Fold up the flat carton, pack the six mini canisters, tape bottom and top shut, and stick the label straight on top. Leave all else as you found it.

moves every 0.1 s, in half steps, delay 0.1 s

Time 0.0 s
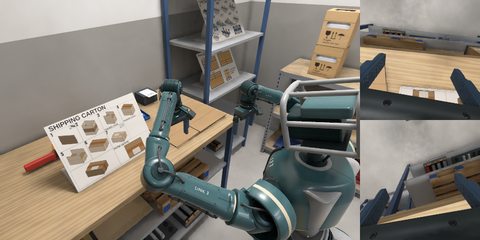C533 R572656471500600500421500439110e636634494 L490631425500600500421500439110e480611358

hold
R500496500 L500496500
R500488500e500488500 L500488500e500488500
R500476500e500474500 L500476500e500474500
R500464500e500462500 L500464500e500462500
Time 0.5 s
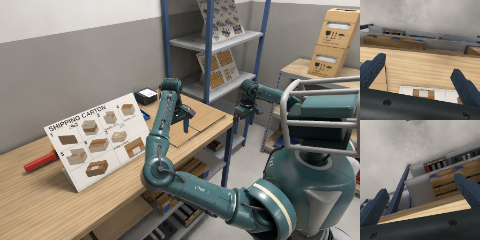C533 R572653471500600500421500439110e636631494 L490629425500600500421500439110e480608358

R500454500e500456500 L500454500e500456502
R500444500e498450500 L500444500e502450504
R500446500e498450500 L500446500e502452502
R500452500e500454500 L500452500e502454500
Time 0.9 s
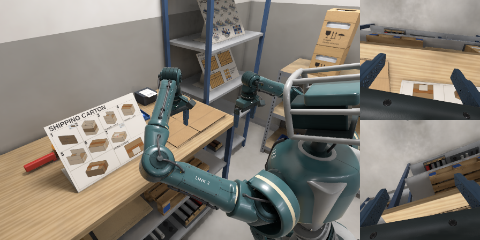C533 R572644471500600500421500439110e636624493 L490619425500600500421500439110e481601358

R500462500e500460500 L500462500e500460500
R500462500e500462500 L500462500e500462500
R500462500e500462500 L500462500e500462500
R500462500e500462500 L500462500e500462500
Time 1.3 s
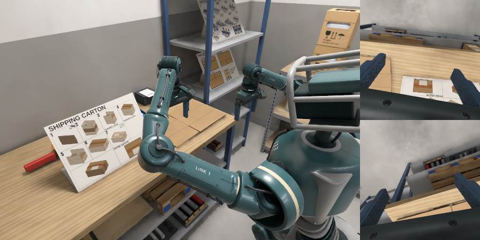C533 R572635471500600500421500439110e636615493 L490610425500600500421500439110e481592358

R500462500e500462500 L500462500e500462500
R500462500e500462500 L500462500e500462500
R500462500e500462500 L500462500e500462500
R500464500e500462500 L500462500e500462500
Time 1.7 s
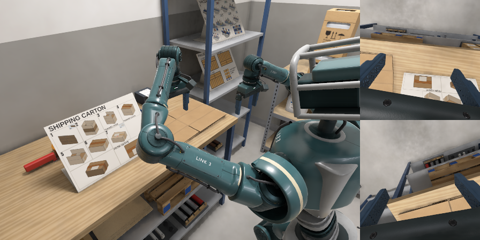C533 R572627471500600500421500439110e636607493 L490602425500600500421500439110e481584358

R500464500e500464500 L500464500e498462500
R500460500e500460500 L500462500e498460500
R500458500e500456500 L500458500e500456498
R500462500e502458500 L500462500e500458498
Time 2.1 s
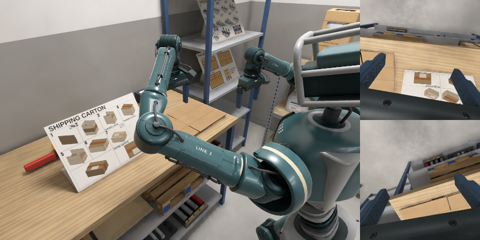C533 R572618471500600500421500439110e636598493 L490594425500600500421500439110e481575358

R500474500e504468500 L500474500e498466496
R500486500 L500486500e498480498
hold
hold
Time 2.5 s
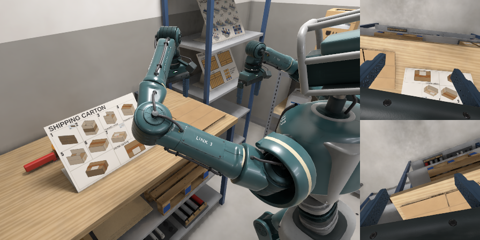C533 R572614471500600500421500439110e636591494 L490589425500600500421500439110e480568358

hold
hold
hold
L500500500 B501498501
B504494501
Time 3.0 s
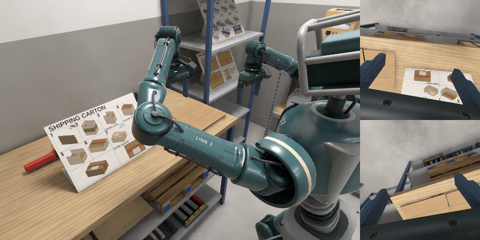C533 R572613471500600500421500439110e636591494 L490589425500600500421500439110e481568358

B506489502
B509484503
B511481505
B513478506
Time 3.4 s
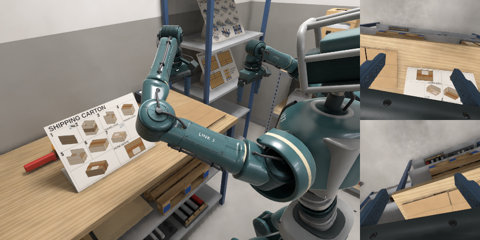C533 R574613478500600500421500438110e638591500 L493589430500600500422500438110e483568363

B514474506
B516471507
B518468507
B519466508
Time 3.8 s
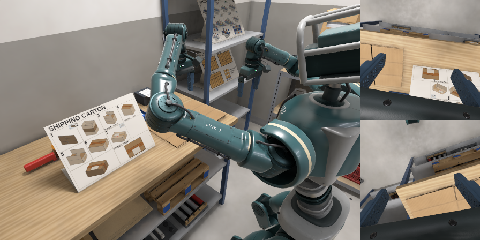C533 R577613488500600500422500437110e640591510 L496589439500600500423500437110e487568370

B520464508
B521462509
B522462509
B522462509
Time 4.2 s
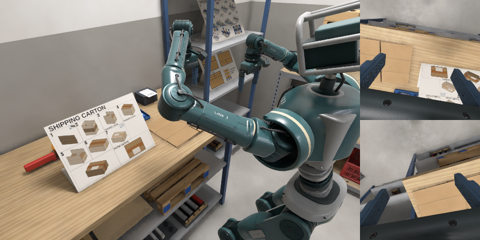C533 R581613504500600500424500435110e643591527 L501589453500600500424500435110e494568384

B522461509
B522462509
B521463509
B520465509
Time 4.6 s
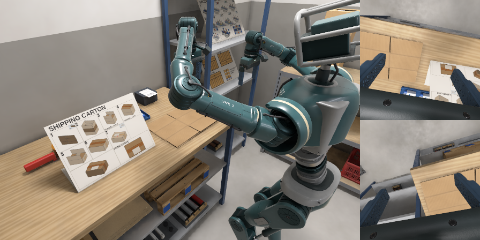C533 R585614523500600500426500433110e646591550 L507589469500600500426500432110e502568402

B519466508
B517469507
B516471507
B514475506
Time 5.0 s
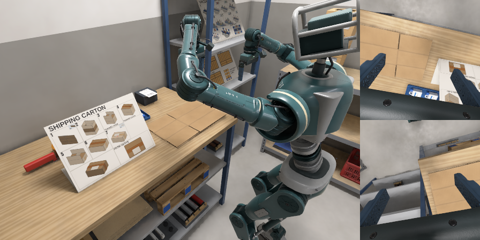C533 R587614535500600500427500431110e648591562 L510589480500600500428500431110e506568411

B513478505
B510482504
B508485504
B506490503
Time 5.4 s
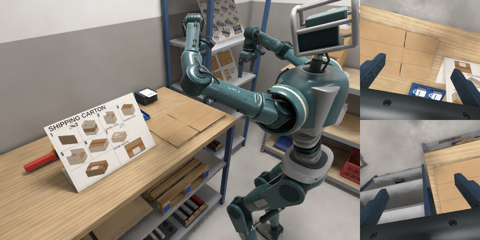C533 R588614544500600500428500430110e649591573 L513589488500600500429500430110e510568420

B503494501
hold
hold
hold
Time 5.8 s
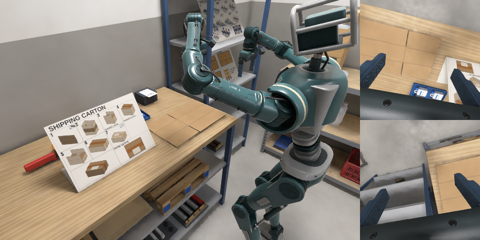C533 R589613546500600500429500430110e650591576 L513589490500600500429500430110e511568422

hold
hold
hold
hold
R490512502498518498500e504486500 L484512514502502508500e502494502
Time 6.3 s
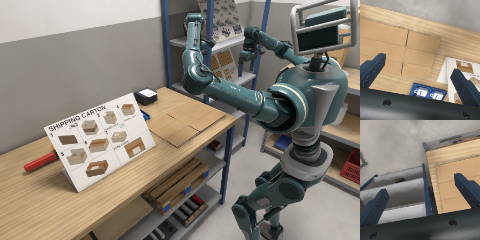C533 R589613546500600500429500430110e650591576 L513589490500600500429500430110e511568422

R482524505496538496500e506474498 L465526531503504518500e506486506
R476530509496548496500e506468496 L442544552505508528500e510482514
R476532509496548498500e504468496 L424554570507510538500e507492526
R474532507496550498500e500470494 L407560581509514546500e499508536
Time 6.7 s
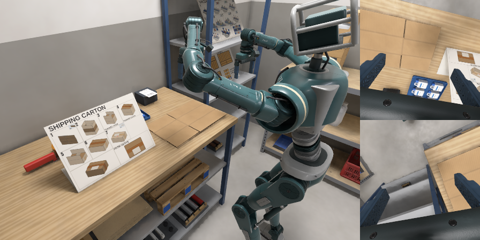C533 R585618548502600498413501451110e651585575 L504596498485599503427491432110e513566426

R474534507496554496500e494482496 L401564587510518552500
R472536507496554496500e482498495 L401560589510524556500
R472534509496554496500e482508497 L405554591510530558500
R472534509496554496500 L413546593510538560500
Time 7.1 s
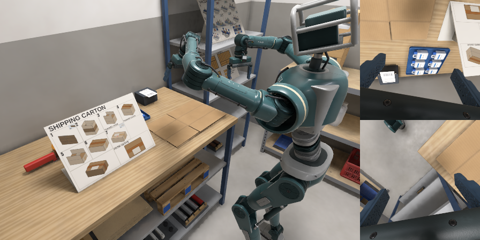C533 R580625549503600494401502483110e649583575 L487607514455589512426471440110e512569432

R470536509496554496500 L425542592510544560500
R470536507496554496500 L443534588512550560500
R472534507496556496500 L459532589512558558500
R472534507496554498500 L481528583510562554500
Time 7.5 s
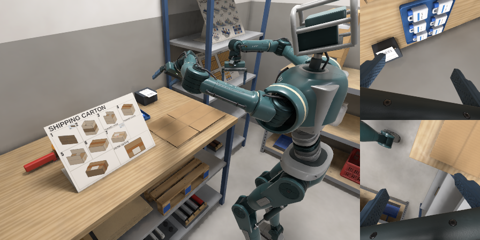C533 R573633551503599489404506528110e644587574 L470616536428557540430439462110e510579438

R472534509496554498500 L502526574510564550500
R470536509496554496500 L522526561513568546500
R470536507496554496500 L539526545513572542500
R470534507496554496500 L551526524509572538500
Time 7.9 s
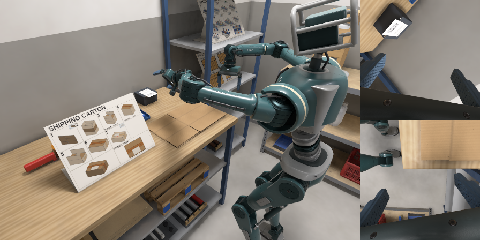C533 R568640553501599486420509560110e641589574 L470621549437531571442420483110e508588436

R472534509496554496500 L562528506505574536500
R472534509496554496500 L569532484499576536500
R470534509496554496500 L565538462493574536500
R470534507496554496500 L558548442485572536500e506566442
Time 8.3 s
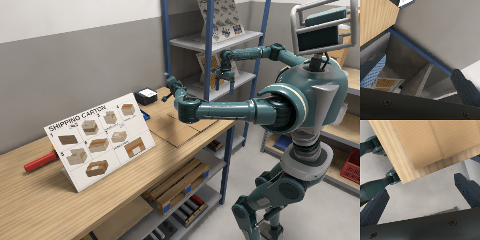C533 R561648555498598483455514588110e636594572 L484628551482516597467406510110e505607422

R470534509496554496500 L548560429477568535500e505538456
R470536509496554496500 L536572421467564537500e501506474
R470536511496556498500 L521580415461560539500
R470534511496554498500 L503586410453554537500
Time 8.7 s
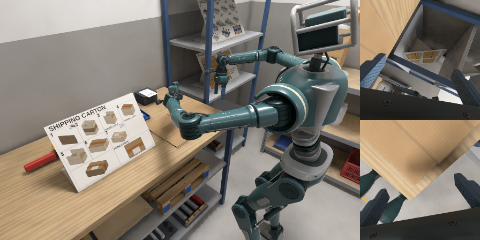C533 R554656557493598481494518598110e633597571 L493642536522536591504407536110e506610415

R472534511496554496500 L487586406449548536500
R470536509496554496500 L471582405445542536500
R470536509496554496500 L459572409445536536500
R472532511496552496500 L451558414443532534500
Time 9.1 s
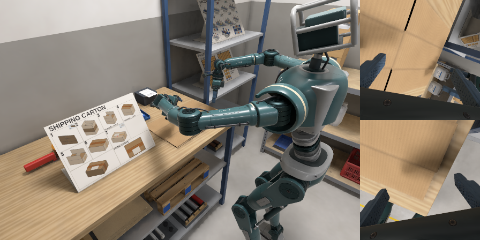C533 R549662559489598482528521594110e630600570 L490658519533568565539427557110e505606417

R472532509496550496500 L445548414443528532500
R474532509496546498500 L450534428453522527500
R478528509496542498500 L460524447465516521500
R486516506498528498500 L477512471480508511500
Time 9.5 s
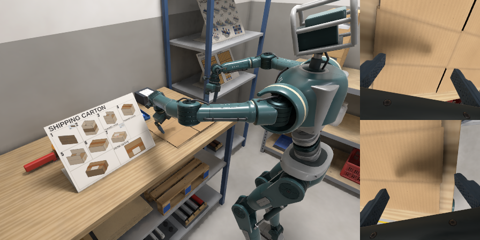C533 R543669561485597483560522576110e625604567 L480668502524593528564463567110e505601423

hold
hold
hold
hold
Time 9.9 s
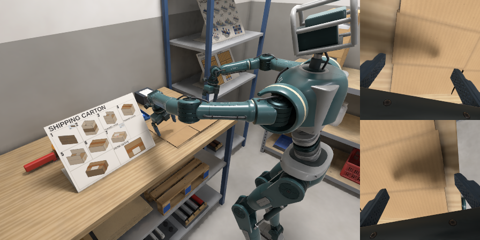C533 R541671562484597484570522568110e624605566 L477670499520596519568472568110e505600426

R496516498 L502514502502500500500
R490532494 L504530504504500498500
R488542492 L506536504504500494500
R488540492 L504530504506500492500
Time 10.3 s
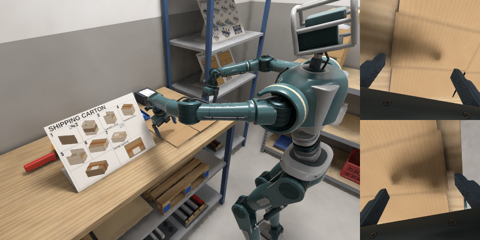C533 R540676561484597484570522568110e623607565 L477674499521596521568470567110e505602426

R490530492 L506518506512500488500
R490518490 L508506506516500486500
R490506488 L508496508516500484500
R488502486 L512496510514500484500
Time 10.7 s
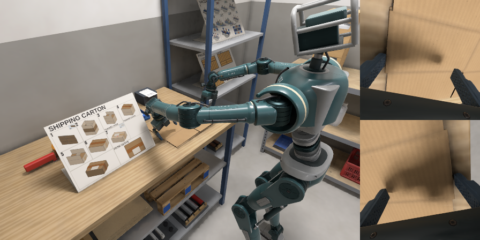C533 R538680560485598486570521568110e619610563 L479676500530591530565458563110e506607425

R494490488 L518498515510500488500
R498474486 L529500519506502492500
R506460488 L545500525508502490500
R514454490 L559498532510502488500e500502492
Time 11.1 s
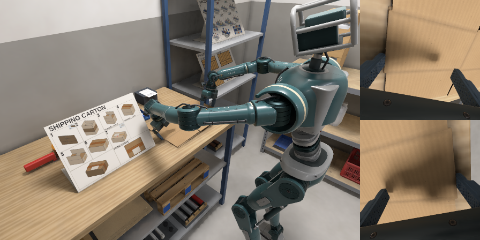C533 R539678559486598486570520568110e620608563 L480676500532589533563454563110e505607424

R520450491 L567498536512502486500e500500492
R522448489 L571496538515504482500
R524446487 L571492536519504477500
R524448487 L569490532525502473500
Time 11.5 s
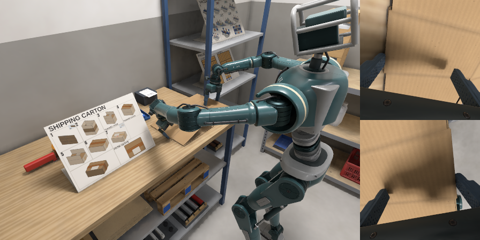C533 R546668561486598487570519568110e627602568 L488675503535586536561449561110e505606421

R522446485 L565484528531502467500
R520444485 L563480524537502463500
R515442478496500514500 L559478522543498461500
R509444472497502522500 L553476520547492463500
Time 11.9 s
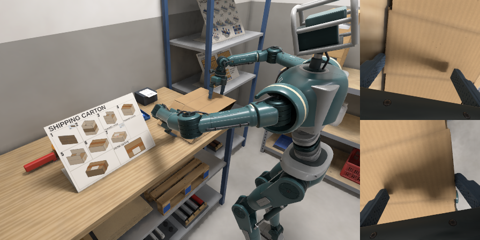C533 R552654560483598487570521569110e636595572 L498671506551567554547426547110e506612413

R497450468493506532500 L540476513547486467500
R483460463487508540500 L526476505545482469500
R475476461479508545500 L510476500539482473500
R475490465473508547500 L502482498531484477500
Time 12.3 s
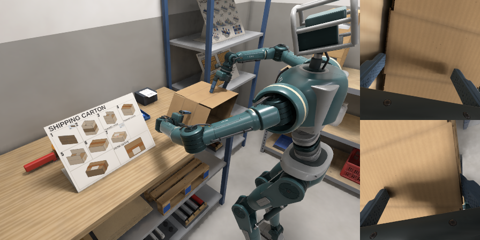C533 R550646554461591483565540564110e644594575 L504667507555539574528408528110e509618406

R481498475469508547500 L498486498527486481500
R485502482467508547500 L500488496523488483500
R492506488465508545500 L498488496520490485500
R496508494463508545500 L498490496516490484500
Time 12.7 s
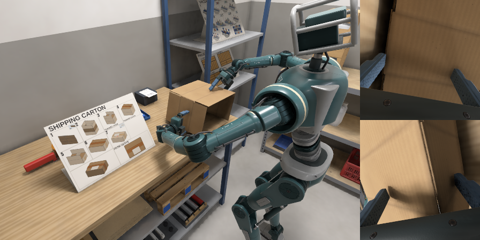C533 R547646549433567469549572549110e656605577 L503664506550518585514402513110e512624400

R500508498463508545500 L498492498514492486500
R500510502463506543500 L500494500510492490500
R502512504461506543500 L500496500508494492500
R506510506459504541500 L502498502506496492500
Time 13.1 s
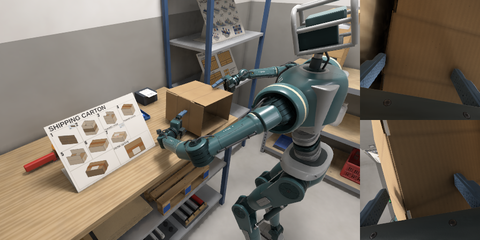C533 R548647550415534459525594525110e668622574 L502663504545506589505400504110e513627398

R508510508459504541500 L502498502504498494500
R508510510461504541500 L504498502504498496500
R506522508469504531500 L504498504
R502534502483502520500 L506500504500500498500
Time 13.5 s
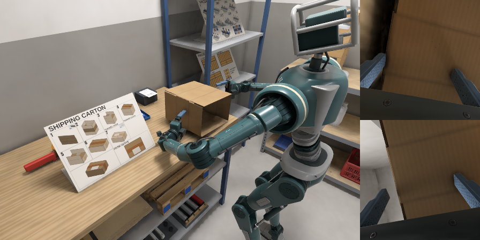C533 R551649553409496459497600496110e674649558 L501662504543500590501400500110e515629397

R496536496
R492538490500498500500 L506502506
R486526484508498492500 L508500508
R483512479512498488500 L510500510
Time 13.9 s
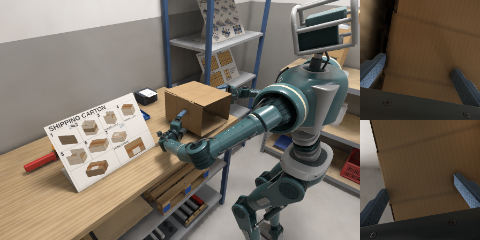C533 R551655553409493459495600495109e673653555 L501662504542500591500400500110e515629397

R485506480508498490500
hold
L514504510
hold
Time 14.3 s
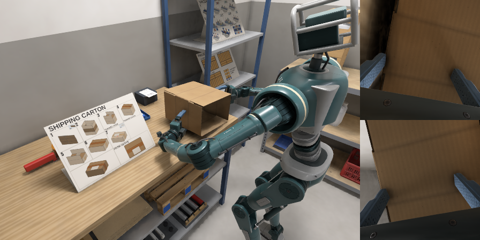C533 R549655552408500460500600500110e673650558 L501662504542498591499400499110e515629397

R490502486
R490486486 L514500510
R492466486498496498500 L514496510496504500500
R492444488490496490500 L518484509486502494500
R492436490479496479500 L524472507477502483500
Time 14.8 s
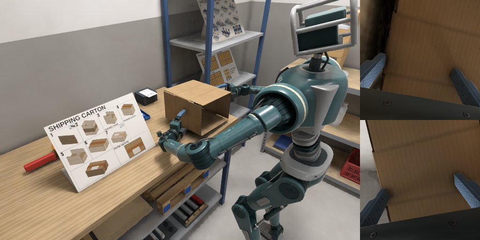C533 R549651552408501460502600499110e673648559 L501661504542498591497400500110e515629397

R494442490469496469500 L530462505467504473500
R494450492463496463500 L534456505459504465500
R494454496459496461500 L536450505455504463500
R496456496457496459500 L538448505453504461500
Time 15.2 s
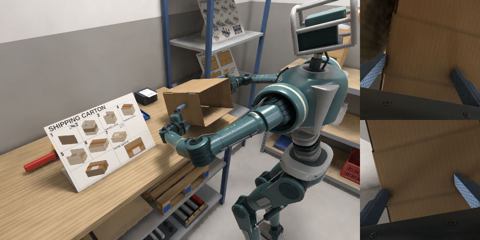C533 R550640554410512459524594475110e674633569 L504652503543509590474406522110e513620392

R496462498457496457500 L538452507453504459500
R496470498457496457500 L538458509453506459500e488452508
R496478498457496459500 L536464509453506459500
R496486500457496459500 L534468511453506459500
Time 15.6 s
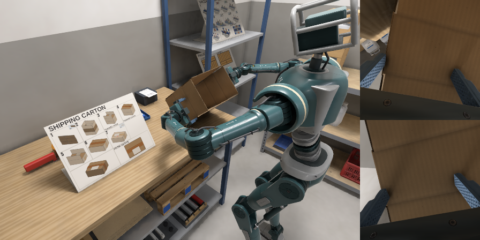C533 R551633557416525453550570449110e672618575 L508642502548523585448430548110e512610389

R498496500457496459500 L534478513455506459500
R498506500457496457500 L532486515455506459500
R500518500457496457500 L531496517453506459500
R500526500457496459500 L529504519455506459500
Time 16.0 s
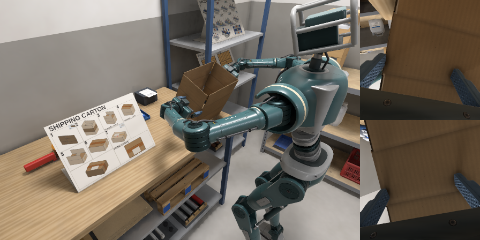C533 R553634561426533441567528431110e666611577 L513637504558532575430472566110e509604394

R498536498465498465500 L525516517463508465500
R496540492475498473500 L518524515473508473500
R501532480486498486500 L509524518484506486500
R509520468494496496500 L499520524
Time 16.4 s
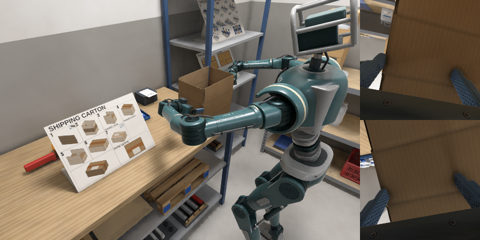C533 R554641563432535435569501428110e662611577 L514640506565534569428498569110e508604399

R517508457 L491512536
R522504445 L483508545
R524502437 L480508557
R524502433 L482508565
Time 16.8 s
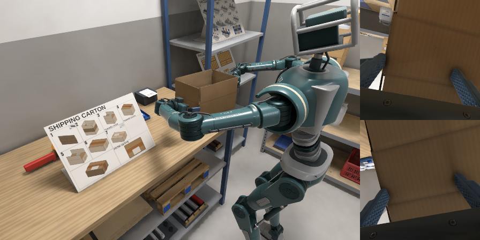C533 R559642555433534434570500428110e667612576 L509642512565533569428499569110e506606407

R518502431 L488508568
R512502434 L494508564
R508502444 L498508552
R503502462 L503508536496504502500
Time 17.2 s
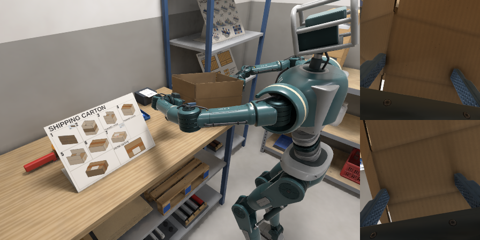C533 R563642542433534434570500429110e673612576 L505642525566533568428499570110e505608422

R498502498 L506506500
R493502530 L509504466e497486468
R486500554 L516504442498502500500
R480500563 L520502435
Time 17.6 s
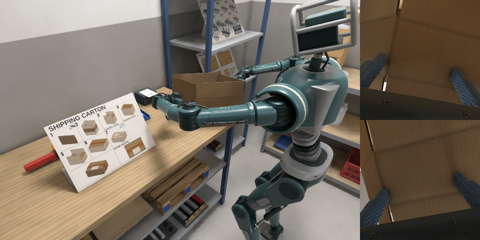C533 R562643546433534434570500429110e673612576 L506642522566534567429499570110e505606420

R474500563 L528502435
R468500557 L534502441
R464500549 L538502449
R467498541 L535502457
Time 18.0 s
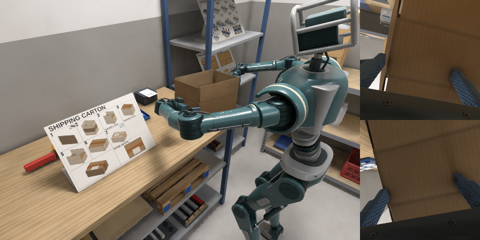C533 R558643557434534433571500429110e667613576 L511642510565534568428499569110e506605408

R481496529 L521498469
R497494522 L503496476
R515490524 L483492475
R525488529 L475490471
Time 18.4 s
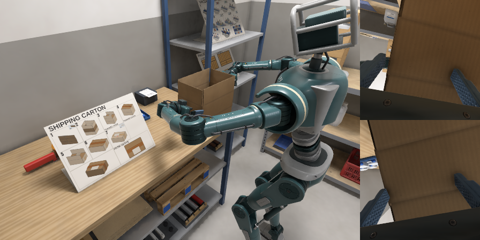C533 R556642564434534433571500429110e663613576 L513641503566534566429500571110e508604400

R519490521 L483492481
hold
L498500500
hold
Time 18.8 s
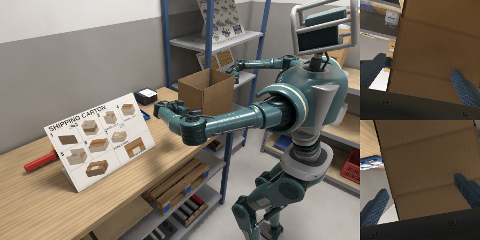C533 R558640567434534434571500429110e664612577 L510640501567534566430500571110e508604399

R504500498504498502500 L500498498
R524496495522484505500e512478502 L502490500
R548488493542470509500 L502480500
R568484492558458512500 L504464498
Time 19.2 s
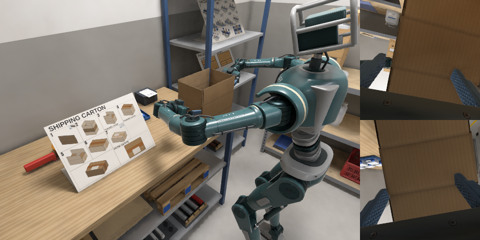C533 R562640566438540433576509435110e665610577 L510639501567534566430500571110e508604399

R580484492566452512500 L506450496
R582482495568448512500 L510432496
R580482496568448514500 L512418496
R580482496570446514500 L514410496
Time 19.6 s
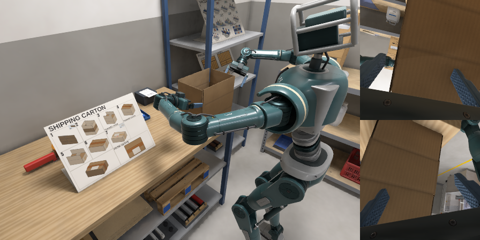C533 R580635565458569442590540483110e676600577 L512625500567534566430500571110e509599395

R582480499570446514500 L518412495e506468486
R580478500570448512500 L522424493
R576478500570450514500 L524440493
R574476500568448514500 L528452491
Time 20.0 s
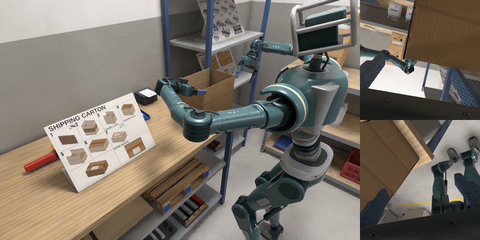C533 R595631564467588466583544533110e685595575 L516610498567534566430500571110e510595393

R574476502568448512500 L528462491
R564476504560454512500 L522472493
R552480502550462510500 L516482494
R530488501530478505500 L508490498500500500500
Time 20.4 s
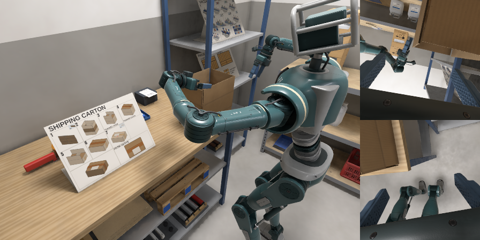C533 R611626565465594501558521579110e702594567 L522602496567534566430500571110e511593390

hold
hold
R500502500498500500500
hold
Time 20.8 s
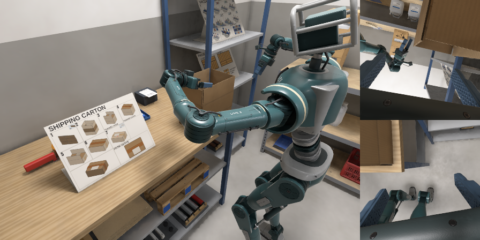C533 R612625565464593504555518582110e704594567 L522601496567534566430500571110e511593389

R500500500500500500500
hold
B500502499
B499505497
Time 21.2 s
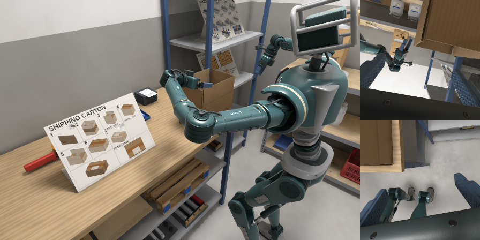C533 R612625565464593504555518582110e704594567 L522601496567534566430500571110e511593389

B499509495
B499512492
B499515490
R500500500 B499518488
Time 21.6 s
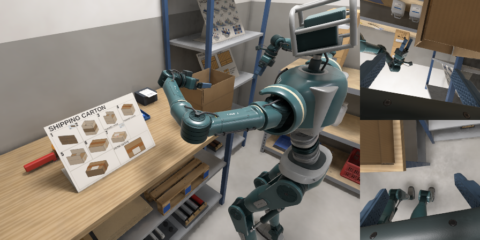C533 R611625562464593504556518581110e703594563 L520601495568534565431500572110e508593389

B498522487
B498525485
B498527483
B498529481
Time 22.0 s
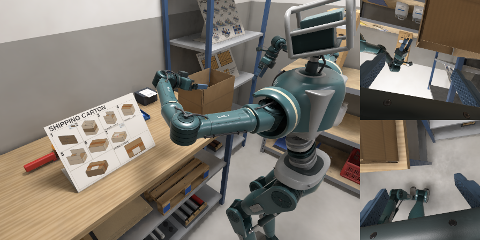C533 R610625555465593506560518578110e702594553 L516601492571534562434500575110e500593387

L500500500 B497532480
B497534479
B497536477
B498538476
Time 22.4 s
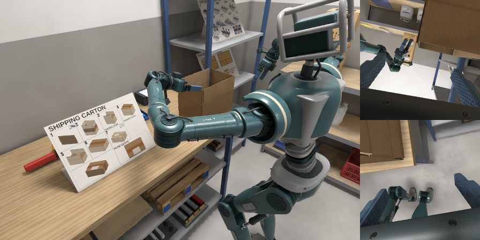C533 R607625546465593508564518574110e699594539 L509601489574534558439500579110e488593384

B498539475
B497539475
B497540475
B497540475
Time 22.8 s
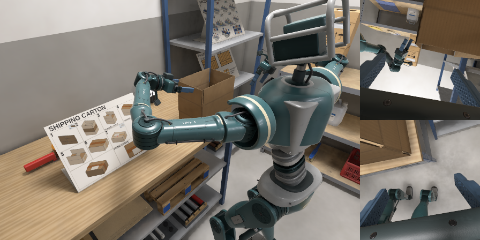C533 R603625536466593510570518569110e694594522 L501601486578534552445500583110e472593383

B497540475
B497540475
B497539475
B497537476
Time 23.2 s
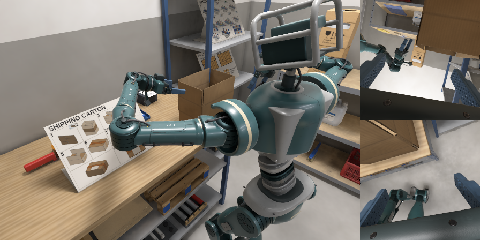C533 R598625525467593513575518564110e688594504 L493601482582534546451500587110e456593382

B498536477
B498534479
B498533479
B497531480
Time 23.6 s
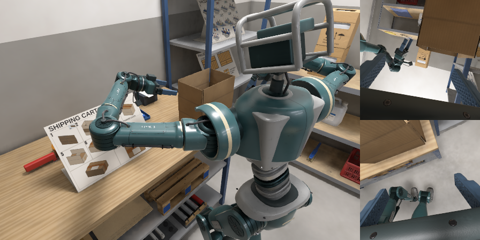C533 R592625515468593515579518558110e679594485 L484601480585534540458500591110e438593383

B497529482
B498526484
B498523486
B499520487
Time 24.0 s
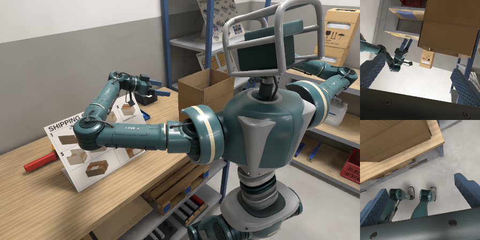C533 R588625508468593517582518555110e675594477 L479601479587534536462500592110e430593384

B499517489
B499513491
B499510494
B499506496
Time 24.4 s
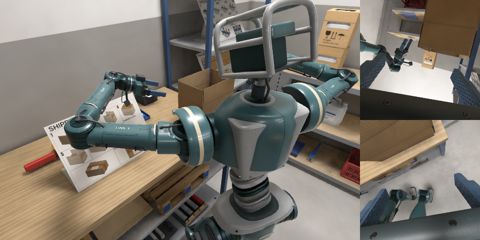C533 R586625505469593518583518552110e671594470 L476601479588534533465500594110e423593385

B499503498
B499502498
B497505497
B495509493
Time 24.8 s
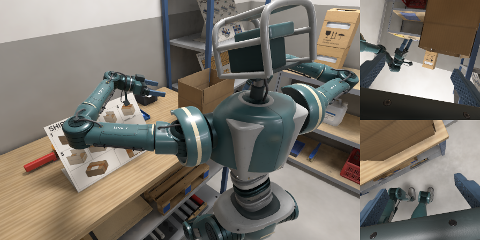C533 R586625504469593518584518552110e670594468 L475601478588534533465500594110e421593385

B492514490
B490518486
B488521484
B486524481
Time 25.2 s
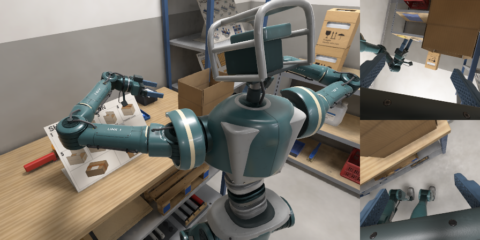C533 R584625496470593519586518548110e667594456 L473601475589534529469500595110e415593384

B484527478
B482531476
B481534474
B480535473
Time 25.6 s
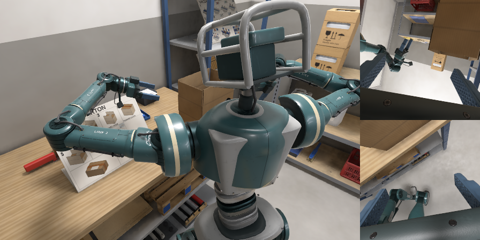C533 R582625484471593521588518543110e663594442 L470601470591534524475500597110e409593383

B479537471
B478538470
B478540469
B478540469
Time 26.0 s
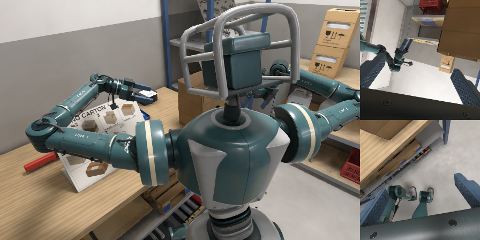C533 R578625466473593524592518534110e653594413 L465601462593534515484500599110e393593382

B478540469
B477540469
B478538470
B479537472
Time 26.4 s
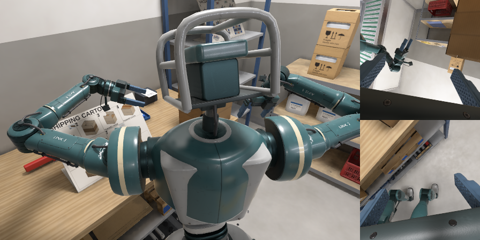C533 R572625451475593526595518527110e645594396 L459601457594534507492500600110e384593382

B480535473
B481533474
B482530476
B484527479
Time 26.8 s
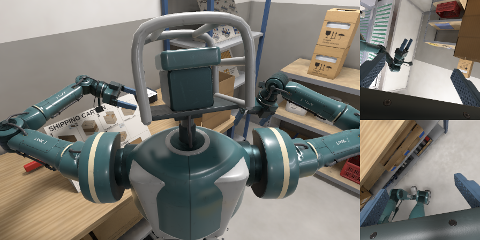C533 R566625437477593528597518519110e633594375 L454601451594534500500500600110e372593383

B486524481
B488521483
B490517486
B493513490
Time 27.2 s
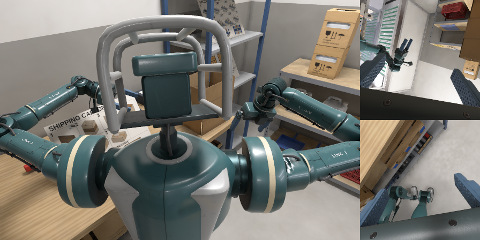C533 R561625427479593529597518514110e625594361 L450601448594534495506500600110e364593385

B495509493
B497505496
hold
hold
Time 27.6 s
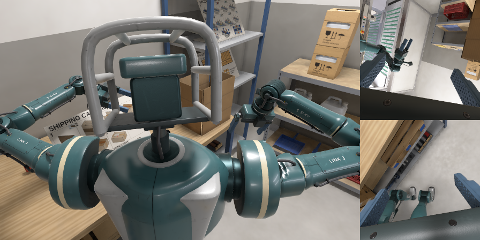C533 R559625424480593529598518512110e621594356 L448601447594534493508500600110e361593385

hold
hold
hold
L500502502498486508460
L494504506494474516460
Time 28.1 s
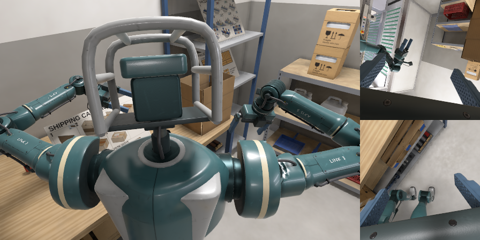C533 R559625424479593529598518512110e621594356 L449601447594534493507500600110e361593385

L470506507493468518460
L440510506493470518460
L396514505493472518467
L362516502494476516500
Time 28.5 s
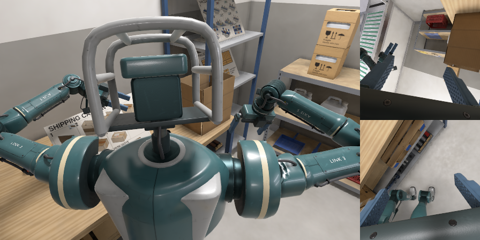C533 R559625424479593529598518512110e621594356 L440603449588547512484504599074e356594374

L354516502496480514500
L360516502496482512500
L362516502496482512500
L364516500496482512500
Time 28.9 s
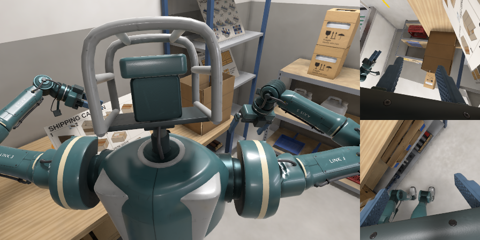C533 R559625424479593529598518512110e621594356 L413606449581554522470505595055e354596365

L362514500496482512500
L362514502496484510500
L362514502496484510500
L362516502496482512500
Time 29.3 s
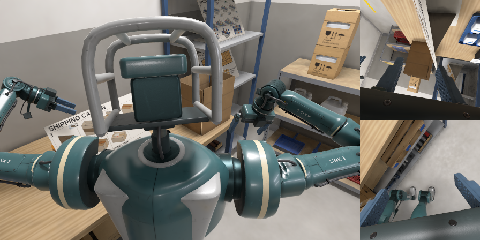C533 R559625424479593529598518512110e621594356 L384609450573561531457506590055e353598361

L364516502496482512500
L364518502496484512500
L378528502496484512500
L394544501496484512500e509486536
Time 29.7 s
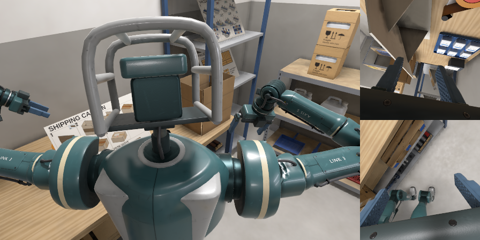C533 R559625424479593529598518512110e621594356 L354612450564567538445505584055e354596365

L422566502498486510500e505496518
L446588502498488510500e502510502
L470614501498488508500e496520486
L488628502498488508500
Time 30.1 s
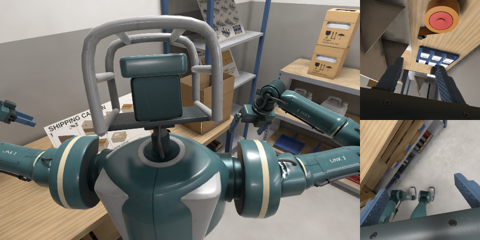C533 R559625424479593529598518512110e621594356 L337626450555572542437503577055e355596370

L496630500498490506500
L498622500498492506500
L500598500500492506500
L500570500500494504500
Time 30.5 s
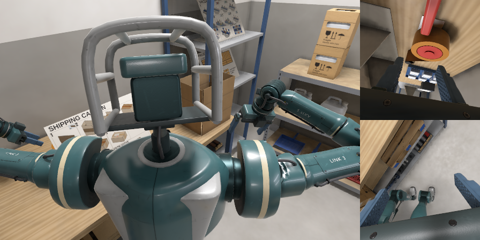C533 R559625424479593529598518512110e621594356 L335656450547576545431501572055e354601367

L498536498
hold
hold
hold
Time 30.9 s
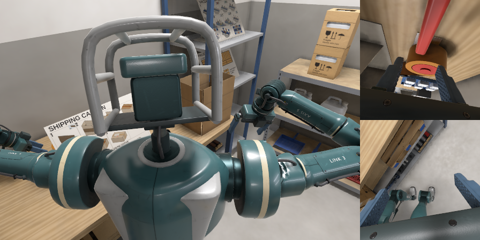C533 R559625424479593529598518512110e621594356 L335662450545576546429500571055e354601368

hold
hold
L500498502
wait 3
L506518502500498500500
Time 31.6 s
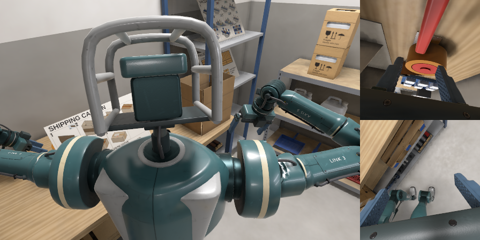C533 R559625424479593529598518512110e621594356 L334662451545576546429500571055e355601368

L510536506
L512546508500498500500
L512550510500498500500
L512548508
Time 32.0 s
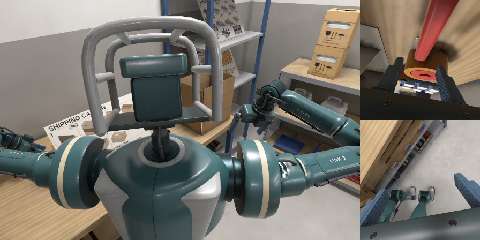C533 R559625424479593529598518512110e621594356 L336668452545576546428500570055e355602369

L508544508
L506536506
L506530506
L502518502
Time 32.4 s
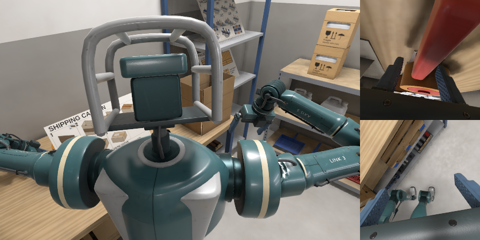C533 R559625424479593529598518512110e621594356 L338678453545576546428500569055e356605373

hold
hold
L500498502500500500460
L500500502500500500460
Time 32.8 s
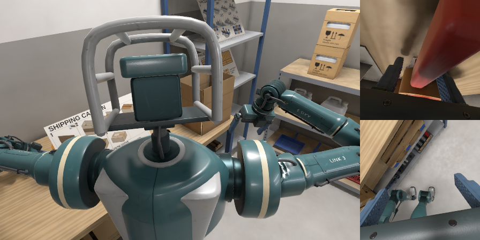C533 R559625424479593529598518512110e621594356 L338680454545576546428500569054e357606375

L500500500500500500460
L500500500500500500460
L500498500500500500464
hold
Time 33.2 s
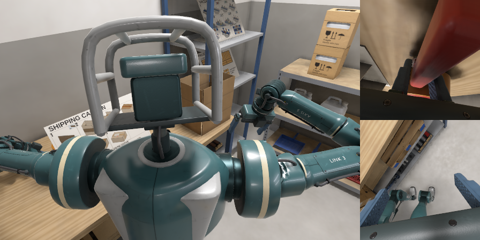C533 R559625424479593529598518512110e621594356 L339680454545576546428500569023e357606375

L500500500
hold
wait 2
L500480500
L500456500
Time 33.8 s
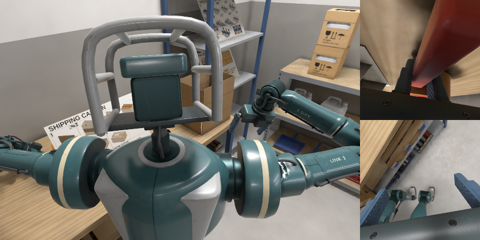C533 R559625424479593529598518512110e621594356 L339680454545577546428500569022e357606375

L502426502
L504404498
L508390494
L512388490
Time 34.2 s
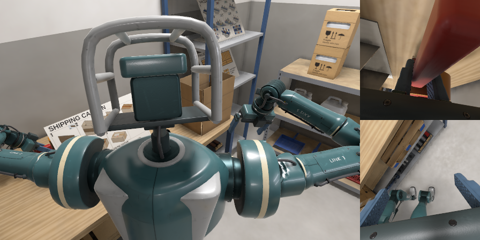C533 R559625424479593529598518512110e621594356 L339661453544577545428500569022e354601366

L518380489
L522372487
L524364485502500500500
L524364485e499500482
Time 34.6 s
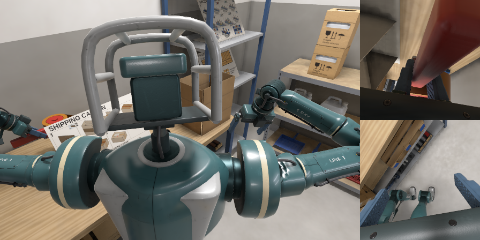C533 R559625424479593529598518512110e621594356 L342638450544577546428500569022e353599359

L522368485e500500496
L520376487
L518396491
L516422494
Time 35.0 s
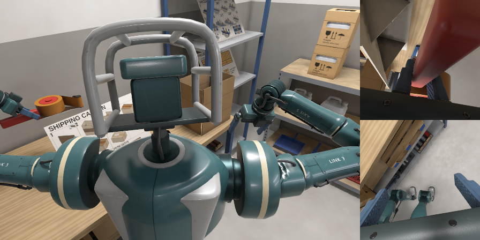C533 R559625424479593529598518512110e621595356 L347611447544577546428500569022e353598358

L510460498502500498500
L504486500
hold
hold
B501499501
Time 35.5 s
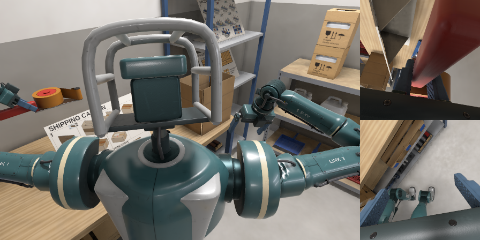C533 R559625424479593529598518512110e621594356 L348605446544577546428501569022e353597361

B502496503
B505492506
B507488509
L502496500504500498500 B510484512
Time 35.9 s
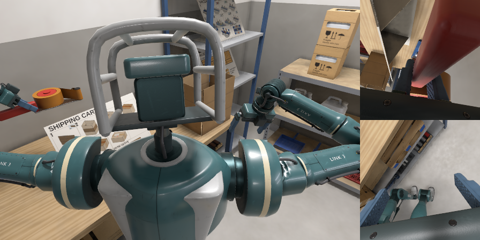C533 R560625426479593529598518513110e622594358 L349605446544577546427501568022e355597360

B512480514
B514477517
B516473520
B518470522
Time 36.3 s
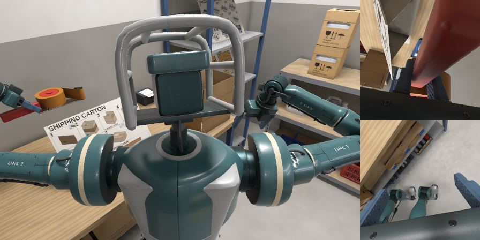C533 R566625436478593528597518518110e632594372 L354605444542577549423500564022e365597358

B520468524
B522466526
B523464527
B523463528
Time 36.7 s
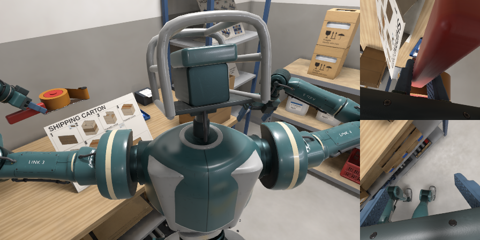C533 R573625450476593526595518526110e644594391 L361605442538577552419500558022e378597357

B524462528
B524461529
B524462529
B524462529
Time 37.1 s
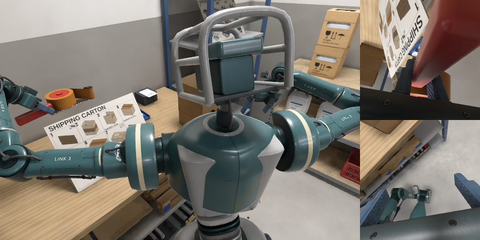C533 R579625464474593524593518533110e652594407 L369605440534577555415500552022e390597357

B524463528
B523464527
B521466526
B519469524
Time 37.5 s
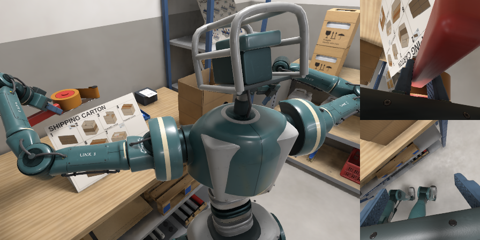C533 R585625482472593522589518541110e664594435 L377604439529577557410500544022e408597358

B518471522
B517473520
B515476517
B512481514
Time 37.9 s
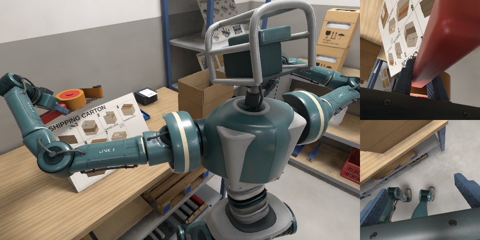C533 R588625493470593520587518546110e668594449 L383605439525577559408500539022e416597359

B509485511
B507488509
B505492506
hold
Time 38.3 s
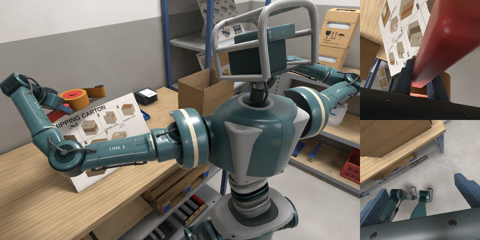C533 R589625499470593519586518548110e672594459 L386605439524577560407500536022e423597361

B500498502
B500496503
B501492506
B502487508
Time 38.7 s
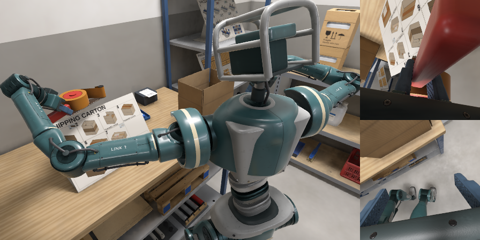C533 R589625500470593519585518549110e672594461 L386605438523577560406501535022e424597361

B503483510
B503480512
B503478515
B504475517
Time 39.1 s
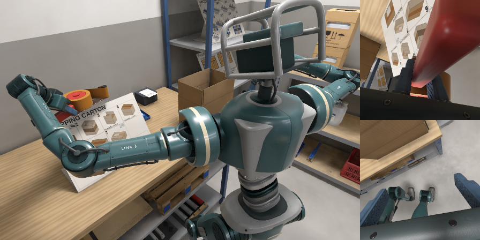C533 R592625505469593518584518552110e676594467 L392605436521577561405500532022e431597360

B504472519
B505469520
B505467522
B506465524
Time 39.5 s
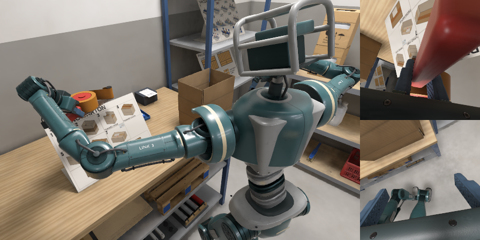C533 R597625512468593516581518557110e682594479 L400605432518577562404500527022e443597359

B506464524
B506463524
B506461525
B506460527
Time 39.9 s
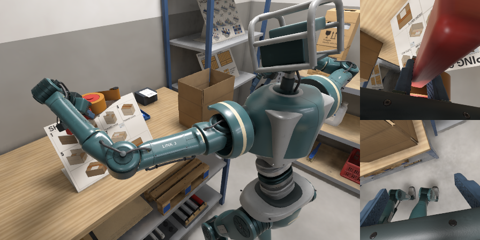C533 R601625522467593514576518562110e689594495 L411605428513577563402500520022e459597358

B506460527
B506461526
B506461526
B506462525
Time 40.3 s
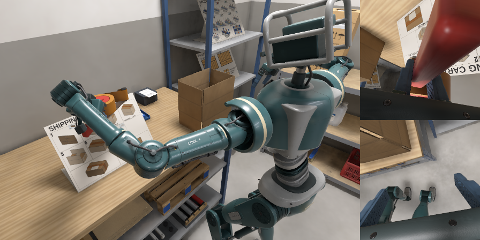C533 R606625535466593511570518569110e696594518 L425605424508577564401500511022e481597359

B506463525
B506465523
B506467522
B505470520
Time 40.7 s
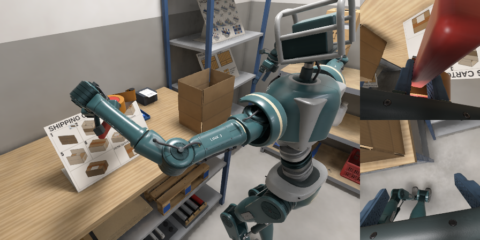C533 R609625544465593509566518573110e700594531 L435605423504577564400500505022e493597360

B504472519
B504474517
B503477515
B503481513
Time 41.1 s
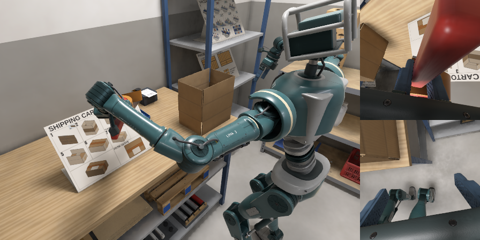C533 R611625553465593507562518577110e703594547 L445604422500577564400500499022e508597363

B502485510
B502488508
B501491506
hold
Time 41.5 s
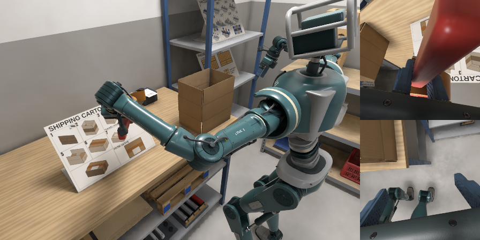C533 R612625557465593506560518578110e703594552 L449605421498577564400500497022e513597364

hold
hold
hold
hold
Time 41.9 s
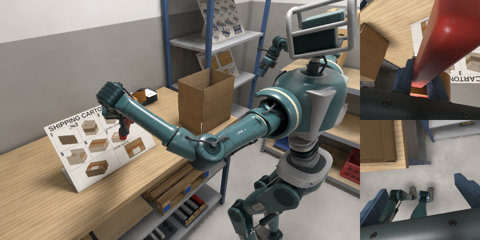C533 R612625557465593506560518578110e704594553 L449605421498577564400501496022e514597364

L514520514502508500500
L525546529502518500500
L537572543502530500500
L546584553502536500500
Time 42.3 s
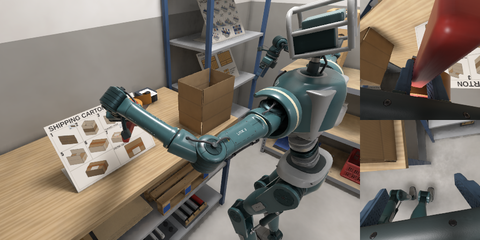C533 R612625557465593506560518578110e704594553 L452611425504577564400500505022e515598363

L550596560502538500500
L552600560502540500500
L552600562502542500500
L552598562502540500500
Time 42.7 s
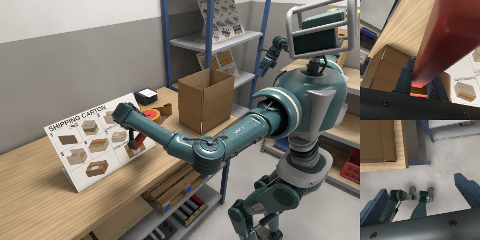C533 R612625557465593506560518578110e704594553 L464635439524577559407500537022e514599365

L554600560502540500500
L552600558504540500500
L546592553504538500500
L541586547502532500500
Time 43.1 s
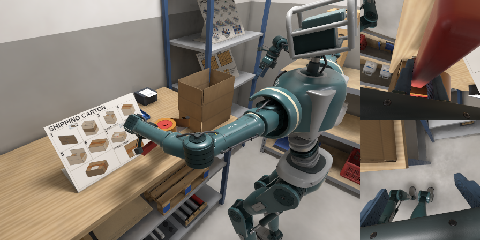C533 R612625557465593506560518578110e704594553 L474654450538576552420500560022e510601371

L529580533502522500500
L515574518502512500500e481516535
L506564506502506500500e487512526
L502552502
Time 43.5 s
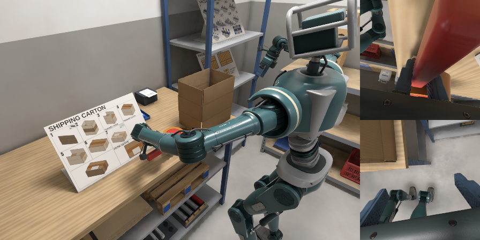C533 R612625557465593506560518578110e704594553 L479672457545577545429500571022e505605380

L500538498
L502528500500500498533
L500514500
hold
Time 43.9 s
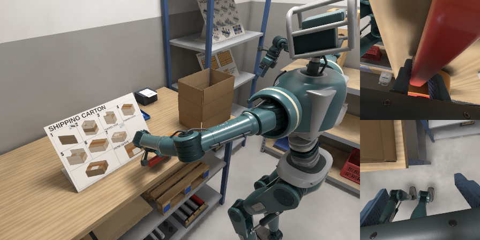C533 R612625557465593506560518578110e704594553 L479680457546577545430500571031e503607383

L500500498
hold
hold
hold
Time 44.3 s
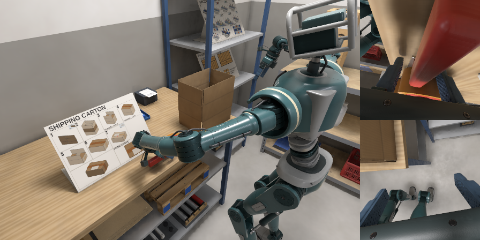C533 R612625557465593506560518578110e704594553 L479680457546577545430500571055e503607383

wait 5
R494494500 L496482494
R486488500500502498500 L490460490
R476478499498502496500 L486436490502502504500
R466472499498502494500 L488428496506508508460
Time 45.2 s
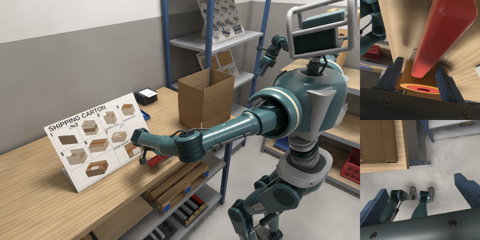C533 R610623557466594506560517578110e702594555 L478674455546577545430500571055e504606382

R456464499498504492500 L498428512515524518460
R448458498498504490500 L507438530523540533460
R442458498498504490500 L515444548533554543460
R440462498498504490500 L518450557537560549500
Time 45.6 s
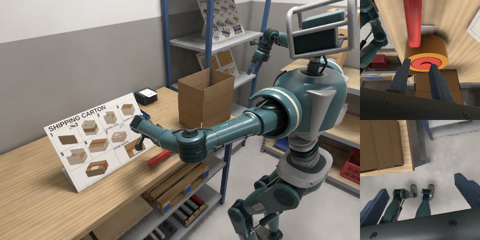C533 R599614557473596505564515576110e684587562 L479658461540579547454473585023e505602378

R434468500498506490500 L522450561540564551500
R430476500498506490500 L524450563540564553500
R426486498498504488500 L522450563540564553500
R424492498498504488500 L522448563540564553500
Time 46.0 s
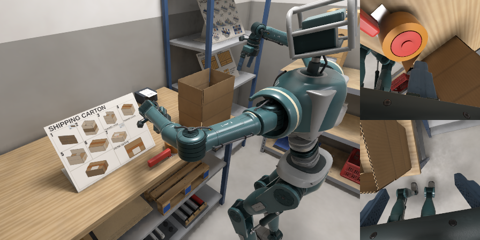C533 R586609557479598504567511573110e669582564 L483649472533579552504444583000e505602379

R420498498498506490500e408476491 L524448563540564551500e490490516
R418500497496506490500e408480485 L524448563540564551500
R420500498496506490500e409482479 L524448563540564551500
R424502500498506490500 L524450561540564551500
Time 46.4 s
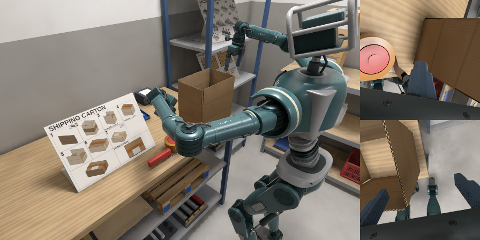C533 R569609556488599502571507570110e649578563 L488638485530574560560437548000e503600383

R428500500498506490500 L526448561540564553500
R434500498498504490500 L526448561540564553500
R444502498500504492500 L526446563540564553500
R452502499500504494500 L526448561540564551500
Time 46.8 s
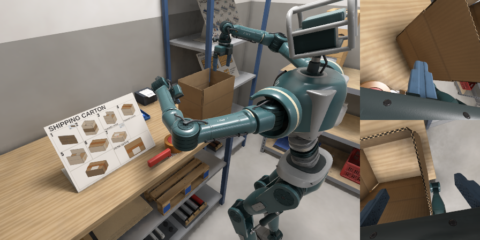C533 R554609556497600500574502568110e630575557 L494626498532567567592461495000e501600389

R466500499498502496500 L524452555537558547500
R476500499 L521460547531550541500
R488500502500500498500 L513474528519530525500
R496500500 L506492510508510508500
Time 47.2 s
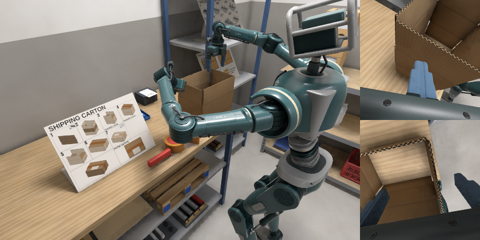C533 R548609556500600499575501567110e620575551 L499617509538562569588498453000e498601399

hold
hold
R496520498 L506504504
R492540494 L512508512
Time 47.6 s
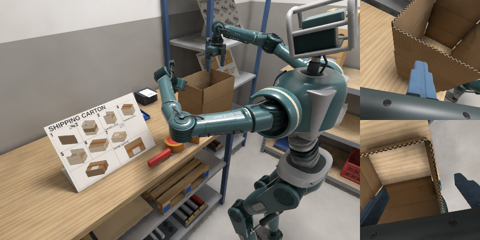C533 R547610556500600500575500566110e619575551 L500617510538561569588500452000e498601401

R486550490 L519512519
R482544483 L525512525502500500500
R473530473 L535508531504500498500e498498514
R465514469 L541508537506500496500
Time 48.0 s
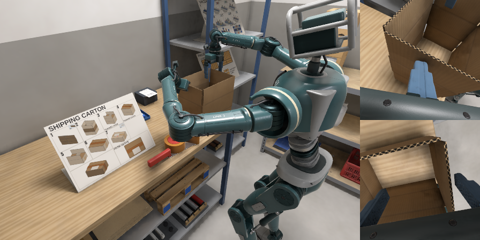C533 R544619553500600500575500566110e618579551 L504619514538561570588500452000e498602403

R463512467 L541514537508500496500
R461520465 L539526535510500494500
R461530463 L533538527510500494500
R461538465 L525548519510500494500
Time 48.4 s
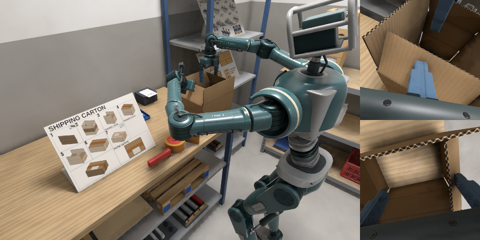C533 R537622546501600500575499566110e611580546 L512622521540554574588500452000e497603406

R467544471 L516552512506502496500
R473548475 L510550508502502498500
R480544483 L504536504500500500500
R482538483 L504524502
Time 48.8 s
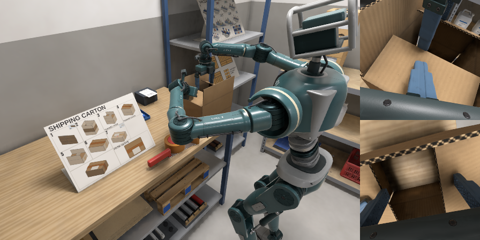C533 R531631541501600501575499566110e604585541 L516631524541550576588500452000e498609406

R490536492 L494498498
R494532496 L488472486498500502540
R498528498 L497436470500504512540
R498520498 L513416458499510522540
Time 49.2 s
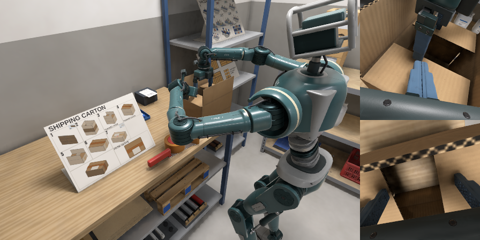C533 R529636540500600500575499566110e604587541 L515627522541551576588501452004e498608406

R498514498 L528406451499512528540
R498512498 L536408443499512532540
R498510498 L550436435499510528537
L564470428497510522500e514470450
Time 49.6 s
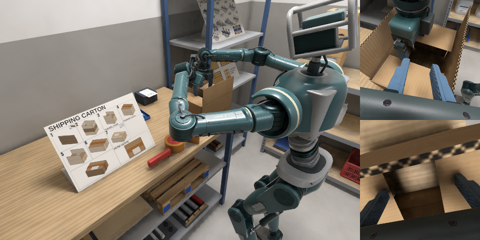C533 R529638540500600500575500566110e604588542 L521608511535559573581519445040e498599399

R498508498 L574500426498508516500
L574516428500506514500
L560534444500504510500
L541546461500504504500
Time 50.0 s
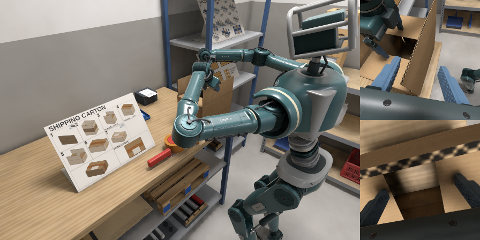C533 R529638540500600500575500566110e604589542 L537608495531563571575529441063e501596387

L521552481
L508548492
R500506500 L502530500
hold
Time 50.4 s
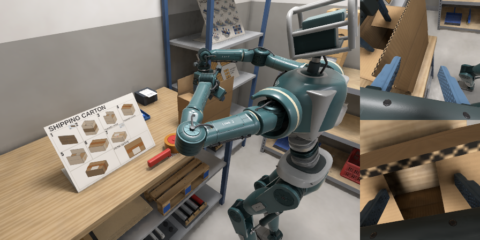C533 R529638540500600500575500567110e604589542 L541618491531564570574530440063e504598381

hold
L498500500
L496500502
L484504510500498502500
L471508521500496502500
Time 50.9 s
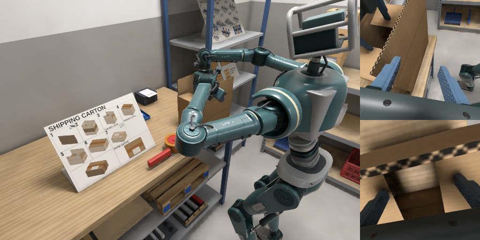C533 R529638540500600500575500567110e604589542 L540619492531564570574530440063e504598381

L463512535
L457520545
L457536545
L461554541
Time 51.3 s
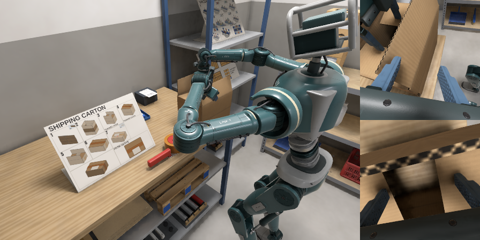C533 R529638540500600500575500566110e604589542 L532621499529564571575531442063e502599386

L471566529
L479570519
L490562510e498512512
L498548502e500504508
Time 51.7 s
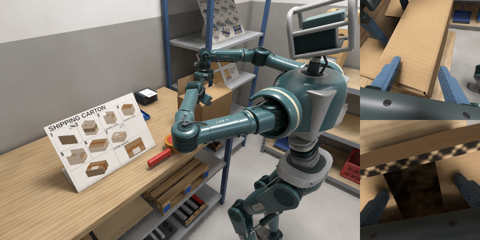C533 R529638540500600500575500566110e604589542 L527634505529563572575532442064e500604391

L500528500
L500516498496500498500
hold
hold
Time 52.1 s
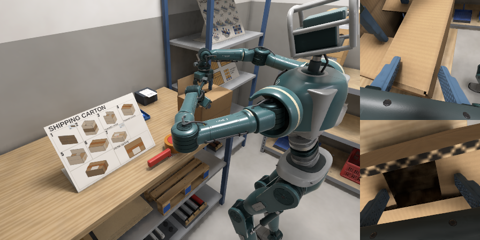C533 R529638540500600500575500566110e604588542 L527635505529563572575532442064e500604391

R500484500500500500480 L498514498
R500458498 L498514500
R504426500502490502500 L496512500
R504404504504474508500 L496512502
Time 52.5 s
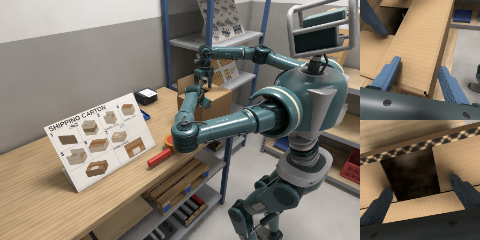C533 R530633539500600500574500567093e604586542 L526635506529563572575533442064e500604391

R506398514507442518500
R505406524511412526500
R499426528509398536500
R491448528503396540500
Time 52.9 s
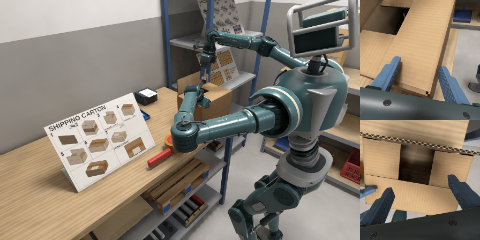C533 R531612543484599503534503594090e611577545 L526635506529563572575532442064e500604391

R485470528497396544500
R481484525491398544500
R483494523489404542500
R485504522489416538500
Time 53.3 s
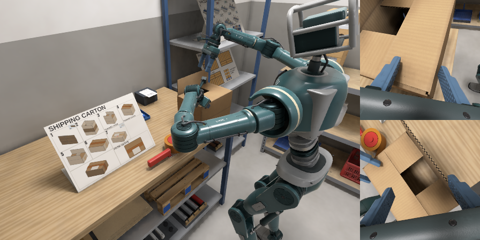C533 R528606549459587473452504587090e620585554 L526635506529563572575532442064e500604391

R492532512493450524500
R498556502498480508500
R506554486
R515540472500504502500
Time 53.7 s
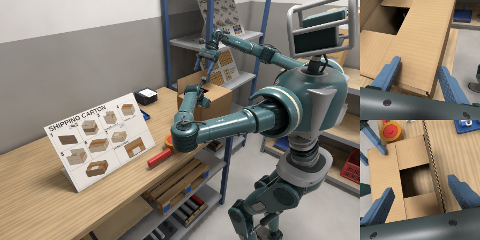C533 R527613550458582461433501574090e619591555 L526635506529563572575532442064e500604391

R515522456498512504500
R510514444494520508490
R502518440490532512500
R500530444488542516479
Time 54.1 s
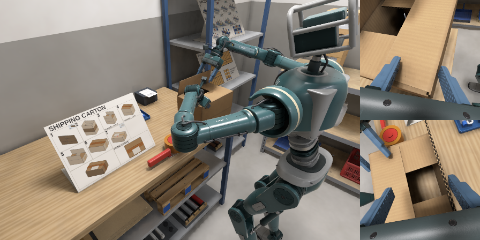C533 R530617541449579465442499581087e627597560 L526635506529563572575532442065e500604391

R499540454487550520500
R497548466487556522500
R495552476489556522500
R493556480491552522500
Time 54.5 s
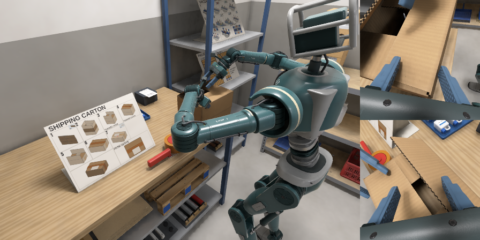C533 R530624533427566485477498597070e638602564 L526635506529563572575532442064e500604391

R488552484493540518500
R488544486494528514500
R490538492
R494534496498506500500
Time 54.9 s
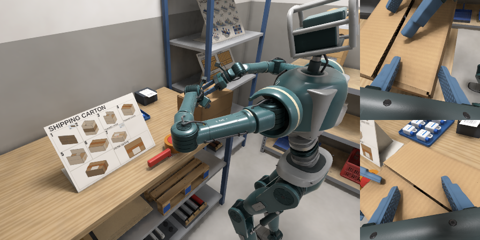C533 R528632529417555503503500600070e639611563 L526635506529563572575532442064e500604392

R496524500
hold
hold
L500492496
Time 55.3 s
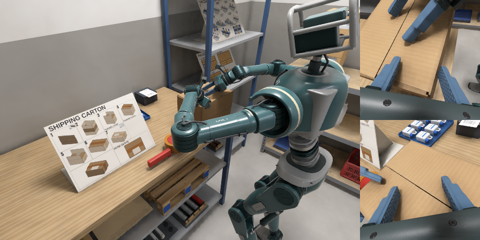C533 R527633529416554504504499600070e639613562 L526635506529563572575532442064e500604392

L502470494494498496491
L504442496494494490500
L506434496493488482500
L506450496483474459500
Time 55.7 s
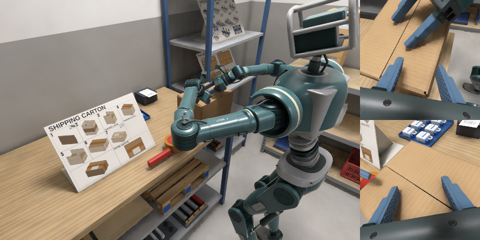C533 R527633529416554504504499600070e639613562 L527627505530564571578526443055e500602391

L502474496476460439500
L492494492468448427500
L481504479462444423500
L459514459454438421500
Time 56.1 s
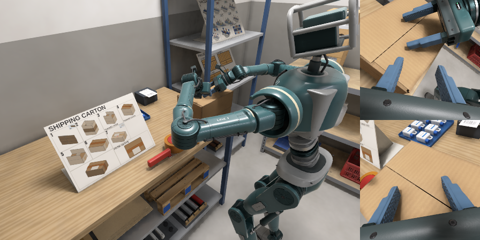C533 R527633529416554504504499600070e639613562 L527622503537563569593478470055e500600391

L438520438448434422500
L420526422444434424500
L411528413442436426500
L411530411440438430500
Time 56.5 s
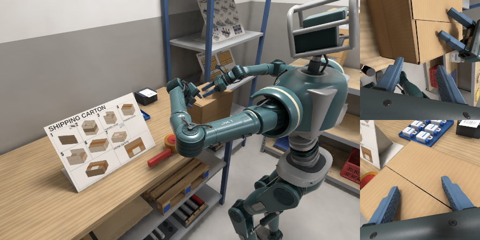C533 R527633529416554504504499600070e639613562 L510627486543566562559427536055e505600380

L413534413440440432500
L416546419442438438500
L424558428444436444500
L430574434444434448500
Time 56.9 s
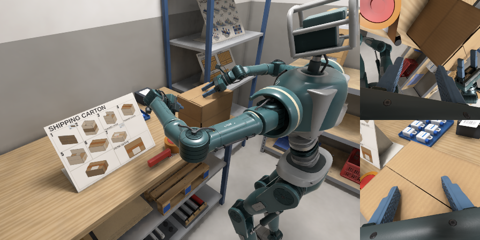C533 R527633529416554504504499600070e639613562 L494634471548568555505435576055e506600376

L436584440443434454500e500502498
L442592446443434458500e496502506
L447592450447436464500
L459578461457448473500
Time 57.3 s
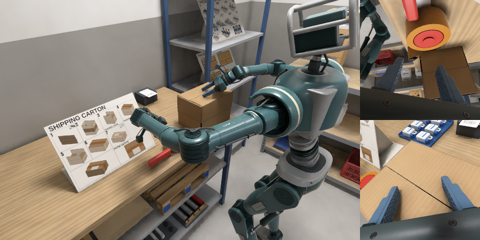C533 R527633529416553504504499600070e639613562 L481652458547573549449477583055e506601376

L471556473469464479500
L484530488482482489500
hold
hold
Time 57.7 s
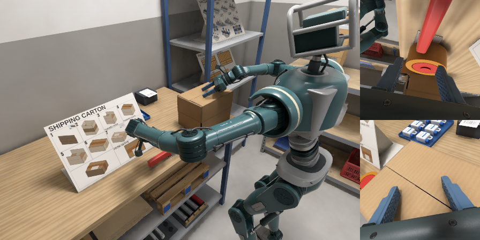C533 R527633529416554504504499600070e639613562 L476662453546577545430500571055e505603379

L500500500500500500500
L500504502
L502518506
L506536510500502500500
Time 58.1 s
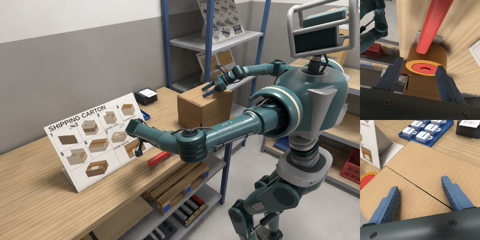C533 R527633529416554504504499600070e639613562 L476662453546577545430500571055e505603378

L510546510
L512550512500502500500
L510548512500502500500
L508544508
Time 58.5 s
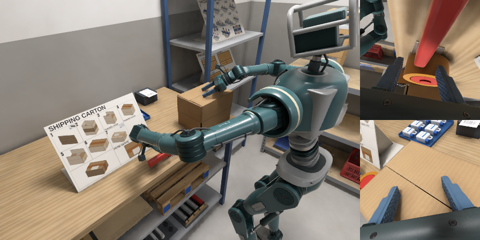C533 R527633529416554504504499600070e639613562 L479672455546577545431500572055e504605381

L506538508
L504532506
L502520504
L500508502
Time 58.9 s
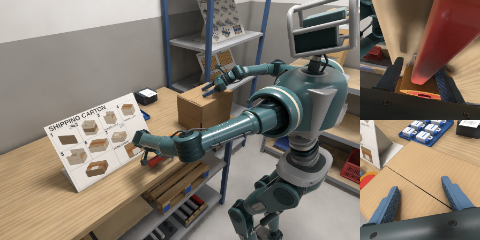C533 R527633529416554504504499600070e639613562 L480679457546577544431500572055e504607383

hold
L498502502500500500460
L498500502500500500460
L500500500500500500460
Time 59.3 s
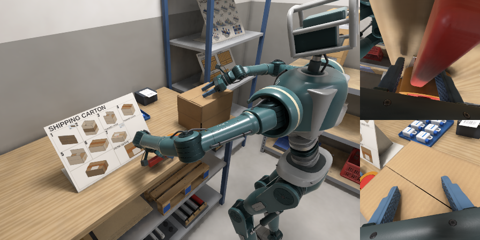C533 R527633529416554504504499600070e639613562 L480680457546577545431500572043e503608383

L500500500500500500460
L498502502500500500467
L498502502
hold
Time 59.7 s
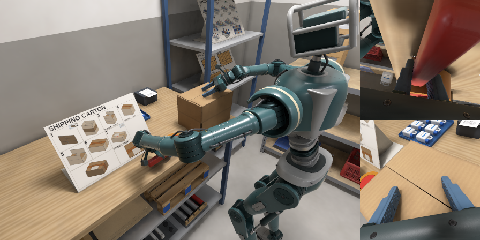C533 R527633529416554504504499600070e639613562 L480680457546577545431499572022e504608383

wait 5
L500504502
hold
hold
L498482502
L498456502
L498422506502500500500
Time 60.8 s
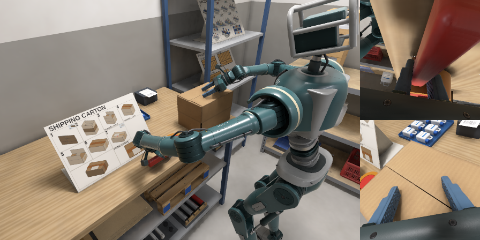C533 R527633529416554504504499600070e639613562 L480678457546577544431500572022e504606382

L498402506504502502500
L496388512506506510500
L495382520510508516500
L495374526511512522500
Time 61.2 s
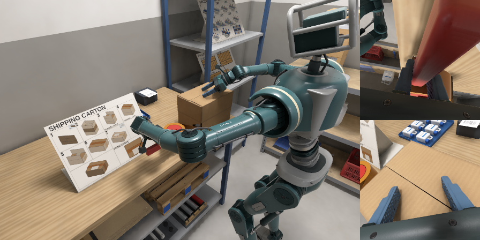C533 R527633529416554504504499600070e639613562 L480660458544579544432496574022e505602378

L493368530513514526500
Re496504498 L493364532515514530500e498472502
L493362532515516530500
L493366536515516530500
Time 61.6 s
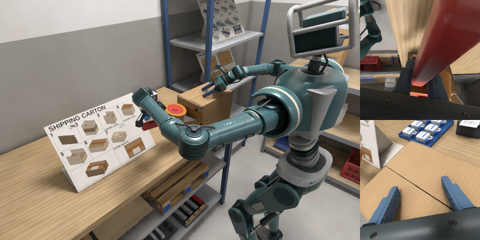C533 R527633529416554504504499600070e639613562 L479632463532582547442478578022e506597377

L491376540517516533500
L490392554521520543500
L490408570522526553500
L489426592528532565500
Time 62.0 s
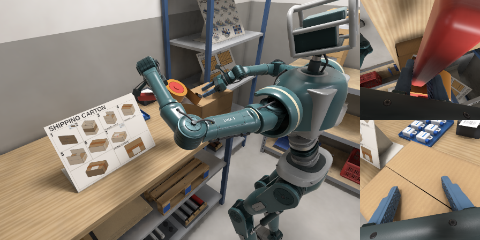C533 R527633529416554504504499600070e639613562 L477603473512583555467452581022e503591385

L489438608534538575500e491482530
L489448612535542583500
L491456602535542583500
L500470576530536569500
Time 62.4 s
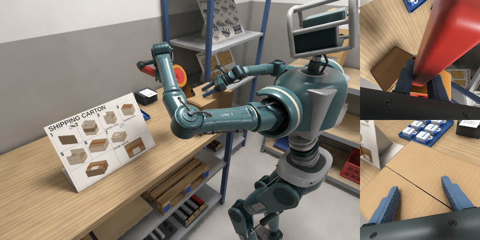C533 R527633529416553504504499600070e639614562 L476592492489571570515432572022e501588390

L512480550520526551500
L542482559507516538500
L574480582495510528500
L591476599489506520500e487458596
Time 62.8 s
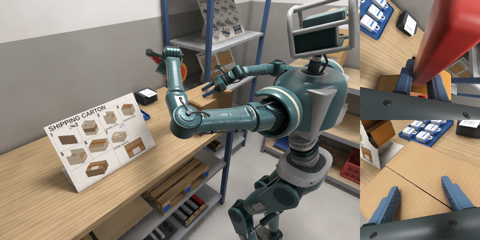C533 R527633528416554504504499600070e639614562 L480586506477552582556438555022e500589393

L593476601488502516500e497446610
L591474599488500516500e508442618
L591476601488500516500e520444625
L595478599488500514500e534444625
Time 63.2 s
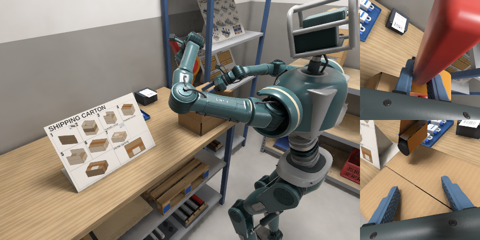C533 R527633529416554504504499600070e639614562 L500581527471557577566453559022e499579416

L599484595486500514500e548448624
L601492589488500516500e558454616
L605500585488500516500e571460610
L608504583488500514500e583466609
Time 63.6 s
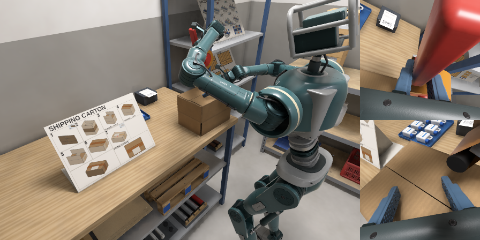C533 R527633529416554504504499600070e639613562 L521578547464561571570468564022e509568443

L608506583488502514500e595474605
L608504583488502514500e605480597
L604508575490500514500
L590520557492500512500
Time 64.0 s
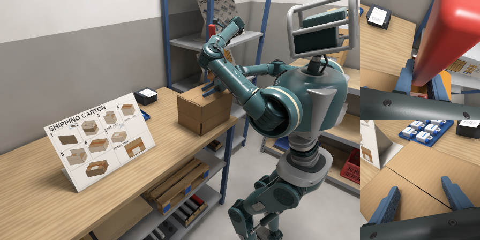C533 R527633529416554504504499600070e639613562 L547580566456564564573484566022e536561470

L575536536494502508500
L550554508496502504500
L532568485498500502500
L521566477
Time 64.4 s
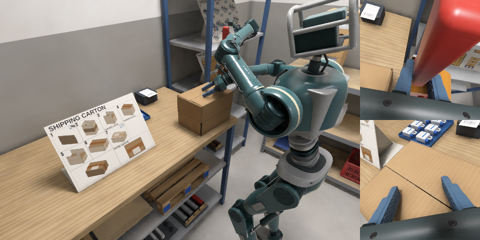C533 R527633529416553504504499600070e639613562 L561587572453564561574491567022e545563476

L513554478
L504528488
hold
hold
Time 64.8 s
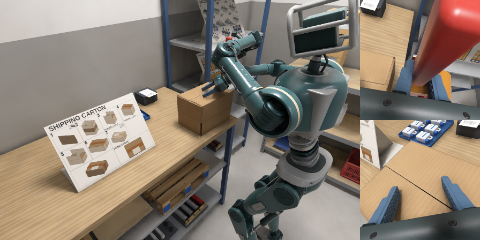C533 R527633529416554504504499600070e639613562 L565598567453564561574492567022e542566476

hold
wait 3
L500498502
hold
hold
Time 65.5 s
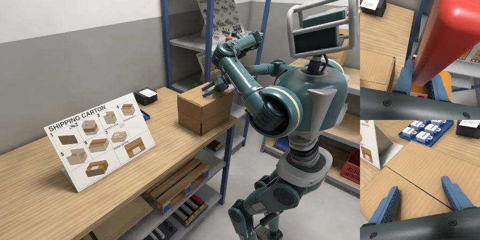C533 R527633529416554504504499600070e639613562 L565598567453564561574492567022e542566476

hold
L490510492502502498500
L484520484
L479524477500502500500
L479516479
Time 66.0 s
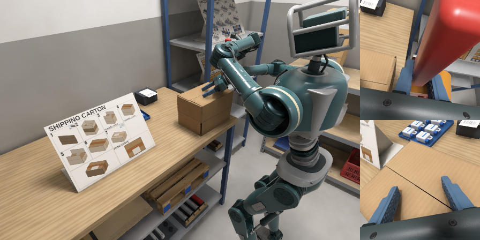C533 R527633529416554504504499600070e639613562 L563601565454564562575491566022e538567474

L479508481500502500500
L482500485
L484486488
L488470494
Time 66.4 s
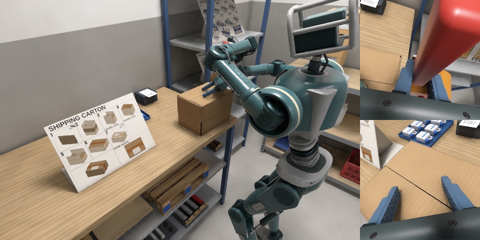C533 R527633529416553504504499600070e639613562 L560602562456563564575487565022e533567471

L492460496
L494456498
L496456500
L498458500
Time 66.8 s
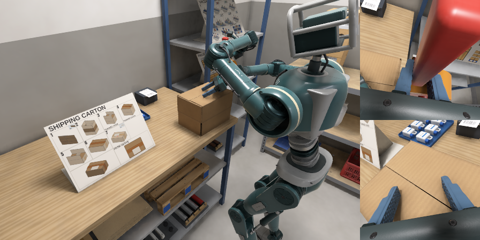C533 R527633529416553504504499600070e639613562 L560595562456563564575487565022e534564470

L494464498
L492472494
L484488490
L477504481502500496500
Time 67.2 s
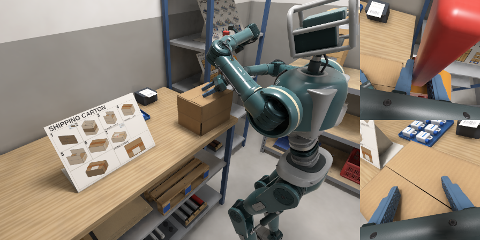C533 R527633529416554504504499600070e639613562 L559588561454564562576492565022e536561470

L473514477
R498522504498500494460 L471512477504500496500
R502518502498502494460 L471508477504498496500
R504512498498504494460 L469510475502498494500
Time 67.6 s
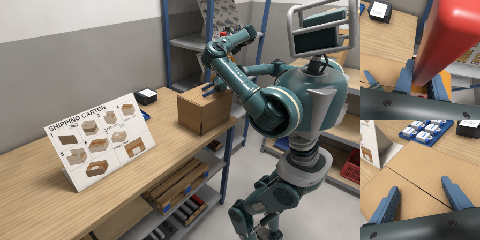C533 R527633529416553503503499600070e639613562 L554588557455563563575489565022e529562465

R506502492498504494460 L467510473502500494500e467502467
R508492486498504494468 L465510471502500494500
R514486484 L463510471502500494500
R519484481 L463510469504500494500
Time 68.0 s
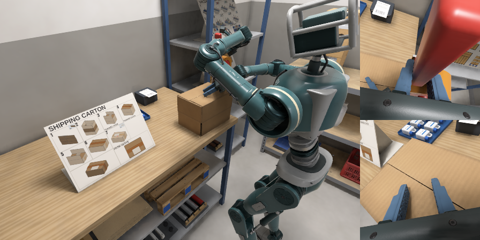C533 R529633527417555505506500600034e638613562 L547588551458563565575483564022e522562458

R521492477 L463512469504500494500
R523498473 L461512467504500492500
R523504475 L459512465504500492500
R521506479 L457514463504500492500
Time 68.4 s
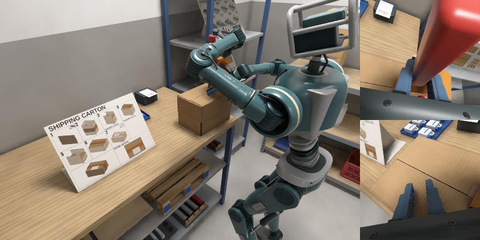C533 R534630521417556505506500600020e638613562 L540588545461561569574476563022e514565449

R512510486 L455514461504500490500
R504514494 L449516458504498490500
R498518500 L447516456506500490500
R498520502 L447518454506500490500e472526427
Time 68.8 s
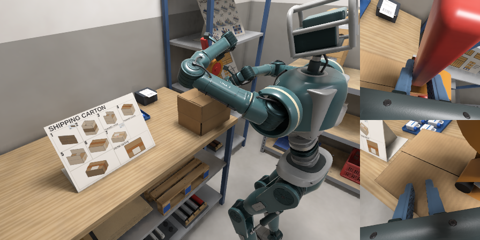C533 R536633518417556505506500600020e639615562 L529588535466559573571466561022e504572432

R498518502 L447518454504500490500
R500524500 L445518454504500490500
L445520454506500490500
L445524454506500488500
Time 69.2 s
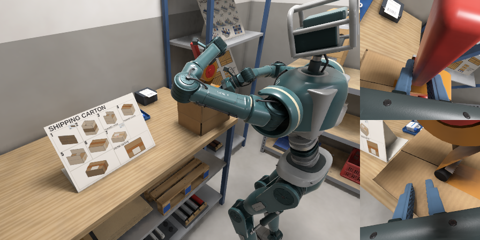C533 R536633518416554505506500600020e640616562 L518589526472556578568455558022e499579416

L445526456506500488500
L445526458504500490500
L445526456504500492500
L445528456504500492500
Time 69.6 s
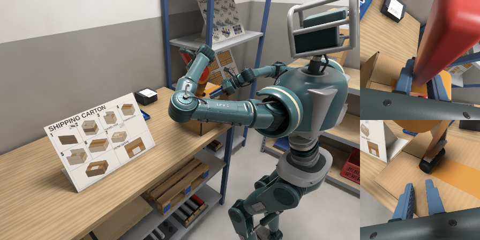C533 R536633518416553505506500600020e640616562 L509591517477552582563444553022e499585404

L443528456504500490500
L445526456502500492500
L445526456502498492500
L445526458504498492500
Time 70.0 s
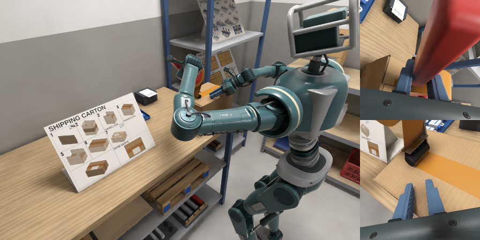C533 R536633518416553505506500600020e640616562 L498594508482547586557433548022e501592389

L447524460502500492500
L451520462502500494500
L457516469500500498500
L465516473498500498500
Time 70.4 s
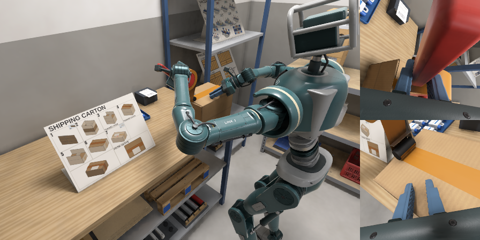C533 R536633518416553505506500600020e640616562 L488596499485542589551426543022e505595378

L475526483498500498500
L484538492500500496500
R500524502 L504532508
L515522518
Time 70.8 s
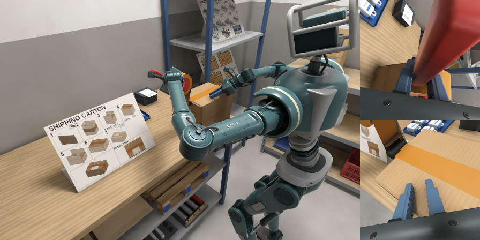C533 R536633518416553505506500600020e640616562 L482601494486543589550425544022e507597374

L519522519
L518528517508502492500
L512530512
L508528510
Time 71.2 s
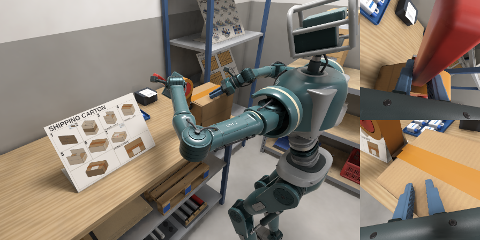C533 R536633518416553505506500600020e640616562 L484607496484543589551426545022e507597374

L508516508
L508506508
hold
hold
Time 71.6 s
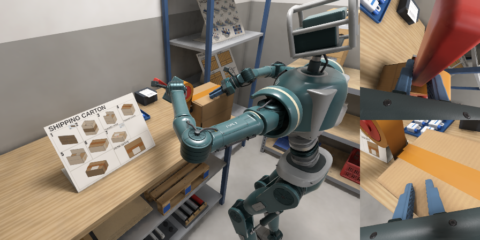C533 R536633518416553505506500600020e640616562 L484611496485543589550426544022e508598374

R502522502 L492494496
R502520502 L475490481
R500518502 L453478463
R500514500e494492500 L439464450
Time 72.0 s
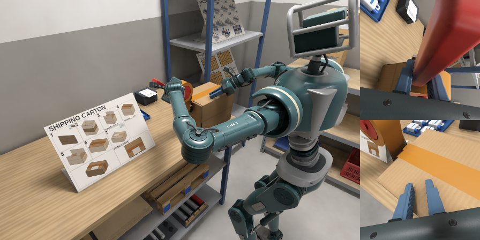C533 R536633518416554505506500600020e640616562 L482611494487541590549424542022e509598372

R500510500 L430448442
R502506500 L428444438500498496500
R502500498 L446478440493492482500
R500494498 L470522447485484464500
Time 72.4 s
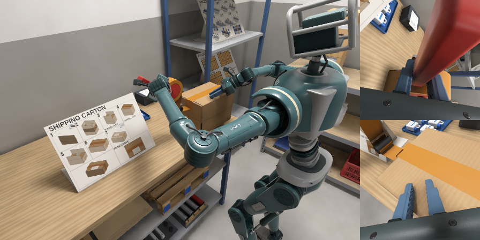C533 R536633518417555505506500600020e640615562 L468601482487542590548423543022e511597369

R500488498 L499578454474476443500
R502484500 L521620457464468427500
R502482498 L531638457460466421500
R500482500 L535634459460466421500
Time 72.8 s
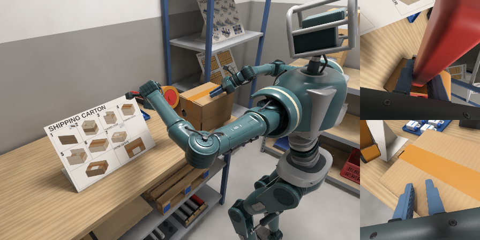C533 R537631518417556505506500600020e639613562 L466616472493562578510422562022e512598368

R500482498 L537634457461466417500e485506522
R502482498e498492502 L537630459460466419500e481504529
R502482498e498486502 L537624461460468421500
R502484500 L535614463464470429500
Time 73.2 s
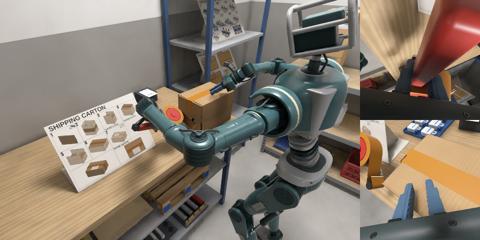C533 R537627518417556505506500600020e638611563 L473645463520579558454456577022e509599372

R500484500 L529606471472476443500
R502486500 L519594481483484461500
R502488498 L508578490493492480500
R502490500 L502564496498498494500
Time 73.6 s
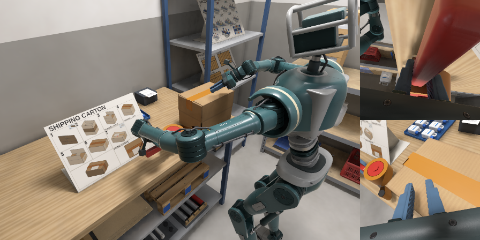C533 R537624517417556505506500600020e638608563 L479668457544577546430497571022e505603380

R500492498 L502546500
R500494500 L502532500500502500533
R500494500 L500516500
R502494500 L500506500502500500500
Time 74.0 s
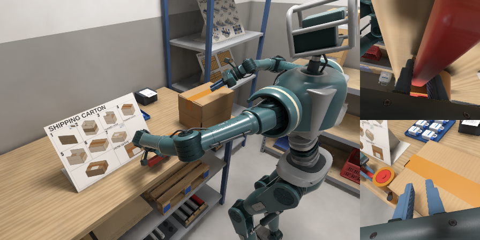C533 R537622517417556505506500600020e637607563 L479679457546577545430500571022e503607383

hold
hold
hold
hold
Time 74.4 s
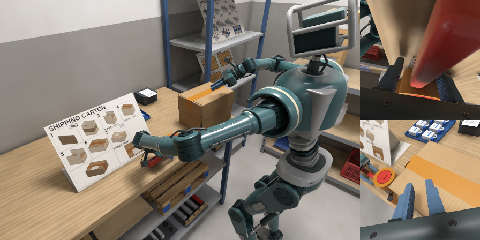C533 R537621517417556505506500600020e637607563 L479680457545577545430500571055e503607383

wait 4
L500500498
hold
hold
L502500500
hold
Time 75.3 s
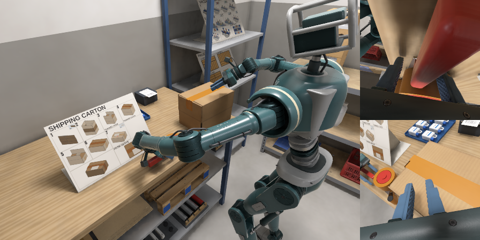C533 R537621517417556505506500600020e637607563 L479680457546577545430500571055e503607383

R502498502498502500540 L500498500
R514494510484510494540 L496490498
R527490521464518487540 L494478496
R543486531445528480540 L492464492
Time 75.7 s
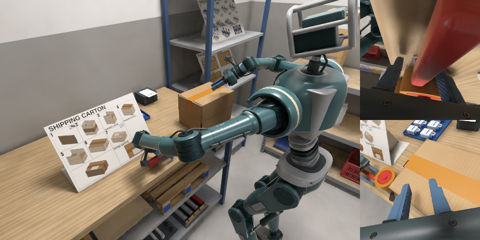C533 R539620519419559504511508599035e638607563 L479679456546577545430500571055e504607383

R553484540433534476540 L490454490
R553482544427536474500 L492448496500500498500
R551484548427536474500e558500510 L496446504502500496525
R546486551427536474500 L505456520506500494500
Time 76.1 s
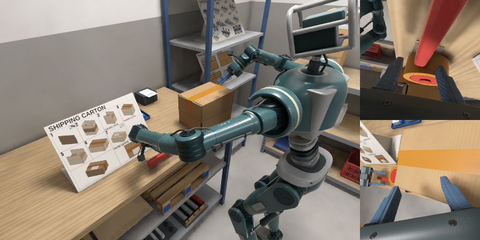C533 R550617527429570490539550578071e648608565 L477669455546576546430500571055e504604380

R542488557425538472500 L515466538508502490500
R538492563423538472500 L526474561512504486500
R534496569423538474500 L532478575514502484500
R530506569423538474500 L538482581514502484500
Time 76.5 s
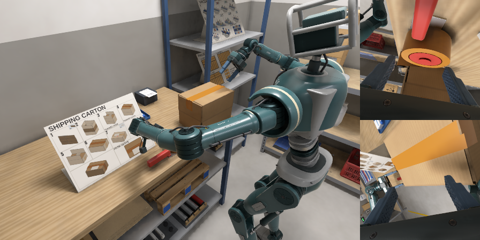C533 R559615540437571468566570527080e659609566 L481662465552569550431500572080e503604383

R524518565423538472500 L539480583517502482500e483508545
R518538559425536472500 L539478585519502483500
R514556550429536474500 L537478585519502483500
R509576538435534478500 L537480583517504482500
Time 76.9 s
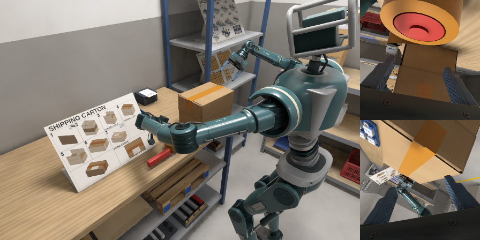C533 R564620553438559448578555470080e665614565 L490657482561555557432500573080e500606392

R505592530439532478500 L536480581517504482500
R501604526439530478500 L534480575514502484500
R499604524441528480500 L528482565512502486500
R499588520453524483500 L522486551510500488500
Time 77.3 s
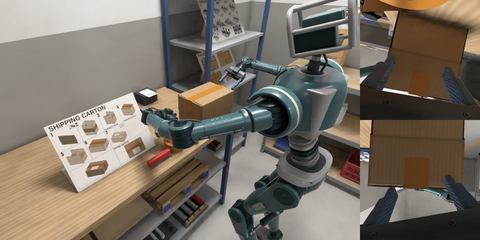C533 R565643560432540439571515431080e670627561 L498652500569539560434500575080e498611405

R500560514468516489500 L517490537508500492500
R500530506484508494500 L509496518
R500510502 L502498506
R500500500500502500500
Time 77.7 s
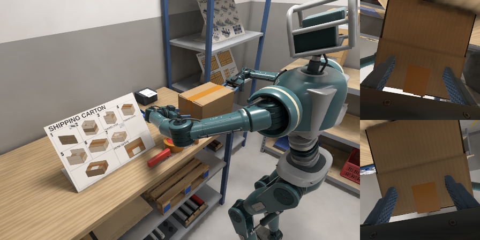C533 R565651562429534438566500425080e670631559 L501651505571535562434500575080e498613408

hold
hold
R492504490 L512504512
R483510481 L523508525500502500500
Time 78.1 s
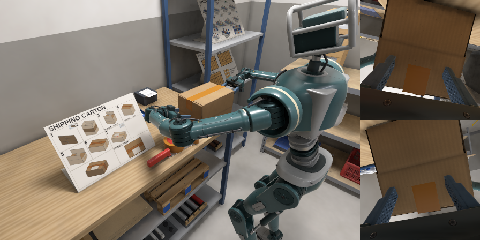C533 R565651562428534439565500424080e670631559 L501651506571535562434500575080e498613408

R479514475 L531510531
R479510477500502500500 L527508529
R481506477 L525504523
R482500483 L519500519
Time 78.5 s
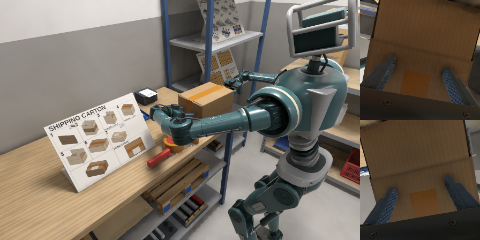C533 R561653557428534439565500424080e668633558 L506653512571535561435500576080e498614412

R486492490 L514492512
R486482490502500502500 L518482509504504500500
R486466492512502512500 L520466509514506508500
R486454492523502525500 L520454509527506519500
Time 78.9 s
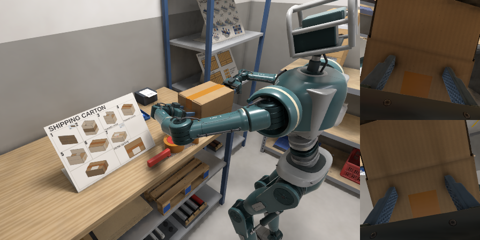C533 R560651556429535439566502425080e667633559 L507651513569535563433498574081e498613411

R486448492537500539500 L522450507543506533500
R486452492549498550500 L524456507555506542500
R484464494554498558500 L524466507563506548500
R484476494554498560500 L524480507563508550500
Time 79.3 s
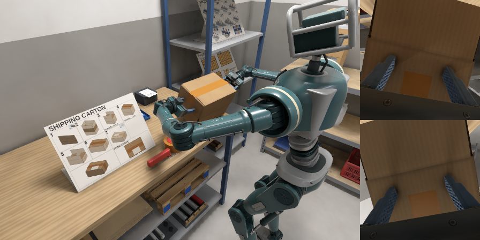C533 R560642557421530447561542433080e672632558 L507641513560529574438458567081e499612403

R484488494554498560500 L524494507562508552500e509526482
R484496494554498560500 L526504507560510552500
R484504492552496560500 L526514507558510554500
R482512491554496560500 L524522507558510556500
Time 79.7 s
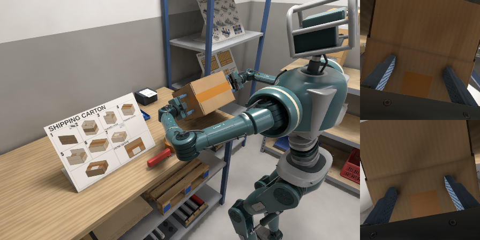C533 R559642558413515454533588467080e675642552 L507640512552513585467412533081e502620395

R482514491554494560500 L524528509556512556500
R482516491552490560500 L524530509556514556500
R482514487552480556500 L524526509550522556500
R482512485552472552500 L520526511546528559500
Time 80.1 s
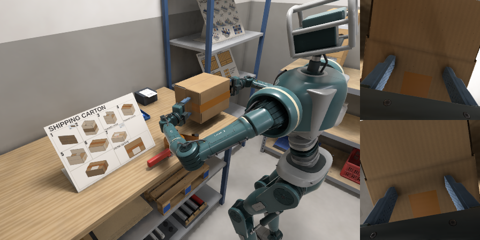C533 R558646559413503451502600502080e671650546 L508644512554498584499400498081e505629396

R482512485555466548500 L518522513542532561500
R482512485557464544500 L518522513538532561500
R484510486561466542500 L516520510536528565500
R486510486563470538500 L514520508532524569500
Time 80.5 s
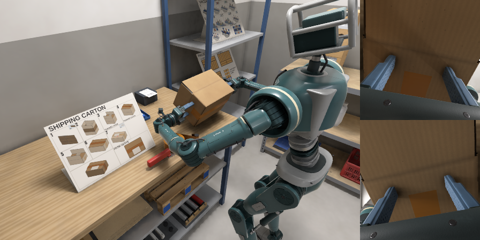C533 R557650559429503430463583542080e653649548 L509648512573500569539418459080e506635410

R488510486565472534500 L512522508528522571500
R488516486567474532500 L510522508528520571500
R488524486567480528500 L510528510526516569500
R490530486567484526500 L510534510524510569500
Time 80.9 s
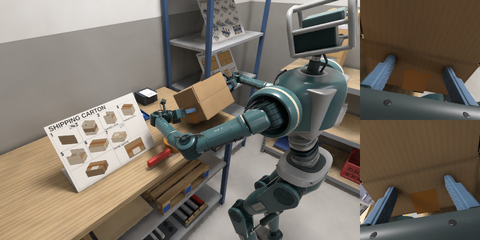C533 R557653560438521425441551563080e648644551 L509652511577519560561450438080e505633413

R490534486565488526500 L512534510522506567500e493484478
R488534486561490524500 L510534512520504563500e495486474
R488534486545494517500 L510534512515504546500e498494484
R490532486528496511500 L512532512509502528500
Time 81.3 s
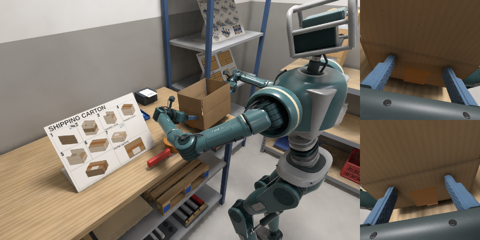C533 R557660560438544435431509572080e651643552 L508659511566543561570491429080e504630410

R490530486514496506500 L514530510506502512500
R492524488 L510524506
R504510500 L500510496
R518500513 L486500484
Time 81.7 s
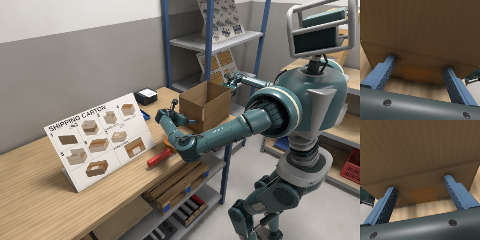C533 R557665560437548439430500572080e653645551 L508664511563547562570500429080e504631408

R527494527 L473496471
R529490529 L469492469
R519494519 L481494481
R508498508
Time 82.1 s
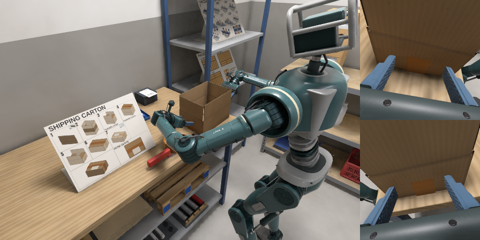C533 R562664565437547438430500571080e655644552 L503664506563547562570500429080e504630406

hold
hold
R518486497498514490500 L504484498
R540468495497532478500 L508464496
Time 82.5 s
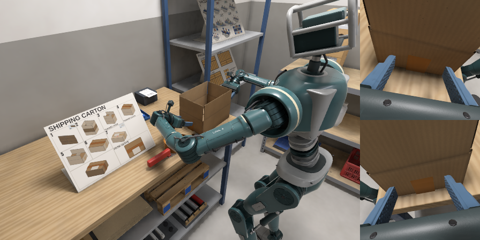C533 R563663565437547438430501571080e656643553 L503663506563547562570500429080e504630405

R564448492495550468500e610488501 L514438492
R576438488493560462500 L520418491
R587432485493566458500 L526400489
R593428483491568454500 L532390485
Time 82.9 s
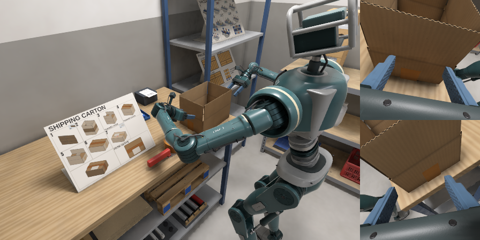C533 R577652563431562462464517592080e677640553 L506649504563547562570500429080e503625402

R597426483491570454500 L543398479500500500500
R597426485491570454500 L553416476
R595430485491568454500 L559436474500500500500
R593432485493566456500 L561452474
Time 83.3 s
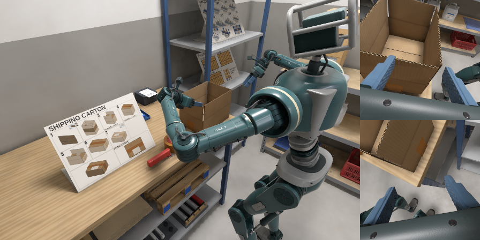C533 R600635559446584494528524593080e698618554 L518627499563547562570500429080e502616393

R578444488495554462500 L551468478
R560458490495540472500 L537478483
R532478495496522484500 L516490492
hold
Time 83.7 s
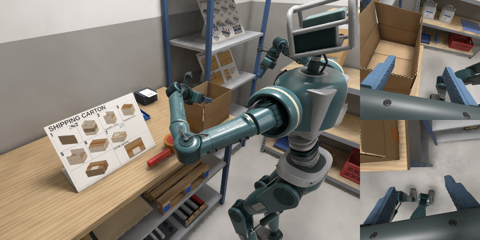C533 R612625557464593506559518579080e698611556 L526622495563547562570500429080e503613388

R500498500498500498500 L500500500
hold
hold
B500501495
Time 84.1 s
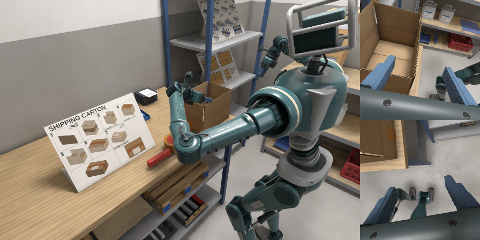C533 R613625557464593506559518578080e697611556 L526622495563547562570500429080e503613388

B501501485
B503501474
B504502463
B505502453
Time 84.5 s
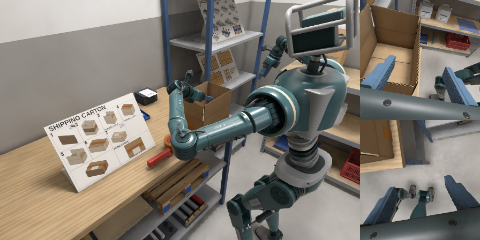C533 R618625558465593507563518575080e701611554 L528622500566547559566500425080e500614393

B505503445
B506503438
B506503431
B507503425
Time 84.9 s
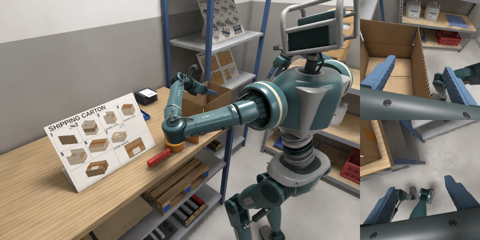C533 R638625558467593514577518561080e720611537 L538622520576547544550500414080e490614422

B507504421
B508504420
B508504418
B508503419
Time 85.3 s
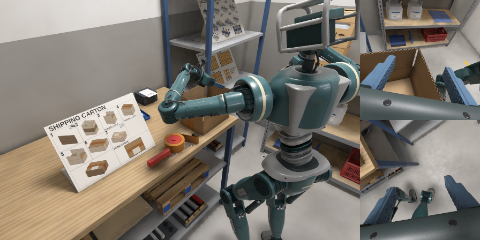C533 R659625555470593521588518544080e732611520 L553622537584547528531500405080e486614447

B507503422
B507503426
B507504430
L500500500 B506503436
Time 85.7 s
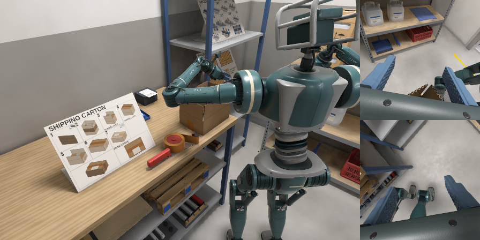C533 R683625544476593528596518521080e746611489 L577622554588547506506500400080e489614488

B505503444
B504502452
B504502461
B503501472
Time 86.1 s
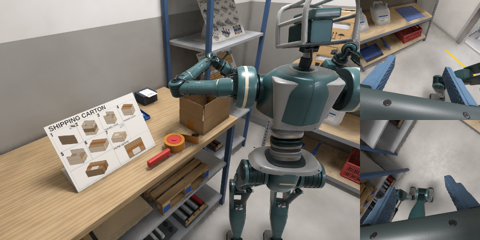C533 R694625536480593530598518508080e749611474 L590622560588547494493500400080e494614505

B502501484
hold
hold
hold
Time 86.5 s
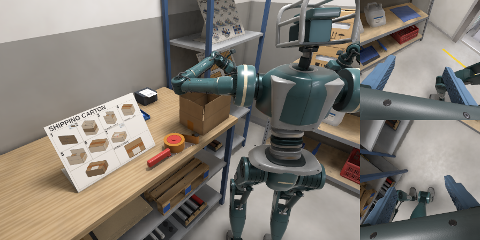C533 R697625534482593531598518503080e750611468 L595622562588547490489500401080e497614513

hold
L496500500500500502460
L472502495498496506460
L442502490496494512460
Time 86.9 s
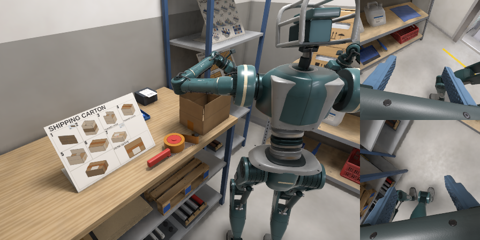C533 R697625534482593531598518504080e750611468 L594622562587548490489500401073e497613513

L404504483493490520460
L379504480491486526460
L363506478491484530464
L357506476489486532500
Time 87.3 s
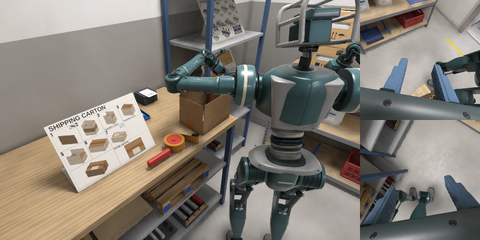C533 R697625534482593531598518504080e750611468 L568623558578562496500493400033e488602496

L355506474489486532500
L355506474489484532500
L355504472489484534500
L355504470489484536500
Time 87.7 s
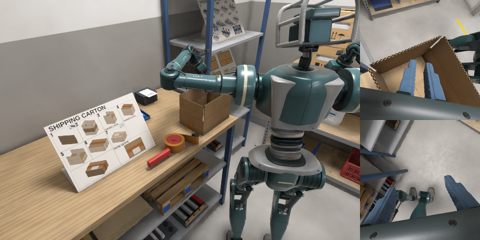C533 R697625534482593531598518504080e750611468 L542624554565576499512488401015e485593484

L355504468489482536500e501470452
L353506465489482536500
L351504463487482538500
L353506461487482538500
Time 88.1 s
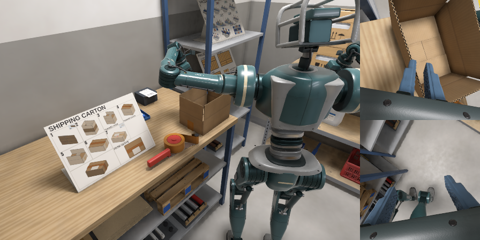C533 R697625534482593531598518504080e750612468 L511625547544590499528486405015e485586473

L357512464489482538500
L359520464489482536500
L365536464489484534500
L371552466489486532500
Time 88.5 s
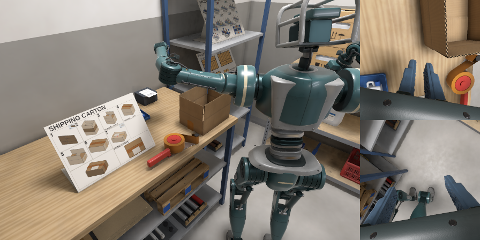C533 R697625534482593531598518504080e750612468 L478630538517598495546488412015e487579468

L375568468489488530500
L379580468491488528500
L383584468493488526500
L383586470493488528500
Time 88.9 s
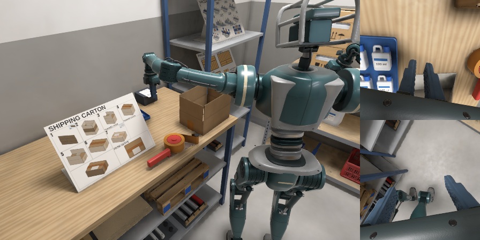C533 R697625534482593531598518504080e750612468 L455643532501599490555491417015e487579469

L385584470493488528500
L391582473491488526500
L411566477493492520500
L432550484496494516500
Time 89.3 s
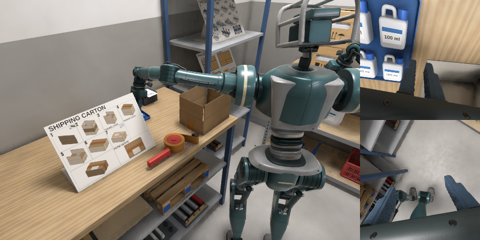C533 R697625534482593531598518504080e750612468 L432660526484597484563497423015e485585477

L462526491
hold
L498502500500500502500
L500502500
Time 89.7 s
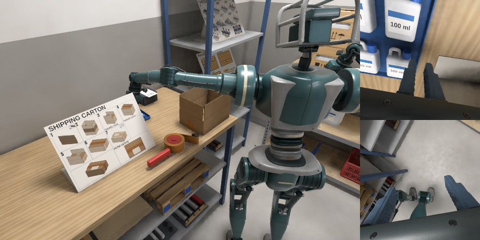C533 R697625534482593531598518504080e750612468 L425664525480596482565500424015e485590481

L500504500
L500520500
L498538498
L496550498
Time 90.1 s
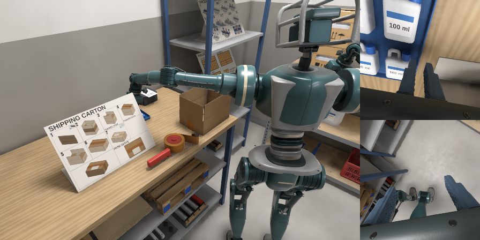C533 R697625534482593531598518504080e750612468 L425669524479596482565500424015e485591482

L496550498
L498544498
L498536498
L500530500
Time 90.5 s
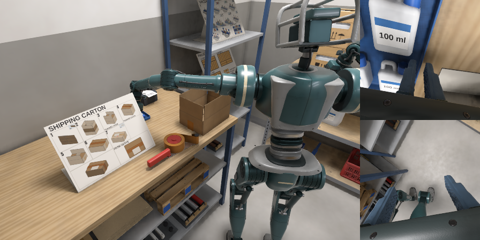C533 R697625534482593531598518504080e750612468 L424677524479596482565500424015e485595484

L500526500
L500516500
hold
hold
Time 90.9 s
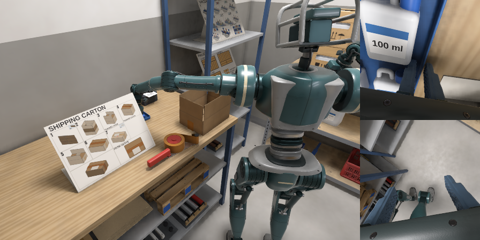C533 R697625534482593531598518504080e750612468 L424681524479596482565500424015e485597486

L502504500500500500485
hold
hold
L500504502
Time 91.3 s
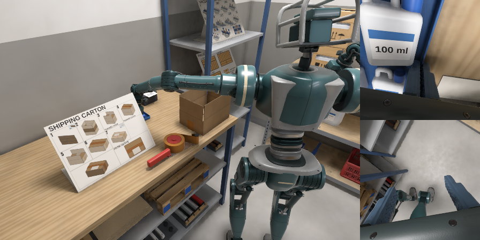C533 R697625534482593531598518504080e750612468 L424681524479596482565501424003e485597486

hold
hold
L508504512500492500500
L515504524500484500500
L527504537500476500500
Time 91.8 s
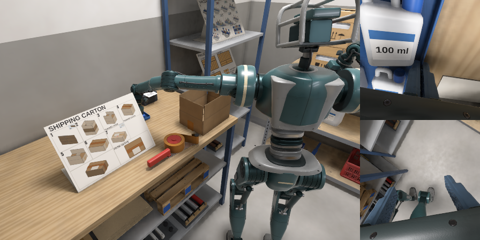C533 R697625534482593531598518504080e750612468 L425681525479596482568501427003e485598487

L533502545500470500500
L535502549500466500500
L534502551500466500500
L536502551500466500500
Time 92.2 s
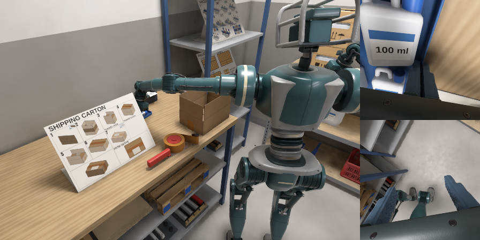C533 R697625534482593531598518503080e750612468 L431681533483596478581501441003e486603491

L537502549500464500500
L537502539500462500500
L537502525500464500500
L542502511500470500500
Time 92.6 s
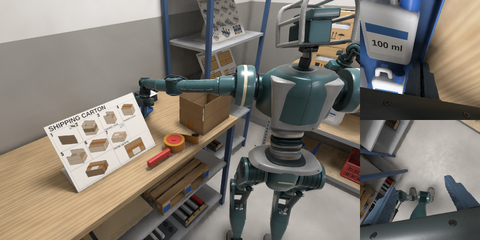C533 R697625534482593531598518503080e750612468 L439681543490596474593500464003e490609500

L550502502500476500500
L556502492500484500500
L562504488500492500500
L564504486
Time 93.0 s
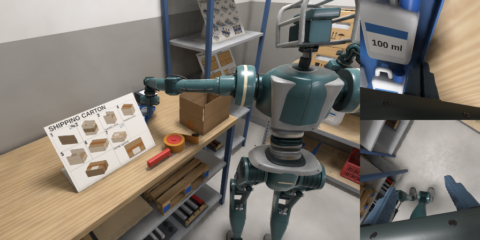C533 R697625534482593531598518504080e750612468 L451681543494596473598501482003e487604494

L564504488
L562504490
L562504490
L562504488
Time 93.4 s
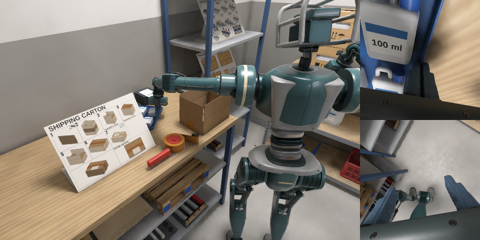C533 R697625534482593531598518504080e750612468 L462681541494596473598501482003e486600489

L560504488
L552504490
L540504493500500498514
L522504497500500498511
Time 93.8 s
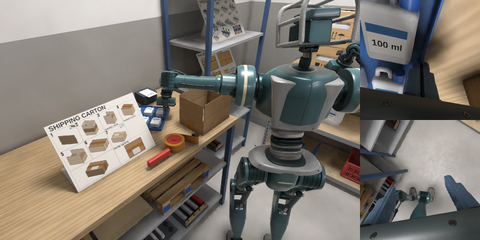C533 R697625534482593531598518504080e750612468 L475681539495596473598501482003e485595485

hold
hold
hold
hold
L500482500
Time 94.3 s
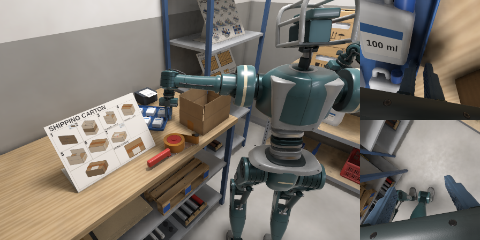C533 R697625534482593531598518504080e750612468 L477682538495596473598500483014e485595485

L500462500500498500540
L500446504502490502540e497490482
L498444508502478504540
L493458518508454506540
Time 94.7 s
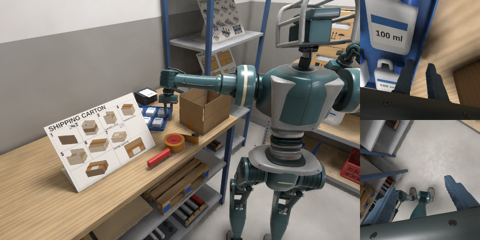C533 R697625534482593531598518504080e750612468 L477675539496596473599501486027e485593483

L491476526512432508540
L489486530514420510540
L489492532514416510540
L487494534514412510535
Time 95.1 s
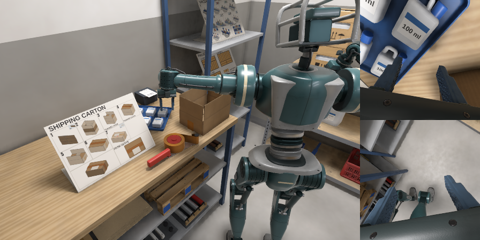C533 R697625534482593531598518504080e750611468 L475668543501598480595505529063e485593482

L487494534514414510500
L487492534516414510500
L487494532516416512500
L485494528512426510500
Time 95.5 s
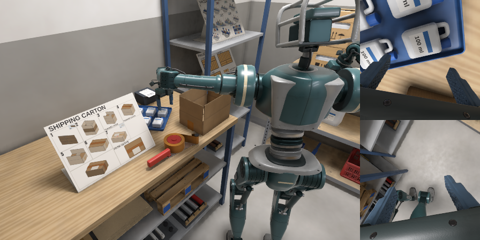C533 R697625534482593531598518504080e750611468 L472666552503600494552504586098e485593483

L489494524510440508500
L494496514506464504500
hold
hold
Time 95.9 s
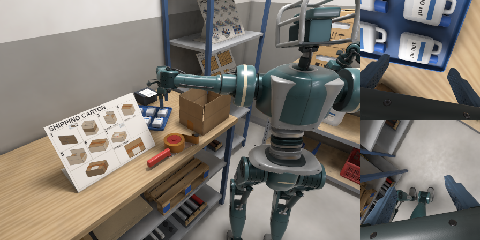C533 R697625534482593531598518504080e750611468 L471665555500600500518500598098e485593483

L500500500500500500500
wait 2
L498516500
L494532500
L492542500
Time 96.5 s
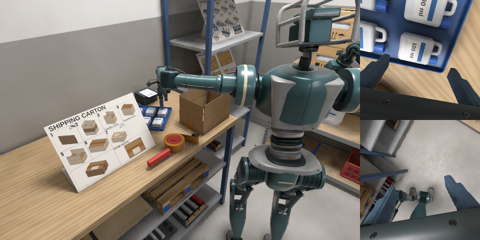C533 R697625534482593531598518504080e750611468 L470666555500600500517500598098e485594484

L492544500
L496542500500502500500
L498538500
L500532500
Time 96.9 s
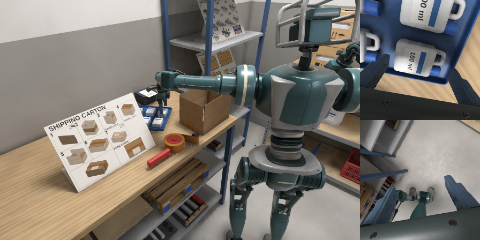C533 R697625534482593531598518504080e750611468 L469675555500600500518500598098e485596486

L500526500
L500516500
hold
hold
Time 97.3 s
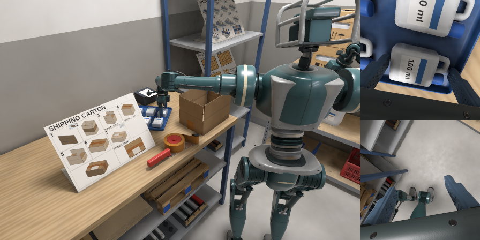C533 R697625534482593531598518504080e750611468 L469681556500600500518500598098e486598487

L500498498500500500474
hold
L500500500
hold
hold
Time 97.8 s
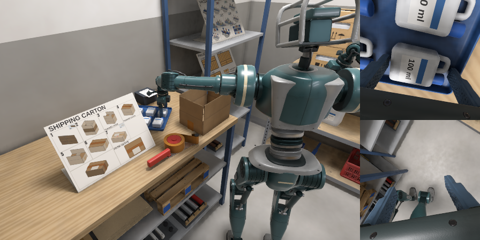C533 R697625534482593531598518504080e750611468 L469681555500600500518500598098e486598487

hold
hold
hold
hold
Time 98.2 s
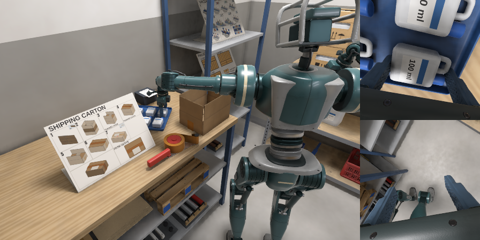C533 R697625534482593531598518504080e750611468 L469681555500600500518500598084e486598487

hold
L500478500
L500452500500502500500
L508418494502510500500
L520394489500524500500
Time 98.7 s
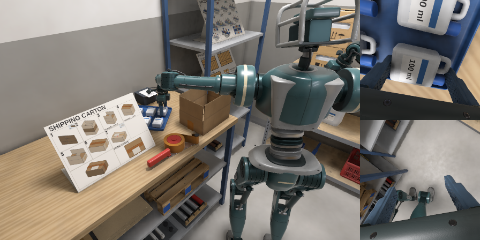C533 R697625534482593531598518504080e750611468 L469676555500600500519500598084e485596486

L535376481500544500500e497468454
L547374473498558498500
L553378468498566498500
L555386468498570498500
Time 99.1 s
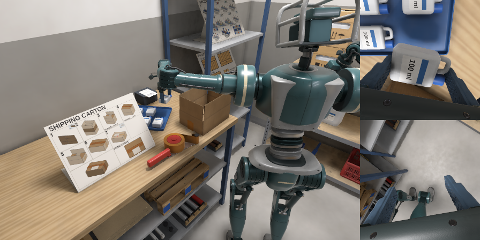C533 R697625534482593531598518504080e750611468 L476651552500600501546500589084e485589477

L561406464498574498500
L569428460498580498500
L577456454498588498500e505488462
L586478451498594498500e505494462
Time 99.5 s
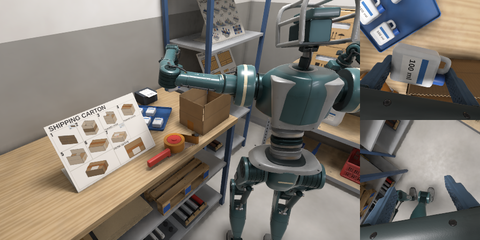C533 R697625534482593531598518504080e750611468 L488631544500600500585500553084e486584468

L588494449498596498500e505498464
L590500449498598496500e505500468
L586502451498596496500e505502474
L581502452498592498500e503508482
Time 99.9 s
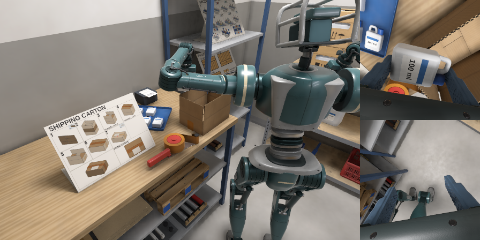C533 R697625534482593531598518504080e750611468 L508628532499600501597501477084e487583459

L567502460498578498500
L551502470498560498500
L531502483498536498500
hold
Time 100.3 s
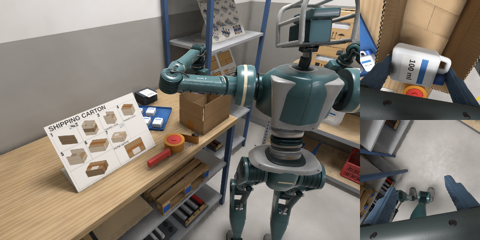C533 R697625534482593531598518504080e750611468 L520628524499600500576501435084e487584457

hold
hold
L502520502
L502542502
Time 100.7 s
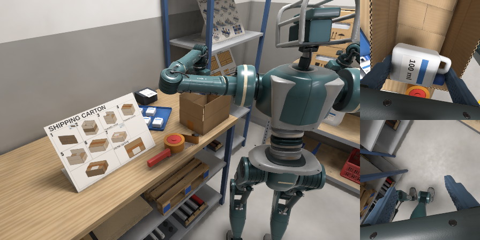C533 R697625534482593531598518504080e750611468 L522628523500600500572500430084e487585457

L502576502
L502604502
L500618500
L500624498502500498500
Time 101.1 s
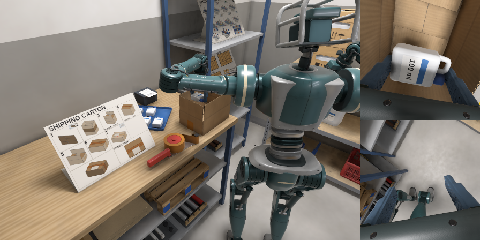C533 R697625534482593531598518504080e750611468 L522647524499600499572500431084e487583459

L502614498e493510528
L502602500
L500580500
L500560500
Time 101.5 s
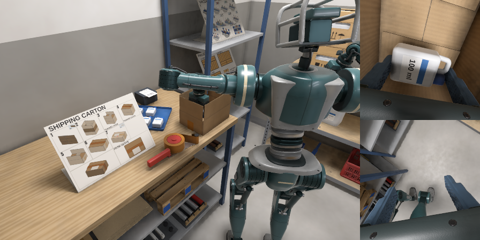C533 R697625534482593531598518504080e750611468 L522668524500600500572500430084e486585464

L500542500
L500534500500500500514
L500518500
hold
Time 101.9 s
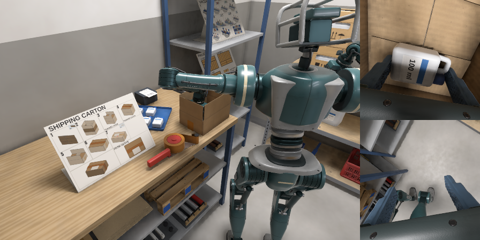C533 R697625534482593531598518504080e750611468 L522679524500600500572500431089e485587469

hold
hold
hold
L500474500
L500442500
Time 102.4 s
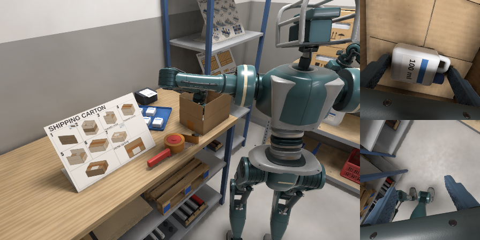C533 R697625534482593531598518504080e750611468 L522679524500600500572500431098e485587470

L500406500
L500382500e510488448
L498368502e509498456
L498364500e507502468
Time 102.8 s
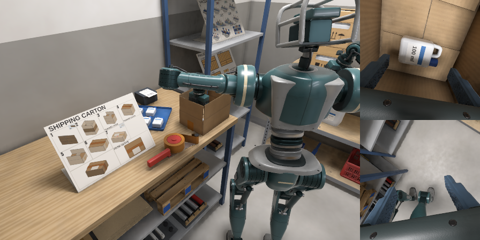C533 R697625534482593531598518504080e750612468 L522661524500600500572500431098e486583461

L498372500498498500500e502504486
L500386500500490502500e498508500
L500420502502466502500
L496454504504442502500
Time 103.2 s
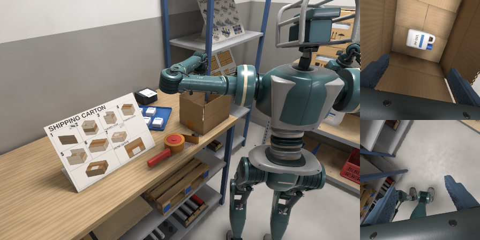C533 R697625534482593531598518504080e750612468 L522634524500600501574501432098e487584457

L482480511504428502500
L461494521506422502500
L427500538506420502500
L396500551506420502500e500492510
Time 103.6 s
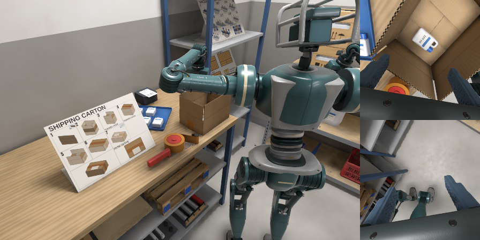C533 R697625534482593531598518504080e750611468 L518628526498600503597503475098e488582456

L382500558506424504500e493504524
L378500560506426504500
L378506560508428504500
L380516558508430504500
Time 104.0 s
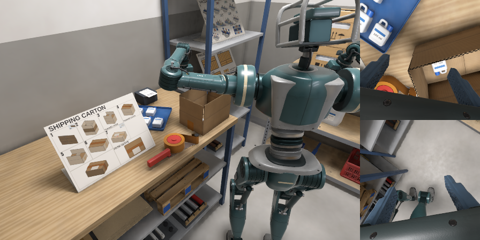C533 R697625534482593531598518504080e750611468 L495628538495600505595504531098e487582461

L390536553506434504500
L400556549506434504500
L411582543506438504500
L421598538506442504500
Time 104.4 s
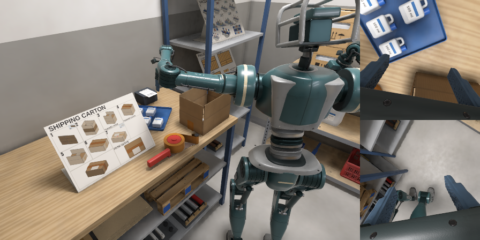C533 R697625534482593531598518504080e750611468 L471635549491599505567503574098e485585472

L427608534506444504500
L435606532504448504500
L447586524504458504500
L463560517504470502500
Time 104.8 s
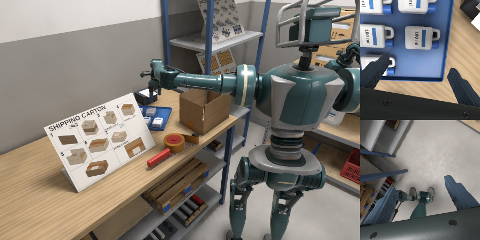C533 R697625534482593531598518504080e750611468 L456657557488599503531501595098e485593483

L482530507502486502500
L496510504
hold
hold
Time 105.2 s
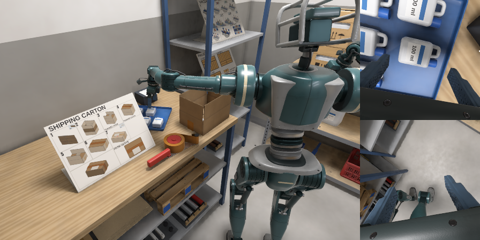C533 R697625534482593531598518504080e750611468 L451665559487599502518500598098e486597488

hold
L496516500
L494532500
L492542500
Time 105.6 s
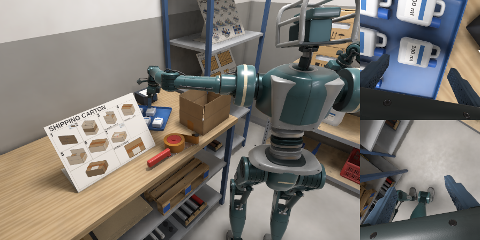C533 R697625534482593531598518504080e750611468 L450667559486599503518500598098e486598489

L492544500500498500500
L494542500
L498538500
L498532500
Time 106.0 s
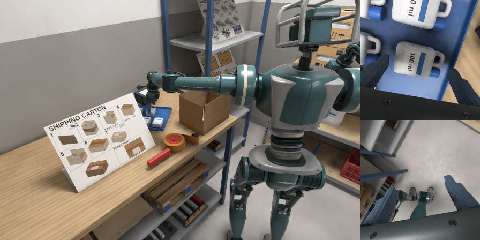C533 R697625534482593531598518504080e750611468 L449676559487599502517500598098e486601491

L500526500
L500516500
hold
hold
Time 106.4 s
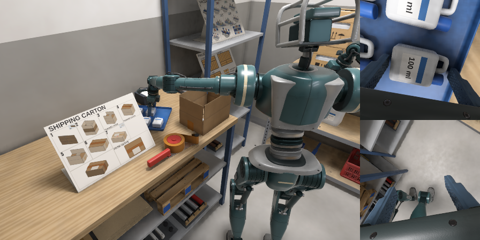C533 R697625534482593531598518504080e750611468 L449681559486599502517500598098e487603492

L500500500500500500474
hold
hold
hold
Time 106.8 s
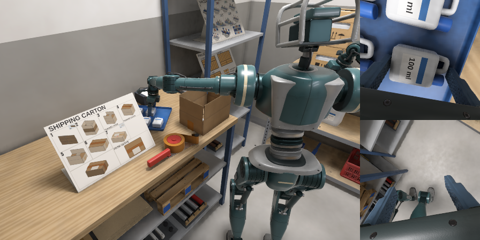C533 R697625534482593531598518504080e750611468 L449681559486599502517500598085e487603492

hold
hold
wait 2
L500480500
L502456500500502500500
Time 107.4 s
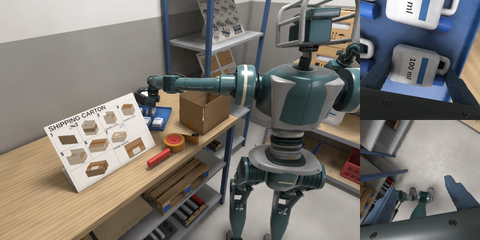C533 R697625534482593531598518504080e750611468 L449681559487599502517500598084e487603492

L510426496500508500500
L524406495500518500500
L546390489500534500500
L565390484500548498500e494458442
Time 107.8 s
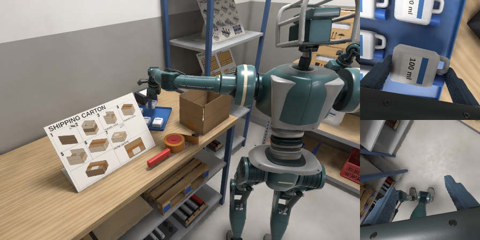C533 R697625534482593531598518504080e750611468 L454660558486599505531500595084e485594484

L573390482498556498500e498466446
L577392482498558498500
L583404481498562498500
L591416479498568498500
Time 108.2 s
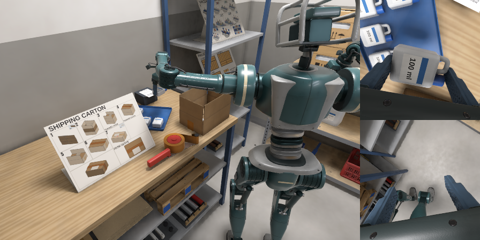C533 R697625534482593531598518504080e750611468 L470638554489599510568500574084e485587473

L601440473498574498500
L609460469498578498500
L621480466498588496500
L629494466498592496500e503502474
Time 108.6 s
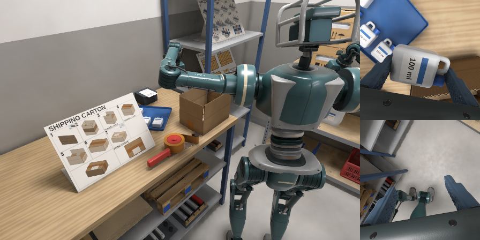C533 R697625534482593531598518504080e750611468 L493628547496599514597501525084e486583465

L631502466498594496500e500508486
L629502468498592498500e496514500
L625500470498588498500e493518518
L617502474498582498500
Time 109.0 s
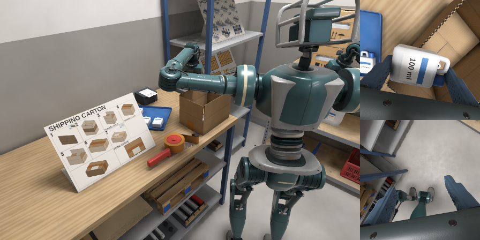C533 R697625534482593531598518504080e750611468 L516628540503599513595501467084e486584464

L593502481498566496500
L564500486498546496500
L534500493500524498500
hold
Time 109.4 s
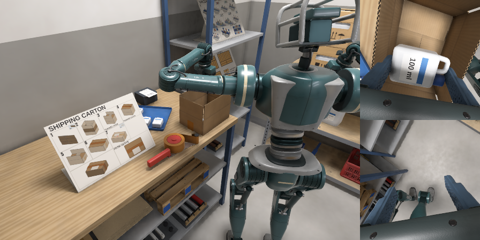C533 R697625534482593531598518504080e750612468 L534628536509599510572500431084e485588471

hold
hold
L500520500
L498544500
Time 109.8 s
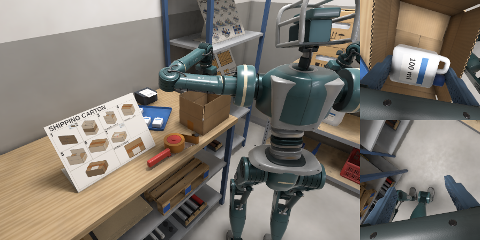C533 R697625534482593531598518504080e750612468 L534628536510599510572500430084e485588471

L498578500
L500606500
L500620500
L500626498500500498500
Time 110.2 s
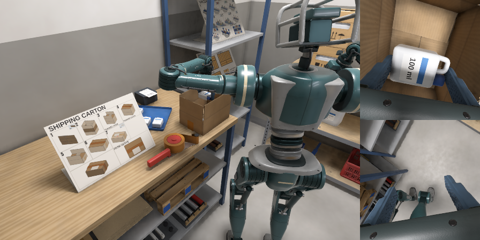C533 R697625534482593531598518504080e750612468 L534647536509599510572500430084e485587469

L500618498
L500604500
L500582500
L500562500
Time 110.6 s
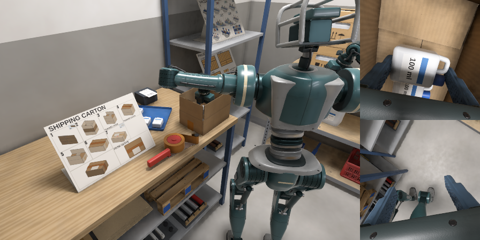C533 R697625534482593531598518504080e750612468 L534671536510599509572499430084e485588475

L500544500
L500534500500500500514
L500518500
hold
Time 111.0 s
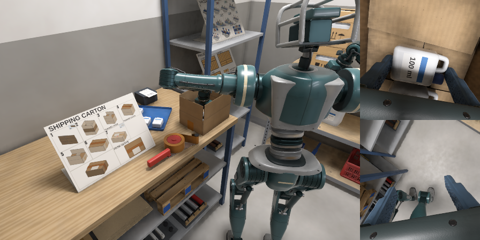C533 R697625534482593531598518504080e750612468 L534680536510599510572500430092e485591479

hold
L500500500
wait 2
L500474500
L500442500
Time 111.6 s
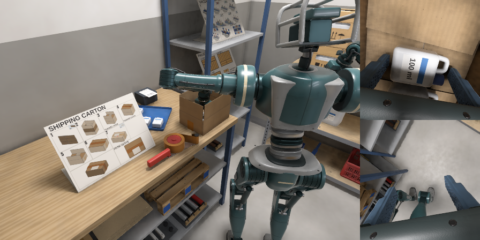C533 R697625534482593531598518504080e750612468 L534680536510599510572500430098e485591479

L500406500e499480458
L500384500
L500374500
L500372500
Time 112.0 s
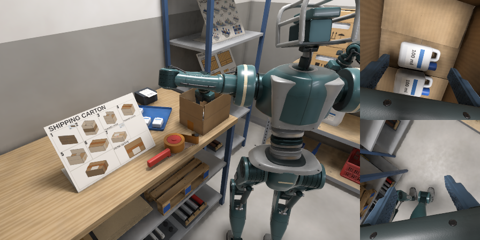C533 R697625534482593531598518504080e750611468 L534659536510599510572500430098e485587470

L498372500500498502500
L492382500500494502500
L476412493502472502500e501502480
L456444487506446502500e507490452
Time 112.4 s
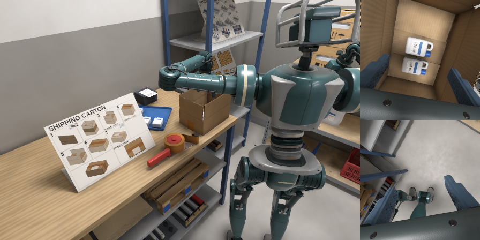C533 R697625534482593531598518504080e750611468 L533635536509599511573501432098e485586468

L439474482510428502500e516478430
L428490484512418504500e520474427
L412498493512414504500
L398500507512414504500
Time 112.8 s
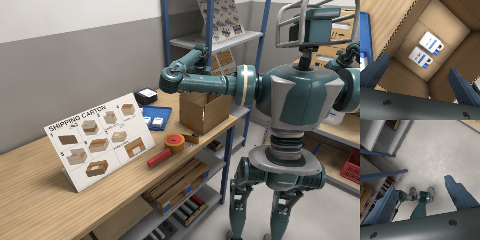C533 R697625534482593531598518504080e750612468 L521627533500598519596505474098e488583455

L381500520512414504500
L373502530512416506500e500490508
L371510536510420506500
L375522538510428504500
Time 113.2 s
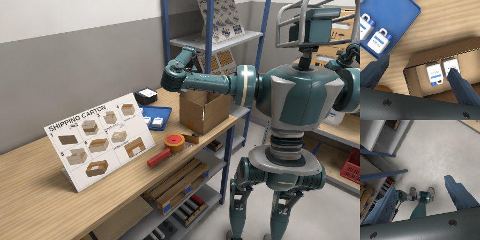C533 R697625534482593531598518504080e750612468 L497628537484596523593507537098e490579450

L379538538508438504500
L383550538508448504500
L389564539506456504500
L391574537506460504500
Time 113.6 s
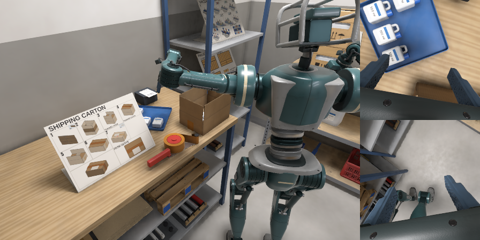C533 R697625534482593531598518504080e750611468 L468637546472594517562504579098e487581463

L393576537506462504500
L393576539506462504500
L397576539506464504500
L403572535504466504500
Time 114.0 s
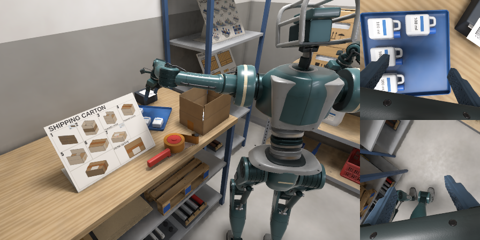C533 R697625534482593531598518504080e750611468 L448650552467594512540502592098e485587474

L419560530504472502500
L443544522504480502500
L470524513502490502500
hold
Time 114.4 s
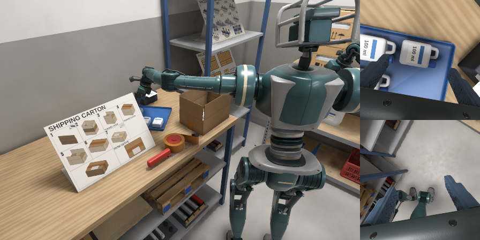C533 R697625534482593531598518504080e750611468 L430663558464593507519500598098e486598489

hold
L502502502
L500504502500500500496
L496518502
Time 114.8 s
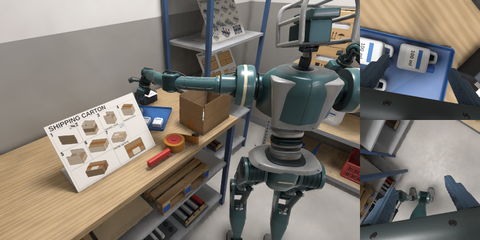C533 R697625534482593531598518504080e750611468 L429664559463593507518500598098e486600491

L492532504
L490542504
L492544504500502500500
L494542502
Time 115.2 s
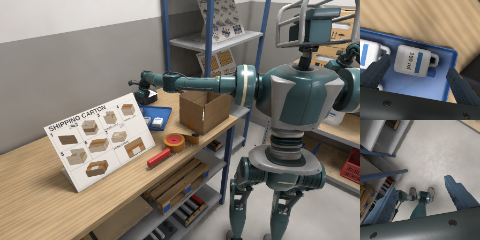C533 R697625534482593531598518504080e750611468 L428671559463593507518500598094e487604494

L498538502
L498532500
L500526500
L500516500
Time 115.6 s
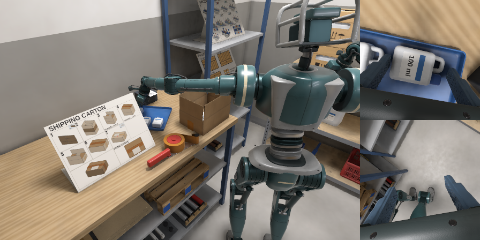C533 R697625534482593531598518504080e750611468 L427678560464593507518500598094e488606496

hold
hold
L500500500500500500478
hold
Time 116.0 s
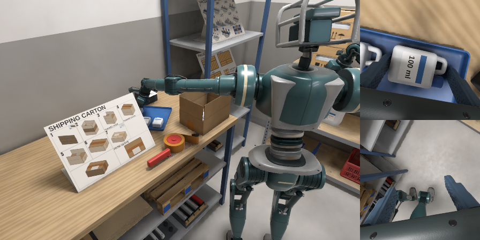C533 R697625534482593531598518504080e750611468 L427680560463593507518500598094e488607497

hold
hold
hold
hold
L500478500
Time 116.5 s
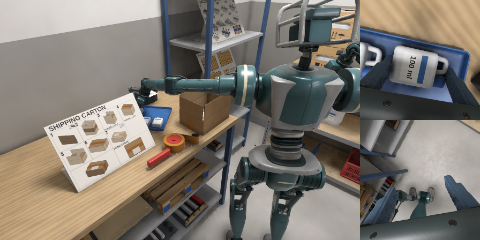C533 R697625534482593531598518504080e750611468 L427680560463593507518500598084e488607497

L504452500500502500500
L516422498500508500500
L536406497500518500500
L564398494500532500500
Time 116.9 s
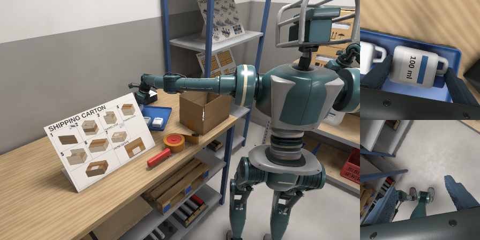C533 R697625534482593531598518504080e750611468 L428671560463593508521500598084e487602493

L588396495500546498500e491438416
L600398493500552498500
L602400493498554498500
L604406493498556498500
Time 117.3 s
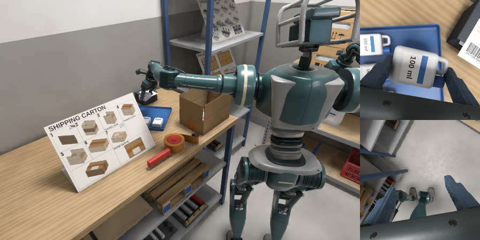C533 R697625534482593531598518504080e750611468 L448646558468592520553500585084e485587473

L608416493498558498500
L618434490500562498500
L628454486500568496500e507492454
L639474484498576496500e507498460
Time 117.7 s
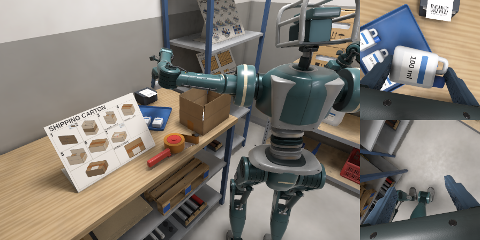C533 R697625534482593531598518504080e750611468 L471630556479592532584501554084e487583462

L645490482498580498500e505504470
L651498483498580498500e502506484
L653500485500580496500e498512498
L652502489500580496500e493518520
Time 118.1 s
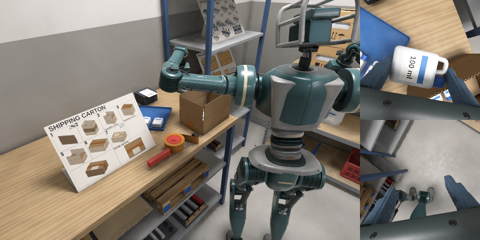C533 R697625534482593531598518504080e750612468 L498627552496593537600501508084e487583458

L650502491500576498500e489524540
L646502492498572498500
L638500496498568498500
L610500497498554498500
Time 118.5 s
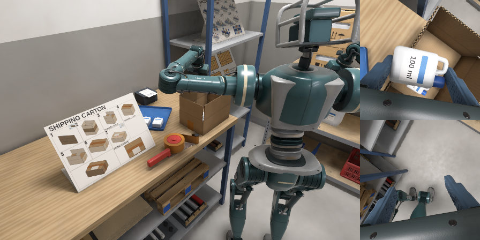C533 R697625534482593531598518504080e750612468 L529627549516593534589501455084e485587465

L576500496500538498500
L540500497500520498500
hold
hold
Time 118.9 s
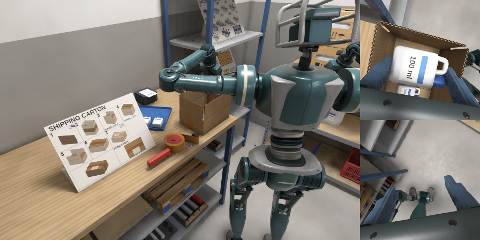C533 R697625534482593531598518504080e750612468 L547627548526593527572500430084e485592477

hold
L498518500
L496542500
L496576500
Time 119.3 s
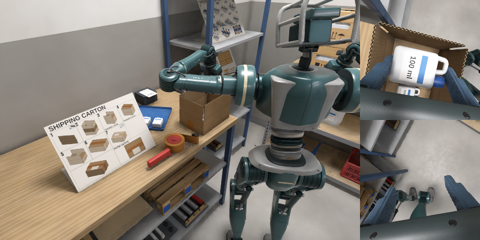C533 R697625534482593531598518504080e750612468 L546629549526593527572500430084e485592477

L498604500
L498622498
L500624498
L500616498
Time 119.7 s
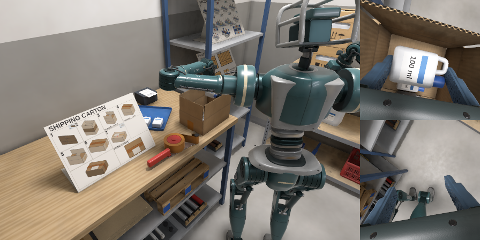C533 R697625534482593531598518504080e750612468 L546649549526593526572500431084e485590476

L500602500
L500580500
L500560498
L500546500
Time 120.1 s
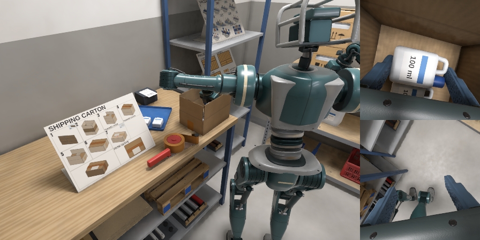C533 R697625534482593531598518504080e750612468 L546671549526593527572500431084e485593481

L500534500500502498514
L500518500
L500506498500500500500
L500500500
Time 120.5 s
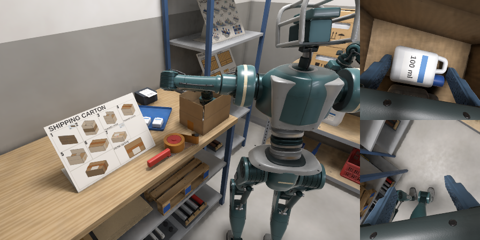C533 R697625534482593531598518504080e750612468 L546679549527593526571499430098e485595484

hold
hold
L500472500
L500438500
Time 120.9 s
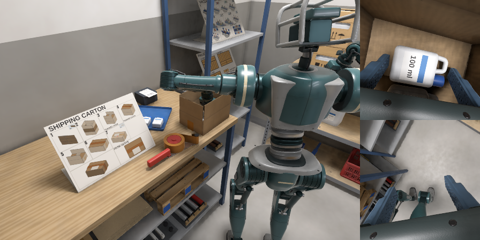C533 R697625534482593531598518504080e750612468 L546677549526593527572500430098e485594483

L500404500e499480466
L500380500
L500368500
L500364500
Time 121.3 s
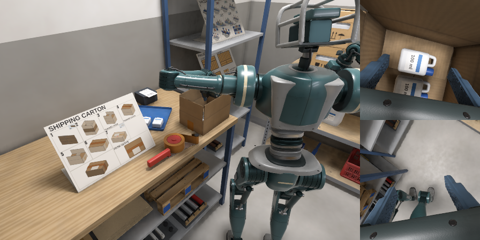C533 R697625534482593531598518504080e750612468 L546652549526593527572500430098e485590475

L494372500498496500500
L482384499496486500500
L450422490492458498500e501498472
L419462482486432496500e504486444
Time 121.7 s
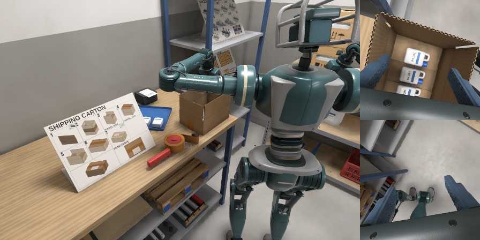C533 R697625534482593531598518504080e750612468 L541629548523593528580498440098e485589472

L395486475482416495500
L387498471482414495500
L379500468482410495500
L371502466480406495500
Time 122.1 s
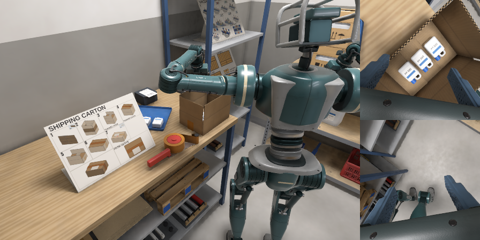C533 R697625534482593531598518504080e750612468 L521627543512596527599490491098e486585460

L369506464480406495500
L375516466482412495500e513478476
L385536466482418495500e506486490
L395558469484424496500e502490502
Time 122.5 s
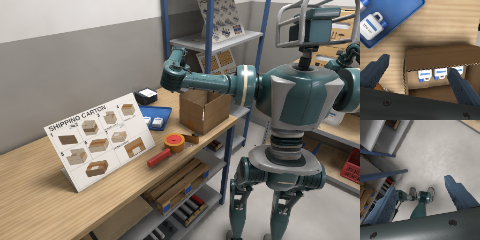C533 R697625534482593531598518504080e750612468 L493630536502599517582489556098e490578451

L407582473486432498500e498494512
L417600475486440498500e493502524
L427608480488444498500e489510534
L431608480488448498500e485520542
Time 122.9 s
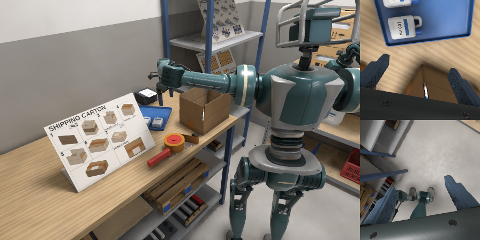C533 R697625534482593531598518504080e750612468 L472651530500600505540495592098e489578455

L446586484492460500500
L462562489494470500500
L480534495
hold
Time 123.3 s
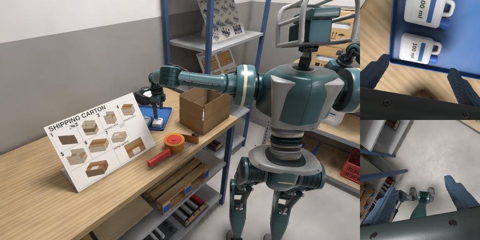C533 R697625534482593531598518504080e750612468 L463665527501600500518500598098e487581460

L502500502500500502500
hold
hold
L500516502
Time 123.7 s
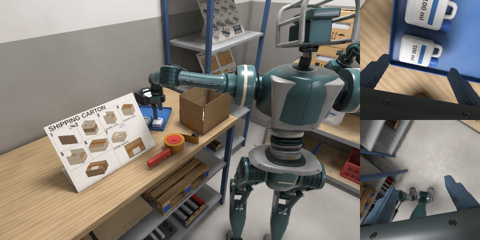C533 R697625534482593531598518504080e750612468 L463665527500600500518500598098e487581461

L498532502
L498542502
L498544500
L500540500
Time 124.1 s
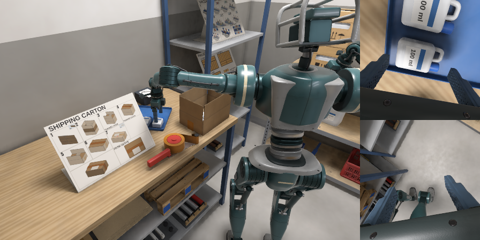C533 R697625534482593531598518504080e750612468 L463673528500600500518500598098e486583465

L500534500
L500532500
L500526500
L500516500
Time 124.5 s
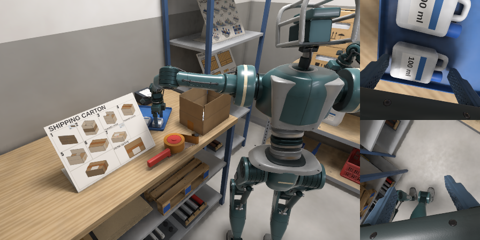C533 R697625534482593531598518504080e750612468 L463680528500600500518500598098e486585467

hold
L500500500
L500498500500500500474
hold
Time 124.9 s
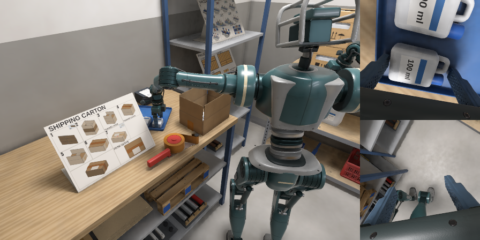C533 R697625534482593531598518504080e750612468 L463681528500600500518500598094e485585468

L500500500
hold
hold
hold
L500480500
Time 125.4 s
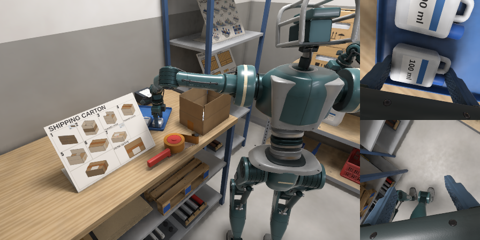C533 R697625534482593531598518504080e750612468 L463681528500600500518500598084e485585468

L502456500500502500500
L506426500500508500500e507484466
L514402500500516500500e509482458
L528384499500532498500
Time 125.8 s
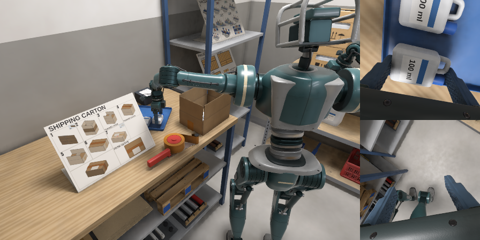C533 R697625534482593531598518503080e750612468 L464672528500600500520500598084e486583464

L540378497500546498500
L546376497500554498500
L548378497498554500500e513484472
L550386498498558498500e509492480
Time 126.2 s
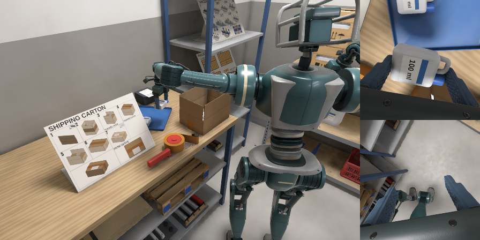C533 R697625534482593531598518504080e750611468 L471646527500600500548500588084e489577455

L556398498500562498500e506494484
L564422498500568498500e502500490
L574446496498576498500
L584472497498584498500
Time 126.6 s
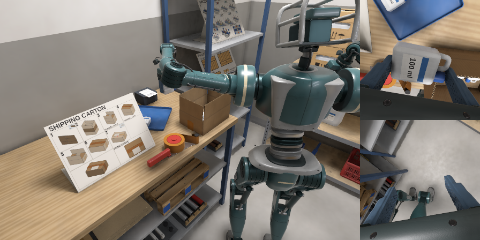C533 R697625534482593531598518504080e750612468 L485623526499600501586500551083e491576451

L590492497498588498500
L590506495498590498500
L590516495498590498500
L588524495500590496500e489526520
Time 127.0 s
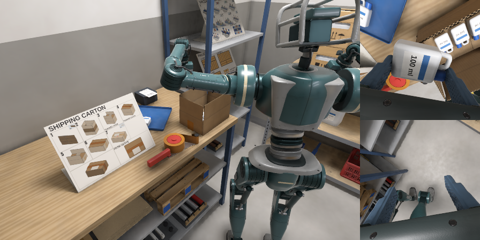C533 R697625534482593531598518504080e750612468 L504622525499600500599501489083e490579452

L582528497500586496500e487528524
L566526496500572498500
L550522498500554498500
L528512499500528498500
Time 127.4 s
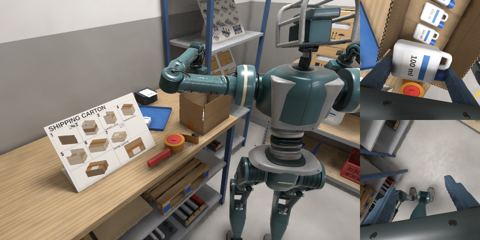C533 R697625534482593531598518504080e750612468 L518627524500600500580501440083e488583455

hold
hold
hold
L500516500
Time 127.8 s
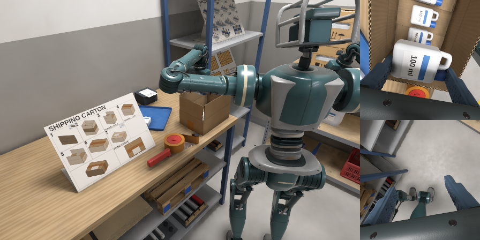C533 R697625534482593531598518504080e750612468 L522628523500600500571500430083e487583457

L500538502
L500566504
L500588504
L500604502
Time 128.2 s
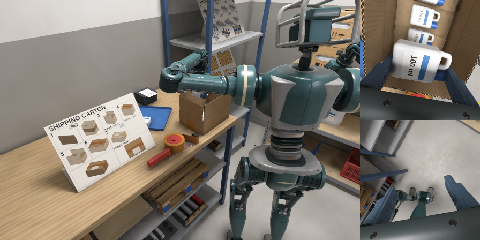C533 R697625534482593531598518504080e750612468 L522639524500600500572500430083e487582457

L500606500
L502596498
L502582498
L500562500e495514524
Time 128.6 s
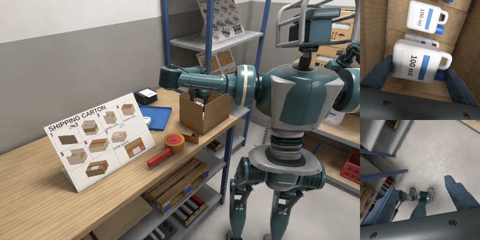C533 R697625534482593531598518504080e750612468 L522658524500600500572500430083e487582461

L500548500
L500536500
L500528500500500500515
L500514500
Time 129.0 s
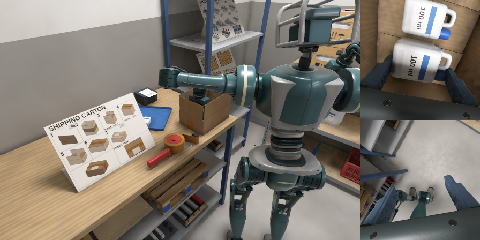C533 R697625534482593531598518504080e750612468 L522670524500600500572500430083e486584465

hold
L500500500
L500500500
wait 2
L500472500
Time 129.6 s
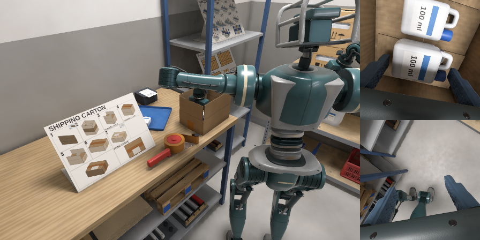C533 R697625534482593531598518504080e750612468 L522672524500600500572500430098e486585466

L500440500
L500404500
L500380502e507496460
L500366502e505504470
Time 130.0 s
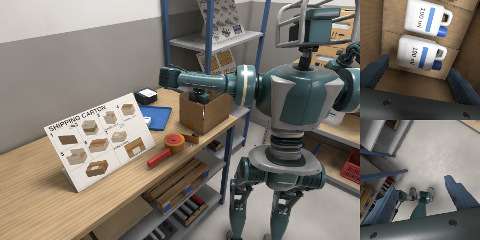C533 R697625534482593531598518504080e750612468 L522660524500600500572500431098e487582461

L498368500498496500500e500508486
L498394500500480502500
L498426502502458502500
L490460504504438502500
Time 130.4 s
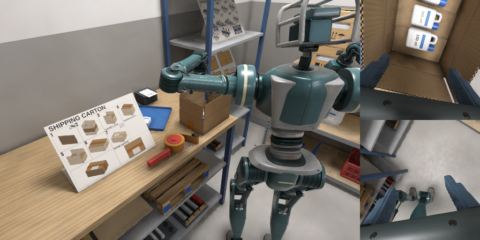C533 R697625534482593531598518504080e750611468 L522632524499600501578501438098e487583457

L474486503506426502500
L438498506506418502500
L404500509506416502500e515482466
L376500510506418502500e513486468
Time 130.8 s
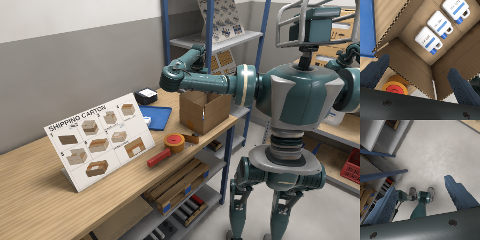C533 R697625534482593531598518504080e750611468 L515628525498600504598503481098e489580453

L362500510508420504500e511488480
L356504510506422504500e504490496
L360512512506426504500e498496512
L370532510506430504500e493500520
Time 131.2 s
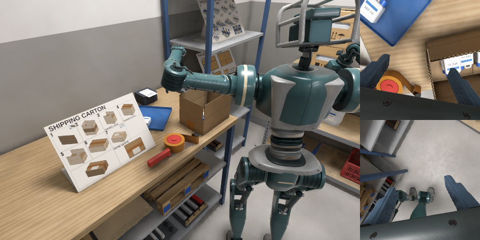C533 R697625534482593531598518504080e750612468 L487628527494600505592503539098e491577449

L384552508506432504500e489508528
L398578509506434504500
L408600509506438504500
L418612507504442504500
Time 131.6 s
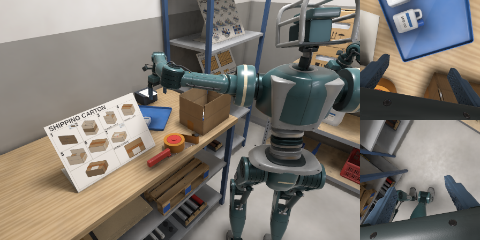C533 R697625534482593531598518504080e750611468 L462639529490599505561502580098e489579454

L424610506504444504500
L442588506504456504500
L460562505502470502500
L480534503502486502500
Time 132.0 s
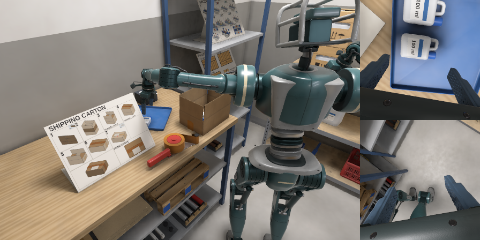C533 R697625534482593531598518504080e750611468 L446661531487599503525501597098e486584464

hold
hold
L502500500500500500500
L500502502
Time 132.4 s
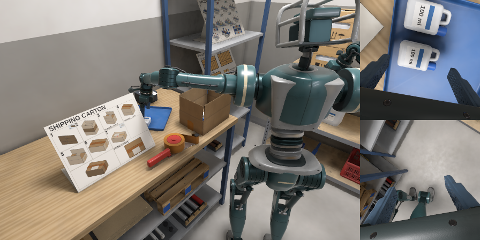C533 R697625534482593531598518504080e750611468 L444665531486599503518500598098e485585467

L500516500
L500530500
L500540498
L500544500
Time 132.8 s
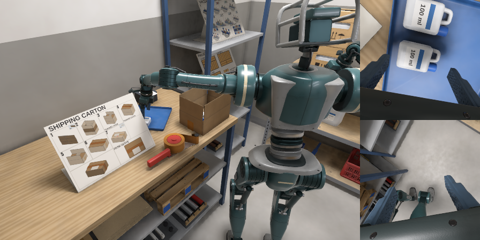C533 R697625534482593531598518504080e750611468 L444668531486599502518500598098e485586468

L500542498
L500536500
L500530500
L500526500
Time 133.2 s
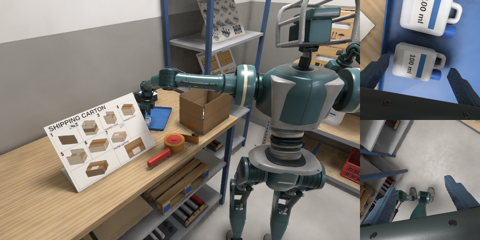C533 R697625534482593531598518504080e750611468 L443677531486599502518500598098e485588471

L500516500
hold
hold
L500498500500500500474
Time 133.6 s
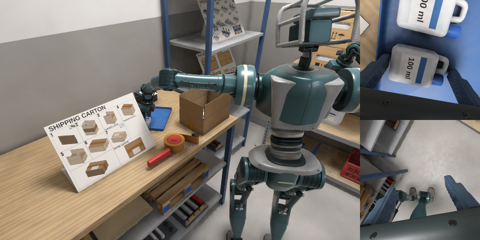C533 R697625534482593531598518504080e750611468 L443680531486599503518500598098e485589473

hold
L500500500
hold
hold
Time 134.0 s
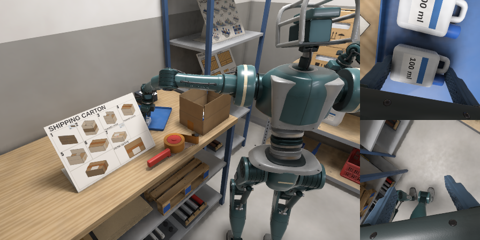C533 R697625534482593531598518504080e750611468 L443680531486599503518500598084e485589472

hold
L500480500e500500488
L502456500e501496478
L512426500500508500500
L526406503500518500500
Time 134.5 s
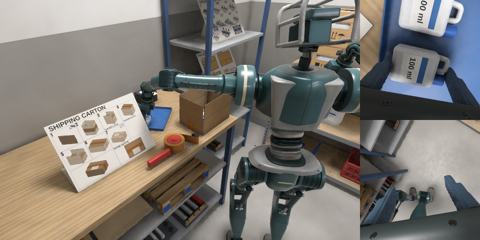C533 R697625534482593531598518504080e750612468 L444676531486599502518500598084e485589470

L548396503500534500500
L568392506500548498500
L578390506500556498500
L582392507500560498500e513482458
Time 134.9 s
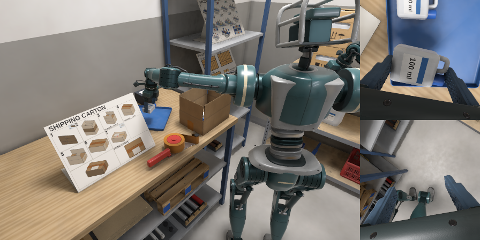C533 R697625534482593531598518503080e750612468 L453654532487599506540500592084e487582460

L588402507498564498500e511490466
L594418507498566498500e509494474
L606440509500572498500e505502482
L616460510500580498500e500510492
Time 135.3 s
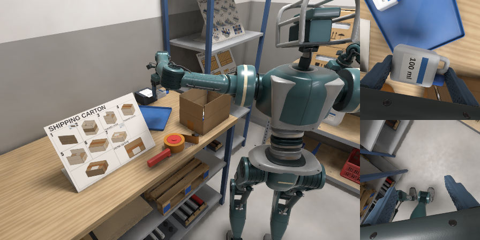C533 R697625534482593531598518504080e750612468 L471633532490599511577501564084e490578452

L630480508498588498500
L640494508498594496500
L642500510498596496500
L636502512500592496500
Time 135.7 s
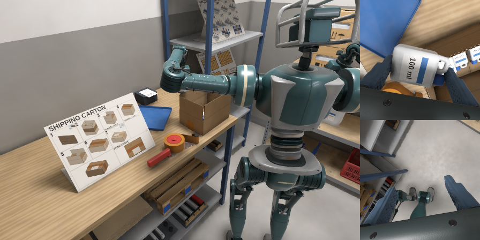C533 R697625534482593531598518504080e750612468 L498628534498599514600501507084e489580452

L630502512500586496500e480532561
L622502510498580498500
L596502509498562498500
L568502506500544498500
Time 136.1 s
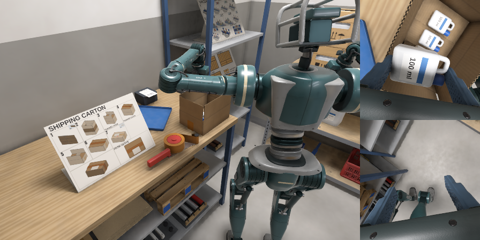C533 R697625534482593531598518504080e750612468 L528628536507599511581501441084e485587468

L534500503500524498500
hold
hold
hold
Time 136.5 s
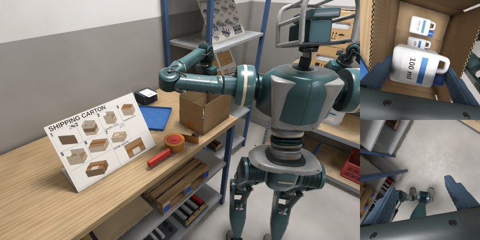C533 R697625534482593531598518504080e750612468 L534628536510599510571500430084e485589471

L500516502
L500538502
L498568502
L498590500
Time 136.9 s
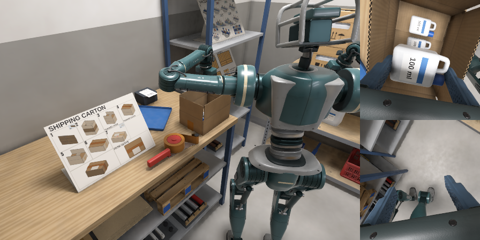C533 R697625534482593531598518504080e750612468 L534632536510599510572500430084e485588471

L500606500
L500610500
L500600498
L500580498
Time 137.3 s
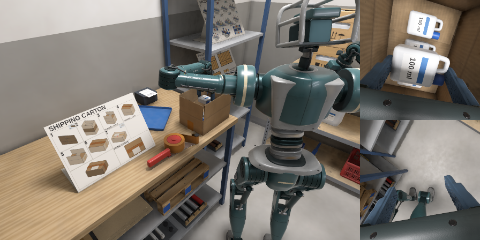C533 R697625534482593531598518504080e750612468 L534653537509599509572500430084e485587471

L502564500
L502550500
L500538500500500498500
L498528500500500498514
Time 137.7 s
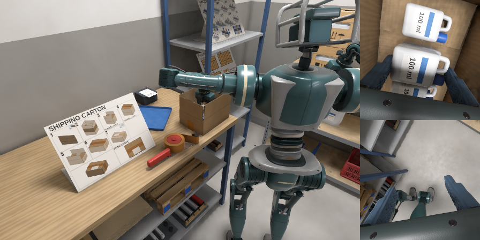C533 R697625534482593531598518504080e750612468 L534669536509599510572500430084e485589476

L498516500
hold
L502500500
hold
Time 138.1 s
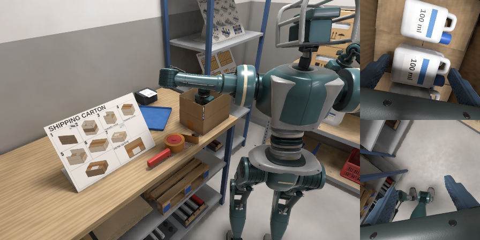C533 R697625534482593531598518504080e750612468 L534672536510599510572500430098e485589476

hold
hold
L500476500
L500446500e501494478
L498412500e503492470
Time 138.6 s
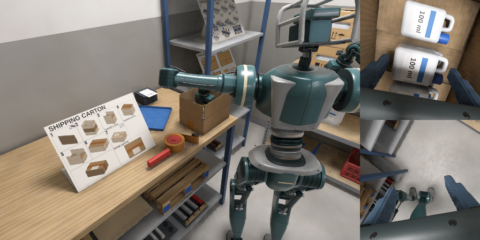C533 R697625534482593531598518504080e750612468 L534669537510599510572500430098e485589476

L498390502e501492468
L500376500500500502500
L498372500500498502500
L484384500500490500500
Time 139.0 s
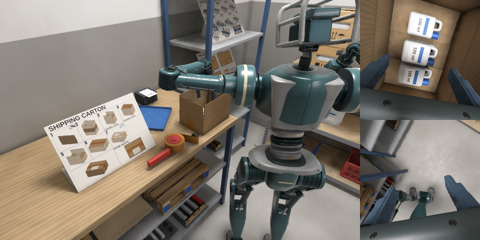C533 R697625534482593531598518504080e750611468 L534641536509599510572501431098e485587469

L462406501502478500500
L424442500506454502500
L388476499508432504500e514478422
L368494496510422504500e520478423
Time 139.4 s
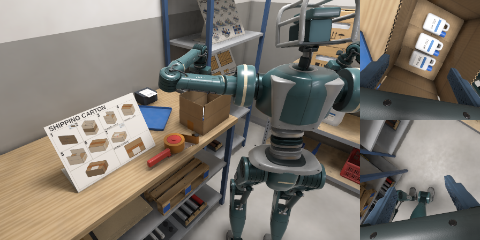C533 R697625534482593531598518504080e750611468 L523628536506599515586503449098e486585463

L362498496512418504500e522478437
L362500496512418504500e519478455
L360500498510418504500e513482472
L360502498510420506500e506488490
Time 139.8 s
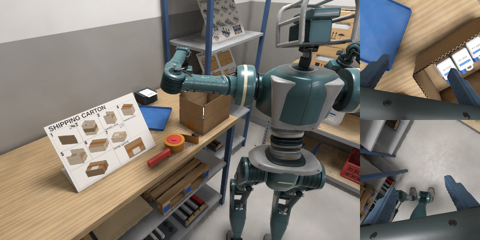C533 R697625534482593531598518504080e750612468 L493628536493597522600506507098e490581449

L362506498510420506500e502490500
L368518496510424506500e498494510
L376534496510430506500e493500520
L386554499510438506500e489508528
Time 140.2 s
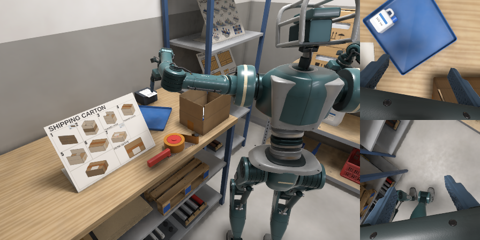C533 R697625534482593531598518504080e750612468 L465630535478595520580506560098e490579449

L392570499508442504500e485516538
L398584499506448504500
L404592499506452504500
L408594499506454504500
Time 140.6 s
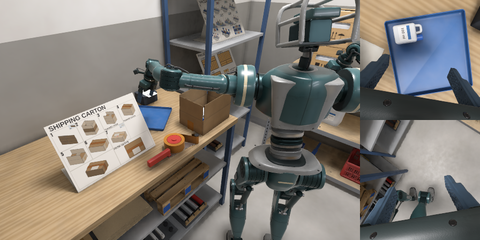C533 R697625534482593531598518504080e750611468 L440648535468594513545503589098e487583459

L414590499506456504500
L432572500506464504500
L452552501504476504500
L474528499502486502500
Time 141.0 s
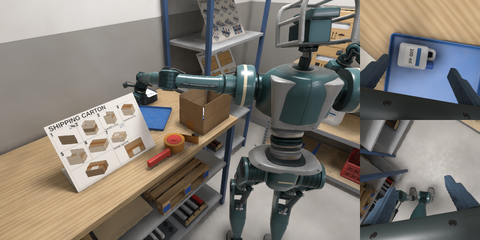C533 R697625534482593531598518504080e750611468 L426662535464593508522500598098e485588468

L492510502
hold
hold
L500516500
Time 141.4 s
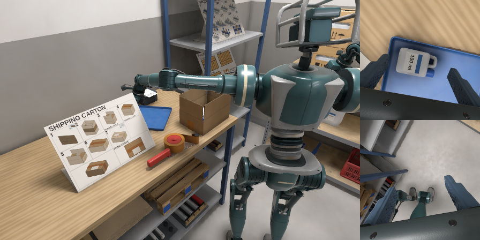C533 R697625534482593531598518504080e750611468 L424664535463593507518500598098e485590472

L500532500
L500542502
L500544500
L500540500
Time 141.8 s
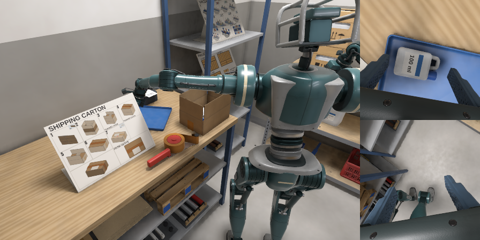C533 R697625534482593531598518504080e750611468 L424672535463593507518500598098e484591475

L500534500
L500530500
L500526500
L500516500
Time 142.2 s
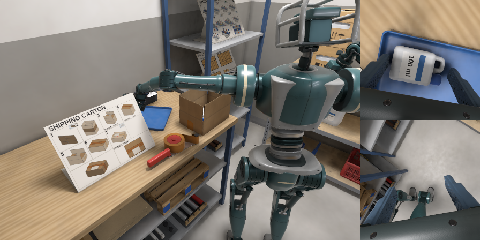C533 R697625534482593531598518504080e750611468 L424679535463593507518500598098e484593477

hold
hold
L500500500500500500474
hold
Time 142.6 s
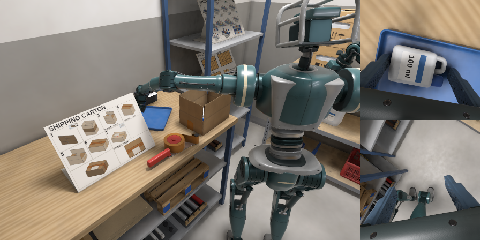C533 R697625534482593531598518504080e750611468 L424680535463593507518500598094e484593478

hold
hold
hold
hold
L500480500
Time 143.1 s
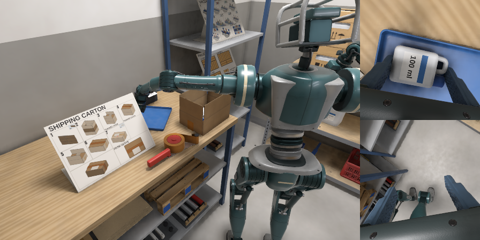C533 R697625534482593531598518504080e750611468 L424680535463593507518500598084e484593478

L502458500500502500500
L512430500500506500500e501484458
L528414505500514500500e504476448
L554406508500528500500
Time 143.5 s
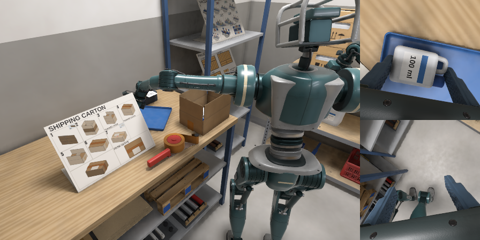C533 R697625534482593531598518504080e750612468 L425671535463593508520500598084e484591473

L578406510500540498500
L592406513500548498500
L598406513500550498500
L600408513500550498500e516484448
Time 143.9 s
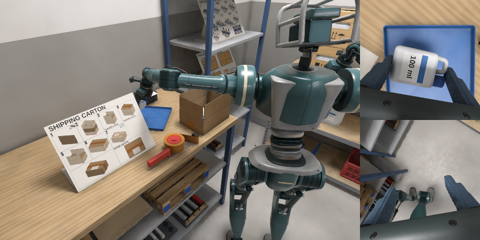C533 R697625534482593531598518503080e750612468 L442649537467593519549500587084e488581456

L600414513500550498500
L606428513498554498500
L612446515498560498500
L622464516500566498500e507506478
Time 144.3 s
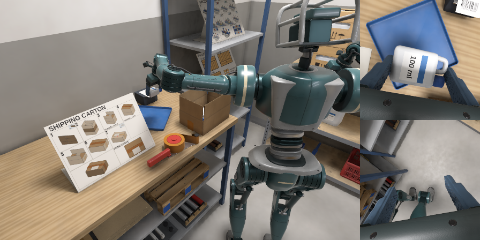C533 R697625534482593531598518504080e750612468 L461633539474593528574500567084e490580449

L632478516500570498500e502512484
L638492514500572498500e498516496
L640500516498574496500e492518510
L642502516498574496500e487518526
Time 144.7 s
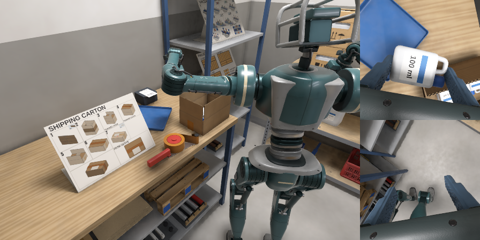C533 R697625534482593531598518504080e750612468 L487627541490593537597501524084e491581446

L642502518500572498500e483520539
L641502520500570498500e478522557
L639502520500568498500e478524577
L633502520498564498500e479528595
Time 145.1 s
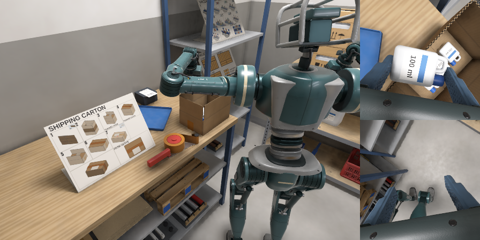C533 R697625534482593531598518504080e750612468 L517627545509593536596501472084e488585454

L619500520498556498500
L596500515500544498500
L568500510500532498500
L534500505500518498500
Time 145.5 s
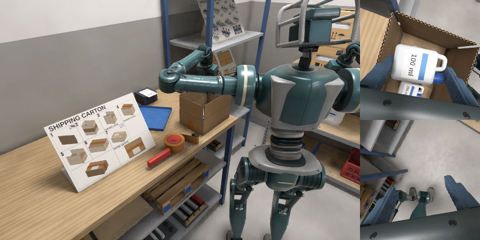C533 R697625534482593531598518503080e750612468 L544627548524593528575501434083e484592477

L510500502
hold
hold
L500516500
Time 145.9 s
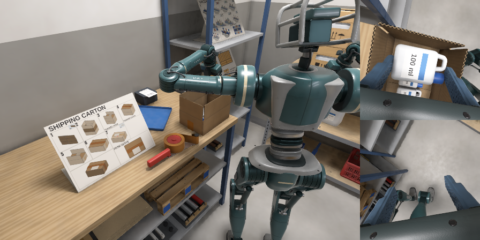C533 R697625534482593531598518504080e750612468 L547627549526593527571500430083e485592478

L500536500
L498566500
L498588500
L500604500
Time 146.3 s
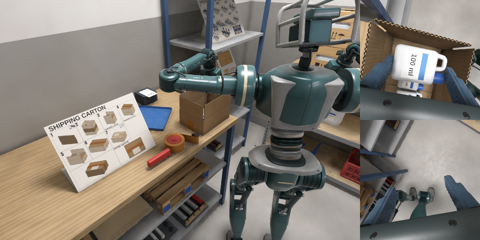C533 R697625534482593531598518504080e750612468 L547635549526593526572500430083e485592476

L500608500
L500598498
L500580498
L500562500
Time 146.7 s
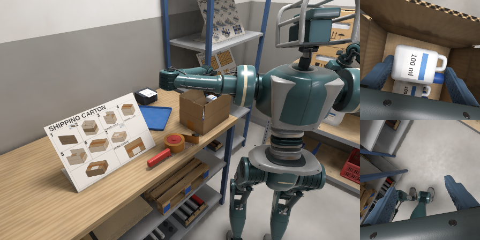C533 R697625534482593531598518504080e750612468 L547657549526593526571500430083e485591478

L500550500
L500538500
L500528498500500500515
L500516498
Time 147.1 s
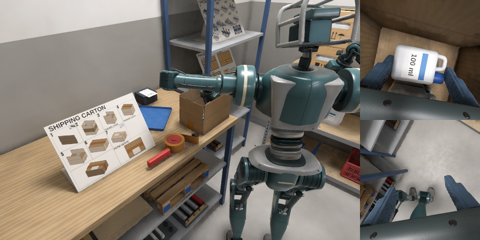C533 R697625534482593531598518504080e750612468 L547669549526593527572500430083e485593481

hold
hold
hold
hold
L500474502
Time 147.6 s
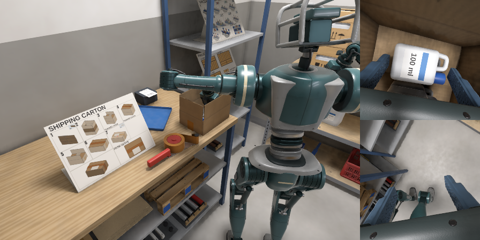C533 R697625534482593531598518504080e750612468 L547671549526593527572500430098e485594481

L500444502
L498410502
L500390500e497492470
L500372500
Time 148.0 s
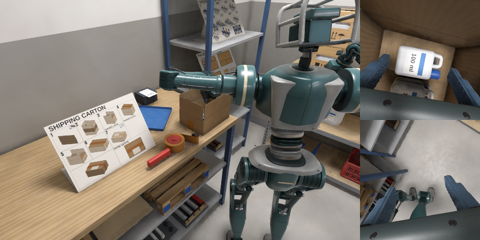C533 R697625534482593531598518504080e750612468 L546657549526593527572500430098e485591477

L496370500498500500460
L478380499494494504460
L454398497488488506460
L418426491478478511460
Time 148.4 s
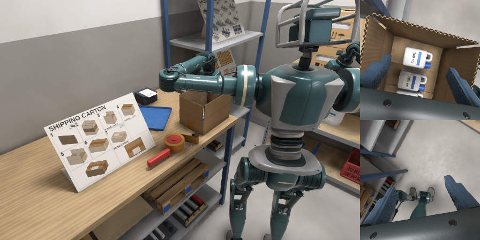C533 R697625534482593531598518504080e750612468 L543630549524594525573500432084e485591476

L386452487470470515460
L368472484465466517460
L360486482465466517460e500502504
L368504482467470517463
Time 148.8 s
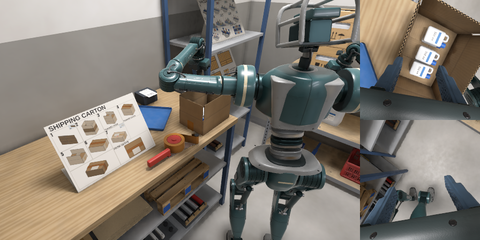C533 R697625534482593531598518504080e750612468 L520621546511599508586495449048e485591476

L380524482470472515500
L396556485474476515500
L410584487478478513500
L424606488482482511500
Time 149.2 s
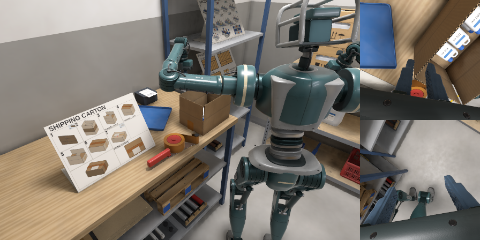C533 R697625534482593531598518504080e750612468 L496628543501599489594495468016e485590476

L432620490484484510500
L440622490486486510500
L446614492488488508500
L456592493490490506500
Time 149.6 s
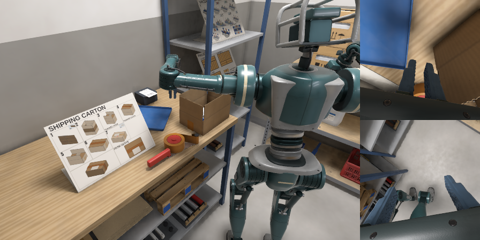C533 R697625534482593531598518504080e750612468 L484650541498598478598498478016e485590477

L470566495492492506500
L484534498
hold
hold
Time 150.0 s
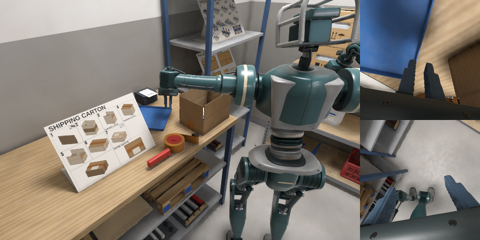C533 R697625534482593531598518504080e750612468 L477665540496596472599500484016e485593482

hold
L498518500500502500500
L496538500
L496550500500504500500
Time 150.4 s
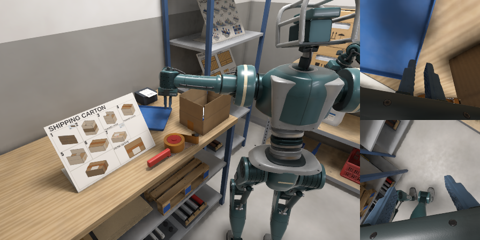C533 R697625534482593531598518504080e750612468 L477667540495596473599500483016e485594483

L496550500
L498544500
L500536500
L500530500
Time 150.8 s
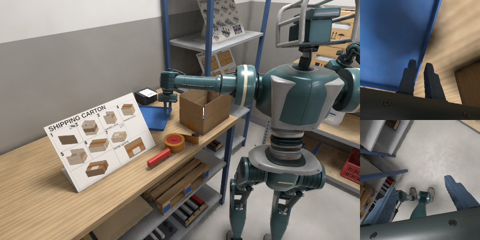C533 R697625534482593531598518504080e750612468 L476677540495596473598500482016e485596485

L500526500
L500516500
hold
hold
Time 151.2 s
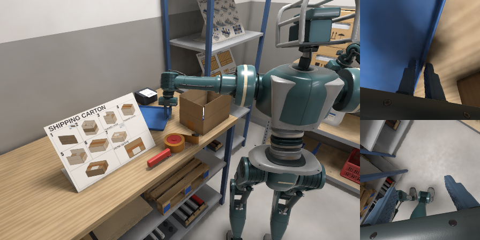C533 R697625534482593531598518504080e750612468 L476681540495596473598500482016e485597487

L500500500500500500485
hold
hold
hold
hold
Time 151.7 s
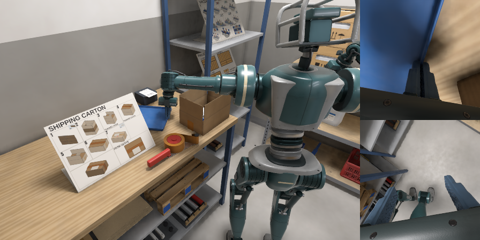C533 R697625534482593531598518504080e750612468 L476682540495596473598500482003e485597487

hold
L486500504
L470500505
L454498507
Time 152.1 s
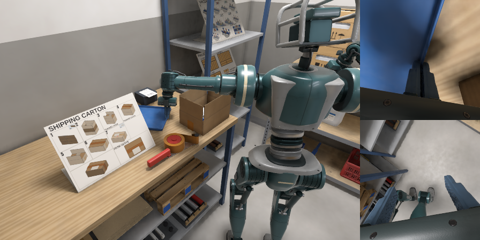C533 R697625534482593531598518504080e750612468 L473682541495596473598500482003e486598487

L446498506
L440498508
L442500510
L440498510
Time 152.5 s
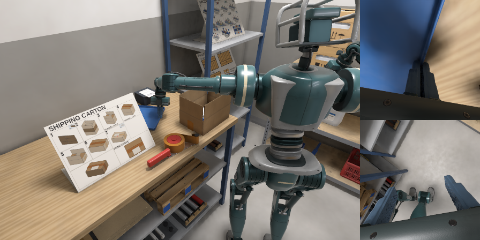C533 R697625534482593531598518504080e750612468 L462681542495596472598500482003e486600490

L438498510
L438498510
L442498508502506500500
L446498504502514500500
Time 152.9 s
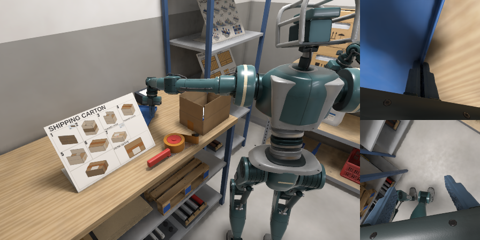C533 R697625534482593531598518504080e750612468 L450681544495596472598499482003e488606496

L448498500502522502500
L456500491500528502500
L461498481500532500500
L463498465500534500500
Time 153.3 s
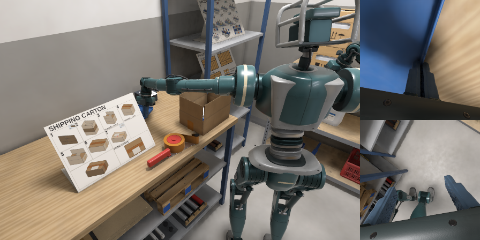C533 R697625534482593531598518504080e750612468 L438681542490596474592499461003e490609500

L465498455500534500500
L465500451500534500500
L465500451500532500500
L467498453500532498500
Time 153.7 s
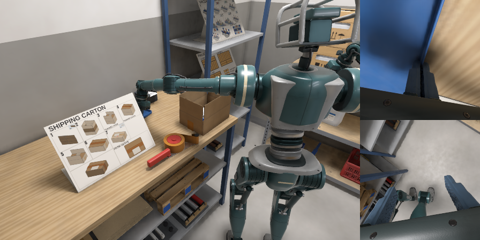C533 R697625534482593531598518504080e750612468 L432682534484596477581500442003e487604493

L467498455500530498500
L473498461500526498500
L481500471500518500514
L490500486500510500511
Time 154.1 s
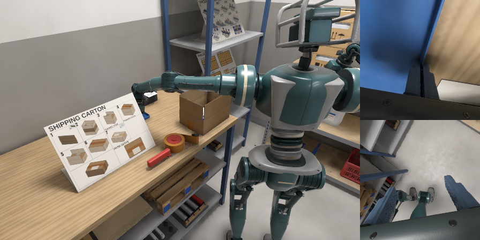C533 R697625534482593531598518504080e750612468 L425681525479596481567500426003e485599487

hold
hold
hold
hold
L500480500
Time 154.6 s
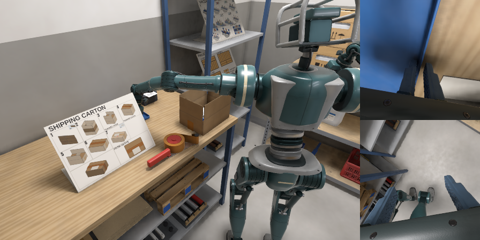C533 R697625534482593531598518504080e750612468 L424681524479596482565500424014e485597486

L502456502500500498486
L512428504502502496500e497470466
L526414507504504492500
L550404514508506484500
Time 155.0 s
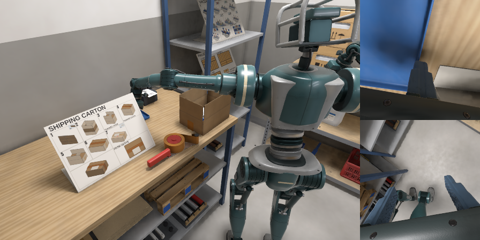C533 R697625534482593531598518504080e750611468 L426670525481597483564499424000e485594483

L573402522511508476500
L587398527513512470500
L593398529515512468500
L599404529515514466500
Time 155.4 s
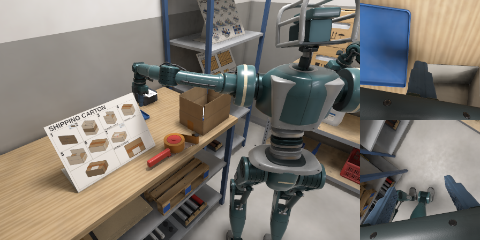C533 R697625534482593531598518503080e750611468 L444646530499600493557495418000e486583471

L607414531517514465500
L617432532517514463500
L627446532517516461500
L637460534519516459500
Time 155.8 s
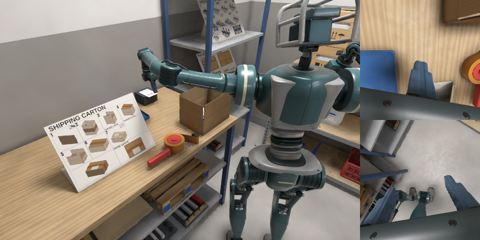C533 R697625534482593531598518504080e750611468 L465632535521598503548492412000e486581466

L643468534519516457500e498516486
L655470537521518453500e496524492
L663468539524520451500
L649470533523520453500
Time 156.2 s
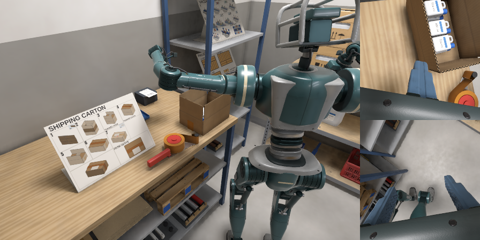C533 R697625534482593531598518504080e750612468 L496624542551585512533493406000e486584463

L619476526519518457500
L583486519517514463500
L556492514513510470500
L532496507509506482500
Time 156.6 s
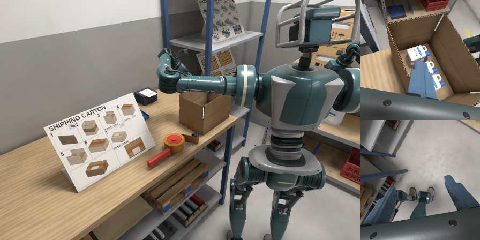C533 R697625534482593531598518504080e750612468 L520620547575564515519499402000e485588463

hold
L502500500500500498500
hold
B500500501
B500499505
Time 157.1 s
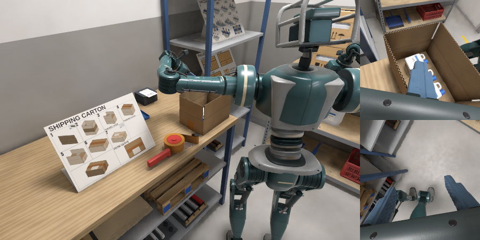C533 R697625534482593531598518504080e750612468 L521619547577561515518500402000e485588464

B499498514
B499497525
L498500500 B499495535
B499494544
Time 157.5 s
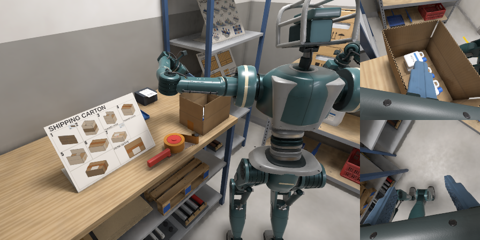C533 R694625538480593530598518509080e750612476 L517619541577561519524500403000e486588454

B498493553
B498492561
B498491568
B498490573
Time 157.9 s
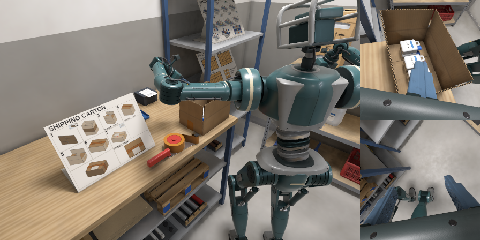C533 R684625546476593527596518522080e748612492 L508620526573561529537500407000e489588437

B498489577
B498489579
B498489582
B498489582
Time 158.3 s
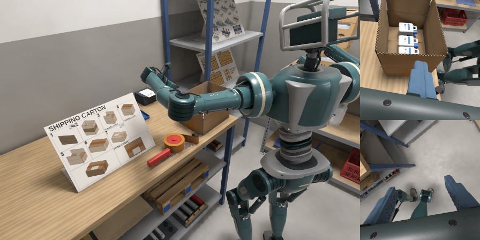C533 R665625558471593521588518543080e740612519 L498619498565561545557500418000e500588408

B498489581
B498489579
B498489574
B498490569
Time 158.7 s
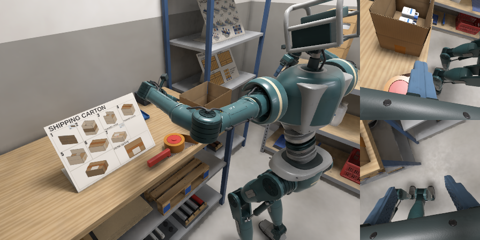C533 R643625565467593513576518563080e724612545 L495619467552561559575500434000e518588380

B498492563
B499493555
B499494547
B499495538
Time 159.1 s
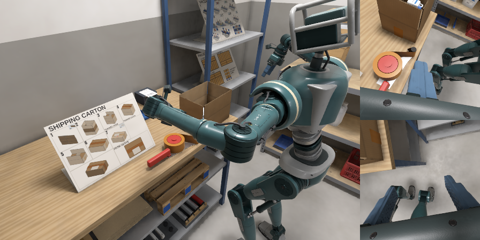C533 R622625567465593506561518577080e705612565 L498620441539561569587500450000e540588358

B499496529
B499497518
B499499508
hold
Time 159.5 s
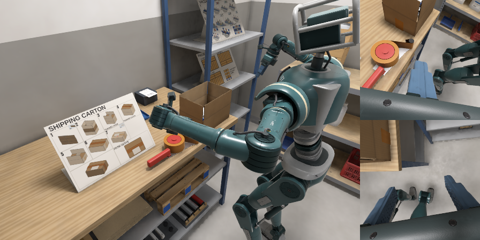C533 R615625566464593504555518582080e699612570 L501619431534561571590500457000e547588353

hold
hold
hold
hold
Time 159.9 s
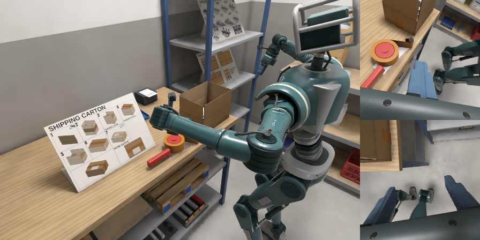C533 R615625566464593504555518582080e699612570 L501619431534561571590500457000e547588353

R470502497500502496530 L499508534
R438506492498504490500e409508533 L500518570
R404510487496506486500e379484536 L497530606
R386510485497506482500e369460532 L498534624
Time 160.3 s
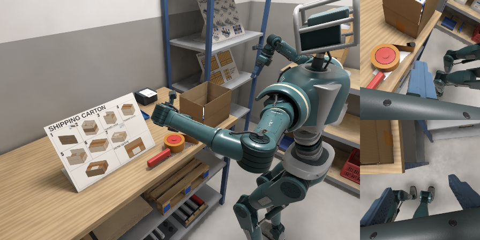C533 R604626565470595503558516580101e683612575 L501623444534562571590500457000e541591357

R374510482499506482500e363446522 L500536636500498502500
R372510484499508482500e362442506 L500536640
R370508484497510482500e360446490 L498536642
R370510482497508482500 L498536642
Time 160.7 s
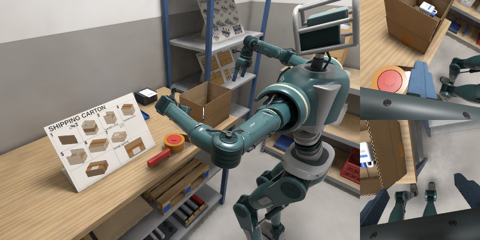C533 R580628562482598502563510577110e661603578 L501629470534562571590500457000e529597367

R372512482499508482500 L498538640
R378510484498508484500e370464444 L498534634
R396508487498506486500 L499528614500496502500
R422506490498504490500 L497522588
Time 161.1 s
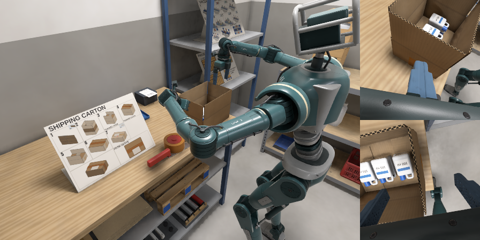C533 R554630559497600501569501573110e631595570 L501637499534562571590499457000e515607388

R456504491498502496500 L498512550
hold
hold
R500500500
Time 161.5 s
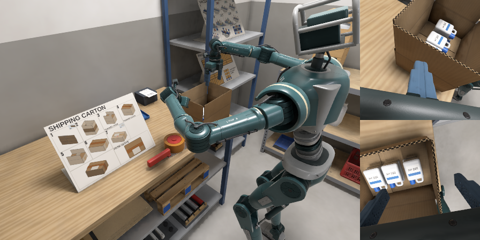C533 R546631558500600500570500572110e619592562 L501639508532562572591500459000e511610398

hold
hold
hold
R496520496 L504504508
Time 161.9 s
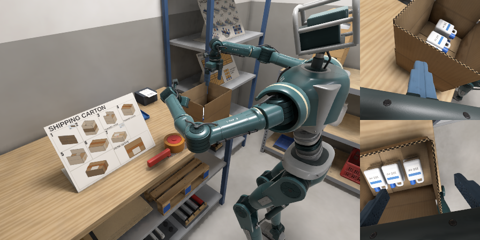C533 R546631558500600500570500572110e619593562 L501639508532562572591500459000e511610398

R490540492 L510510516
R482546487 L517514525502500500500
R477540481 L523512529502500498500
R473526471 L531510535504500498500
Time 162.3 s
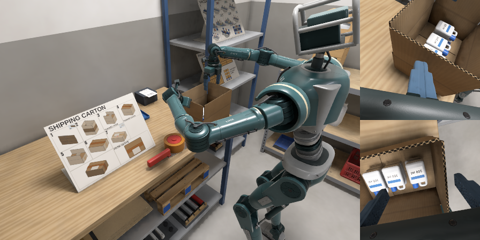C533 R544638556500600500570500572110e618596561 L504641511532561572591500459000e511611400

R467516465 L539510541506500498500
R465514463 L539518539508500496500
R463522461 L537528537510500494500
R465532461 L527540529512500494500
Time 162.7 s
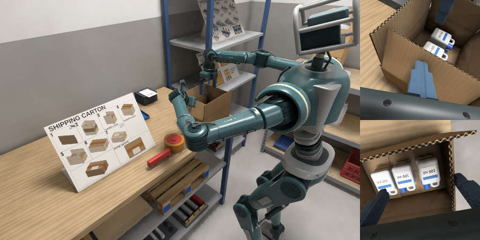C533 R537642549500600501570499572110e612597556 L511644519534557575591500459000e511614404

R465540463 L521548523510500494500e506528508
R471546469 L512550514506500496500e504520510
R477548475 L508546510504500498500
R483544481 L502534504
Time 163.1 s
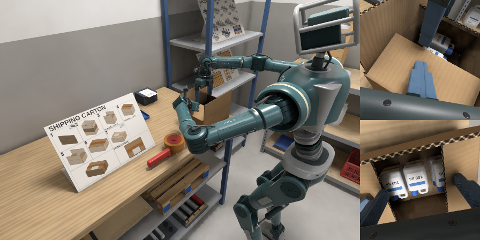C533 R531650543500600501570499572110e605600549 L516652524536550579591500459000e511619406

R488538488
R492532492 L492494492
R496532494 L488470484498502502540
R498524496 L501438470498506512540
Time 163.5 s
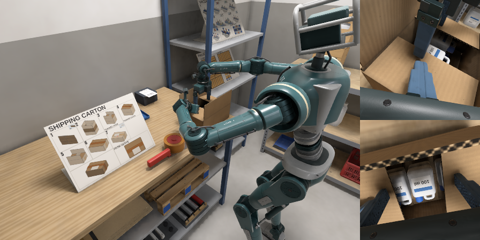C533 R529658541500600501570499572110e603604546 L515652523535550579591500459001e512620405

R500518498 L519416459497508524540
R500514498 L534404449495510530540
R500512500 L542408445495512532540
R500510498 L556438440497512528535
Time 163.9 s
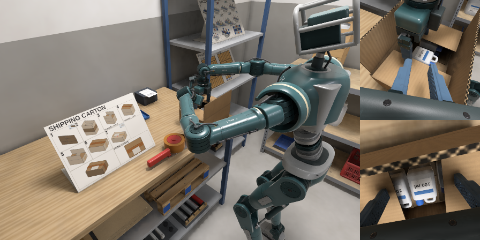C533 R529660541500600501570500572110e603605546 L520635514531557576587515454033e511611398

L570472434497510522500
R500508498 L580500430498508516500
L582516432498506512500
L566534448498506508500
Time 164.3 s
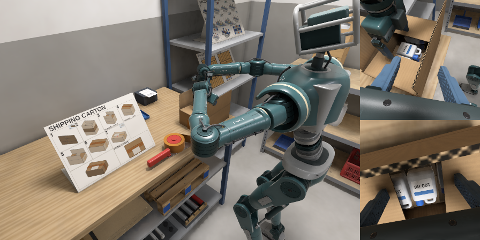C533 R529660541500600501570500572110e603605546 L535630500526563573581527448063e515604386

L545546465498504506500
L522550485500502502500
L506546494
L500530500
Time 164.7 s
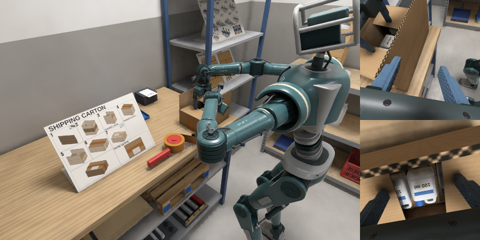C533 R529660541500600501570500572110e603605546 L543639493525564573579530446063e520603379

L498512500
hold
hold
hold
L488500512
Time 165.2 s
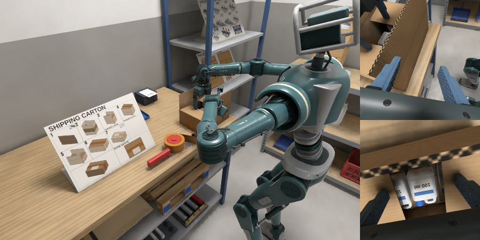C533 R529660541500600501570500572110e603605546 L543642493525564572579530446063e520604378

L473502523
L461510535
L455520541e479512539
L455538541e481516539
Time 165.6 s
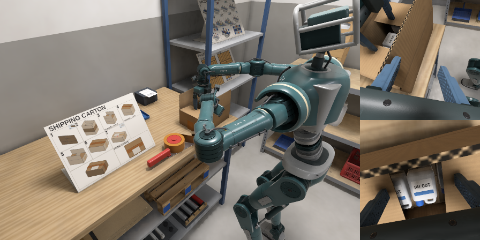C533 R529660541500600501570500572110e603605546 L539642498525564573579530446063e518606382

L459554537
R500506500 L469566527
L480570515
L490562506
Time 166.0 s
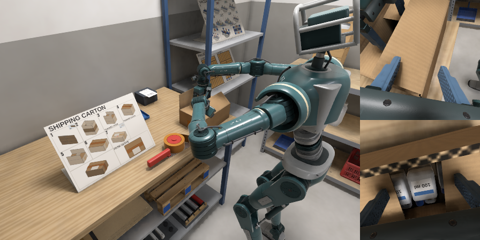C533 R529660541500600501570500572110e603605546 L530650506525563574578532447064e514610390

L498550500
L500530498
hold
hold
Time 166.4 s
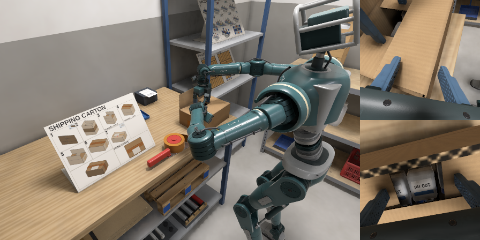C533 R529660541500600501570500572110e603605546 L529658507524563574578532447064e514613392

R502484498498500500481 L498514498
R502458498498498500500 L496514498
R504426500500490502500 L494514500
R504402506504474508500 L494514500
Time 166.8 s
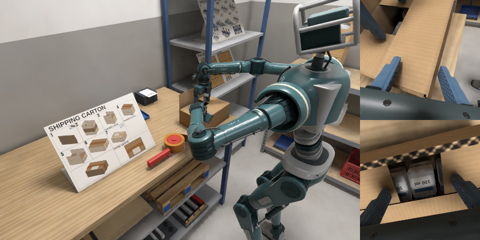C533 R529654540499600500569500573094e604601547 L528658507524563574578532447064e514613392

R506398516509444518500
R505404524511414528500
R499428528507398536500
R491450530499396540500
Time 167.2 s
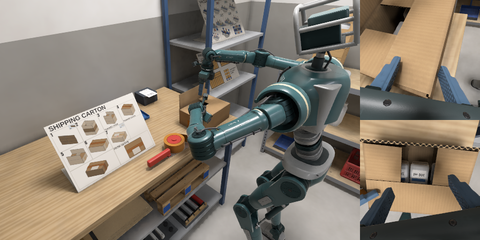C533 R530633543483598502527502596091e613593557 L528658507524563574578532447064e514613392

R485474528491400542500
R483488525489402542500
R485498526487408540500
R487506522489418536500
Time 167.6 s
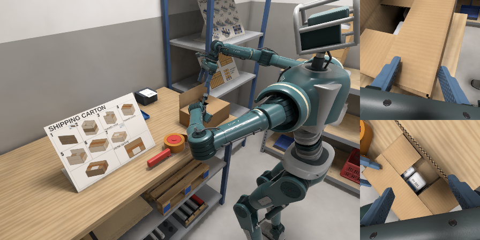C533 R528628548462591480463505593091e620598563 L528658507524563574578532447064e514613392

R492530514493446524500
R496556504498476510500
R506558490498496502500
R517542475498504502500
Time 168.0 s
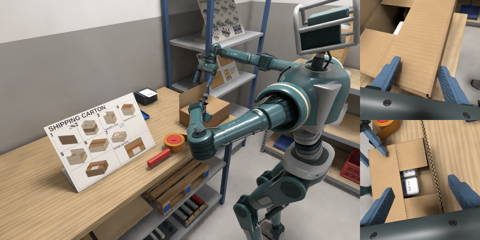C533 R527636551460582459428500570091e622608564 L528658507524563574578532447064e514613392

R517522457498512504500
R512514444494520506489
R506518442490530510500
R504528442488540514481
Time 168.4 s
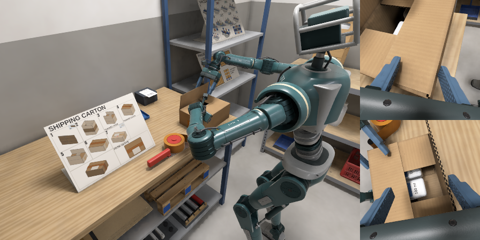C533 R530639544454580461435499576089e628612567 L528658507524563574578532447064e514613392

R504538450485550518500e550554510
R501546462485556522500e546562501
R497552474487556524500e536566491
R493552480489552524500e523574479
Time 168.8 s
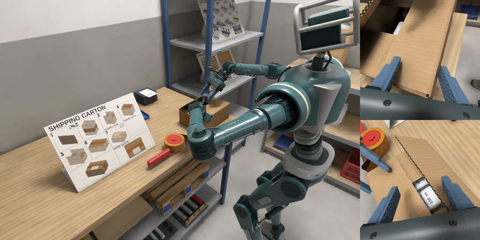C533 R530647535428567480471498596071e640626569 L528658507524563574578532447064e514613392

R491550482491542520500e509570470
R488544484494530512500e501560468
R490540490498516506500
R494534494
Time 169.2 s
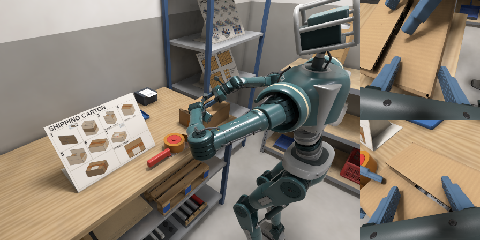C533 R529654531417556497496499600070e641636564 L528658507524563574578532447064e514613392

R496526500498502498500
hold
hold
R500522504 L502494496
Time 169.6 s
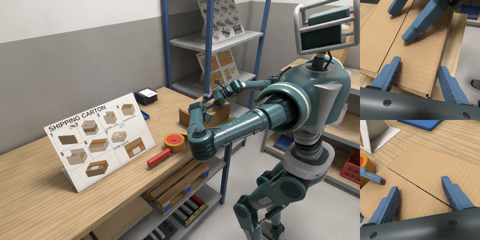C533 R528656530416554499498499600070e641639562 L528658507524563574578532447064e514613392

L504472494494500496491
L504444496494496492500
L506434494493488482500
L506450496487474460500
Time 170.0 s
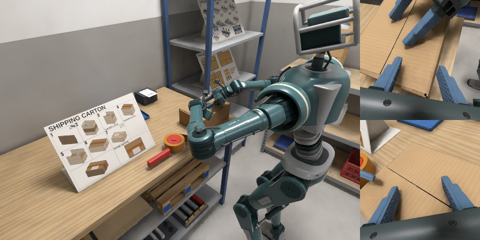C533 R528656530416553499498499600070e641639562 L528652506525564572580528447055e514611391

L504474496480462437500
L492492492472452425500
L481504479468446421500
L459512459460440419500
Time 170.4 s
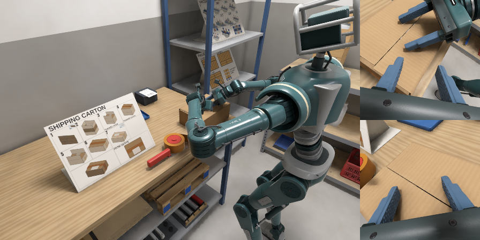C533 R528656530416553499498499600070e641639562 L529644505533563571594487468055e514609390

L438518440452438421500
L418524421446438422500
L407528409442440424500
L407528409444442428500
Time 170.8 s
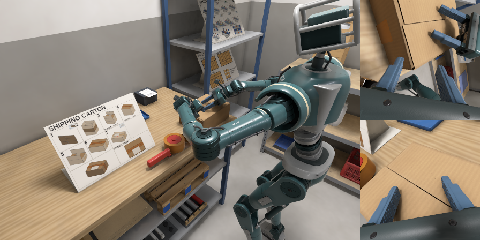C533 R528656530416553499498499600070e641639562 L514648490541565564565430529055e517607383

L413526415446444432500e500492498
L416528417446442436500e498492502
L422526426446442442500
L426528432444438448500
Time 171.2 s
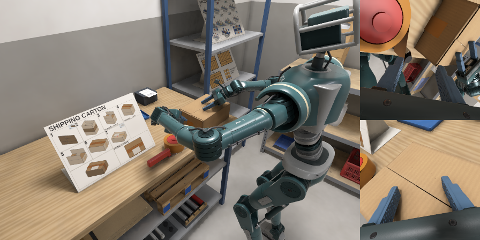C533 R528656530415553499498499600070e641639562 L496654472548567557507432573055e517606384

L430528436441434452500
L438528442441434458500
L446526448443438462500
L455522459453448469500
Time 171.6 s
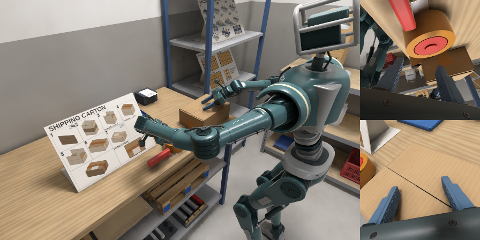C533 R528656530416553499498499600070e641639562 L483659460547572552456468584055e516606386

L465516469465460477500
L480510483478478487500
L492504494492492496500
hold
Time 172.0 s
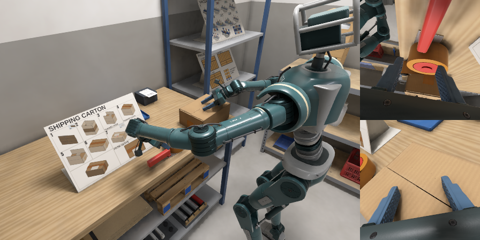C533 R528656530416553499498499600070e641639562 L476662453546576546430500571055e514606389

L498502502
L498504504
L502518506
L506536508
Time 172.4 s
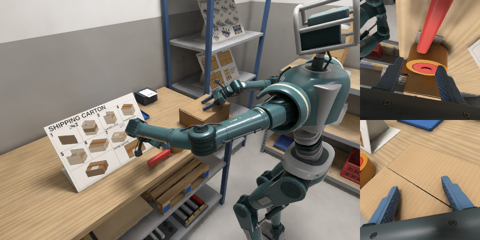C533 R528656530416553499498499600070e641639562 L476662453545576546429500571055e514607390

L508548510500502500500
L508552512
L508548510
L508544510
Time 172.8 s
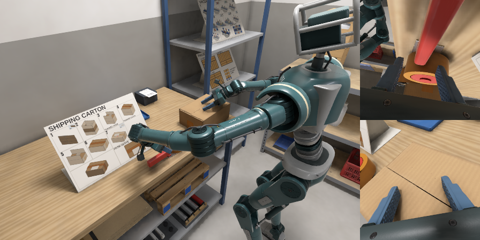C533 R528656530416553499498499600070e641639562 L477671455546577545430500571055e514609391

L506538508
L506534506
L502520504
hold
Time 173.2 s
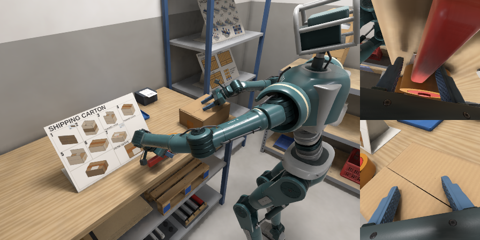C533 R528656530416553499498499600070e641639562 L479679457546577545430500571055e513612393

L498502500
L498502500500500500460
L498502500500500500460
L500500500500500500460
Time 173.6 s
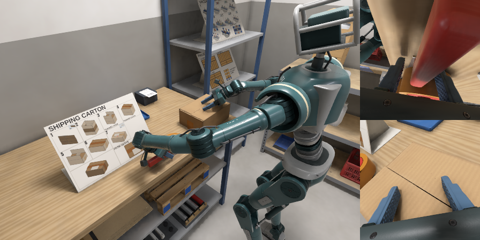C533 R528656530416553499498499600070e641639562 L479680457546577545430499571046e513612393

L500500502500500500460
hold
L498502502
hold
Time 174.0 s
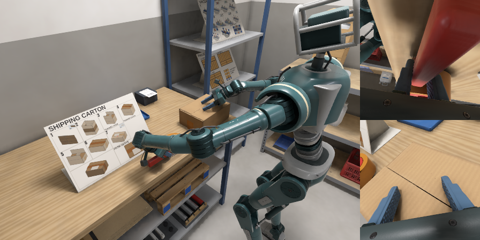C533 R528656530416553499498499600070e641639562 L479680457546577545430499571022e514612393

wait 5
L498504502
hold
L498504502498500498500
hold
hold
L498484502
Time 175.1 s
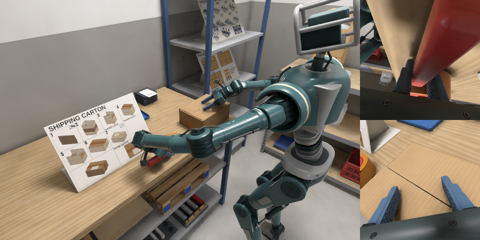C533 R528656530415553499498499600070e641639562 L479680457546577545430499572022e513612393

L498460502
L498428506502502502500
L500408510506504508500
L497406526511510524500
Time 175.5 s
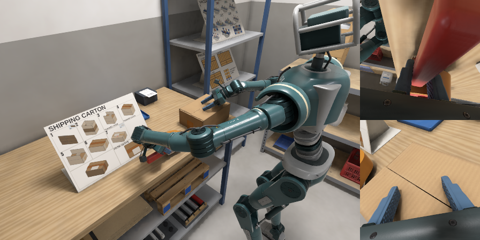C533 R528656530416553499498499600070e641639562 L479670457545578544431499572022e514608390

L495412544519520541500
L494410564524528559500
L494410574528532571500e513470470
L494406580532536577500
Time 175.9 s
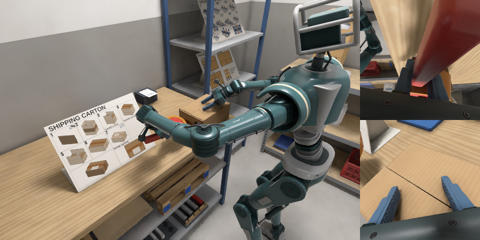C533 R528656530416553499498499600070e641639562 L478651467523584549449467580022e517602384

L494404580532536577500
L496402580530536575500
L497400582530536575500
L499400586530536577500
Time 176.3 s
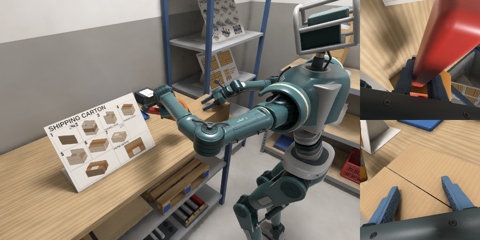C533 R528656530416553499498499600070e641639562 L477630484490576565500435576022e517599382

L505404584528534573500
L521416589518528561500
L539432591509522546500
L557454596499512530500e470490571
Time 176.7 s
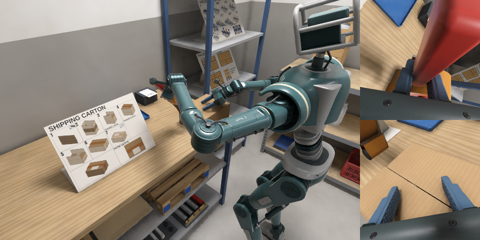C533 R528656530416554499498499600070e641639562 L480613500474556578545435562022e515599386

L571468598493504520500e467482591
L579474600490502514500e471476607
L581476601486502514500e478468621
L579478600486500514500e488466628
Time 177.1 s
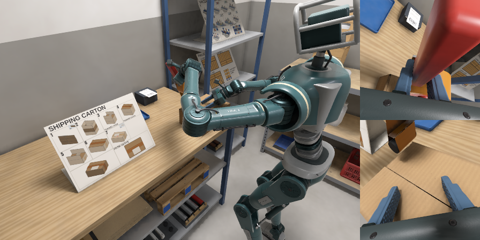C533 R528656530416554499498499600070e641639562 L495605520468555577559448561022e509595405

L581476601488500514500e502460634
L585482597488500512500e514462630
L591490593488500512500e528464631
L593498591488500512500e540466625
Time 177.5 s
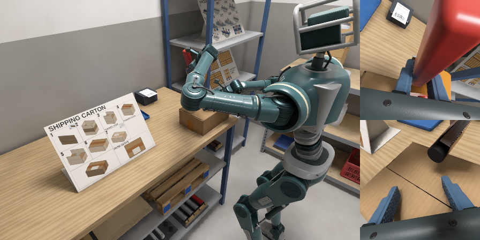C533 R528656530416554499498499600070e641639562 L513601541462559571564462567022e509587433

L595502587488500514500e552470622
L599504587488500514500e568472624
L597506585488502512500e579474614
L596506583488502512500
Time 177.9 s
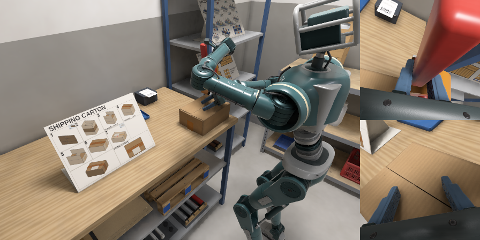C533 R528656530415553499498499600070e641639562 L537601562454563563567478571022e525579466

L592510577488502512500
L580522556490500510500
L565538534494500506500
L546556505498500504500
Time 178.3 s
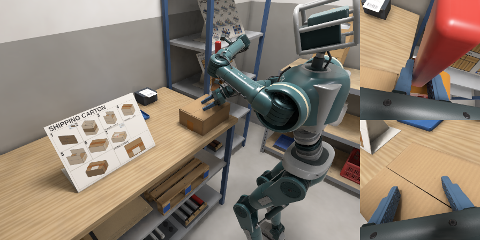C533 R528656530415553499498499600070e641639562 L554604575450564558569489572022e540577480

L530566485
L523564477
L515548480
L506526488
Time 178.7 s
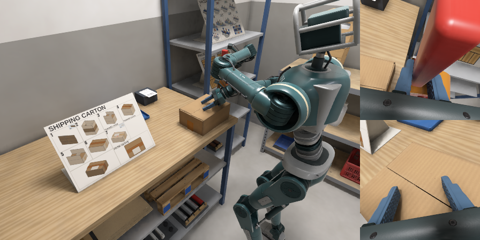C533 R528656530416553499498499600070e641639562 L562617573448563557569491572022e542582483

hold
L498500500
hold
L498502500
L494512494500502498500
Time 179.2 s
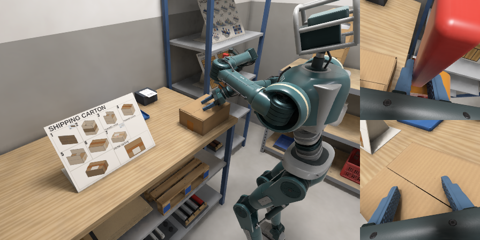C533 R528656530415553499498499600070e641639562 L563620572448564557569491572022e541584483

L486522486
L481522481
L481516479
L483508481
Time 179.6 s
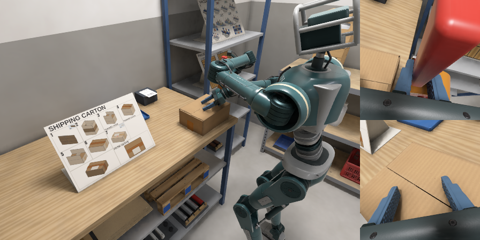C533 R528656530415553499498499600070e641639562 L560624569449564557569491571022e538586481

L484500484
L488484490
L490468494496498504500
L492458498
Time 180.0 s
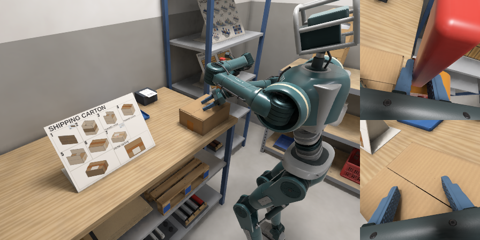C533 R528656530415553499498499600070e641639562 L558624567451564559570488571022e534586478

L494456498
L496456500
L498456504
L496464500
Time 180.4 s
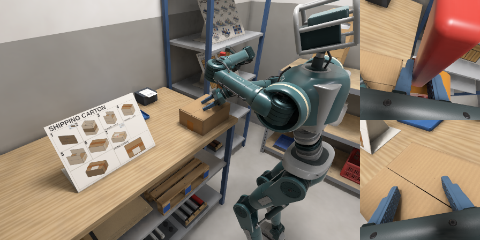C533 R528656530415553499498499600070e641639562 L558615567451564559569488571022e535582478

L490472492
L484490484
L479506479502500498500
L477514477504500496500
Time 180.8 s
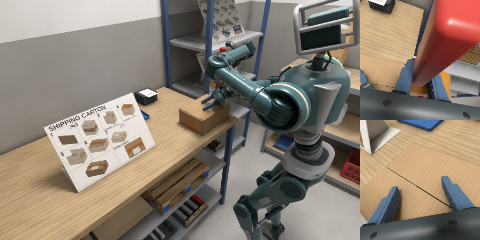C533 R528656530416553499498499600070e641639562 L556610565449564557569492572022e535579477

R500520502498500494460 L473518473
R502516500498500494460 L469520471500500496500e469504467
R506510498498502494460 L469520473500500496500
R510500496498502494460 L467520471500500494500
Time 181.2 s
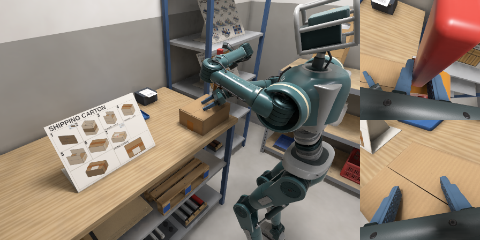C533 R528656530416554498498499600062e641639562 L552610560451563560569487571022e528579470

R514490492500500494468 L465520467500500494500
R516484488500500498500 L465520465502498494500
R521486483 L465520465502498494500
R525494479 L463522465502500494500
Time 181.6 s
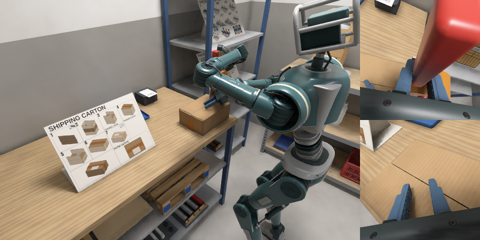C533 R531654528417555499498500600026e642639563 L545610553453562563569481570022e521581462

R525498477 L461522463502500494500
R523504477 L461522461502500494500
R521508479 L459522459502500492500
R512512488 L455524455502500492500
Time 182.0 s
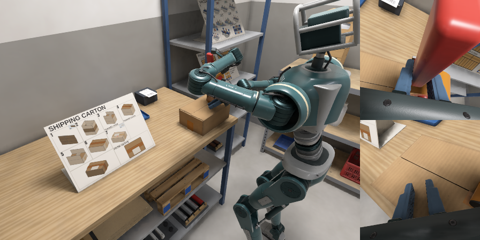C533 R537653523417555499499500600021e644641562 L538610546456561567568473569022e515584450

R502516496 L451524452502500492500e476518427
R498518500 L449526450504500492500e480518421
R498518502 L450526448504498492500
R500518502 L450526448502498492500
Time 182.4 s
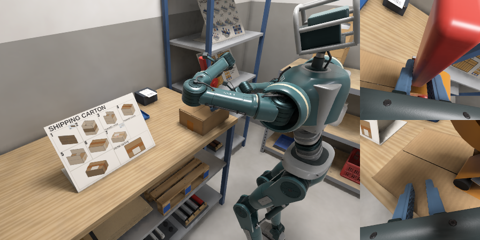C533 R538656521417556499499500600021e645642561 L528610536461558571566463566022e509588434

R500522502e504500500 L450526448502500492500
R500524502 L449528450504500492500
L449530450504500492500
L447532450502500492500
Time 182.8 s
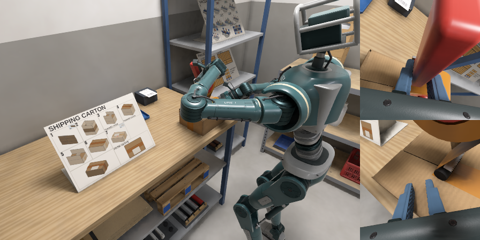C533 R538656521415553499498500600021e646642561 L519611526466555576562452562022e507593415

L447532450502500492500
L449532450502500492500
L448532448502500492500
L447530450502500494500
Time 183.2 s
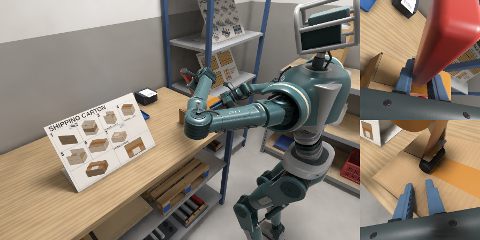C533 R538656521415553499498500600021e646643561 L507614514472550582556439556022e512598393

L447530450502500494500
L449530450502498492500
L447528450502498492500
L451526454500500494500
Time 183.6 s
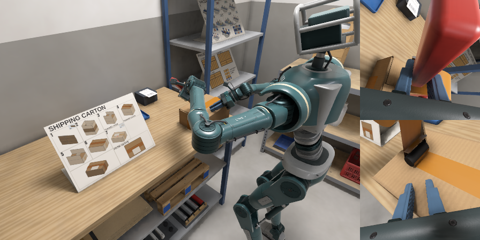C533 R538656521415553499498500600021e646643561 L497617504476544586550429550022e518599380

L455522457500500496500
L461520463498500498500
L465520469498500498500
L475528479498500498500
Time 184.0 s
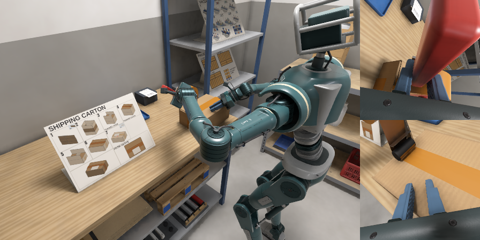C533 R538656521415553499498500600021e646643561 L490619496479541589547425546022e522599375

L486538488498500498500
L500544502
L510546514492500504500
L512550514
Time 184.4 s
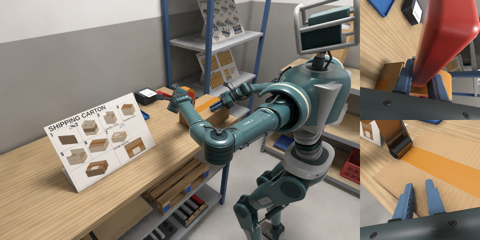C533 R538656521415553499498500600021e646643561 L487622494479537591543420542023e523599373

L506554508486502504500
L502556502
L500554500
L498544498
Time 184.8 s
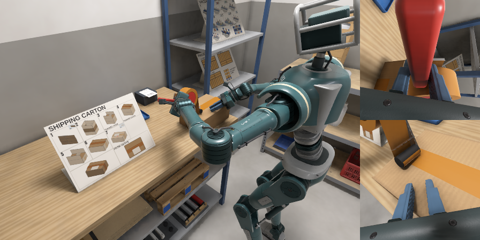C533 R538656521415553499498500600021e646643561 L489628496479536591542419542028e522600374

hold
hold
hold
L502516504
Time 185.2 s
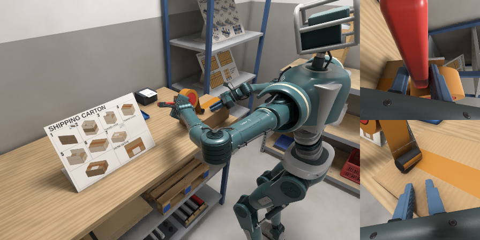C533 R538656521415553499498500600021e646643561 L489631496480536591541419542030e522601375

L506510508
L506498506
L500488502
L498484502
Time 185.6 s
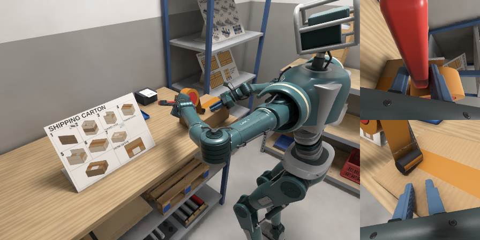C533 R538656521415553499498500600021e646643561 L490630497480539590542421544030e522601375

L498486502
L498506502
L496524500
L496538500
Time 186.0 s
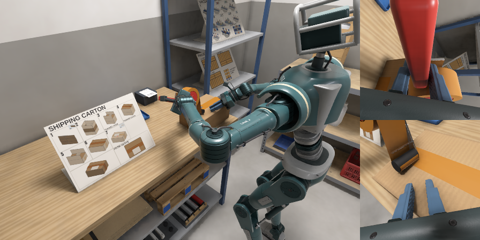C533 R538656521415553499498500600021e646643561 L490627497480540589544422545028e522600376

L496546498
L496540498
hold
hold
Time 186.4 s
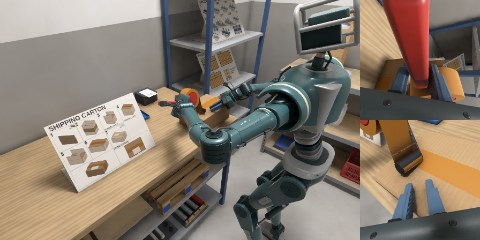C533 R538656521415553499498500600021e646643561 L490631497480537591541419542030e522601375

hold
L502516504
L506508508
L504496506
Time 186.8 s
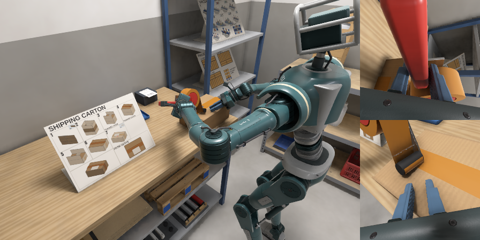C533 R538656521415553499498500600021e646643561 L491631498480538591541419542030e521601376

L500486502
L498482500
L496484500
L496504500
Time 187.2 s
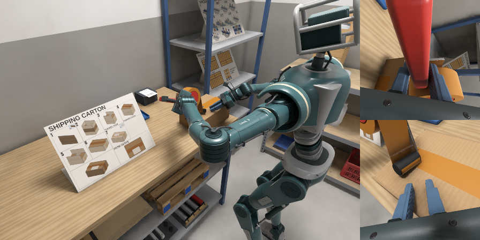C533 R538656521415553499498500600021e646643561 L492627498480541589544422546028e521601376

L496526502
L498538502
L498544500
L496538498
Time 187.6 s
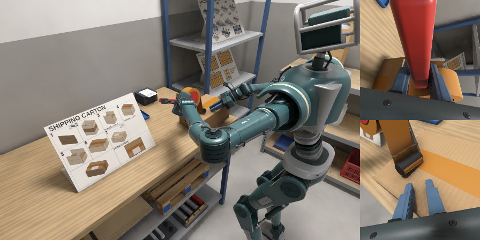C533 R538656521415553499498500600021e646643561 L492629499480537591542420542029e521601376

hold
hold
hold
L498504500
L498490500
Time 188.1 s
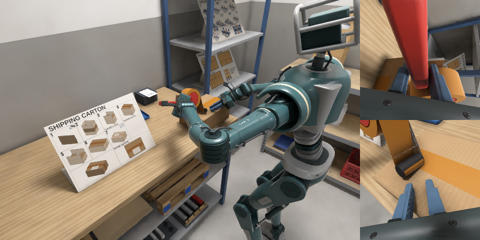C533 R538656521415553499498500600021e646643561 L491631499480538590541420543030e521602376

L496476502
L494468502
L496464504
L496466504
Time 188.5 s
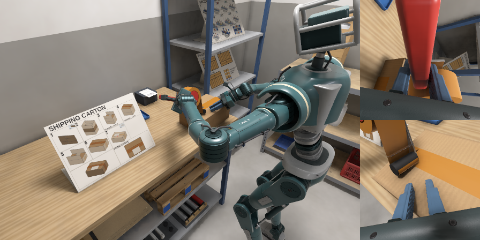C533 R538656521415553499498500600021e646643561 L491624499480541589544423546026e521601377

L496466504
L494468502
L496480502
hold
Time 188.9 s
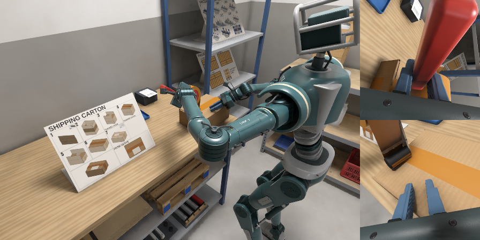C533 R538656521415553499498500600021e646643561 L491619499480542589544423546022e520600377

hold
hold
L500492502502500500500
L500486502502498502500
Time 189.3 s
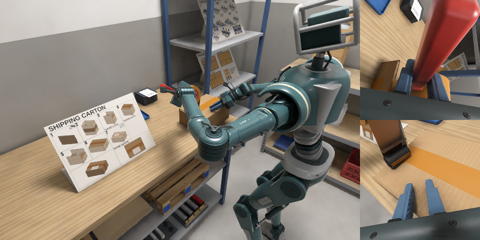C533 R538656521415553499498500600021e646643561 L491618499479542588545424547022e520600377

L502484506504492508500
L506488508506488512500
L510490510508488512500
L508490508508488512500
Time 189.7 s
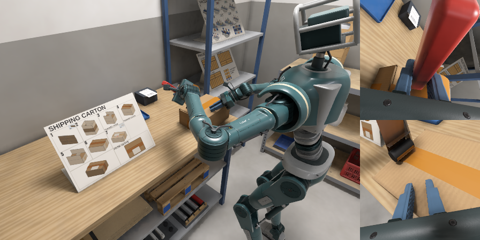C533 R538656521415553499498500600021e646643561 L492615500469537588548427548022e520600378

L504494506
hold
hold
hold
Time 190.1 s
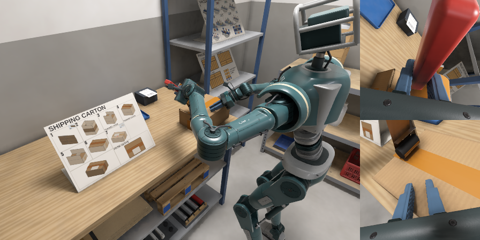C533 R538656521415553499498500600021e646643561 L493615501465535587549428548022e520600378

L498508498
L496518496
L492520492502500498500
L484514488
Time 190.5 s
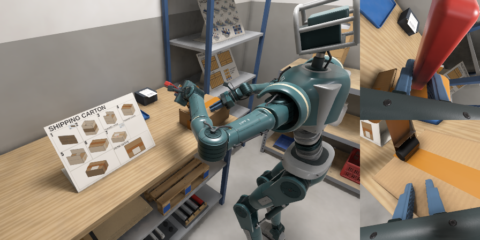C533 R538656521415553499498500600021e646643561 L492617500466534588549427547022e520601377

L479512479
L473508475
L471508473498500502500
L471508475500500500500
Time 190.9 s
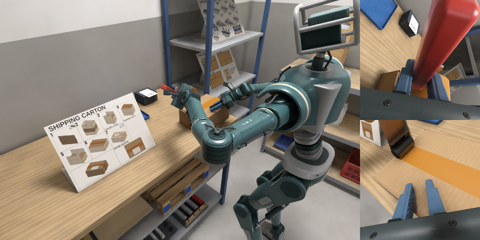C533 R538656521415553499498500600021e646643561 L487618495467533588548425546022e523600373

L473510475500498500500
L477514479500500500500
L484516488506500496500
L492524496506500494500
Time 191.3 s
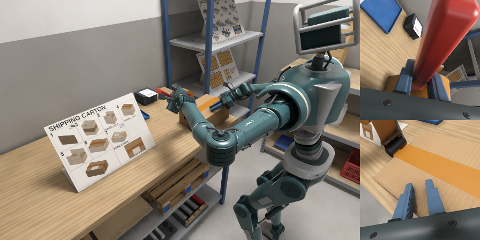C533 R538656521415553499498500600021e646643561 L483620491466533588547425546022e525599371

L506520506
L514514514502500496500
L517510521
L519510523504500496500
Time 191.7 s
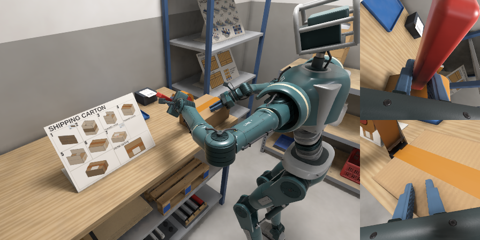C533 R538656521415553499498500600021e646643561 L484625492466533588547425546022e524600372

L517516521
L512524512
L508528508
L508526508
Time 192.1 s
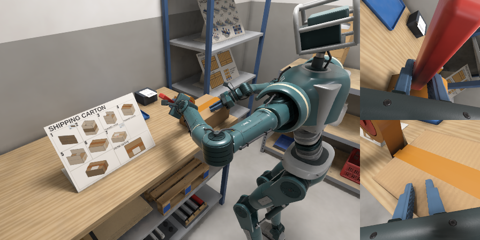C533 R538656521415553499498500600021e646643561 L485629494465533588547426547023e523601373

L508514508
hold
L506496508
hold
L504496506
L492496496
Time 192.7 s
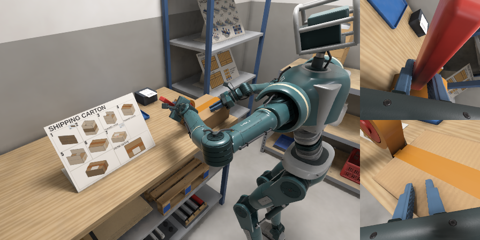C533 R538656521415553499498500600021e646643561 L486632494465533588547426547023e523601373

L481494481
L471484471
L465474467
L465472467500500500500
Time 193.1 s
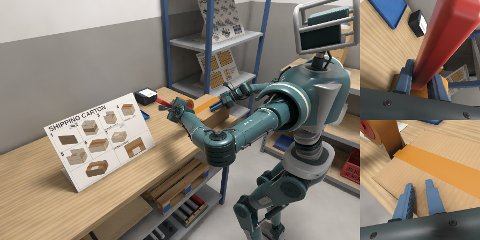C533 R538656521415553499498500600021e646643561 L481630489467532589545423545023e526599370

L461462463500500502500
L459452459500500502500
L457444459500500502500
L461450463
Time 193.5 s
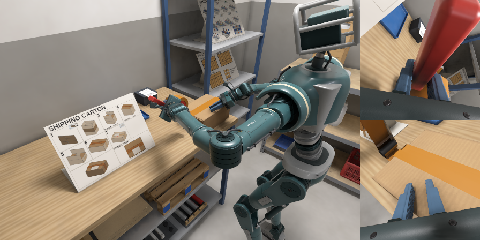C533 R538656521415553499498500600021e646643561 L474623482466532588547424545022e528598367

L469460471500500500500
L482478485
hold
L500500502
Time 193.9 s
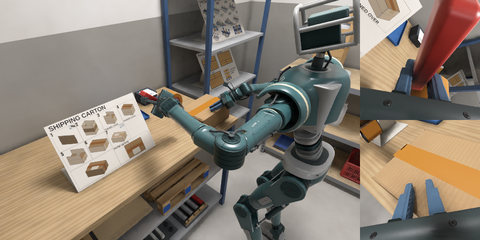C533 R538656521415553499498500600021e646643561 L468615476466533588548425546022e530597365

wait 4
L500498502
hold
hold
L502498504
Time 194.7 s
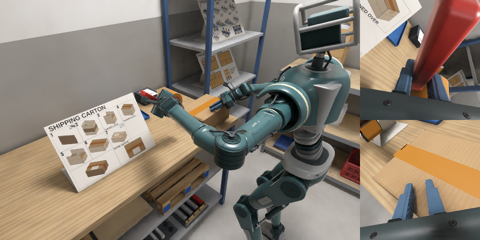C533 R538656521415553499498500600021e646643561 L468615476466533588548425546022e530597365

L509492520498500500500
L521484541496500504500
L534474565494500508500
L544468581492500510500
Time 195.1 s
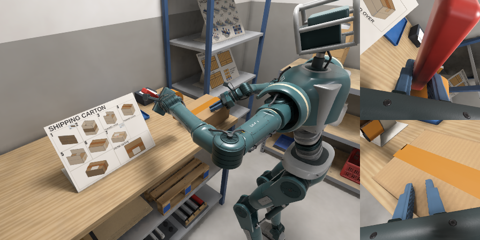C533 R538656521415553499498500600021e646643561 L470613479465534587549427548022e529597367

L553462596490500510500
L559460606488500512500
L565462610488500514500e439510604
L569470610488500514500e444500614
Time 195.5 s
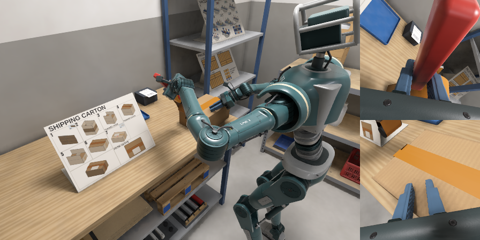C533 R538656521415553499498500600021e646643561 L482606499462539584555437554022e518600381

L571476608488500514500
L575480610488500512500
L575482608488500512500
L577482608488502514500
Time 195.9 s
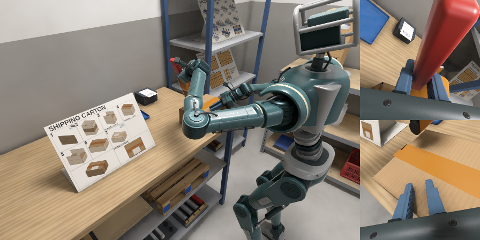C533 R538656521415553499498500600021e646643562 L497601522457543579561449561022e508600408

L581484605488502514500e506470640
L585490601488502514500e520464637
L591496595488500512500e534464633
L597502589488500512500
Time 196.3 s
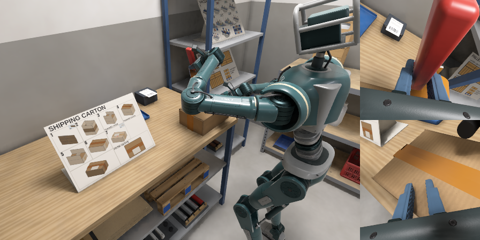C533 R538656521415553499498500600021e646642561 L518598546452547574566465566022e511592445

L599504587488502512500
L599506587486502512500
L599506585488502512500
L598506581488502512500
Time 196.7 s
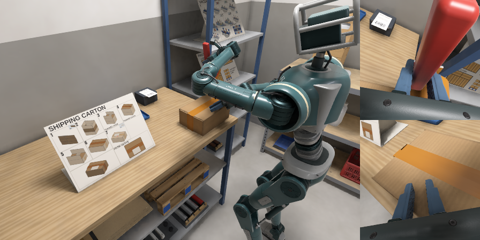C533 R538656521415553499498500600021e646643561 L536599562448550569569477569022e522588465

L584518565490500510500
L571532542492500508500
L554552514496502506500
L538566489
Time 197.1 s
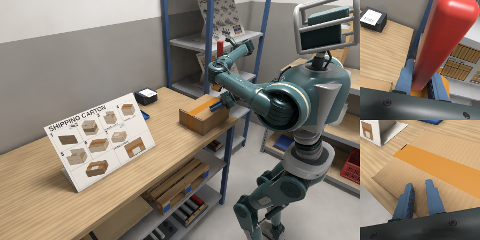C533 R538656521415553499498500600021e646643561 L555603576443551565570488570022e539586482

L525568479
L515554478
L508534486e498508500
L502514494
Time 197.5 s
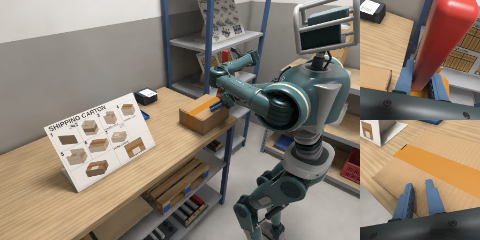C533 R538656521415553499498500600021e646642561 L562616573443550565571489570022e539592483

hold
L498500500498500500500
hold
hold
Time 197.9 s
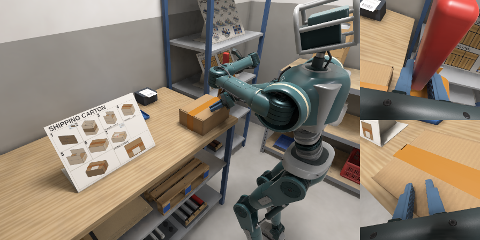C533 R538656521415553499498500600021e646643561 L562618572443551565571490570022e539592483

L492510494
L484522486
L479524479
L479518477
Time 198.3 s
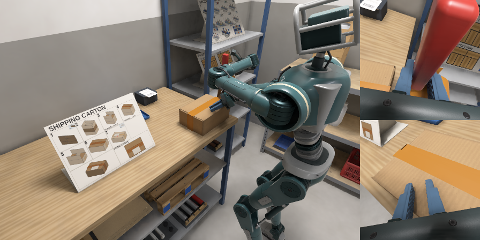C533 R538656521415553499498500600021e646643561 L561620570443551565571490570022e538593482

L481510479
L482502483
L484488488
L488474494
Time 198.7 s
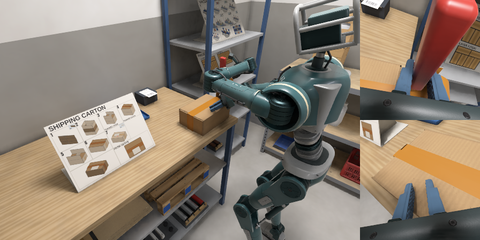C533 R538656521415553499498500600021e646643561 L558622567444550566571488569022e533595478

L492462496
L494458498
L496458500
L498458502
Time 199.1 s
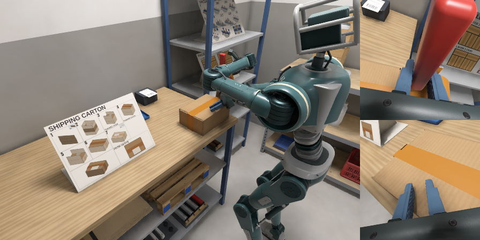C533 R538656521415553499498500600021e646643561 L557614566445551566571487569022e533591478

L496460502
L494468498
L488484490
L479502479502500498500
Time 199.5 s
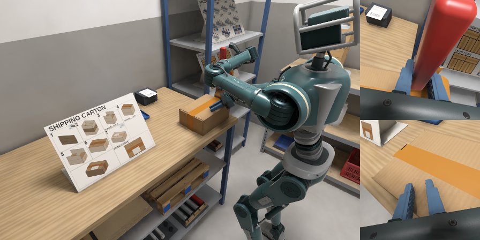C533 R538656521415553499498500600021e646642561 L557608566443551565571491570022e534587478

L473512475504498496500
L473514473504500496500
L471508471504500496500
L467508467504500496500
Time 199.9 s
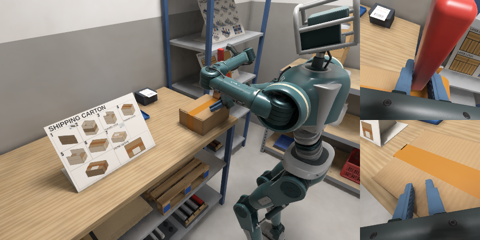C533 R538656521415553499498500600021e646642561 L552608561444550566571488570022e528589473

L463510465504500494500
L459510463504500492500
L455510459504500492500
L453510455506498492500
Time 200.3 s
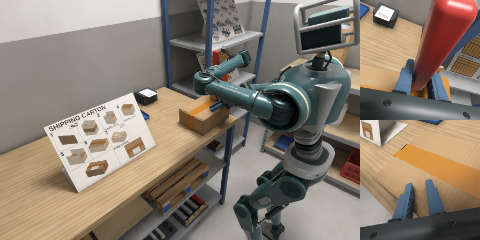C533 R538656521415553499498500600021e646642561 L545608554446549568570481569022e521591464

L453510455506498492500e464512433
L451512454506500492500e468510429
L451512452506500492500
L449514450508500490500
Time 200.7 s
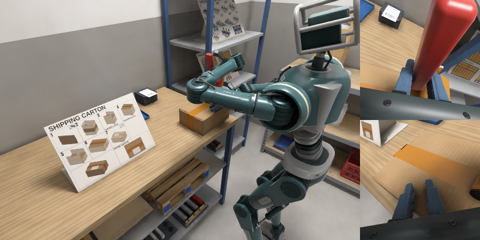C533 R538656521415553499498500600021e646643561 L536608544449548571569473567022e513594450

L449514450508500490500
L447516450506500490500
L449516452506500490500
L449516452506500492500
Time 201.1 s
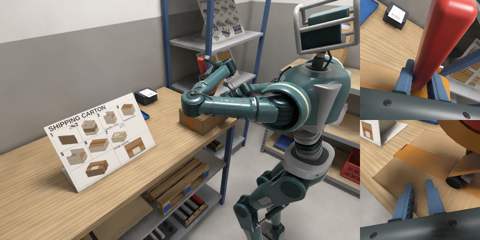C533 R538656521415553499498500600021e646642561 L525609534453546575566462565022e508598432

L449518452506500492500e501510414
L451520452506500490500e507508416
L449522452508498490500e511510414
L449524450508498490500
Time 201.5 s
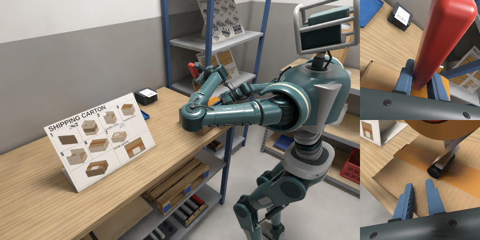C533 R538656521415553499498500600021e646643561 L514611522458543580562449560022e508602408

L449524452506500492500
L449524452504500492500
L449524452504500492500
L447524450506500492500
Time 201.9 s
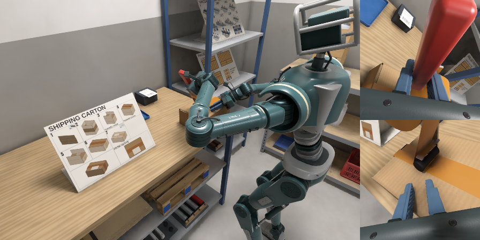C533 R538656521415553499498500600021e646643561 L506613513461539583557440555022e512603395

L447524450506500492500
L447522452504498492500
L449522452504498492500
L453520455506500494500
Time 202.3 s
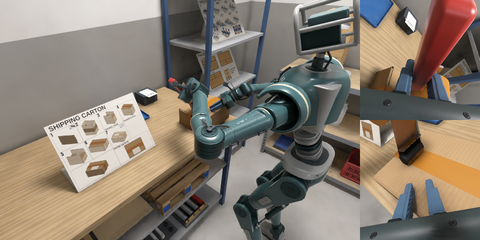C533 R538656521415553499498500600021e646643561 L495615503464535586552430550022e518602380

L457518461504500496500
L463514467500500498500
L469512475500498498500
L475516477500498498500
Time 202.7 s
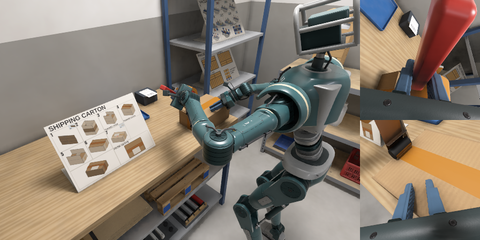C533 R538656521415553499498500600021e646643561 L487618494466532589547425545022e524600372

L482524485502500498500
L492524498506500496500
L504522508506500496500
L516520516504500496500
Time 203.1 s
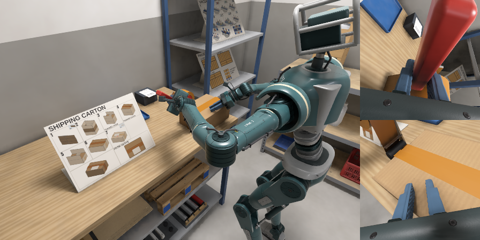C533 R538656521415553499498500600021e646643561 L483622491466532588547424545022e525600371

L517520519
L515526518
L512528514
L508526510
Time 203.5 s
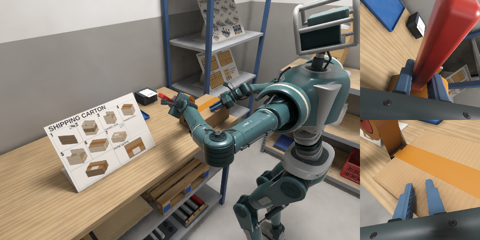C533 R538656521415553499498500600021e646643561 L485628493465533588548426547023e524601372

L508516508
hold
hold
hold
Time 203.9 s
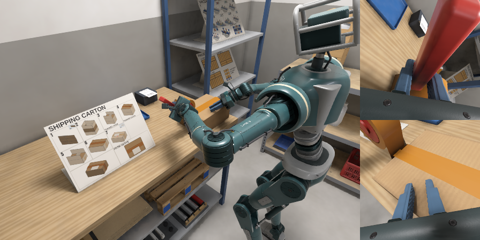C533 R538656521415553499498500600021e646643561 L485632493465533588548426547023e524602373

R502506502 L498494500
R504484500 L488494490
R506458500498502494500 L477490479
R510434500 L469486469
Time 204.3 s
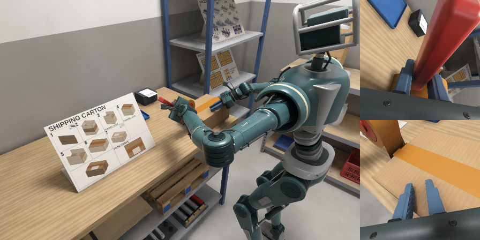C533 R539655521417555499499500600021e645642562 L485632492466532589546424545023e524601372

R524442507498504494500 L469480465502500498500
R537460519496506490500 L469476467
R545476527494508488500e523472523 L469470469
R557478536492512488500e535472525 L469466467
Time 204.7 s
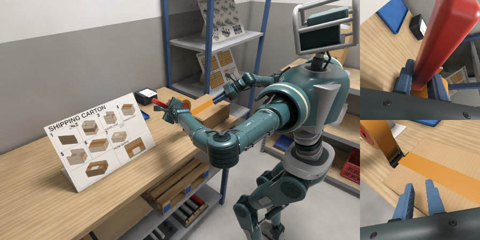C533 R543643523419559500502502600021e644636565 L478629486467532589545423544022e527599369

R580476550489516482500e555468530 L461458457
R602476565487520476500e573462532 L463452453
R612474571487522474500e587456533 L483448457
R612476569485522474500e591454525 L515448470
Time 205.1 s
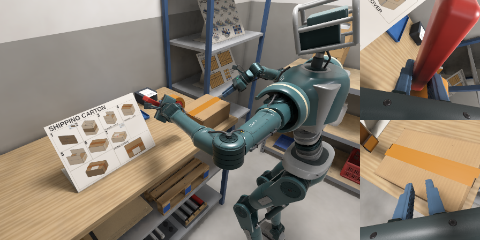C533 R560638533427569504514509599021e656629571 L470620477466532589545423545022e530597365

R612474571485524474500 L551446482e533494471
R612474569485522474500 L576446490
R614474570485522474500 L588446493
R614472570485522474500 L588448495
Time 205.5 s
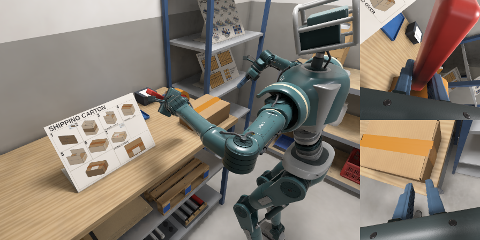C533 R583633547442581506532516593021e676619575 L478609472466531589546423545022e537595359

R610474567487522476500 L582450497
R602474563487520476500 L572456496
R584480551489516480500 L556466498
R557486536492512486500 L536478499
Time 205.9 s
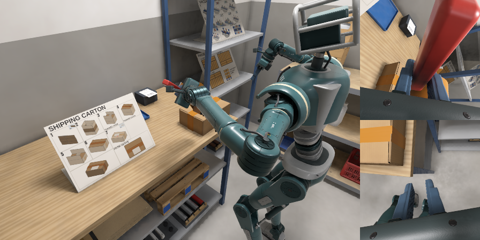C533 R607627561458591505549518585021e696609572 L496599470466531589545423545022e546591354

R527494519 L516490500
R508498506498502498500
hold
hold
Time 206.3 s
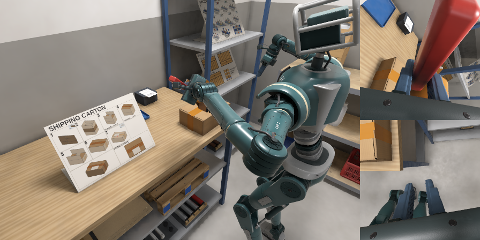C533 R615625565464593503555518582021e702606570 L500596470467531589546423544022e549590352

hold
hold
L502496498
hold
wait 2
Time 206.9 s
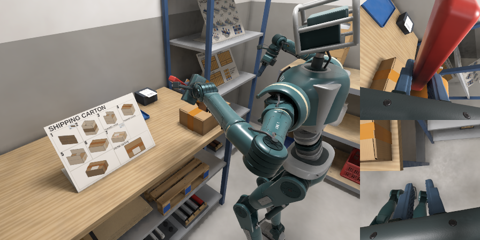C533 R615625565464593503555518582021e702606570 L500596470467531589546423544022e549590352

hold
B500502499
B500504497
B500508495
B499512493
B499516491
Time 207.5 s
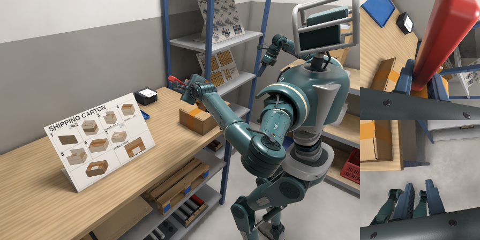C533 R614625564464593504555518581021e701606568 L499596470467531589546423544022e547590352

B499520490
B499523488
B499526486
B500528484
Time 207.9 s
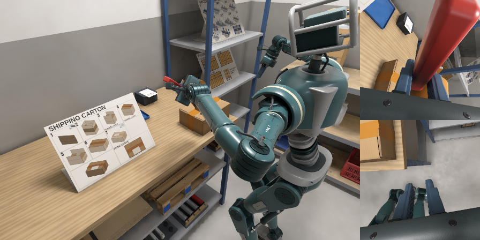C533 R612625559464593505558518580021e699606560 L495596468470531590547423543022e538590348

B500531483
B499533481
B499536480
B499537479
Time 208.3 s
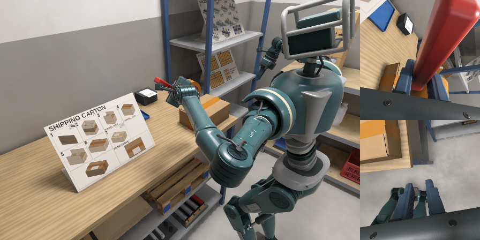C533 R608625551464593506562518577021e696606547 L486596466475531591549423540022e524590344

B499538479
B499539478
B499540478
B499540478
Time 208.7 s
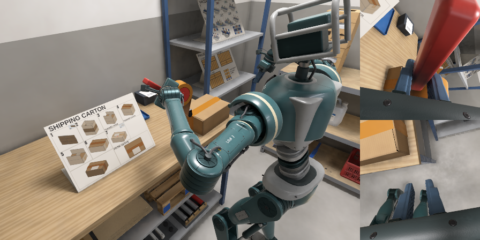C533 R603625540465593509567518572021e689606528 L475596463481531593552423537022e501590339

B499539478
B499539478
B499538478
B499537480
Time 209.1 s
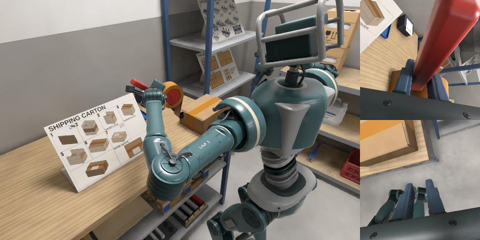C533 R598625531466593511571518568021e684606516 L466596462487531594554423533022e487590337

B499535481
B499533482
B499530483
B499528484
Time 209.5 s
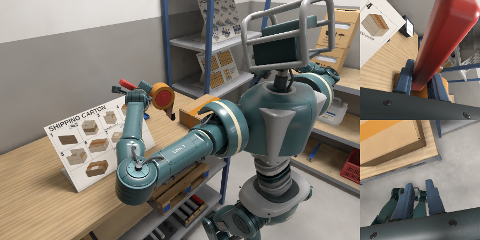C533 R591625522466593513575518564021e677606502 L456596461492531595556423530022e470590335

B499525486
B499522488
B499518490
B500515491
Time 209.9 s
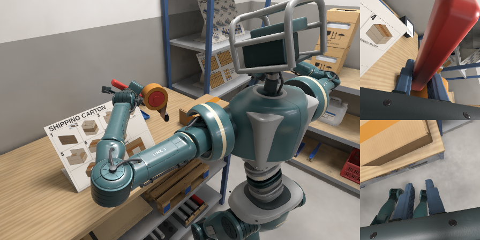C533 R587625516467593514577518561021e671606493 L449596460496531595557423528022e458590334

B500511493
B500508496
hold
B499502499
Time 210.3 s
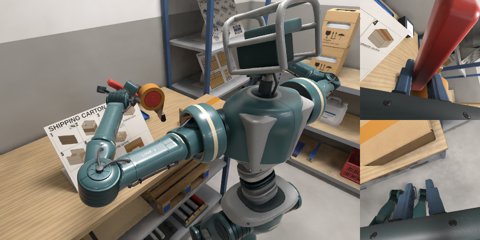C533 R585625513467593515579518559021e668606488 L445596461498531595558423527022e452590334

B498504497
B496508495
B495512493
B494516491
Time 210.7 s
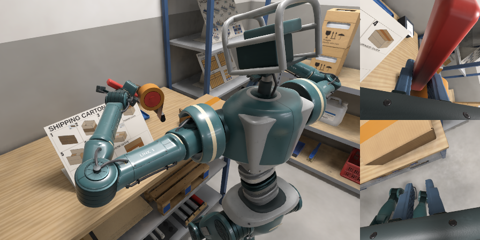C533 R585625512467593515579518558021e668606486 L445596460499531595558423526022e450590333

B492520488
B490524486
B489527484
B489530482
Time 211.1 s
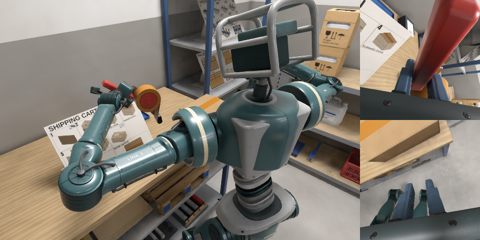C533 R582625503468593516581518555021e663606472 L440596457502531595559423524022e439590330

B488531481
B487534480
B485536479
B485538478
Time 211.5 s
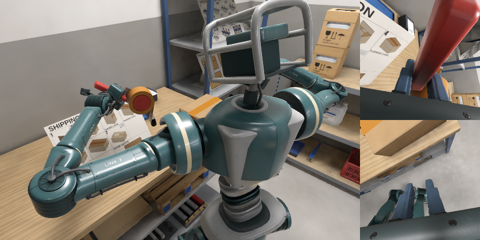C533 R578625493469593518584518551021e659606460 L434596454507531595560423521022e429590327

B485538477
B485539477
B484540476
B484540476
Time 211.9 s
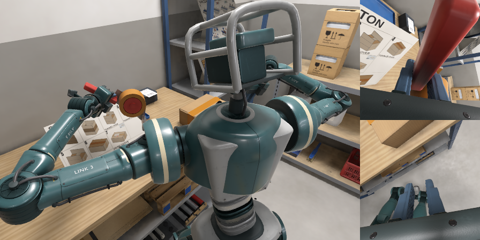C533 R571625478470593520588518545021e648606436 L425596450514531594561423517022e407590323

B485539477
B485539477
B485537478
B486535479
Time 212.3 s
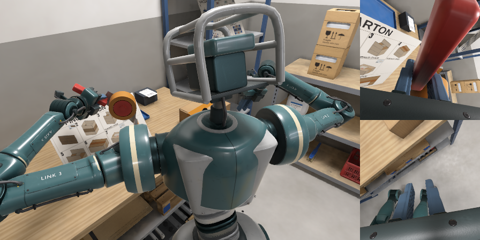C533 R565625466471593522590518539021e641606422 L417596447520531593562423513022e395590322

B487533480
B488531482
B489528483
B490525485
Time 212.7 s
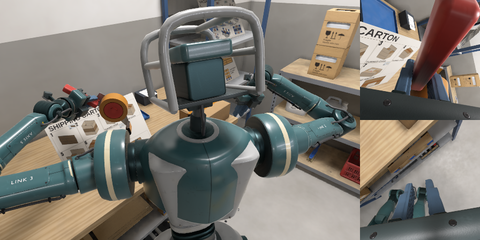C533 R558625455473593524592518534021e631606407 L410596445525531591563423509022e380590321

B491521487
B492518489
B494514492
B496511494
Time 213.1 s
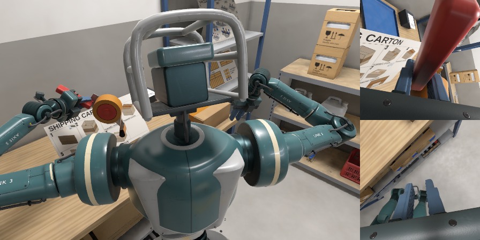C533 R554625447474593525594518530021e625606396 L405596443529531590563423506022e370590321

B498507496
hold
hold
hold
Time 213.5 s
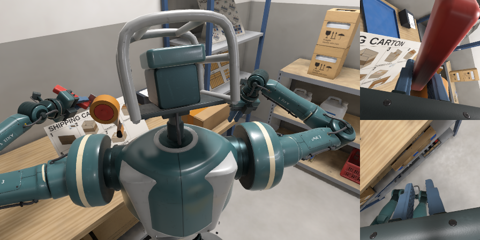C533 R552625445474593525594518529021e622606393 L403596443530531590563423506022e366590321

L478500503488488486500
L452502507477476473500
L426504510463466459500
L412506511455458451500
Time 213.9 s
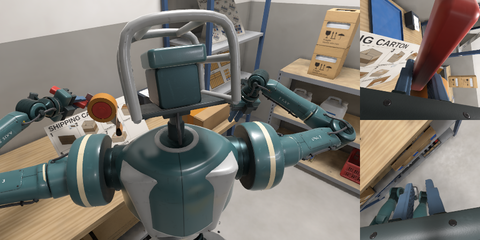C533 R552625445474593525594518529021e622606393 L398596444526537589555418517022e366589322

L393506515452452446500
L383504516452450446500
L373502516450450444500
L367502516450450444500
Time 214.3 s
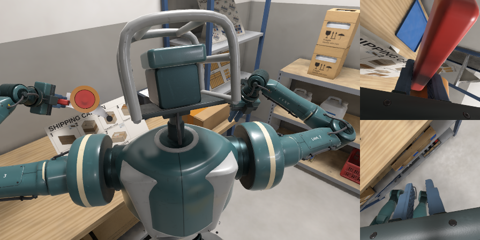C533 R552625445474593525594518529021e622606393 L377598447516559579512419558022e363589332

L377506516456454449500
Re500500502 L388508515459458455500e498542632
L404520513463462459500
L418536511467466463500
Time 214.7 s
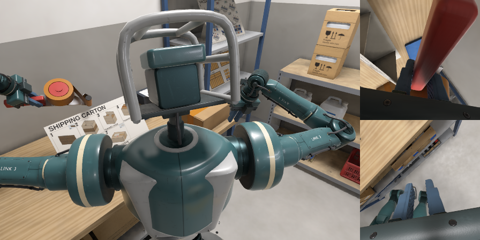C533 R552625445474593525594518529021e622606393 L348601451520579558459453578022e361599363

L440568508471472469500
L462594505479480475500
L482616501484486484500
L496628498490490488500
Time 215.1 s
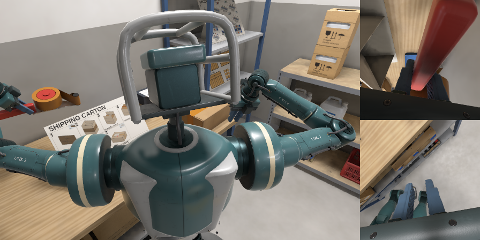C533 R552625445474593525594518529021e622606393 L338614452528584546439479576022e363601372

L500634496490490490500
L502634496492490488500
L502628498492492488500
L502618498492492490500
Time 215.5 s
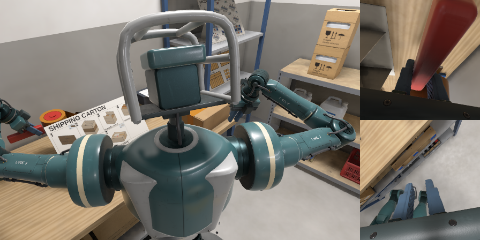C533 R552625445474593525594518529021e622606393 L337643452531586541431491572022e362608368

L502610500494494492500
L500598500498496494500
L500578500
L500564498500498500500
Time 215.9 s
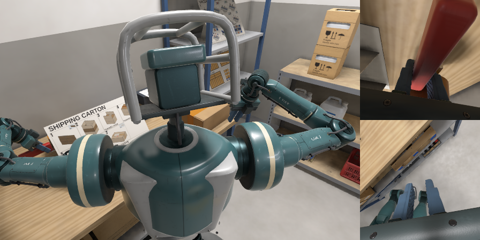C533 R552625445474593525594518529021e622606393 L337668452535586538428499569022e364616371

L500546500
L500534500502500500533
L500520500
hold
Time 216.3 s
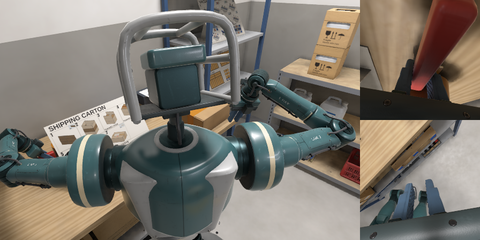C533 R552625445474593525594518529021e622606393 L337679452534586538427499568024e366620374

hold
hold
hold
hold
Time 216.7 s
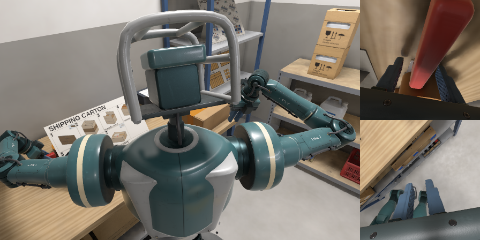C533 R552625445474593525594518529021e622606393 L337680452534586539427498568055e366620374

hold
L498480498
L494458494
L490430488
L490412484
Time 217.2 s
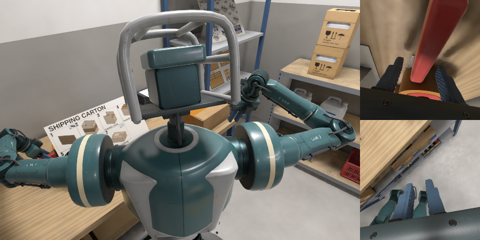C533 R552625445474593525594518529021e622606393 L337676451534586539427498568055e365619372

L498400484498500500500
L508394486
L518382487500500500500
L522374485
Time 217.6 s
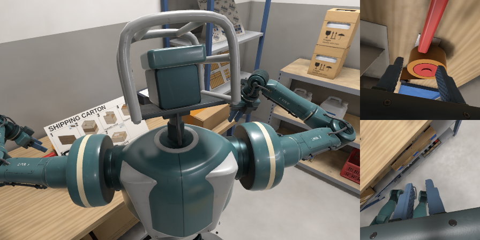C533 R552625445474593525594518529021e622606393 L336656448534586538427499568055e362611366

L524368485500500500500
L522372487
L522372487
L522380487
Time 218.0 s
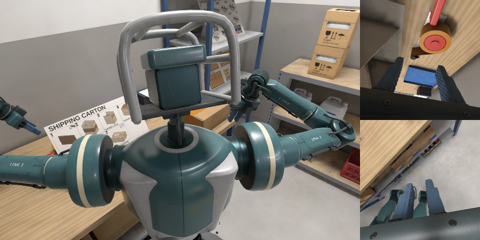C533 R552625445474593525594518529021e622606394 L342625445534586538427498568055e361602364

L518402491500500500500
L514426494
L508462496
L502488498
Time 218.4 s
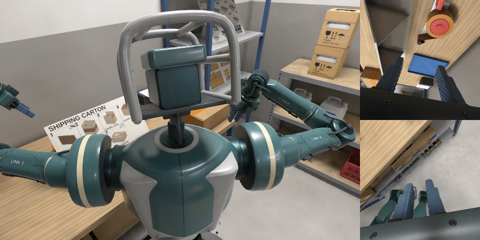C533 R552625445474593525594518529021e622606394 L345607443534586538427498569055e362599368

hold
hold
hold
hold
hold
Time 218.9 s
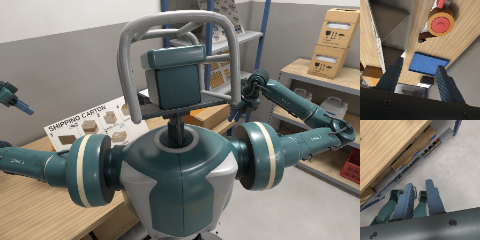C533 R552625445474593525594518529021e622606393 L346605442534586538427498569055e362599369

L498502502
hold
hold
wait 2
B502497501
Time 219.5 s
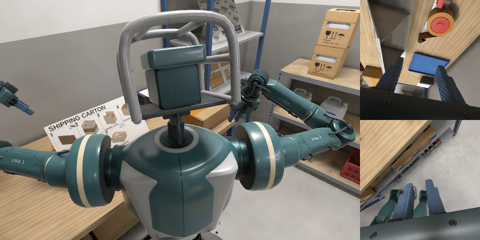C533 R552625445474593525594518529021e622606393 L345605442534586538427498569055e362599369

B505492503
B509487506
B511483508
L502500500 B513480509
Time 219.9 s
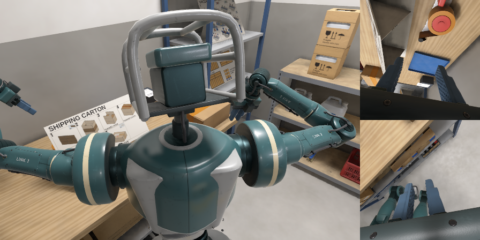C533 R554625449474593525594518530021e624606397 L348605444534586539427498568055e364599370

B515476510
B518472511
B520470513
B522468514
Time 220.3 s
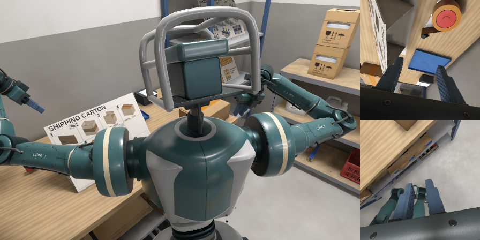C533 R561625458473593524593518533021e632606408 L355605447532586540424498566055e373599373

B523466515
B523464515
B524462516
B525462517
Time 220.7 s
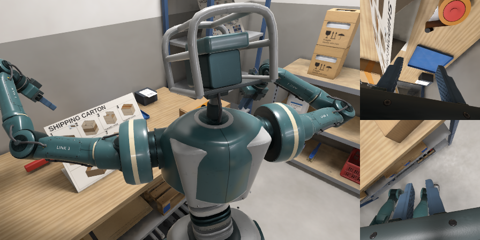C533 R570625472472593523591518537021e643606425 L364605452531586541422498562055e385599379

B526461517
B525462516
B525462516
B524464516
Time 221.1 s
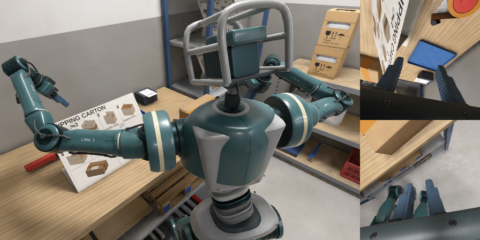C533 R578625488471593521589518541021e654606445 L374605458529586542419498558055e399599386

B523465516
B521468514
B520470513
B518473512
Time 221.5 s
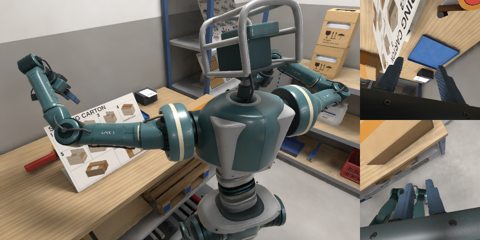C533 R585625503470593520587518545021e663606463 L383605463527586544416498554055e411599393

B515476510
B513479509
B511483507
B508487505
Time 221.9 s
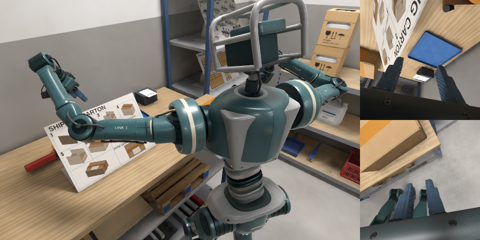C533 R590625513469593519586518548021e669606476 L389605467525586544415498552055e419599398

B505492503
B503496502
B501498501
B501496502
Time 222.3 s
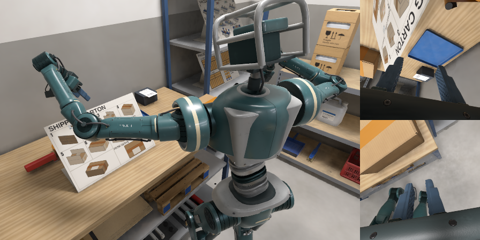C533 R591625516469593519585518549021e671606481 L390605468525586545414498551055e422599400

B503492503
B505487505
B506483506
B507480508
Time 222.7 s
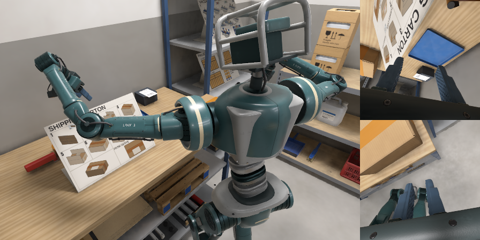C533 R593625519469593519585518550021e673606484 L393605469525586545414498550055e425599401

B508477509
B509474511
B510471512
B511468513
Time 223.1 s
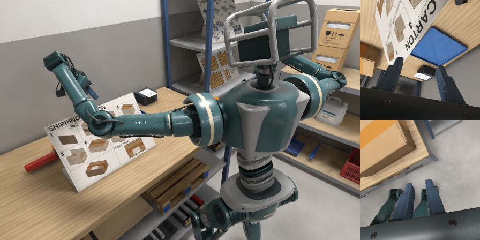C533 R598625526469593518583518552021e679606493 L399605471523586546412498548055e433599403

B512466513
B513464514
B513463514
B514461515
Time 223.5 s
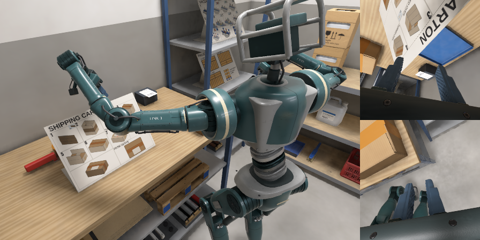C533 R606625537468593517581518555021e687606507 L409605474521586547410498544055e445599408

B514462515
B514461516
B514461516
B514462515
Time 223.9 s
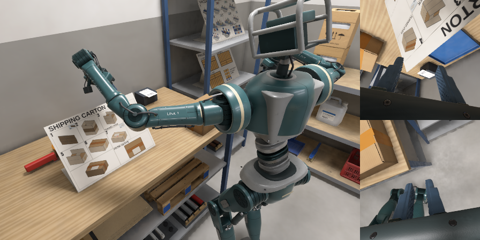C533 R614625551467593515579518559021e696606524 L420605478519586547408498540055e459599413

B513463514
B513464514
B512466514
B511468513
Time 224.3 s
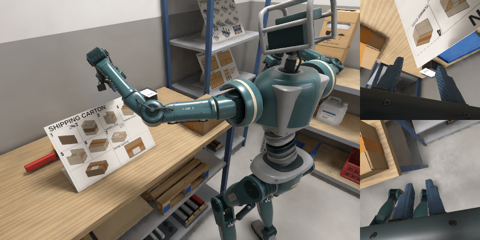C533 R621625563467593514576518562021e704606540 L430605482517586548407498536055e472599419

B510470512
B510473510
B509476509
B507479508
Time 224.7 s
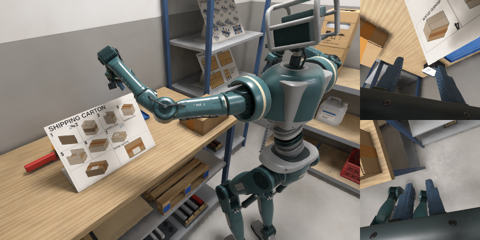C533 R626625573466593512574518565021e710606553 L438605486515586549406498533055e482599425

B505483507
B504487505
B503491504
B502494502
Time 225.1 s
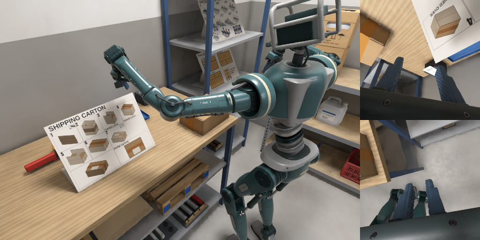C533 R628625579466593512573518566021e714606562 L443605488514586549405498531055e489599428

hold
hold
hold
hold
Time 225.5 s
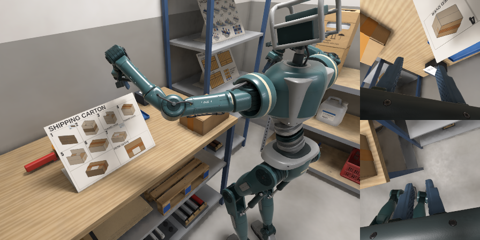C533 R629625579466593512573518566021e714606563 L443605488514586549405498531055e489599429

hold
L503512530502504508495
L506528562505506518500
L509540594507510526500
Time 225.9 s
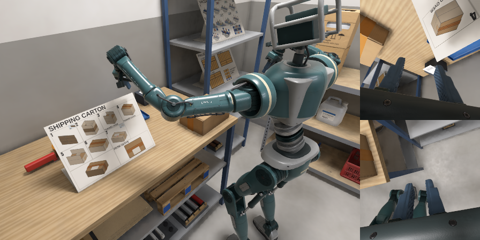C533 R629625579466593512573518566021e714606563 L444608495510586550406492533050e489601429

L511546612509510532500
L512550622511512534500
L514552626511512534500
L512550624511512534500
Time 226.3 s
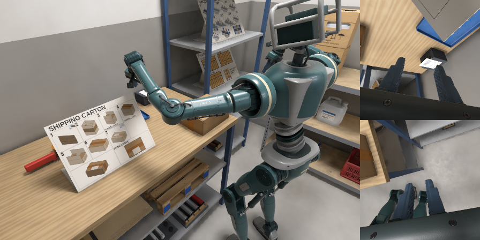C533 R629625579466593512573518566021e714606563 L446617516496583555412471538050e489605431

L512550626511512536500
L512550626511514536500
L512546624511512534500
L512548624511512534500
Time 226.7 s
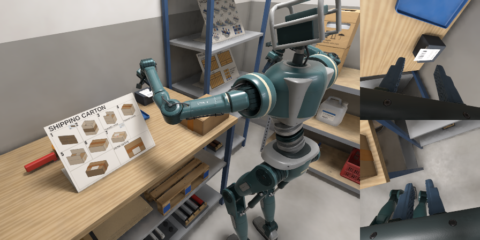C533 R629625579466593512573518566021e714606563 L449628542481576562426447543050e489611442

L514548626511512536500
L514546624511512536500
L512544620511512536500
L509538602511510530500
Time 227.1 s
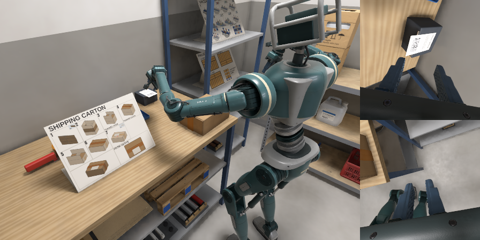C533 R629625579466593512573518566021e714606563 L453639572468563570449426543050e493620463

L508530578507506524500
L505516542504502514500
L502504516
hold
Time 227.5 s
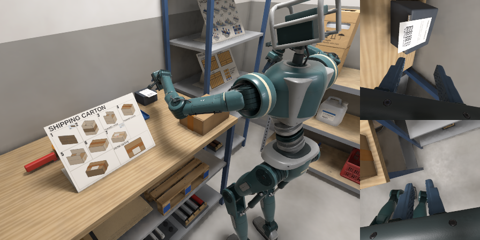C533 R629625580466593512573518566021e714606563 L454643582463557573459419542050e496623470

hold
hold
hold
L498498498
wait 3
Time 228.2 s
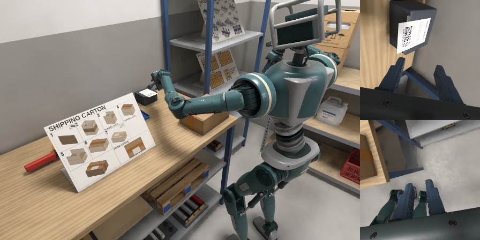C533 R629625579466593512573518566021e714606563 L454643582463557573459419542050e496623470

L498520502506500504500
L498542506512500510500
L496562508514498514500
L496566512516498516500
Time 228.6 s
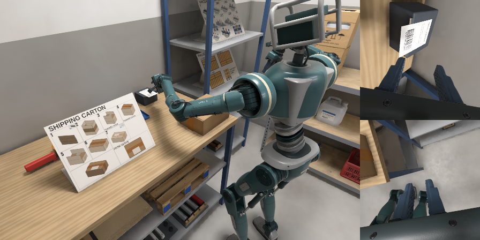C533 R629625579466593512573518566021e714606563 L454649583460551576463415538050e496626469

L489556522512498512500
L483544529508500506500e517510535
L481526533
L483518527
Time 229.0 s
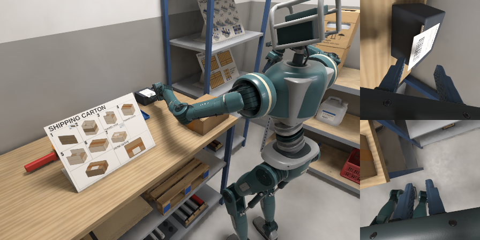C533 R629625579466593512573518566021e714606563 L451660588456542579468410531050e501632472

L487512524
L487510520
L492506512
hold
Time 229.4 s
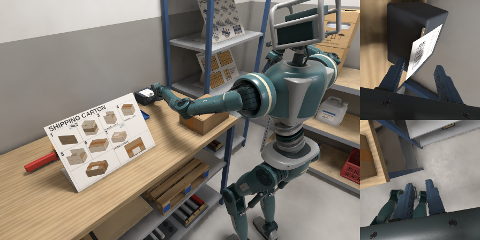C533 R629625579466593512573518566021e714606563 L448662593456542579469410531050e503630480

hold
L500500500500500500460
L500500500500500500460
L500500500500500500460
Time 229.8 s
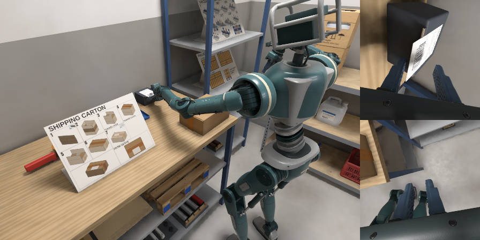C533 R629625579466593512573518566021e714606563 L448662593456542579469410531042e504630481

L500500500500500500462
hold
hold
hold
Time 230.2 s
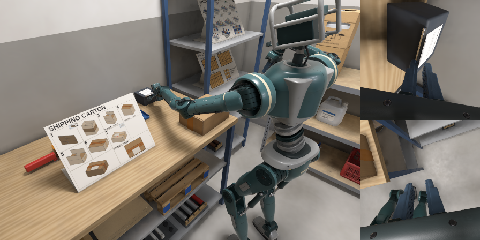C533 R629625579466593512573518566021e714606563 L448662593456542579469410531006e504630481

hold
hold
hold
hold
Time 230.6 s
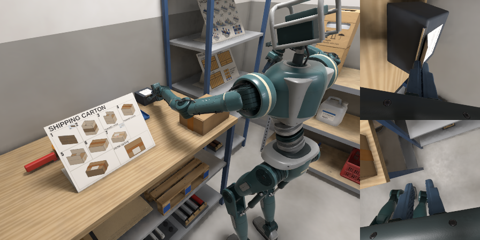C533 R629625579466593512573518566021e714606563 L448662593456542579469410531000e504630481

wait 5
R478504497502492502480 L508488494
R456508495504482506500 L516474486
R436512490506474508500 L523462477
R424516488508470510500 L529456471
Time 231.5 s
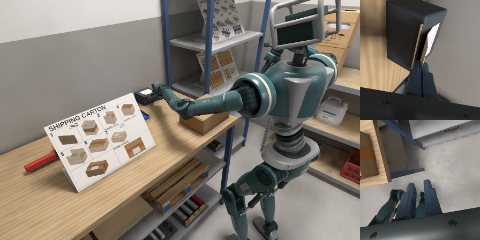C533 R623626579462592510566519573006e709610567 L450659591456542579469410531000e501631476

R410518487510464510500 L535446467
R404518485510460512500 L543444461500506500500e476492439
R402518485510460514500 L557450454500522500500e468478425
R404518483510462512500 L572462446500538500500e467468411
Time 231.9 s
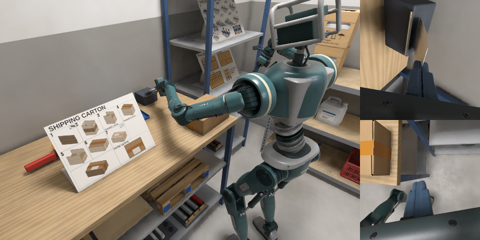C533 R606630577455589506546518587000e697615572 L457649585457542580469410531000e498631467

R416516485508466510500 L580474444500550498500e469456409
R428512488508472510500 L578484446502556498500e478462419
R434512490508474510500 L578486444502558498500e492484430
R434514490506472510500 L580486442502558498500e504508442
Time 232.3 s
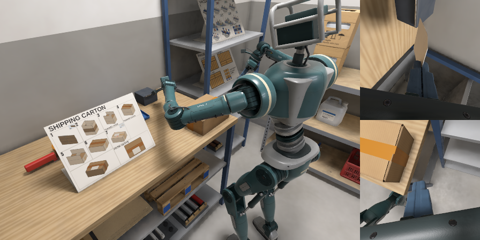C533 R588633574447585499522515597000e683621576 L472642573485542590481410538000e492624449

R432514490506472510500 L582482440504562498500e509520452
R426514488508470510500 L590480433504568500500e509518460
R416514485510466512500 L602476421504576500500e509512468
R410516485510464512500 L607474409506582498500
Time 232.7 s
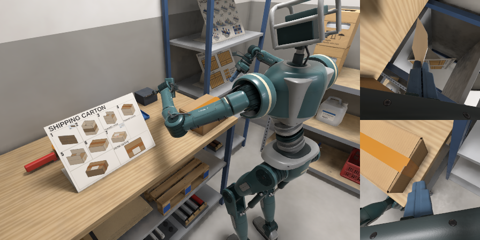C533 R573636572443582491500511599000e672624577 L489639560524540588498409542000e493626438

R412518485510464512500 L609474403506586496500
R422516486508468510500 L601476409504582498500
R438512490506474508500 L580480426504566498500
R452508493506480508500 L558486444504548498500
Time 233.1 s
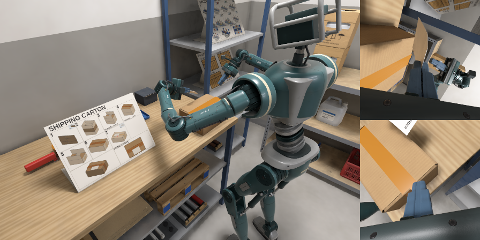C533 R555640569440578481474503596000e657627576 L511634541569538562520408533000e494627435

R476504495 L529494471502526498500
hold
R500500502500500500500
R500500502
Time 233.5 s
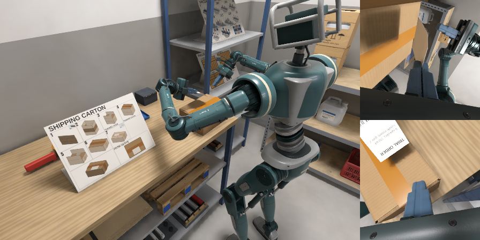C533 R549641567440577478465500594000e651627576 L518632533581536546527407527000e494627436

hold
L502504502
L512514508498498502500
L522528517498498504500
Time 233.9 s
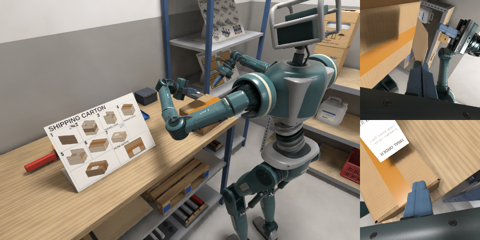C533 R549641568440577477465500594000e651627576 L518633533581536546526407526000e494627437

L527536521496498504500
R500502498 L523540517494498506500
R494502494 L510540506492498510500
R486506486 L498538496488498514500
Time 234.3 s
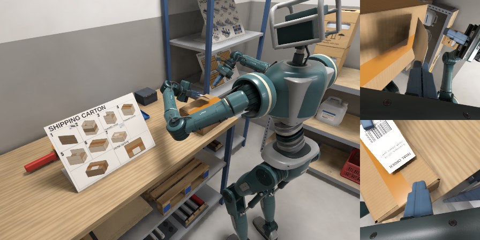C533 R549641567440577477465500594000e651627576 L524641537579541546530410531000e494630439

R471510473 L490534492483498518500
R459518459 L490532492481500519500
R452524448 L492528494481500517500
R450530446 L494524496484500516500
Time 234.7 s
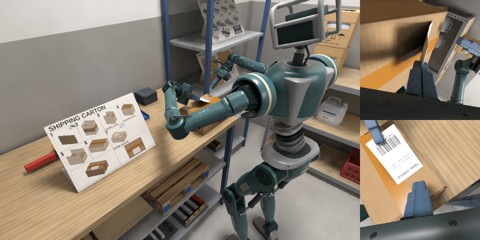C533 R542644561440577477465500594000e644628573 L522648536572556540540418541000e493628440

R455526453 L496520496486500514500
R465524463 L498516498490500512500
R475524473 L500510500494500508500
R483526481
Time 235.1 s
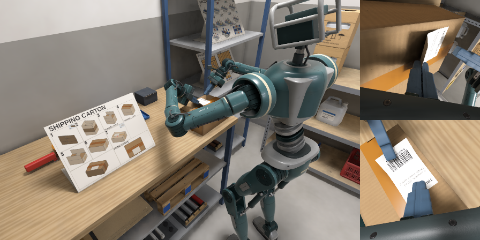C533 R533650552440577477465500594000e637631570 L522652535567566535547426548000e493627442

R486530486
R490532490
R494526496
R498520498
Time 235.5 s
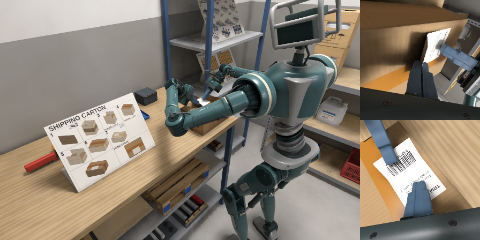C533 R530656549440577477465500594000e635633568 L522652535566566534548427549000e493627442

R500516498
hold
hold
hold
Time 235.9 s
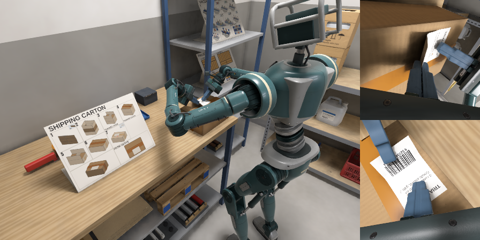C533 R530656549439576478465499594000e636633568 L522652535566566534548427549000e493627442

L500500500500500500522
hold
hold
hold
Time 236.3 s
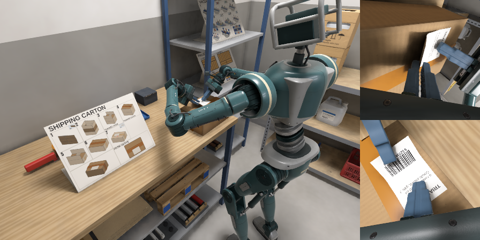C533 R530656549439576478465499594000e636634568 L522652535566566534548427549010e493627442

hold
hold
L496500498
L488496490
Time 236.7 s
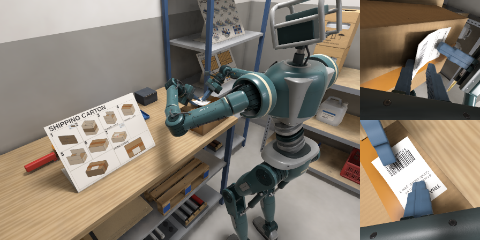C533 R530656549439576478465499594000e636634568 L522652535566567534548427549022e493627442

L481490481
L475484475
L471476471
L461464463
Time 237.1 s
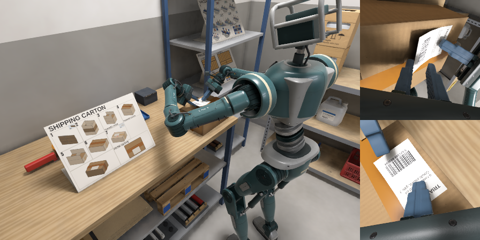C533 R530656549439576478465499594000e636634568 L519650532566566534548427549022e492625439

L457454459
L463458463
L475470475
L486486488
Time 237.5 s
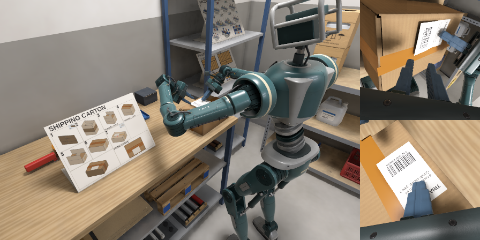C533 R530656549439576478465499594000e636634568 L510641523566567535548427549022e491618432

hold
hold
hold
hold
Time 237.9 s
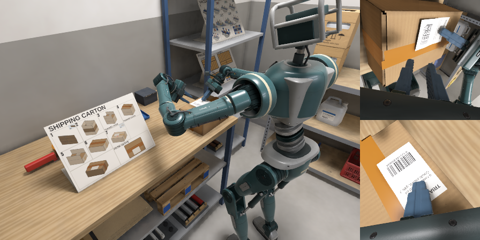C533 R530656549439576478465499594000e636634568 L509639522566566535548427549022e491618431

hold
L496502502
hold
hold
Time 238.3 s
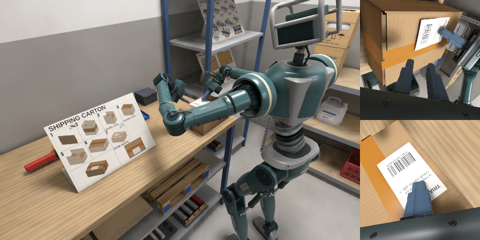C533 R530656549439576478465499594000e636634568 L509640522566566534548427549022e491618432

hold
R494500494
R486488486
R475484473
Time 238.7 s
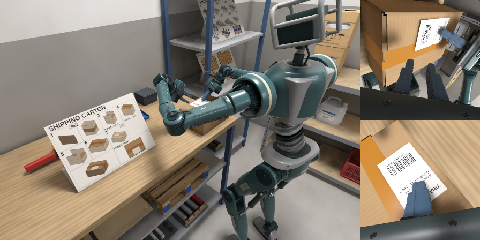C533 R529656548440576477465500594000e634633568 L509640522566566534548427549022e491618432

R471490469
R477508475
R486518486
R492514492
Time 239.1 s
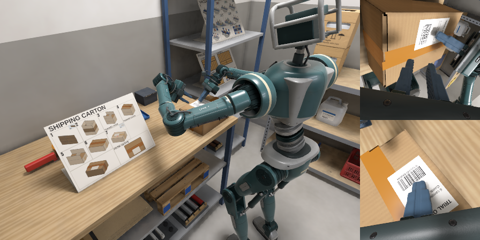C533 R524656543440577477465500593000e629632565 L509640522566566534548427549022e491618432

R492502492
R483492481
R473484471
R473490471
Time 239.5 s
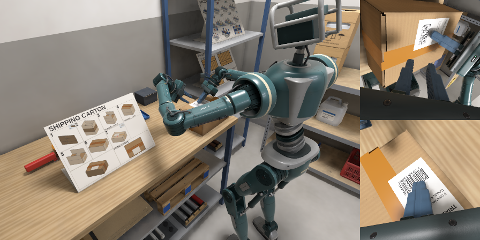C533 R521655540440576477465500594000e625631563 L509640522566566534548427549022e491618432

R479506477
R486518486
R494522492
R498516498
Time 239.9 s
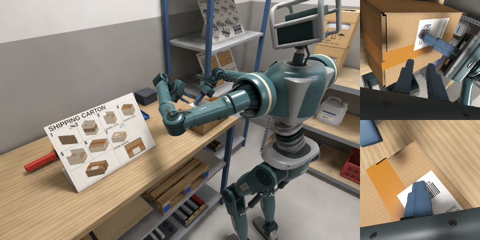C533 R517656536440577477465500594000e622631561 L509640522566566534548427549022e491618432

hold
hold
R502496502
R510474508500500498540 L496500498
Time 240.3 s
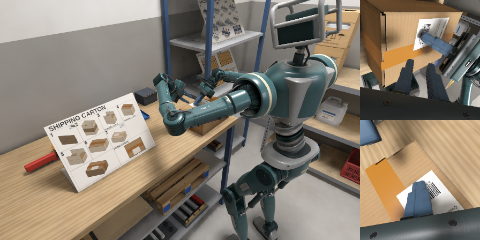C533 R517656536439576478465499594000e622632561 L509640522566567534548427549022e491618432

R529448519500500500540 L492490492
R555434530500500500540 L486478484
R575436538500500500540e553486540 L477470477
R587440543498500498540e565490540 L471464471
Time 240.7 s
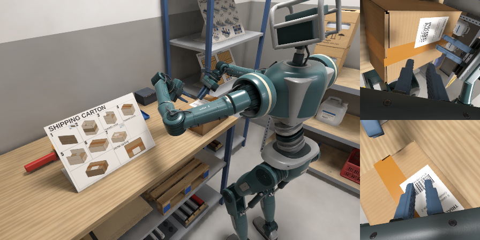C533 R527644541439576478465499594027e630628568 L506636519566566535548427549022e491616430

R591444545498500498534 L469462467
R593442547 L469460467
R595444545500498500500 L469460467
R589448543 L471462469
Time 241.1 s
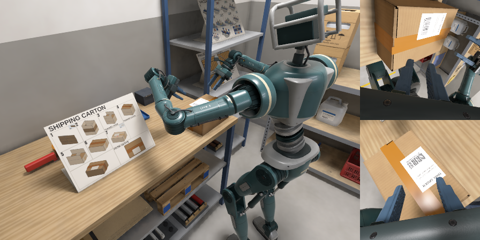C533 R544633549439576478465500594058e641626574 L500629513566566535548427548022e491613427

R577454538 L475468473
R557464528 L481476481
R532480515 L488488490
R512494504
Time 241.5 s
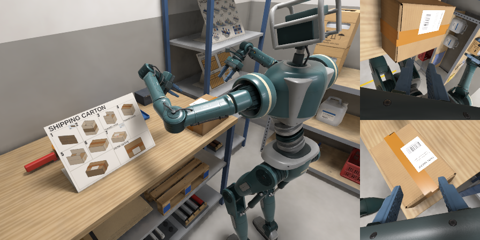C533 R559624556439576477465500594061e655622578 L495622508566566535548427548022e491610425

hold
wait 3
L502500500
L502498498
hold
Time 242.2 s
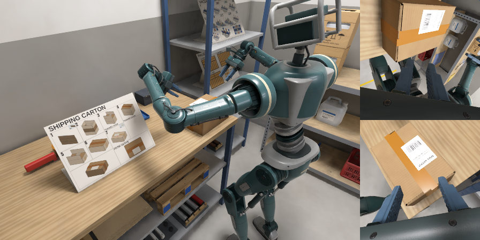C533 R560624556440576477465500594061e656622578 L495622508566566534548427548022e491610425

L500500500
hold
hold
hold
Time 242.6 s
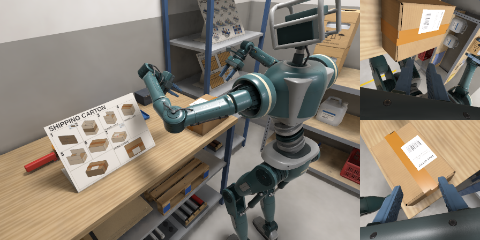C533 R560624556440576477465500594061e656622578 L495622508566566534548427548022e491610425

hold
hold
hold
hold
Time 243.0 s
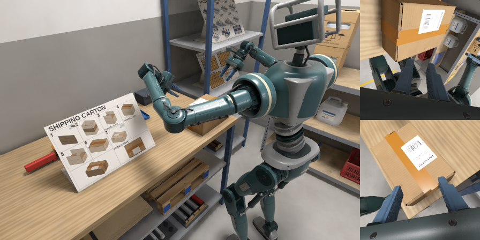C533 R560624556440576477465500594061e656622578 L495622508566566534548427548022e491610425

done
